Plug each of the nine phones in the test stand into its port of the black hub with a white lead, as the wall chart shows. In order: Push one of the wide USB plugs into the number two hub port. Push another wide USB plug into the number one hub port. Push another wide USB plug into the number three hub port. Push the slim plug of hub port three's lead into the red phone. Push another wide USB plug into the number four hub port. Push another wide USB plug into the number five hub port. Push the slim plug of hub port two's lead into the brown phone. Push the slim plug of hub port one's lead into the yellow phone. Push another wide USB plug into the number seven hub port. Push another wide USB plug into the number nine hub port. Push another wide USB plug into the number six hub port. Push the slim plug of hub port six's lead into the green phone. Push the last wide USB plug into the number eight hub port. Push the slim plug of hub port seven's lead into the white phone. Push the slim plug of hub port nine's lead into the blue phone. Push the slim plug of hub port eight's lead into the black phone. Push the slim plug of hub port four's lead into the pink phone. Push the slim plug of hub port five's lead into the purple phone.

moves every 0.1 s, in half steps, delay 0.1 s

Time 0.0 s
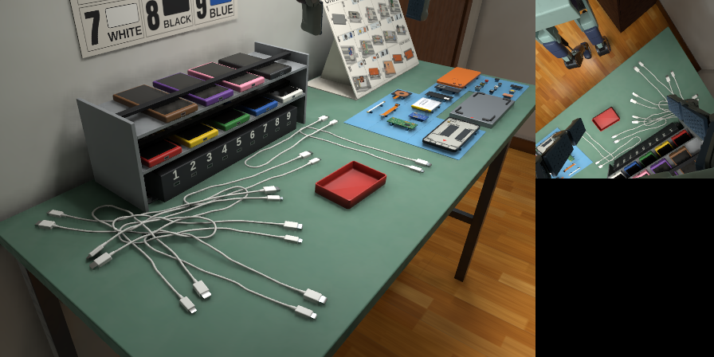C532 R525532384501600500412501453138e606453353

hold
B502501505
B506502517
B512505533
B518507548
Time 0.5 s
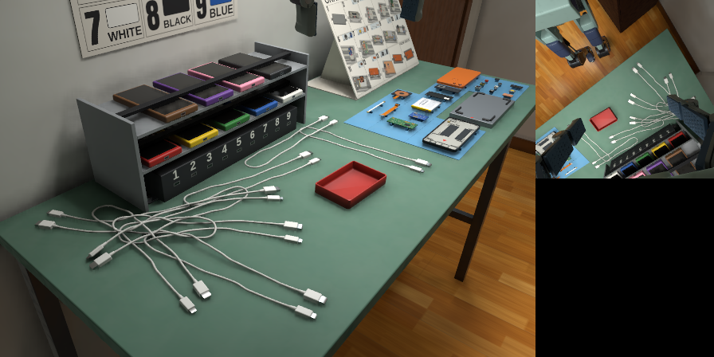C532 R522531382501600500414501450138e605453354

B522509559
B524510565
B524510567
B522509563
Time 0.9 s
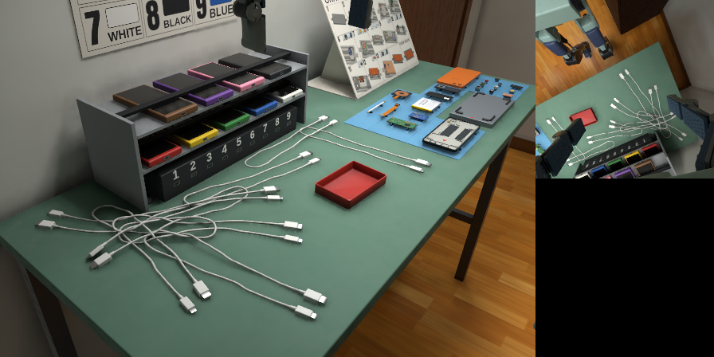C532 R506532369501600500424501435138e594453356

B520509556
B516507543
B510504528
B504501513
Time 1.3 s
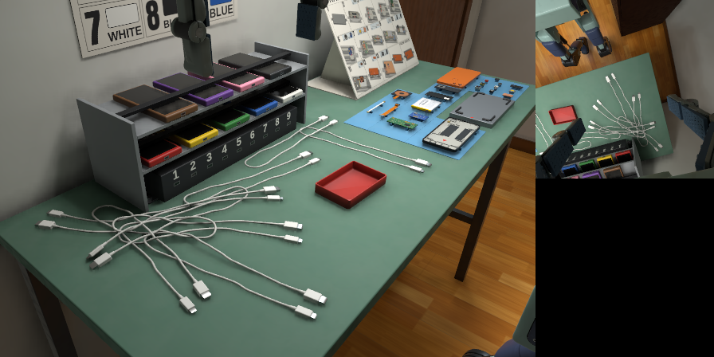C532 R494532356501600501435502424138e582453357

hold
hold
hold
hold
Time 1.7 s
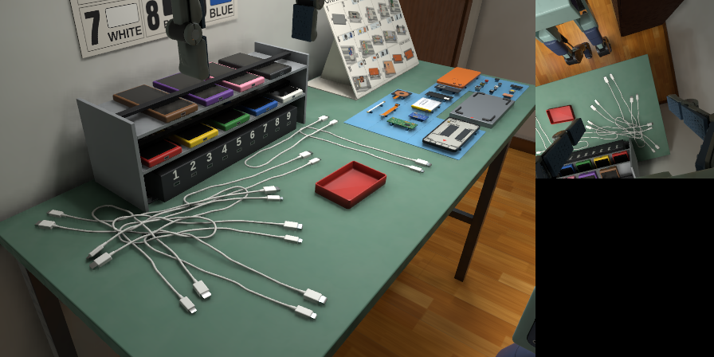C532 R494532355501600501436501423138e581453357

hold
R500508500e500508500
R500520500e500520500
R500534500e500534500
R500546500e500540500
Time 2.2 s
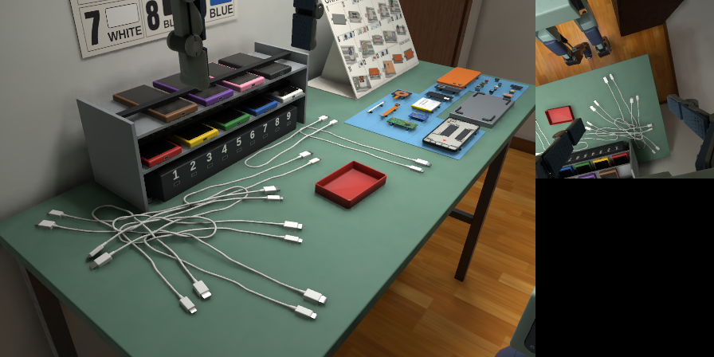C532 R494535355501600501436501423138e581455357

R500554500e498542501
R500546500e498540501
R500538500e500540500
R500540500e500540500
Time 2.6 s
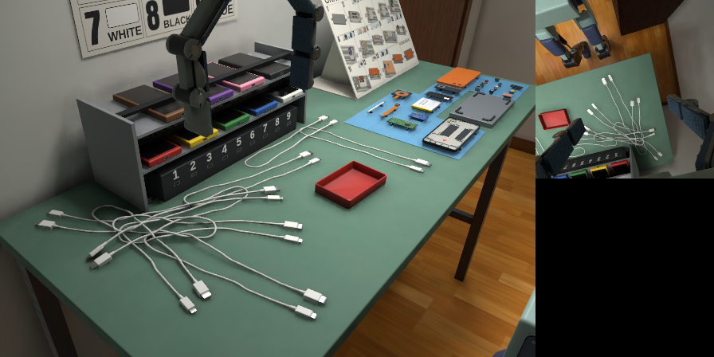C532 R494545355501600501436501423138e580464357

R500538500e500540500
R500538500e500540500
R500536500e500540500
R500538500e500540500
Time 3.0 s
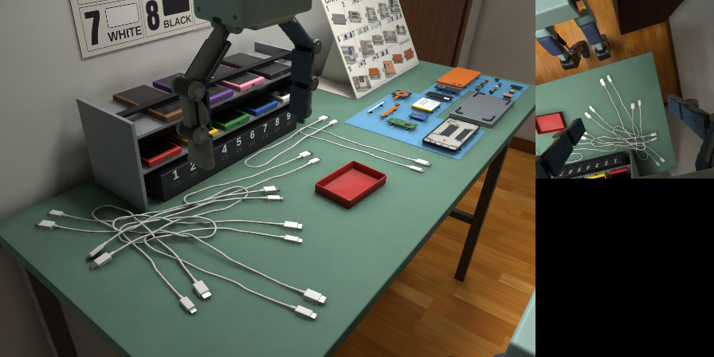C532 R494554355501600501436501423138e581473357

R500532500e501540497
R500516500e501528497
hold
hold
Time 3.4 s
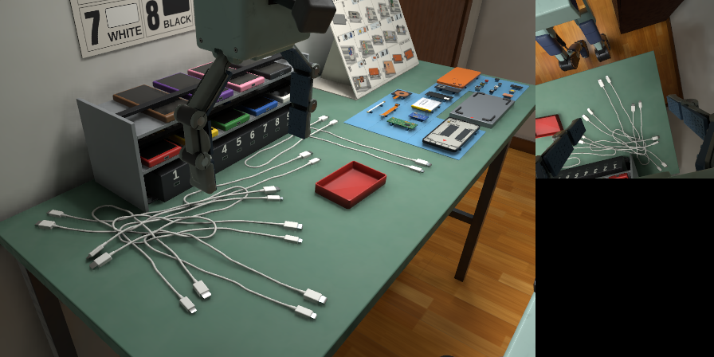C532 R494559355501600501436501423138e581481356

hold
hold
R500502500500498500460
R496508502501492502460
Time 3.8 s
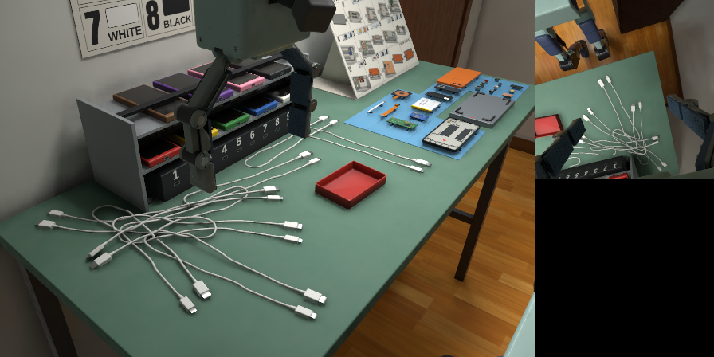C532 R494559355501600501437501423138e581481357

R492514506501484502460
R486526512503466505460
R481536516504450509460
R480538514505442511460
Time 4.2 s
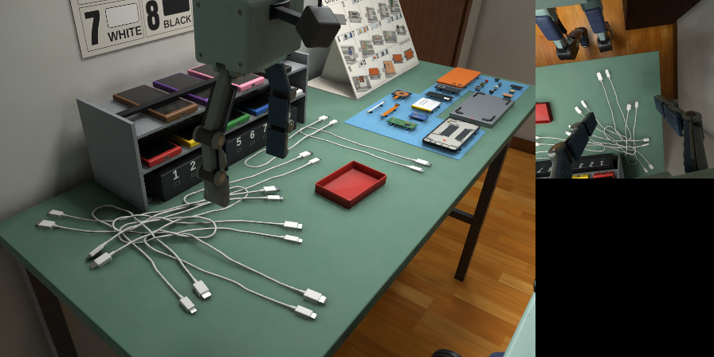C532 R492564357498600502453501412098e580481357

R480538514505436511460
R480536514504436512460
R481534516501438511462
R482532513499436512500
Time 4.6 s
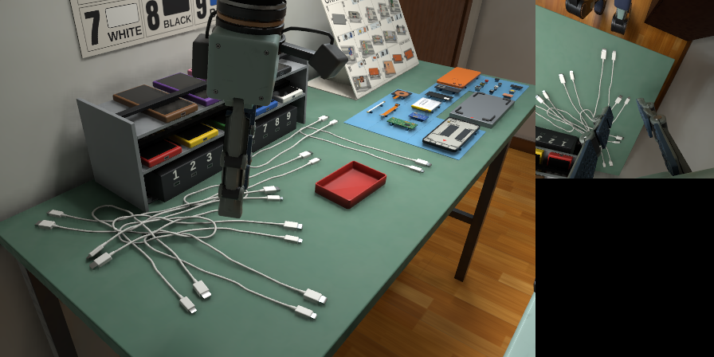C532 R487572361489599502499502400040e580481359

R484530513497436513500
R484528513497436513500e497508539
R483530511495436512500
R482530513494436510500
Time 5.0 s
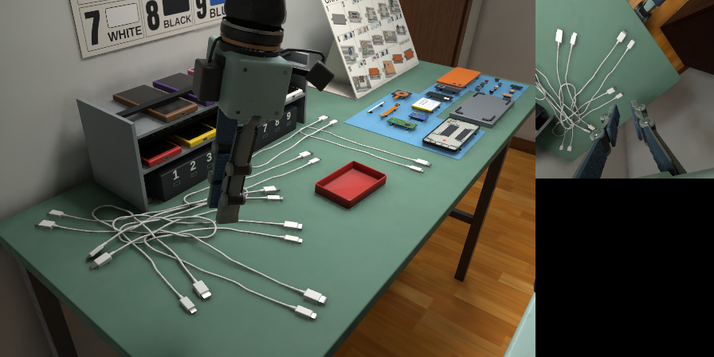C532 R483580364481598490551501414023e579483369

R484528513494436510500
R486528512491436509500
R487530511490436507500
R487532513490436507500
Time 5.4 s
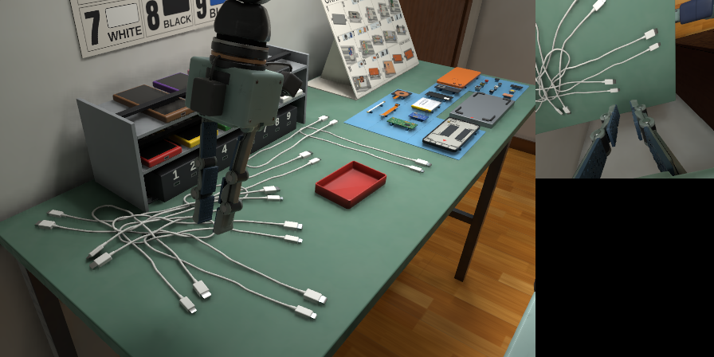C532 R479585366483596477582501443023e575488381

R486530512489436505500
R483530511488436504500
R482532509488436504500
R485536510489436501500
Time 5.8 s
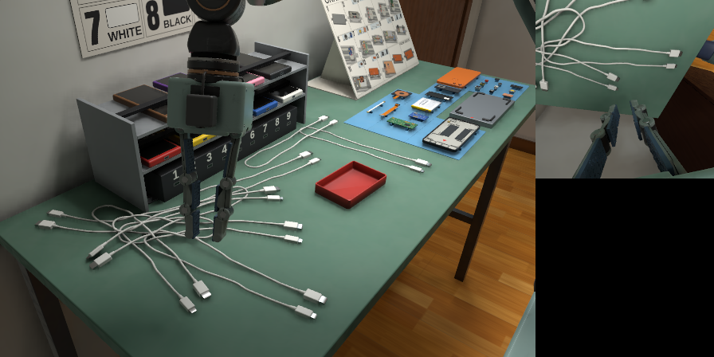C532 R475592369495593463599501489023e565502398

R487536513490436498500
R485540514490438498500
R485542514490440498500
R486542512491446496500
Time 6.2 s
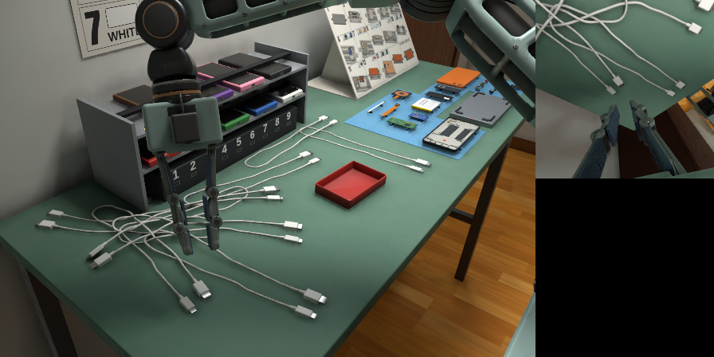C532 R472600371515589457593502537023e550520405

R487538511494454496500
R490530507497474499500
R496518504500492500500
R499508503
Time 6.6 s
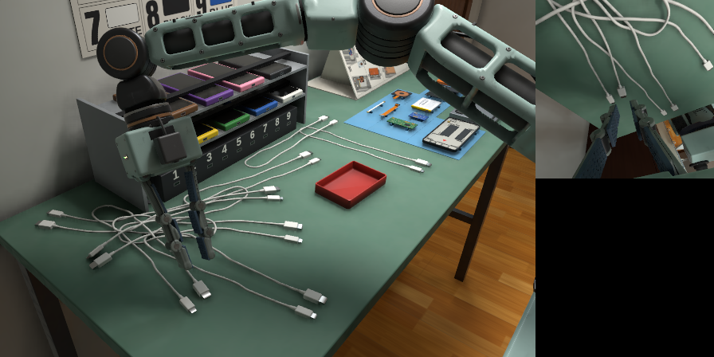C532 R469608373529587459580502560023e536534402

hold
hold
hold
R501520497500504500500
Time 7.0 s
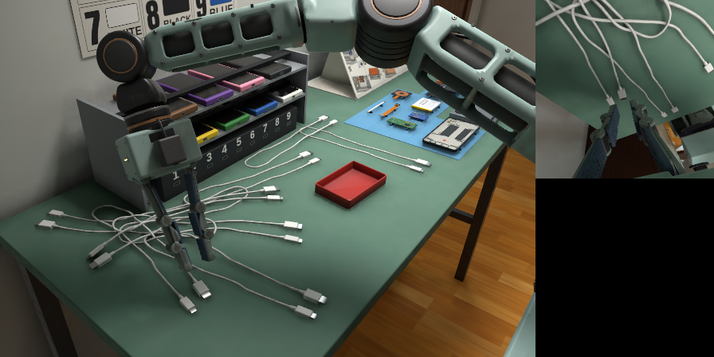C532 R469608373529587460580502561023e536535402

R502540495500506500500
R502546495
R501540497500502500500
R500528500
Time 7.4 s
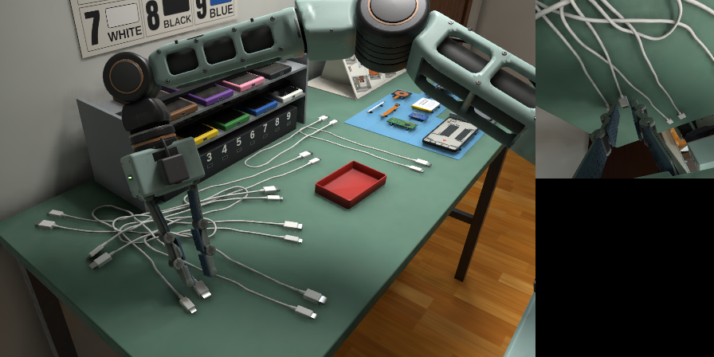C532 R470616372528587459581502559023e536537403

R500516500
hold
hold
R502502499500500500490
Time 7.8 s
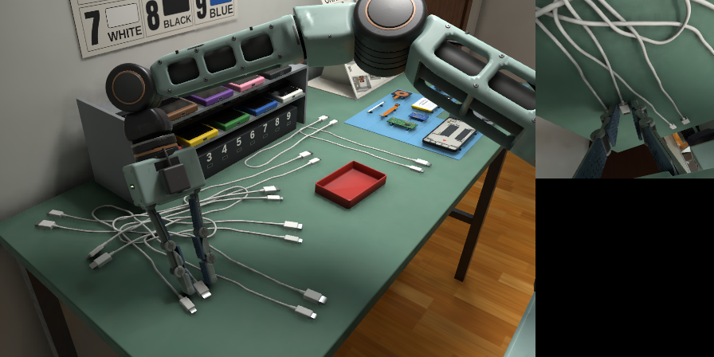C532 R470619372528587459581502558024e536538404

R502502499500500500490
R500502500500500500490
R500502500500500500484
hold
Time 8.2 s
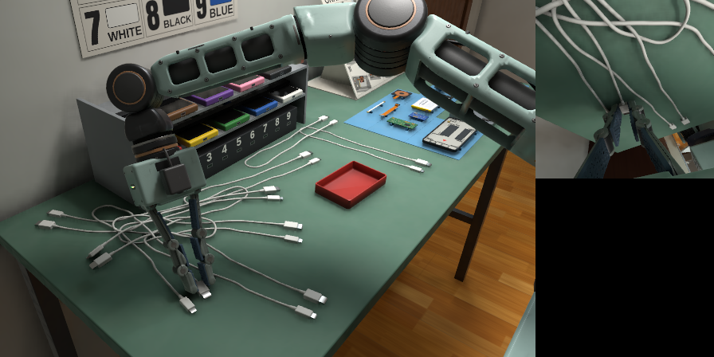C532 R470619372528587459581502558015e536538404

hold
hold
hold
R500488500
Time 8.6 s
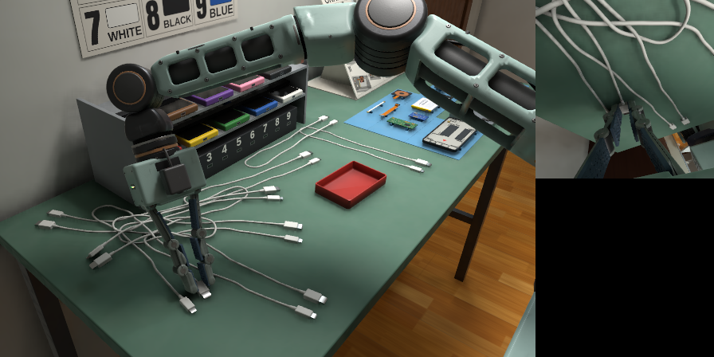C532 R470619372528587459581502558015e536538404

R501474502500504500500
R502458513500524500500e531474518
R504450525500548500500e556460532
R505458538500562500500
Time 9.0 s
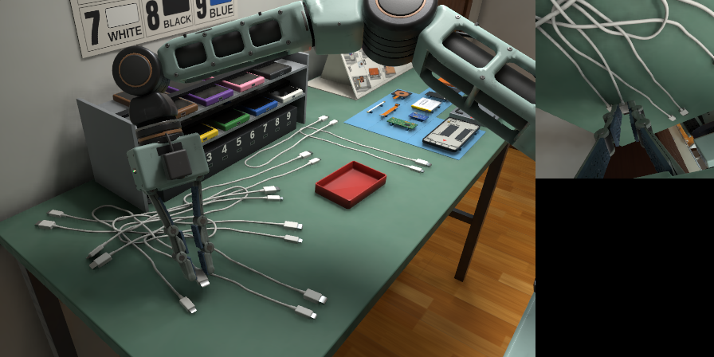C532 R470612374522587456588502547015e539535405

R505472547500566500500
R505484551498568501500
R505488551498570501500
R506492548500570500500
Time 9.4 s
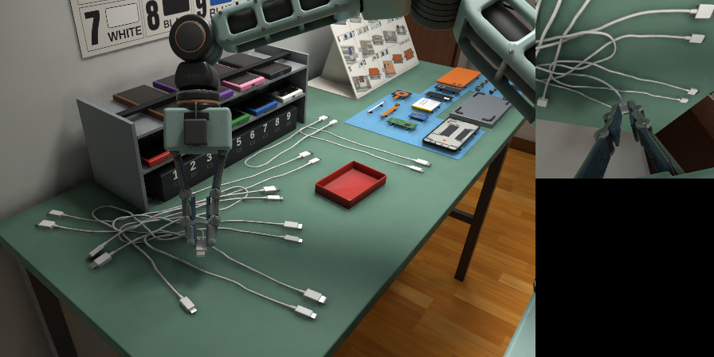C532 R471607385498587451600502498015e555525412

R506496548500570500500
R505498547500568500500
R505498547500568500500
R508498547500568500500
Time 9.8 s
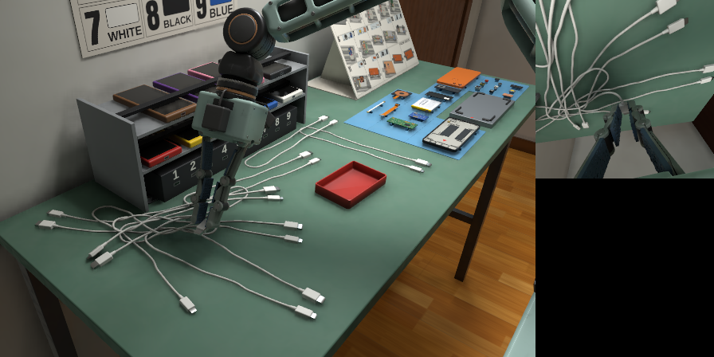C532 R473606396470587460582502442015e573511411

R509498549500570500500
R508500547500570500500
R507502546502568499500
R508502547502568499500
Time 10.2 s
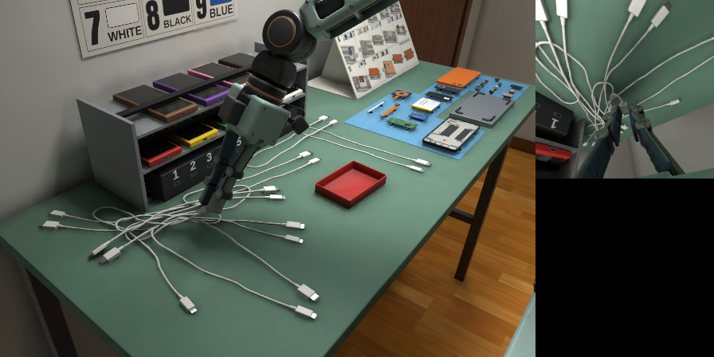C532 R475606407454587481541502409015e580500402

R505504547502568499500
R506506548500570500500
R505504549499570498500
R505504551501568497500
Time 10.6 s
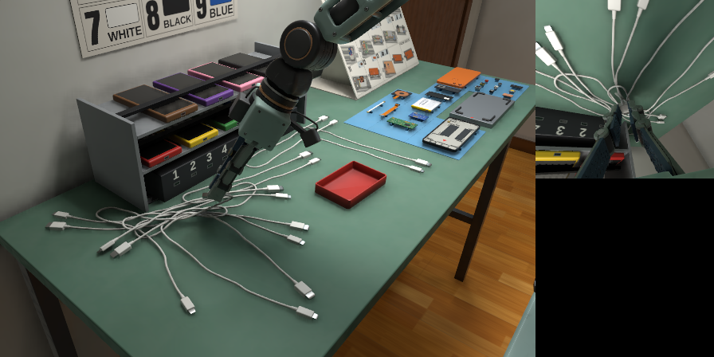C532 R477607417451587506489501401015e575492388

R503506555502568499500
R496510554502566499500e433498437
R488516551502558499500e427512449
R475522544504540498500e430522468
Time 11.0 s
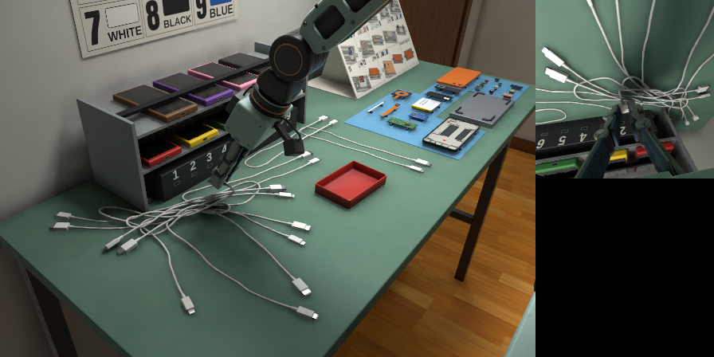C532 R476609427458587526448500415015e565491378

R468520534504522498500e443526488
R476514523e463520498
R485506510500502500500e483510502
R495502503e496504502
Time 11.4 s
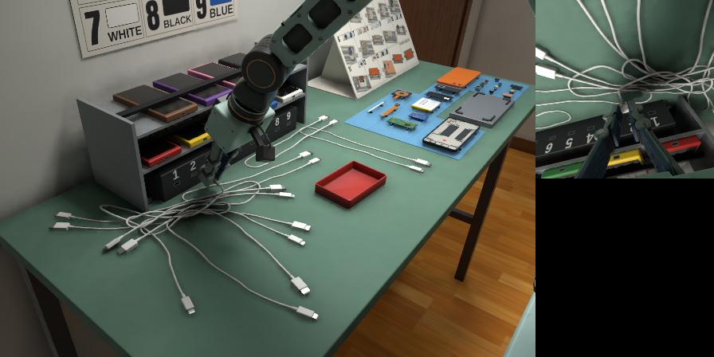C532 R471613434463587533436502423015e554495374

Re500502500
hold
hold
R492500502
R482500504502498499500
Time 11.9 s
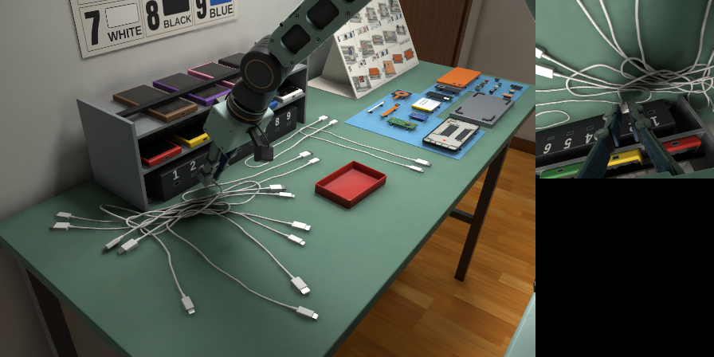C532 R470613434463587533436501423015e553496374

R479502508
R485502510500498500500
R486500512
R486500512
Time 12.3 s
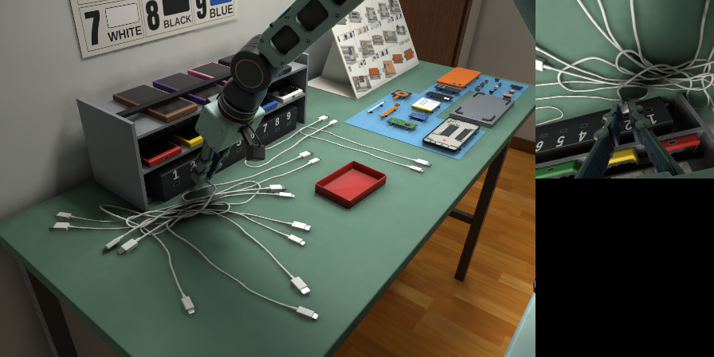C532 R467613435463587533437502423015e551498376

R483500515
R480500519
R479500520
R479500517
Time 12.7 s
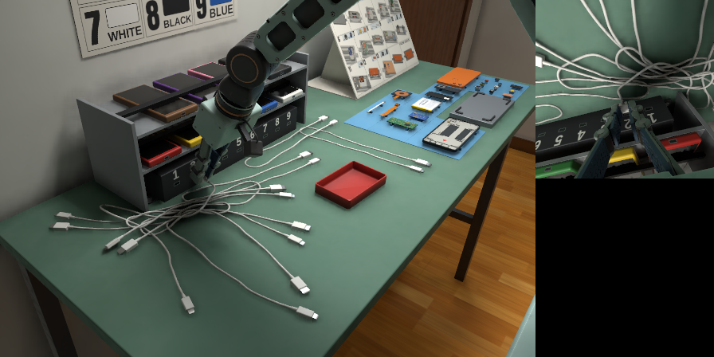C532 R466613436465588531437502422015e551499378

R486500512
R492500506
R494498505
hold
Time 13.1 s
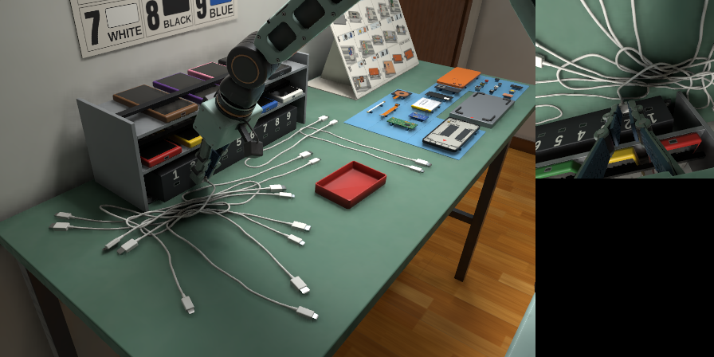C532 R466613436464588532437502422015e551499377

hold
R501500502
R509500496
R512500492
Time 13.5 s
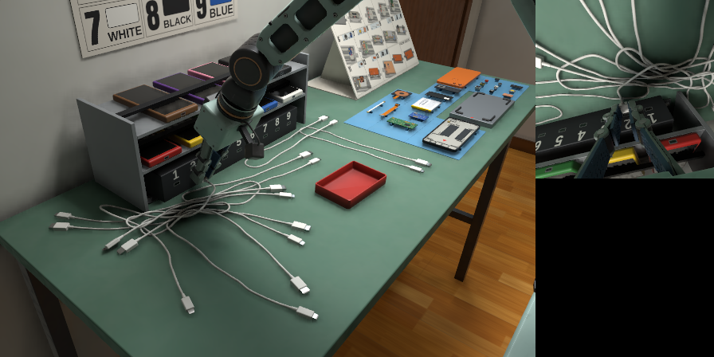C532 R467613436463587532437502422015e551498377

R511500490
hold
hold
R502500499
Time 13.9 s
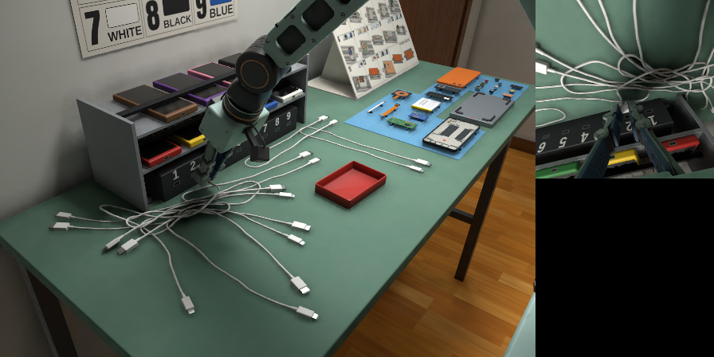C532 R468613434462587533437502422015e552497375

hold
R500500500
R496500502
R494500505
R491500509
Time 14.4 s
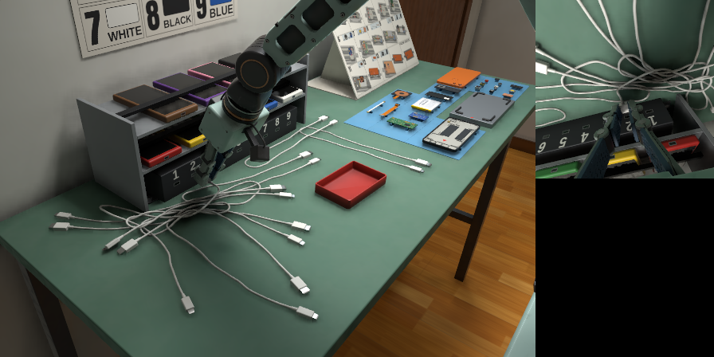C532 R468613434463587533437502422015e552497375

R489500510
R487498509
R487500511
R484500513
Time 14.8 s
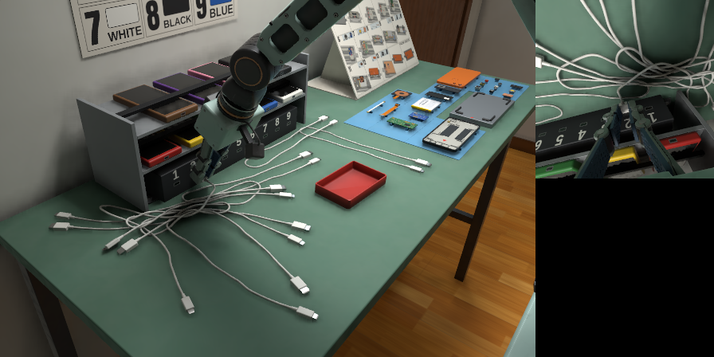C532 R466613436463587532437502422015e551498377

R482500513
hold
hold
R497500499
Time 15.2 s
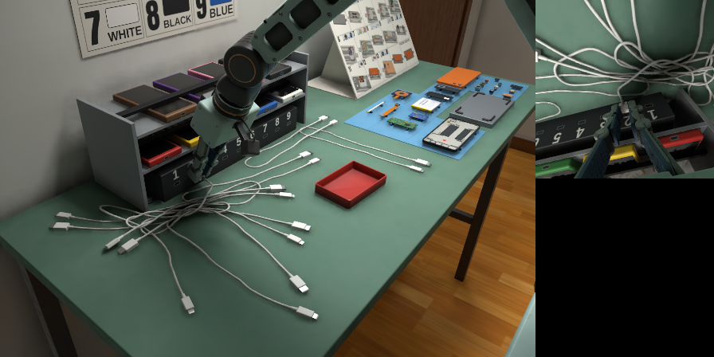C532 R465613437464588532437502423015e550500378

R504500494
R505500493
hold
hold
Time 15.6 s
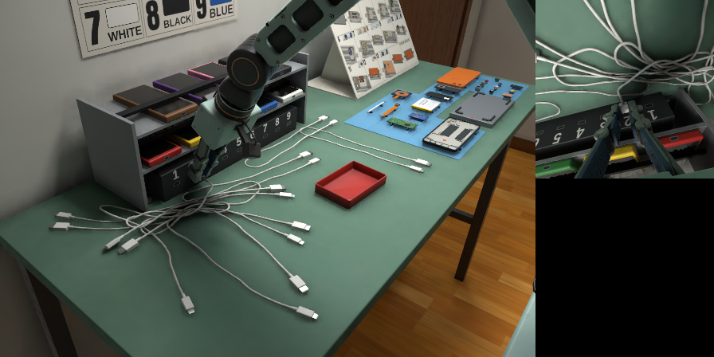C532 R465613437462586533437502423015e550499377

R501500497
R498500501
R495500503
R494498505
R492498506
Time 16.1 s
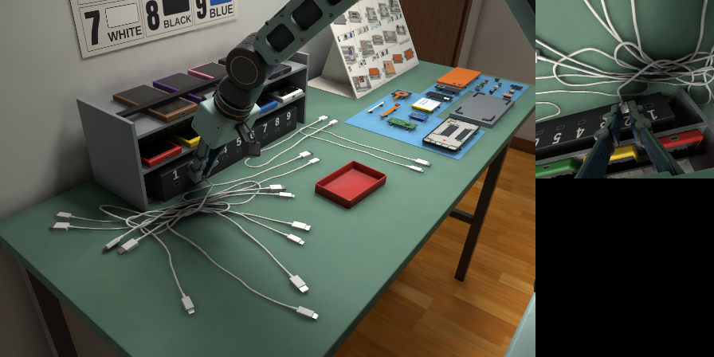C532 R465613437463587532437502423015e550499377

hold
hold
R496500502
R499500498
hold
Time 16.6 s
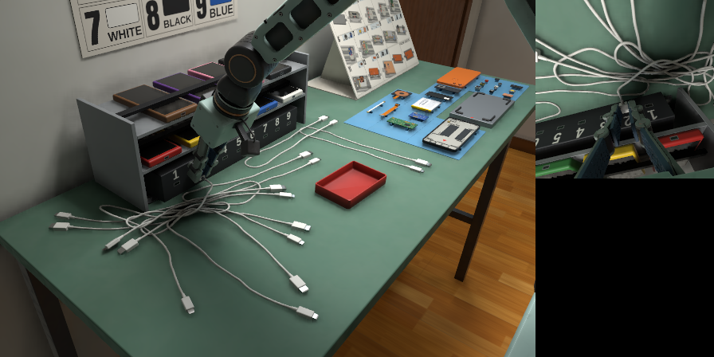C532 R465613437463587532437502423015e550499378

R500500500
hold
hold
R500500500500500500515
R500500500500500500508
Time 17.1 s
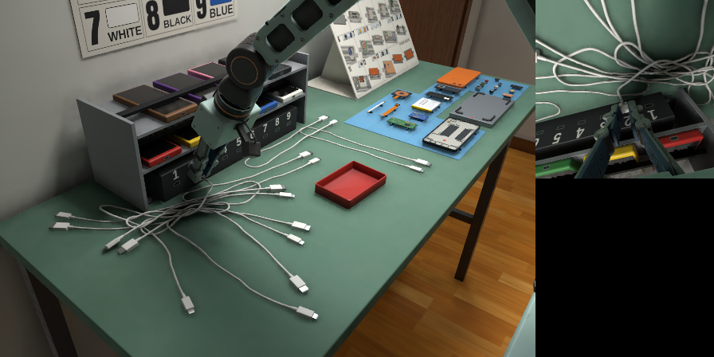C532 R465613437463587533437502423015e550499377

hold
hold
R503496496
R506488495
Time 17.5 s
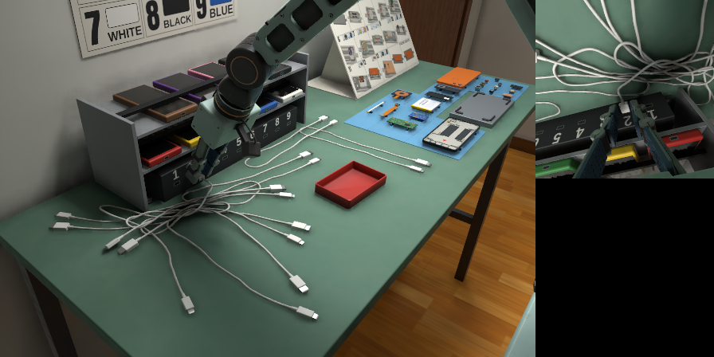C532 R465613437463587533437502422023e550499377

R513472489500508500500
R520458481500522500500
R523454475500538500500
R529462477499554498500
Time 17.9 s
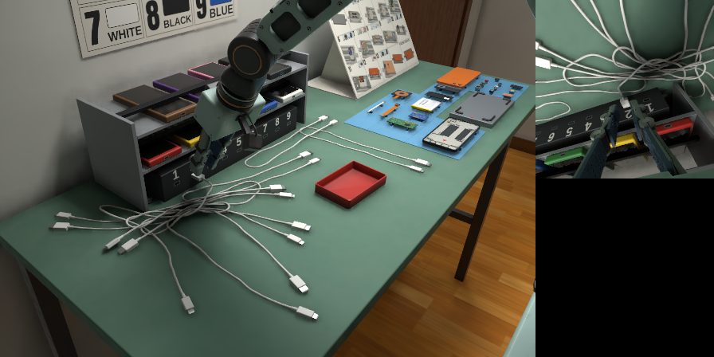C532 R468606434466587537428502430023e552495371

R529474481499562498505
R529478481502566499500e472506436
R530484485502566499500
R535490489502568499497
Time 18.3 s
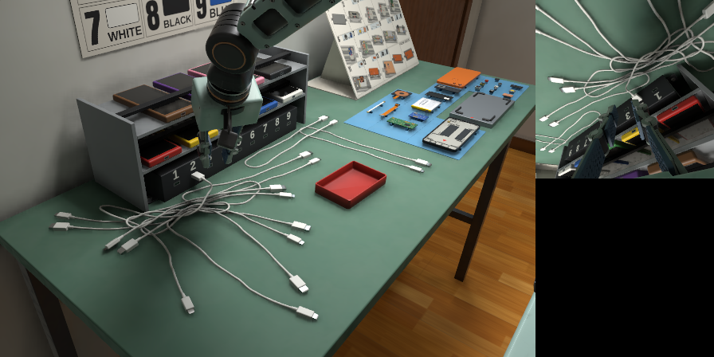C532 R475600429486587547405501470028e549494355

R536498495502566499500
R535502503502566499500
R536506509499566498500
R535510512499564498500
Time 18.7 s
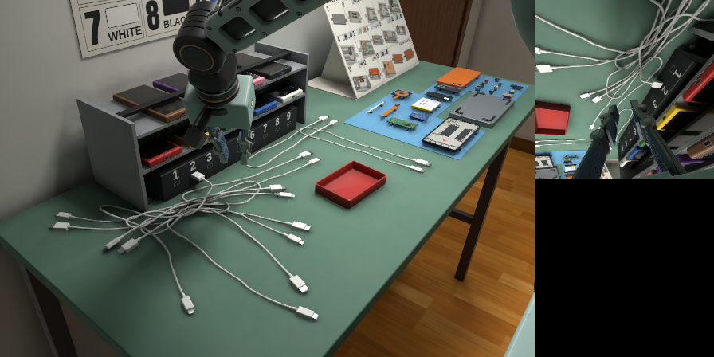C532 R482599428511587549402501520025e541499349

R534510514500564500500
R535512516500566500500
R533514517500566500500
R533516517500564500500
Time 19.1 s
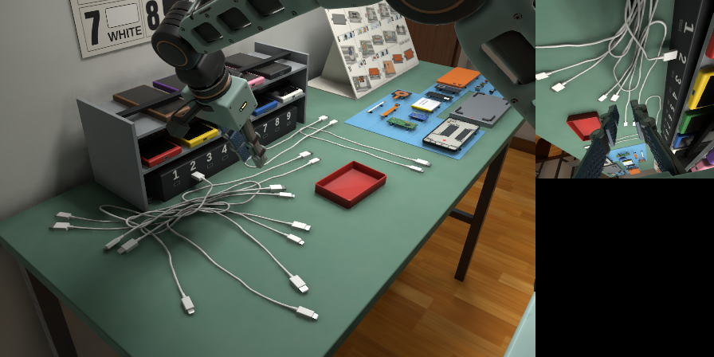C532 R490602432535587535428501569025e529511354

R533518517500558500500
R530522516499552498500
R524524512499536498500
R515520508500516500500
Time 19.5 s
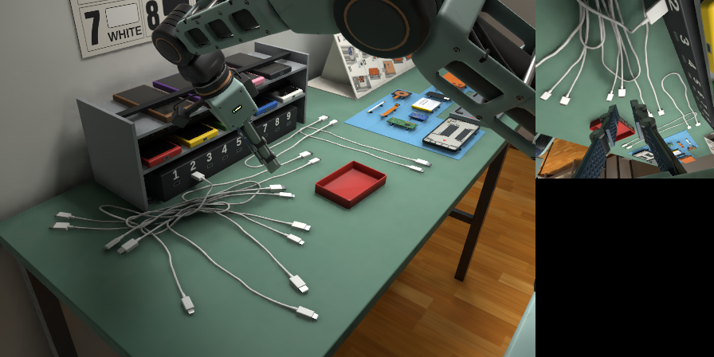C532 R496606435546587520457502590025e525519361

R506512504
hold
hold
hold
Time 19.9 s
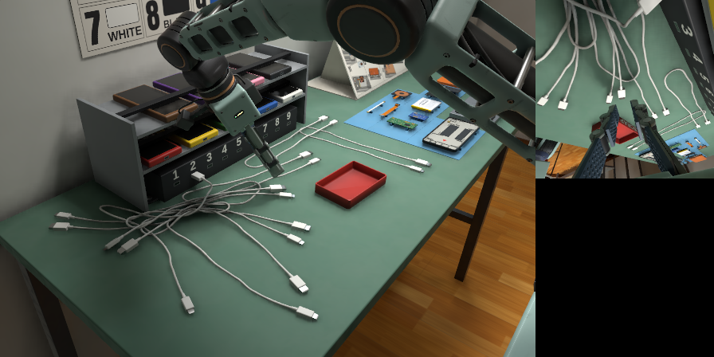C532 R497608436546587518460502592025e524521363

R513510504500500500494
R526522507
R529526508500502500500
R523524506
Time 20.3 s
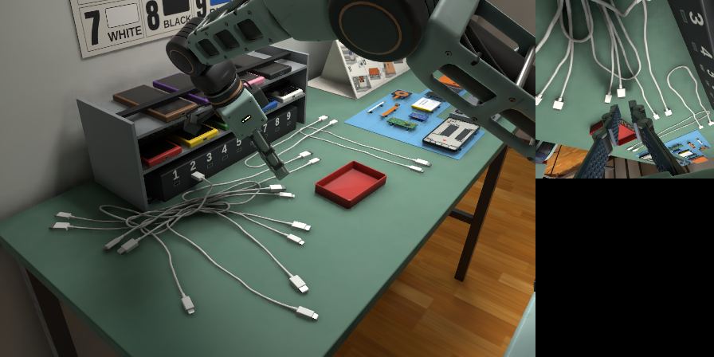C532 R501611437546587518461502592019e525520363

R514528506
R508532503
R503524501
R500514500
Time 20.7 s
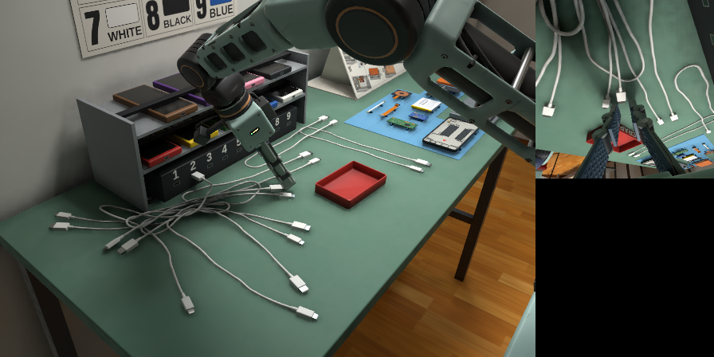C532 R504618438547587518461502592019e524521364

hold
hold
R500500500500500500481
hold
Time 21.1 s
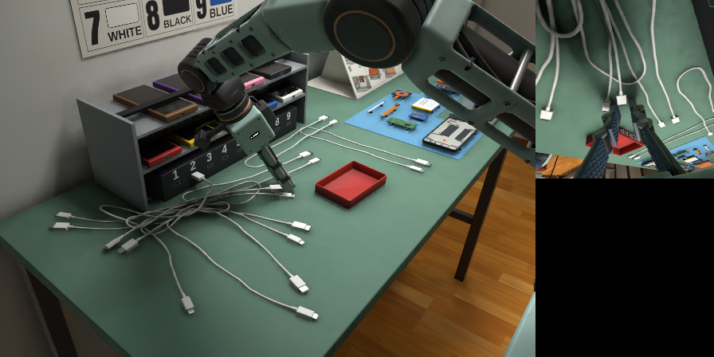C532 R504619438546587518461502592016e523522364

hold
hold
hold
hold
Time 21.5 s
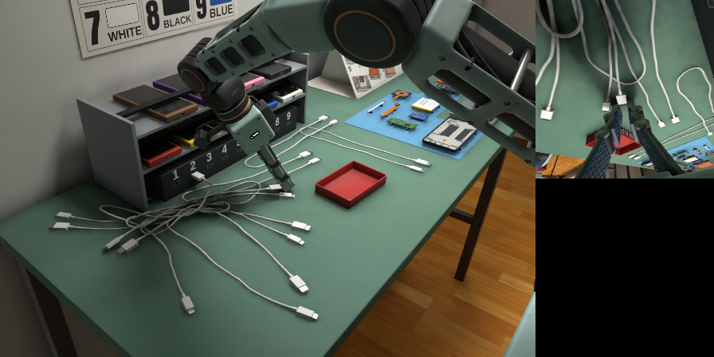C532 R503618438546587518461502592013e523522364

hold
R502500504
R506500508
R510500515
R512500519
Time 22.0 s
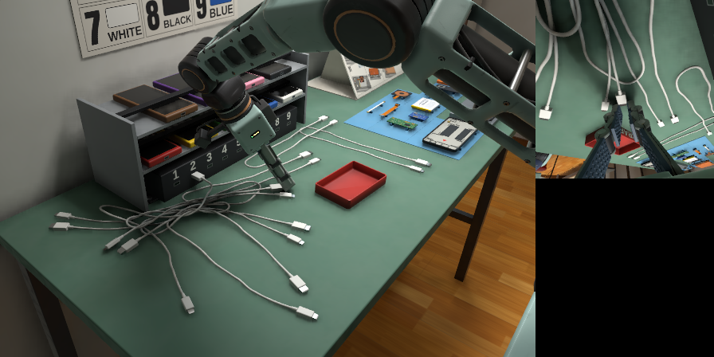C532 R504618439546587518461502592013e524522364

R507502514
R504502507500500500514
R504502503500500500510
hold
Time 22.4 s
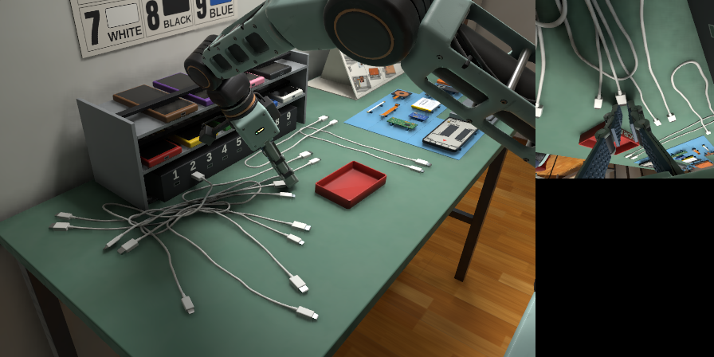C532 R505618441546587518461502592013e524522366

hold
R497498499
R487498496
R478500491
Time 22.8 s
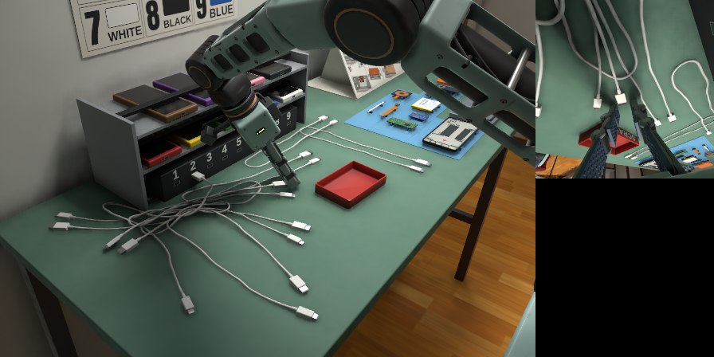C532 R506619442546587518461502592023e524522366

R471502488
R472502489
R483502493
R492504497
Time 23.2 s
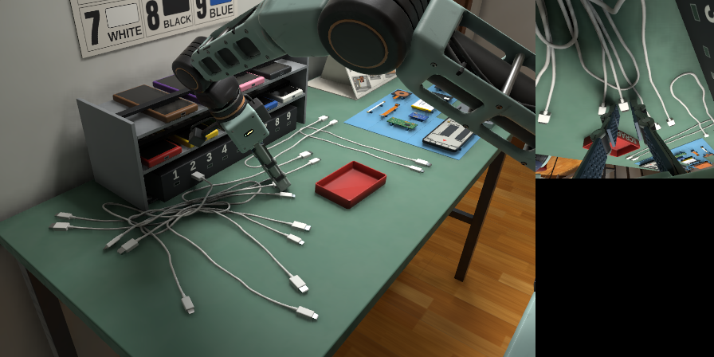C532 R500619439546587518461502592023e522525366

hold
R497502499
R497502499500500500490
R497502499500500500490
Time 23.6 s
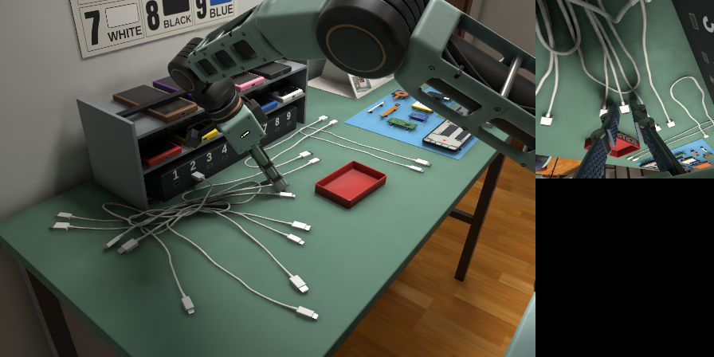C532 R499619439547587518462502592023e522525366

R500502500500500500479
hold
hold
hold
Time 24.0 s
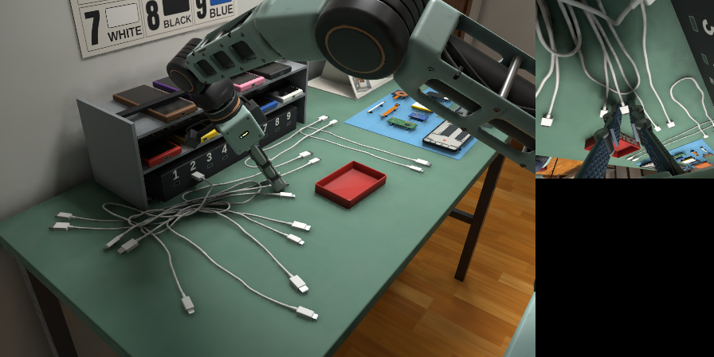C532 R499619439547587518462502592015e522526366

hold
hold
R500488500
R499472498500496500500
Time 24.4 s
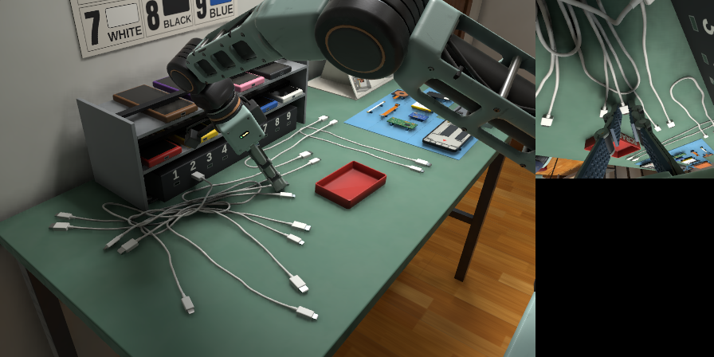C532 R499619439547587518462502592015e522525366

R494454492500476500500
R487444487500454500500
R474444479502440499500
R464456473503436496500
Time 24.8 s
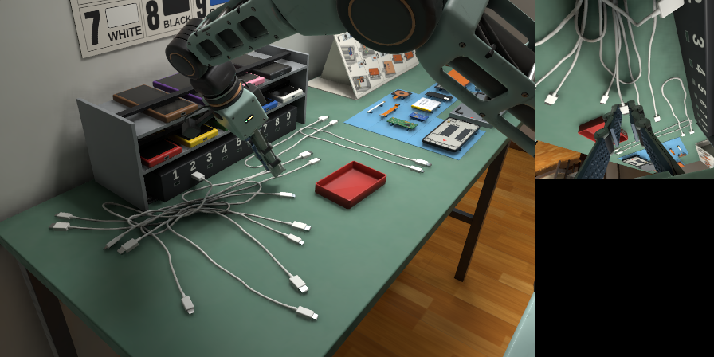C532 R497607436539587531436501577015e528514357

R459468471503432496500
R456476471502432499500
R456480471502432499500
R453484470502432499500
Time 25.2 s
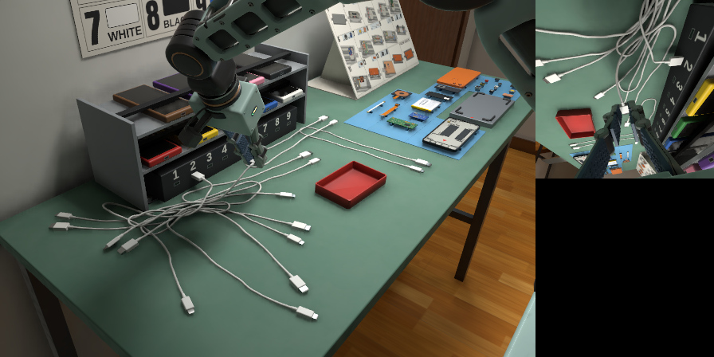C532 R488601430519585548406502534015e537503348

R453486470502432499500
R456488471500432500500
R455494469501430502500
R456500471501432502500
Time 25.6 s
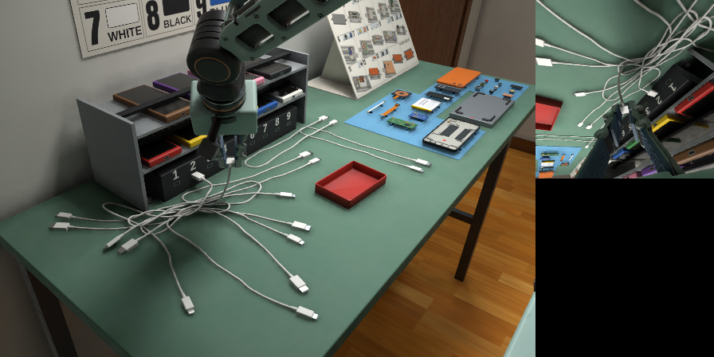C532 R478599423492585553402502482015e547494346

R455512478501434502500
R455526487501434502500
R462544499500436500500
R469554509500442500500
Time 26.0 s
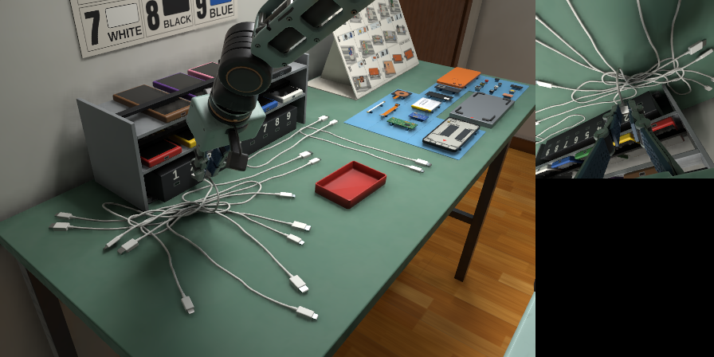C532 R469604420468584543422503437015e551492355

R471550522499460503500
R472538525499480503500
R479524520498492501500
R489510510
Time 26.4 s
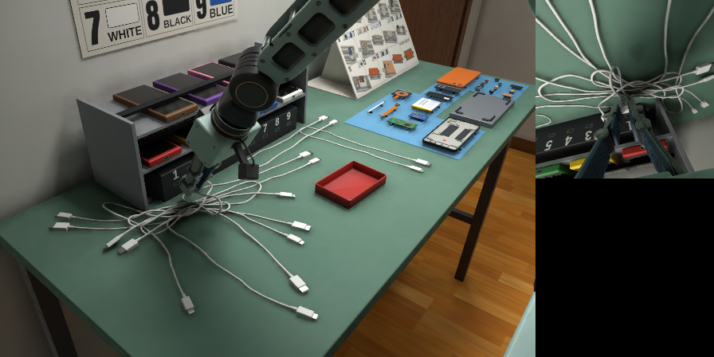C532 R463613424459584536437502423015e550495365

R497502504
hold
hold
hold
R494500505
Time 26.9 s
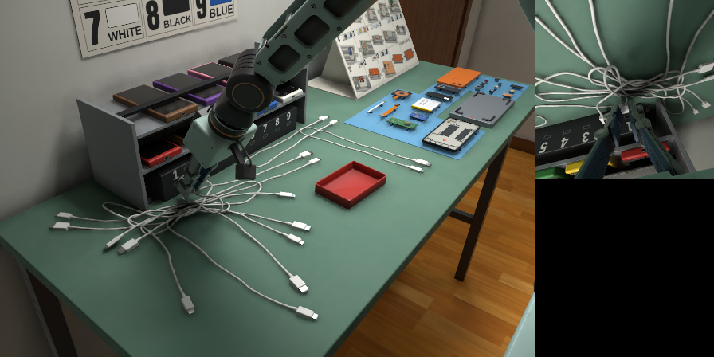C532 R462613425459584536437502423015e549497368

R487502511
R487502511
R489500510
R489500510
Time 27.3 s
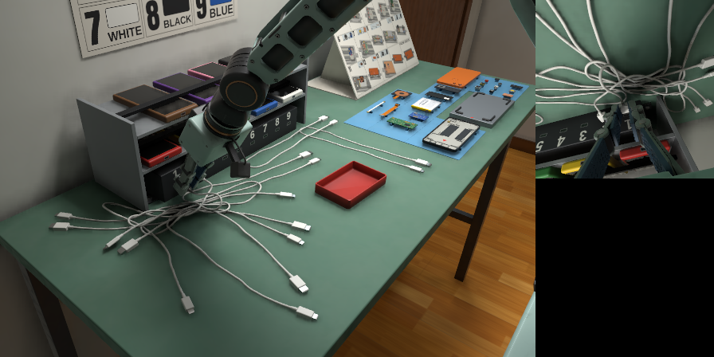C532 R460613427459584536437502423015e547498370

R487500511
R484500513
R483500515
R486500512
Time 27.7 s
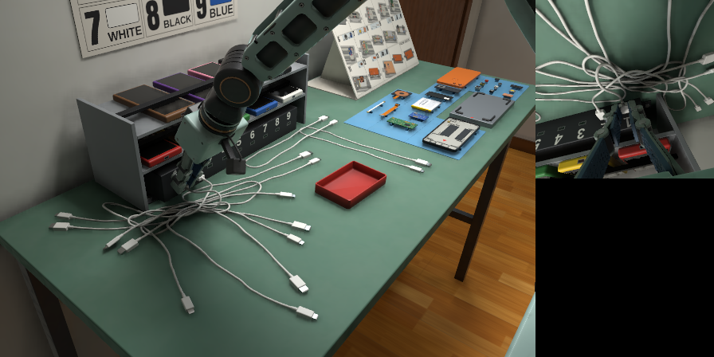C532 R458613428460585535437502423015e547499371

hold
R496500502
R503500496
R504498496
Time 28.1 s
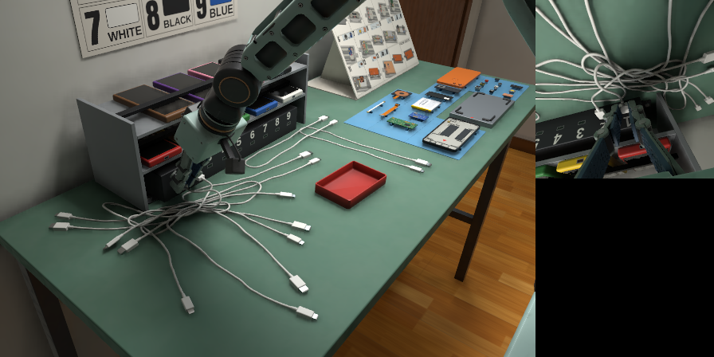C532 R458613428459584535437502423015e547499371

hold
R503498496500500500500
hold
hold
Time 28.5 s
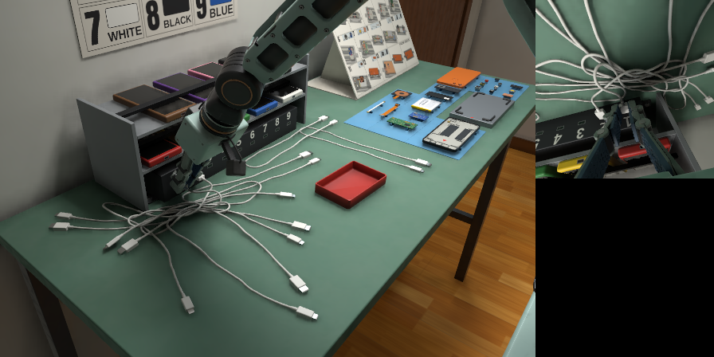C532 R458613428458584536437502423015e547499370

R500500500
hold
hold
hold
R502500499500500500514
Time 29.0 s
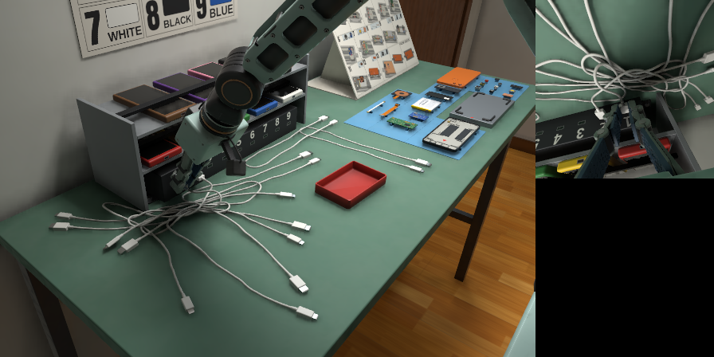C532 R458613428458584536437502423015e547499370

R502500499500500500508
hold
hold
R500498500
R504492496
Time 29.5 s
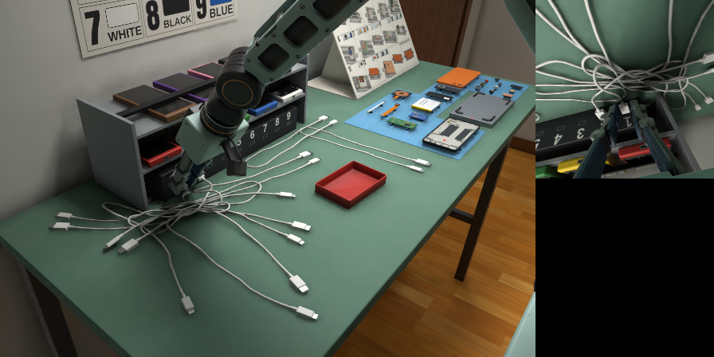C532 R458613428458584536437502423023e547499370

R509486491
R512472479500488500500
R509460464499472498500
R496464457499456498500
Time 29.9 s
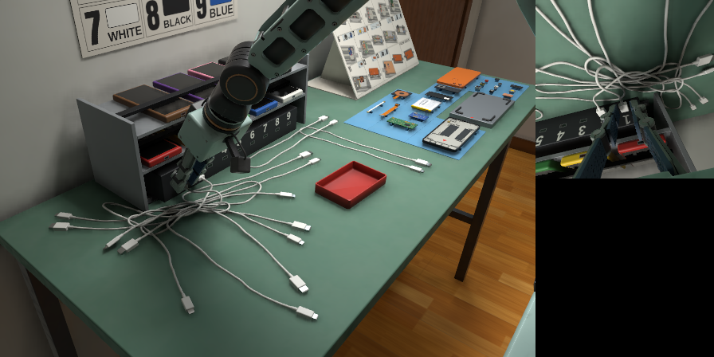C532 R460610426457584534440502420023e550496370

R479480454498442496500
R474492457498436496500
R474492462499434498500
R472494462497434499500
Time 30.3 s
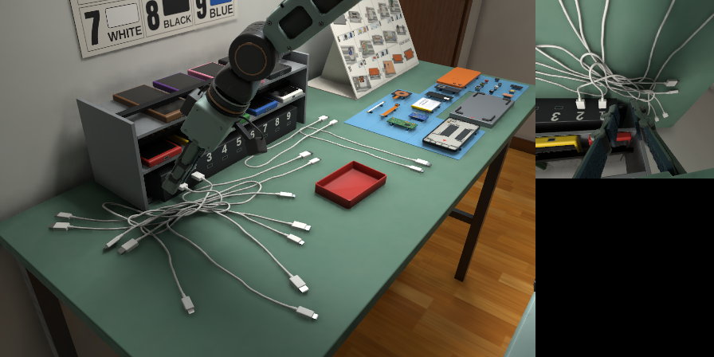C532 R457605416450585515475503403023e562495384

R470498463497434499500
R471502465499432498500
R471502465499432498500
R470506463499434498500
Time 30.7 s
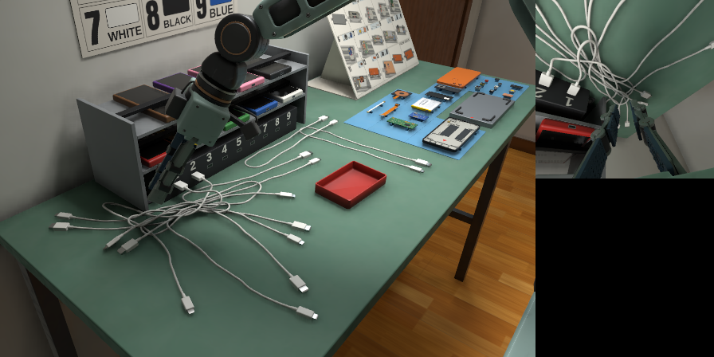C532 R450604408451586486531503405023e563511407

R470510463499436498500
R471512461499442498500
R472516462500450500500
R479516472501470502500
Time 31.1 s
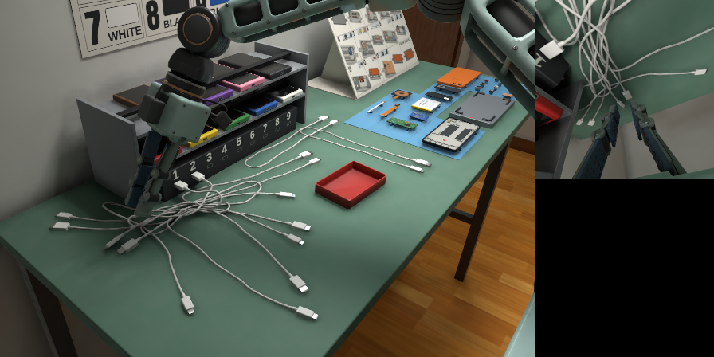C532 R445605401462587468567501426023e555524412

R488516486500488500500
R496508496
hold
hold
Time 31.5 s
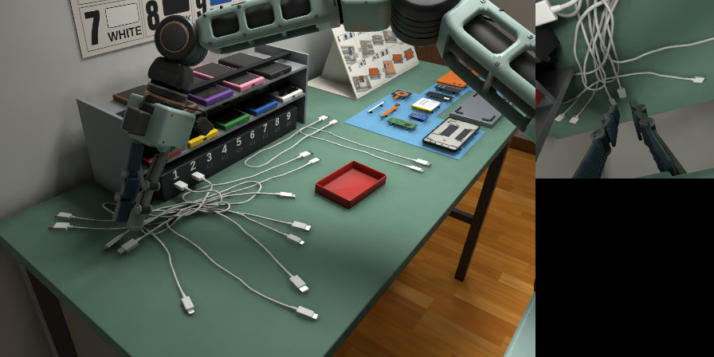C532 R441609397468587463577501436023e549530411

R502520499501504502503
R502540499
R501544502500502500497
R501538502500502500500
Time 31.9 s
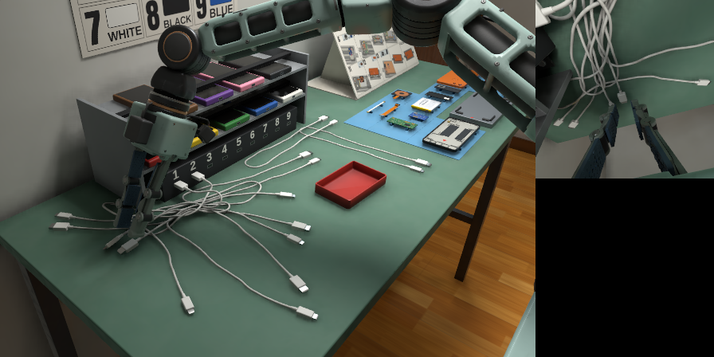C532 R442613396466587463576502435026e549531412

R500524500
R501514502
hold
hold
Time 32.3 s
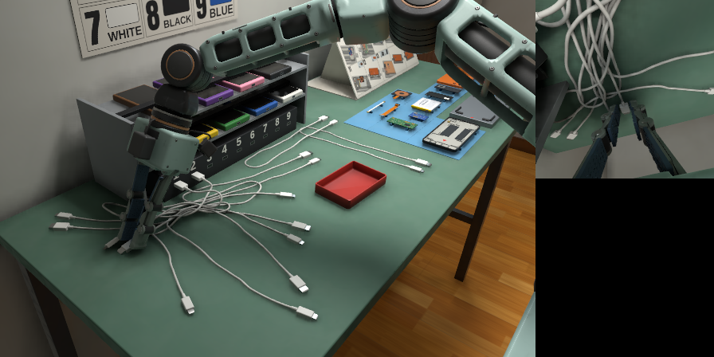C532 R442619397466587464576502434022e549533413

R500502500500500500478
hold
hold
hold
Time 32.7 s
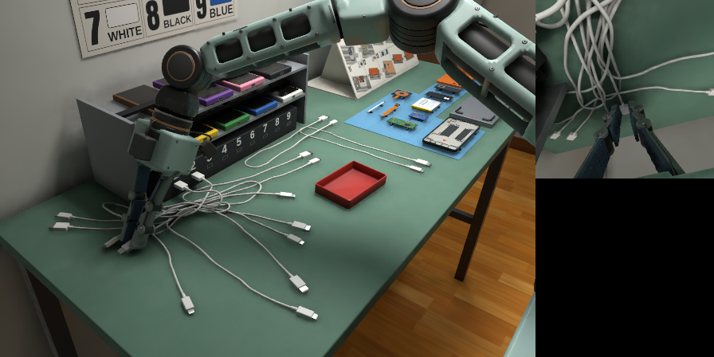C532 R442619397466587464576502434016e549533413

hold
hold
hold
hold
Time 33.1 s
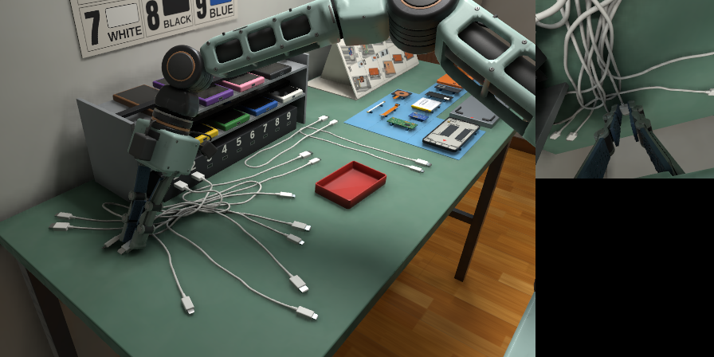C532 R442619397466587464576502434015e549533413

R500488500
R501472502500504500500
R515448513500518500500
R532432529498536501500
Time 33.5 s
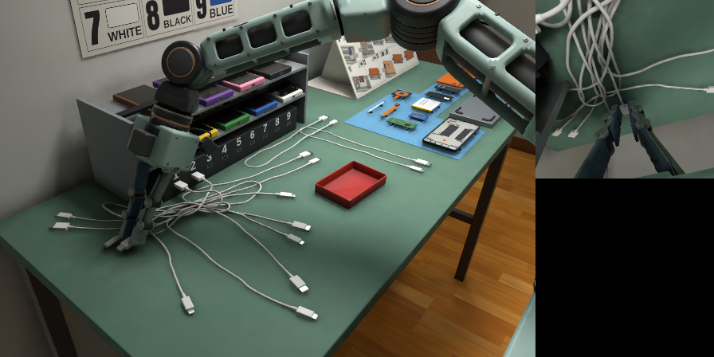C532 R442616397466587464575502434015e550532413

R551440544497548504500
R563458554497554504500e588420487
R565472559497558504500
R565476559497560504500
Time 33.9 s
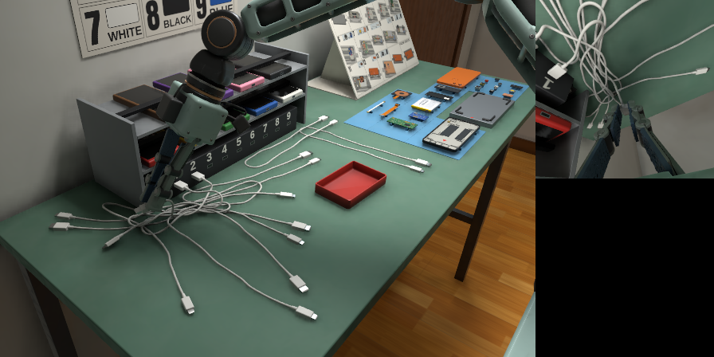C532 R452604406453585477548503412015e566514411

R564482557498560501500
R564484557498562501500
R564488557501562502500
R564492557504562503500
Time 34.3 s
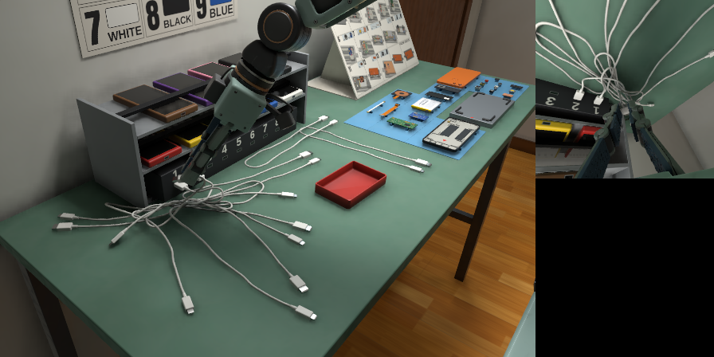C532 R467600418445584499503501400015e579498399

R564502560502560504500
R561510563501558502500
R538530553503548501500
R510546538503538501500
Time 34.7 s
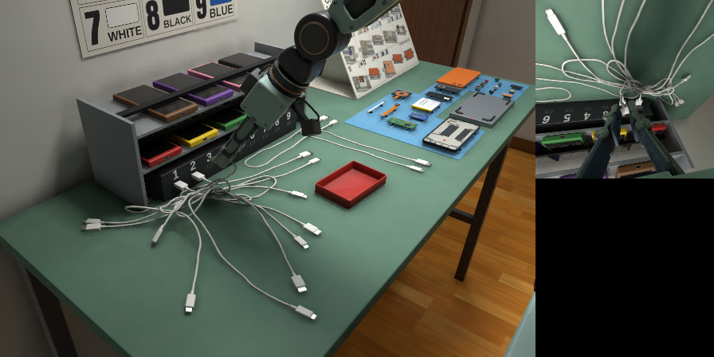C532 R482601433449582527455501411015e575488380

R495554530503532501500
R483546529502522499500
R473536527504512498500
R479524520
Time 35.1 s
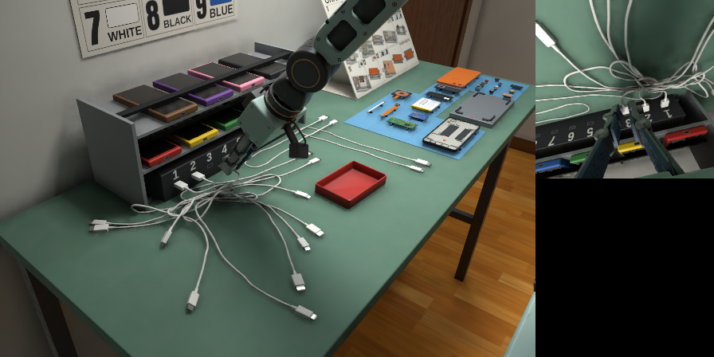C532 R480610439455581537438501421015e562492376

R487510509501502502500
hold
hold
R500502500
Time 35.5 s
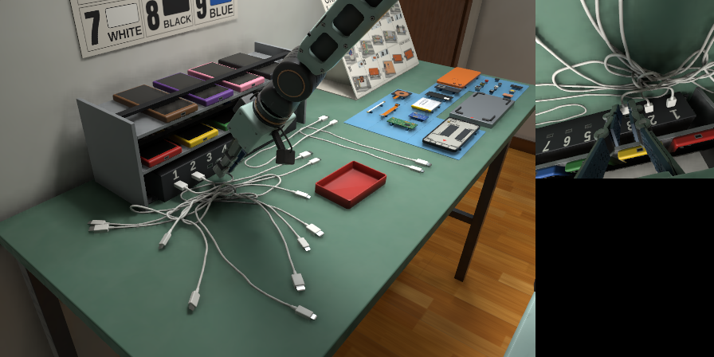C532 R477613441455581539436502423015e557494376

hold
hold
hold
R494502505
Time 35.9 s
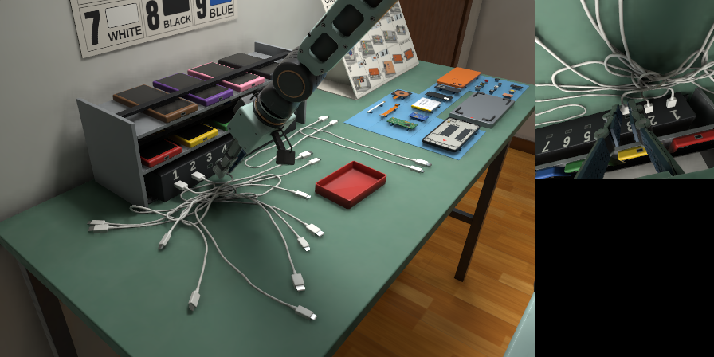C532 R477613441455581539436502423015e557494376

R489502510
R487502511
R489500510
R487500511
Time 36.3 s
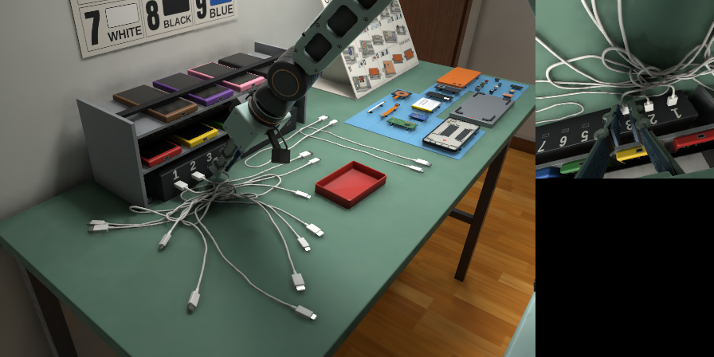C532 R475614443456581539436502423015e556496378

R486500512
R484500513
R483500515
R484500513
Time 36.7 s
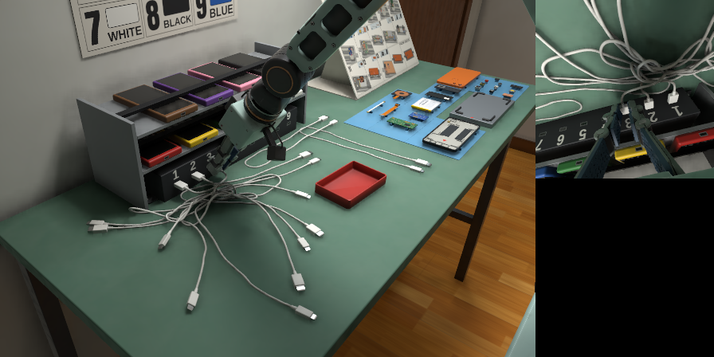C532 R473614445456581538436502423015e555497380

hold
R497500504
R502500499
R504498498
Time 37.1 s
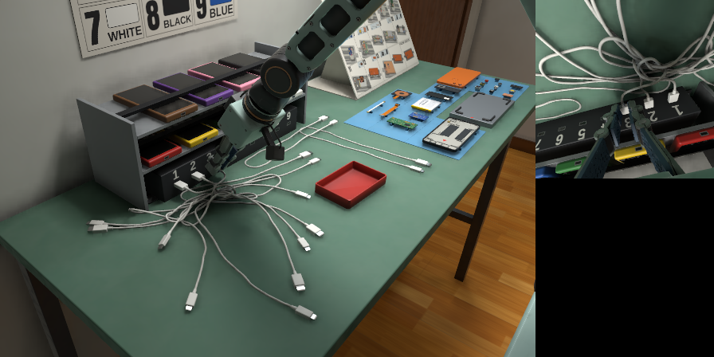C532 R473614445456581539436502423015e555497379

hold
hold
R500500500
hold
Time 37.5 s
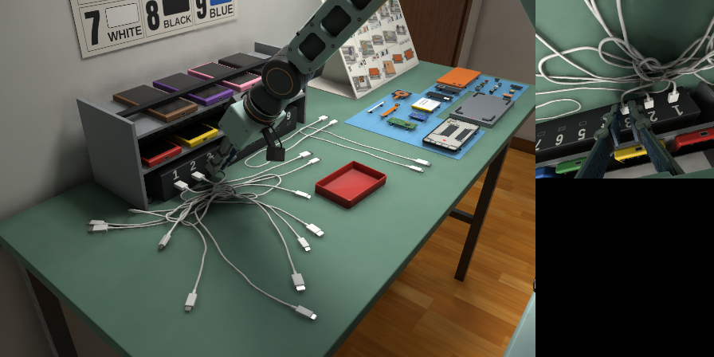C532 R473614445455581539436502423015e555497379

hold
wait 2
R502500499500500500514
R502500499500500500508
hold
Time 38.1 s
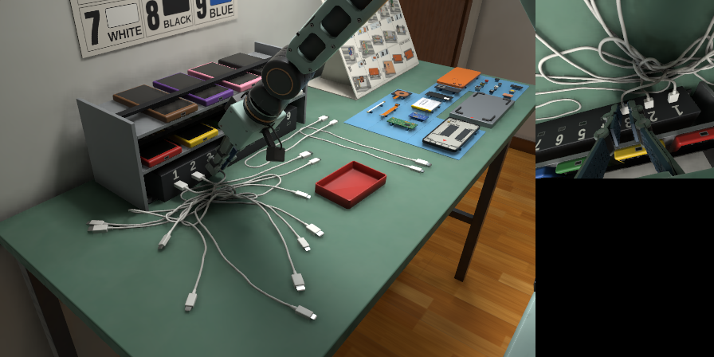C532 R473614445455581539436502423017e555497379

hold
R501494497
R507488492
R519474484499492498500
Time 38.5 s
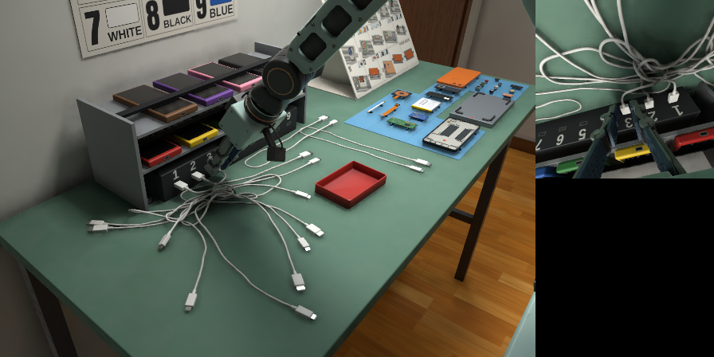C532 R473613445455581539436502423023e555496379

R532458475498480496500
R539456471498470496500
R535472467498462496500
R529488468496458497500e583498550
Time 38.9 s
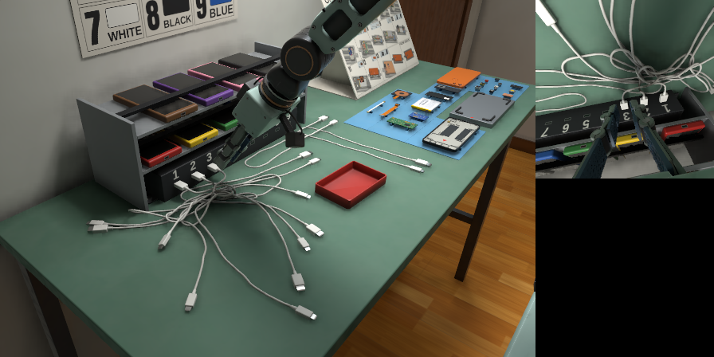C532 R480606440452582532447503415023e569491381

R516494461496452496497e569510553
R495498449496444493500e555524564
R476500447497438495500e536536572
R467500452497436495500e516546572
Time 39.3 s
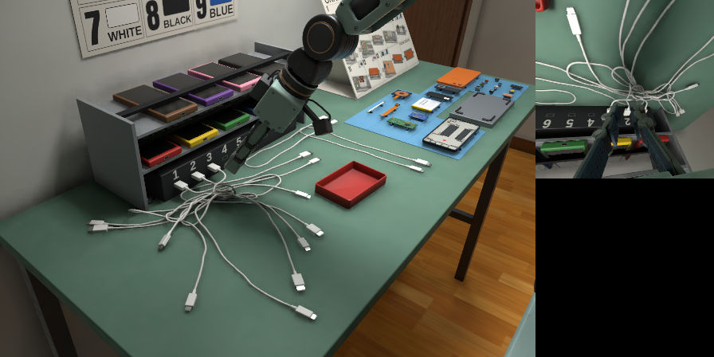C532 R483604431448584513480503402020e583493393

R465500453499434494500e501552569
R464502455501436493500e487556563
R464502460501438493500e471558555
R461502462502438495500e456560547
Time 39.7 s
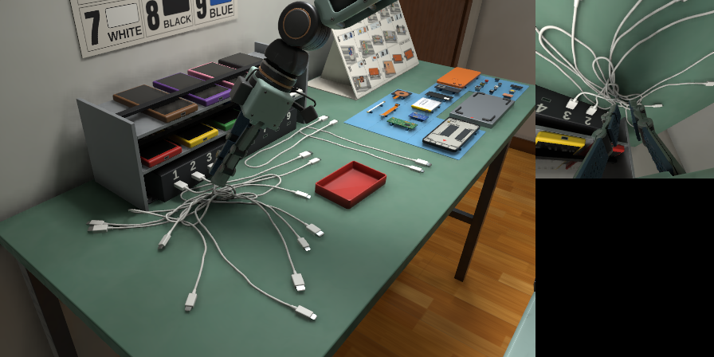C532 R474604420454587486533502406020e581506409

R459502462502436495500e443560538
R460502460504438494500e434558524
R461504457504438496500e426556513
R457506454505440497500
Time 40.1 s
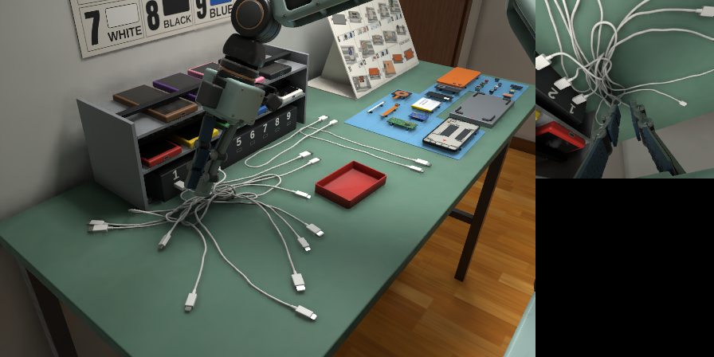C532 R465604411469590468574502433020e567519415

R457508454505446497500
R458514456505454497500
R467518465504466498500
R480516479
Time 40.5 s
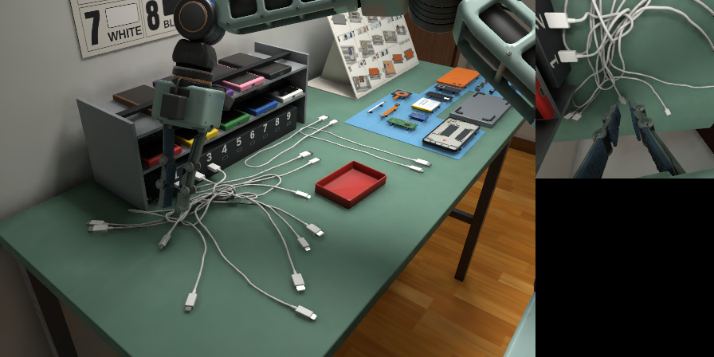C532 R457606403484591463593501463020e553527413

R492510493501498502500
hold
R500502500
hold
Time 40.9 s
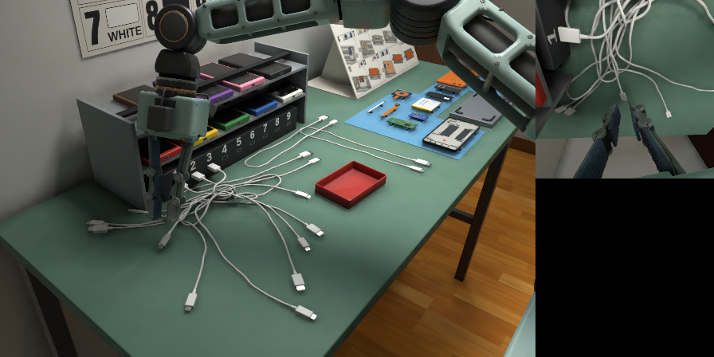C532 R454608400486592463595502469020e549530411

hold
R498508496504500498500
R498516492507500496500
R497520490508502498500
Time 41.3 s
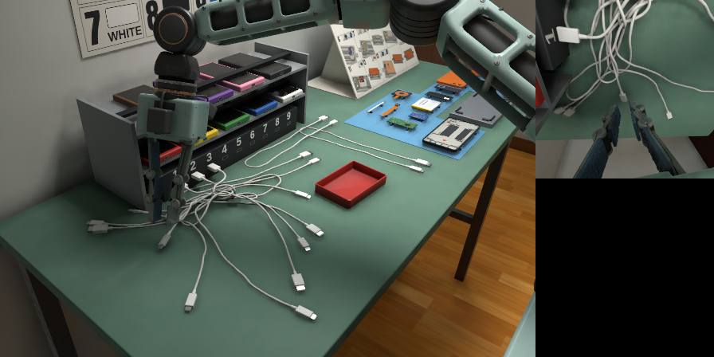C532 R454610399487593465595501469020e548530410

R499520494506502499500
R501524497
R501528502
R500522504
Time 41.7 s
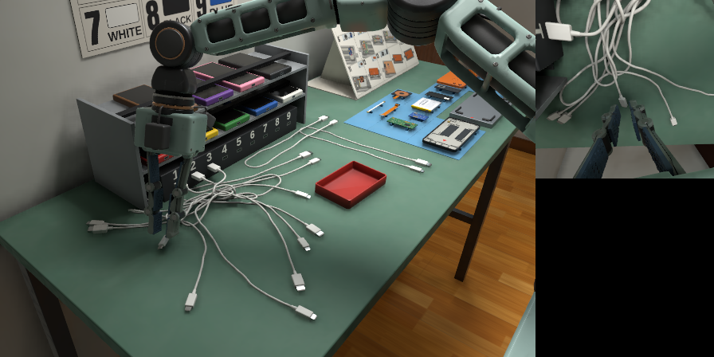C532 R454615398488594467595502469020e547529410

R500512504
R499506503
hold
hold
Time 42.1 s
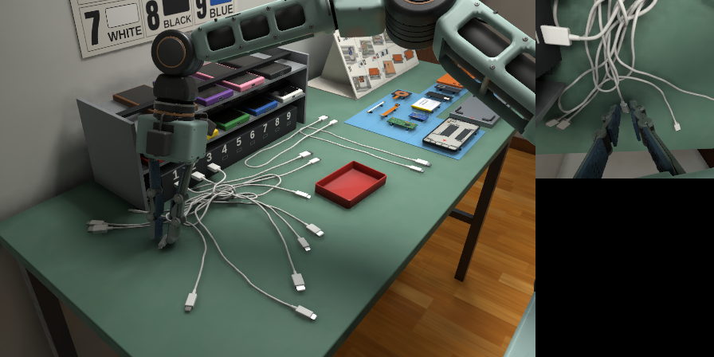C532 R454617399487594467595502469020e547531410

R500500500500500500480
hold
hold
hold
hold
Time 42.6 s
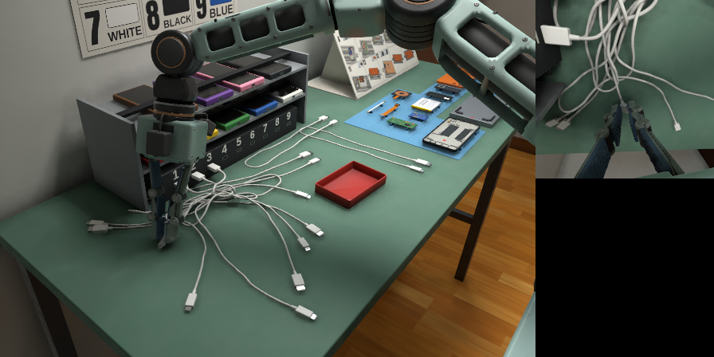C532 R454617399487594467595502469014e547531410

hold
hold
hold
R502488499
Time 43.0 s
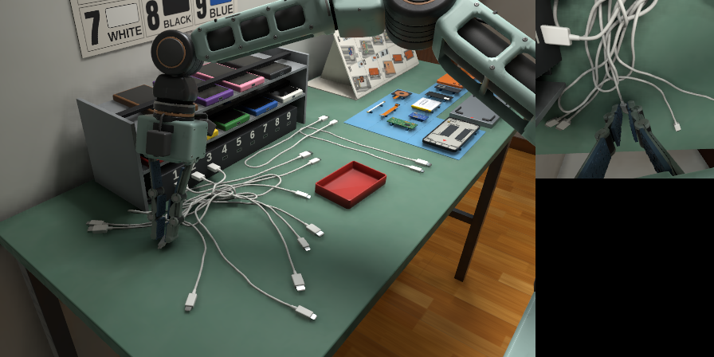C532 R454617399487594467595502469013e547531410

R502474499500504500500
R501462502498522501500
R502456504496542502500
R505458506495556503500
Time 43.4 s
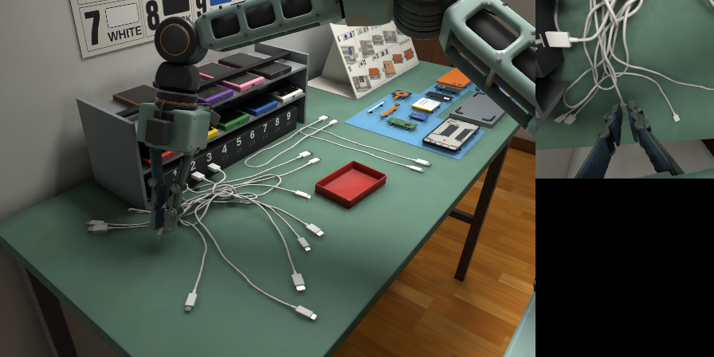C532 R454611399483593469591502458013e549527410

R509464509493562504500e555442493
R511472513494564505500e555440486
R513476516496564506500e551434472
R515480517507562510500e544422444
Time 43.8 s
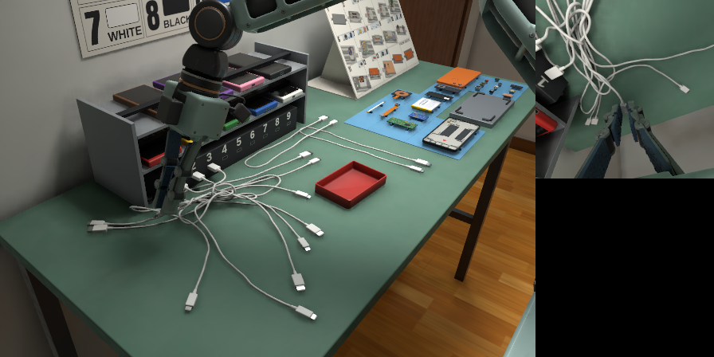C532 R456604401466591477561502421013e561514408

R518486518518562513500
R519490520522560513500
R519490520525560510500
R517490521523554506500e476450380
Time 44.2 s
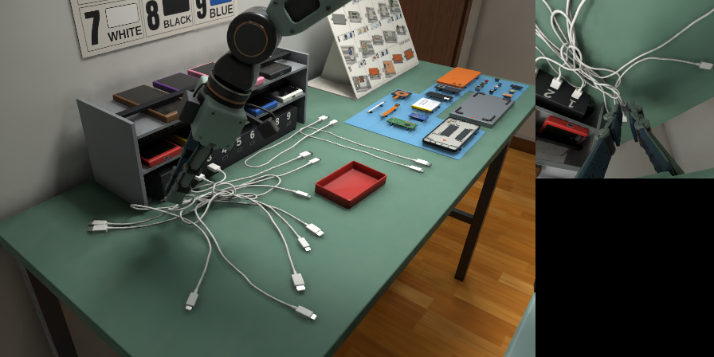C532 R461602406453588507518517403013e568497391

R514488520522550504500e473470402
R513492522523550502500e466488419
R513492527527556500500e453502425
R507488532530560496500e439518441
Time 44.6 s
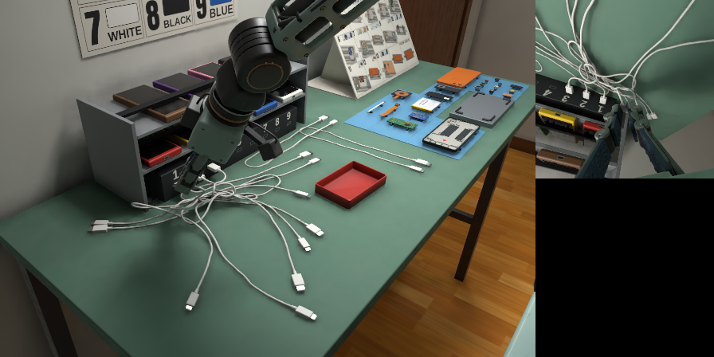C532 R465599411462582543475535410013e560489365

R493490535530560494500
R479494535529552490500
R470498533521532489500
R470500529516516492500
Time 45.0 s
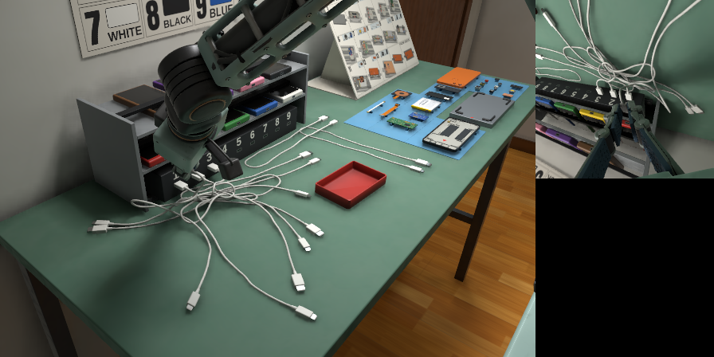C532 R461598418487573567448553433013e543499360

R479500520
R488498508
R497498504
hold
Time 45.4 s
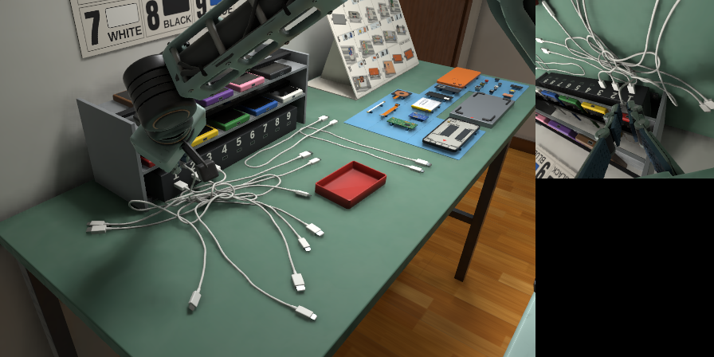C532 R458597420489570570447556436013e540502360

hold
hold
hold
hold
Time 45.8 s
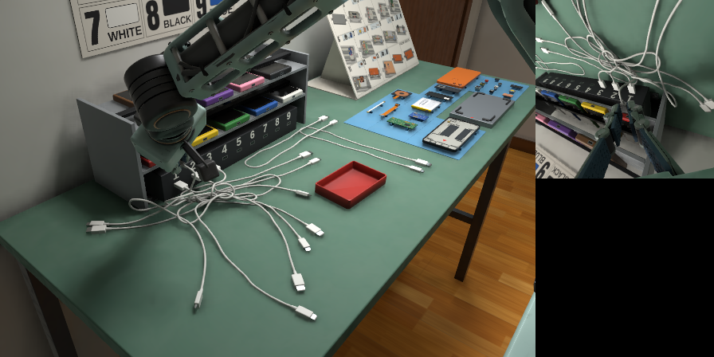C532 R458597420489570570447556436013e540502360

hold
hold
hold
hold
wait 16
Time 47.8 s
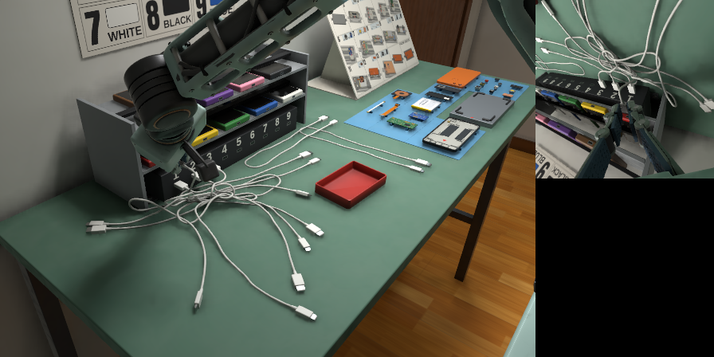C532 R458597420489571570448556436013e540502360

R494502505
R487502509
R485502510
R487498509500500500500
R488498508
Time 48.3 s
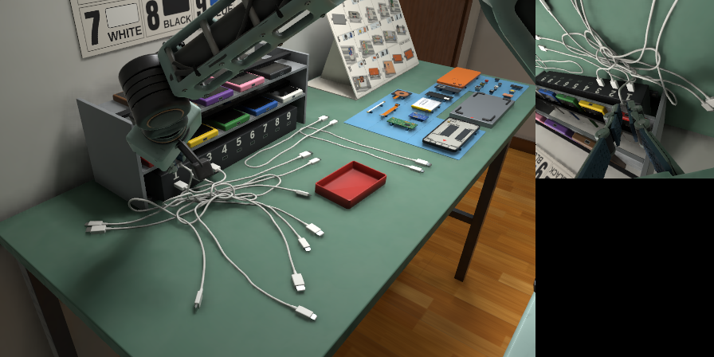C532 R456598422489571570447556436013e538503361

R488500508
R485500510
R482500513
hold
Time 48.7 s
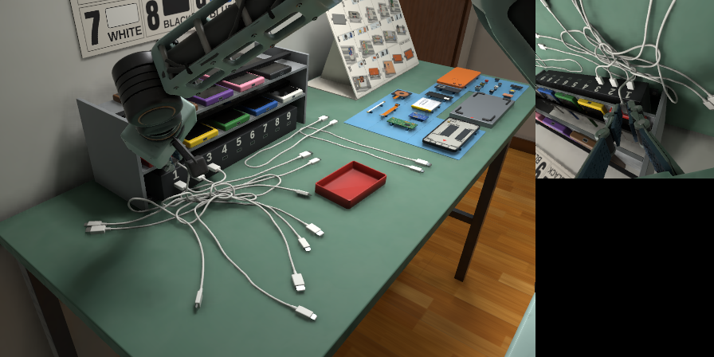C532 R455598423491571570447556436013e536505362

hold
R496498502
R503498496
R504498494
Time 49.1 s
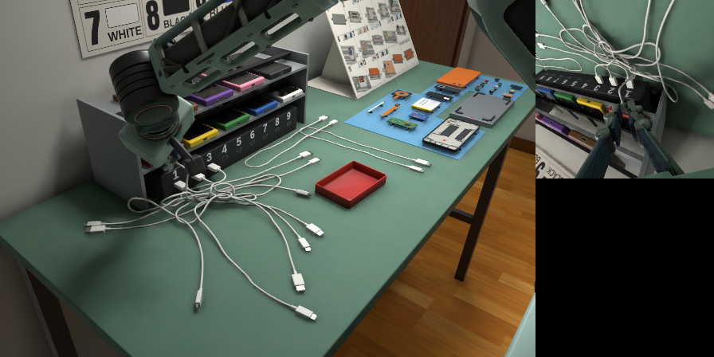C532 R454598423491571570448556436013e536505362

hold
hold
R500500500500500500500
hold
hold
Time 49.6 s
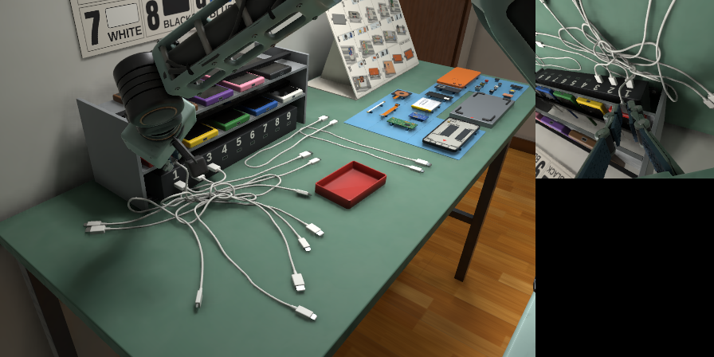C532 R454598423489570570448556436013e537505361

hold
R502500499500500500514
R502500499500500500507
hold
hold
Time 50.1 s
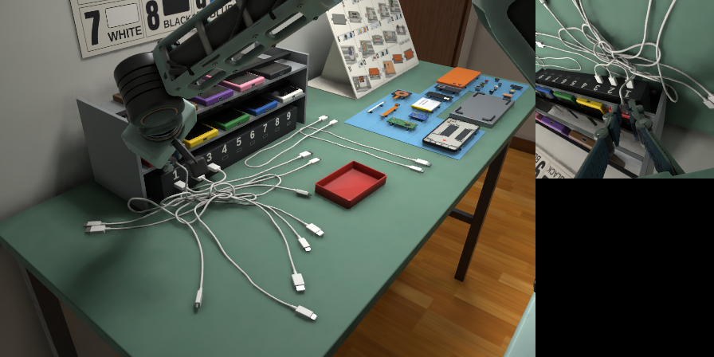C532 R454598423489570570448556436020e537504361

R500496496
R501490488
R506480477495496503500
R512466458481484512500
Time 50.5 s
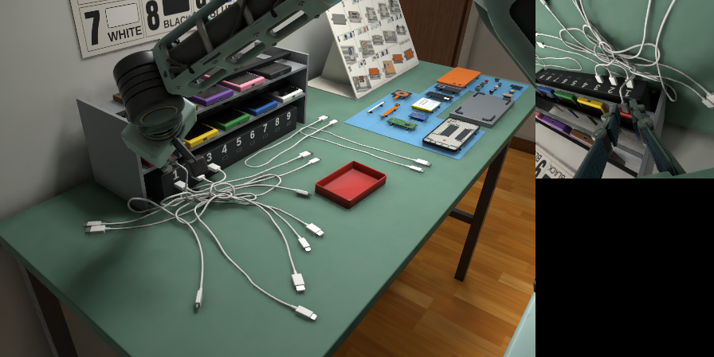C532 R454597422489570570448556436020e538504361

R521460447470470520500
R531474446462456519500
R535492453462448514503
R534498465468450512500
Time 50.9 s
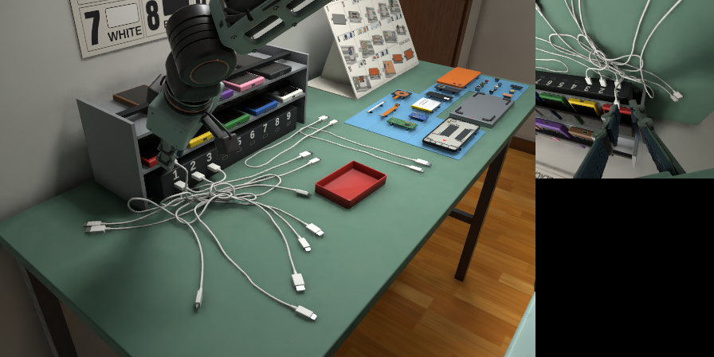C532 R459590412468580551458536417020e556491363

R529504474470458508500e568484546
R529508477471460505500e555496555
R531508478474454502500e551506566
R535508476478450500500e545514571
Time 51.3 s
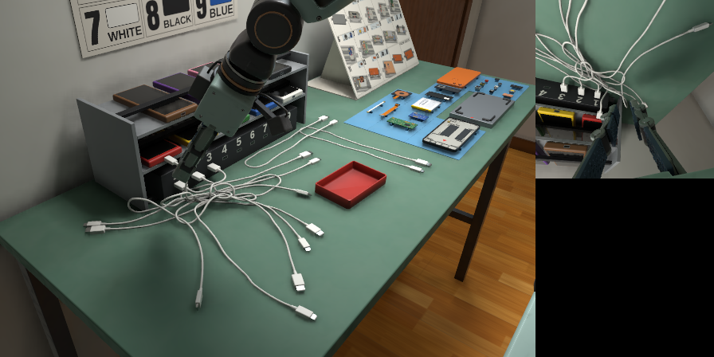C532 R466591405451585518488514402023e572486372

R536510473482446500500e540520572
R538510470490440498500e535524570
R543510470496436500500
R544512471497434499500
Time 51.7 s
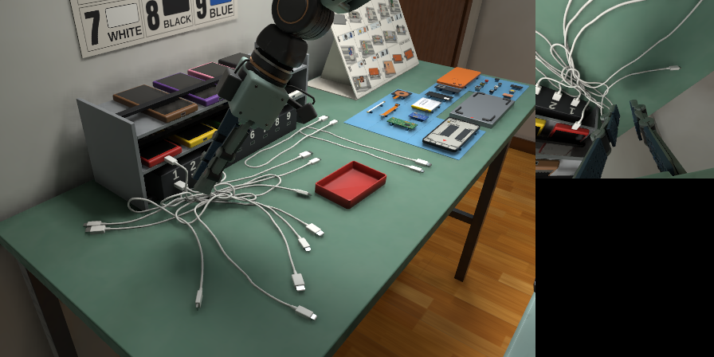C532 R474593400451586489527503404023e581489386

R544514471499434498500
R543516470499434498500
R546516470499436498500
R546516470499436498500
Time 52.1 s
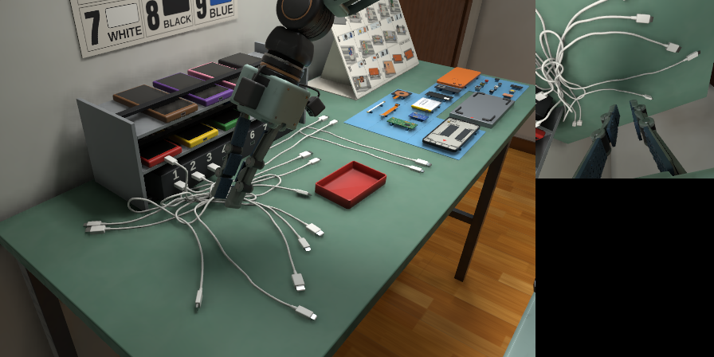C532 R483596393462586466570502428023e585496398

R545518469499438498500
R545518469500438500500
R549520469500438500500
R551522468502438499500
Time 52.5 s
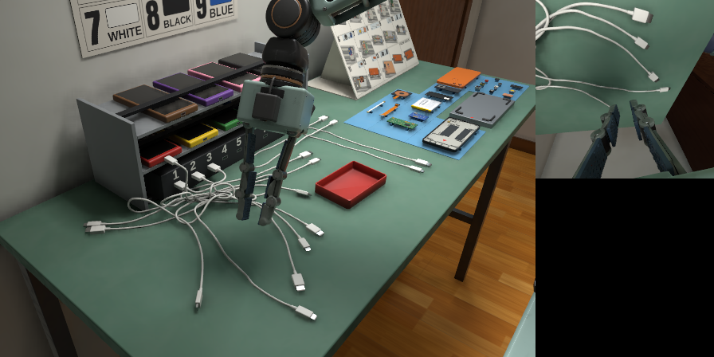C532 R494600386485587452597502474023e583504408

R551524468501444497500
R549526469499452498500
R538526477500466500500
R520520486500484500500
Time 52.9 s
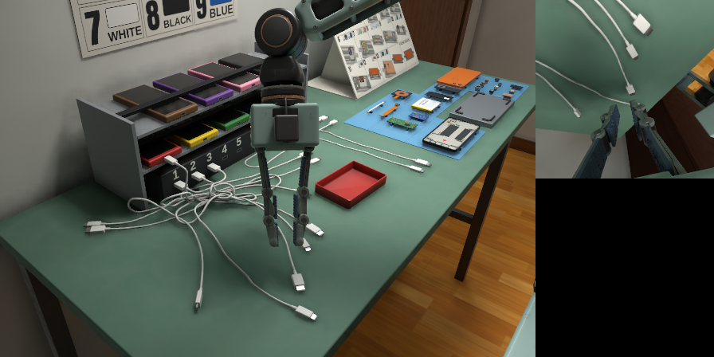C532 R504605380504587450599502511023e581507410

R506512495
hold
hold
hold
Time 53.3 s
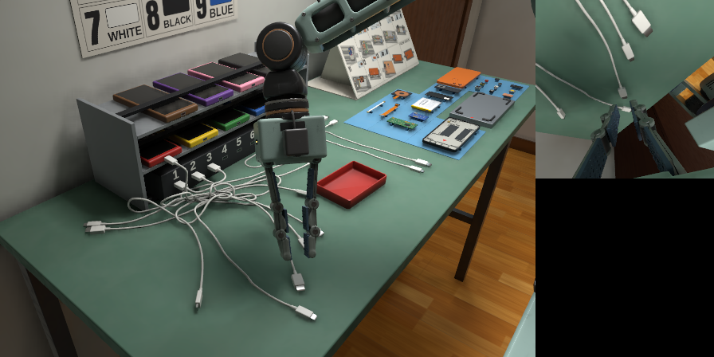C532 R507608378507587451598502518023e580508411

hold
R500522500500498500500
R502542499
R502546499
R502538499
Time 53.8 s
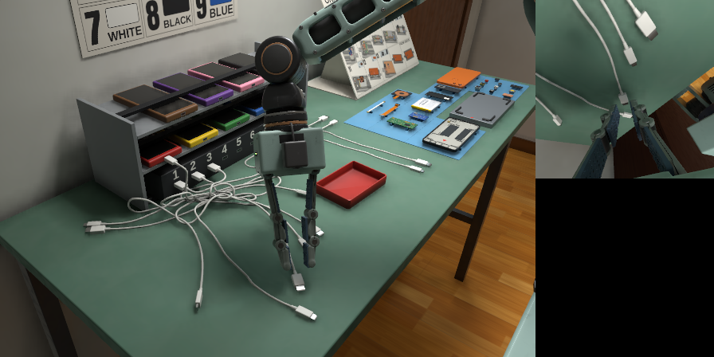C532 R507614378508587451598502519023e578510412

R502528499
R500516500
R500508500
hold
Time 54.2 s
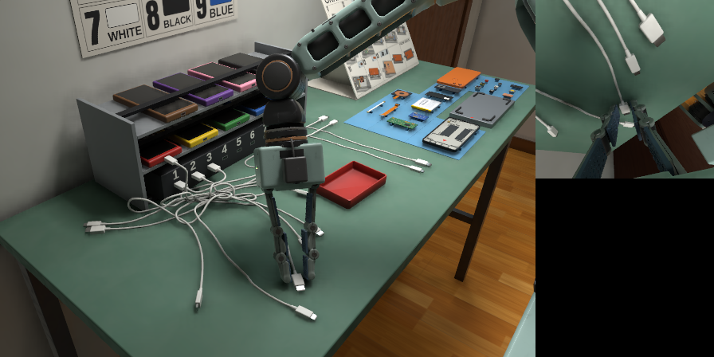C532 R507619378508587451598502519023e577513414

R500504500502500499490
R500504500502500499490
R500504500500500500490
R502502499500500500483
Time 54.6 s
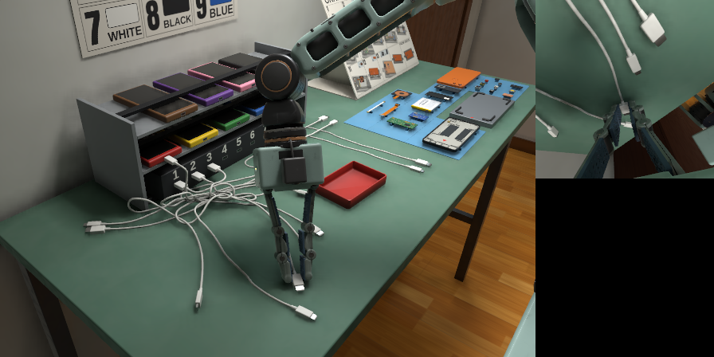C532 R507619378508587451598502519016e576513414

hold
hold
hold
hold
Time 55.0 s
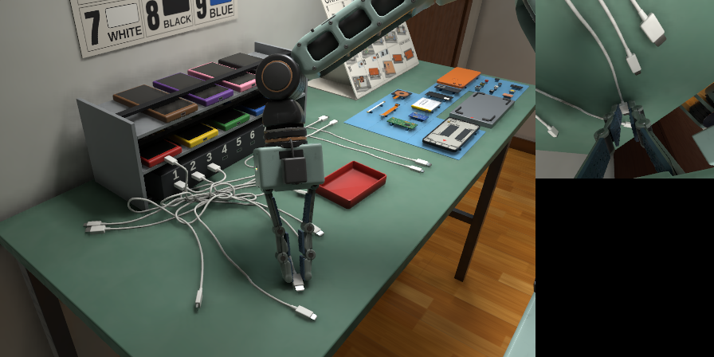C532 R507619378508587451598502518015e576513414

R502490499
R500476504500502500500
R495454521500520500500
R488440539500542500500
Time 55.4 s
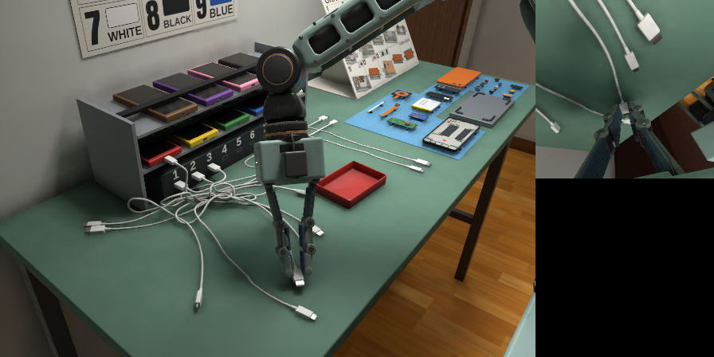C532 R507615378506587451599502516015e577511413

R486446556498556501500
R481462565498560501500
R480472572499564498500
R482478572500566500500
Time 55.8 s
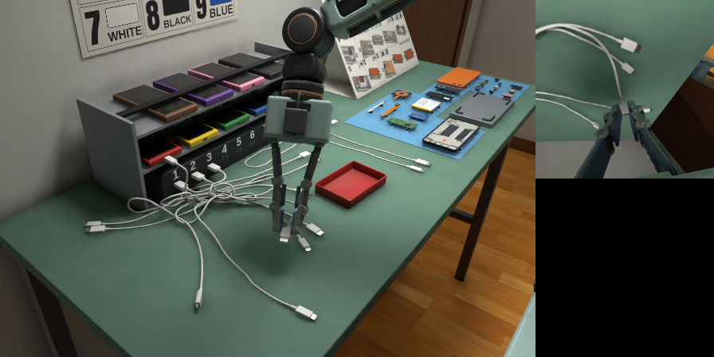C532 R503605391486587453597502474015e588504409

R484484571501566502500
R485488568500564500500
R484490566500566500500
R483490564502566499500
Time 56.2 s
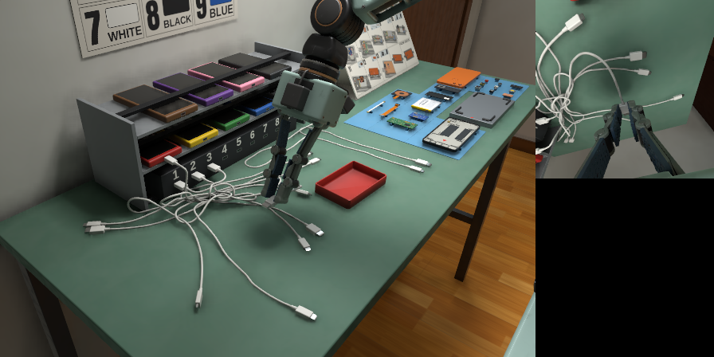C532 R500601408463587467568501426015e595497401

R483490564502568499500
R481490565501566502500
R482492567501566502500
R486494565502566499500
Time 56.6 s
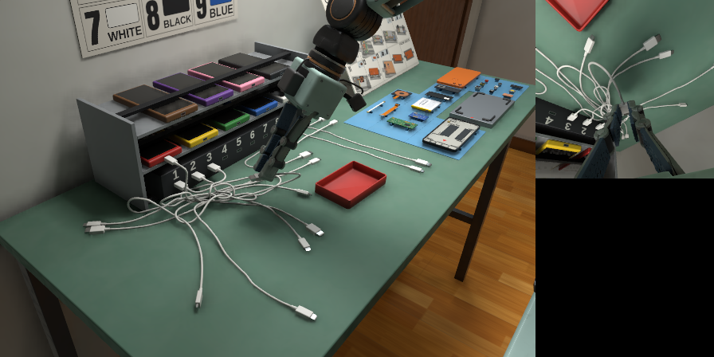C532 R496599421452587487529501404015e595493395

R482494567502566499500
R480496568502566499500
R480506572502566499500
R479520573502564499500
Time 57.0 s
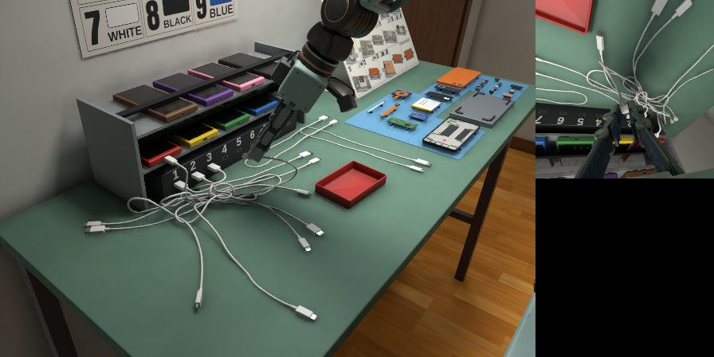C532 R492599438453587514473501404015e584489386

R477544561502560499500
R474562542502554499500
R471556530503536501500
R471542526503518501500
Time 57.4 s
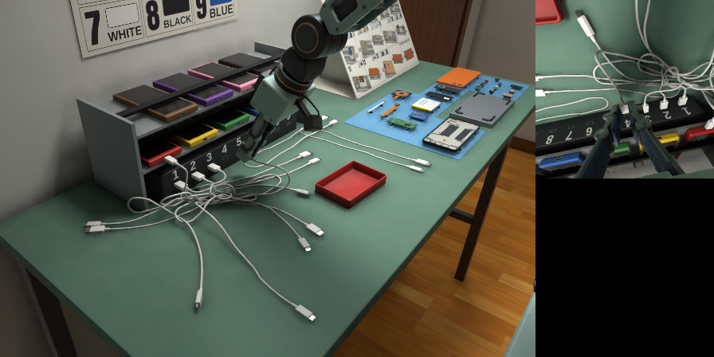C532 R487608447461587530441501419015e570492384

R480524519502506499500
R491512509
hold
hold
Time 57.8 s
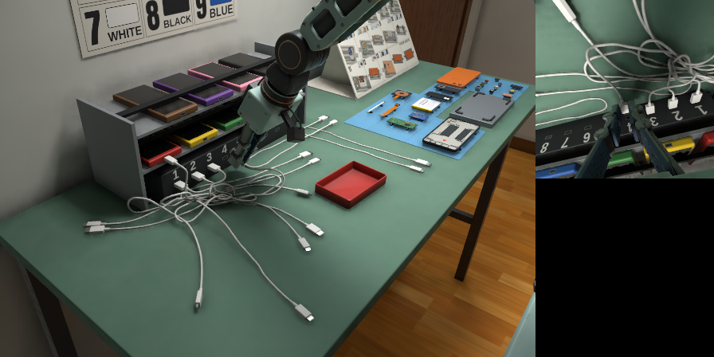C532 R484613451463587533437502422015e561496385

R499500498
hold
R498500501
R493500504
R486500507
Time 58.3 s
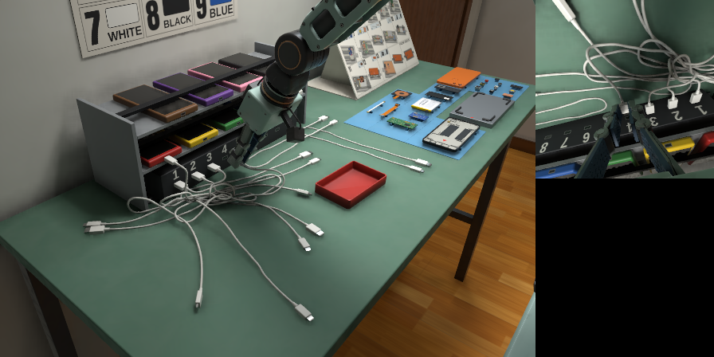C532 R483613451463587533437502422015e561496385

R485500510
R487500509
R487500509
R485500510
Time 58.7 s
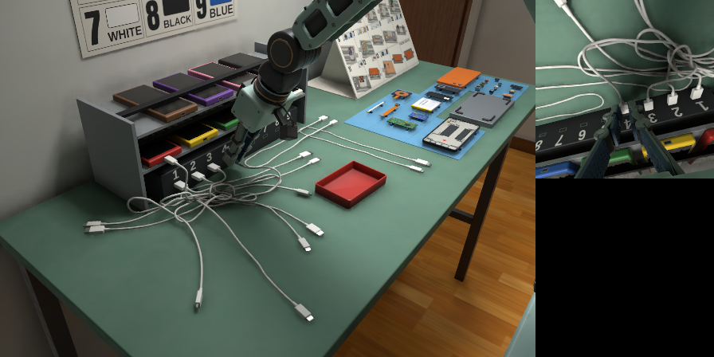C532 R480613453463587532437502422015e559498386

R481500512
R479500513
R483502511
R487502506
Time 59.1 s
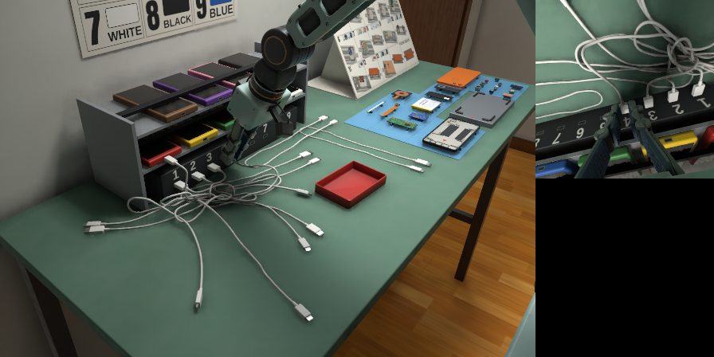C532 R479613454464588532437502423015e558499387

R494502501
R500500496
R502500495
hold
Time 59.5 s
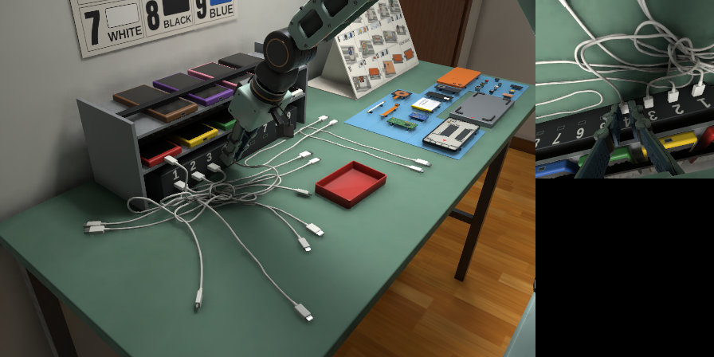C532 R479613454463587533437502423015e559498386

hold
R500500500500500500500
hold
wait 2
R502500499500500500515
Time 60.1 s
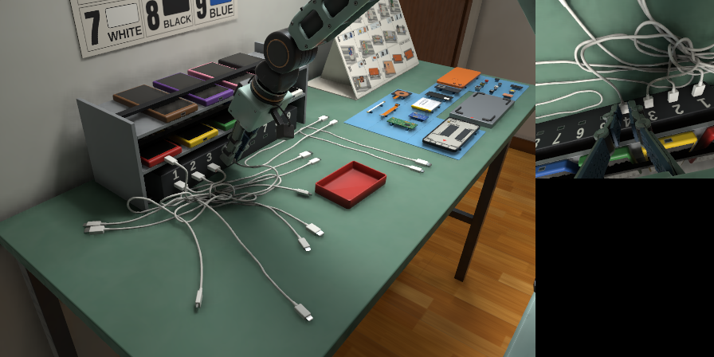C532 R479613454463587533437502423015e558498386

R502500499500500500508
hold
hold
R499496498
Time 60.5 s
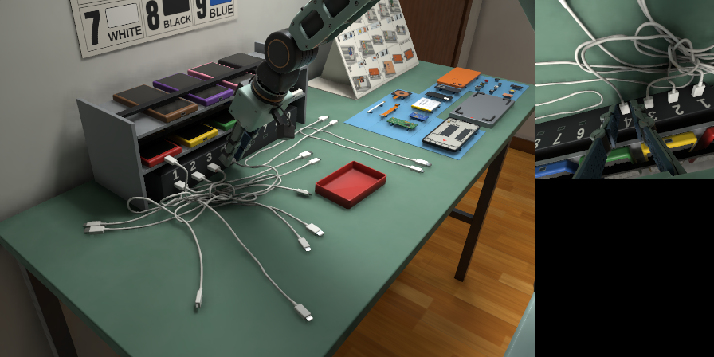C532 R479613454463587533437502423023e559498386

R504488494
R512470487500498500500
R523438479498494501500
R529410474498490501500
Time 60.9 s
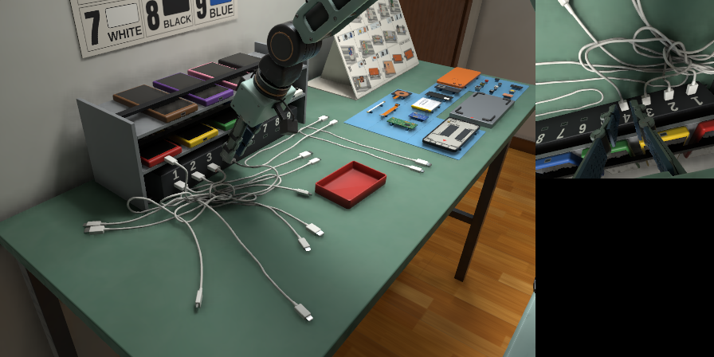C532 R481608452462587533438502422023e561496385

R531392473500486500500
R526390471499482498491
R515388468499476498500
R497406454499474498500
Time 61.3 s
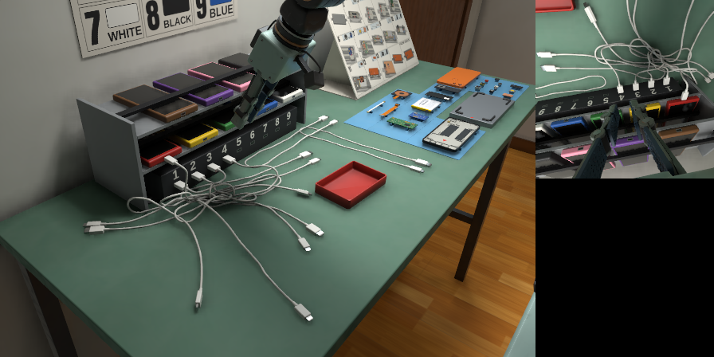C532 R487585446459587528447502415021e575487377

R469446430499474498500
R444492414500474500500
R429528412498472501500
R427548420498472501500
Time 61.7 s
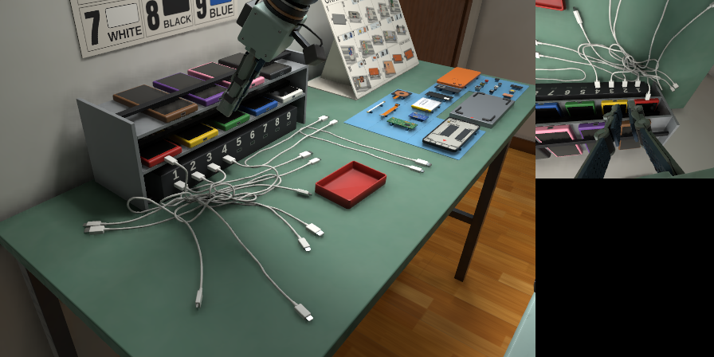C532 R479576430454587520465503406014e580484371

R427560425500472500500
R427562427500474500500
R425566426498474501500
R425566430498476501500
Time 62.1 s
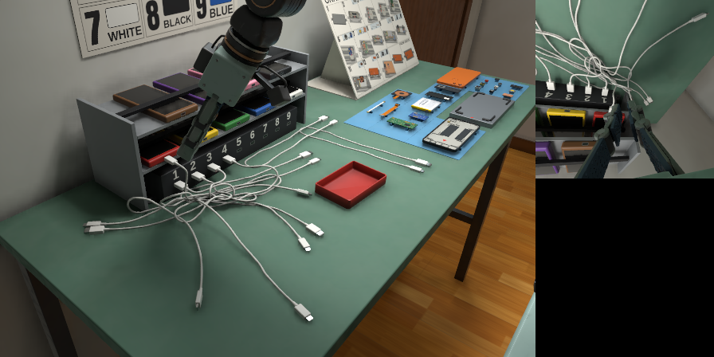C532 R463589414452587509485502401014e570488376

R422566434500476500500
R425560457501480502500
R439550504501484502500
R460538536499488503500
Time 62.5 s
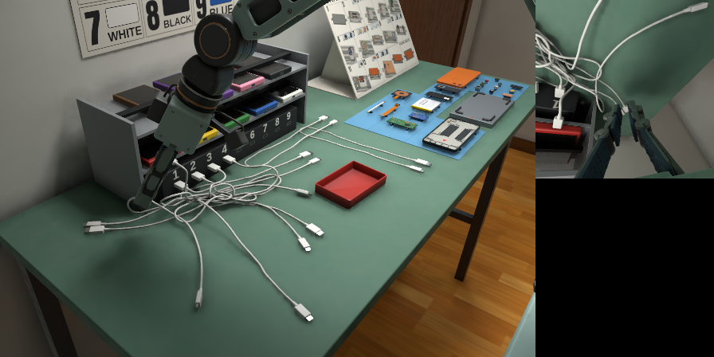C532 R446604403451587501502502400014e554500384

R479526530
R493514513
R499504503
hold
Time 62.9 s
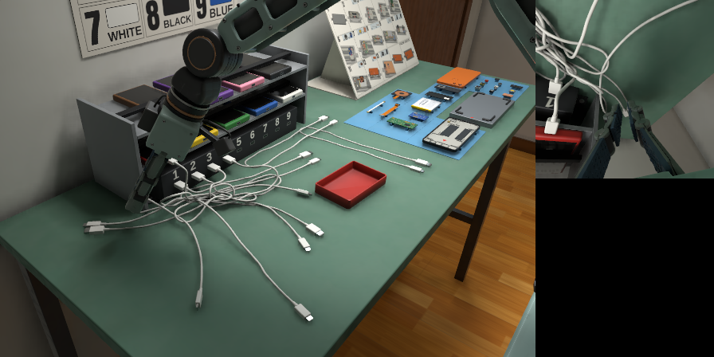C532 R443608407450587499505501400014e551504388

hold
hold
R499520498502492499503
R499538498502484499500
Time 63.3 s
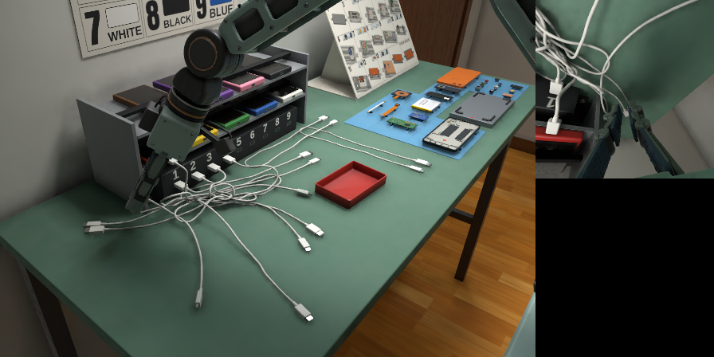C532 R443608407450587499506502400014e551504388

R499546498500486500500
R500538500500492500495
R498528496
R497518499
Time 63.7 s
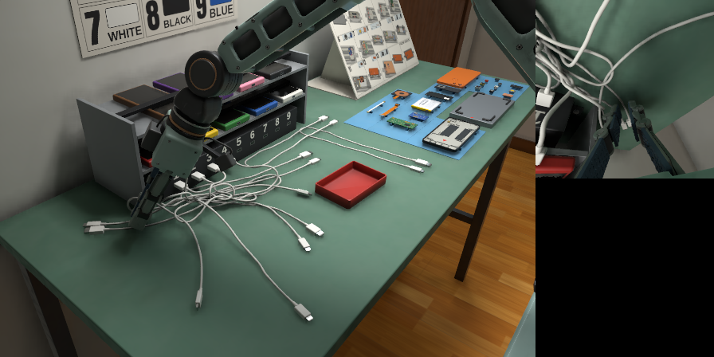C532 R442617407451587495514502401013e549510393

R500508500
hold
hold
R500502500500500500488
hold
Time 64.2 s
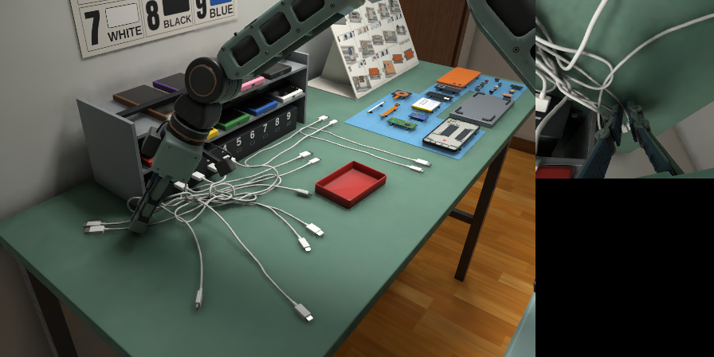C532 R442619407451587495514502401012e548511394

hold
hold
hold
hold
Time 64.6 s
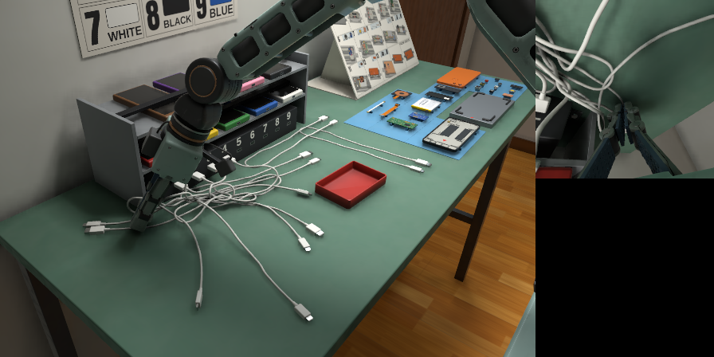C532 R442619407451587495514502401002e548511394

R500500500
R504494494
R504488487
R506490477
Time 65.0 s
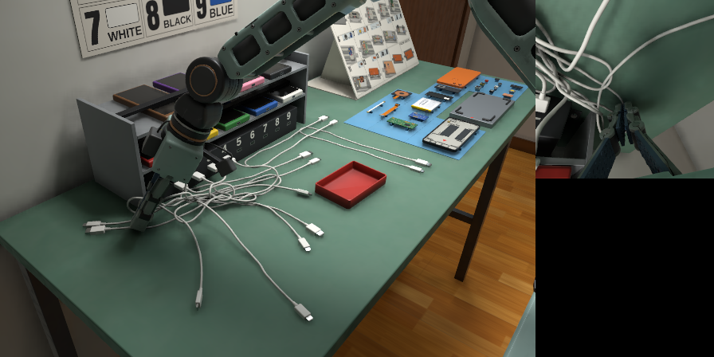C532 R443618406451587495514502401001e549510394

R508498471
R506502477
R505502484
R503506492
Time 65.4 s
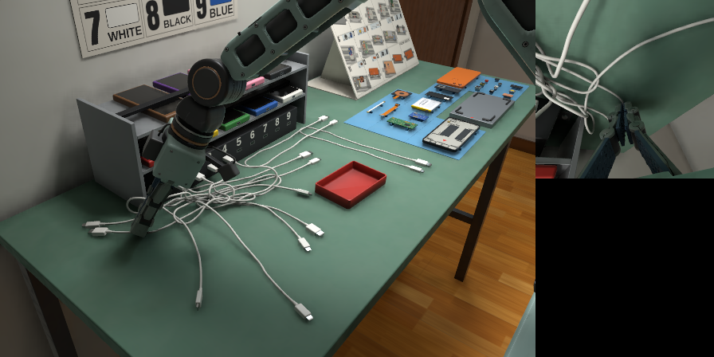C532 R444618401451587495514502401001e550507391

R501506497500500500514
R500504500500500500511
hold
hold
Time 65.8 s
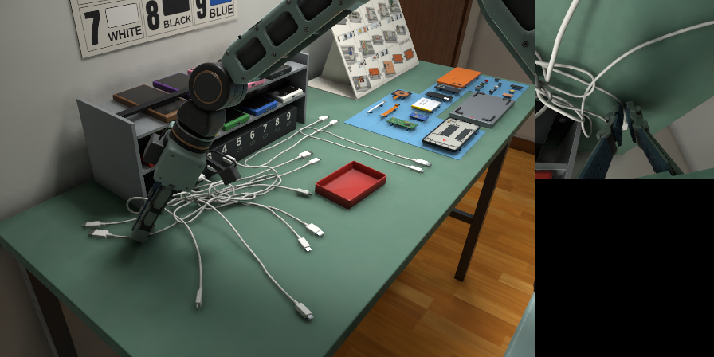C532 R445619400451587495514502401013e549507390

R500498500
R500486500
R496470500
R470454497
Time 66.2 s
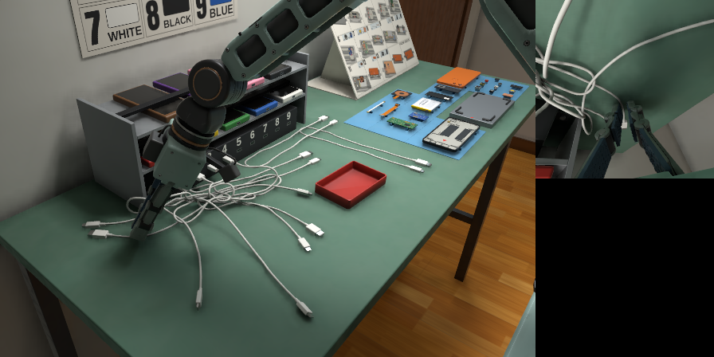C532 R444617400451587495514502401012e550507390

R443450493499500498511
R429468493499500498500
R434488497
R457500499
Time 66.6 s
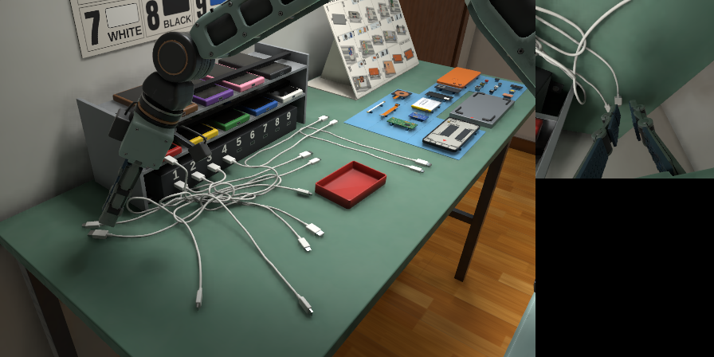C532 R432608399452587495514502401024e545509387

R479500499
hold
R497500499
hold
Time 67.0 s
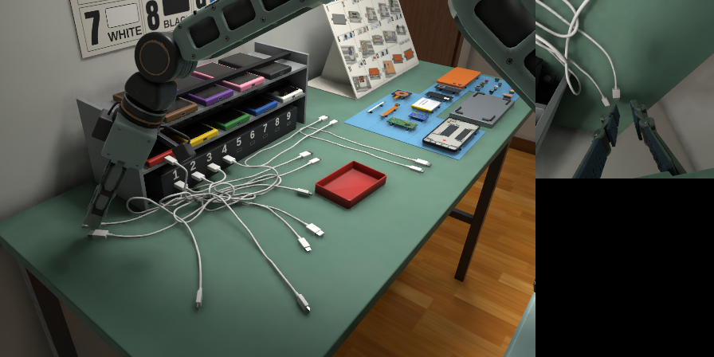C532 R428608399451587495514502401023e541512386

R500500500
R501502502500502500503
R502508504500512500500
R501518506500524500500
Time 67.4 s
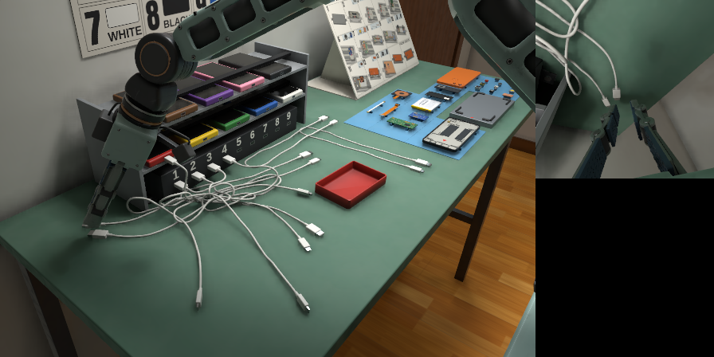C532 R428609399451587496512502401026e541512386

R502524508501532502496
R503528510501532502500
R501530506500520500500
R501534502
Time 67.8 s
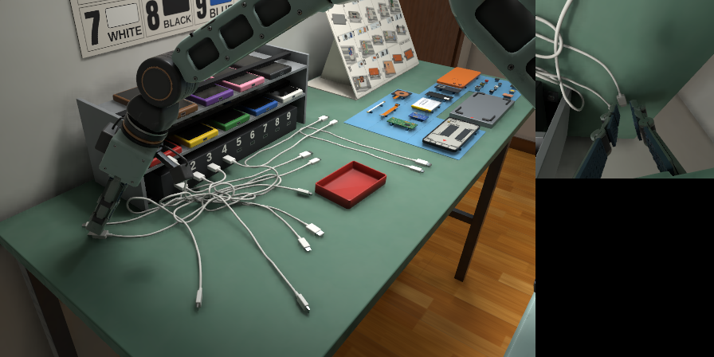C532 R429614401451587506491502400022e538511379

R501528502
R503516501
R501506502
R500504500
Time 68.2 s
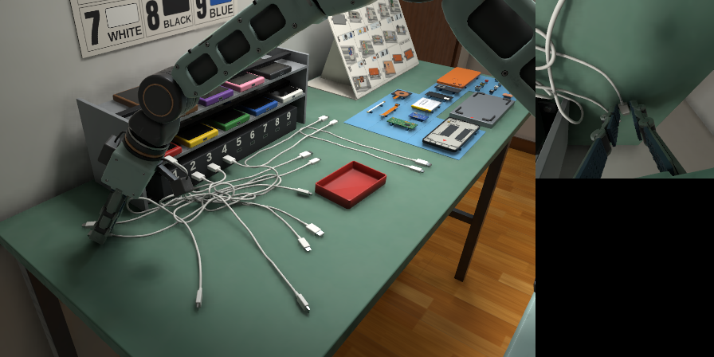C532 R429619401451587507490502401022e536513379

R500504500500500500490
R500504500500500500490
R500504500500500500490
R500504500500500500484
hold
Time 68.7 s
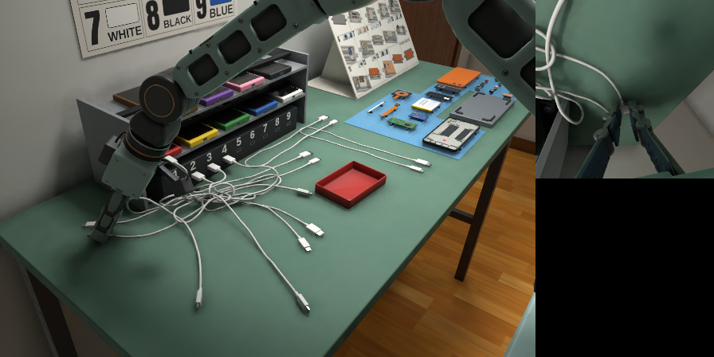C532 R429619401450587507489502401016e536513379

hold
hold
hold
R500492500
R502474499
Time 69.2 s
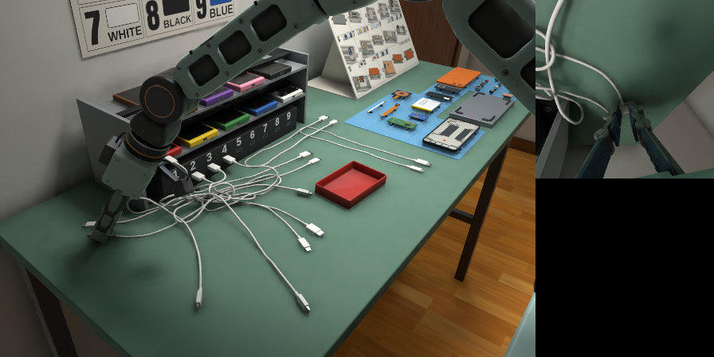C532 R429619401450587507489502401015e536513379

R503434496500504500500
R511404490500508500500
R533404472499510498500
R559424461499512498500
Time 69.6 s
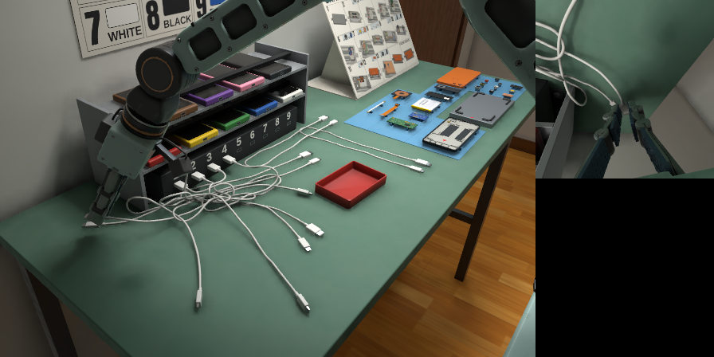C532 R430606400451587508487502401015e540506376

R587454490502516499500
R605474526500516500500
R607482558499516498500
R600480575498516496500
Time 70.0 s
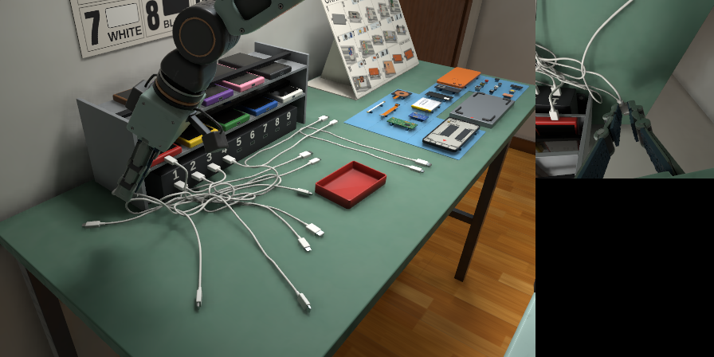C532 R447594398451586514476502403015e556492367

R591476579498518496500
R589476583499518498500
R587478584502518499500
R587480584502518499500
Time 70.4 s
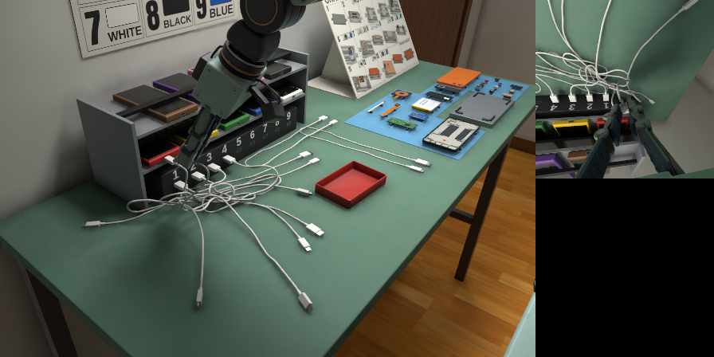C532 R468589415454587519464501407015e569486368

R588484581499518498500
R588490581499518498500
R582500584500518500500
R573514588502518499500
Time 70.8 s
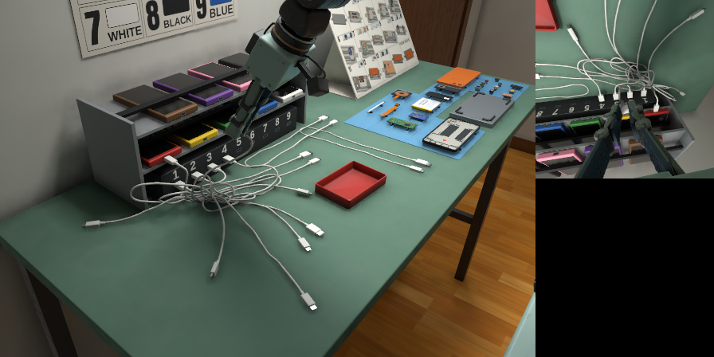C532 R487586433457587525451501413015e578484368

R547548580501516497500
R518580567501514497500
R492598551502512499500
R474596538503510501500
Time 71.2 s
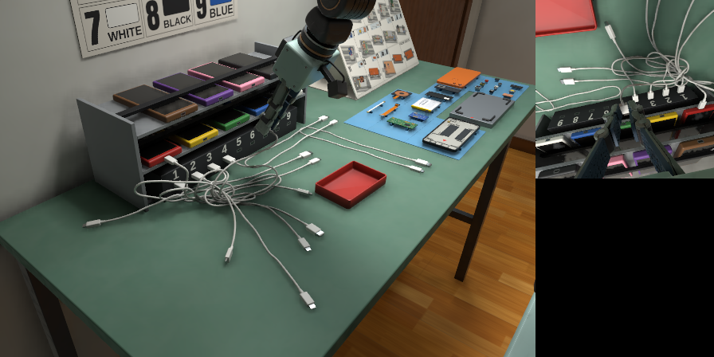C532 R498595450461587530441502419015e576487377

R465574529503508501500
R465548524
R476522514
R488508508
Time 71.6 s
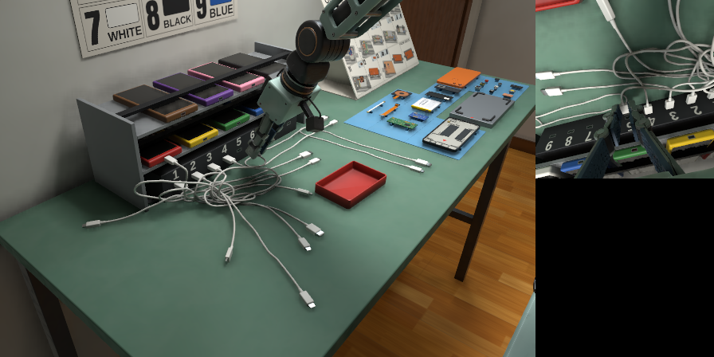C532 R491612458463587533437502423015e564496387

hold
hold
R500500500498500501500
hold
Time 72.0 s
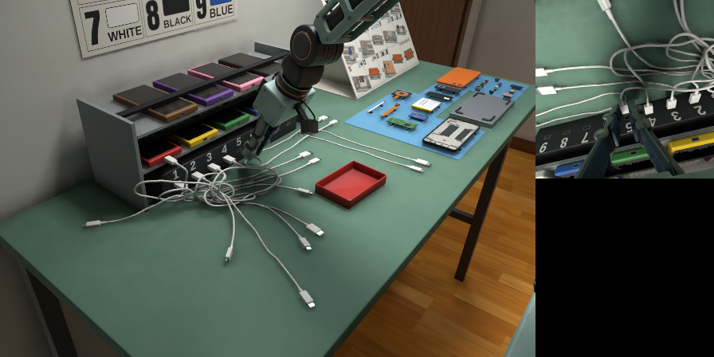C532 R490613459463587533437502423015e564496387

hold
hold
hold
R494500505
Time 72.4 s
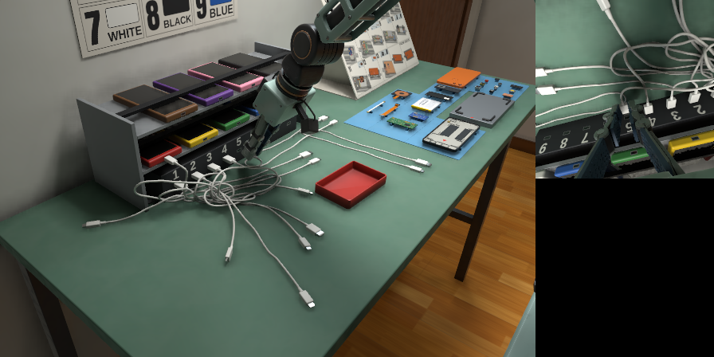C532 R490613459463587532437501423015e564496388

R488502513
R487502513
R489500510
R488498508
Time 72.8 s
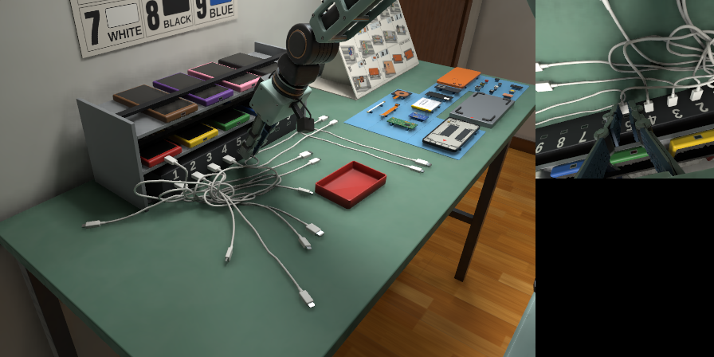C532 R488613461463587532437501423015e563498389

R486500512
R482500513
R480500514
R482500513
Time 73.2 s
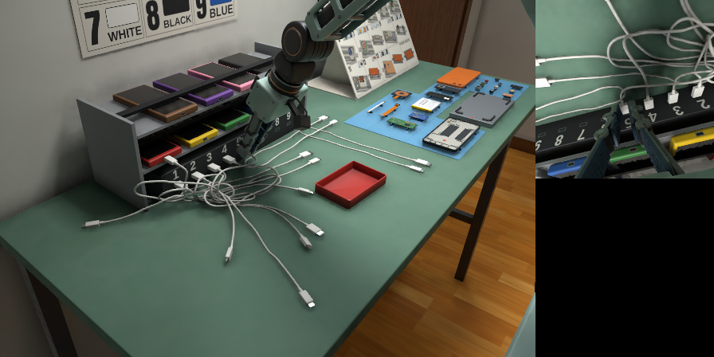C532 R486613462463588532437501423015e561499390

R487500509
R493500504
R501500497
R501500497
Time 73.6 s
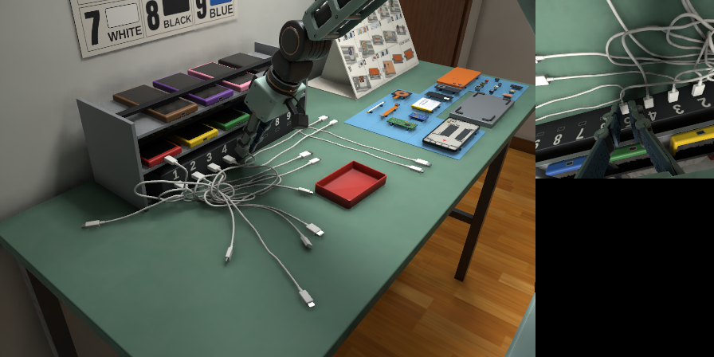C532 R486613462463587532436502423015e561499390

R501500497
hold
hold
hold
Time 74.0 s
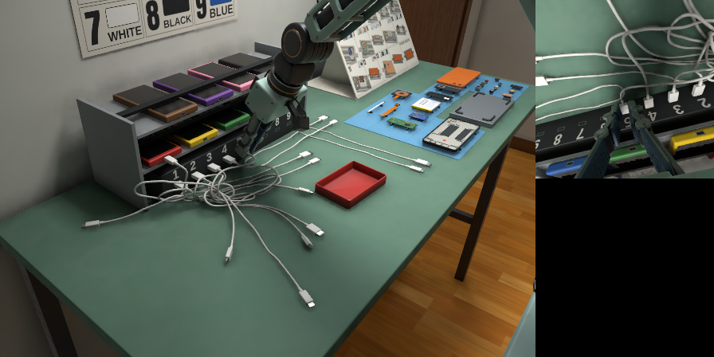C532 R486613462463587533436502423015e561499390

hold
hold
hold
hold
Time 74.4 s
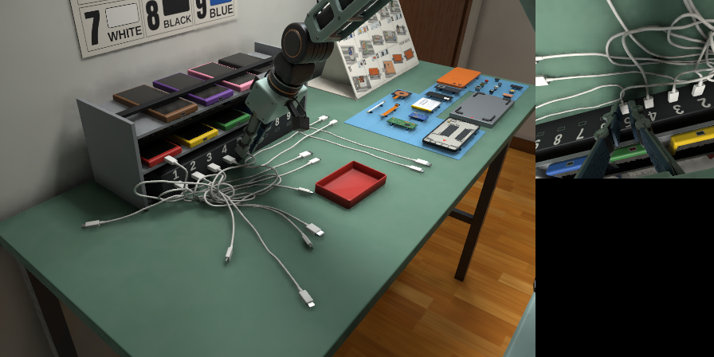C532 R486613462463587533436502423015e561499390

hold
hold
hold
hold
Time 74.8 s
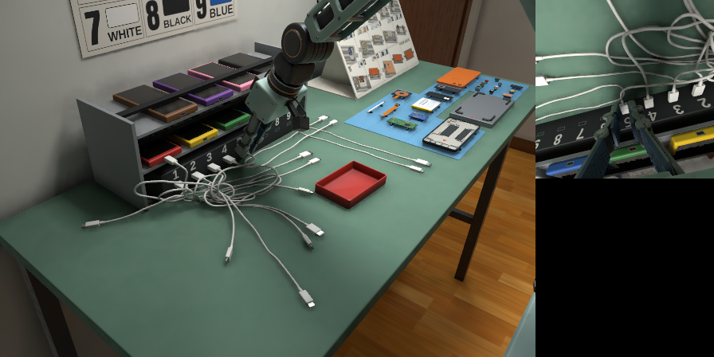C532 R486613462463587533436502423015e561499390

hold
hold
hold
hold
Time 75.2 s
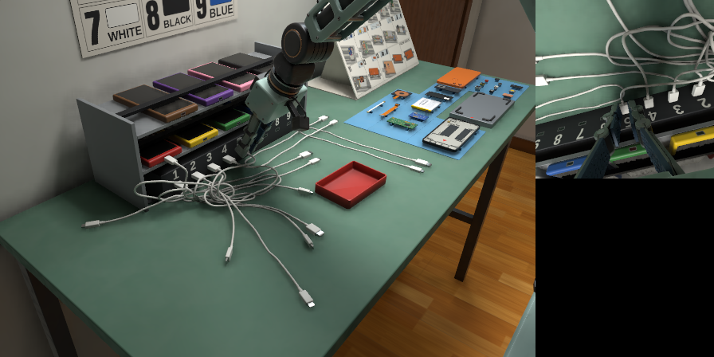C532 R486613462463587533436502423015e561499390

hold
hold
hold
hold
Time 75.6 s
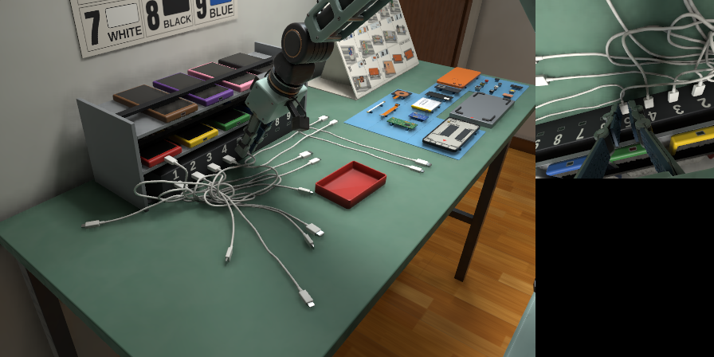C532 R486613462463587533436502423015e561499390

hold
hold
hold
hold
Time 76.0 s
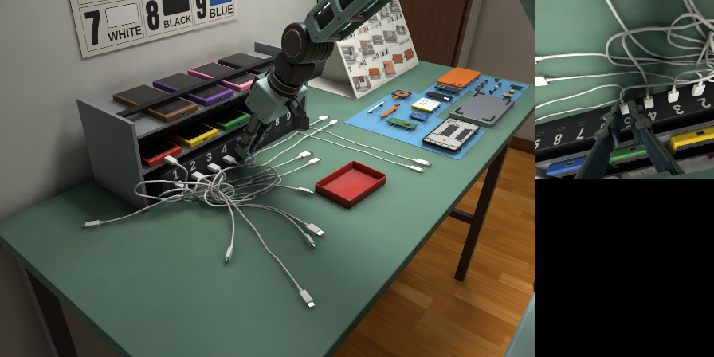C532 R486613462463587533436502423015e561499390

R501500497500500500514
R501500497500500500508
hold
hold
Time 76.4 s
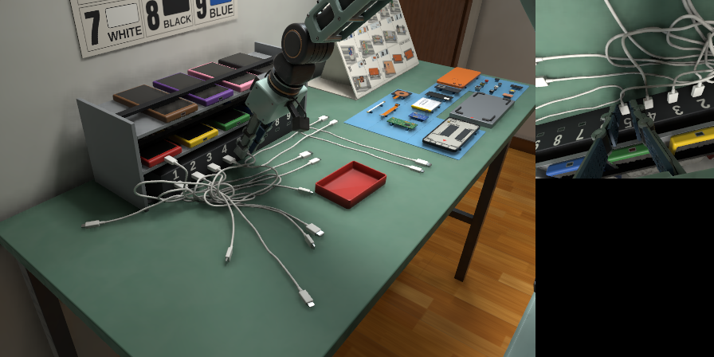C532 R486613462463587533436502423024e561499390

hold
R502494499
R506486495
R517468485500492500500
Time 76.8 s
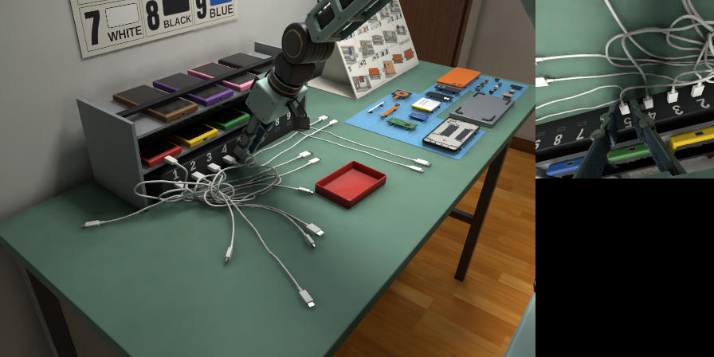C532 R487612462463587533436502423023e562498389

R529448474500480500500
R540442464500464500500
R541454453500450500497
R529474443500442500500
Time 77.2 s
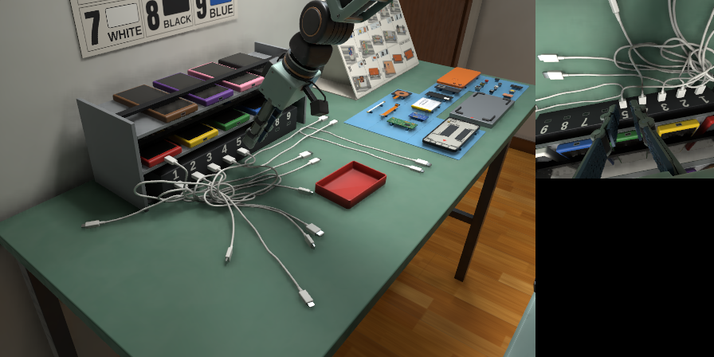C532 R493603457458587527449502414023e573492387

R510488435497440499500
R495496431497438499500
R488500432498436501500
R485504434498436501500
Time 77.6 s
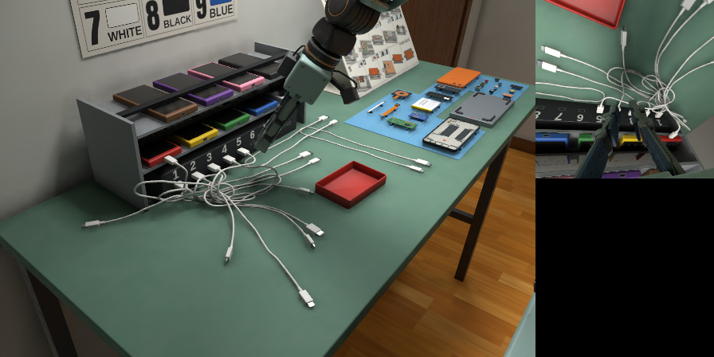C532 R496599441451587504497503400020e587492392

R483506435498436501500e498520532
R484508437500438500500e489524532
R483508435500438500500
R482508437497438499500
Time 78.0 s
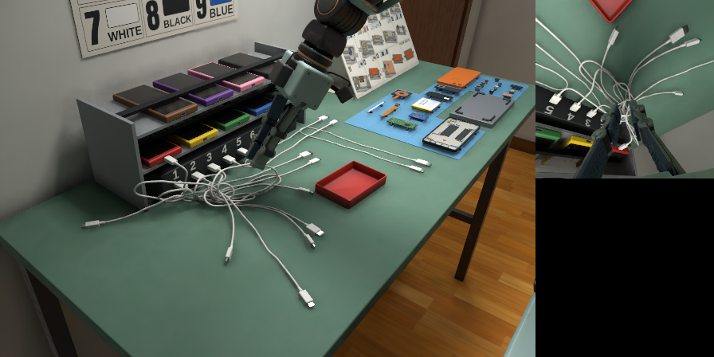C532 R492600429454587483538503407020e587495397

R481506436497438499500
R481508436500438500500
R481508436500438500500
R480510434500442500500
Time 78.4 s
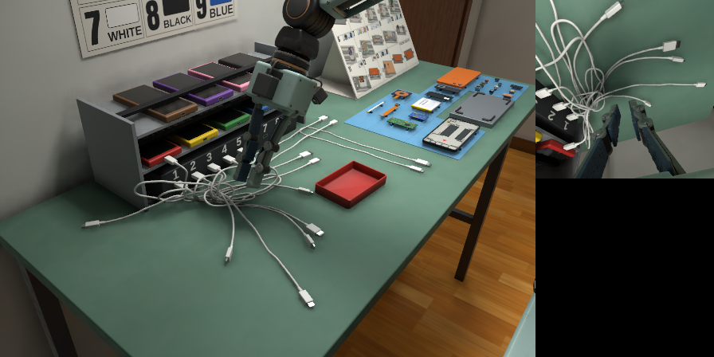C532 R488602415467587463577502436020e581502405

R479512428500442500500
R482516428500448500500
R482524433500456500500
R485522452500470500500
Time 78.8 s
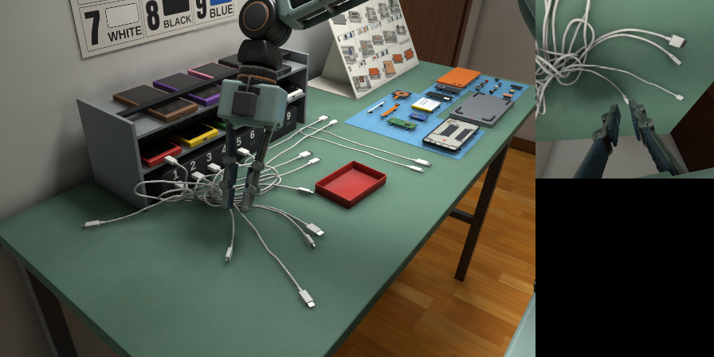C532 R484605399486587453597502474020e570509408

R490516476
R496510493498498501500
R499504498
hold
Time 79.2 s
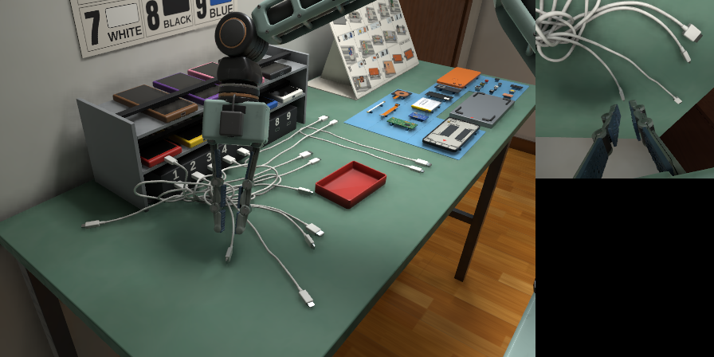C532 R481609393492587451599502488020e565513409

hold
R504500498501500502493
R520508495502498513500
R536518491502498521500
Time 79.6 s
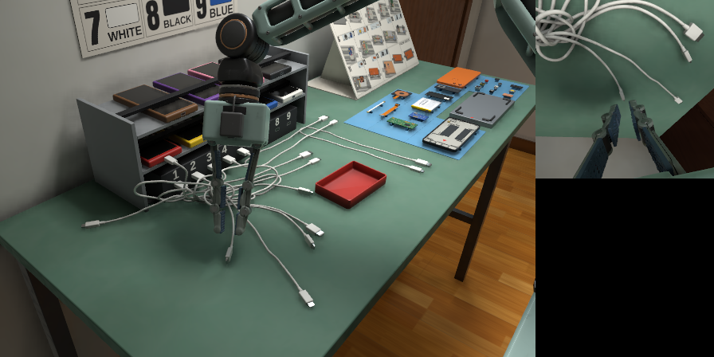C532 R482609392491587451599504488017e568511409

R535526494505500527500
R523532497504500525500
R513530498502498517500
R502526499
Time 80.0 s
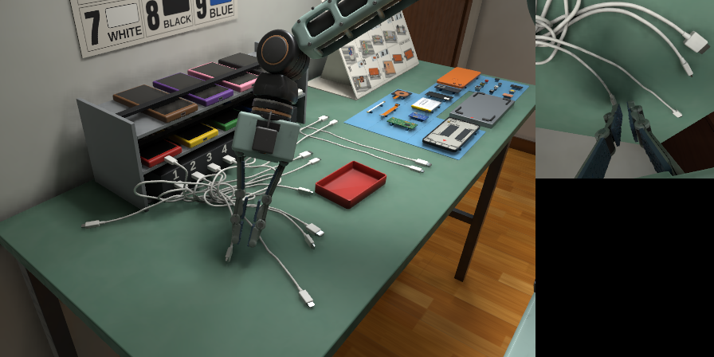C532 R488615391476585453597522489013e579509411

R496518500500500500500
R492508502
R489502501500500504500
R485500501501500511500
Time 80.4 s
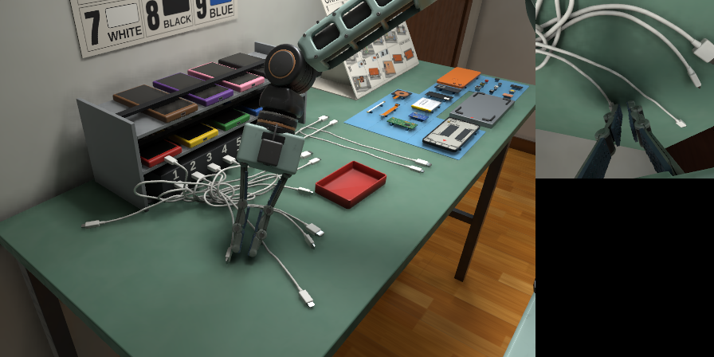C532 R488618391475585453597523489013e578511412

R483500502503500514500
R481500503502502513500
R479500504502504508500
R479500504502504504500
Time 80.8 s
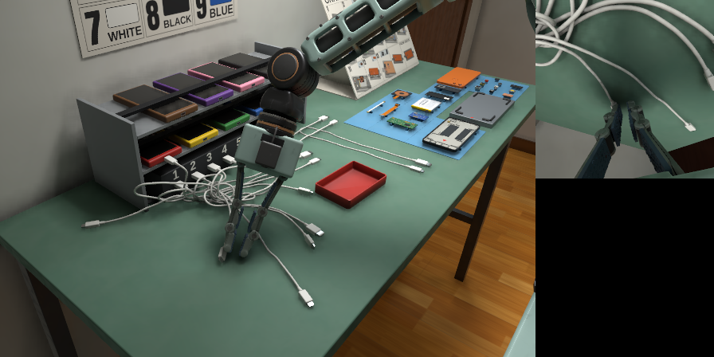C532 R484618391467583454594531489013e580512414

R479500504500506500500
R480500505498506496500
R484502504497506486500
R490504503495504471500
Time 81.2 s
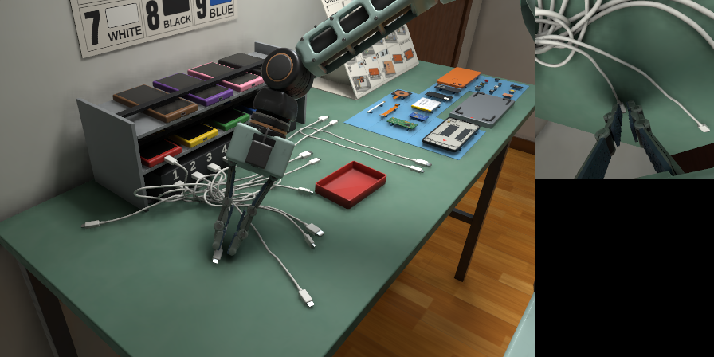C532 R479618392466583455594530485013e575513413

R492504502494502465500
R492506502494500465500
R496508500496500475500
R497508499499500485500
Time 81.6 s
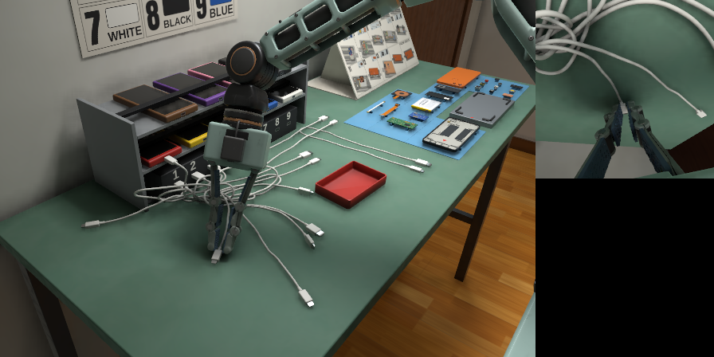C532 R477618393484586452598508483013e564516411

R500508500501500493487
hold
hold
hold
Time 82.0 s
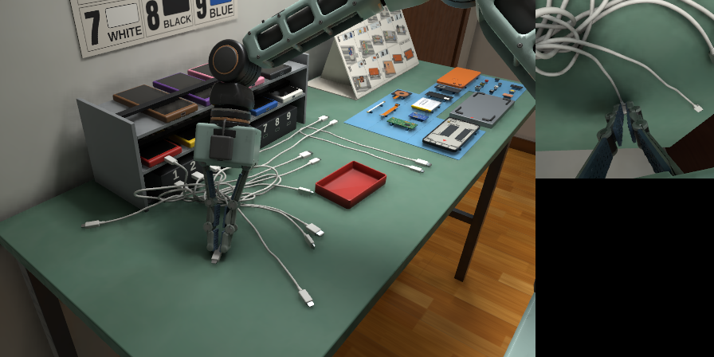C532 R477618393490587452598502483006e560518410

hold
hold
R500500500
hold
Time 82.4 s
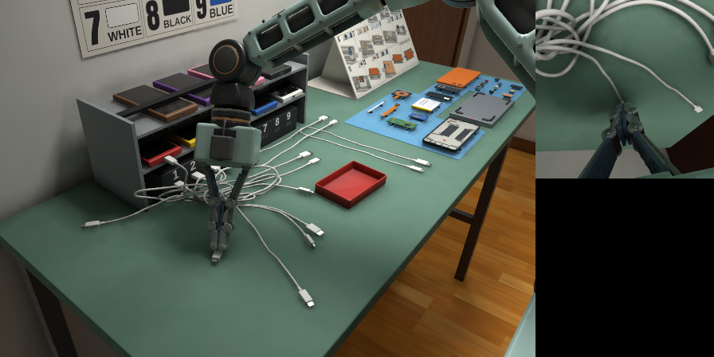C532 R477618393490587452598502483000e560518410

hold
R500502500
hold
hold
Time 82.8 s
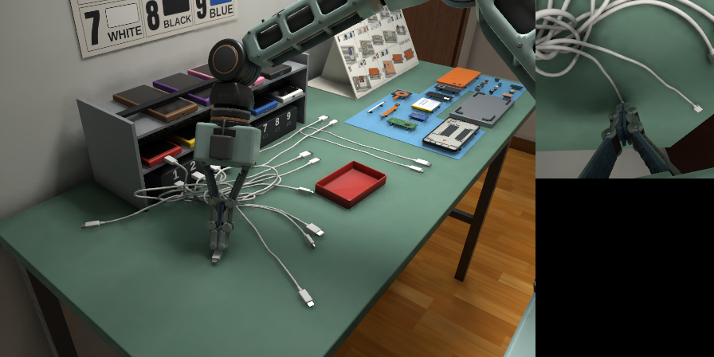C532 R477618393490587452598502483000e560518410

R500494500
R499486498500500500519
R499476494
R500470491
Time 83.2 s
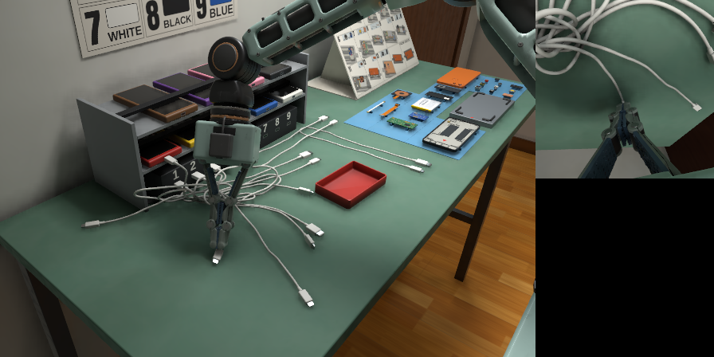C532 R477616393490587452598502483003e560516409

R500464491
R500462491
R499476494
hold
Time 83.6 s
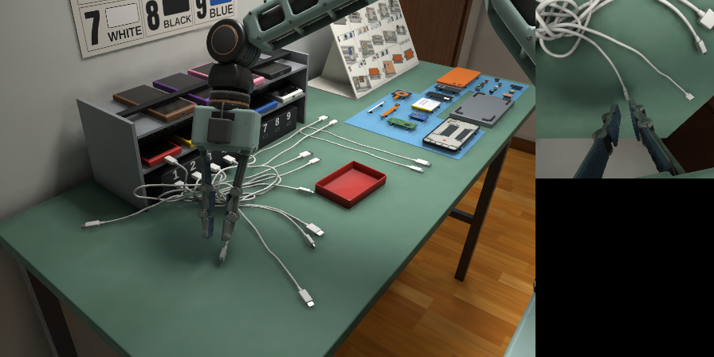C532 R477609391490587452598502483019e562513407

R500500500
hold
hold
hold
R505514502500500500495
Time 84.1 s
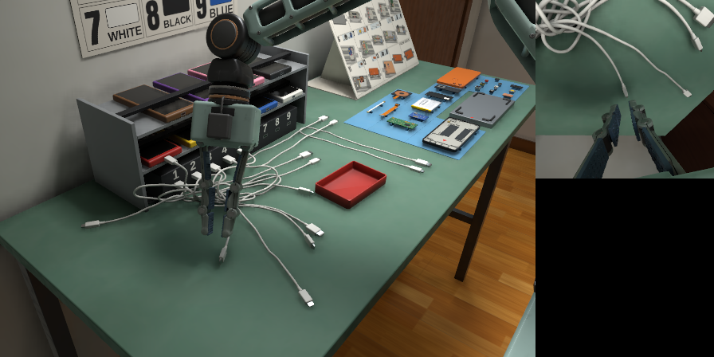C532 R477608391490587452598502483019e562512407

R510526502500498500500
R511530504
R508528503500498500500
R504530500
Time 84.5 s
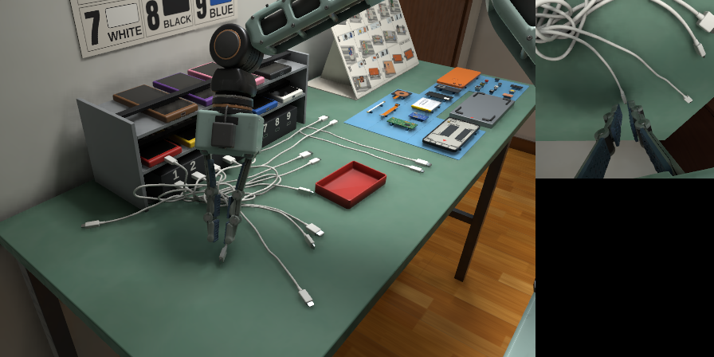C532 R479613391491587452599502484014e562514409

R502530499
R502524499
R500512500
R500506500
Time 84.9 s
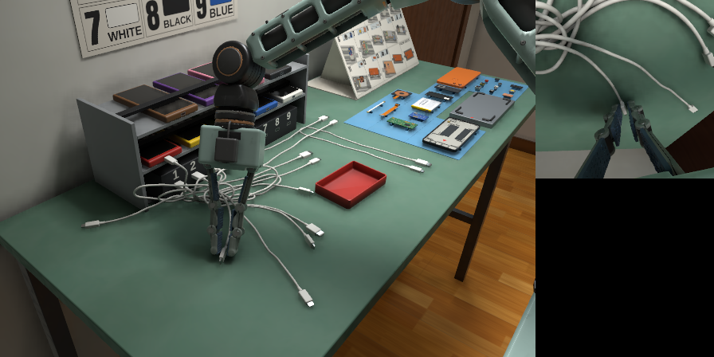C532 R479619391491587452599502484014e561516410

R500504500500500500493
R500504500500500500493
R500504500500500500493
R500502500500500500493
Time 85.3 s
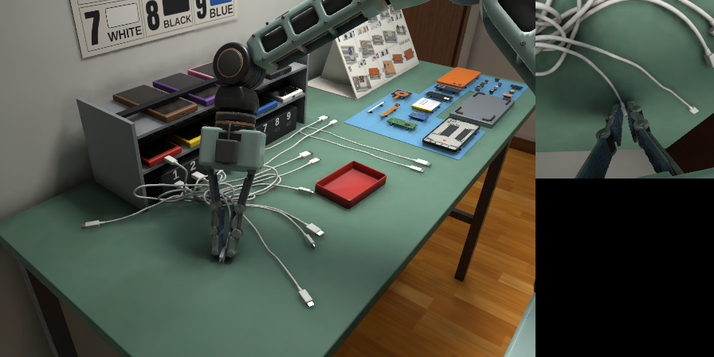C532 R479619391491587452599502484007e561517410

hold
hold
hold
hold
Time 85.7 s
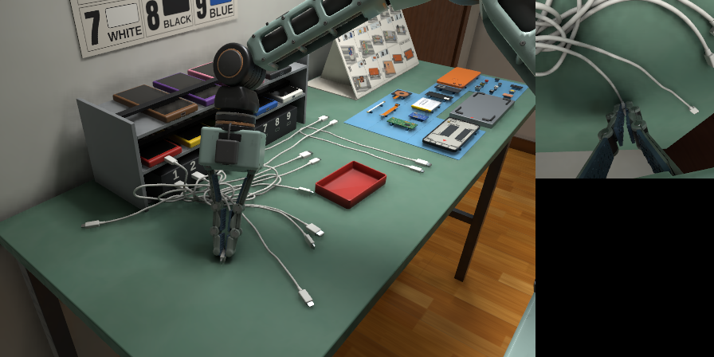C532 R479619391491587452599502484006e561517410

R500490500
R498474501501502502500
R496452502503518514500
R496436500507538528500
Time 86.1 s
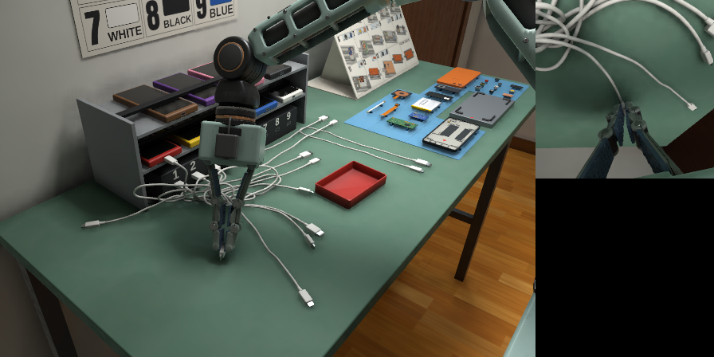C532 R479615391488587452598504482006e562515409

R498430501512550537500
R497432504516552537500
R496440506520552535500
R497446508523554533500
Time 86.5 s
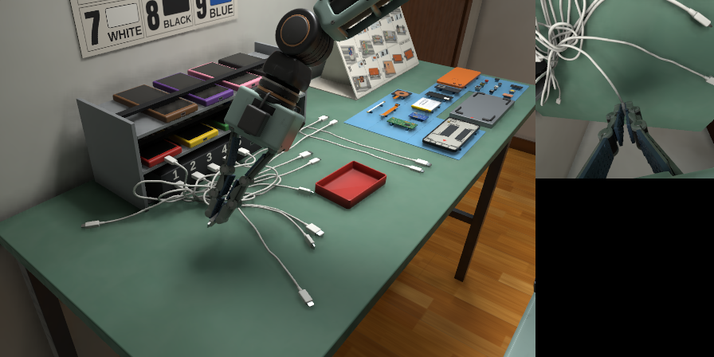C532 R478600392451583473581532450006e582497398

R497448513529556530500
R498452514529554526500
R497462513528544520500
R496468513523536515500
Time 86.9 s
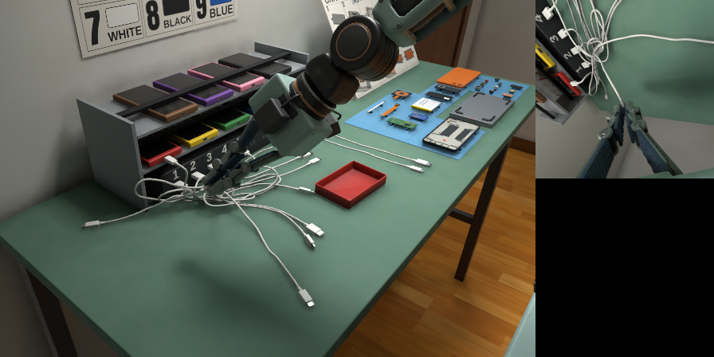C532 R478590394431571514546558433006e591483374

R494468514522532513500e480488425
R494466519524536512500e482496464
R494470528530542510500
R492476533533548508500
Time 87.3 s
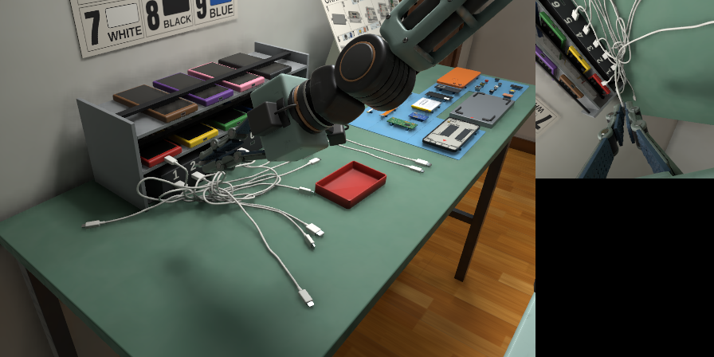C532 R477582398432558544522574436006e587480358

R493486539536550504500
R491496545537552502500
R488506548539554498500
R488514548542554495500
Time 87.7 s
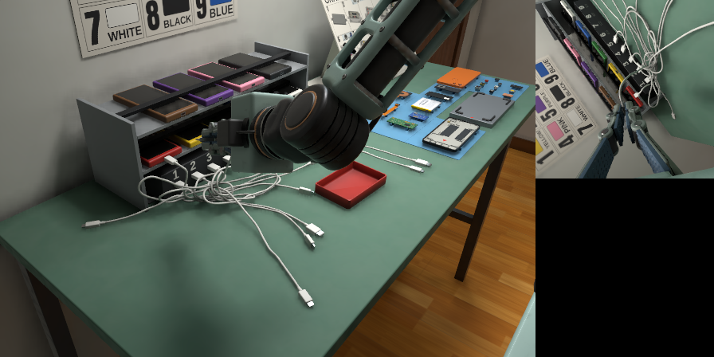C532 R476579407455540580499589454006e570487370

R486518552543554492500
R483520555541554488500
R476520555537552484500e377618479
R471516553534548483500e394614453
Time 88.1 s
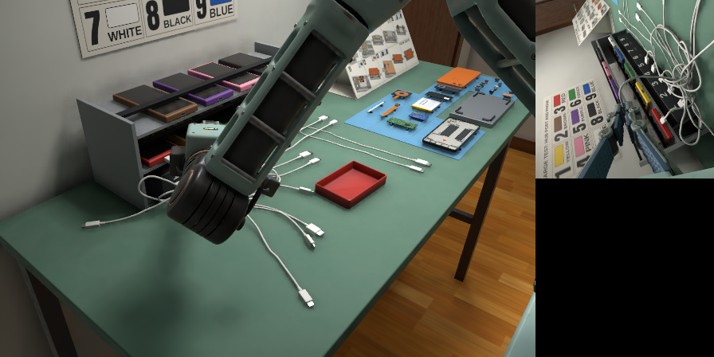C532 R473583418495515599494599485006e538508375

R463508543524532486500e425588453
R459502539512516492500e454560467
R470498529504504498500e479528481
R483500515e492508488
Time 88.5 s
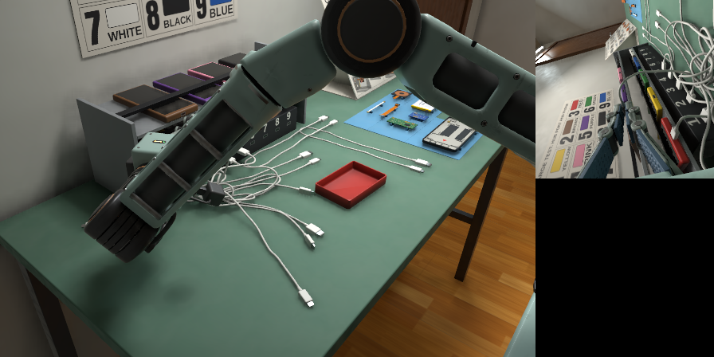C532 R465584427519499598502600501006e521528366

R492502506e499500494
hold
hold
hold
R492500506
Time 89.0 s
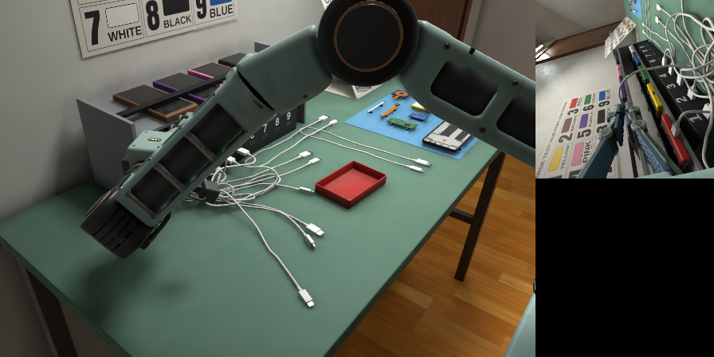C532 R464584428518499598501600501006e520529364

R488500513
R488500513
R489500510
R490500507
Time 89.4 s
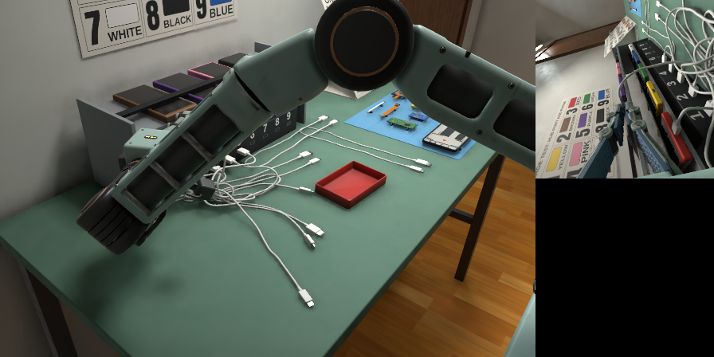C532 R462584430518499598501600501006e519531364

R490500507
R486502512
R483504515
hold
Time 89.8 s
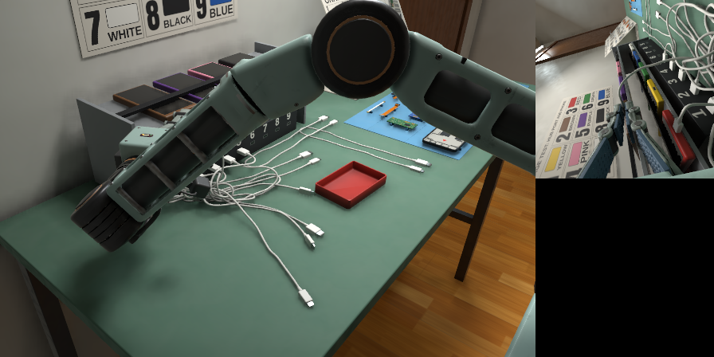C532 R460584431519499598501600501006e518533365

hold
R496502502
R503502496500496500500
R504502496
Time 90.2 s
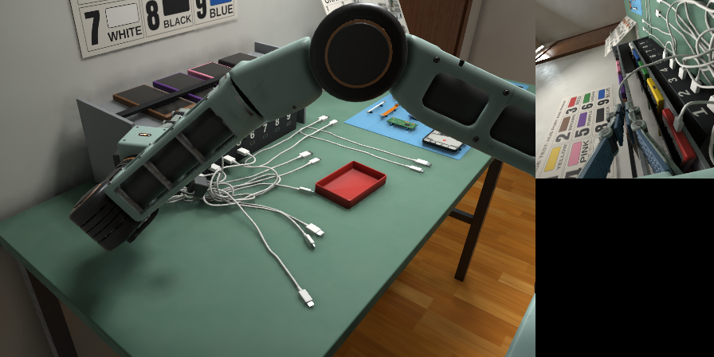C532 R460584431519499598501600501006e518533365

hold
hold
R500500500500500500500
hold
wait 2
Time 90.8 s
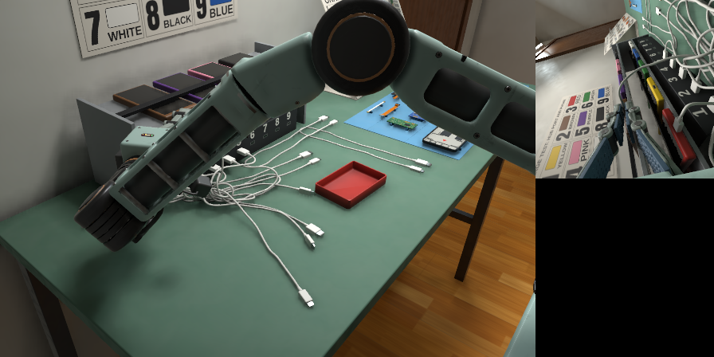C532 R460584431517498599501600502006e519532365

R502500499500500500514
R502500499500500500509
hold
hold
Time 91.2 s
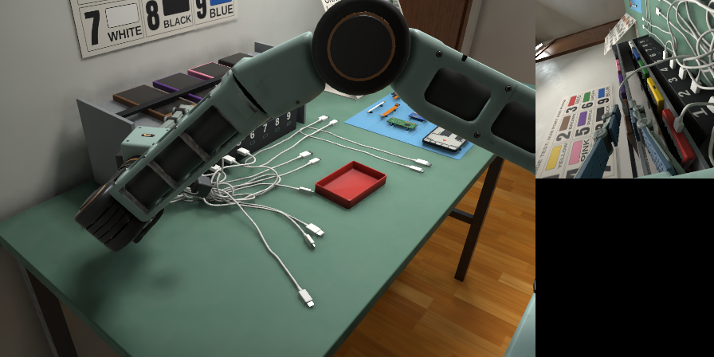C532 R461584431517498599501600502020e519532365

hold
hold
hold
hold
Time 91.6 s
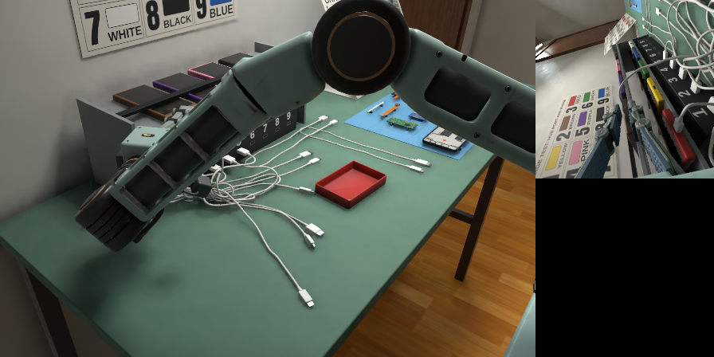C532 R461584431517498599501600502015e519532365

R497500495
R498502483
R499500467496496502500
R500496446491482504500
R504488437487468509500
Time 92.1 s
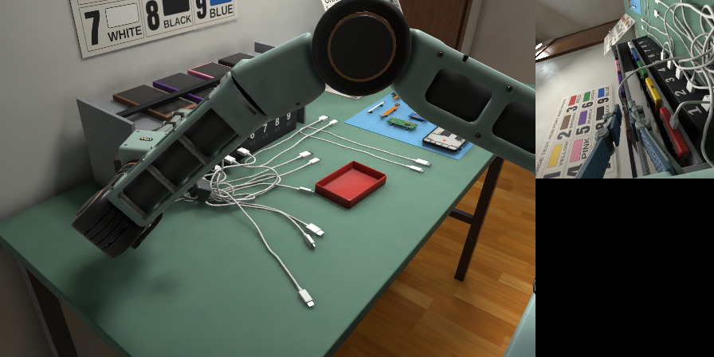C532 R460584427516499599501600500015e519530363

R518482442481454512500
R529478452476444510504
R536476460472442507500
R536480464470442506500
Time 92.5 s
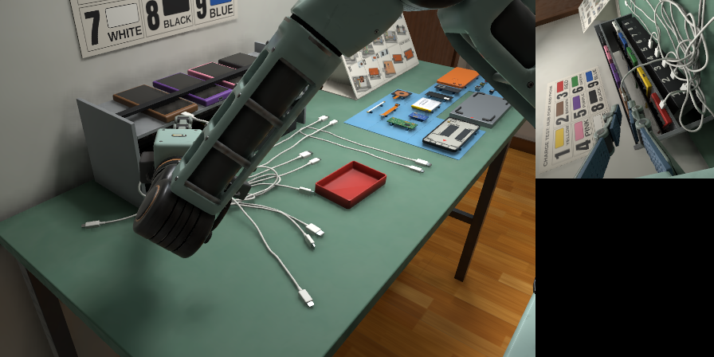C532 R465580414476515596496599484019e542500362

R539486471470442502500
R541488479471444496500
R538494490475450495500
R535498498477452494500
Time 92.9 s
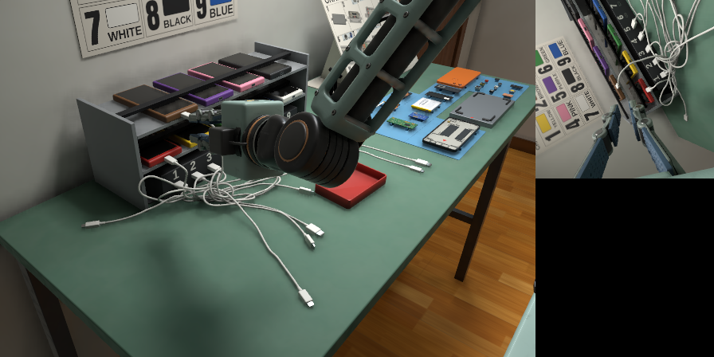C532 R472576409442530575504594466019e567486360

R530502503480460492500
R522506504487472491500
R514506506490478494500
R513502507491478496500
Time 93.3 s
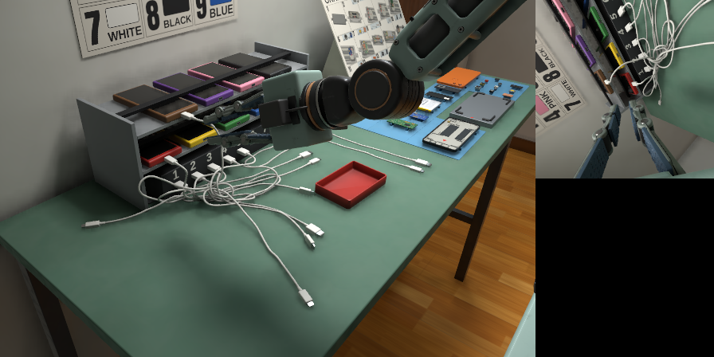C532 R479577409424543548522587456019e587480355

R514502506491478496500
R514502506492480493500
R512504505492478493500
R510506506492478493500
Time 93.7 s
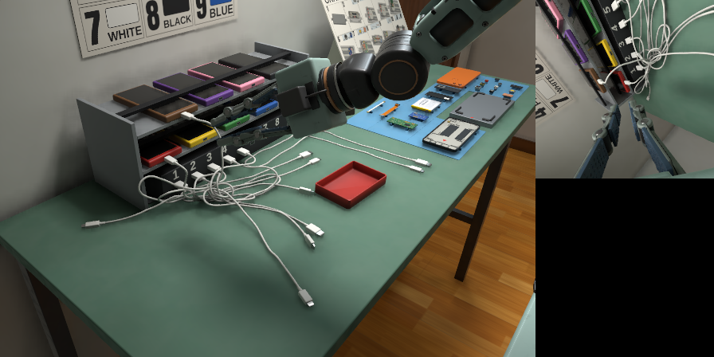C532 R482577411420549533533583455019e590480355

R513508507492478493500
R512506505492478493500
R513508504492476493500
R514508506493472490500
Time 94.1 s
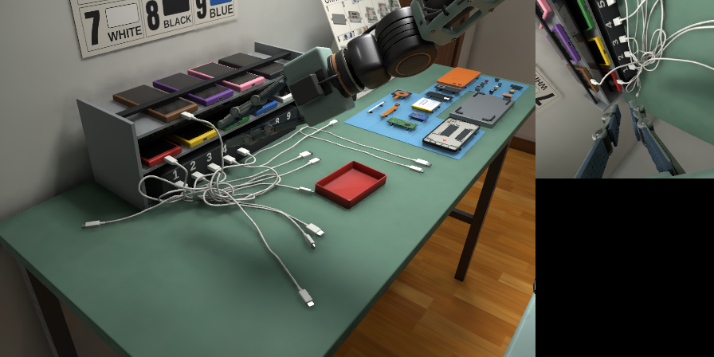C532 R484578412418554519543579457019e590480358

R517510512491466487500
R521510514489460483500
R525514519490454480500
R530516521490446476500
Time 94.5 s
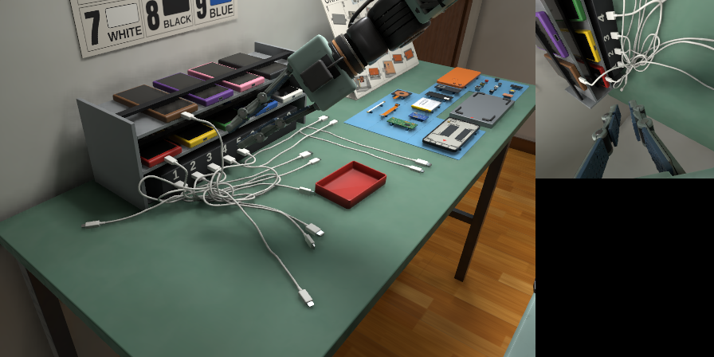C532 R487580415422562495560572464019e588482367

R537520524493440472500
R538522526496438470500
R536522527500436469500
R534524528503438470500
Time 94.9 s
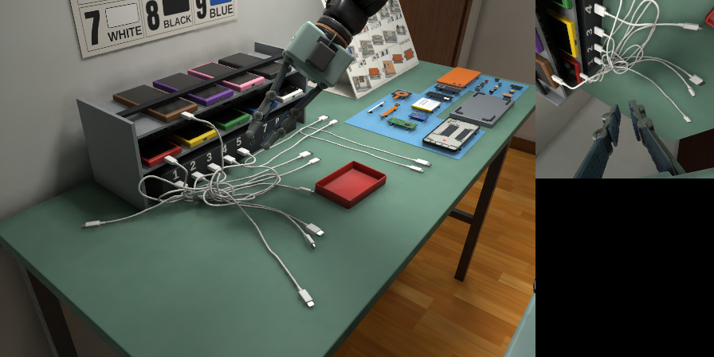C532 R495584420446575462583556492019e580490385

R532526529506438472500e428560552
R533528530509436473500e414558530
R530530528512436474500e411554509
R530534528517436476500e410548489
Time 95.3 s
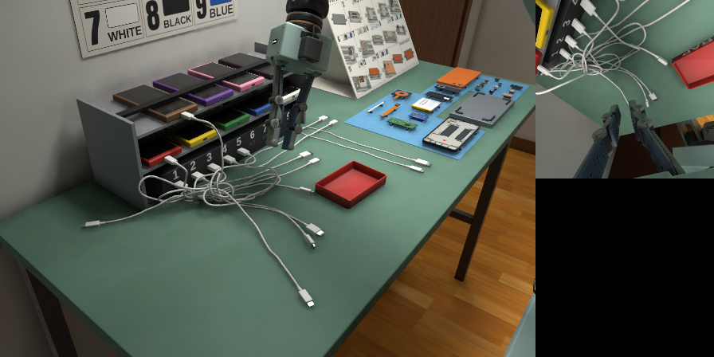C532 R504590428490586449585533540019e560505397

R530538528519438479500e404542461
R527544527521438480500e400536438
R521548523522440482500e410532427
R514552515521446487500e427526427
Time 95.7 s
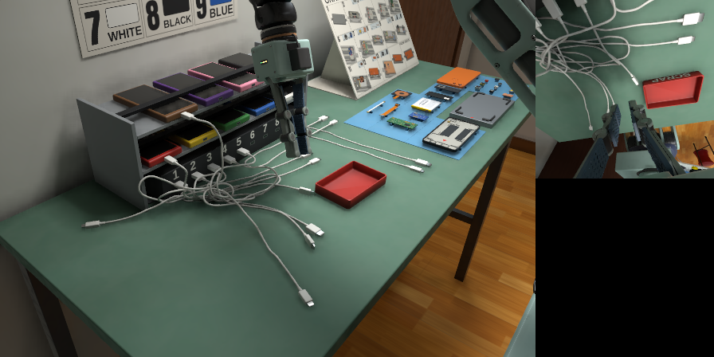C532 R510598434521590463566515574019e544512390

R509548509516460492500e447520439
R502534504508478498500e469512464
R501518502503492501500e485508483
R500508500e495504494
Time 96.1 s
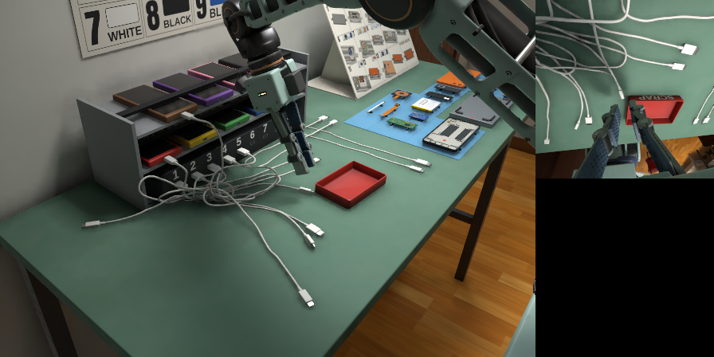C532 R512607436535592481543502590019e533517379

hold
hold
hold
R498520496500498500495e487510493
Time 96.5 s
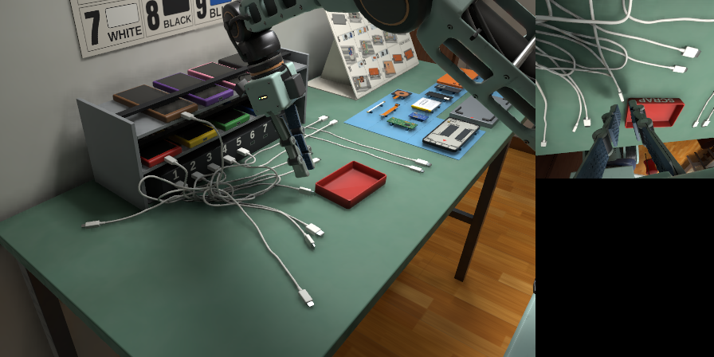C532 R512608436535592482542502591019e532517378

R497538495e476522488
R496544496e473530487
R499538498e476530488
R500528500e482522491
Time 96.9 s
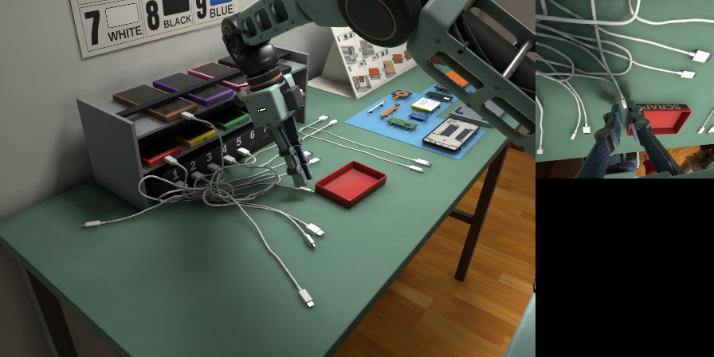C532 R512615435536592482541502591014e528521376

R500516500500500500486e487514493
hold
hold
hold
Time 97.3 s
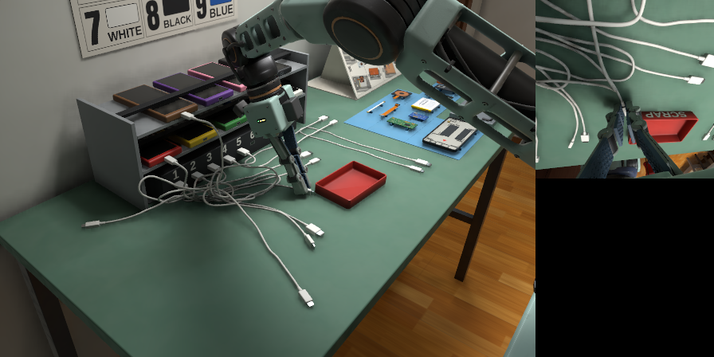C532 R512619435536592482541502591006e525525374

hold
R497498495496506502500e498506501
R496494487489514505500e498510510
R495494485476520514500e513506538
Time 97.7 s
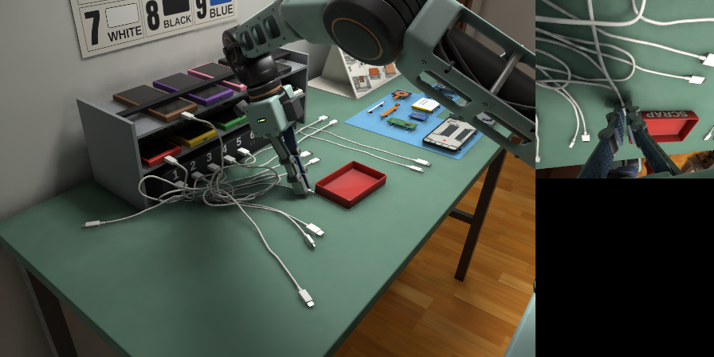C532 R512619435535592480543503590006e525525374

R496494484462524523500e528506569
R499496489456522529500
R501498493458516528514
R501496497471510522511
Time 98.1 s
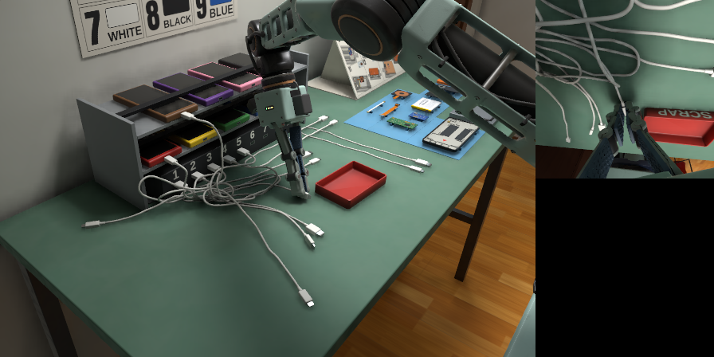C532 R511617432517587454553531579006e530527386

R503496501484504513500
R502496504
R504500507
R508500512
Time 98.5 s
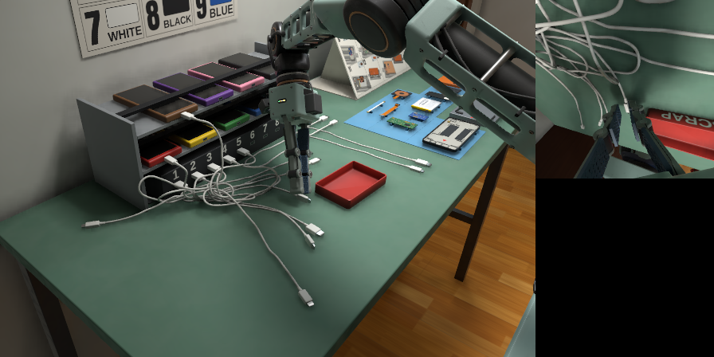C532 R511616432506581442552547571017e534529395

R512498514
R507490510508500494500
R499482503518500487505
R489476487531500478500
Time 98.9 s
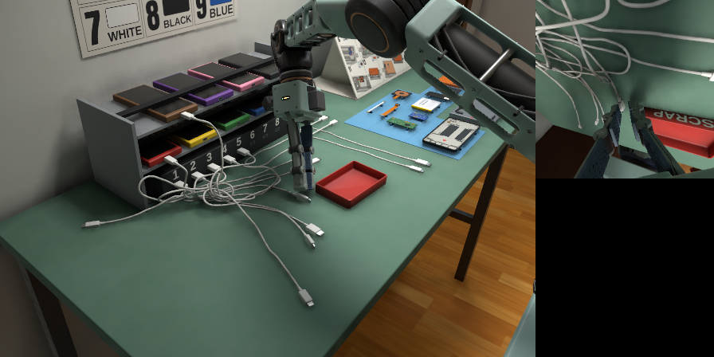C532 R513615434509583445554543573017e533527393

R484476477540500469500
R487472482540500469497
R496474496536500473500
R501484502521500483500
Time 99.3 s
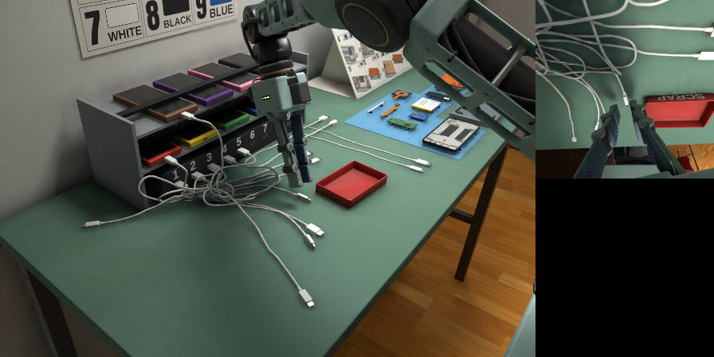C532 R510610431524591466559514579019e528522377

hold
hold
hold
hold
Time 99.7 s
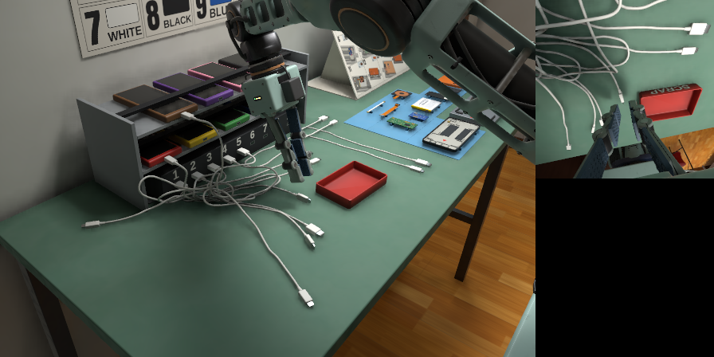C532 R511608431531592475560502580019e527522372

R499514498497500495495
R500524496494502492500
R500530496494502492500
R501526497495502494500
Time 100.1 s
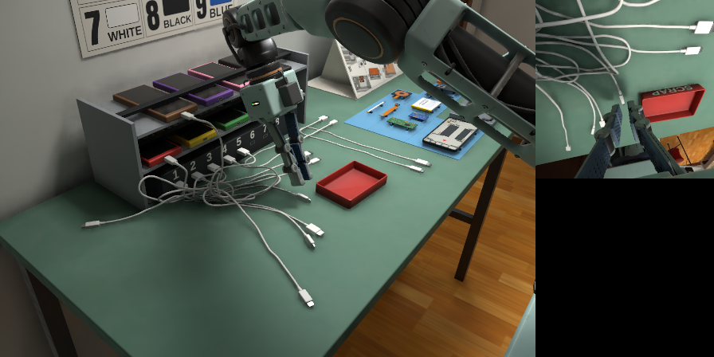C532 R510611431534590472561502580014e525525374

R499528498
R501532497
R501524497500500500500
R500514500
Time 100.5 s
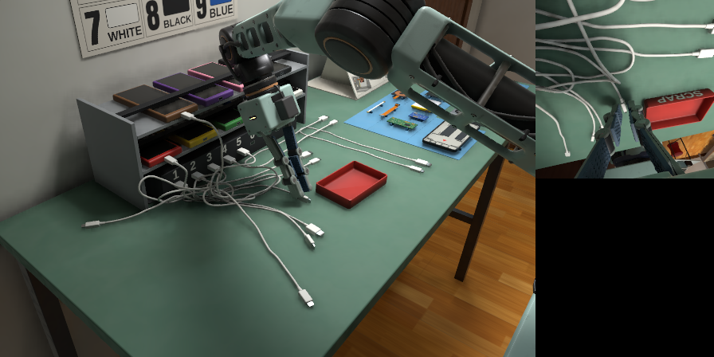C532 R511618430536588470561502579014e523530376

R498506501
hold
hold
R498504501500500500493
R498504501500500500493
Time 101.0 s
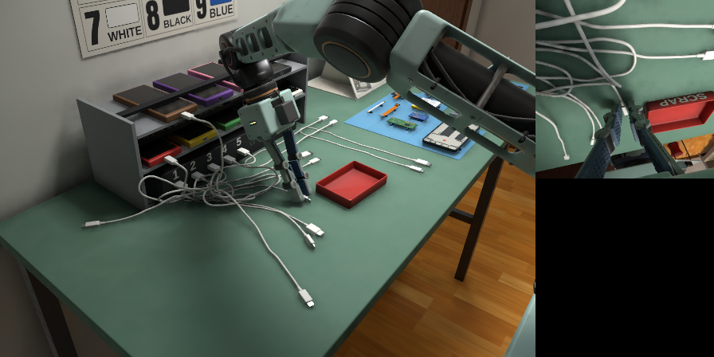C532 R511619430536588470561502579014e523530376

R500504500500500500494
hold
hold
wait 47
R500490500
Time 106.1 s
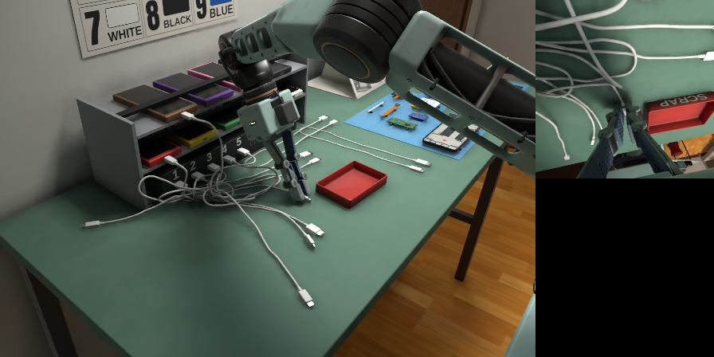C532 R510619430537588470561502579006e523531376

R500476500500504500500
R500458500500524500500
R497452499500546500500
R497450499500560500500
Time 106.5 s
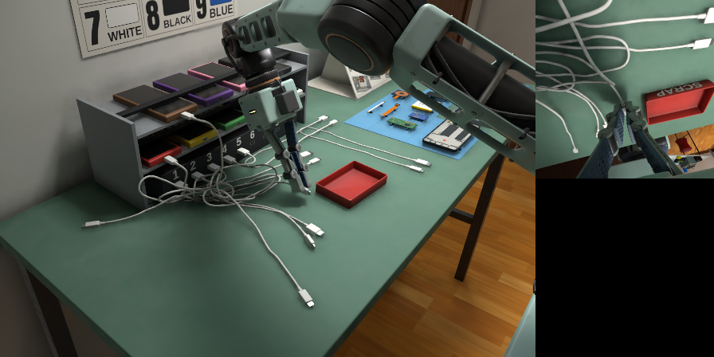C532 R510613430533588465571502571006e524529377

R498454501500566500500
R498458501500568500500
R498460501498568501500
R499464498498566501500
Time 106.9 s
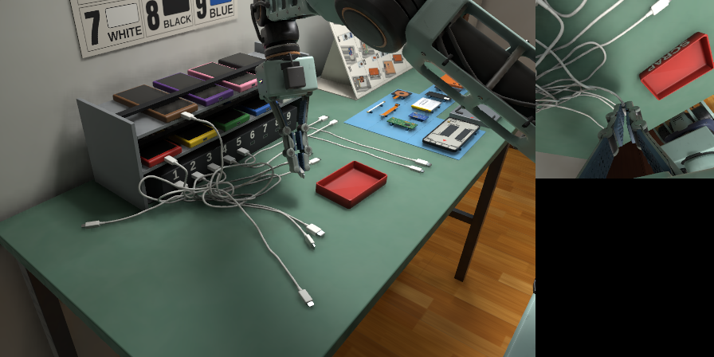C532 R510603431512588454596501528006e529523381

R498466501500568500500
R496464502500568500500
R495464503500568500500
R493466504499566498500e512470471
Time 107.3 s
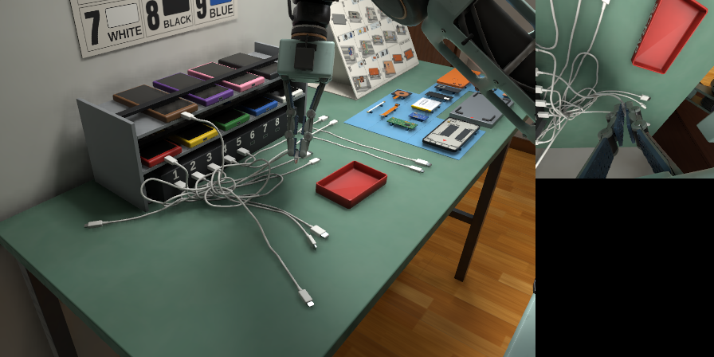C532 R509594431484588455595502470006e535513378

R492468502497564495500e507476470
R492470502491564487500
R492470502483562479500
R492472502475558477500
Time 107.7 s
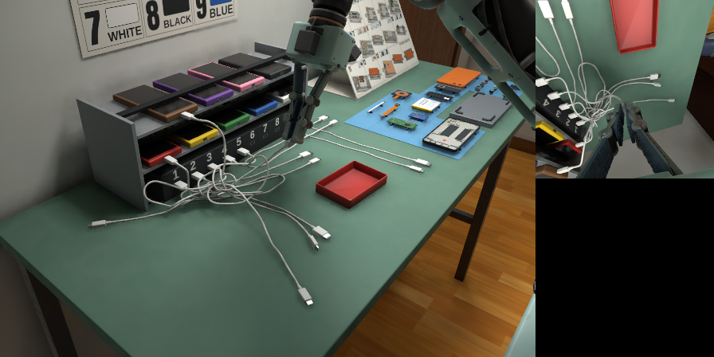C532 R508587432472588461570491429006e536510373

R492476502469556478500e514496524
R488478504465554479500e533486539
R487476504461554484500e542486548
R482480504457552486500e541492551
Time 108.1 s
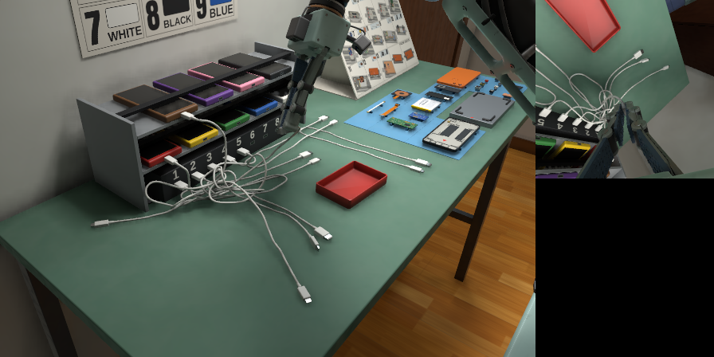C532 R506583432468582453537465414006e540509378

R478484505454550489500e539496552
R476492505453548495500e537502551
R474498506453548499500e534506546
R474502506450548503500e536508545
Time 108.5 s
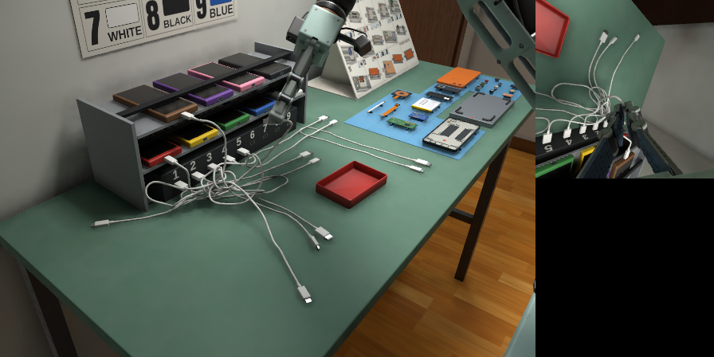C532 R501580433454567442502435424006e548508390

R474506506450546507500e529510539
R475508508450544512500
R472510507450544516500e521512532
R475512508453544522500e528510533
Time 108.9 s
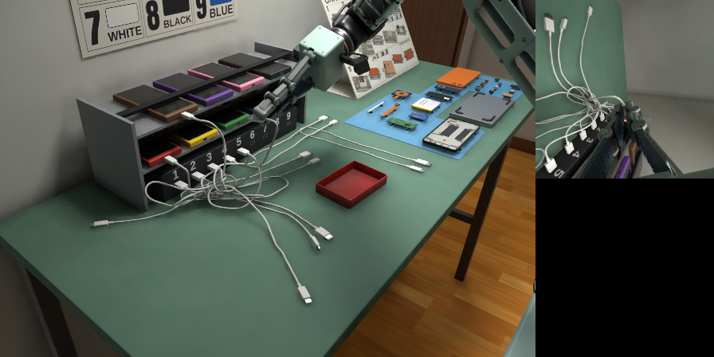C532 R494582434427536442486409462006e555511400

R474516511454542525500e521516532
R468524512459538525500e505530533
R462536517464534522500e493544535
R458560523479520515500
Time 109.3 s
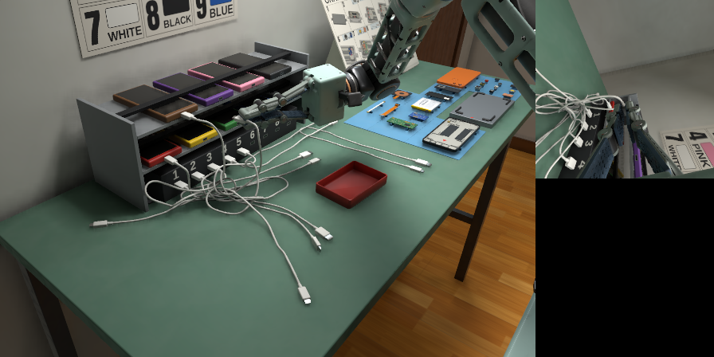C532 R487587436409505459497400495006e557517408

R455580527
R459572530
R467548528
R480524519
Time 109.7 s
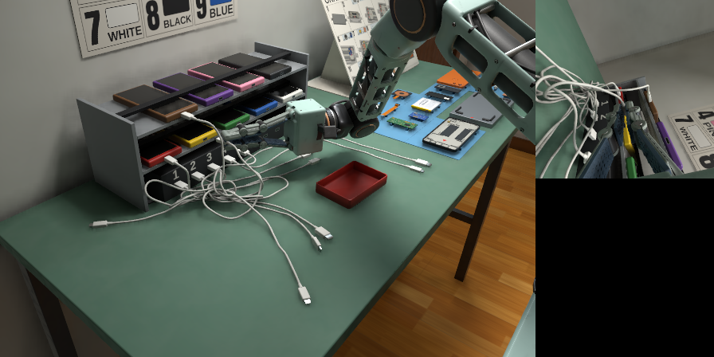C532 R479600442408500461500400499006e553530414

R489510510
hold
R498500501
R500498500500502500500
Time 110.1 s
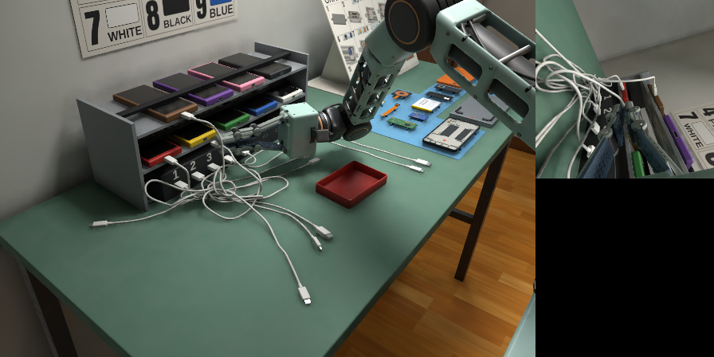C532 R477602444408501462500400499006e552534416

R500500500
hold
hold
hold
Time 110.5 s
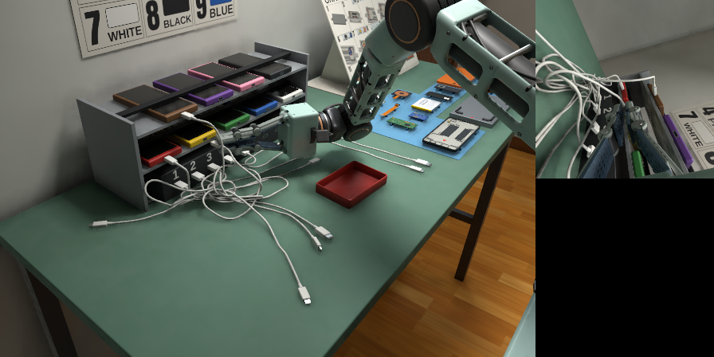C532 R477602444407501462500400499006e552534415

hold
hold
R494500505
R487500509
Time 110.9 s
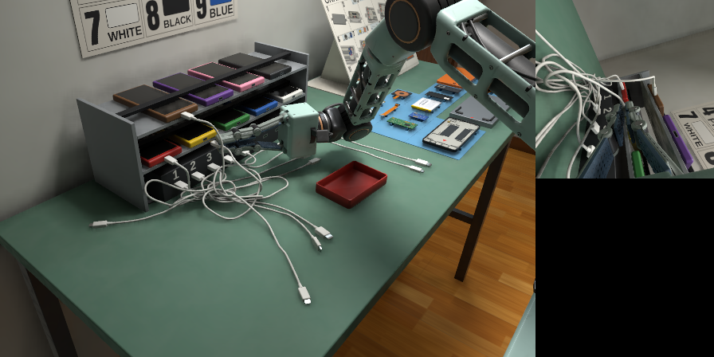C532 R477602444407501462500400499006e552534415

R485500510
R489500510
R491500509
R489500510
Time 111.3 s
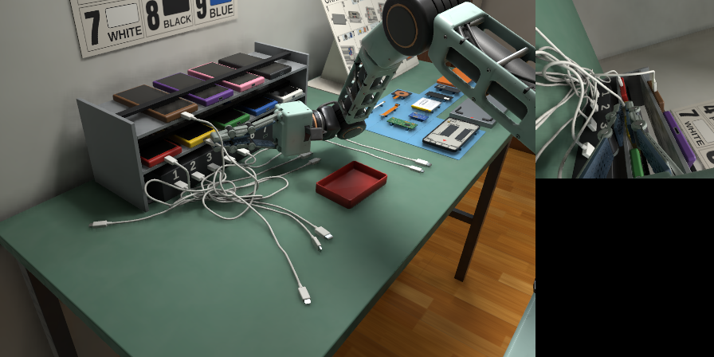C532 R474602446408501462500400499006e551536416

R487500511
R486500512
R486500512
R492500506
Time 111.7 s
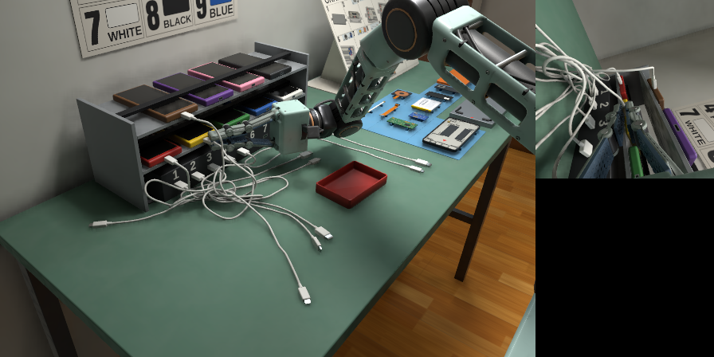C532 R473602447408501461499400499006e551538417

R498500501
R504500496
R504500496
R504500496
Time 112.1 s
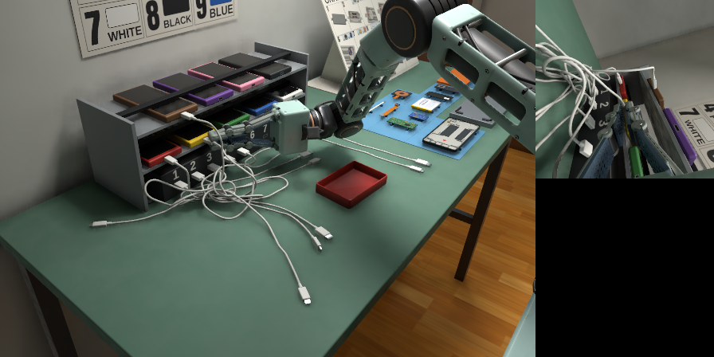C532 R473602447407501462500400499006e551536416

hold
hold
R500500500500500500500
hold
hold
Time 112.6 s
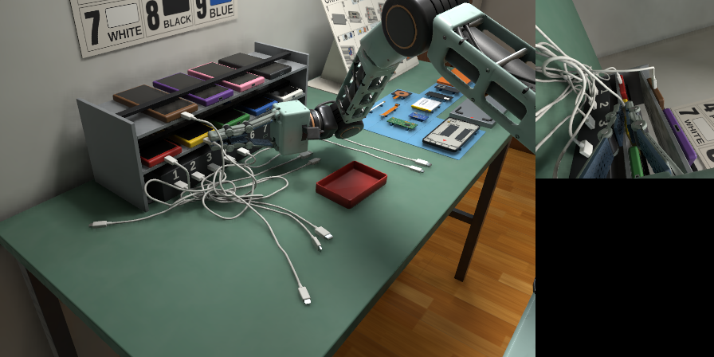C532 R473602447407501463500400498006e551536416

hold
R502500499500500500509
hold
hold
hold
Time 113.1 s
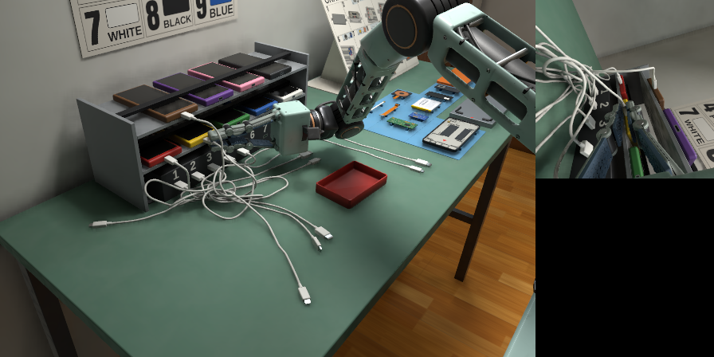C532 R473602447407501463500400499014e551536416

R504500500
R514500502
R530500507503504496500
R546500515511514490500
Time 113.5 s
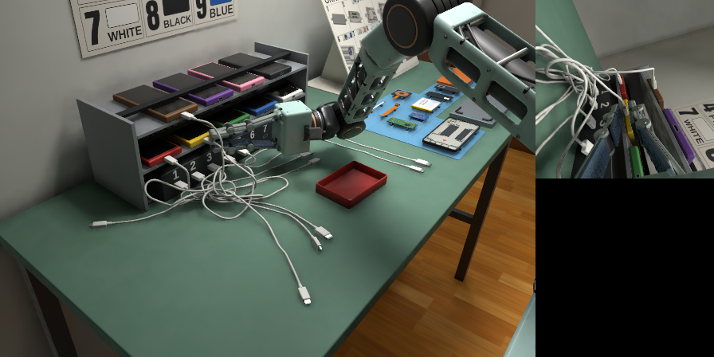C532 R475602447407501463500400498015e552536416

R548494521518528482500
R540484522524540472500
R530482521526546467508
R530488521524550463500
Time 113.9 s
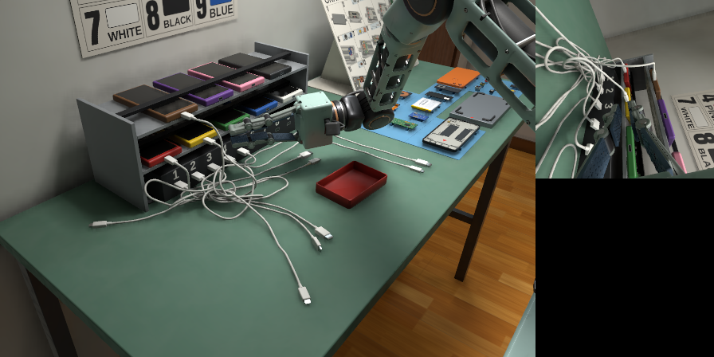C532 R485600452403520488482403486015e556514404

R533498521520552459500
R531504522514550457500e506422392
R531508522512550456500
R531508522509552455500
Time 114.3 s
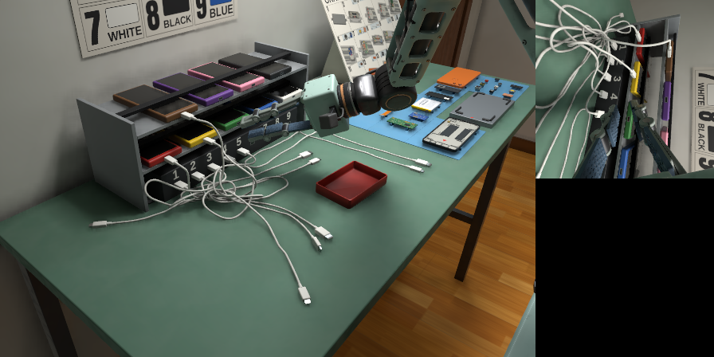C532 R492600457417547529448416487023e558496381

R533506521504552453500
R530506521499552453500
R530506521495552455500
R528508520491552455500
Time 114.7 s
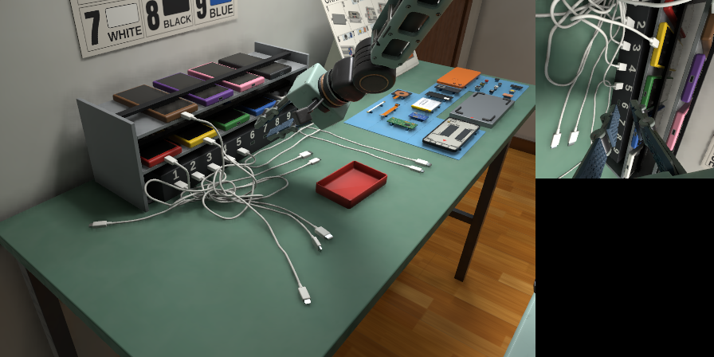C532 R499601460448566554424435507023e559491368

R529506521487552457500
R530506523483552457500
R530510521480552461500
R532512520477552462500
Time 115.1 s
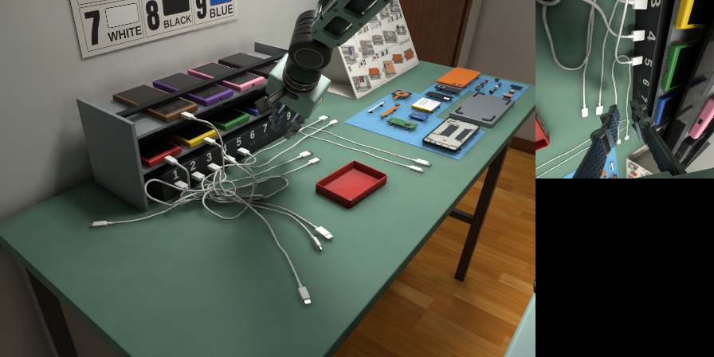C532 R507603465501583556418469548023e550497371

R534516519474548466500
R534520519475542472500
R530520516479532481500
R521516510489516492500
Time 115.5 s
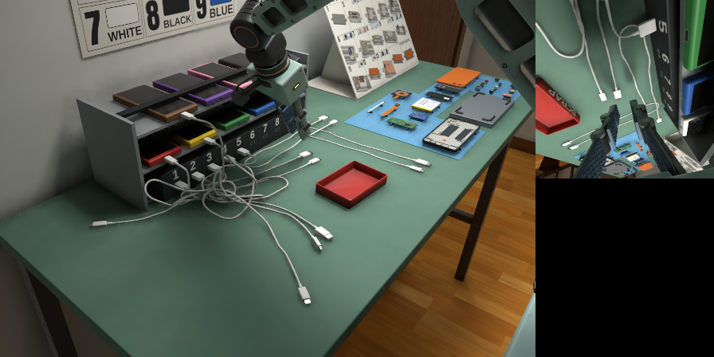C532 R514606469537587533436498576023e540512385

R512512505496506497500
hold
hold
hold
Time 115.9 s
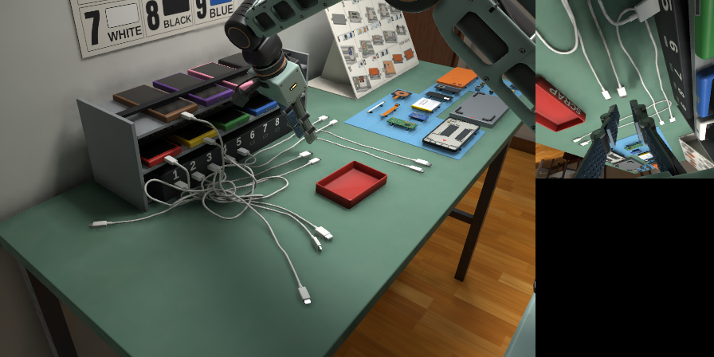C532 R516608470540587528440502580023e539514386

R495520498502498499500
R491540496
R492546497500498500500
R497538499
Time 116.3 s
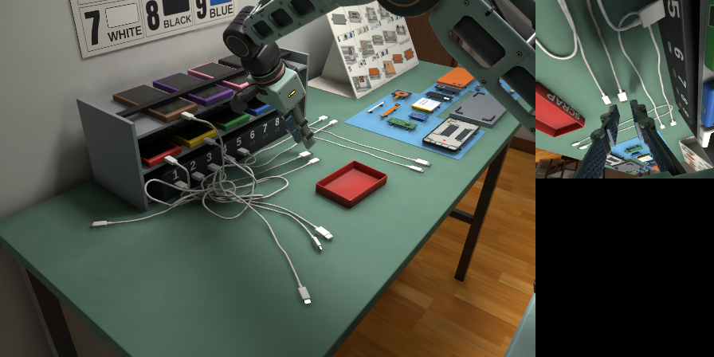C532 R514614469540587529439502579023e537517387

R500528500
R500516500e501504506
R500506500e505500506
hold
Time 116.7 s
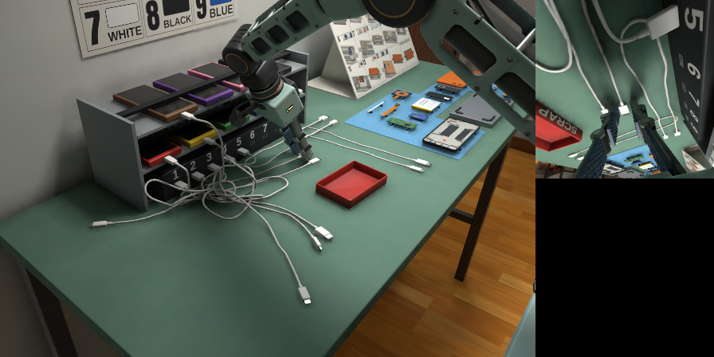C532 R514619469540587530438502579023e536518388

hold
hold
R500504500500500500490
R500504500500500500490
R500504500500500500490
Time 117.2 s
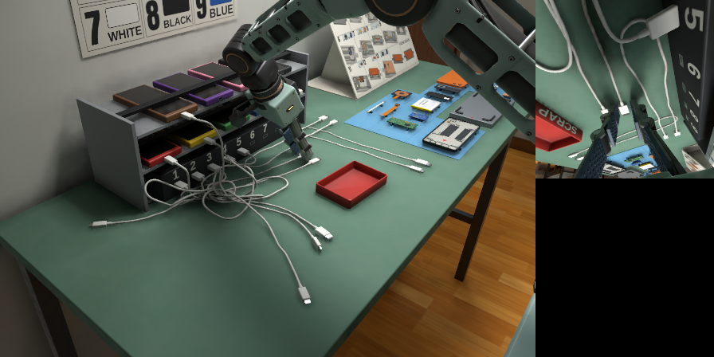C532 R514619469540587530438502579023e537518388

R498502501500500500484
hold
hold
hold
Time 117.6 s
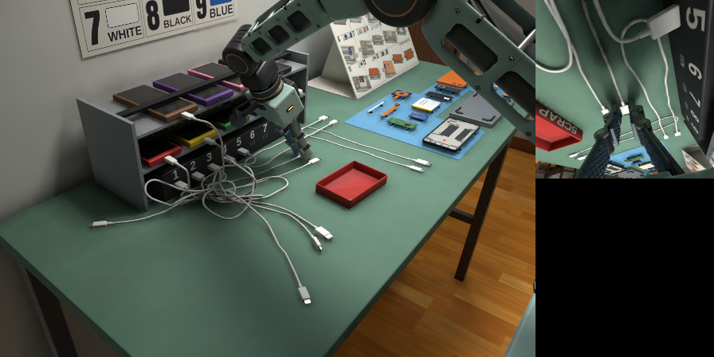C532 R514619469540587529438502579015e537519388

R500502500
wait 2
R500490500
R500478500500496500500
R501464502500476500500
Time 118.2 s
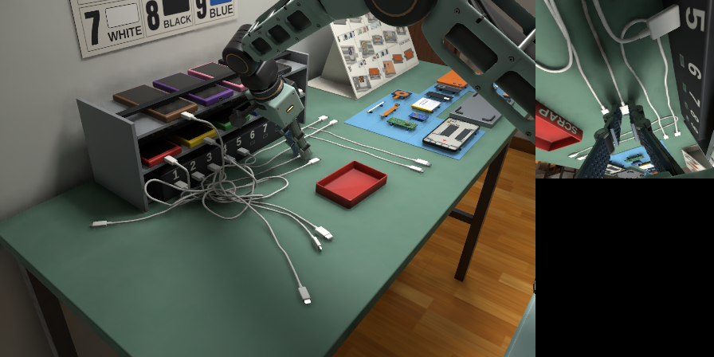C532 R514618469540587529438502579015e537518388

R502456499500454500500
R505456493500440500500
R510464488500434500500
R514478484500432500500
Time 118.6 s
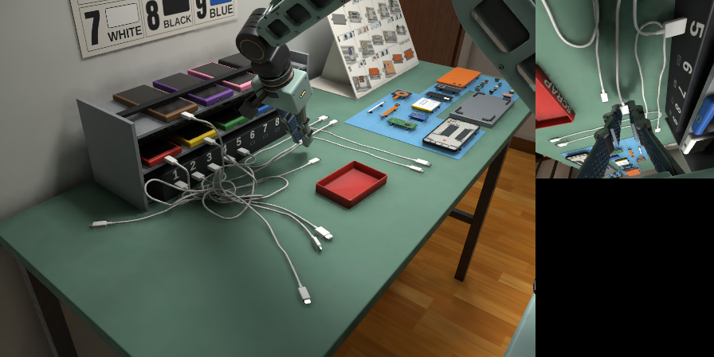C532 R515610469529587540418502557015e544506382

R516492479500434500500
R511504481497434499500
R503512487497432499500
R492514502498434501500
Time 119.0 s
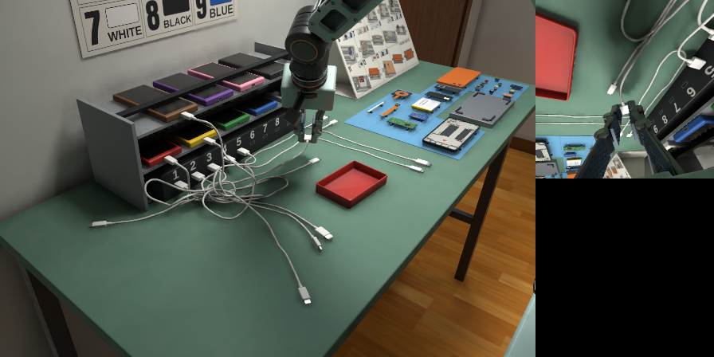C532 R518607465505587550400502508015e559494376

R479512513500434500500
R473510518500436500500
R472508521498436501500
R470508524498436501500
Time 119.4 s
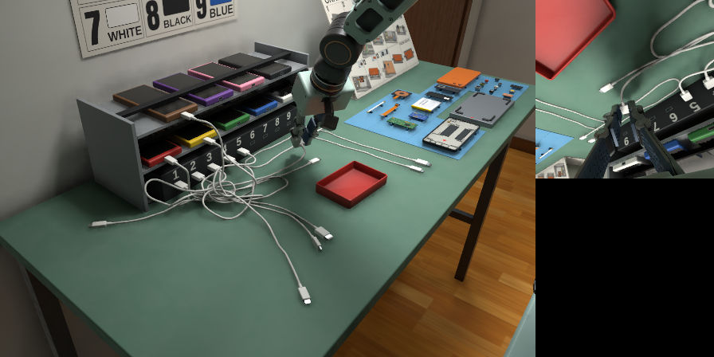C532 R515610467481587546409503459015e570492384

R469508527498440501500
R466508530499458503500
R467508532499478503500
R473508522501490502500
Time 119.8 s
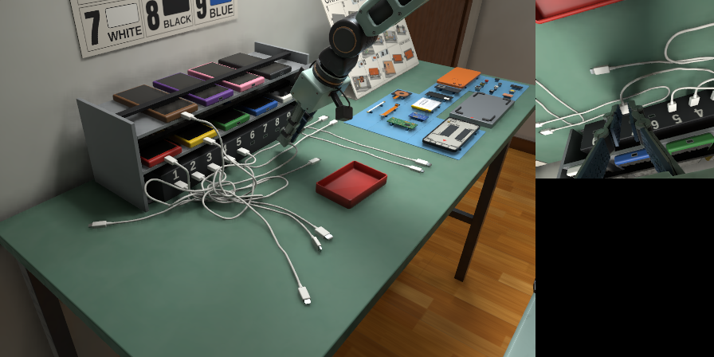C532 R508612473465587534433502425015e585499402

R486504512
hold
hold
hold
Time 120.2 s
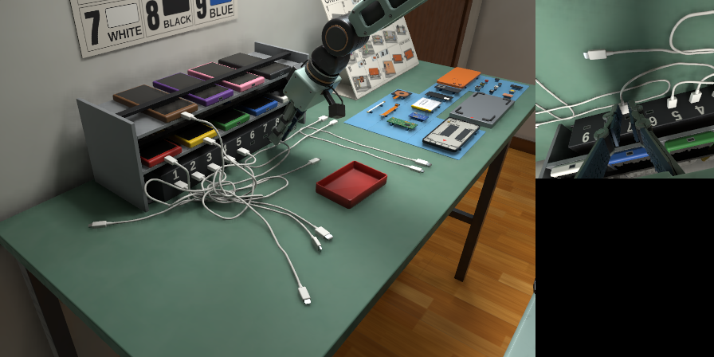C532 R504613476462587533437502423015e585502406

R495502503
R488502508
R487502509
R488500508
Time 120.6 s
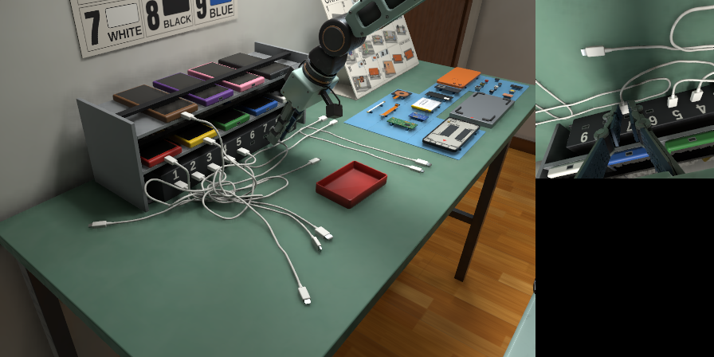C532 R503613477463587533437502423015e584503406

R488500508
R486500512
R482502513500500500500
R480502514
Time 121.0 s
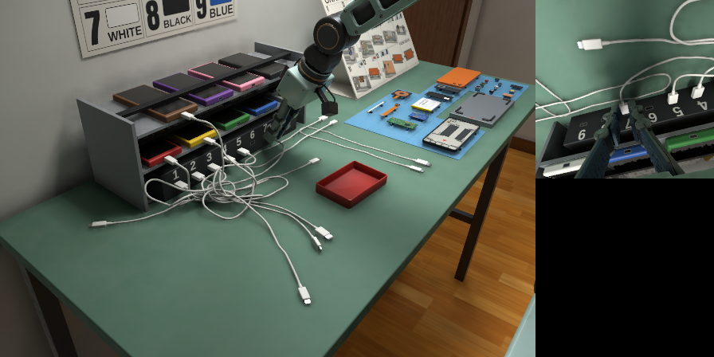C532 R501613479463587532437502423015e582504408

R484502513
R488502508
R495502503
R501502497
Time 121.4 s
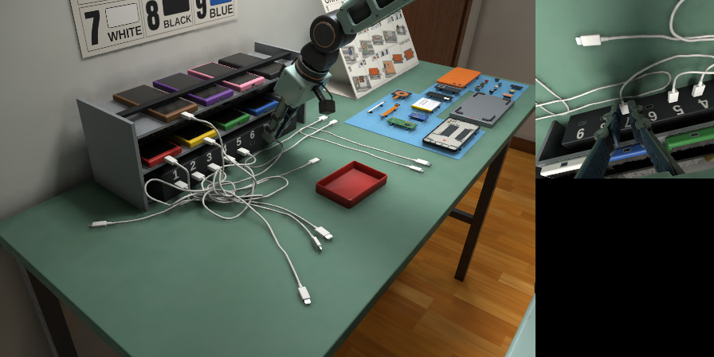C532 R500613479464588532437502423015e581505408

R500502496
hold
R501500497
hold
R501500497500500500515
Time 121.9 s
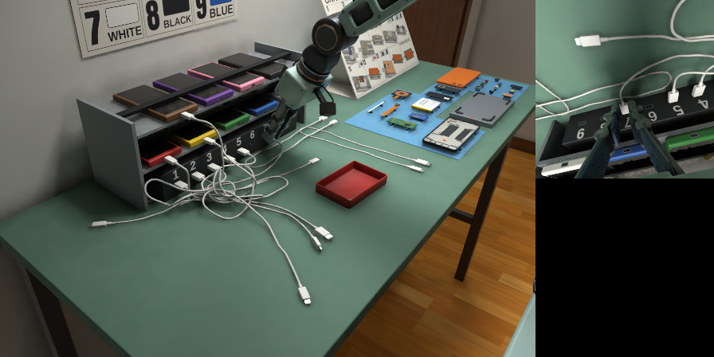C532 R500613479463587533437502423015e582505408

R501500497500500500508
hold
hold
hold
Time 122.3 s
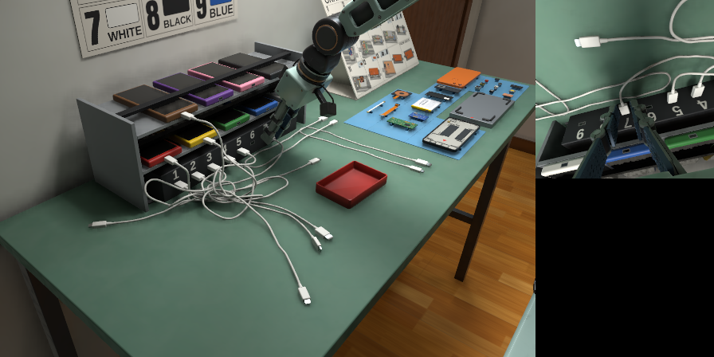C532 R501613479463587533437502423023e582504407

R503492496
R510480493500502500500
R523460484500514500500
R537450475500530500500
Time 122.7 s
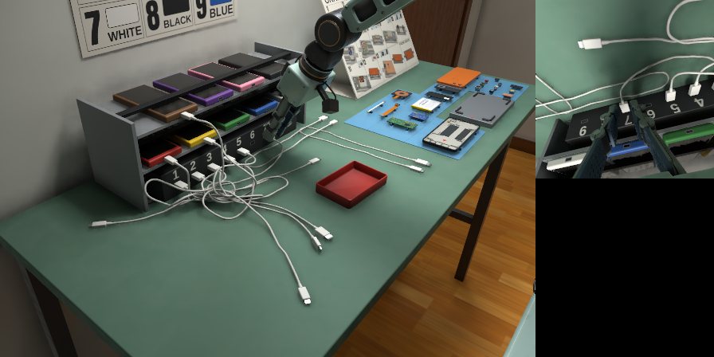C532 R502610478463587534435502424023e583503406

R544462467499548498500
R550484466499560498500
R554494473500564500500
R556496483500568500500
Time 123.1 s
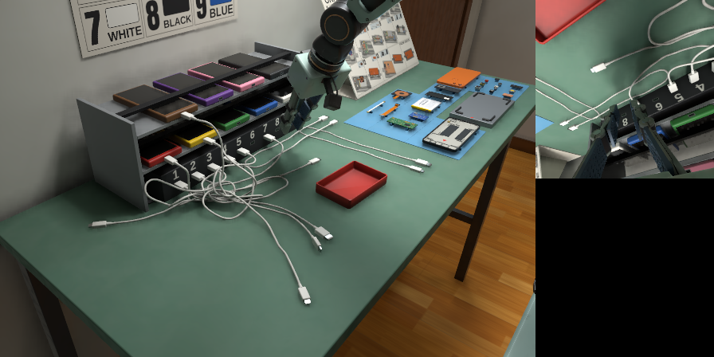C532 R512603470478587545412502453023e577492389

R558500491499568498500
R555502495499568498500
R555502497501568497500
R554504495501568497500
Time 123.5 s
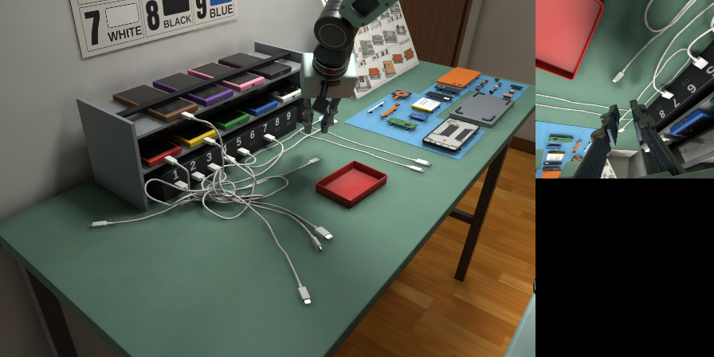C532 R524603468502587549400501502023e568490378

R554502495499568498500
R553500498500568500500e475516513
R553500498502568499500
R550502497499566498500
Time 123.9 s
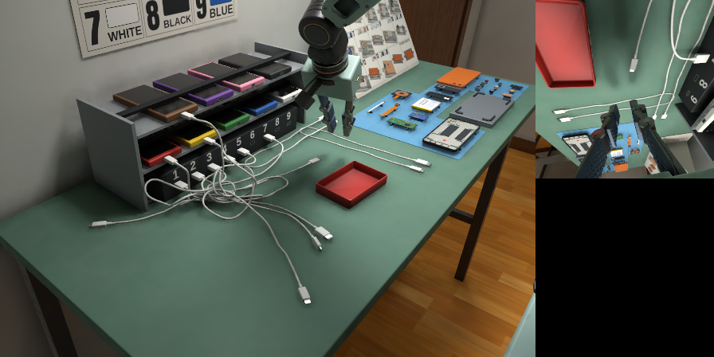C532 R536603467526587542414501551023e561493378

R549502495499566498500
R550502497500566500500
R550500497500566500500
R552500496500566500500
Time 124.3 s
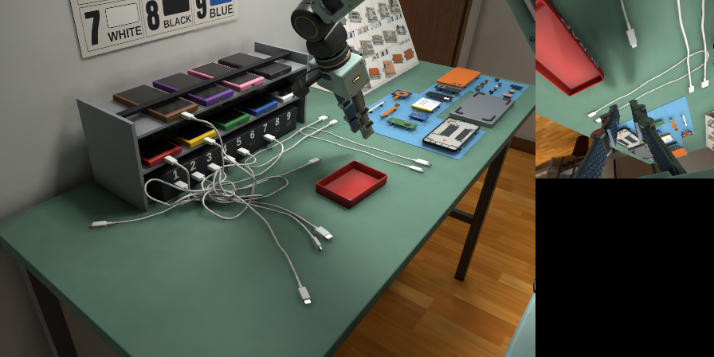C532 R546603467543587524450501587023e555499383

R553502498499566498500
R553502498499566498500
R555506497500566500500
R556506496500566500500
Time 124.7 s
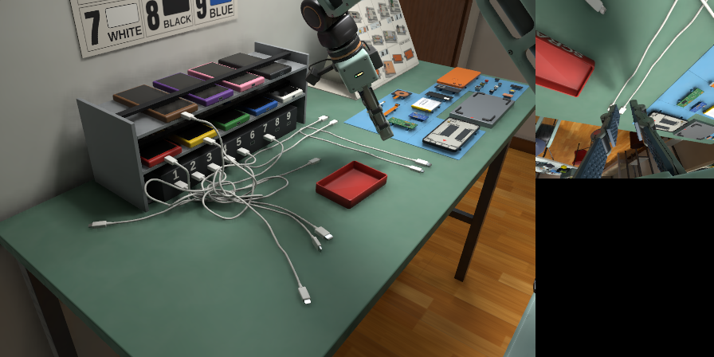C532 R558604466550587499499502600023e553505391

R559506497500566500500
R560508499500562500500
R562512498500554500500
R555516499500544500500
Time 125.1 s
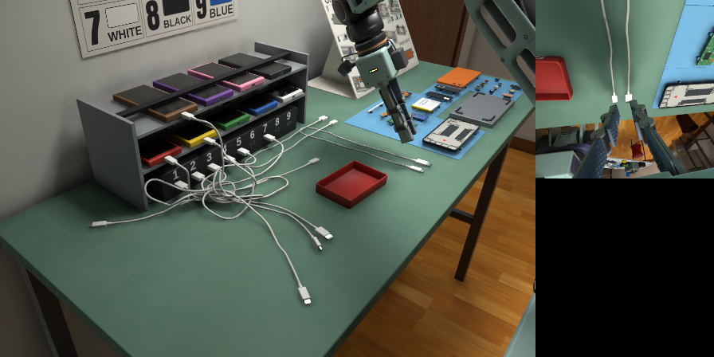C532 R571605466543587476546502589023e556511401

R538514499500526500500
R521512496
hold
hold
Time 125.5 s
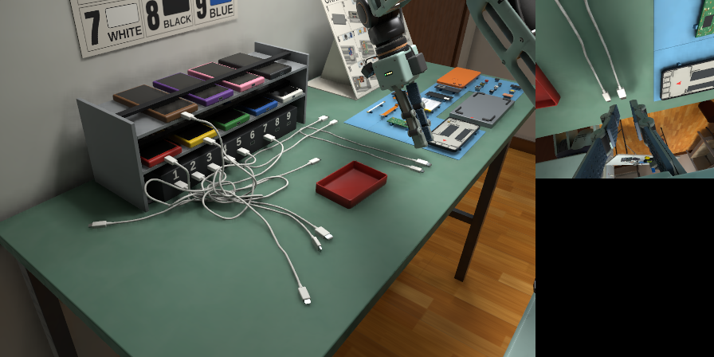C532 R578608466538587469560502580023e559514406

hold
hold
R500522500
R500542500500502500500
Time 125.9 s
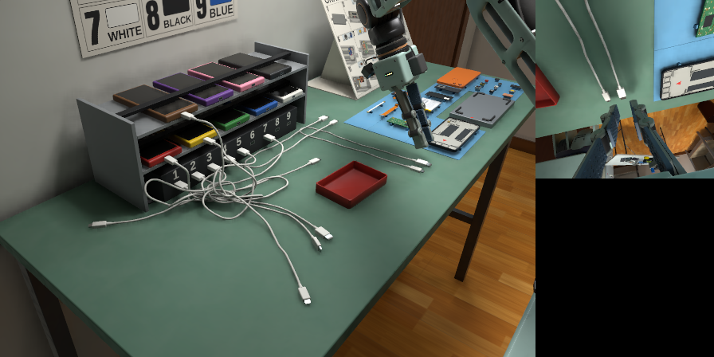C532 R578609466539587470560502580023e559514406

R500546500e498518514
R500538500e501514511
R500526500e499510507
R500516500e497506504
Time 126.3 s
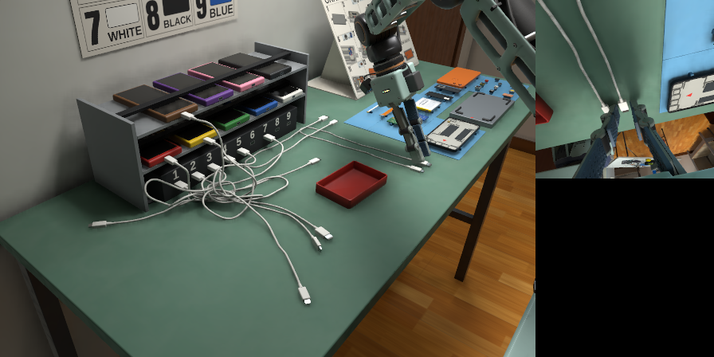C532 R578618466539587469560502580023e558518409

R500508500e498502501
hold
R500506500500500500490
R500506500500500500490
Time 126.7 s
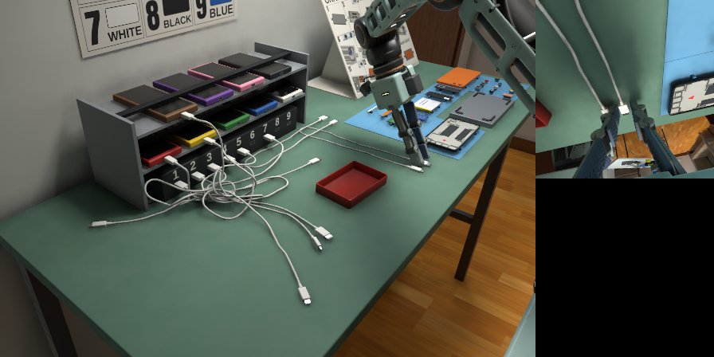C532 R578619466539587469560502580023e558518409

R500506500500500500490
R501504502500500500484
hold
hold
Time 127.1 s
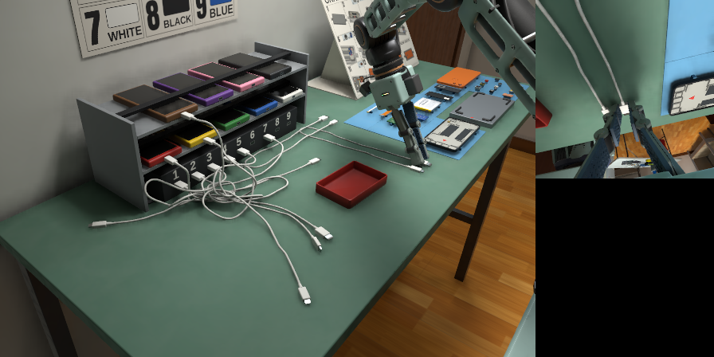C532 R578619466539587469560502580015e558518409

hold
hold
R500492500
R496478502500496500500
R489460505500476500500
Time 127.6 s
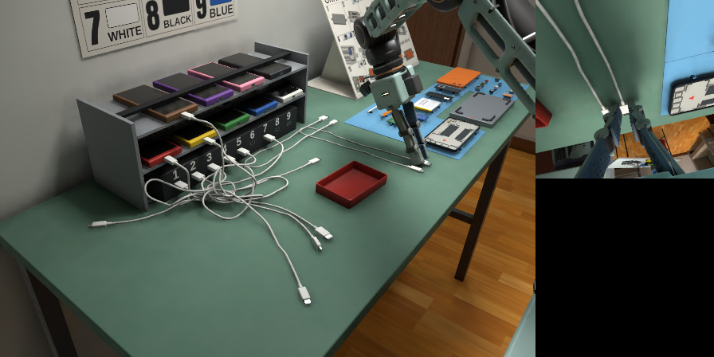C532 R578618466539587469560502580015e558518409

R479452511500454500500
R466458513500440500500
R457470517501434497500
R454484521501432497500
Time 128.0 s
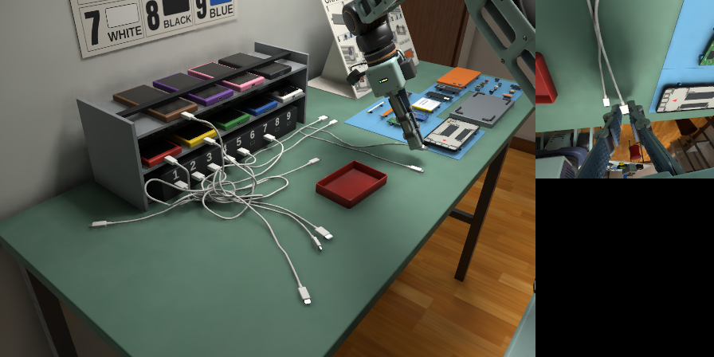C532 R572609468547587485528502596015e556510399

R454490521500432500500
R456494520500432500500
R457496517500432500500
R459496516500432500500e520466468
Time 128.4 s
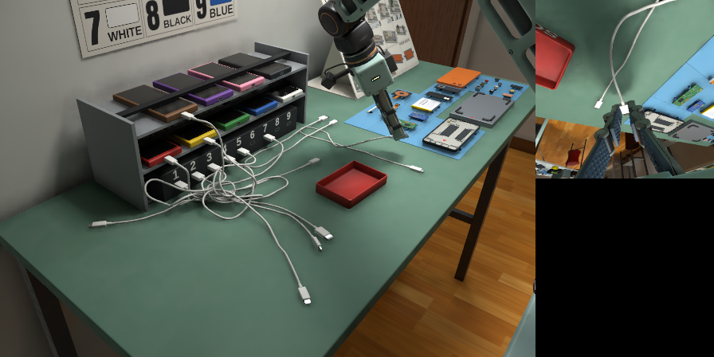C532 R564607472549587507482502598015e555505393

R459496516501432502500
R459498516499434503500
R458500514498432501500
R462500517500432500500
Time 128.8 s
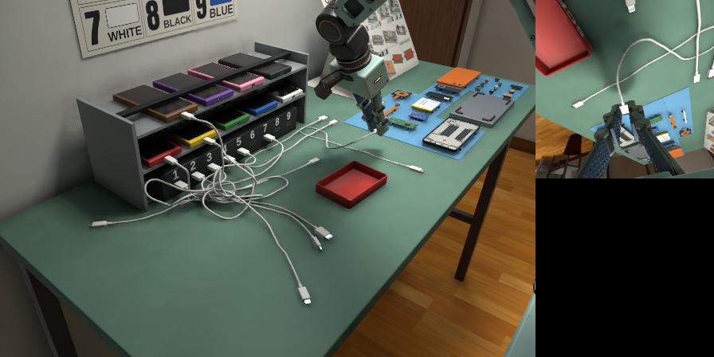C532 R555606475539587531435502576015e559498386

R459500516501434502500
R459502516500432500500
R461502515500432500500
R458502514499432503500
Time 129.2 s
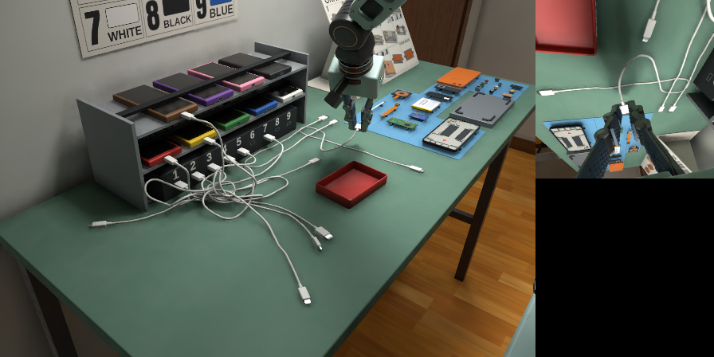C532 R546607479519587546406503534015e565494383

R456504515498432501500
R457504517498432501500
R455504518498432501500
R454504519501432502500
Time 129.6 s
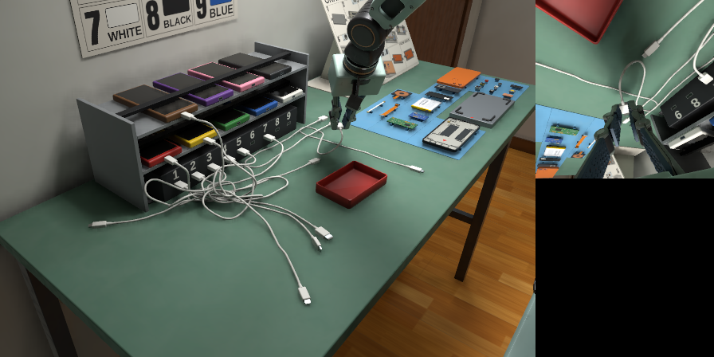C532 R537607482494587549402503483015e576492388

R452508520501432502500
R452514524498434501500
R455520527498440501500e580562588
R459522530499460503500
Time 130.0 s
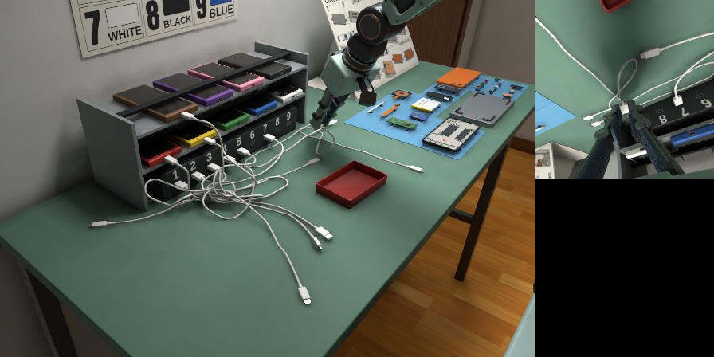C532 R527609487471587540422503437015e591498402

R465520529500480504500
R475514517501492502500
R487506511
hold
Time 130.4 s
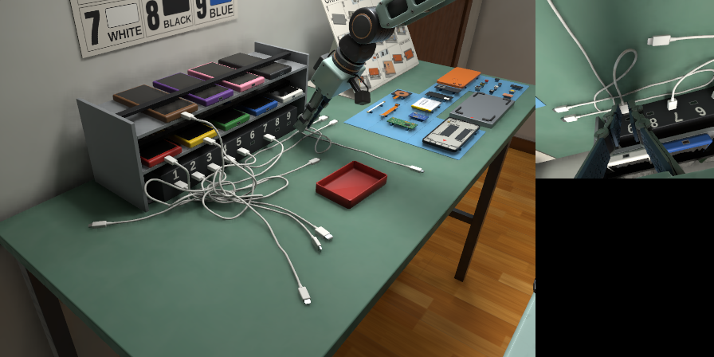C532 R519613493463587532437502423015e597509414

hold
hold
R494500505
R487500511
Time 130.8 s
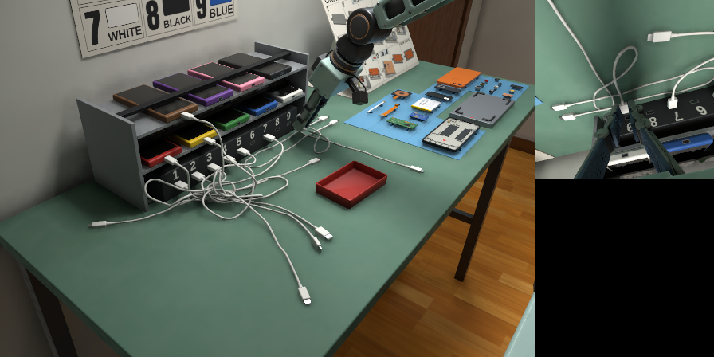C532 R518613493463587533437502423015e596509414

R487500511
R488500508
R488500508
R486502512
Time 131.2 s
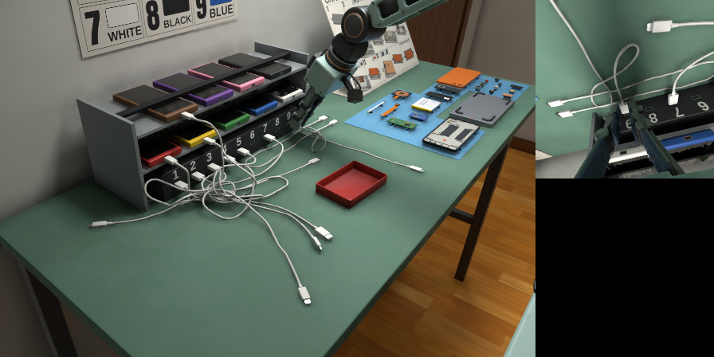C532 R516613495463587533437502423015e594511416

R485502514
R483502515
hold
hold
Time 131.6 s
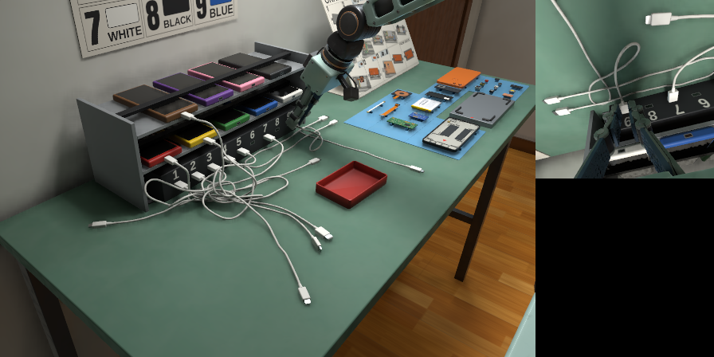C532 R514613496464588532437502423015e592512417

R496502502
R503502496
hold
R503500496
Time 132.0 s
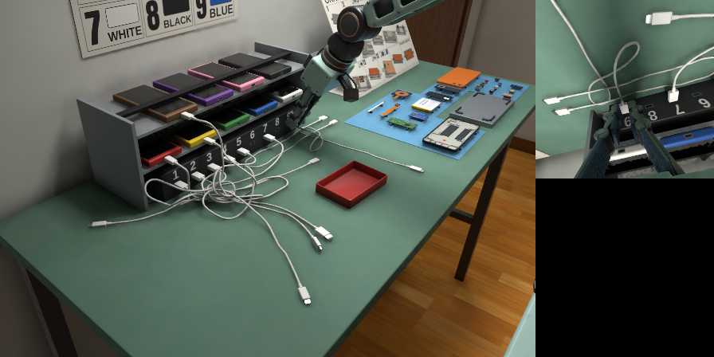C532 R514613496463587533437502423015e593511416

hold
hold
R500500500500500500500
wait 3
R502500499500500500514
R502500499500500500508
hold
hold
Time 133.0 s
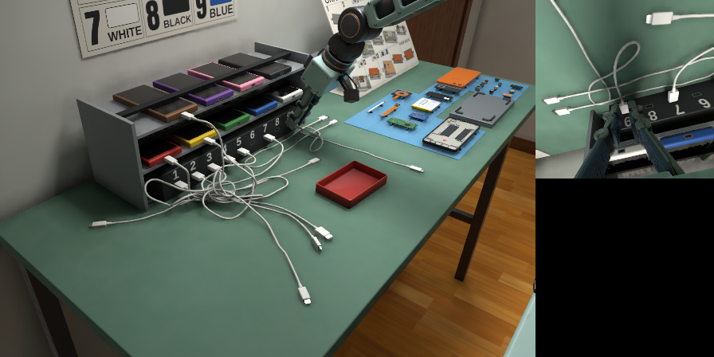C532 R514613496463587533437502423015e593511416

hold
hold
R499496498
R504488494
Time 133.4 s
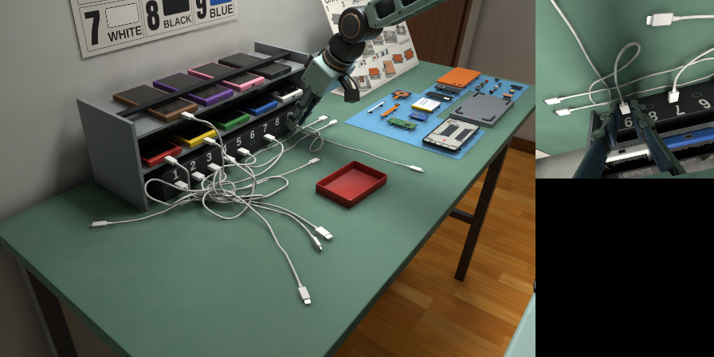C532 R515613496463587533437502423023e593511416

R512476487498496501500
R527454478498482501500
R541448466499468498500
R545464451499452498500
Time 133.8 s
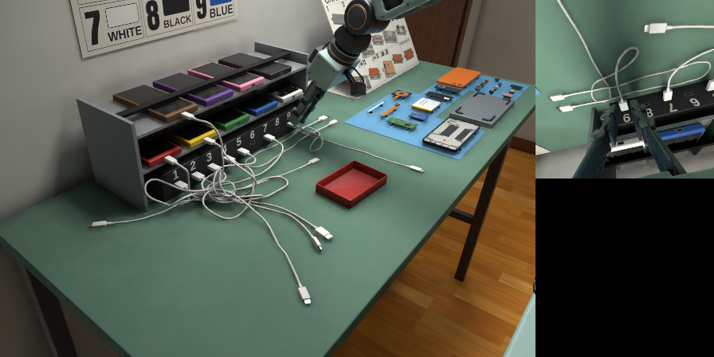C532 R517607493461587531441502419023e598509414

R535486440498442501500
R520498434498436501500
R505502430498436501500
R498504429498436501500
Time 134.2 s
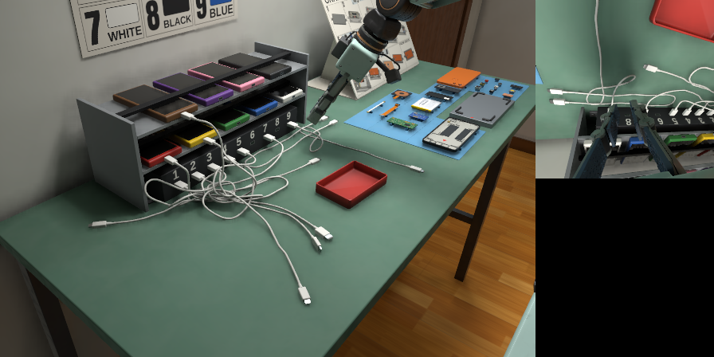C532 R525602481453587513478503403023e616511414

R500502433498434501500
R496500439498434501500e513548531
R495502440497434499500e500548531
R495504440497434499500
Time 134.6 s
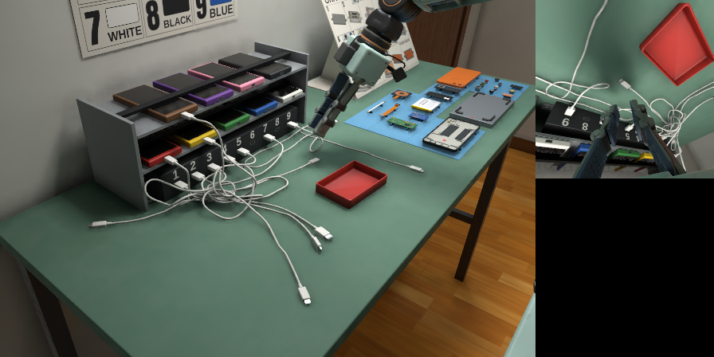C532 R524602466452587486532502405023e621522420

R495504440500434500500
R495506440500436500500
R494504438499436498500
R493502441499436498500
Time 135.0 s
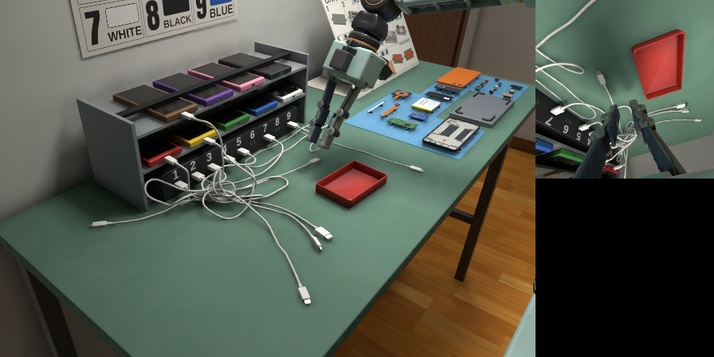C532 R523603454463587468569502428023e617527424

R492500439498434501500
R493502441498436501500
R493506441499438498500e449520514
R492504439499436498500e447516511
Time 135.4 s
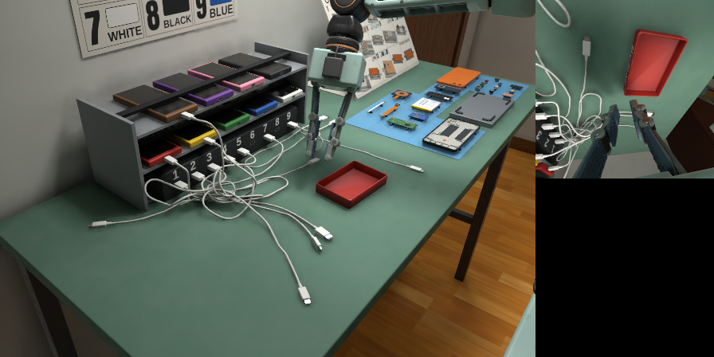C532 R521604441483587454595502469023e607531428

R493504437500436500500e447508506
R494502434500436500500e448506504
R493500432499438498500
R490504427499440498500
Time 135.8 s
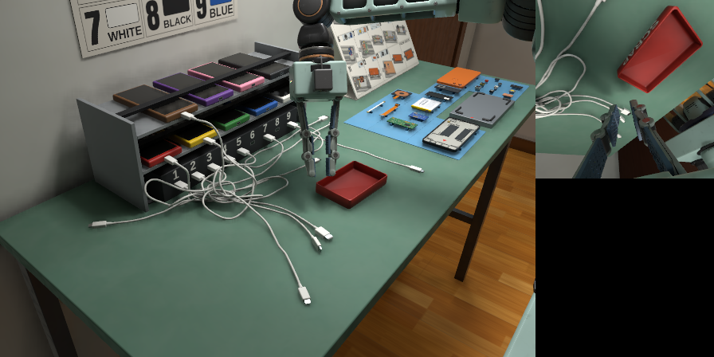C532 R519604425510587451597502523023e593533429

R489508425500442500500
R490512431500450500500
R492514444500464500500
R496516466500482500500
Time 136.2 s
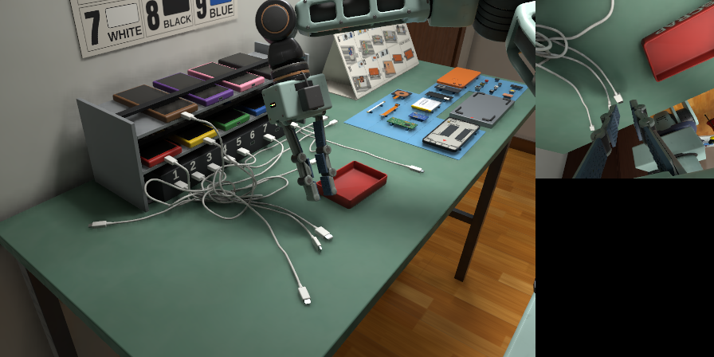C532 R518606411527587459582502557023e585533428

R499512485
hold
hold
hold
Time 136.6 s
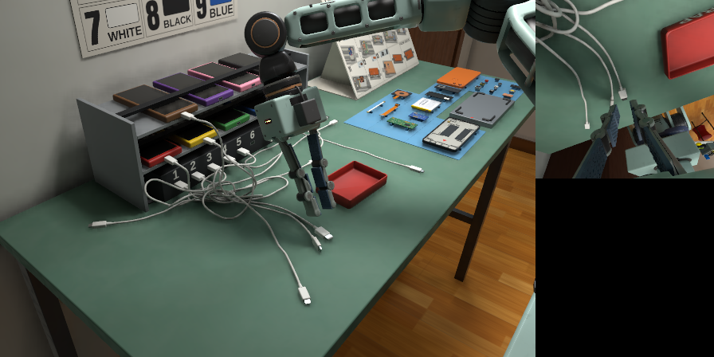C532 R517609406531587461577501564023e582533428

R506506495
R513514487500502500500
R517520480e519508506
R517524480500502500500
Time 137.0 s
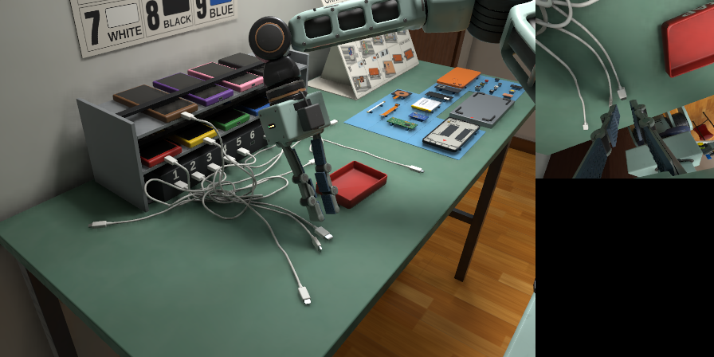C532 R519611404530587461578501563023e583533428

R510532488
R503534496
R500526500
R499518503
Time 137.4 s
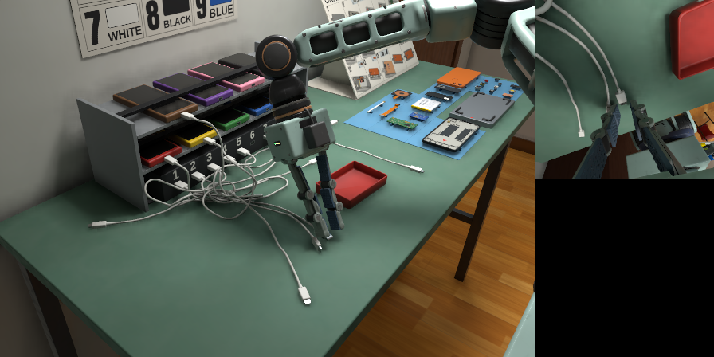C532 R521617402530587461578501562023e585536430

R495508507
R490500512
R488500517
R487502518
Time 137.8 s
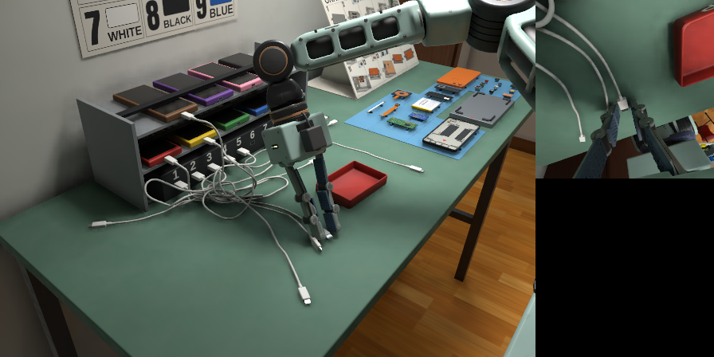C532 R519619404530587460578501562023e584538430

R491502513
R496504506
hold
hold
R499504503500502500490
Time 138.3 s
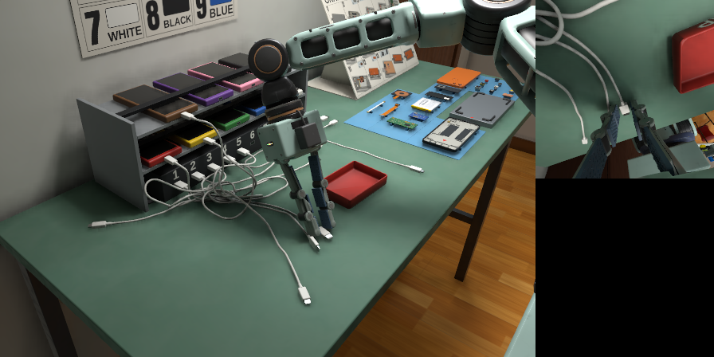C532 R518619406530587460578502562023e582539430

R499504503500502500490
R500504500501500502490
R502504499500500500491
R500502500500500500492
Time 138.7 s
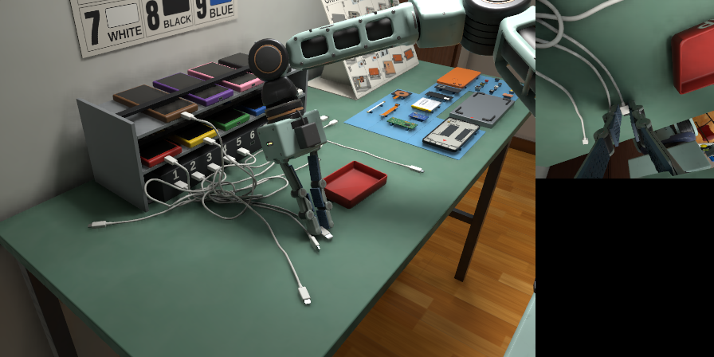C532 R518619406529587460578502562016e583539430

R500502500500500500492
R500502500500500500492
hold
hold
R500490500
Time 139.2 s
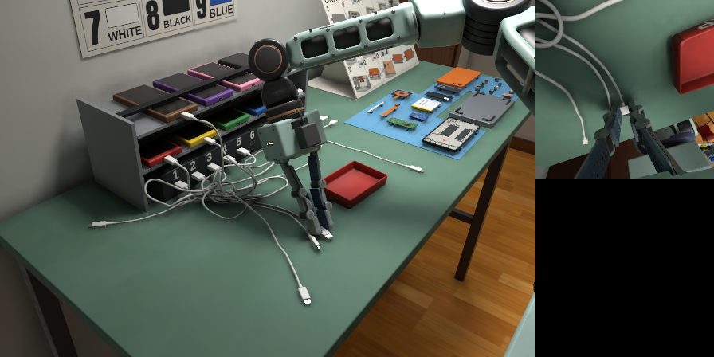C532 R518619406530587460578502562015e582539430

R500476500500504500500
R499454503500522500500
R498438510500542500500e544468494
R496438520500554500500e555468493
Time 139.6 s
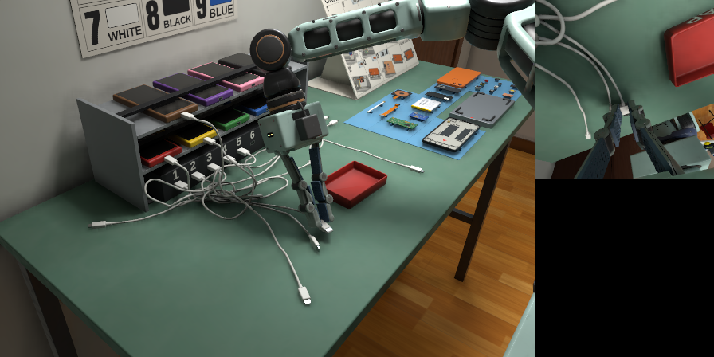C532 R517614406527587458583502556015e585535429

R493446530500560500500e554470491
R487456540500564500500
R485466546498564501500
R487476549498564501500
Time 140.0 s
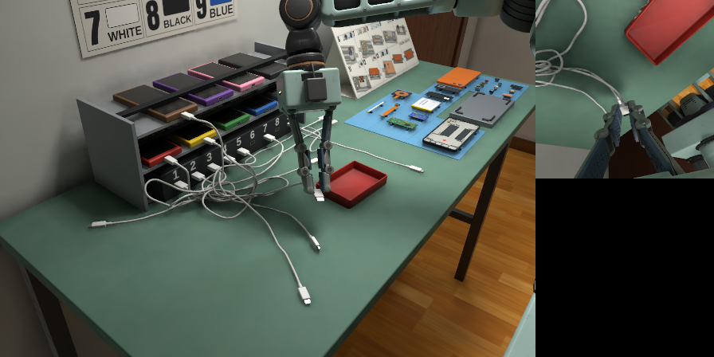C532 R516601413506587451599502515015e596528427

R490484552500566500500
R489488550500566500500
R488490551500564500500
R489494550500564500500e541476479
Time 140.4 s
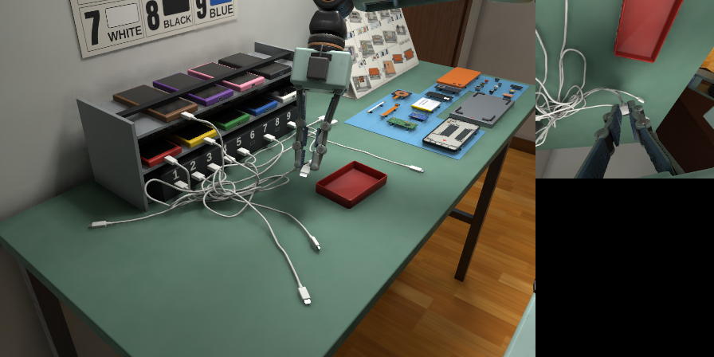C532 R513597424481587454594501465015e606523424

R490498552502566499500e539474476
R488498553503566501500e530468471
R488498551501564502500
R488500548500564500500
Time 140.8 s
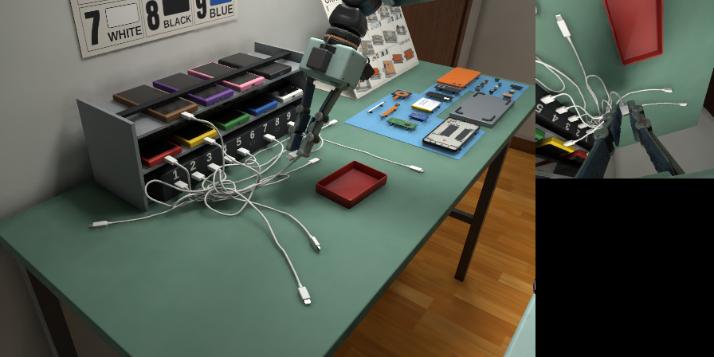C532 R511596436462587469566501424015e614517419

R487500549502566499500
R486502552502566499500
R487506554502564499500
R487510554500564500500
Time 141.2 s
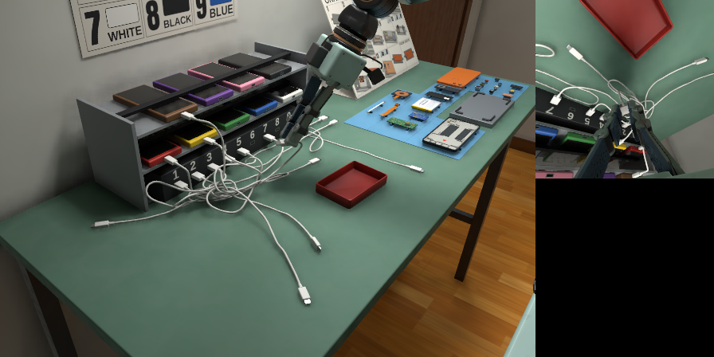C532 R508597447452587491521501402015e614508411

R487512554502564499500
R488522551502564499500
R483532547502564499500
R479546539502560499500
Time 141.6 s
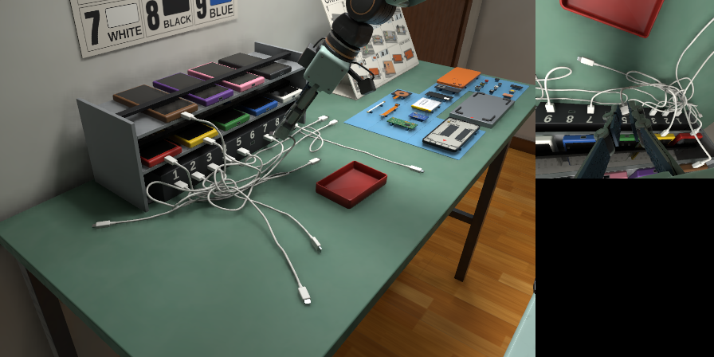C532 R505601459454587517467501406015e598498402

R479552529502554499500
R474548524502536499500
R473538522504518498500
R481524516
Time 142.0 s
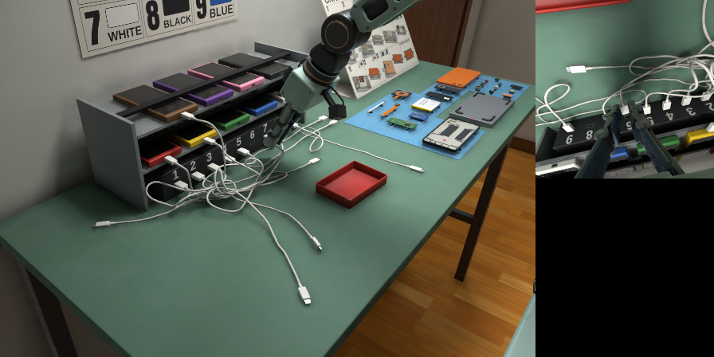C532 R500611466462587531438501422015e580499400

R488510508502502499500
hold
hold
hold
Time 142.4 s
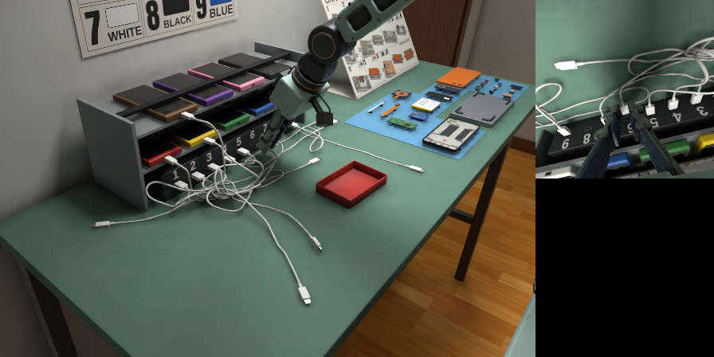C532 R498613468463587533436502423015e578500400

hold
R494500505
R487500511
R487500511
R488500508
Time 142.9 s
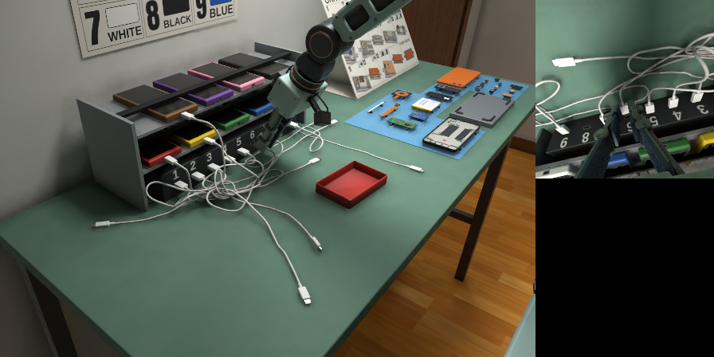C532 R496613469463587533437502423015e577501401

R488498508
R487500511
R485500514
R481500516
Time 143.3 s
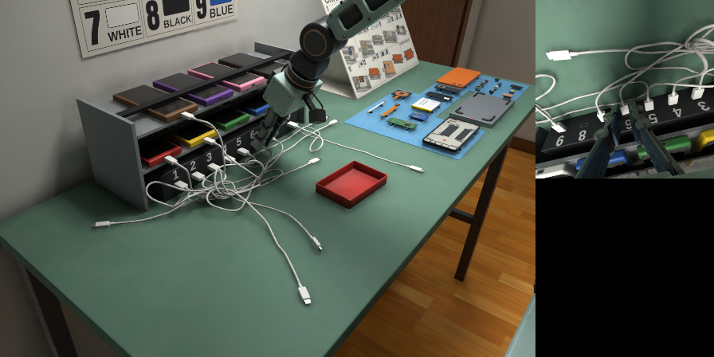C532 R495613470464587532437502423015e576502402

R483500515
hold
R496500504
R504500498
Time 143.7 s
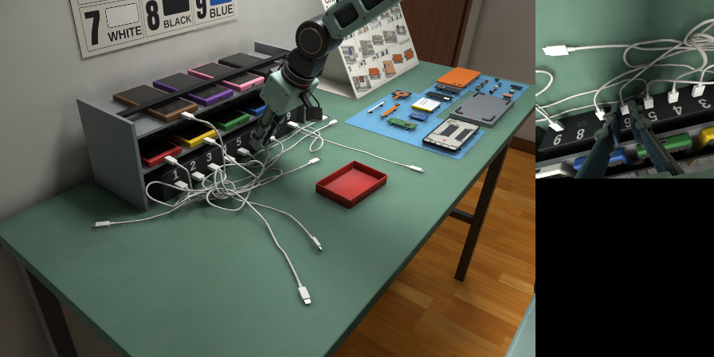C532 R493613471464588532437502423015e575503403

R505500497
hold
hold
R500500500500500500500
hold
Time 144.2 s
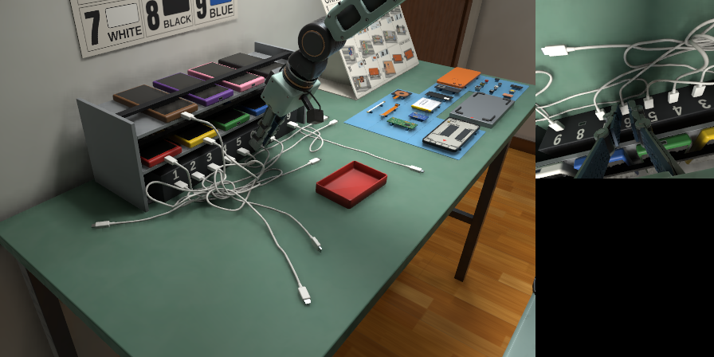C532 R493613471463587533437502423015e576502402

hold
hold
R502500499500500500514
R502500499500500500508
hold
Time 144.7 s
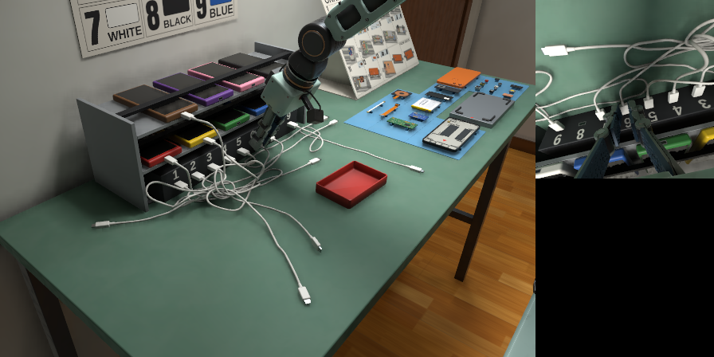C532 R494613471462587533437502423015e576502403

hold
R501496497
R504486496
R514472488500494500500
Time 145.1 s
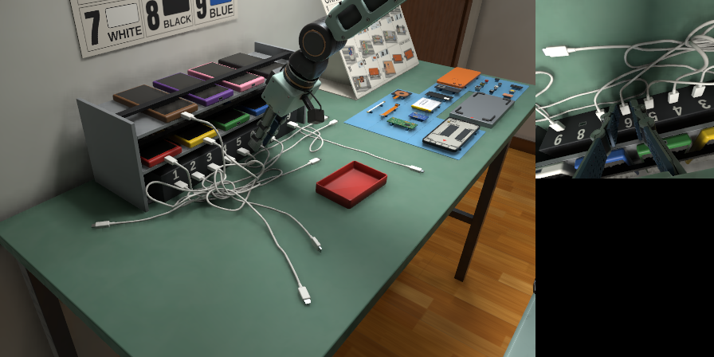C532 R494613470462587533437502423023e576502402

R529454478500480500500
R545450469499466498500
R554460460497450499500
R554472453498438501496
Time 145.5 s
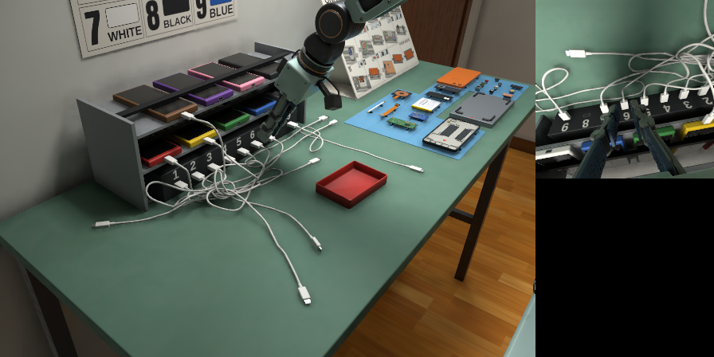C532 R500604466459587528448502415023e587498401

R552482452498432501500
R543486447498430501500
R533492445498432501500
R527498442498430501500
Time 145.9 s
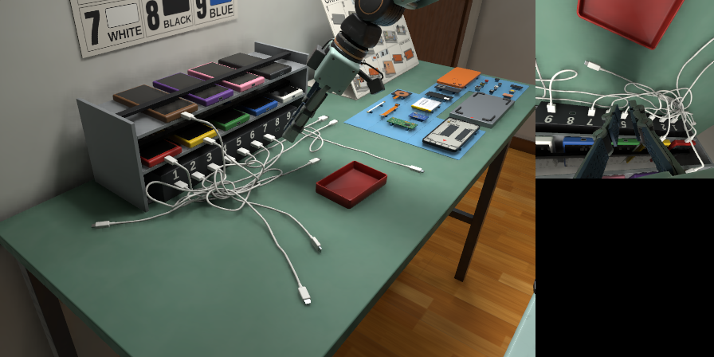C532 R511600455451587505494502400019e610502406

R520502441498430501500
R514504439498430501500e522554543
R511504436497430499500
R506504436497430499500
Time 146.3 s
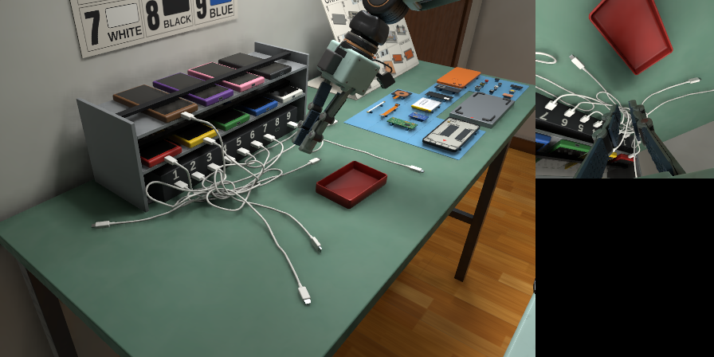C532 R515599443455587480544503410019e618512414

R502504436500432500500
R502506436500430500500
R499508436499432498500
R496512435499432498500
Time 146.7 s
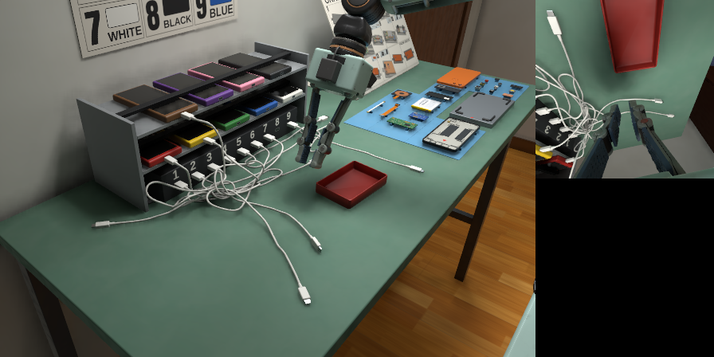C532 R516600429471587460583502445019e614520421

R496512435500432500500
R496510435498434501500e443528520
R498512434499436498500e441526516
R500516433499440498500
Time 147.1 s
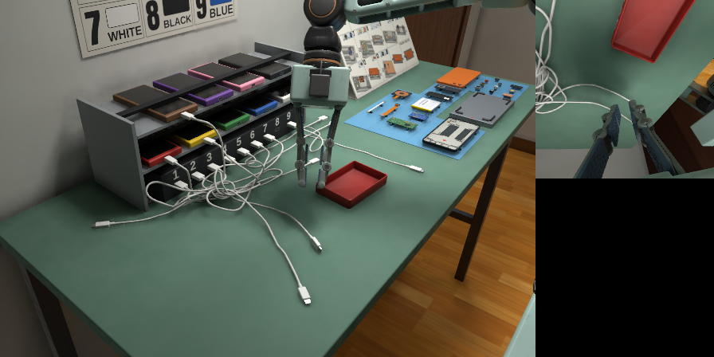C532 R515603414495587451600502494019e602526426

R499520436500448500500
R498520447500460500500
R499518467500480500500
R501514484
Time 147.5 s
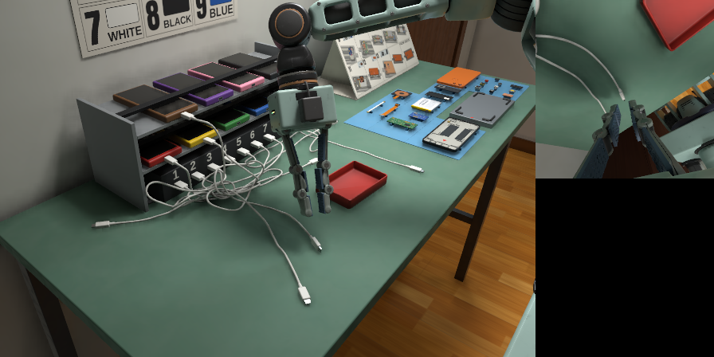C532 R515607399516587453594501535019e589529427

hold
R499500498500500500500
hold
hold
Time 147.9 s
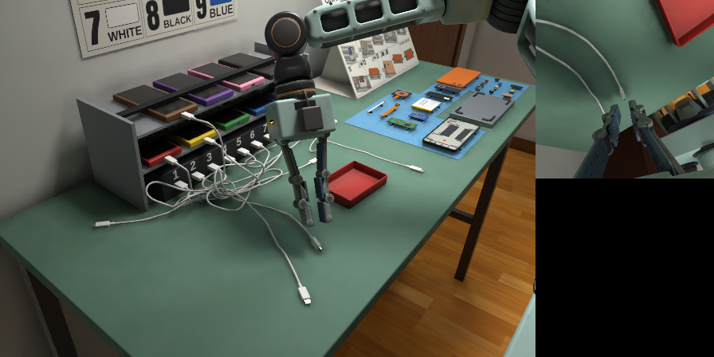C532 R515608398516587453593502535019e589529427

R501512502500498500497
R501524502500494500500
R501528502500494500500
R501526502500496500500
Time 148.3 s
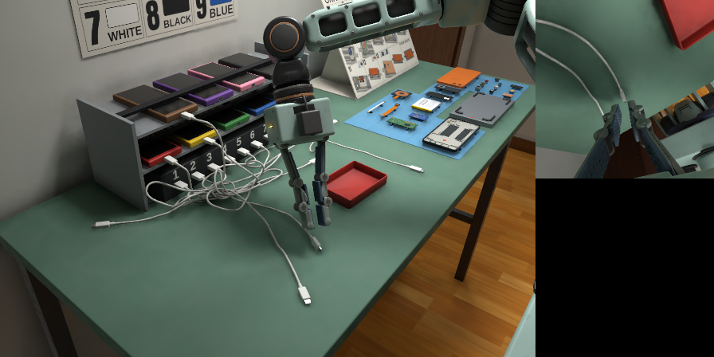C532 R515612398518587454592502538016e588531428

R500528500
R499530498
R502522499
R500512500
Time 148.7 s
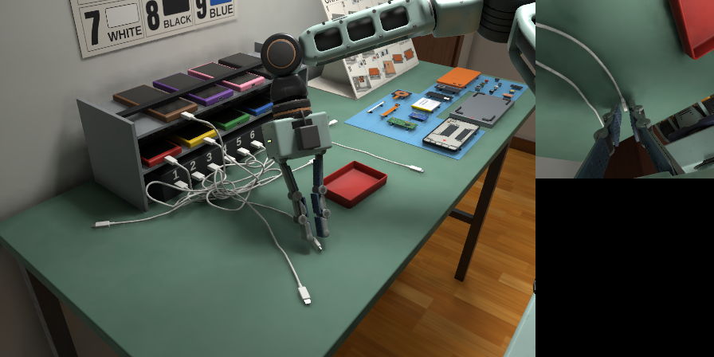C532 R515617398518587454592502539016e587534429

R500506500
hold
R500500500
R500500500500500500484
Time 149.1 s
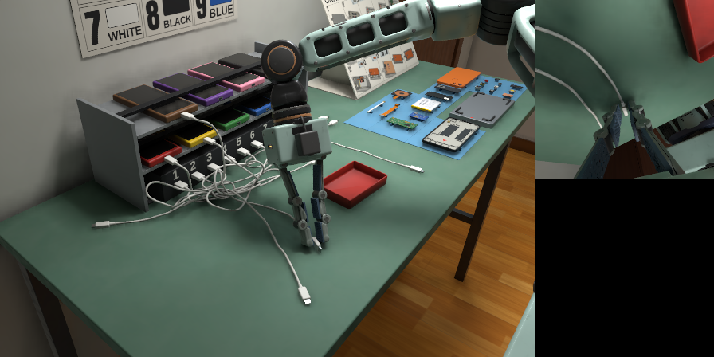C532 R515619398518587454592502539016e587534429

hold
hold
hold
hold
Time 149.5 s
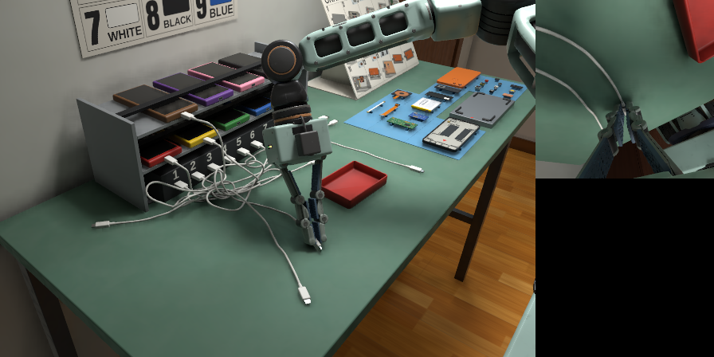C532 R515619398518587454592502539006e587534429

hold
hold
hold
R502488499
R502472499500504500500
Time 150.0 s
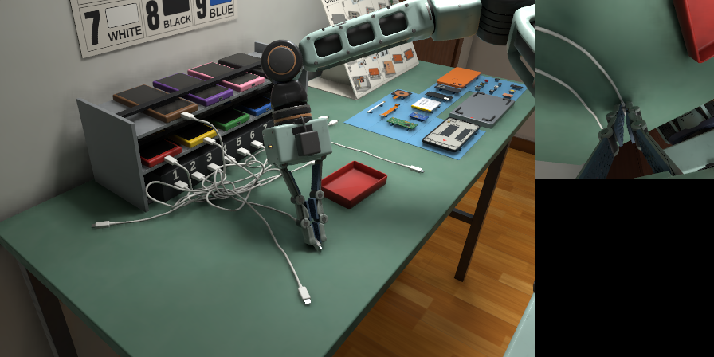C532 R515619398518587454592502539006e587534429

R498452505500522500500e532476493
R496436513500542500500e550466488
R493436526500556500500
R489446537500562500500
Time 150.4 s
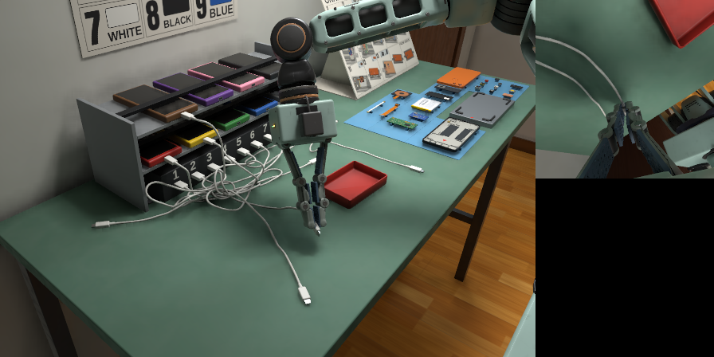C532 R515609400510587452597502523006e593529427

R488462547498564501500
R487472554498566501500
R486480556499566498500
R484484557498566496500
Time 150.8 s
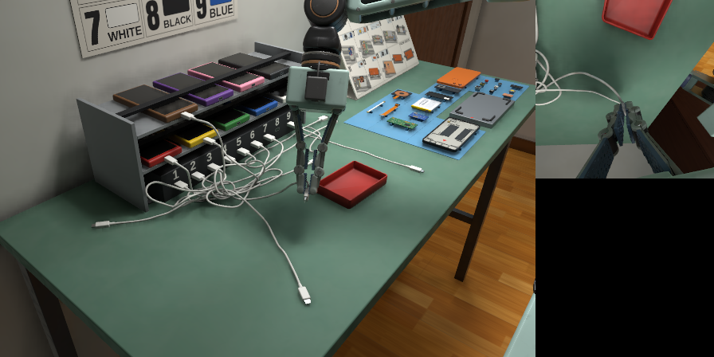C532 R512600410486587453597502475006e605521423

R485488555494564492500
R488492551488562486500
R488496548481558480500e487496500
R490498547475558477500e479508508
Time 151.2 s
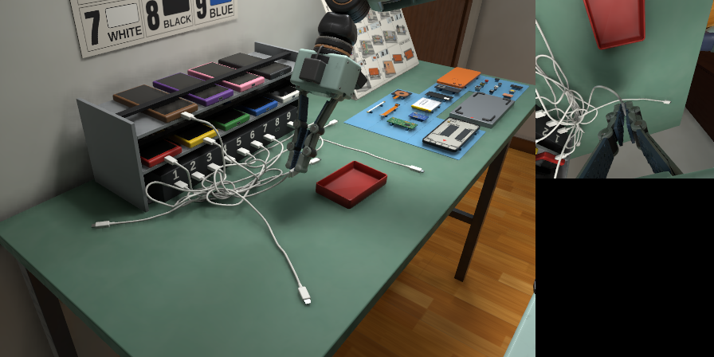C532 R509597422470586459573493432006e609515419

R491500545469554478500
R492500542464554482500
R491502540459552485500
R491502540456550488500
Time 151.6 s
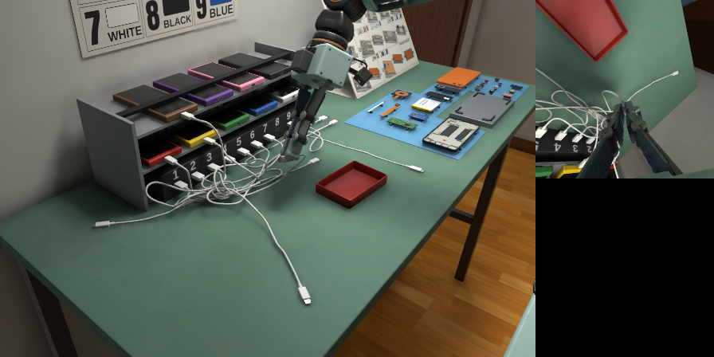C532 R508597431466581453536465414006e605519421

R488502539456546493500
R488500539453548496500
R488500539451548500500
R486500538452546506500
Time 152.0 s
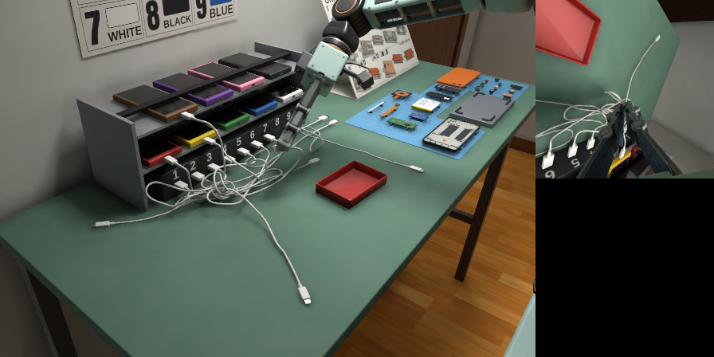C532 R505597440452566442501435424006e605528427

R487502540452544511500
R488502542451544513500
R485504546451544518500
R483504547454542523500e555588512
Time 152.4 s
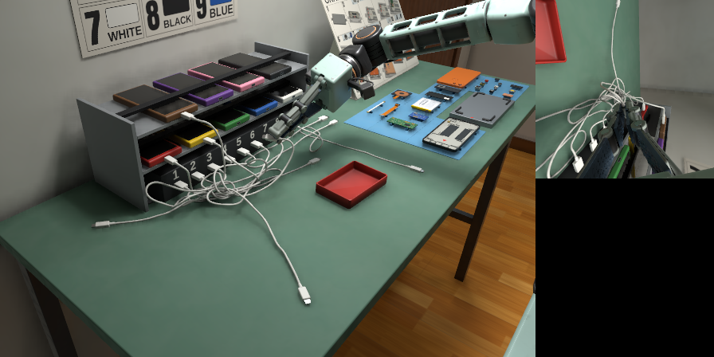C532 R502598450425536444485409462006e615545432

R479510544455540527500e553594507
R476518537462536526500e538594505
R470520533476526519500
R468516530487514511500
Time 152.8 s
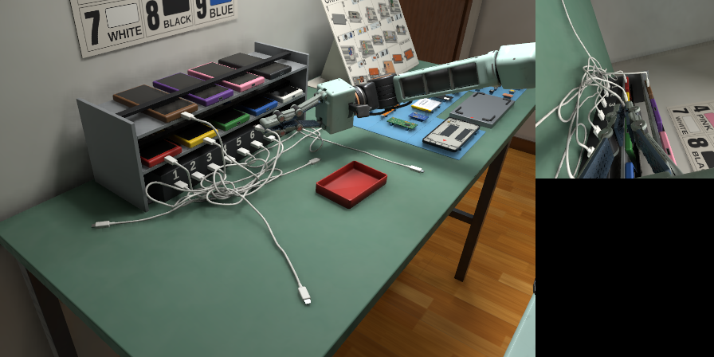C532 R498600458409508459495400493006e622561434

R476510519
R487504511
hold
hold
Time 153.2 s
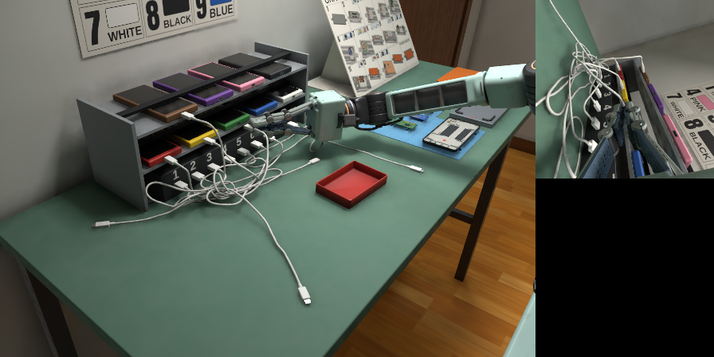C532 R493602462407501464499400499006e619567435

R499500498
hold
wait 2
R496500504
R488500508
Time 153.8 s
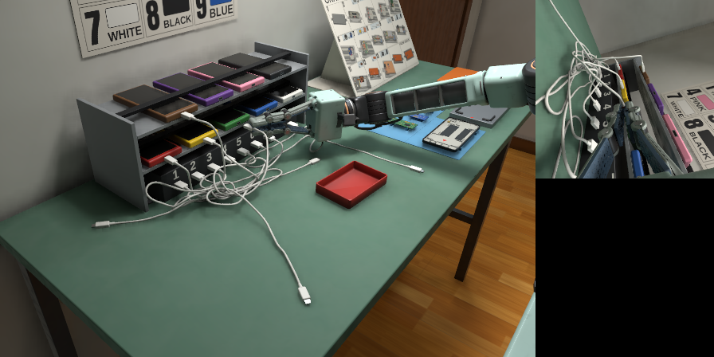C532 R492602463407501464499400498006e618567435

R487502509
R489502510
R489500510
R488500508
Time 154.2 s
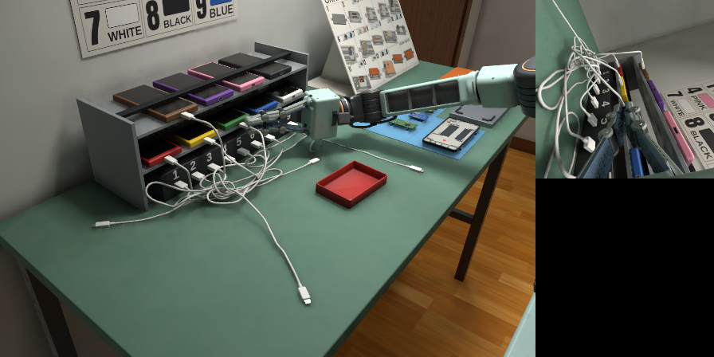C532 R490602464407501464499400498006e616568436

R486500512
R484502513
R484502513
R490502507
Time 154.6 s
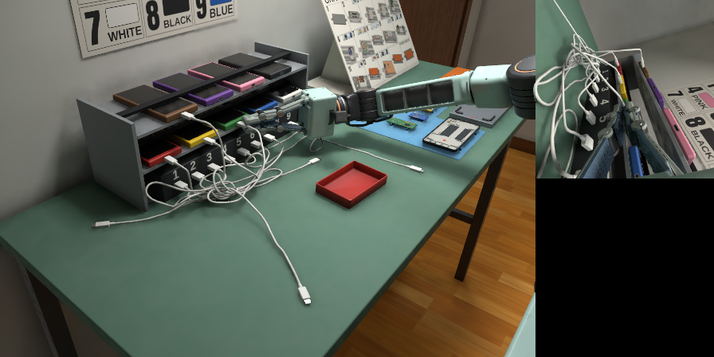C532 R489602465407501462500400498006e613569436

R496502500
R502500495
R502500495
hold
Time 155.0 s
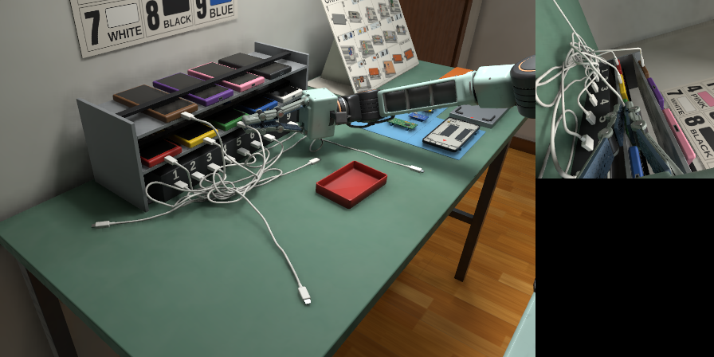C532 R489602465406501465499400498006e614568436

hold
R502502495500498500514
R502502495500498500509
R502500499
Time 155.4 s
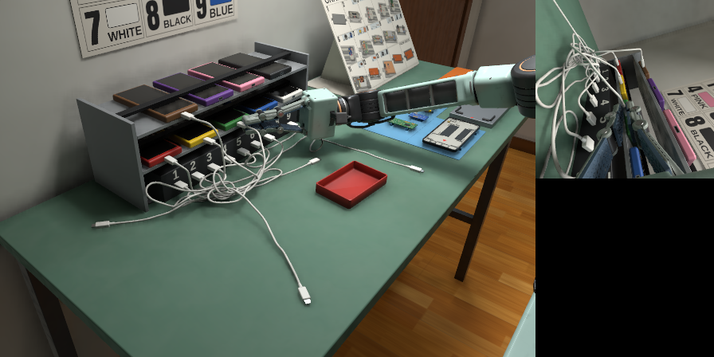C532 R489602464407501464499400498013e615568436

hold
R505500502
R513502504
R533494512503506496500
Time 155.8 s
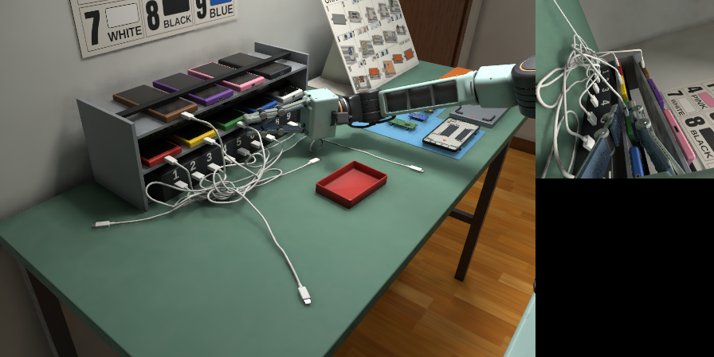C532 R490602465407501464499400498015e615568436

R555482521511512490500
R563470531520520481500
R556464541528528470500
R550470546531534464517
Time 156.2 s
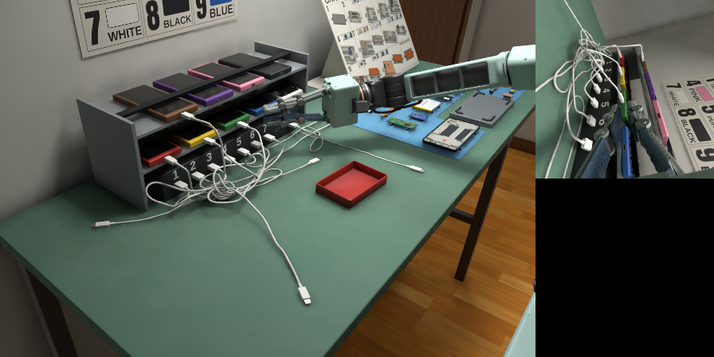C532 R501598471404514477488401488015e626558432

R554488554532536461500
R556504554530536458500
R555512555528536457500
R553514552524536454500
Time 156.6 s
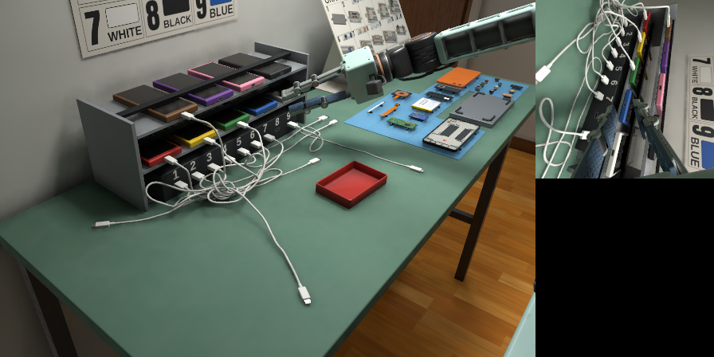C532 R513596482411544509455415474032e633532422

R554516554522538451500
R549514549521536452500
R547514548516532456500
R543512546512530458500
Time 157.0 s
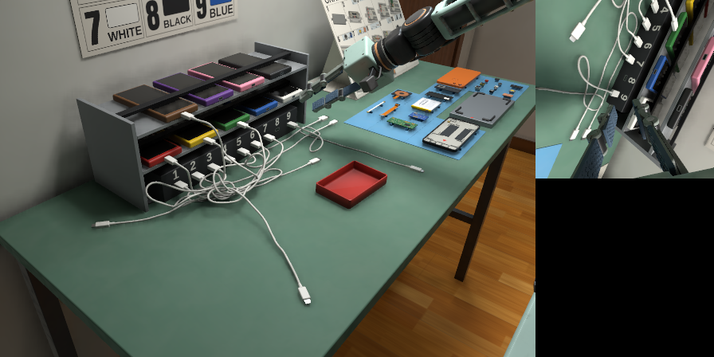C532 R526600495441569542420444480032e613504408

R537508542510528462500e360452454
R530502538508524467500e370474460
R534506537504524469500e371488466
R530510541503524465500e369506476
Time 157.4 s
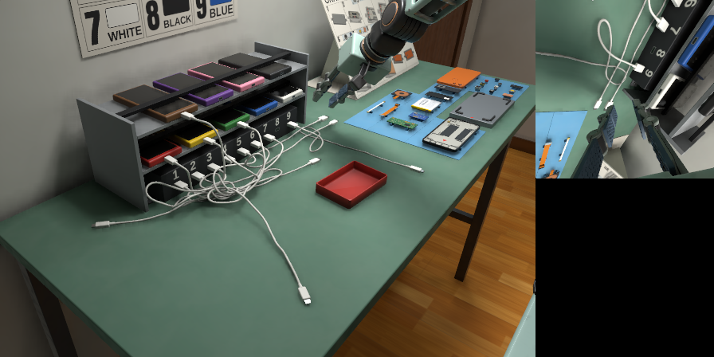C532 R534602504468577555406466493032e586497400

R527514549502524463500e371528489
R523518555502526463500e371548497
R494522546502524463500e369568501
R462524530500522464500
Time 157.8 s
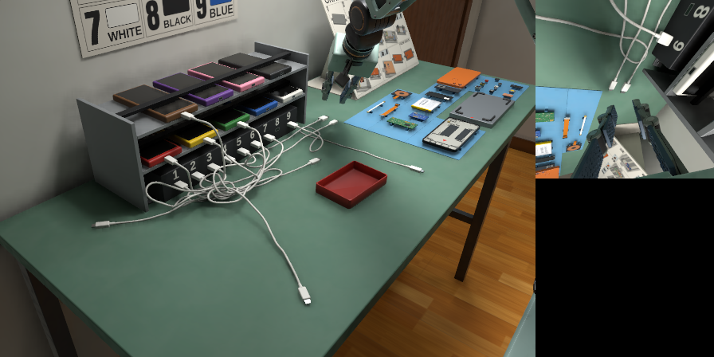C532 R539604513495581559401488508032e568503399

R460522513501514475500
R478520505
R498512501501502497500
hold
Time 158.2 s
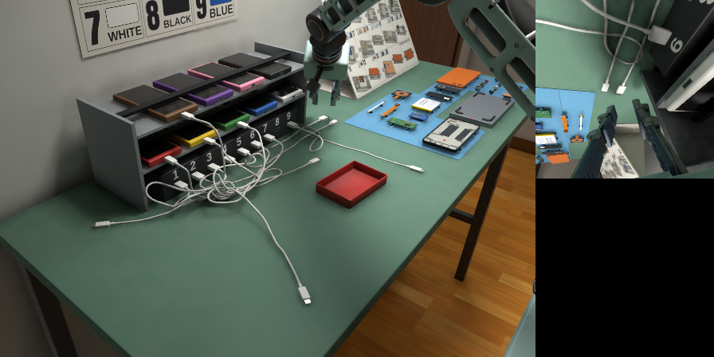C532 R532608516511580559401502516032e550515400

R497502499
hold
hold
hold
R501522506
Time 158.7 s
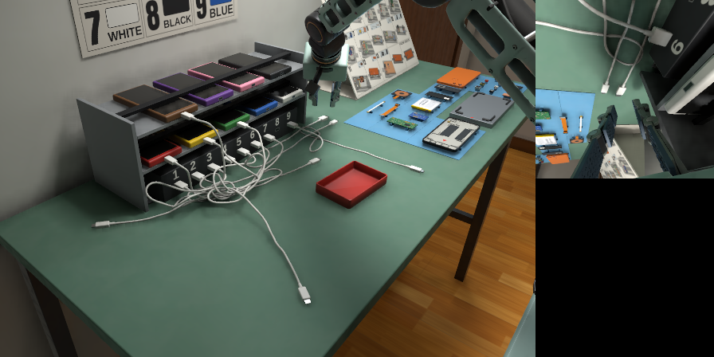C532 R532608516511580559401502516032e549515399

R501542511500498500500
R500548509
R499538503500498500500
R500526500
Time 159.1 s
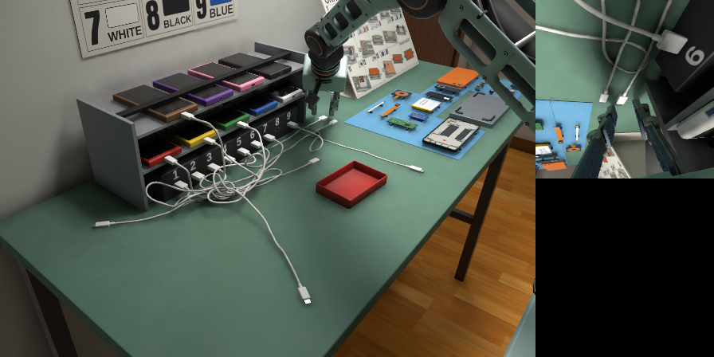C532 R532616518510580559401502515032e548519402

R501514502
R501506502
hold
R502504499500500500490
R502504499500500500490
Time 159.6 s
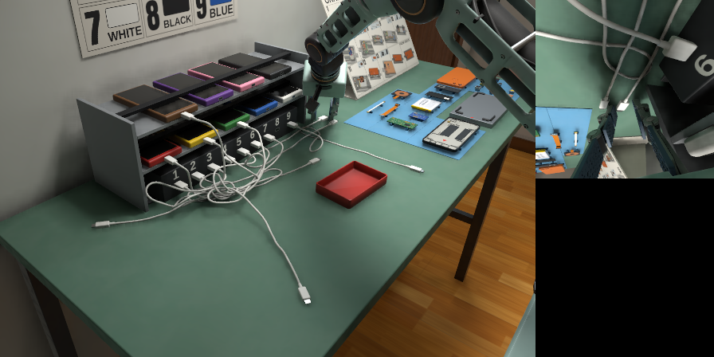C532 R532619518510580559401502514032e548521403

R500504500500500500490
R498504501500500500474
hold
hold
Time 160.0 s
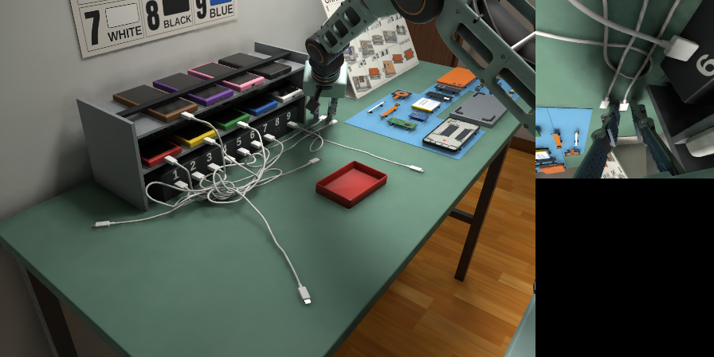C532 R532619518510580559401502515018e547521403

hold
hold
hold
hold
R500502500498500501514
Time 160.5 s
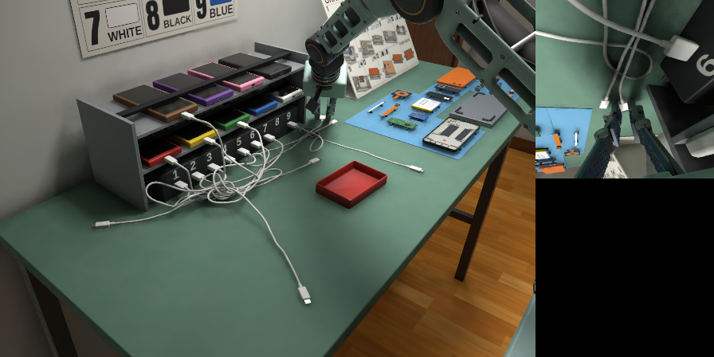C532 R532619518510580559401502515015e547521403

R499502498498500501506
hold
hold
R500502496
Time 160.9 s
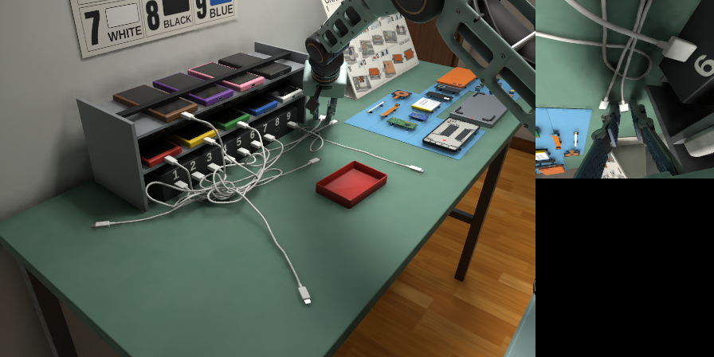C532 R532619518510580559401501514021e548521403

R499502489
R500502487
hold
R498504496
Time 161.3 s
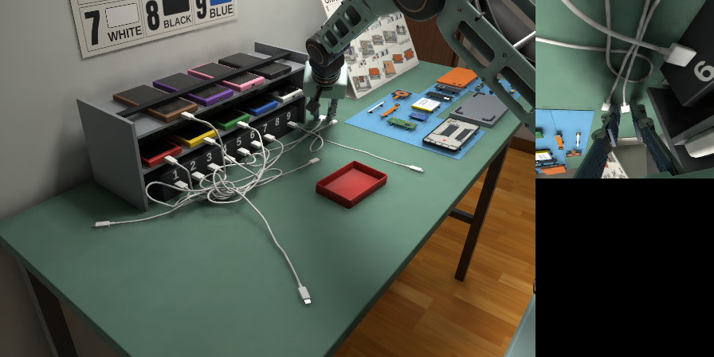C532 R532619516510580559401501515021e547520402

hold
R497504499500500500479
hold
hold
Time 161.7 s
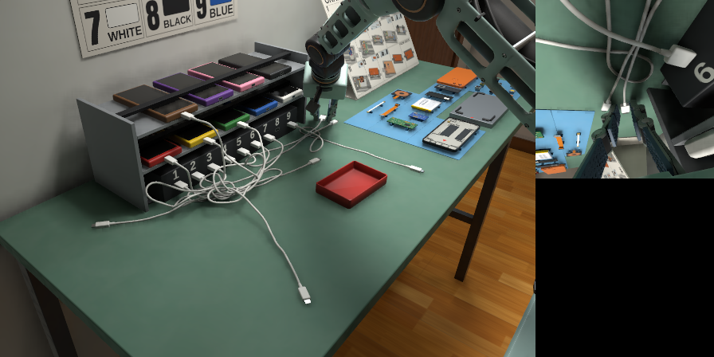C532 R532619516510580559401502515019e547520401

hold
hold
R498502501
hold
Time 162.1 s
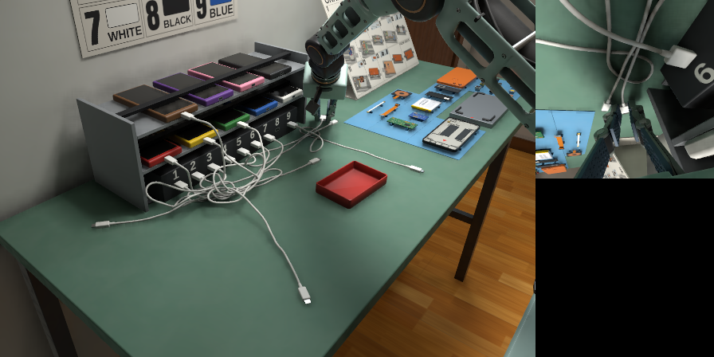C532 R532619516510580559401502515015e547520401

hold
R498490501
R500474500500496500500
R511444499500482500500
R522428491498464501500
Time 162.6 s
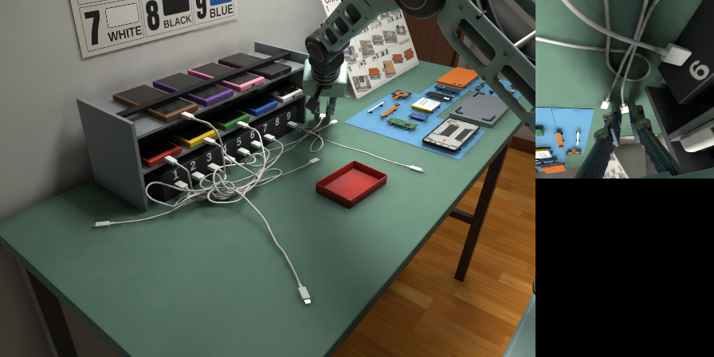C532 R532617516509580559401502513015e548518401

R531440469498450501500
R530466445498442501500
R503478429500440500500
R474476426500438500500
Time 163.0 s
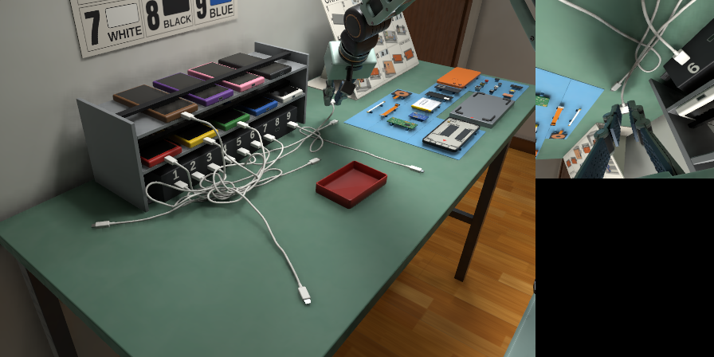C532 R538605510490580559402502480015e570502399

R455478424498438501500
R447478421498438501500
R440482416499444503500
R433496415498454501500
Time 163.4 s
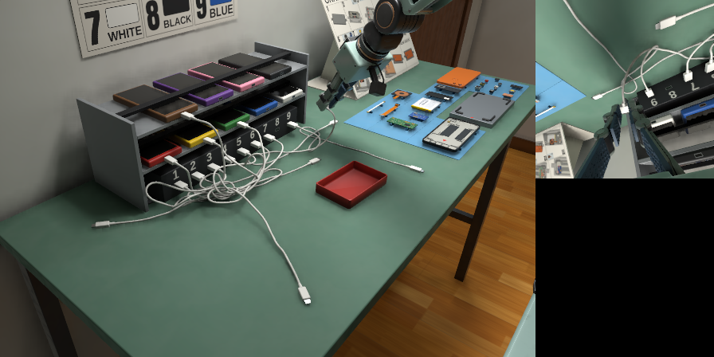C532 R531600493465580549421503439015e594495398

R436534440498472501500
R444566477
R453570505
R465548520
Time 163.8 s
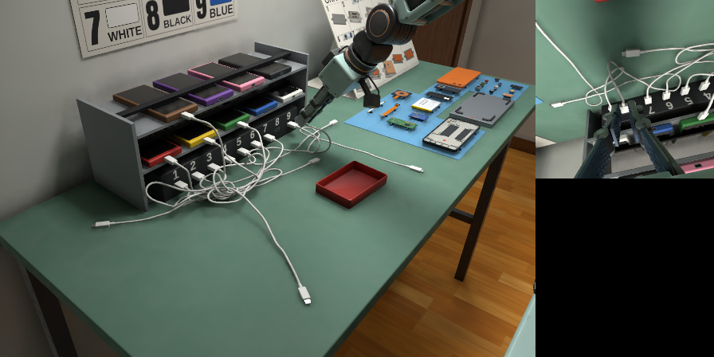C532 R517607481455580539436502423015e596498402

R478524518
R489508510
R497502504
hold
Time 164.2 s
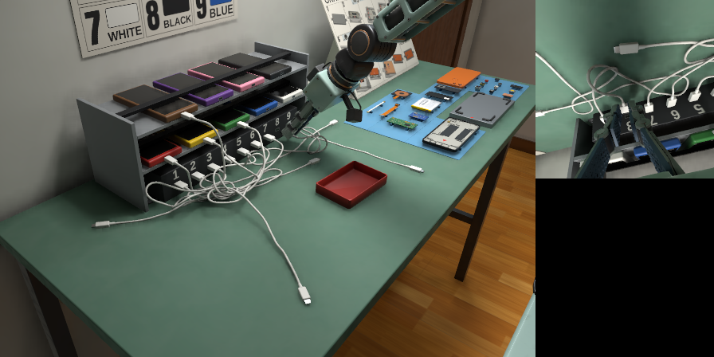C532 R512613484455580539436502423015e590502407

hold
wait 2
R498500501
R493498504500498500500
R488498508
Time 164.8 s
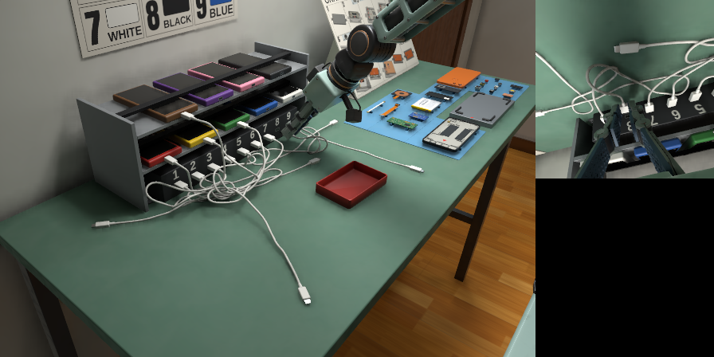C532 R512613484455580539436502423015e590503407

R487500511
R488500508
R489498510
R482498513
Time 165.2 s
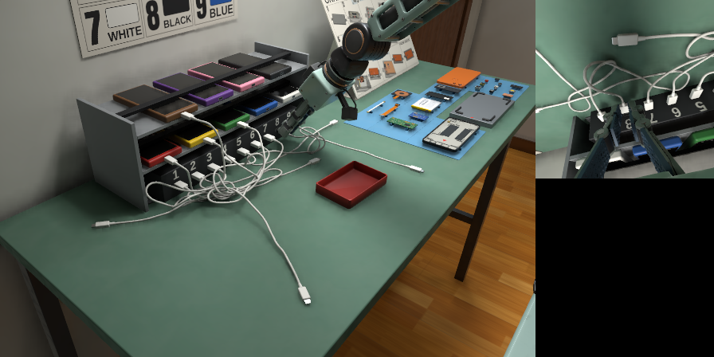C532 R510613486455581539437502423015e589504408

R478498518
R472498521
hold
R474500520
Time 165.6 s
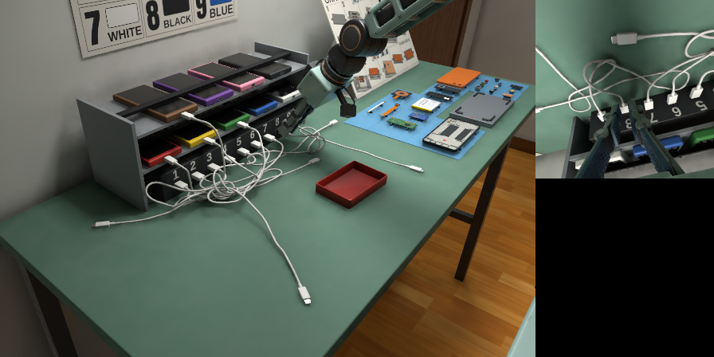C532 R510613486457583537436501423015e587504408

R480500514
R487500509
R488500508
hold
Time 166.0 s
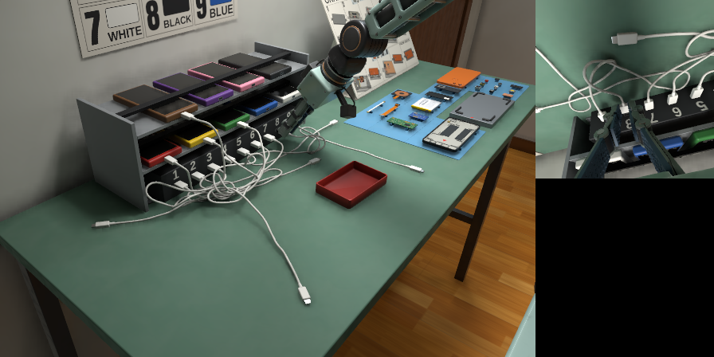C532 R510613486456582538436502423015e588504408

hold
R495498503
R503498496
R507498492
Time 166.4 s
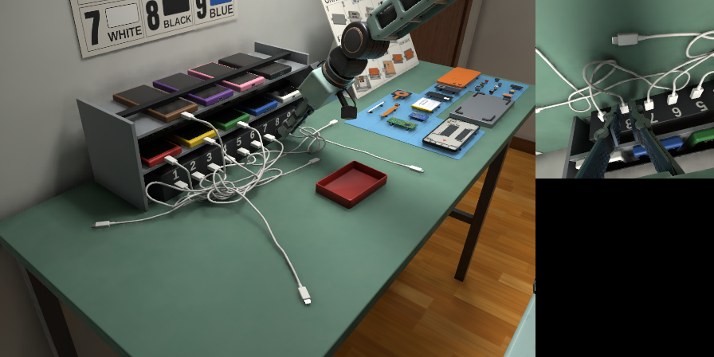C532 R510613486455581539436502423015e588504408

R511500490
hold
hold
hold
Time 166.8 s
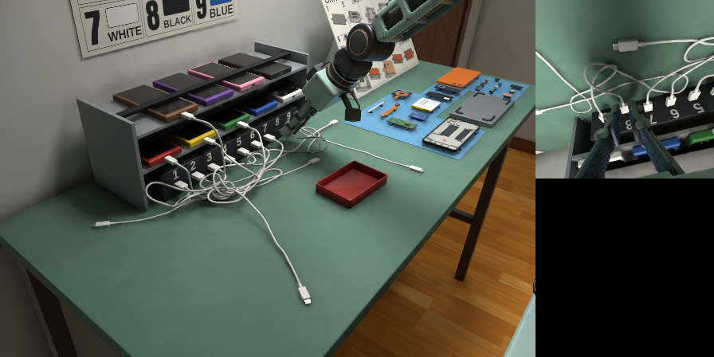C532 R511613484455580539437502423015e590503407

R497500504
R494500510
R492502511
R490502507
R488500508
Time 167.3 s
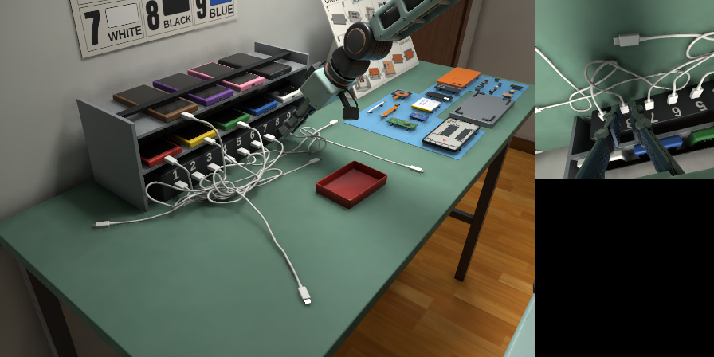C532 R510613486455580539437502423015e590504408

R484498513
R479500517
R475500521
hold
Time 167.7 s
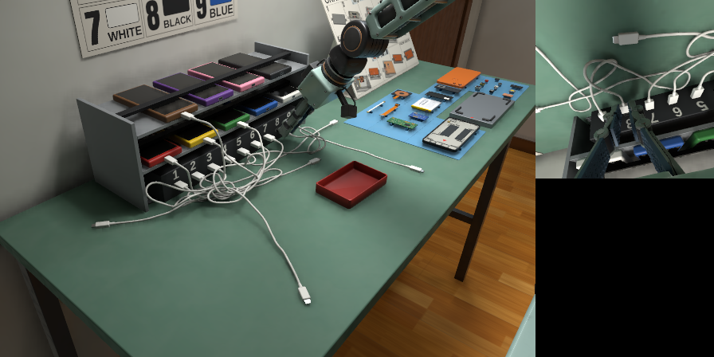C532 R510613486456582537436501423015e587505409

R476498519507500505500
R482496513
R488494508
R488494508
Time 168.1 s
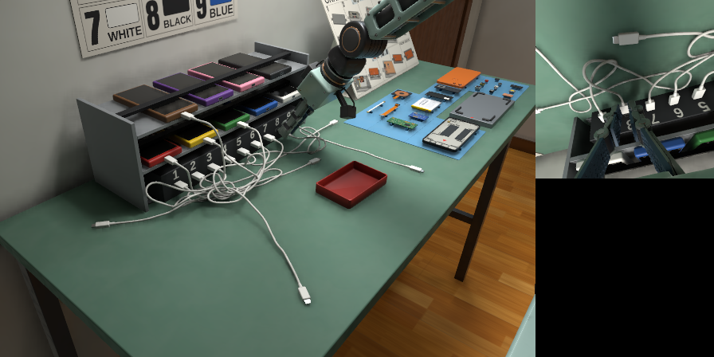C532 R510614486457582538436502423015e587504408

hold
hold
R495494503
R501494497
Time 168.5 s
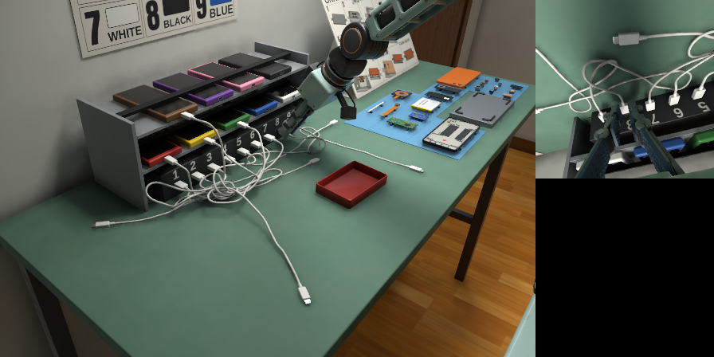C532 R510614486456581538436502423015e588504408

R504494494
R505498493
R504500496
hold
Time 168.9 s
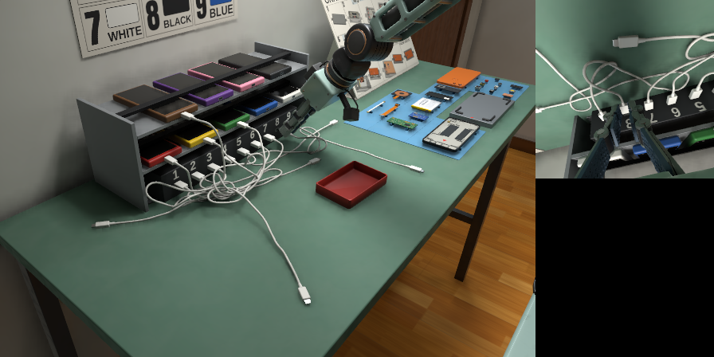C532 R511613485455580540436502423015e589503407

hold
hold
R498500501495500494500
R498500501490500489500
R498502501
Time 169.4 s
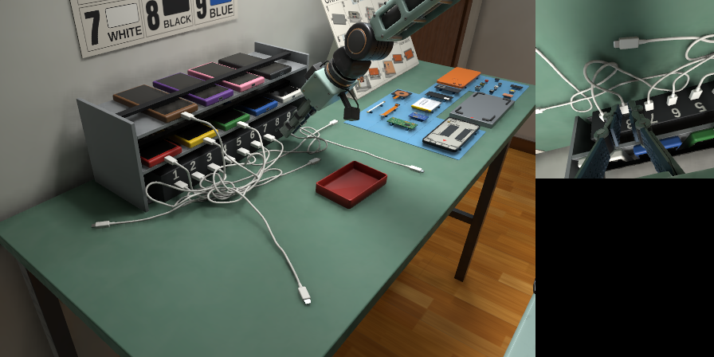C532 R511613485457582537437502423015e588503407

R500500500496500496500
hold
R500500500
hold
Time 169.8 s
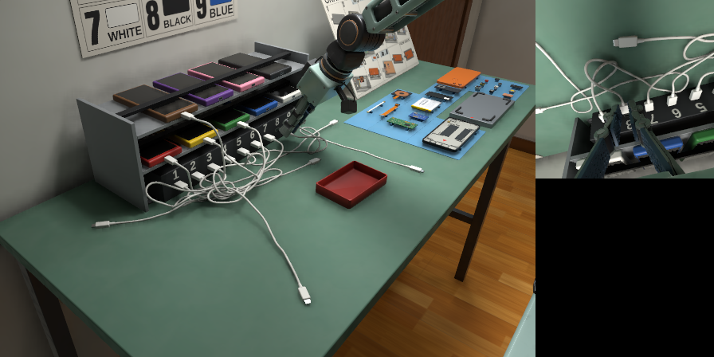C532 R511613485460585535437502423015e587503407

hold
R496502502
R496502504
R492502506
R491500509
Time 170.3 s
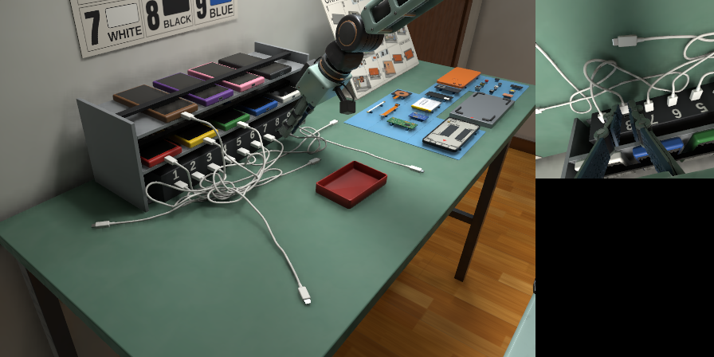C532 R510613486460585535437502423015e586504408

R489500510
R485500514
R481500516
R482500518
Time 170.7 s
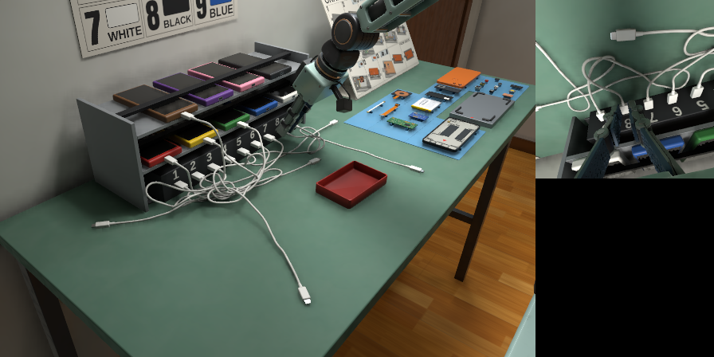C532 R508613487460585534437501423015e585505409

R487500513
hold
R494500505
R500500500
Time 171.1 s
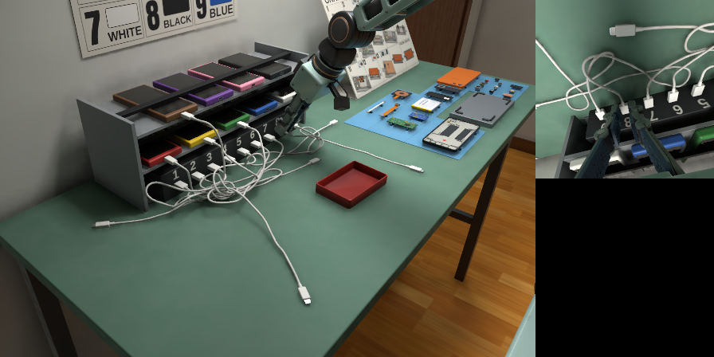C532 R508613488461586533437501423015e584506409

R499500498
hold
hold
R502500499
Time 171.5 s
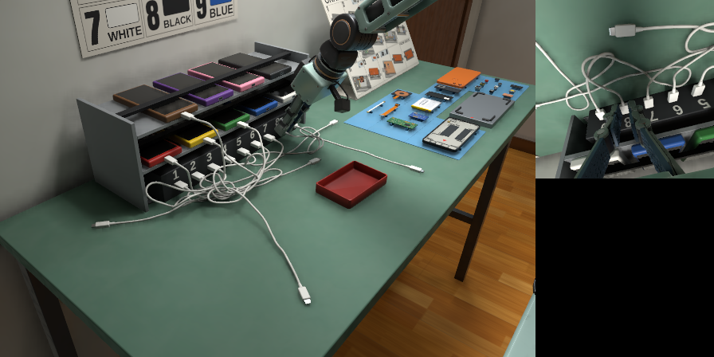C532 R508613487460585535436502423015e584505409

R504500498
hold
hold
R504500498500500500514
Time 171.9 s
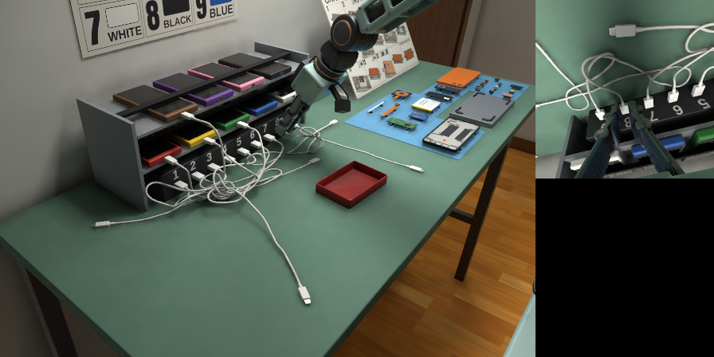C532 R508613487460584535437502423015e585505409

R504500498500500500508
hold
hold
R504496498
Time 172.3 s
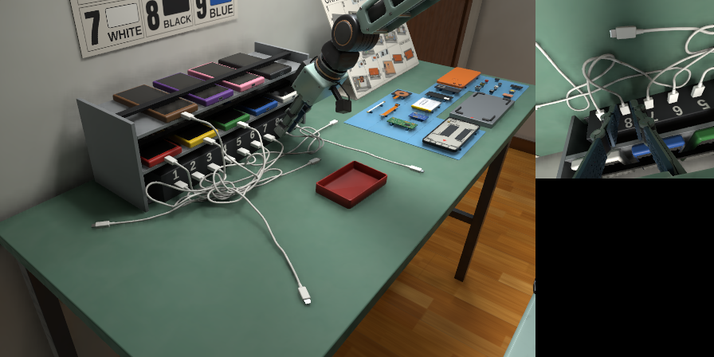C532 R508613487459584535437502423023e585505409

R507488496
R513476489500508500500
R520466481499522498500
R520466477499538498500
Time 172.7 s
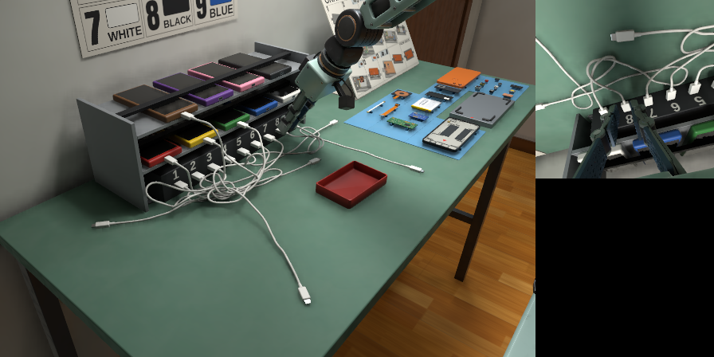C532 R510610486461585537433502426023e585503406

R517476476499554498500e433462424
R514486475499562498497e425474426
R513490478499564498500
R513492478499566498500
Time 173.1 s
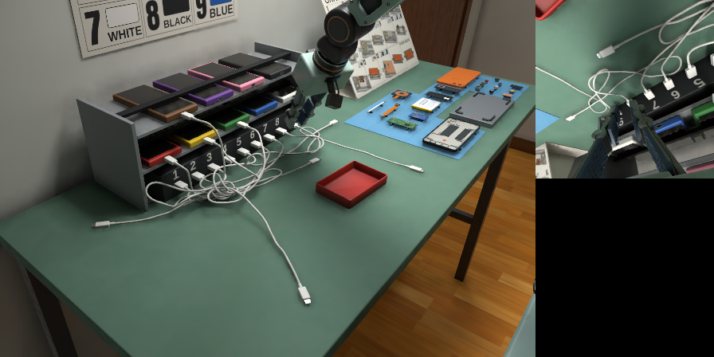C532 R514605480479585548410501457020e573495391

R512496479499566498500
R512498479499566498500
R511500477499566498500
R509502473499566498500
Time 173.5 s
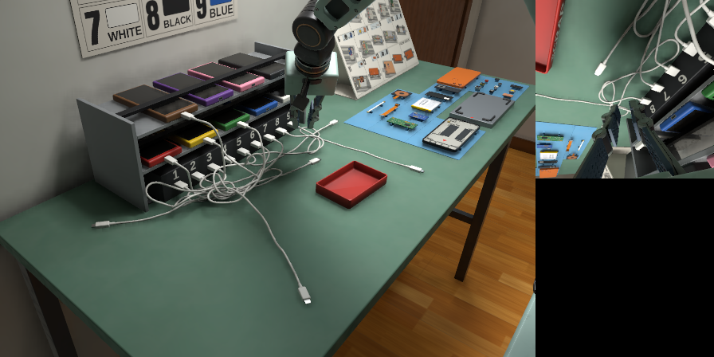C532 R517604475504586551400501505020e557496379

R507504474499566498500
R507506474497564499500
R511508472498564501500e462536508
R512510474500558500500e468534512
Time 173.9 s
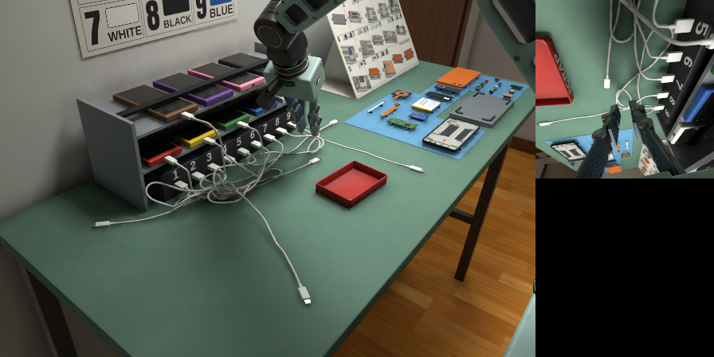C532 R518605469527587542415502552020e545502375

R510512475500552500500
R505516479498536501500
R505518488498516501500
R504514496
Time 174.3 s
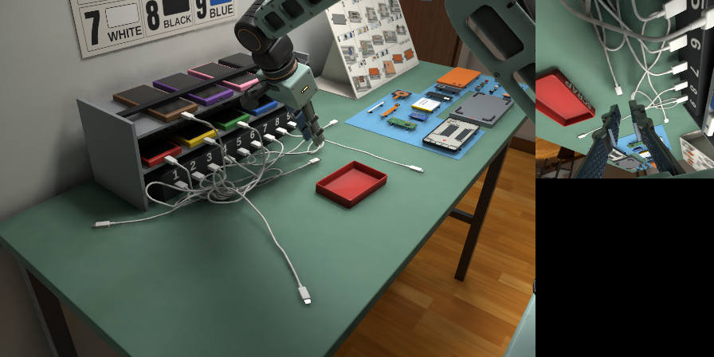C532 R520608464539587530437501577020e539509377

hold
hold
hold
R498518496
R496538493500498500500
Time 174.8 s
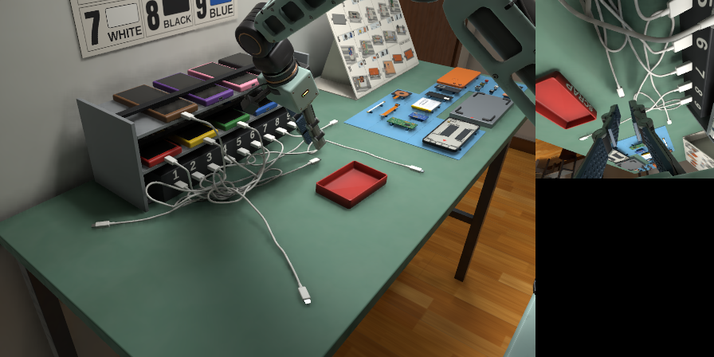C532 R520609463539587530437502577020e539509378

R495544494
R498538496
R500528500
R500518500
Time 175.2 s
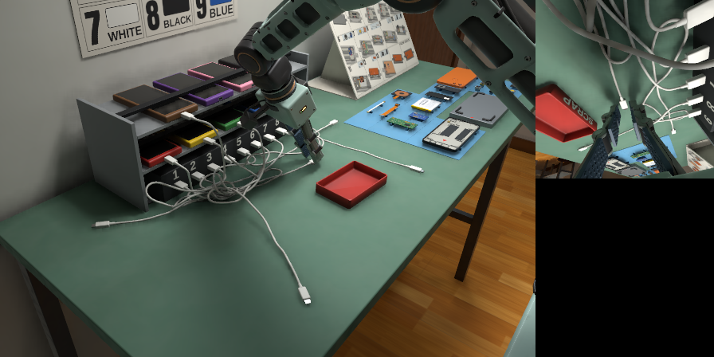C532 R519617462539587530436502577020e536513378

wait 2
R500504500500500500490
R500504500500500500490
R500504500500500500490
hold
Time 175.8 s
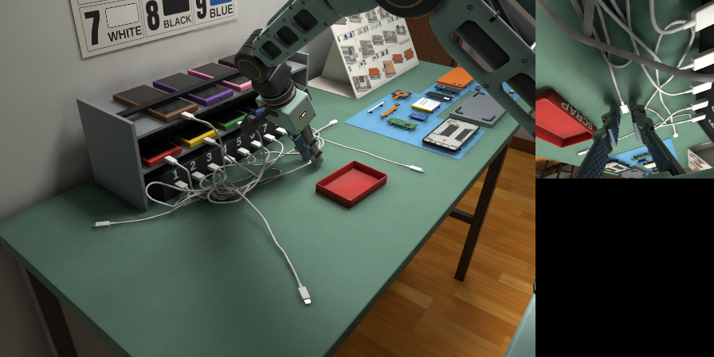C532 R519619462539587531436502577020e535513378

hold
hold
R498504501500500500488
hold
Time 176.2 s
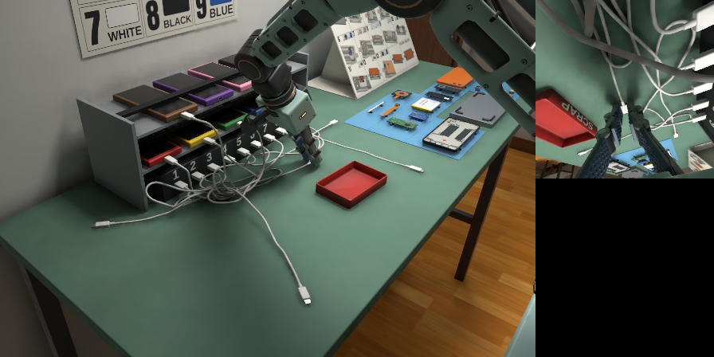C532 R520619462539587531436502577012e535514378

hold
hold
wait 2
R498492501
R499476503500496500500
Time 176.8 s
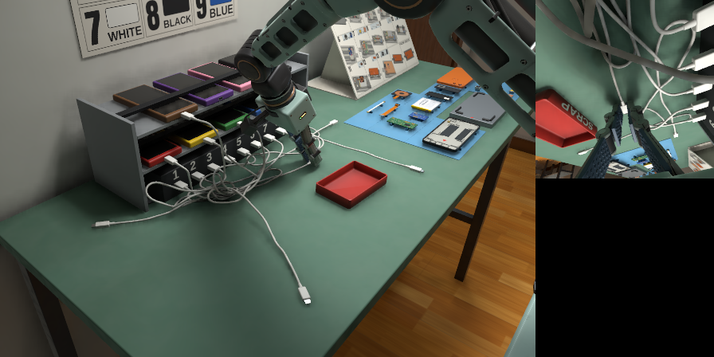C532 R519619462539587531436502577011e535514378

R504456507500476500500
R508444512500454500500
R510446520500442500500
R513456529500436500500
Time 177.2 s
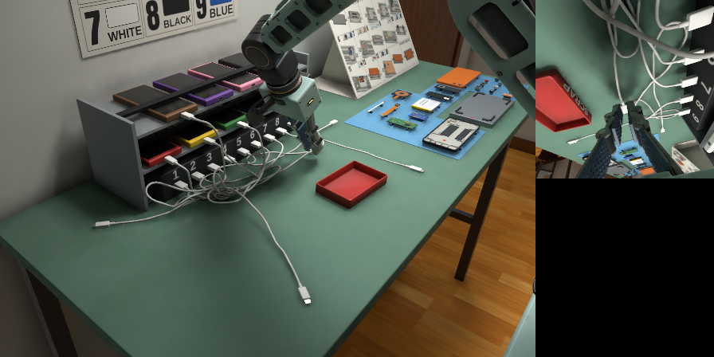C532 R520609464531587539420502560011e545503374

R515468535500434500500
R516474537500434500500
R517480538500434500500
R515484539498434501500
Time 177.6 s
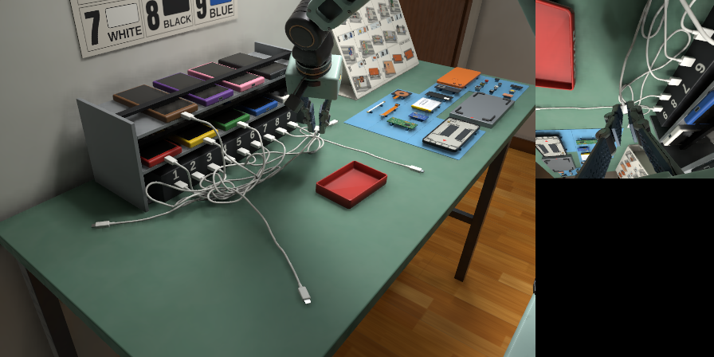C532 R524603471512587549402502520011e556495375

R514486538498436501500
R514486538500438500500
R512486541500438500500e579498550
R508488543498438501500e575508556
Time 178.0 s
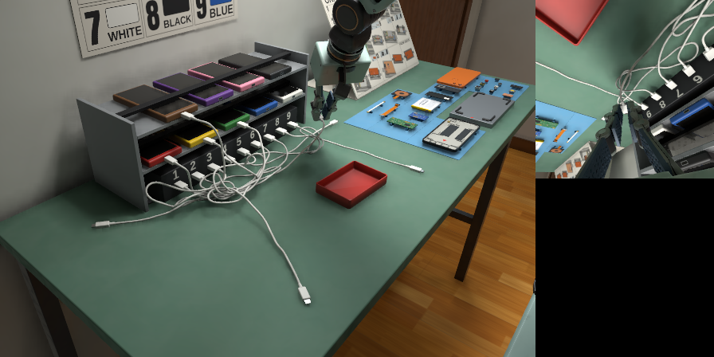C532 R527600480488587548404502471011e573491383

R500490545498438501500e573520564
R488490547500440500500
R476492546501452502500
R466498539499474503500
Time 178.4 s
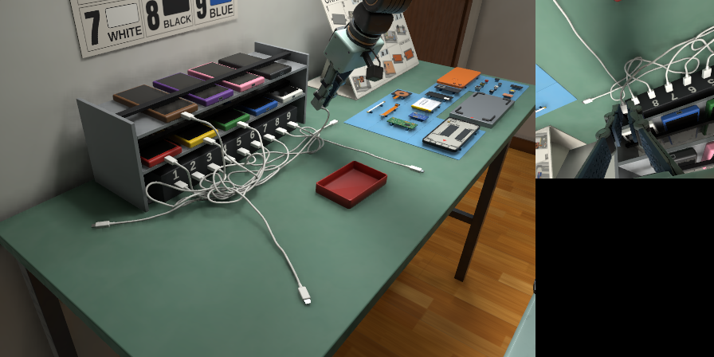C532 R527597490468587537427503432011e588495397

R469502527501490502500
R478502513
R492500506
R498500501500500500500
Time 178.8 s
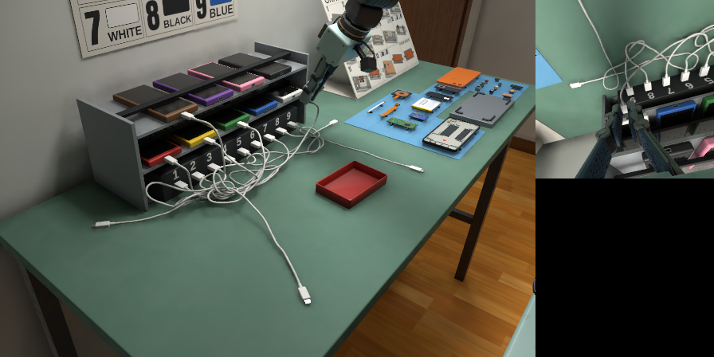C532 R521597496463587533436502423011e588501404

R500500500
hold
hold
R496500504
R489502510
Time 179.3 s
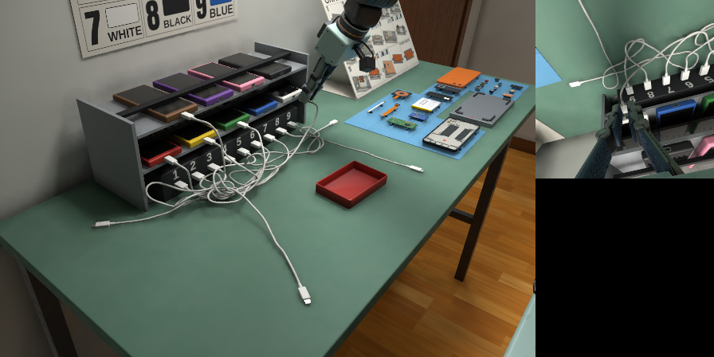C532 R521597496463587533436502423011e588501405

R487502511500498500500
R489500510
R491498509
R489500510
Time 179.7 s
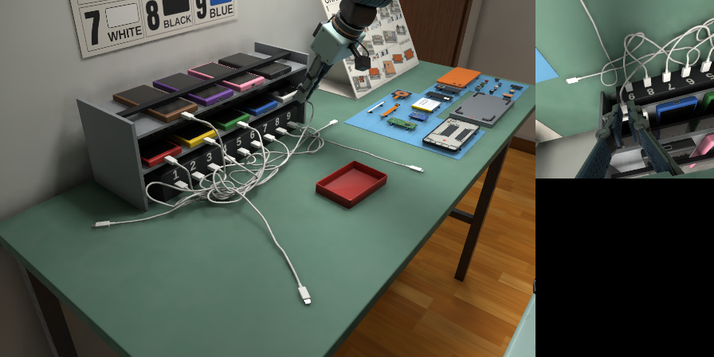C532 R518597498463587532437502423011e587503407

R484500513
R481500516
R483500515
hold
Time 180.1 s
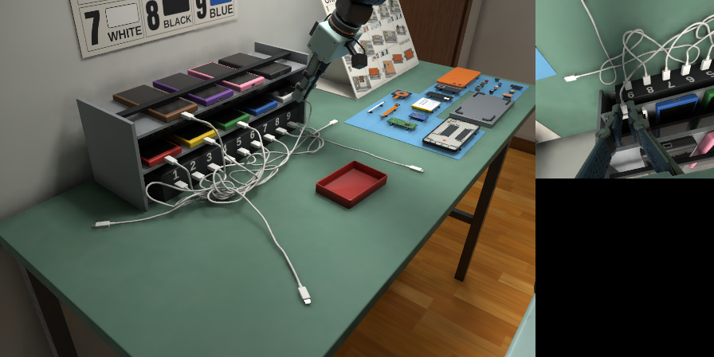C532 R517597499464588531437501422011e585505408

R491500509
R498500501
R502500499
hold
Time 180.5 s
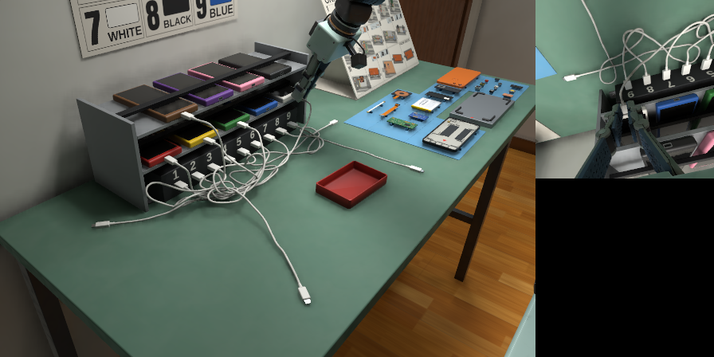C532 R517597499463587532437502422011e586504407

hold
R500498500500500500514
R500498500500500500508
hold
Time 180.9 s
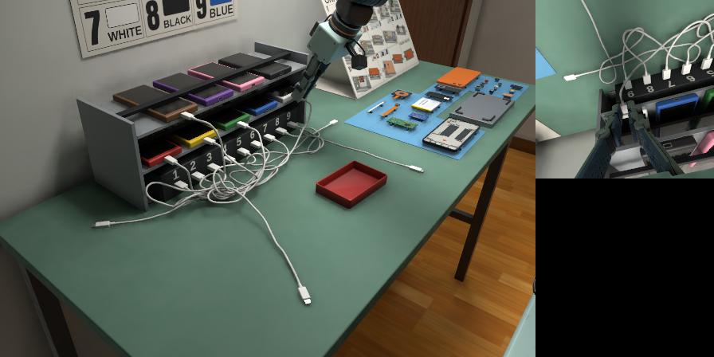C532 R517597499463587532437502422015e586504407

hold
R502500499
R504492496
R511482490500504500500
R528472479500518500500
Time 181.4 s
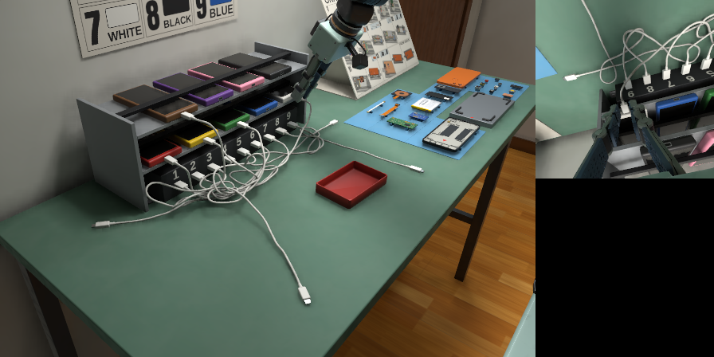C532 R517596499463587532437502423019e586503407

R541470470500532500500
R546478468500548500500
R547494470499560498500
R544504471499566498500
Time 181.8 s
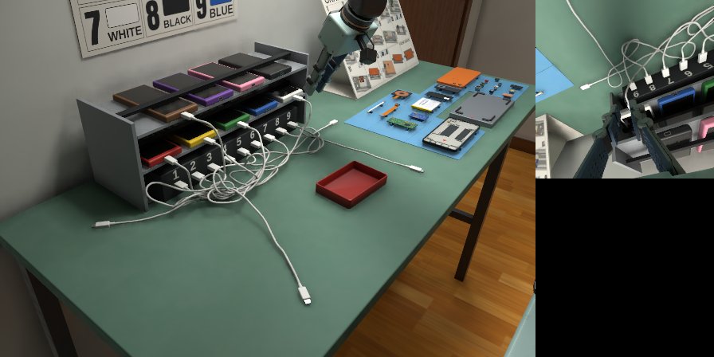C532 R526591493471587540421502439019e585494395

R542506472500568500500
R539506476500568500500
R540508478499568498500
R538510477499568498500
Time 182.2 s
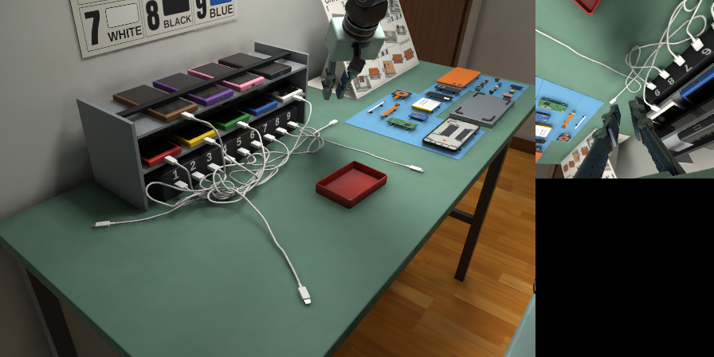C532 R535592487493587549401501485019e574490382

R538512477501568497500
R536512478500568496500
R535510476499568498500
R534512474499568498500e460524509
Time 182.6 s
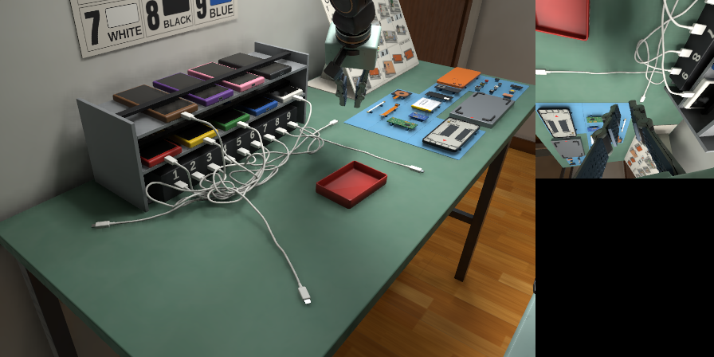C532 R543594481519587546407501535019e562493378

R534512474499566498500e462528514
R535514476499566498500
R535512476500568500500
R535512476500568500500
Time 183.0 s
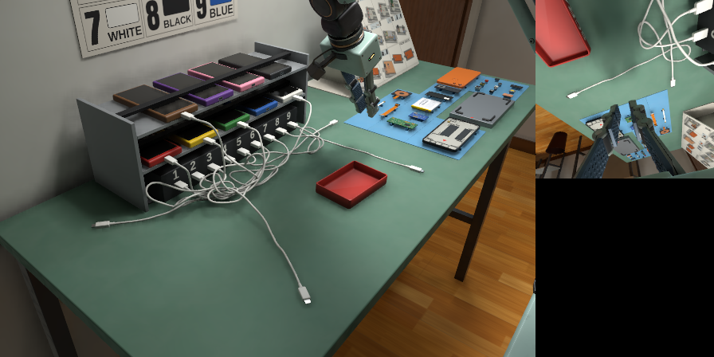C532 R550596476539587531436502577019e554499380

R537512475499566498500
R537514475499566498500
R534514474500566500500
R536514473500566500500
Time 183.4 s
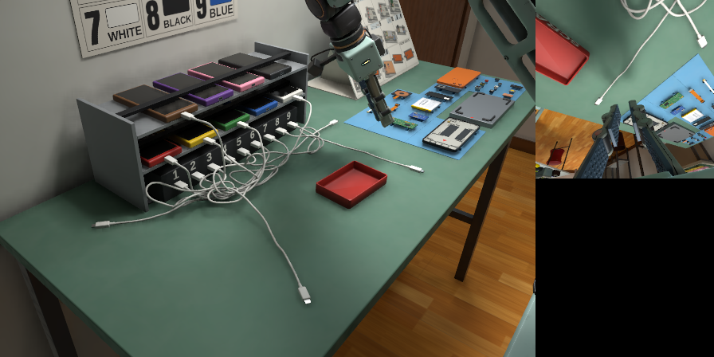C532 R558599470549587508482502598019e548506387

R536516473500566500500
R538518472498566501500
R539520471498562501500
R541524470500556500500
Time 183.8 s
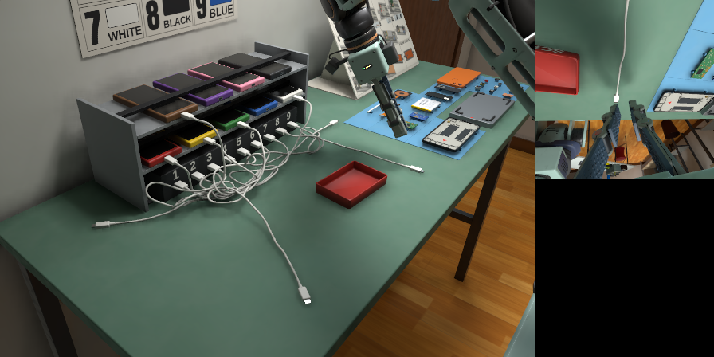C532 R565602465546587483532502595019e548512395

R534526474500544500500
R523522484500524500500
R513514494500508500500
R504506498500502500500
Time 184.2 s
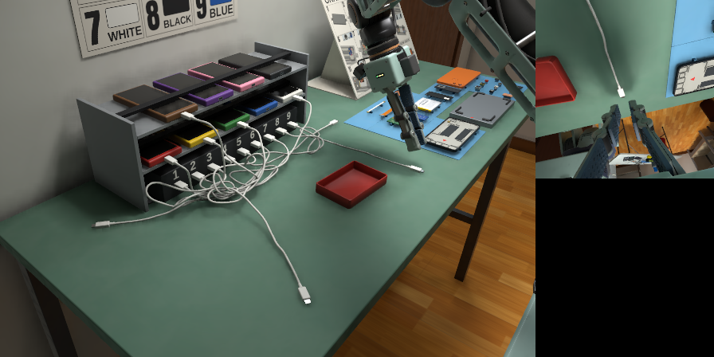C532 R573608460538587469561502579019e550515399

hold
hold
R500502500
R497520499500498500500
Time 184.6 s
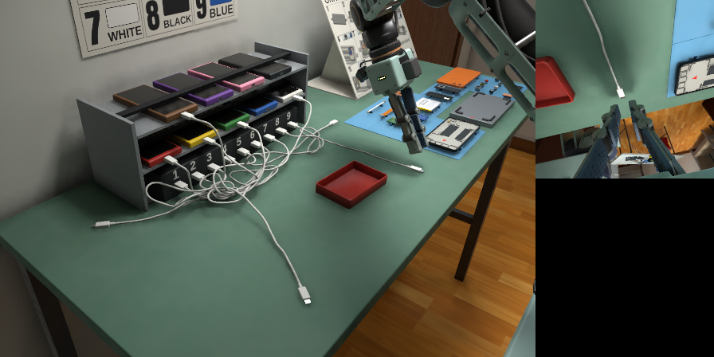C532 R573608460538587468562502579019e550515400

R496540496500496500500
R496546497
R500538500500498500500
R500526500
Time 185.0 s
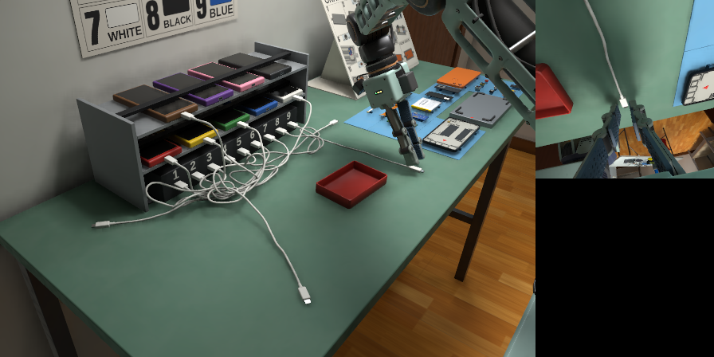C532 R572617459539587469560502580019e548518401

R500516500
R500508500
hold
R500504500500500500490
R500504500500500500490
R500504500500500500490
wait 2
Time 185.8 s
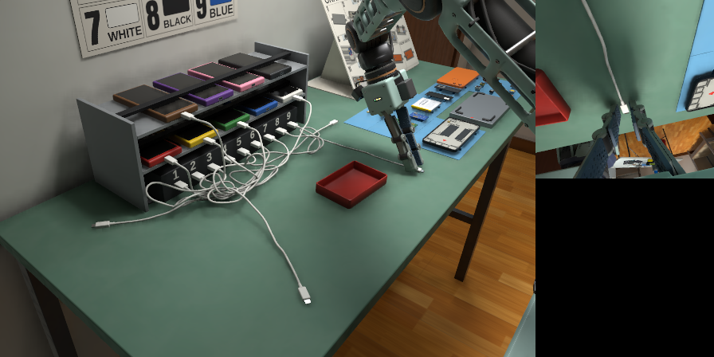C532 R572619459539587469560502580019e548519402

hold
R500502500500500500486
hold
hold
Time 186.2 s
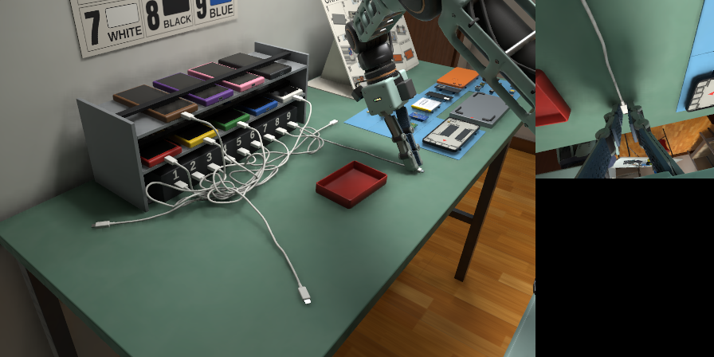C532 R572619459539587469560502580012e548519402

hold
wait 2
R500490500
R497476499500496500500
R487458502500476500500
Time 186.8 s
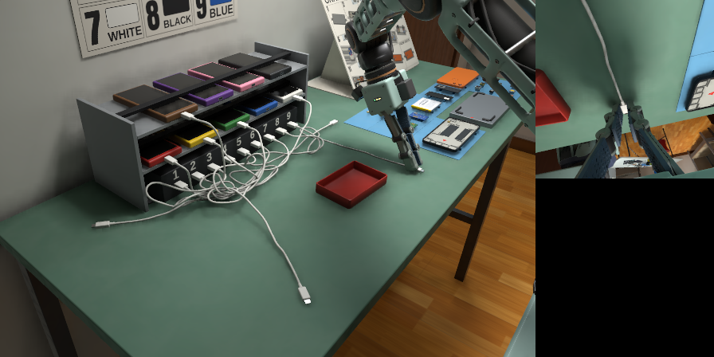C532 R572618459539587469560502580011e548518401

R474448506500454500500
R460450509500440500500
R454462510500434500500
R450474512499432498500
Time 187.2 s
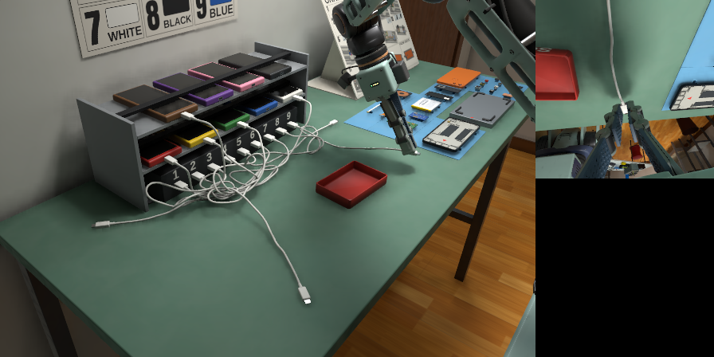C532 R567608460546587482534502594011e547512393

R450480512502432499500
R452486511500432500500
R454490507500434500500
R455492509500434500500e525462461
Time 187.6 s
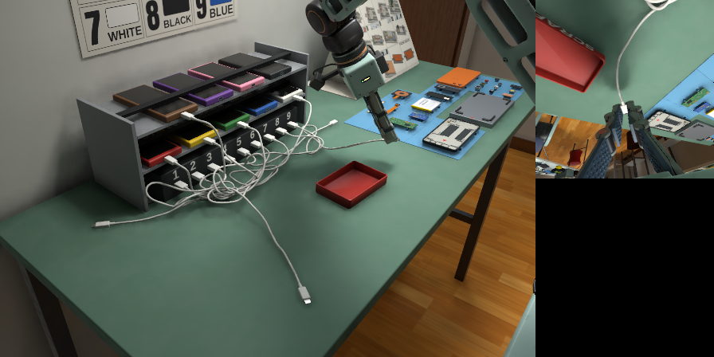C532 R557604462549587507482502598011e547504382

R455492509500432500500
R455490509501432502500
R454490510501432502500
R454492510500430500500
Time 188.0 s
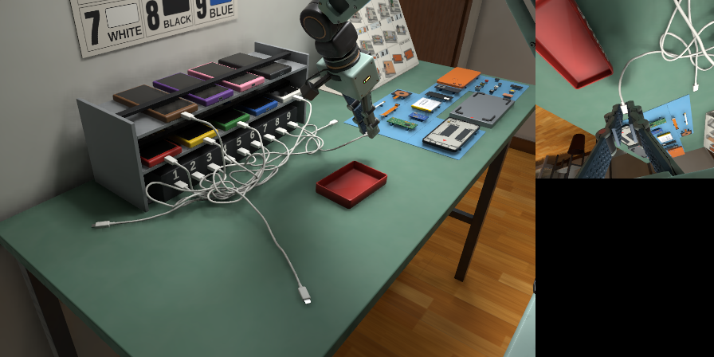C532 R546602464537587533431502572011e555495372

R455494509500432500500
R453492508500432500500
R454492510498432501500
R454492512498432501500
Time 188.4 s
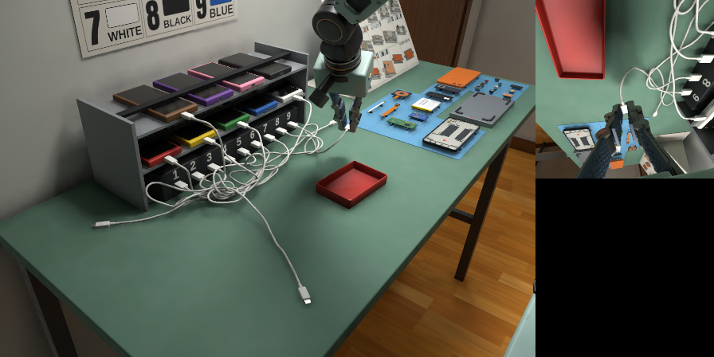C532 R537600466519587547406502534011e561491370

R452492511499432503500
R451494509499432503500
R449496510500432500500
R445496512500432500500
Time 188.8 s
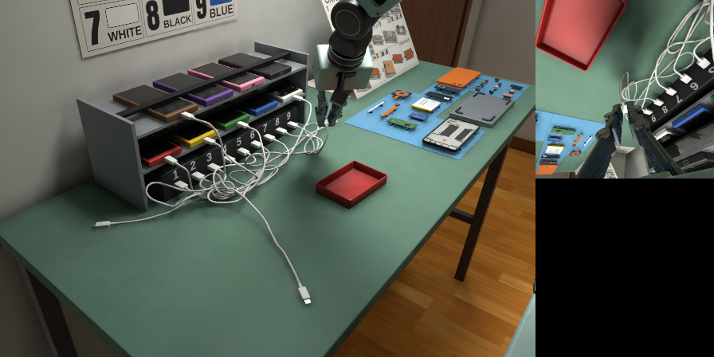C532 R527599468493587549402502482011e571488373

R445494514498432501500
R445494519498434501500
R445494525499442503500
R448496530499460503500
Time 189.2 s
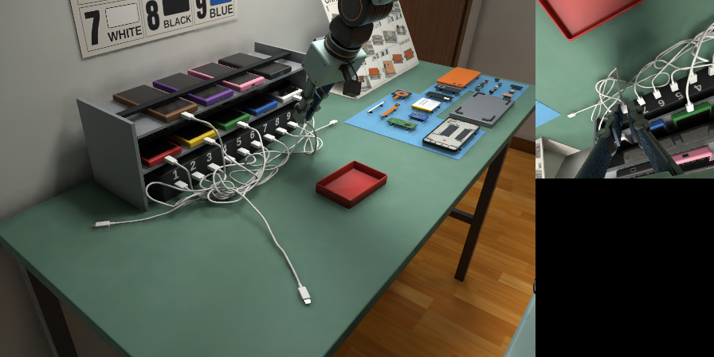C532 R515598472471587539422503437011e580490385

R457498530499480503500
R472500521501492502500
R487500511
hold
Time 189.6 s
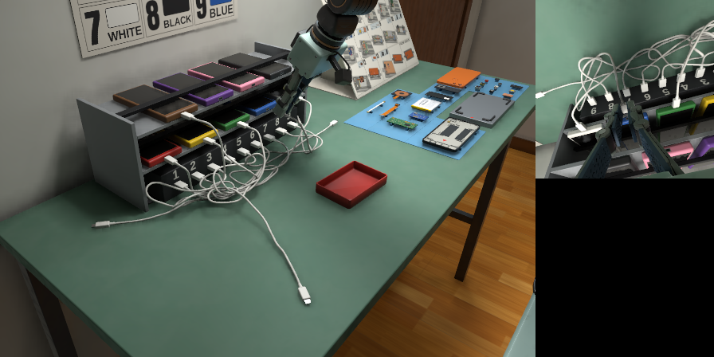C532 R506597478463587532437502423011e582495395

hold
hold
hold
R494502505
R487502509
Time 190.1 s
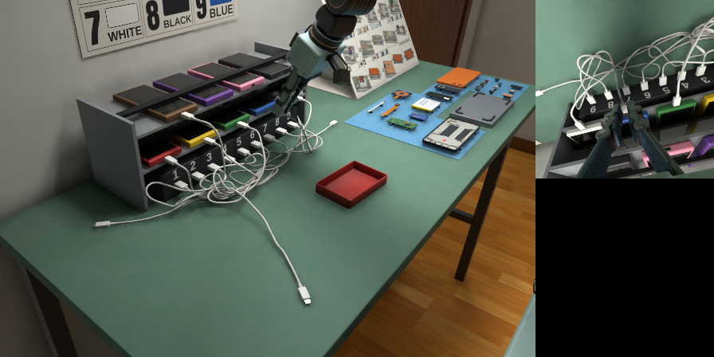C532 R505597478462587533436502423011e582495396

R485500510
R488498508
R490500507
R487500509
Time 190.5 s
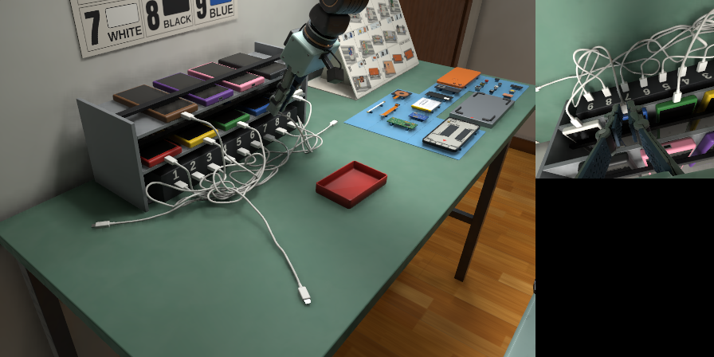C532 R503597480463587532436502423011e580497397

R484500513
R483498515
R486498512
hold
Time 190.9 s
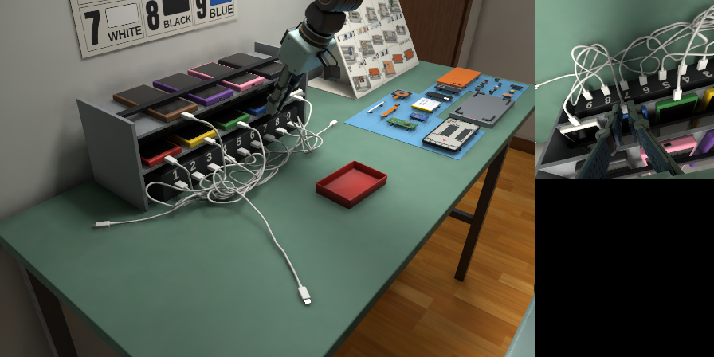C532 R502597481464588531437502423011e578498399

R496500504504500503500
R502500499
R501500497
R501500497
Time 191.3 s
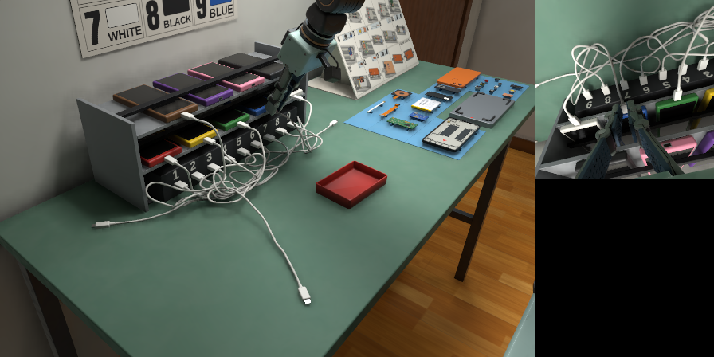C532 R502597481463587533437502423011e579498398

hold
hold
R502500499500500500514
R502500499500500500508
hold
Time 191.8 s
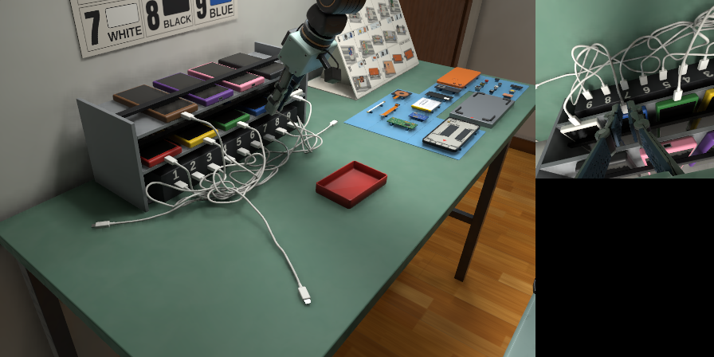C532 R502597481463587533437502423016e579498398

R500498500
R502494499
R506488495
R521476496498506501500
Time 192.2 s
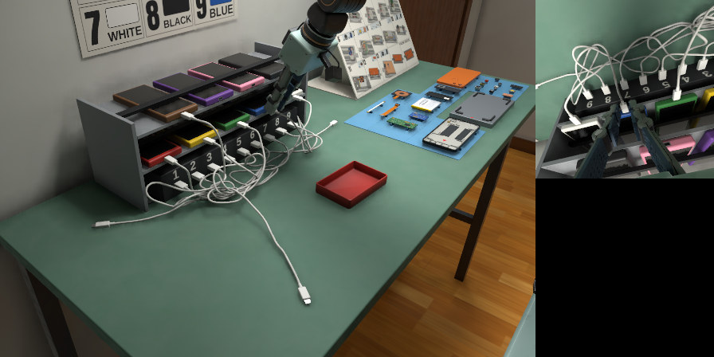C532 R502596480463587533437502423019e580497397

R541460506497516499500
R558460522498528496500
R564478539496542497500
R565494550496552497500
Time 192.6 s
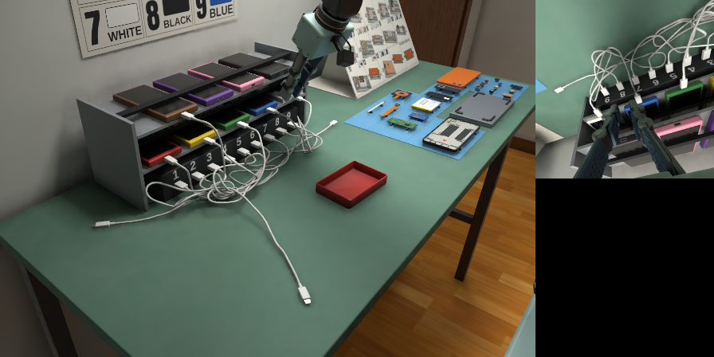C532 R512589483469588537425502434019e581493392

R564502553496556497500
R559504551496558496500
R555508551494558496500
R551508553495558498500e466530526
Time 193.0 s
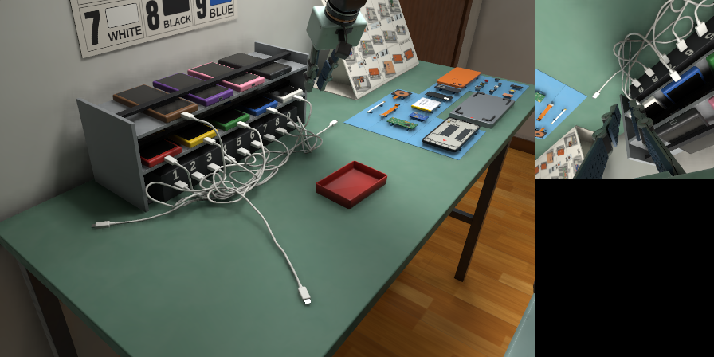C532 R527589496491590543403501476019e573496393

R553510552497558499500e467534532
R555510555497558499500
R551510557496558500500
R535522547496556500500
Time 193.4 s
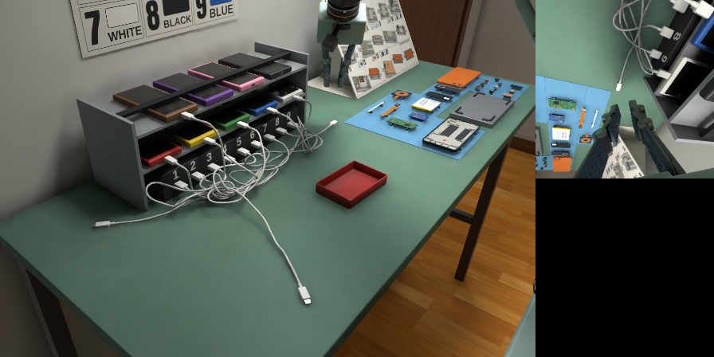C532 R537591506507591540401501515019e568503399

R505544533496554500500
R487562518498548501500
R486570507498540501500
R494558501500528500500
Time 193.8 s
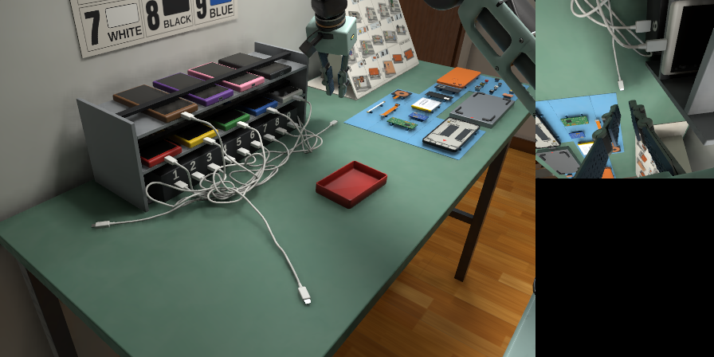C532 R538601512521593531414502551019e559519410

R499538498500512500500
R498518496
R499504498501500502500
hold
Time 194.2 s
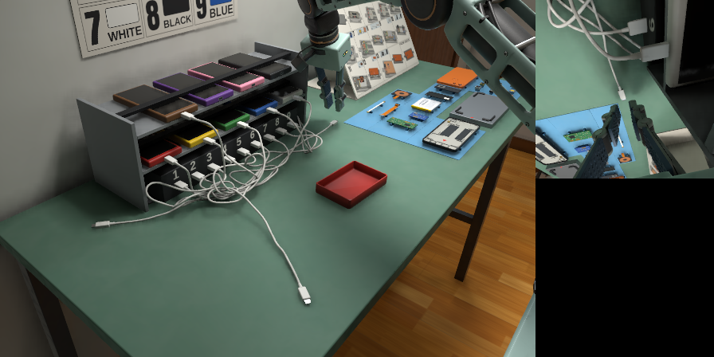C532 R537608512523593529419502559019e555526413

hold
hold
R501520497500496500500
R500542496500492500500
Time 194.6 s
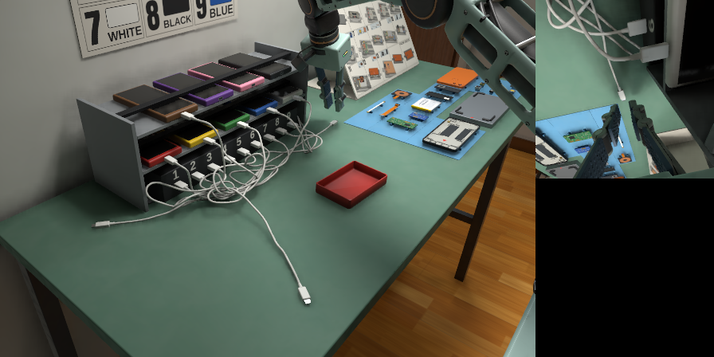C532 R537609512523593529419501559019e555525413

R500546496500492500500
R499538498
R500528500
R500518500
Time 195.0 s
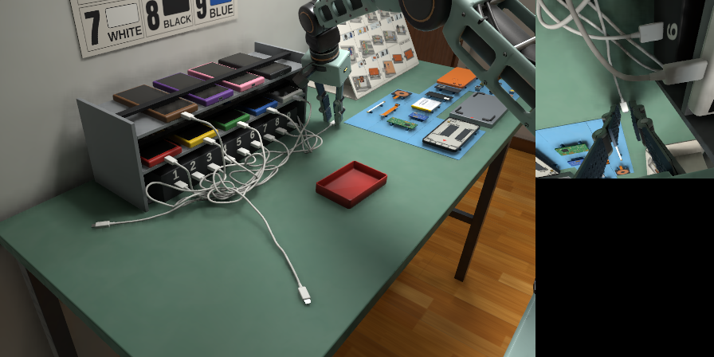C532 R537618511522593530417502555019e554527413

R500508500
hold
hold
R500506500500500500490
R500506500500500500490
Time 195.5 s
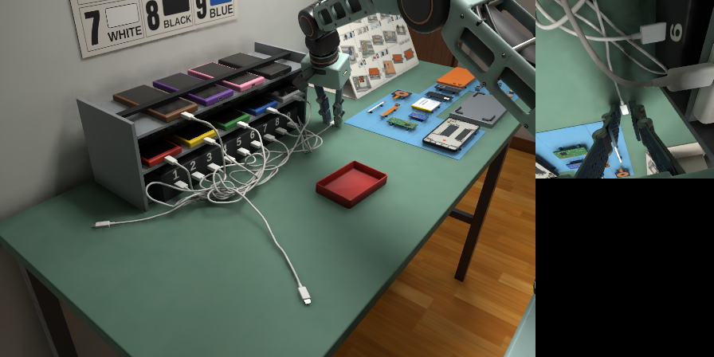C532 R537619511522593530417501555019e554527413

R500506500500500500491
R498504501500500500494
R498504501498500501494
R498504501498500501494
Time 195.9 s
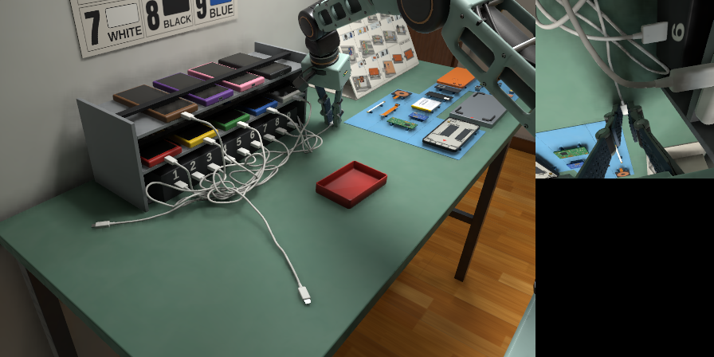C532 R537619511522593530417502555012e554527413

hold
R500504500
hold
hold
R500492500
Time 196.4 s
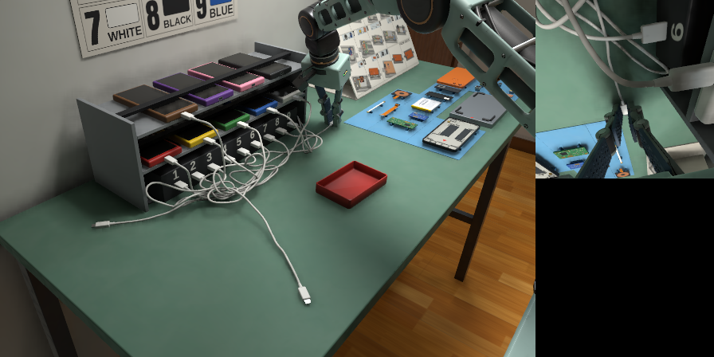C532 R537619511522593530417502555011e554527413

R499476498500498500500
R500446487500486500500
R499422471500472500500
R504414453500462500500
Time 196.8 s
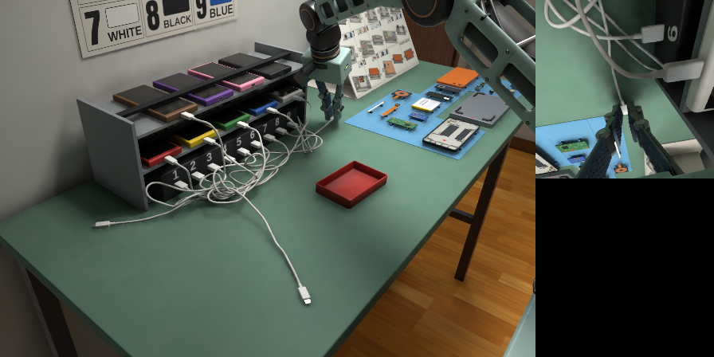C532 R537611509519593532413502549011e557518408

R505422439500456500500
R506434432497452499500
R508438431497450499500
R507444429497448499500
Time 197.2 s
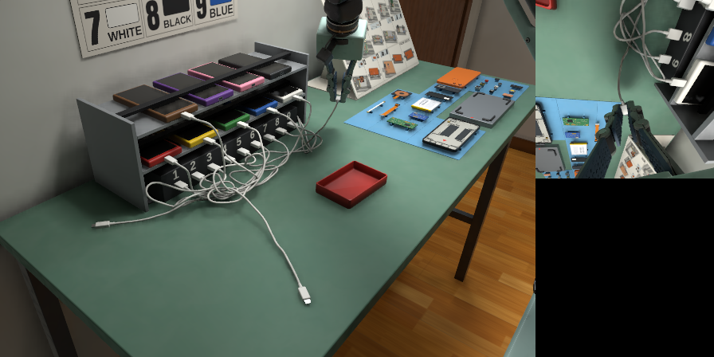C532 R538596498509593537402501521011e566502397

R507446425497446499500
R503448425497446499500
R496448430498448501500
R479450437497448499500
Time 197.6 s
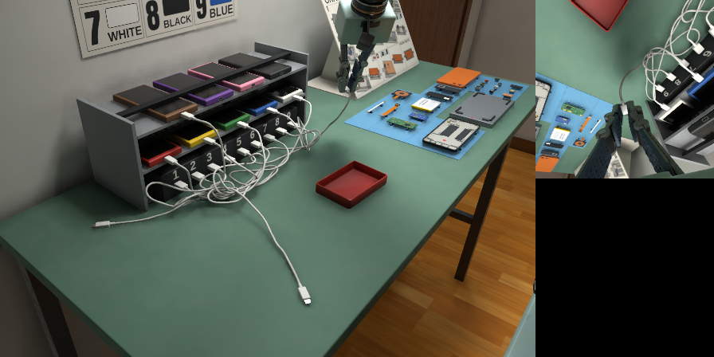C532 R540584482494593537402502480011e580488382

R462452447497448499500
R441474489497448499500
R425500533498452501500
R417516557498456501500
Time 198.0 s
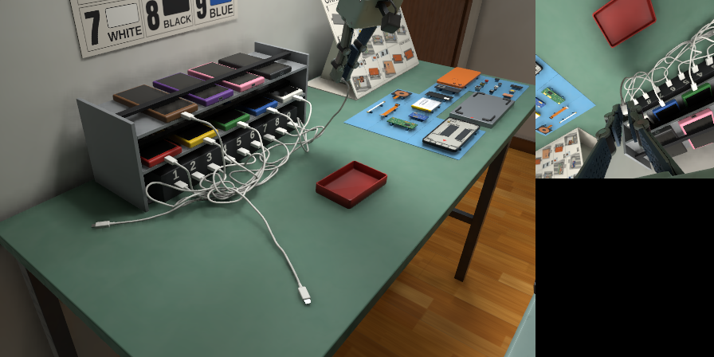C532 R533575472481593532417503444011e586485376

R424518558501462502500
R439516548501476502500
R454512537501490502500
R470508524
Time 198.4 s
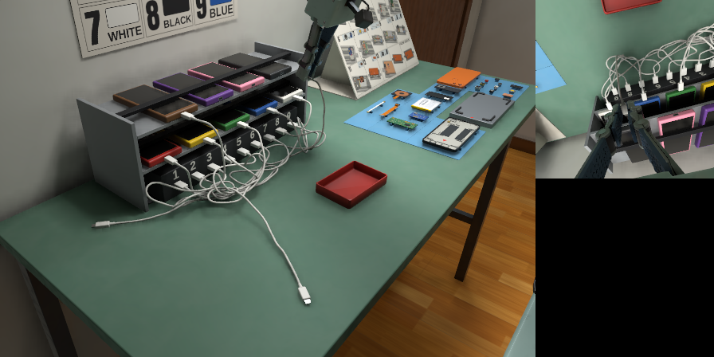C532 R516578484473593524436502423011e579494394

R485504514
hold
hold
hold
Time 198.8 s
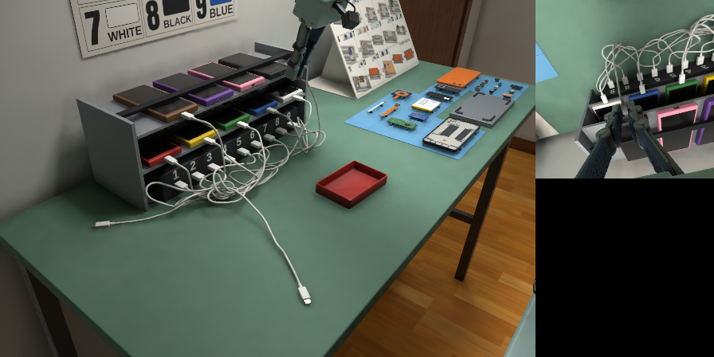C532 R512579487473593524437502423011e577498397

R496498506
R490498512
R488500513
R489500510
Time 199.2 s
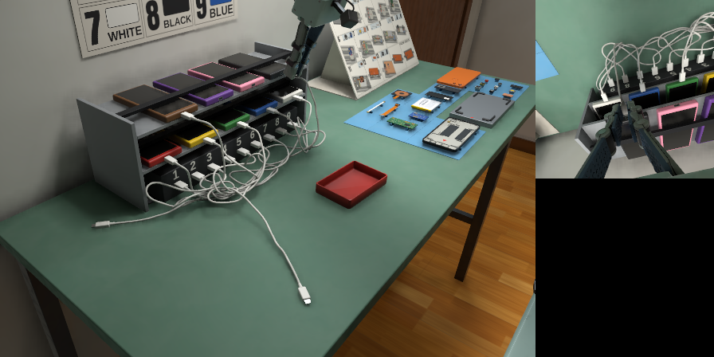C532 R511579489473593525437502423011e576499398

R490500507
R488498508
R484498513
R480498514
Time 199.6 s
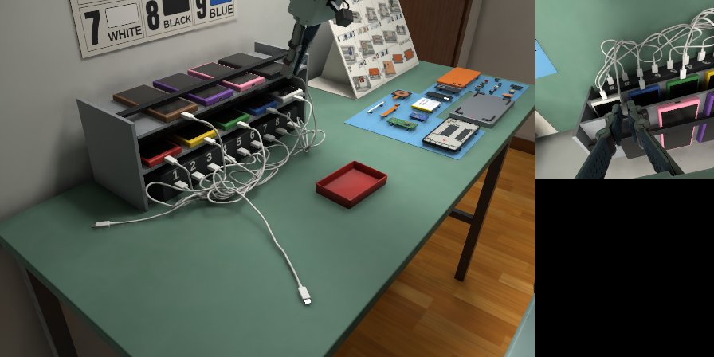C532 R509579490474594524437502423011e574502401

hold
hold
R497500504504500504500
R504500498
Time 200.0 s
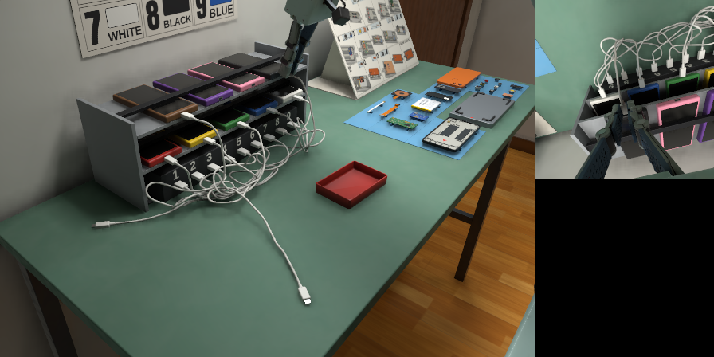C532 R509579491474594523437502423011e574502401

R505500497
hold
hold
R500500500500500500500
hold
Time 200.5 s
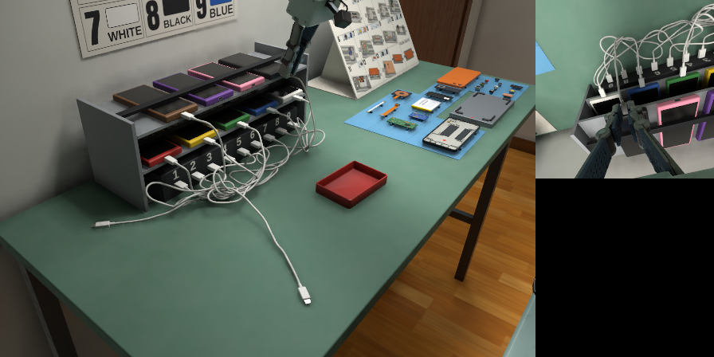C532 R509579491472593525437502422011e575500400

hold
hold
R502500499500500500515
R502500499500500500508
hold
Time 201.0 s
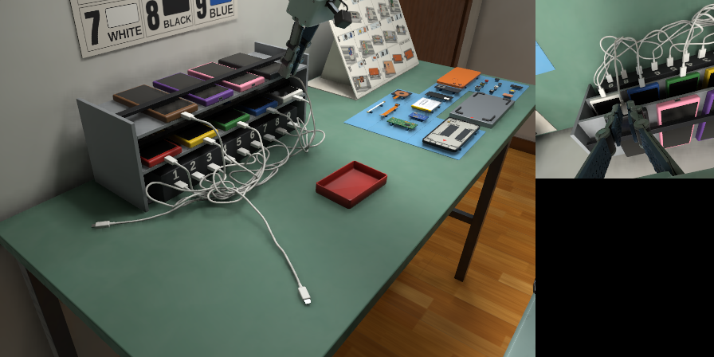C532 R509579491472593525437502422015e575500400

hold
R500496500
R503486496
R508476485499496498500
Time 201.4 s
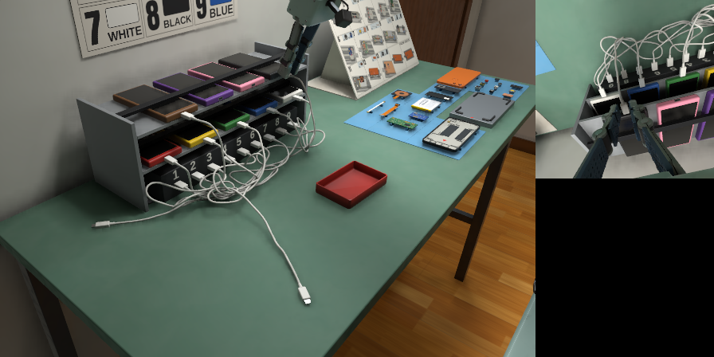C532 R509578490472593525437502422019e575500399

R511464459500488500500
R510466435501476502500
R505484412501462502500
R500508406500454500500
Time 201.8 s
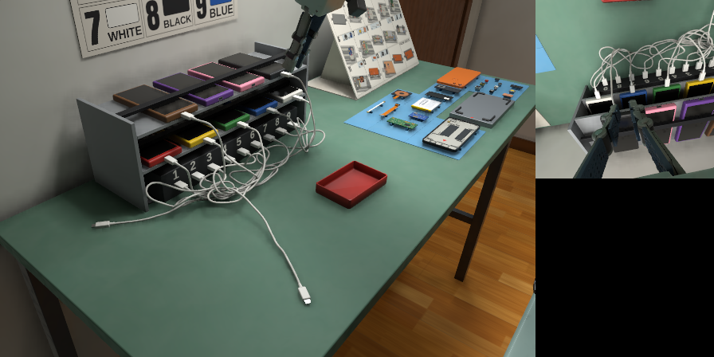C532 R511572480468592522448502415019e579495394

R498522407498448501500
R497526410499446503500
R499526413499444503500
R498526416499444503500
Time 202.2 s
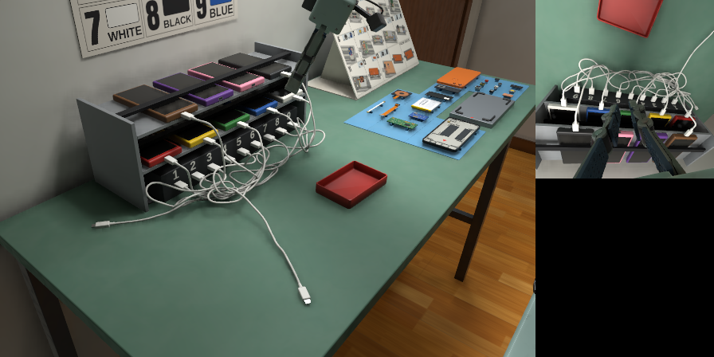C532 R511577460461592509485503401019e587489386

R499528418497444504500
R500528420496442502500
R499526422496440502500
R497524423497442504500
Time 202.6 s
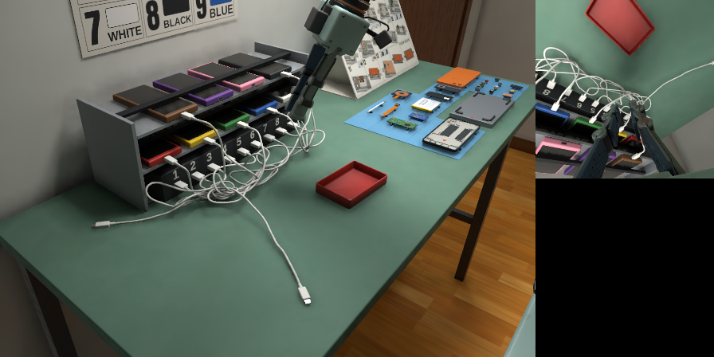C532 R510583442460591490528502404019e590488385

R497522423497442504500
R499522422498442501500
R500524424498442501500
R500526420496442502500
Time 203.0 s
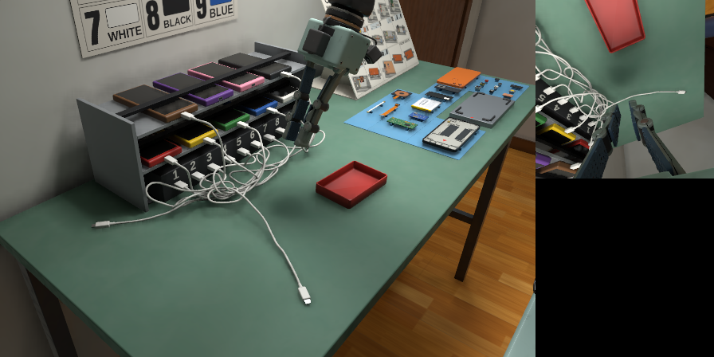C532 R510588425466590473566502425019e590489387

R500524420496442502500
R501522417496442502500
R499524418496444502500
R495528420496446500500
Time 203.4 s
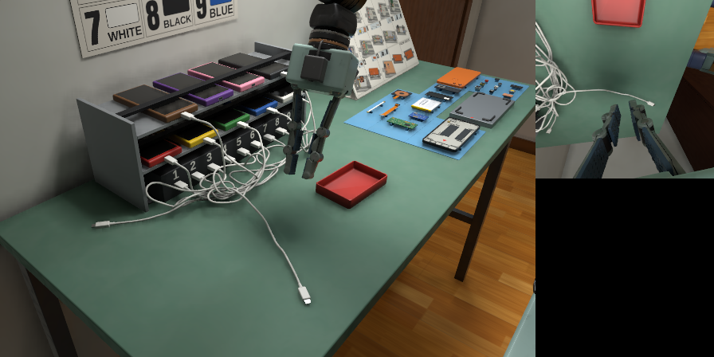C532 R510593407480589459592502461019e588491390

R496530417496444500500
R496532417497446499500
R498534411497450499500
R498538411497454499500
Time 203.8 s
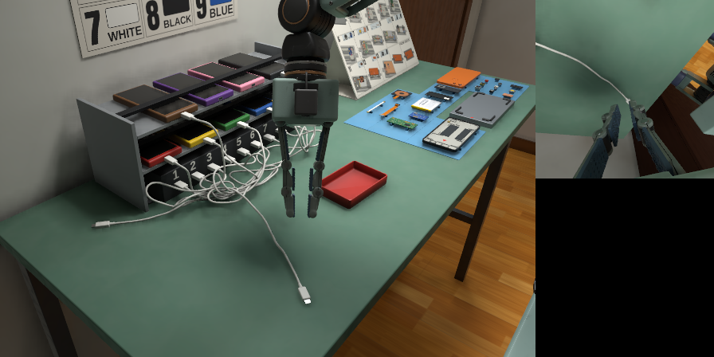C532 R509601386502587452600501506019e579495395

R500538420498460501500
R501534439498472501500
R498524465498486501500
R500512487
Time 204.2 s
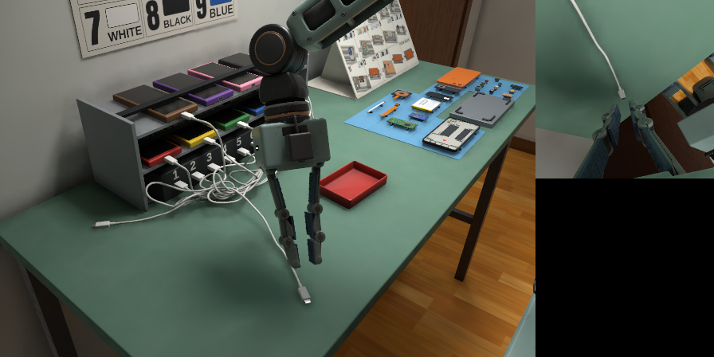C532 R508608372513587452596502528019e572498396

hold
R500500500
hold
hold
R499520498
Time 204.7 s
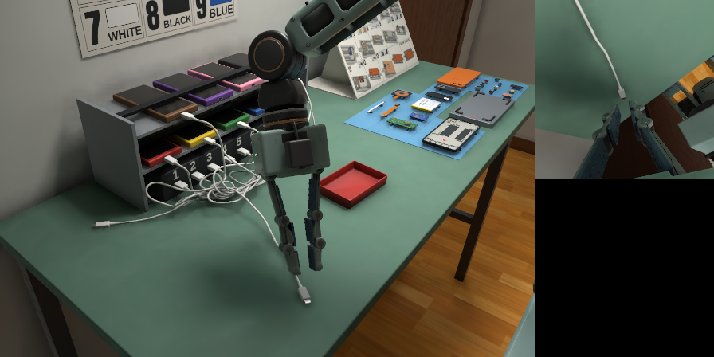C532 R509609372512587452596502528019e572499396

R499540498
R499544498
R500536500
R502526499
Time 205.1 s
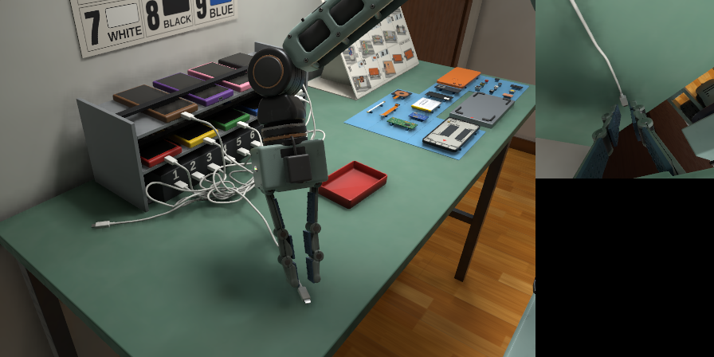C532 R508615371513587452596502528019e569502399

R500516500
hold
hold
R500504500500500500490
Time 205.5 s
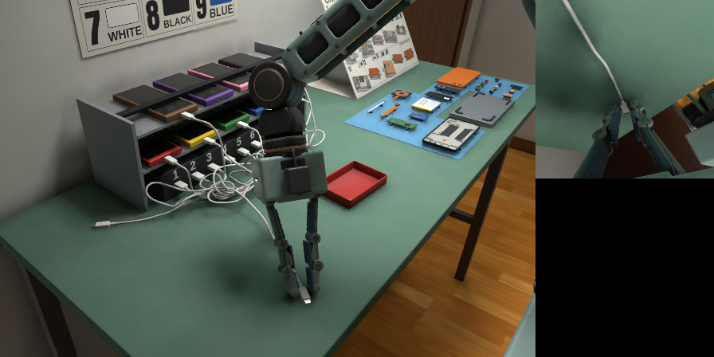C532 R508619371512587452596502528019e568503400

R500504500500500500490
R500504500500500500490
R500504500500500500488
hold
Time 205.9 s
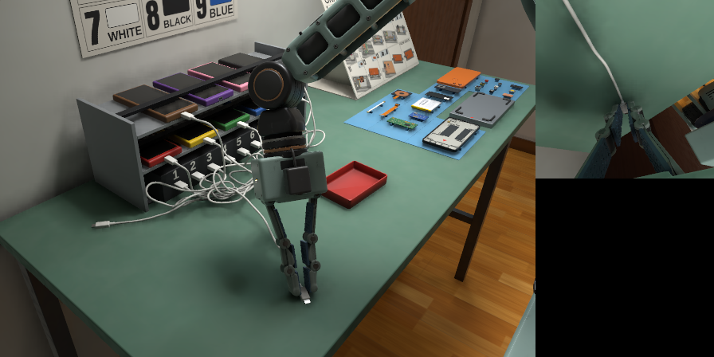C532 R508619371512587452596502528012e568504400

hold
hold
hold
R500490500
R502474504503504501500
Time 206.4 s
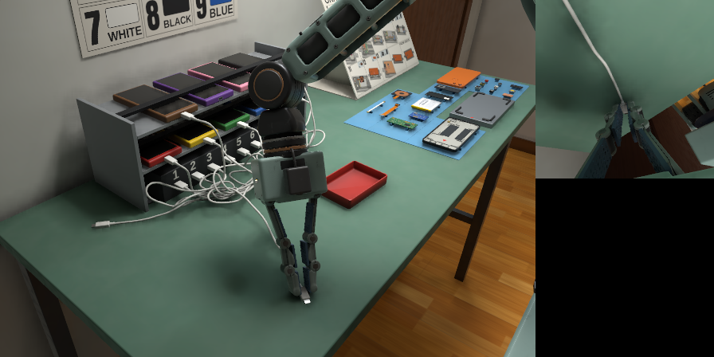C532 R508619371512586451596502528011e568504401

R501448520502520499500
R499432538500536500500
R495438561498548501500
R495450574497556499500
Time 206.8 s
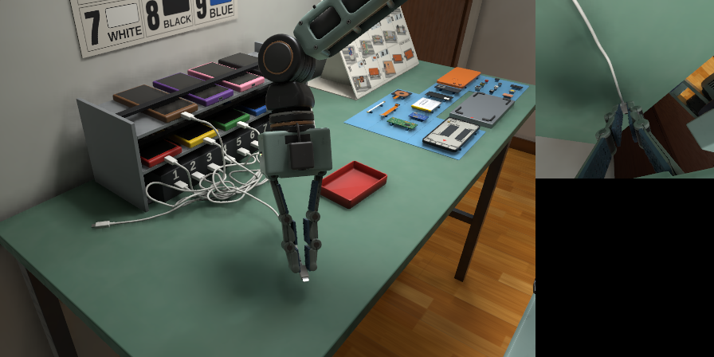C532 R508609376505587451599502513011e575497396

R497460582497560499500
R497466580500562500500
R495472579500562500500
R496476581500562500500
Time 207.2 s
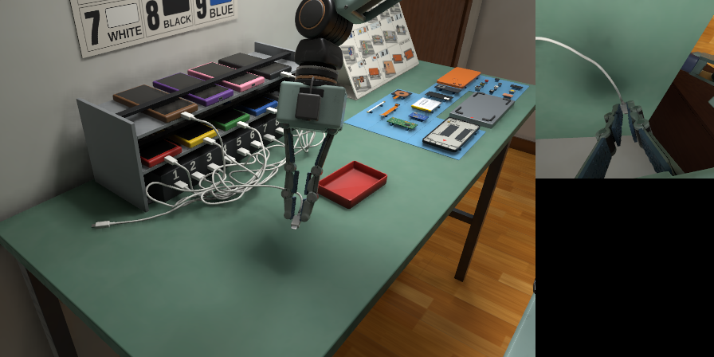C532 R508599393483587453595502469011e585492391

R497478578500562500500
R497480575502564499500
R497480575502564499500
R497478575500564500500
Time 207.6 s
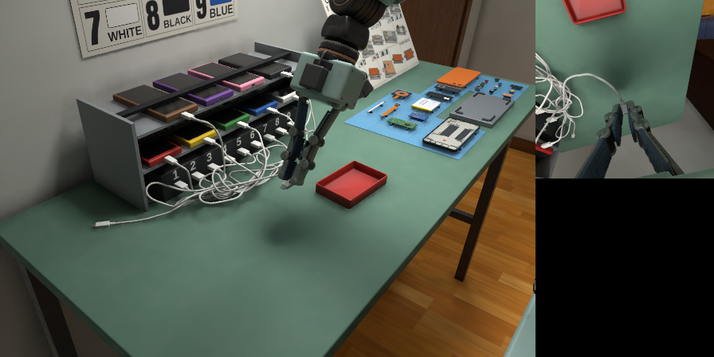C532 R507594410464587466570501428011e590488386

R498478577500564500500
R500478576503564501500
R500478576503564501500
R498476577502562499500
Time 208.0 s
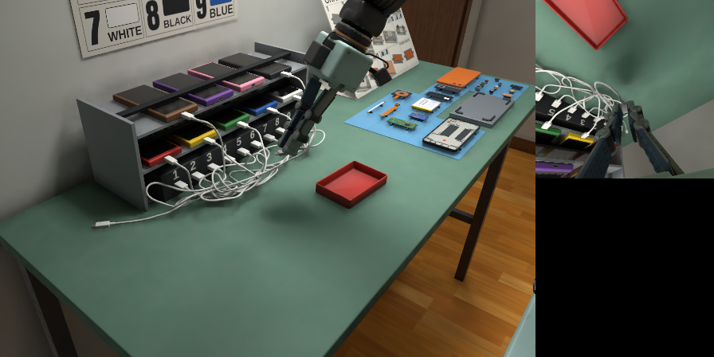C532 R507589429451587491522502402011e592485378

R497476578500562500500
R493476580500562500500
R494476581502560499500
R495476588502560499500
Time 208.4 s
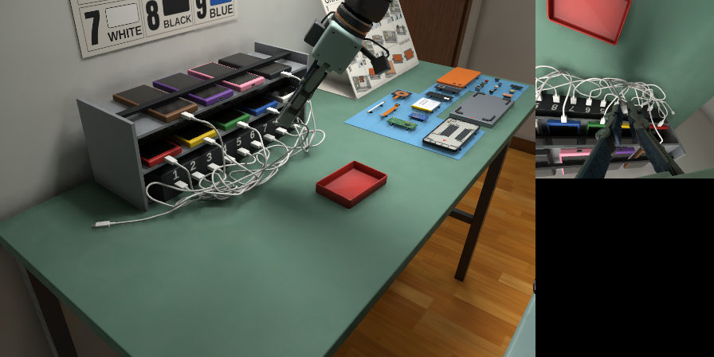C532 R506584446452587513475501403011e589484376

R488478587502556499500
R477482583502550499500
R467490564503532501500
R463496543501516502500
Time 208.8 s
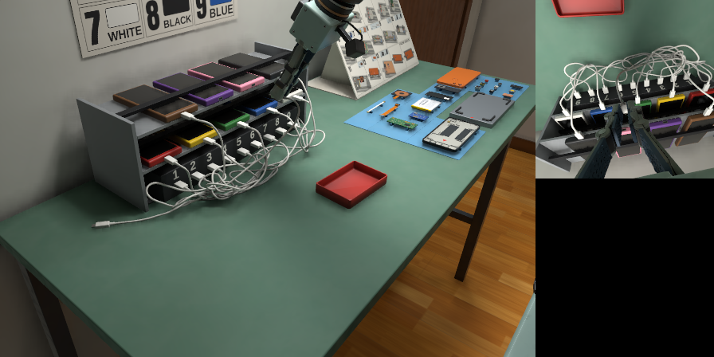C532 R503580462461587529443502418011e583486379

R473500522
R486502512502502499500
hold
R498500501
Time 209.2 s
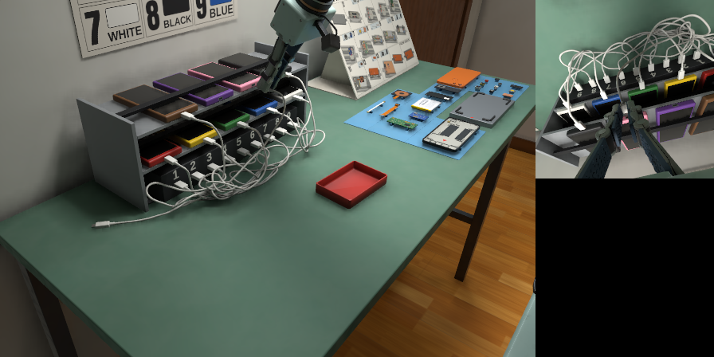C532 R498579469463587533437502423011e577489383

hold
hold
R493502504
R488502508
R489502510
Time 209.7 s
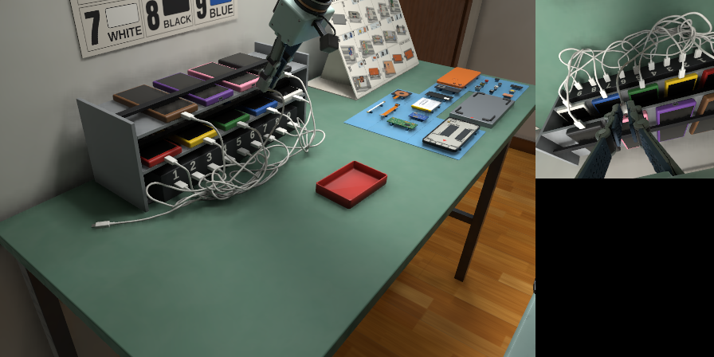C532 R496579469463587533437502423011e576490384

R491500509
R490500507
R487502509
R484502513
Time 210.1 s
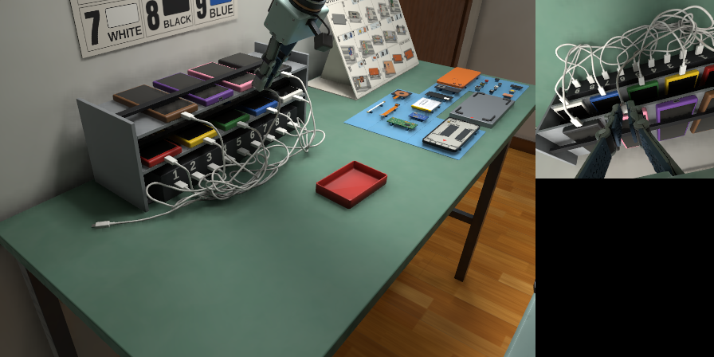C532 R495579471463587533437502423011e575491385

R482502513
R484502513
R488502508502500504500
R495502503
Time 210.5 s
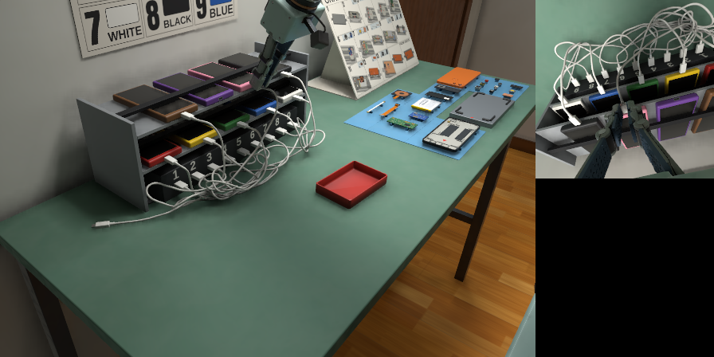C532 R494579472464588532437502423011e574492387

R501504497
hold
R501502497
hold
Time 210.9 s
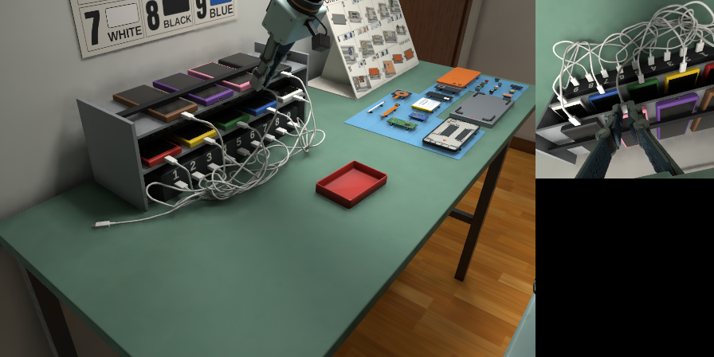C532 R494579472462587533436502423011e575491386

hold
R501502497500500500515
R501502497499500498508
hold
hold
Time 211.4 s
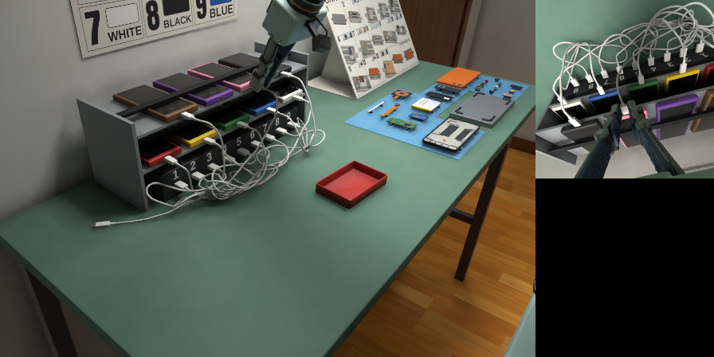C532 R494580471463587533436502423019e575491386

R502494499
R506484495
R510472488
R512462479
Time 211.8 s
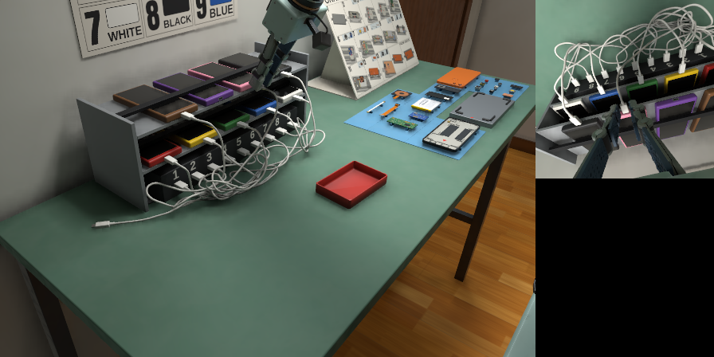C532 R495578471463587533436502423019e575491385

R500462469500498500500
R484468459500496500500
R463480440497494499508
R445488413497492499500
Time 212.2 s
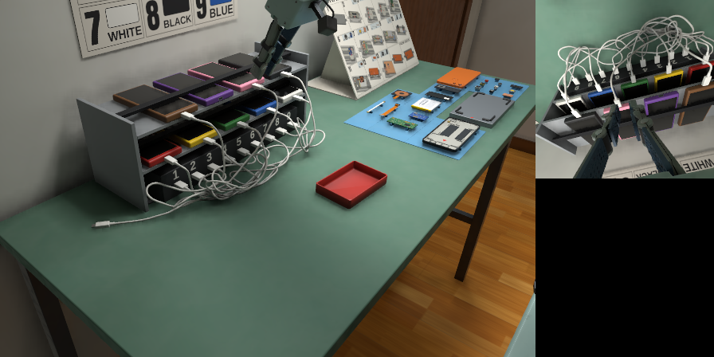C532 R495570464462587532437502422019e578487379

R433496397499490498500
R427502395498488496500
R425508399498488496500
R422514403496488497500
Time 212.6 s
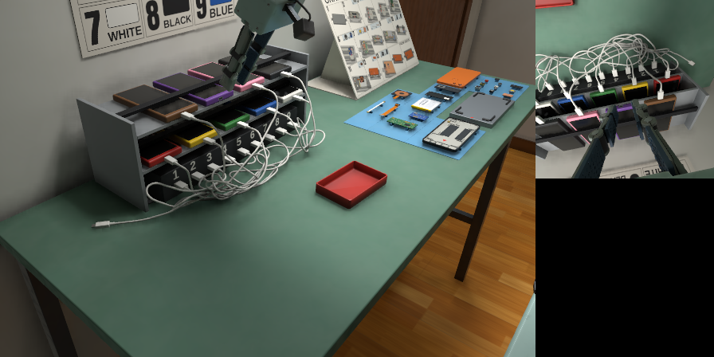C532 R481569443461588529443502418027e575486372

R424516402496486497500
R427514400499486498500
R428516397499486498500
R423522400496486497500
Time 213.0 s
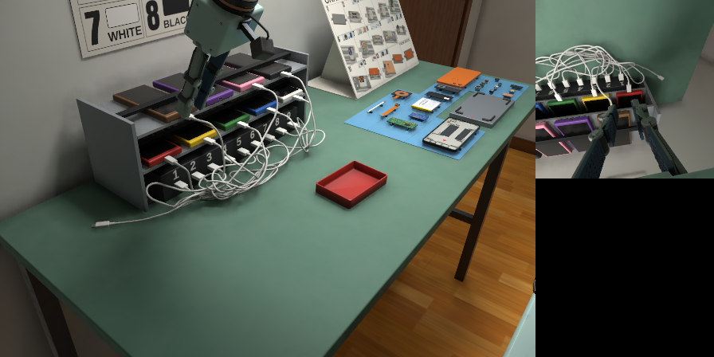C532 R465572421461589524452502412027e568487369

R411526412496486497500
R402526426499484498500
R399530459499486498500
R402536509499488498500
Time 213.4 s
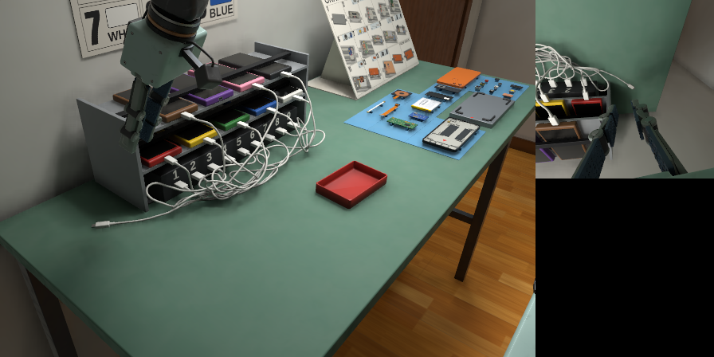C532 R446577402461590518462502408027e555493368

R419558539497488499500
R445592537497488499500
R470608524500490500500e462558539
R487604513501492502500
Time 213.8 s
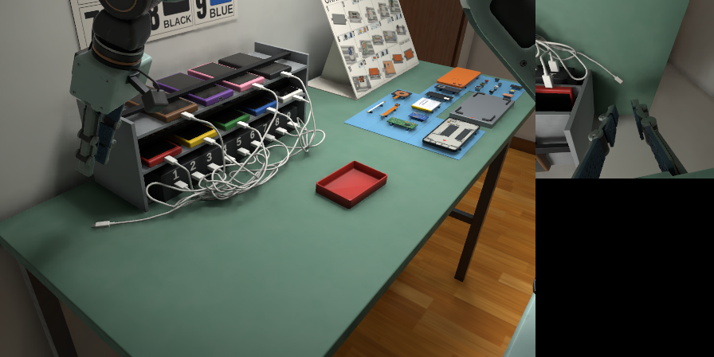C532 R427594406463592513471502404027e536513378

R498576505501494502500
R504544503
R501518502
R501506502
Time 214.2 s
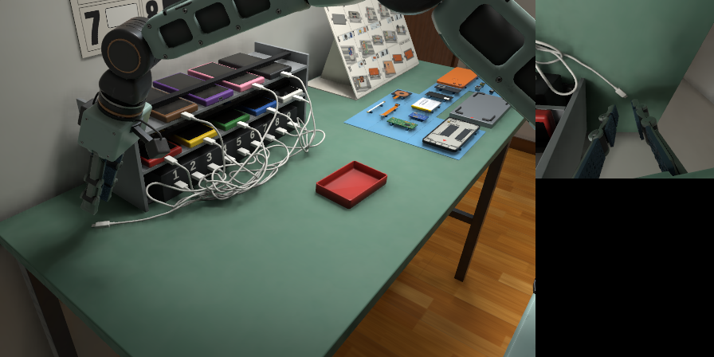C532 R426608407462592512475502403027e534516380

hold
hold
hold
R505518502
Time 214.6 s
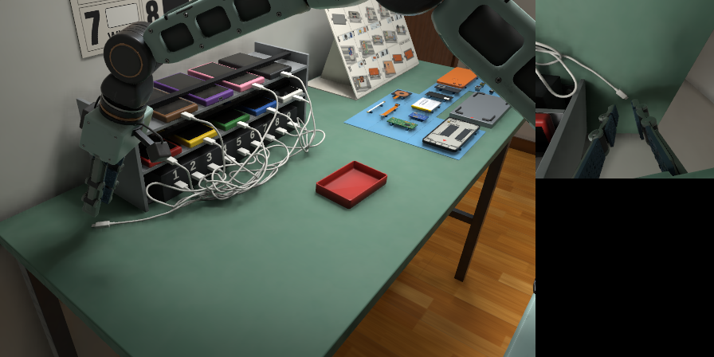C532 R426609407462592512474502403027e534516380

R510536502
R508544503
R503540501
R500530500
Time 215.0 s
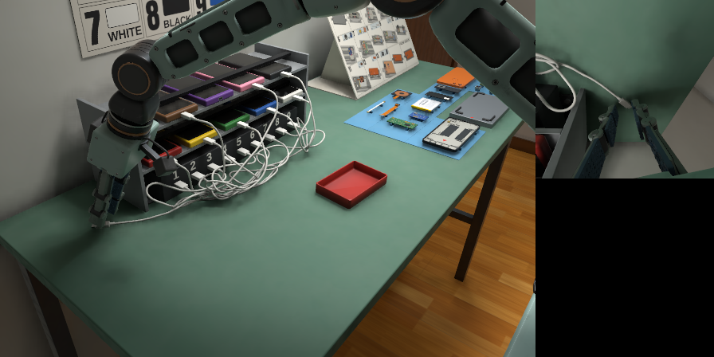C532 R428617408462592512474502403027e533518381

R500516500
R500504500
hold
R502502499500500500473
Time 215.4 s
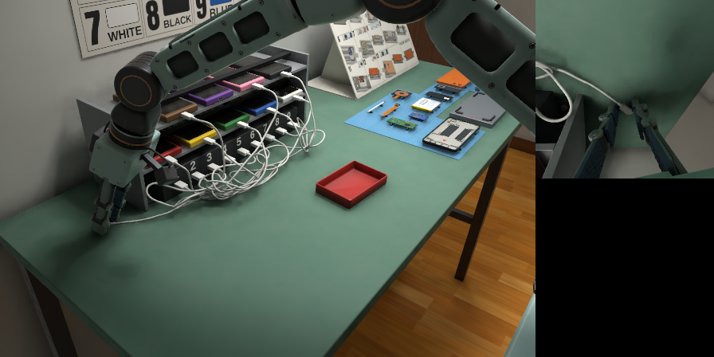C532 R428619408462592512474502403027e532519381

hold
hold
hold
hold
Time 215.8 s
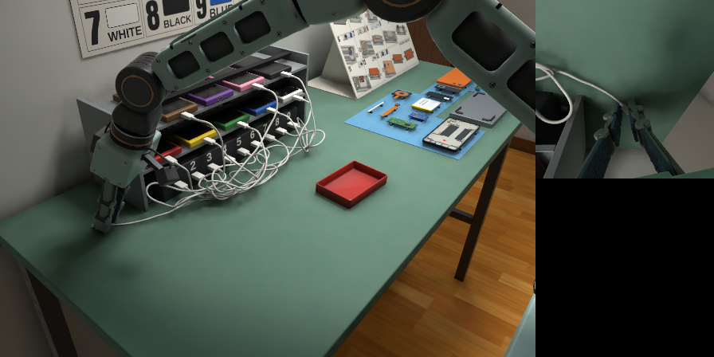C532 R428618407461591512474502403012e533518381

hold
hold
hold
hold
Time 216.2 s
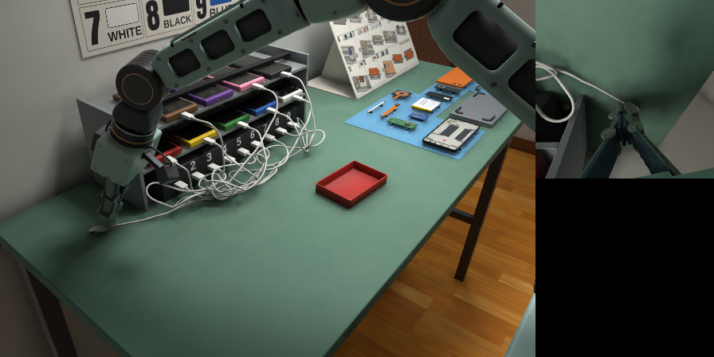C532 R428618408462592512474502403000e533518381

R496498500
R496488500500500500514
R496472500
R499462498500500500527
R500460500
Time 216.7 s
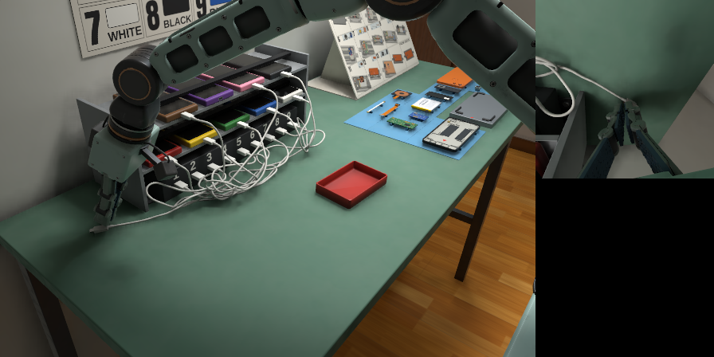C532 R428615408462592512474502403010e533518381

R500466500
R500478500
hold
R500502500
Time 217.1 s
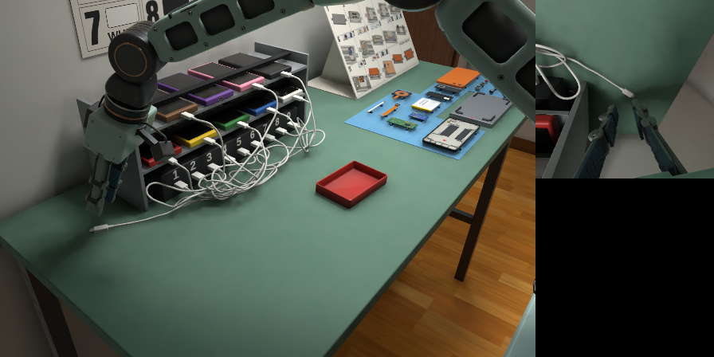C532 R428608407462592512474502403027e535515380

hold
hold
R496504493500492491492
R496506487499480480500
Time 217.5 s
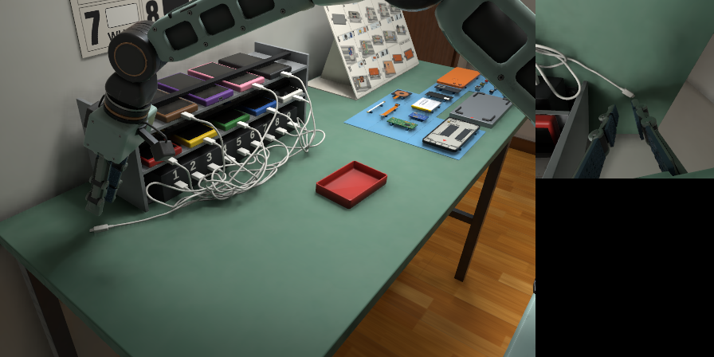C532 R428608407462592512474502403027e535515380

R494508487501462475500
R495508494504444473500
R496510500507436479500
R497510504506440486500
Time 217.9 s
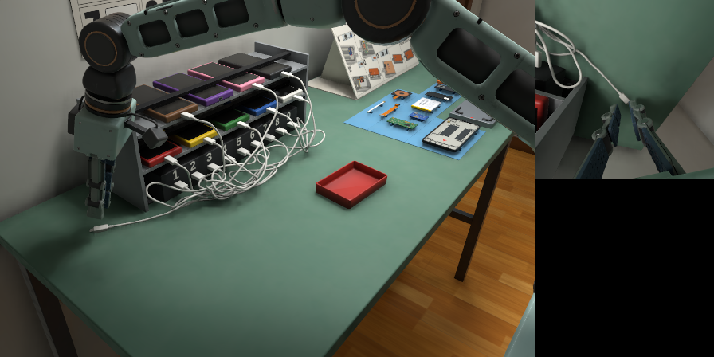C532 R427609405476597505503506400019e527527382

R499504503504454494500
R499504503501472497500
R498500501500488500500
hold
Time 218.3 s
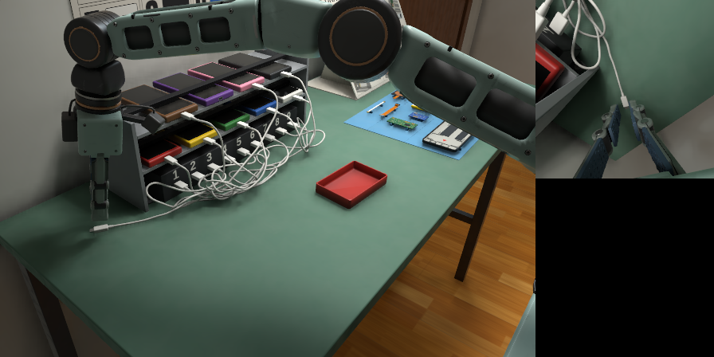C532 R426611406482598500537507407019e523537383

R500500500
hold
R500502500
R500512500500502500500
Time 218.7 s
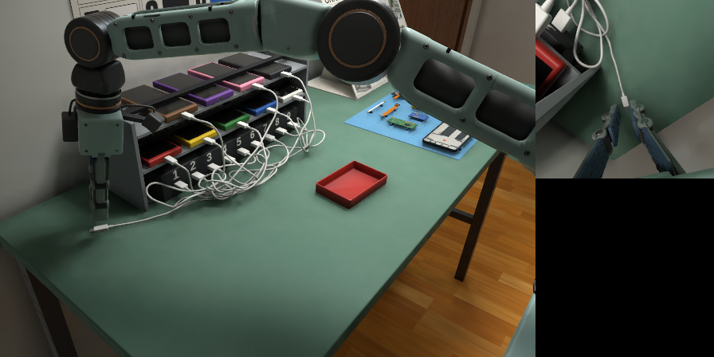C532 R426611406482598500538507408019e523537383

R501524497
R502532499500502500500
R500532500
R498524501
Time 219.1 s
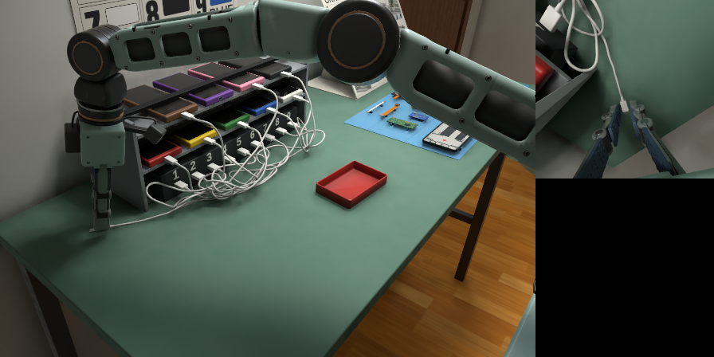C532 R426616406482598500537507407019e523537384

R498514501
hold
hold
R498502501500500500481
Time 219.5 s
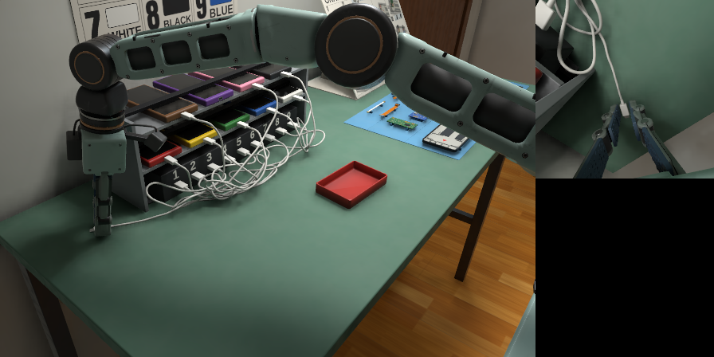C532 R426619406482598500537507407019e523539384

hold
hold
hold
hold
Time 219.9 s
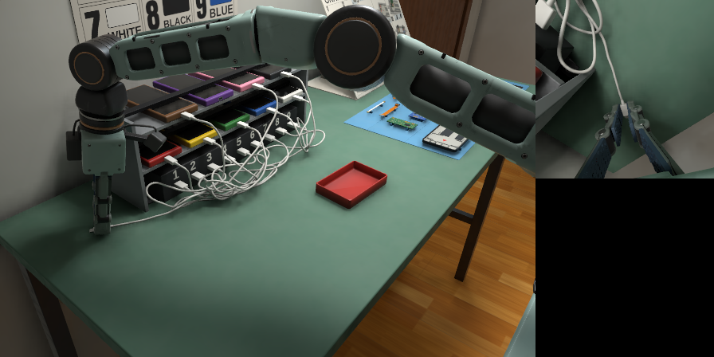C532 R426619406482598500537507407012e522539384

hold
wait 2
R503488501
R505472497
R519442484
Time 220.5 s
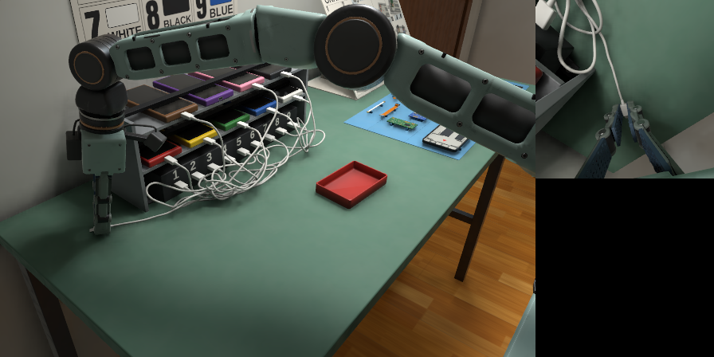C532 R426618406482598500537507407011e523538384

R536422469
R558426451500502500500
R575442440499506498500
R588446461498516496500
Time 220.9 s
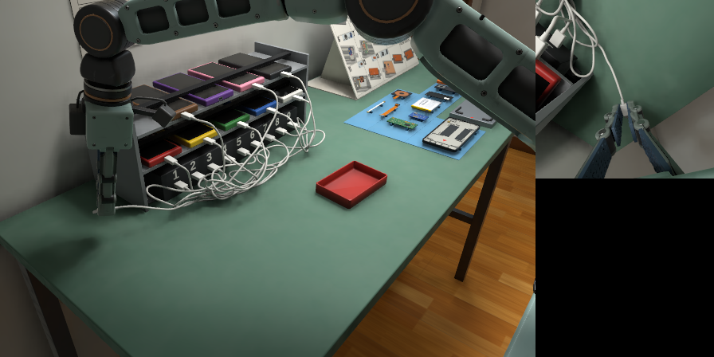C532 R433604400481598501536508407011e531521382

R593442494496526497500
R589442527496534497500
R583446546496538497500
R579452559496542497500
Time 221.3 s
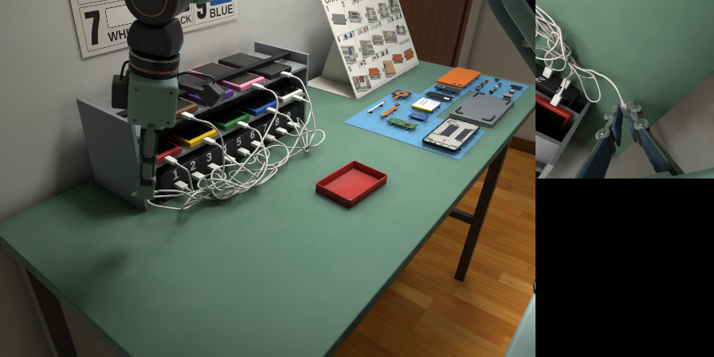C532 R455590398481598504515507401011e553498377

R577458564496542497500
R573464569496542497500
R570470572496544497500
R569476584497544499500
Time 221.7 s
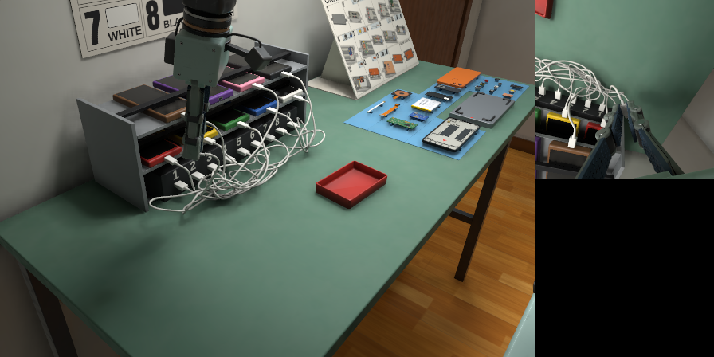C532 R470582410483598507487504401011e561493376

R569484588497542499500
R565490590497540499500
R556496593500538500500
R528500596500536500500
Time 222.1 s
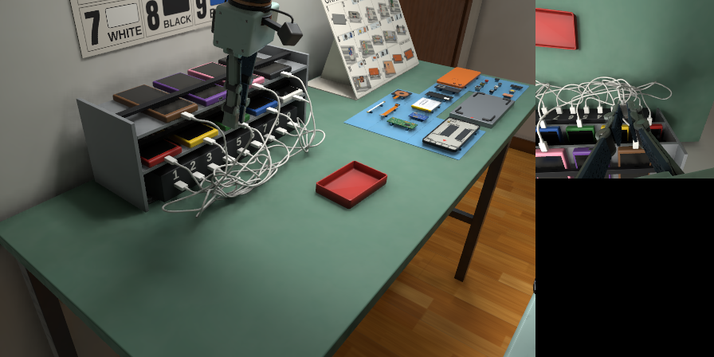C532 R485578429486599509456502410011e567491378

R497504591500530500500
R471508571500518500500
R460508545502508499500e466538539
R470504524e479526524
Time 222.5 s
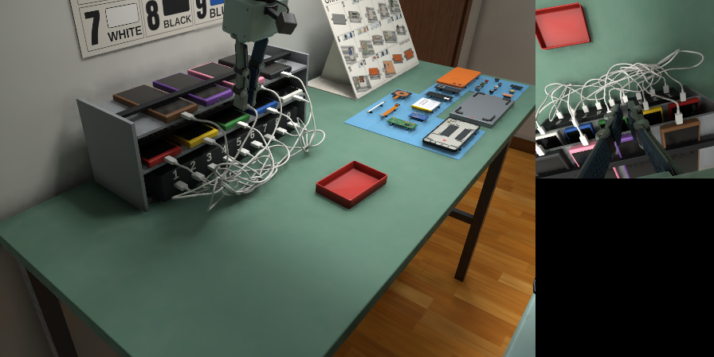C532 R486579448488599511438501422011e562497386

R485502514
hold
R498498501501500502500
hold
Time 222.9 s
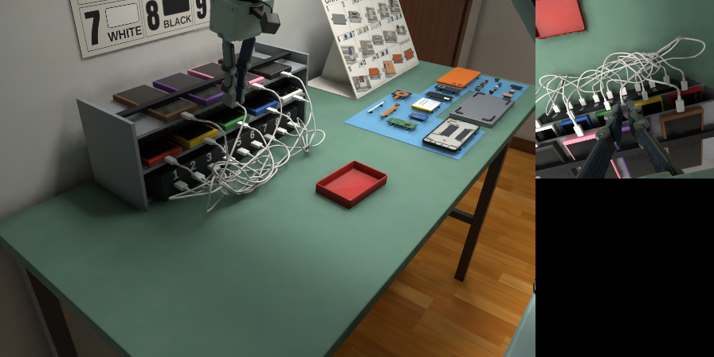C532 R481580451489599512437502422011e559501390

hold
R496498504
R489498510
R489500510
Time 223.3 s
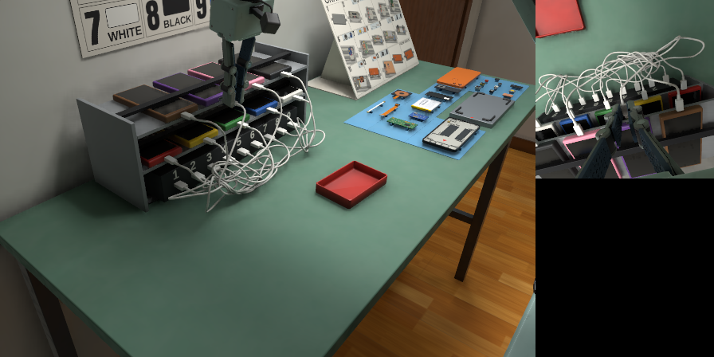C532 R480579452488599512437502422011e558502391

R491500509
R492498511
R490498512
R486498512501500502500
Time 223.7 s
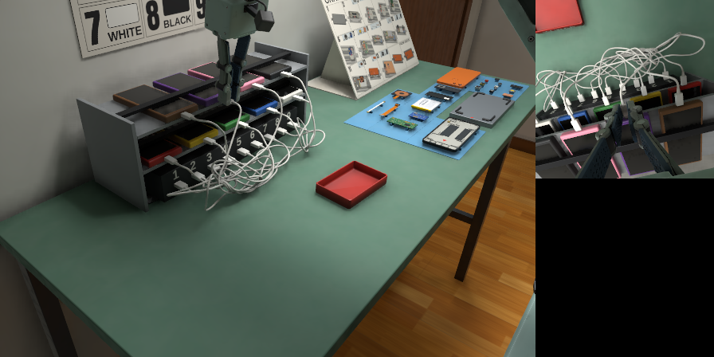C532 R479579453488599512437502422011e556504392

R482498513
R485498514
R491498509
R497498504
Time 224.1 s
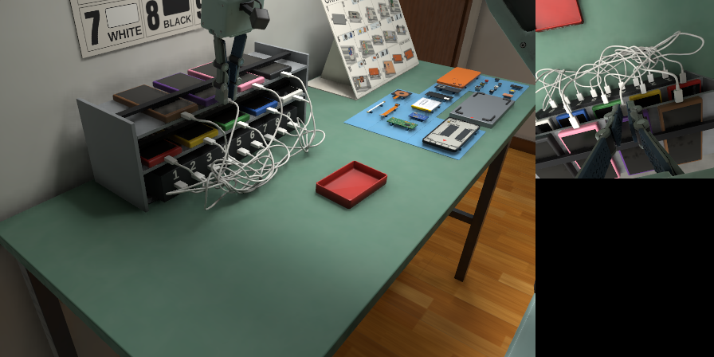C532 R477579454489599510437501422011e554506394

R504498498
R504498498
R504498498
hold
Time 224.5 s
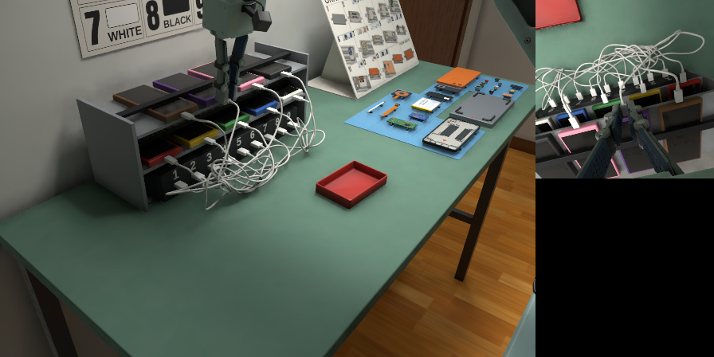C532 R477579454487598512437501422011e556504392

hold
R504498498499500498514
R504498498499500498508
R502500499500500500500
hold
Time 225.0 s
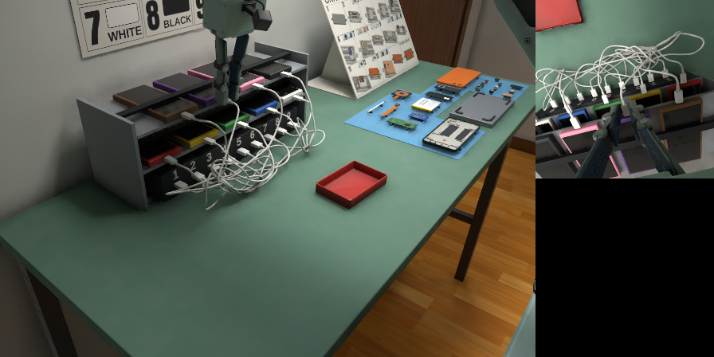C532 R478579454488599512437502422019e556504392

R500496500
R502484499
R510464493502500504500
R522438482507500510500
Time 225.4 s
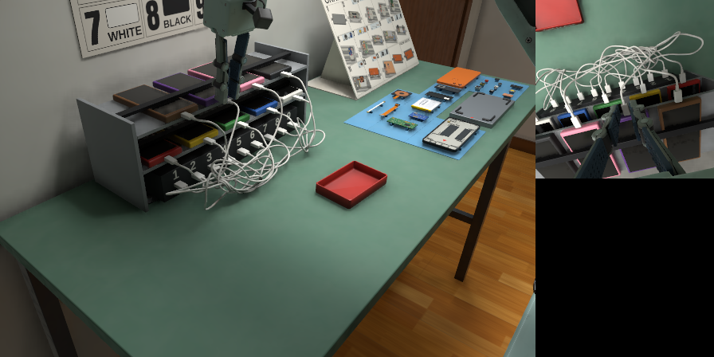C532 R478578454488599512437501422019e556504392

R544426471514500515500
R563436461518500522500
R560458463518500522500
R535480480e543468443
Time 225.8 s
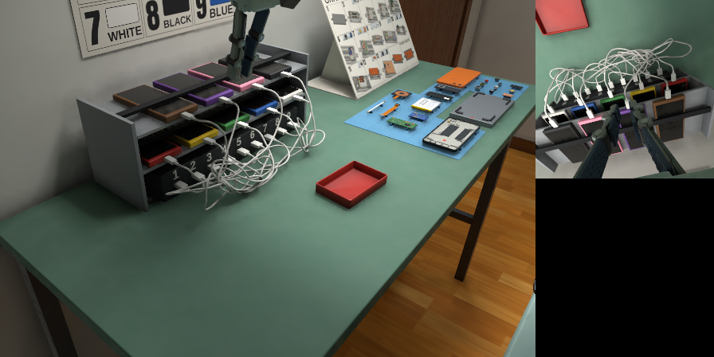C532 R487564448476595521437501423020e571489379

Re497494477
R496504502
Re486500489
R518494491505500506540
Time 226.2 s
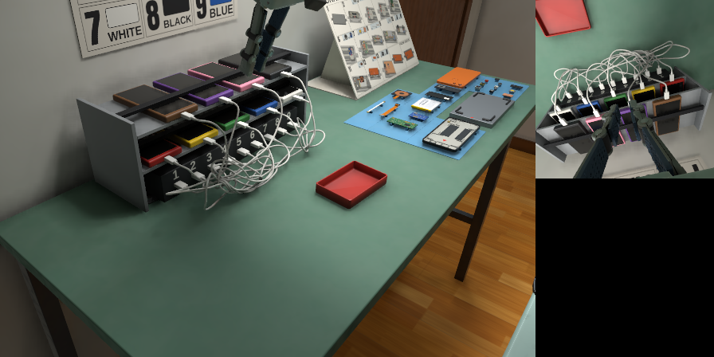C532 R491562446472593525437501423020e576485371

R549486469516500519540
R584476453523500529540
R594476446523500529540
R587484450521500523530e611494400
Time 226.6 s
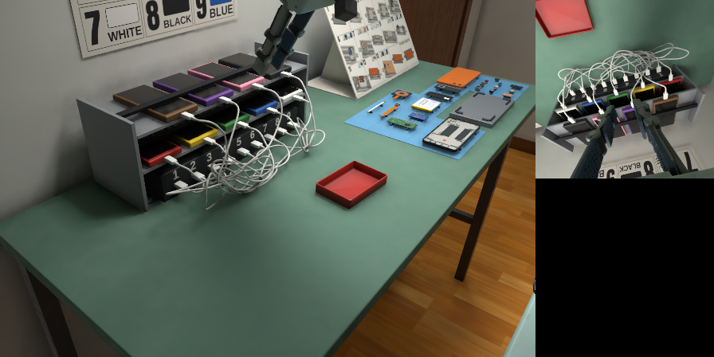C532 R504558439457583536437501423046e596479350

R572490460514500515500e595506430
R552494470507500510500
R529498486502500504500
R513500494
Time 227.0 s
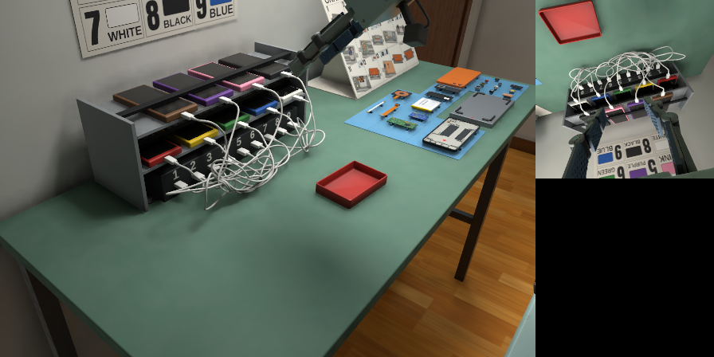C532 R517556431448573544436501423070e611480339

hold
hold
hold
hold
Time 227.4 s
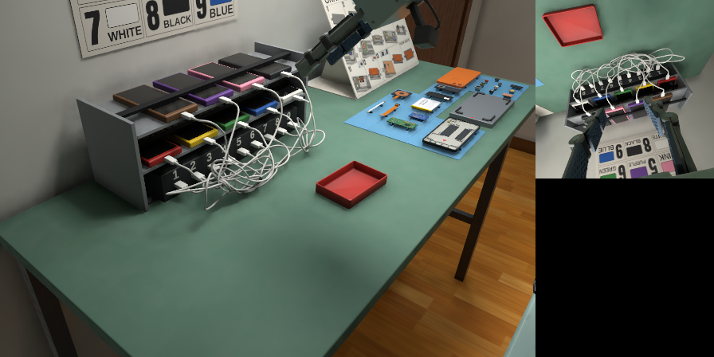C532 R519556431448573544436501423070e612480338

hold
hold
hold
hold
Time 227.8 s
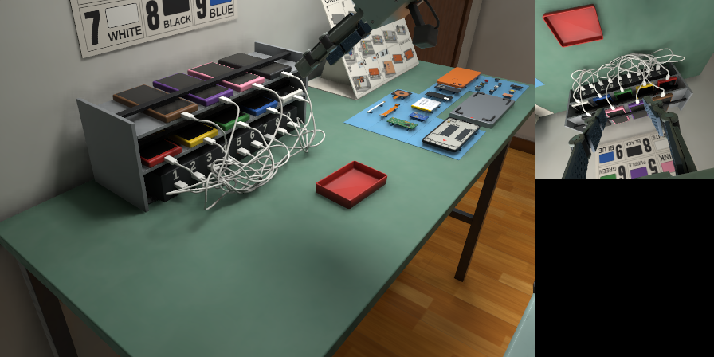C532 R519556431448573544436501423070e612480338

hold
hold
hold
hold
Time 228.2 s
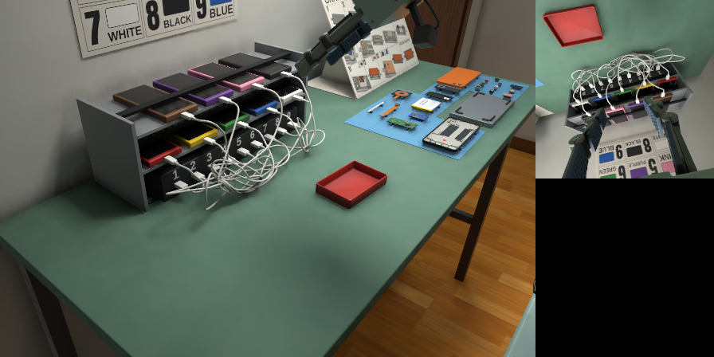C532 R519556431448573544436501423070e612480338

done
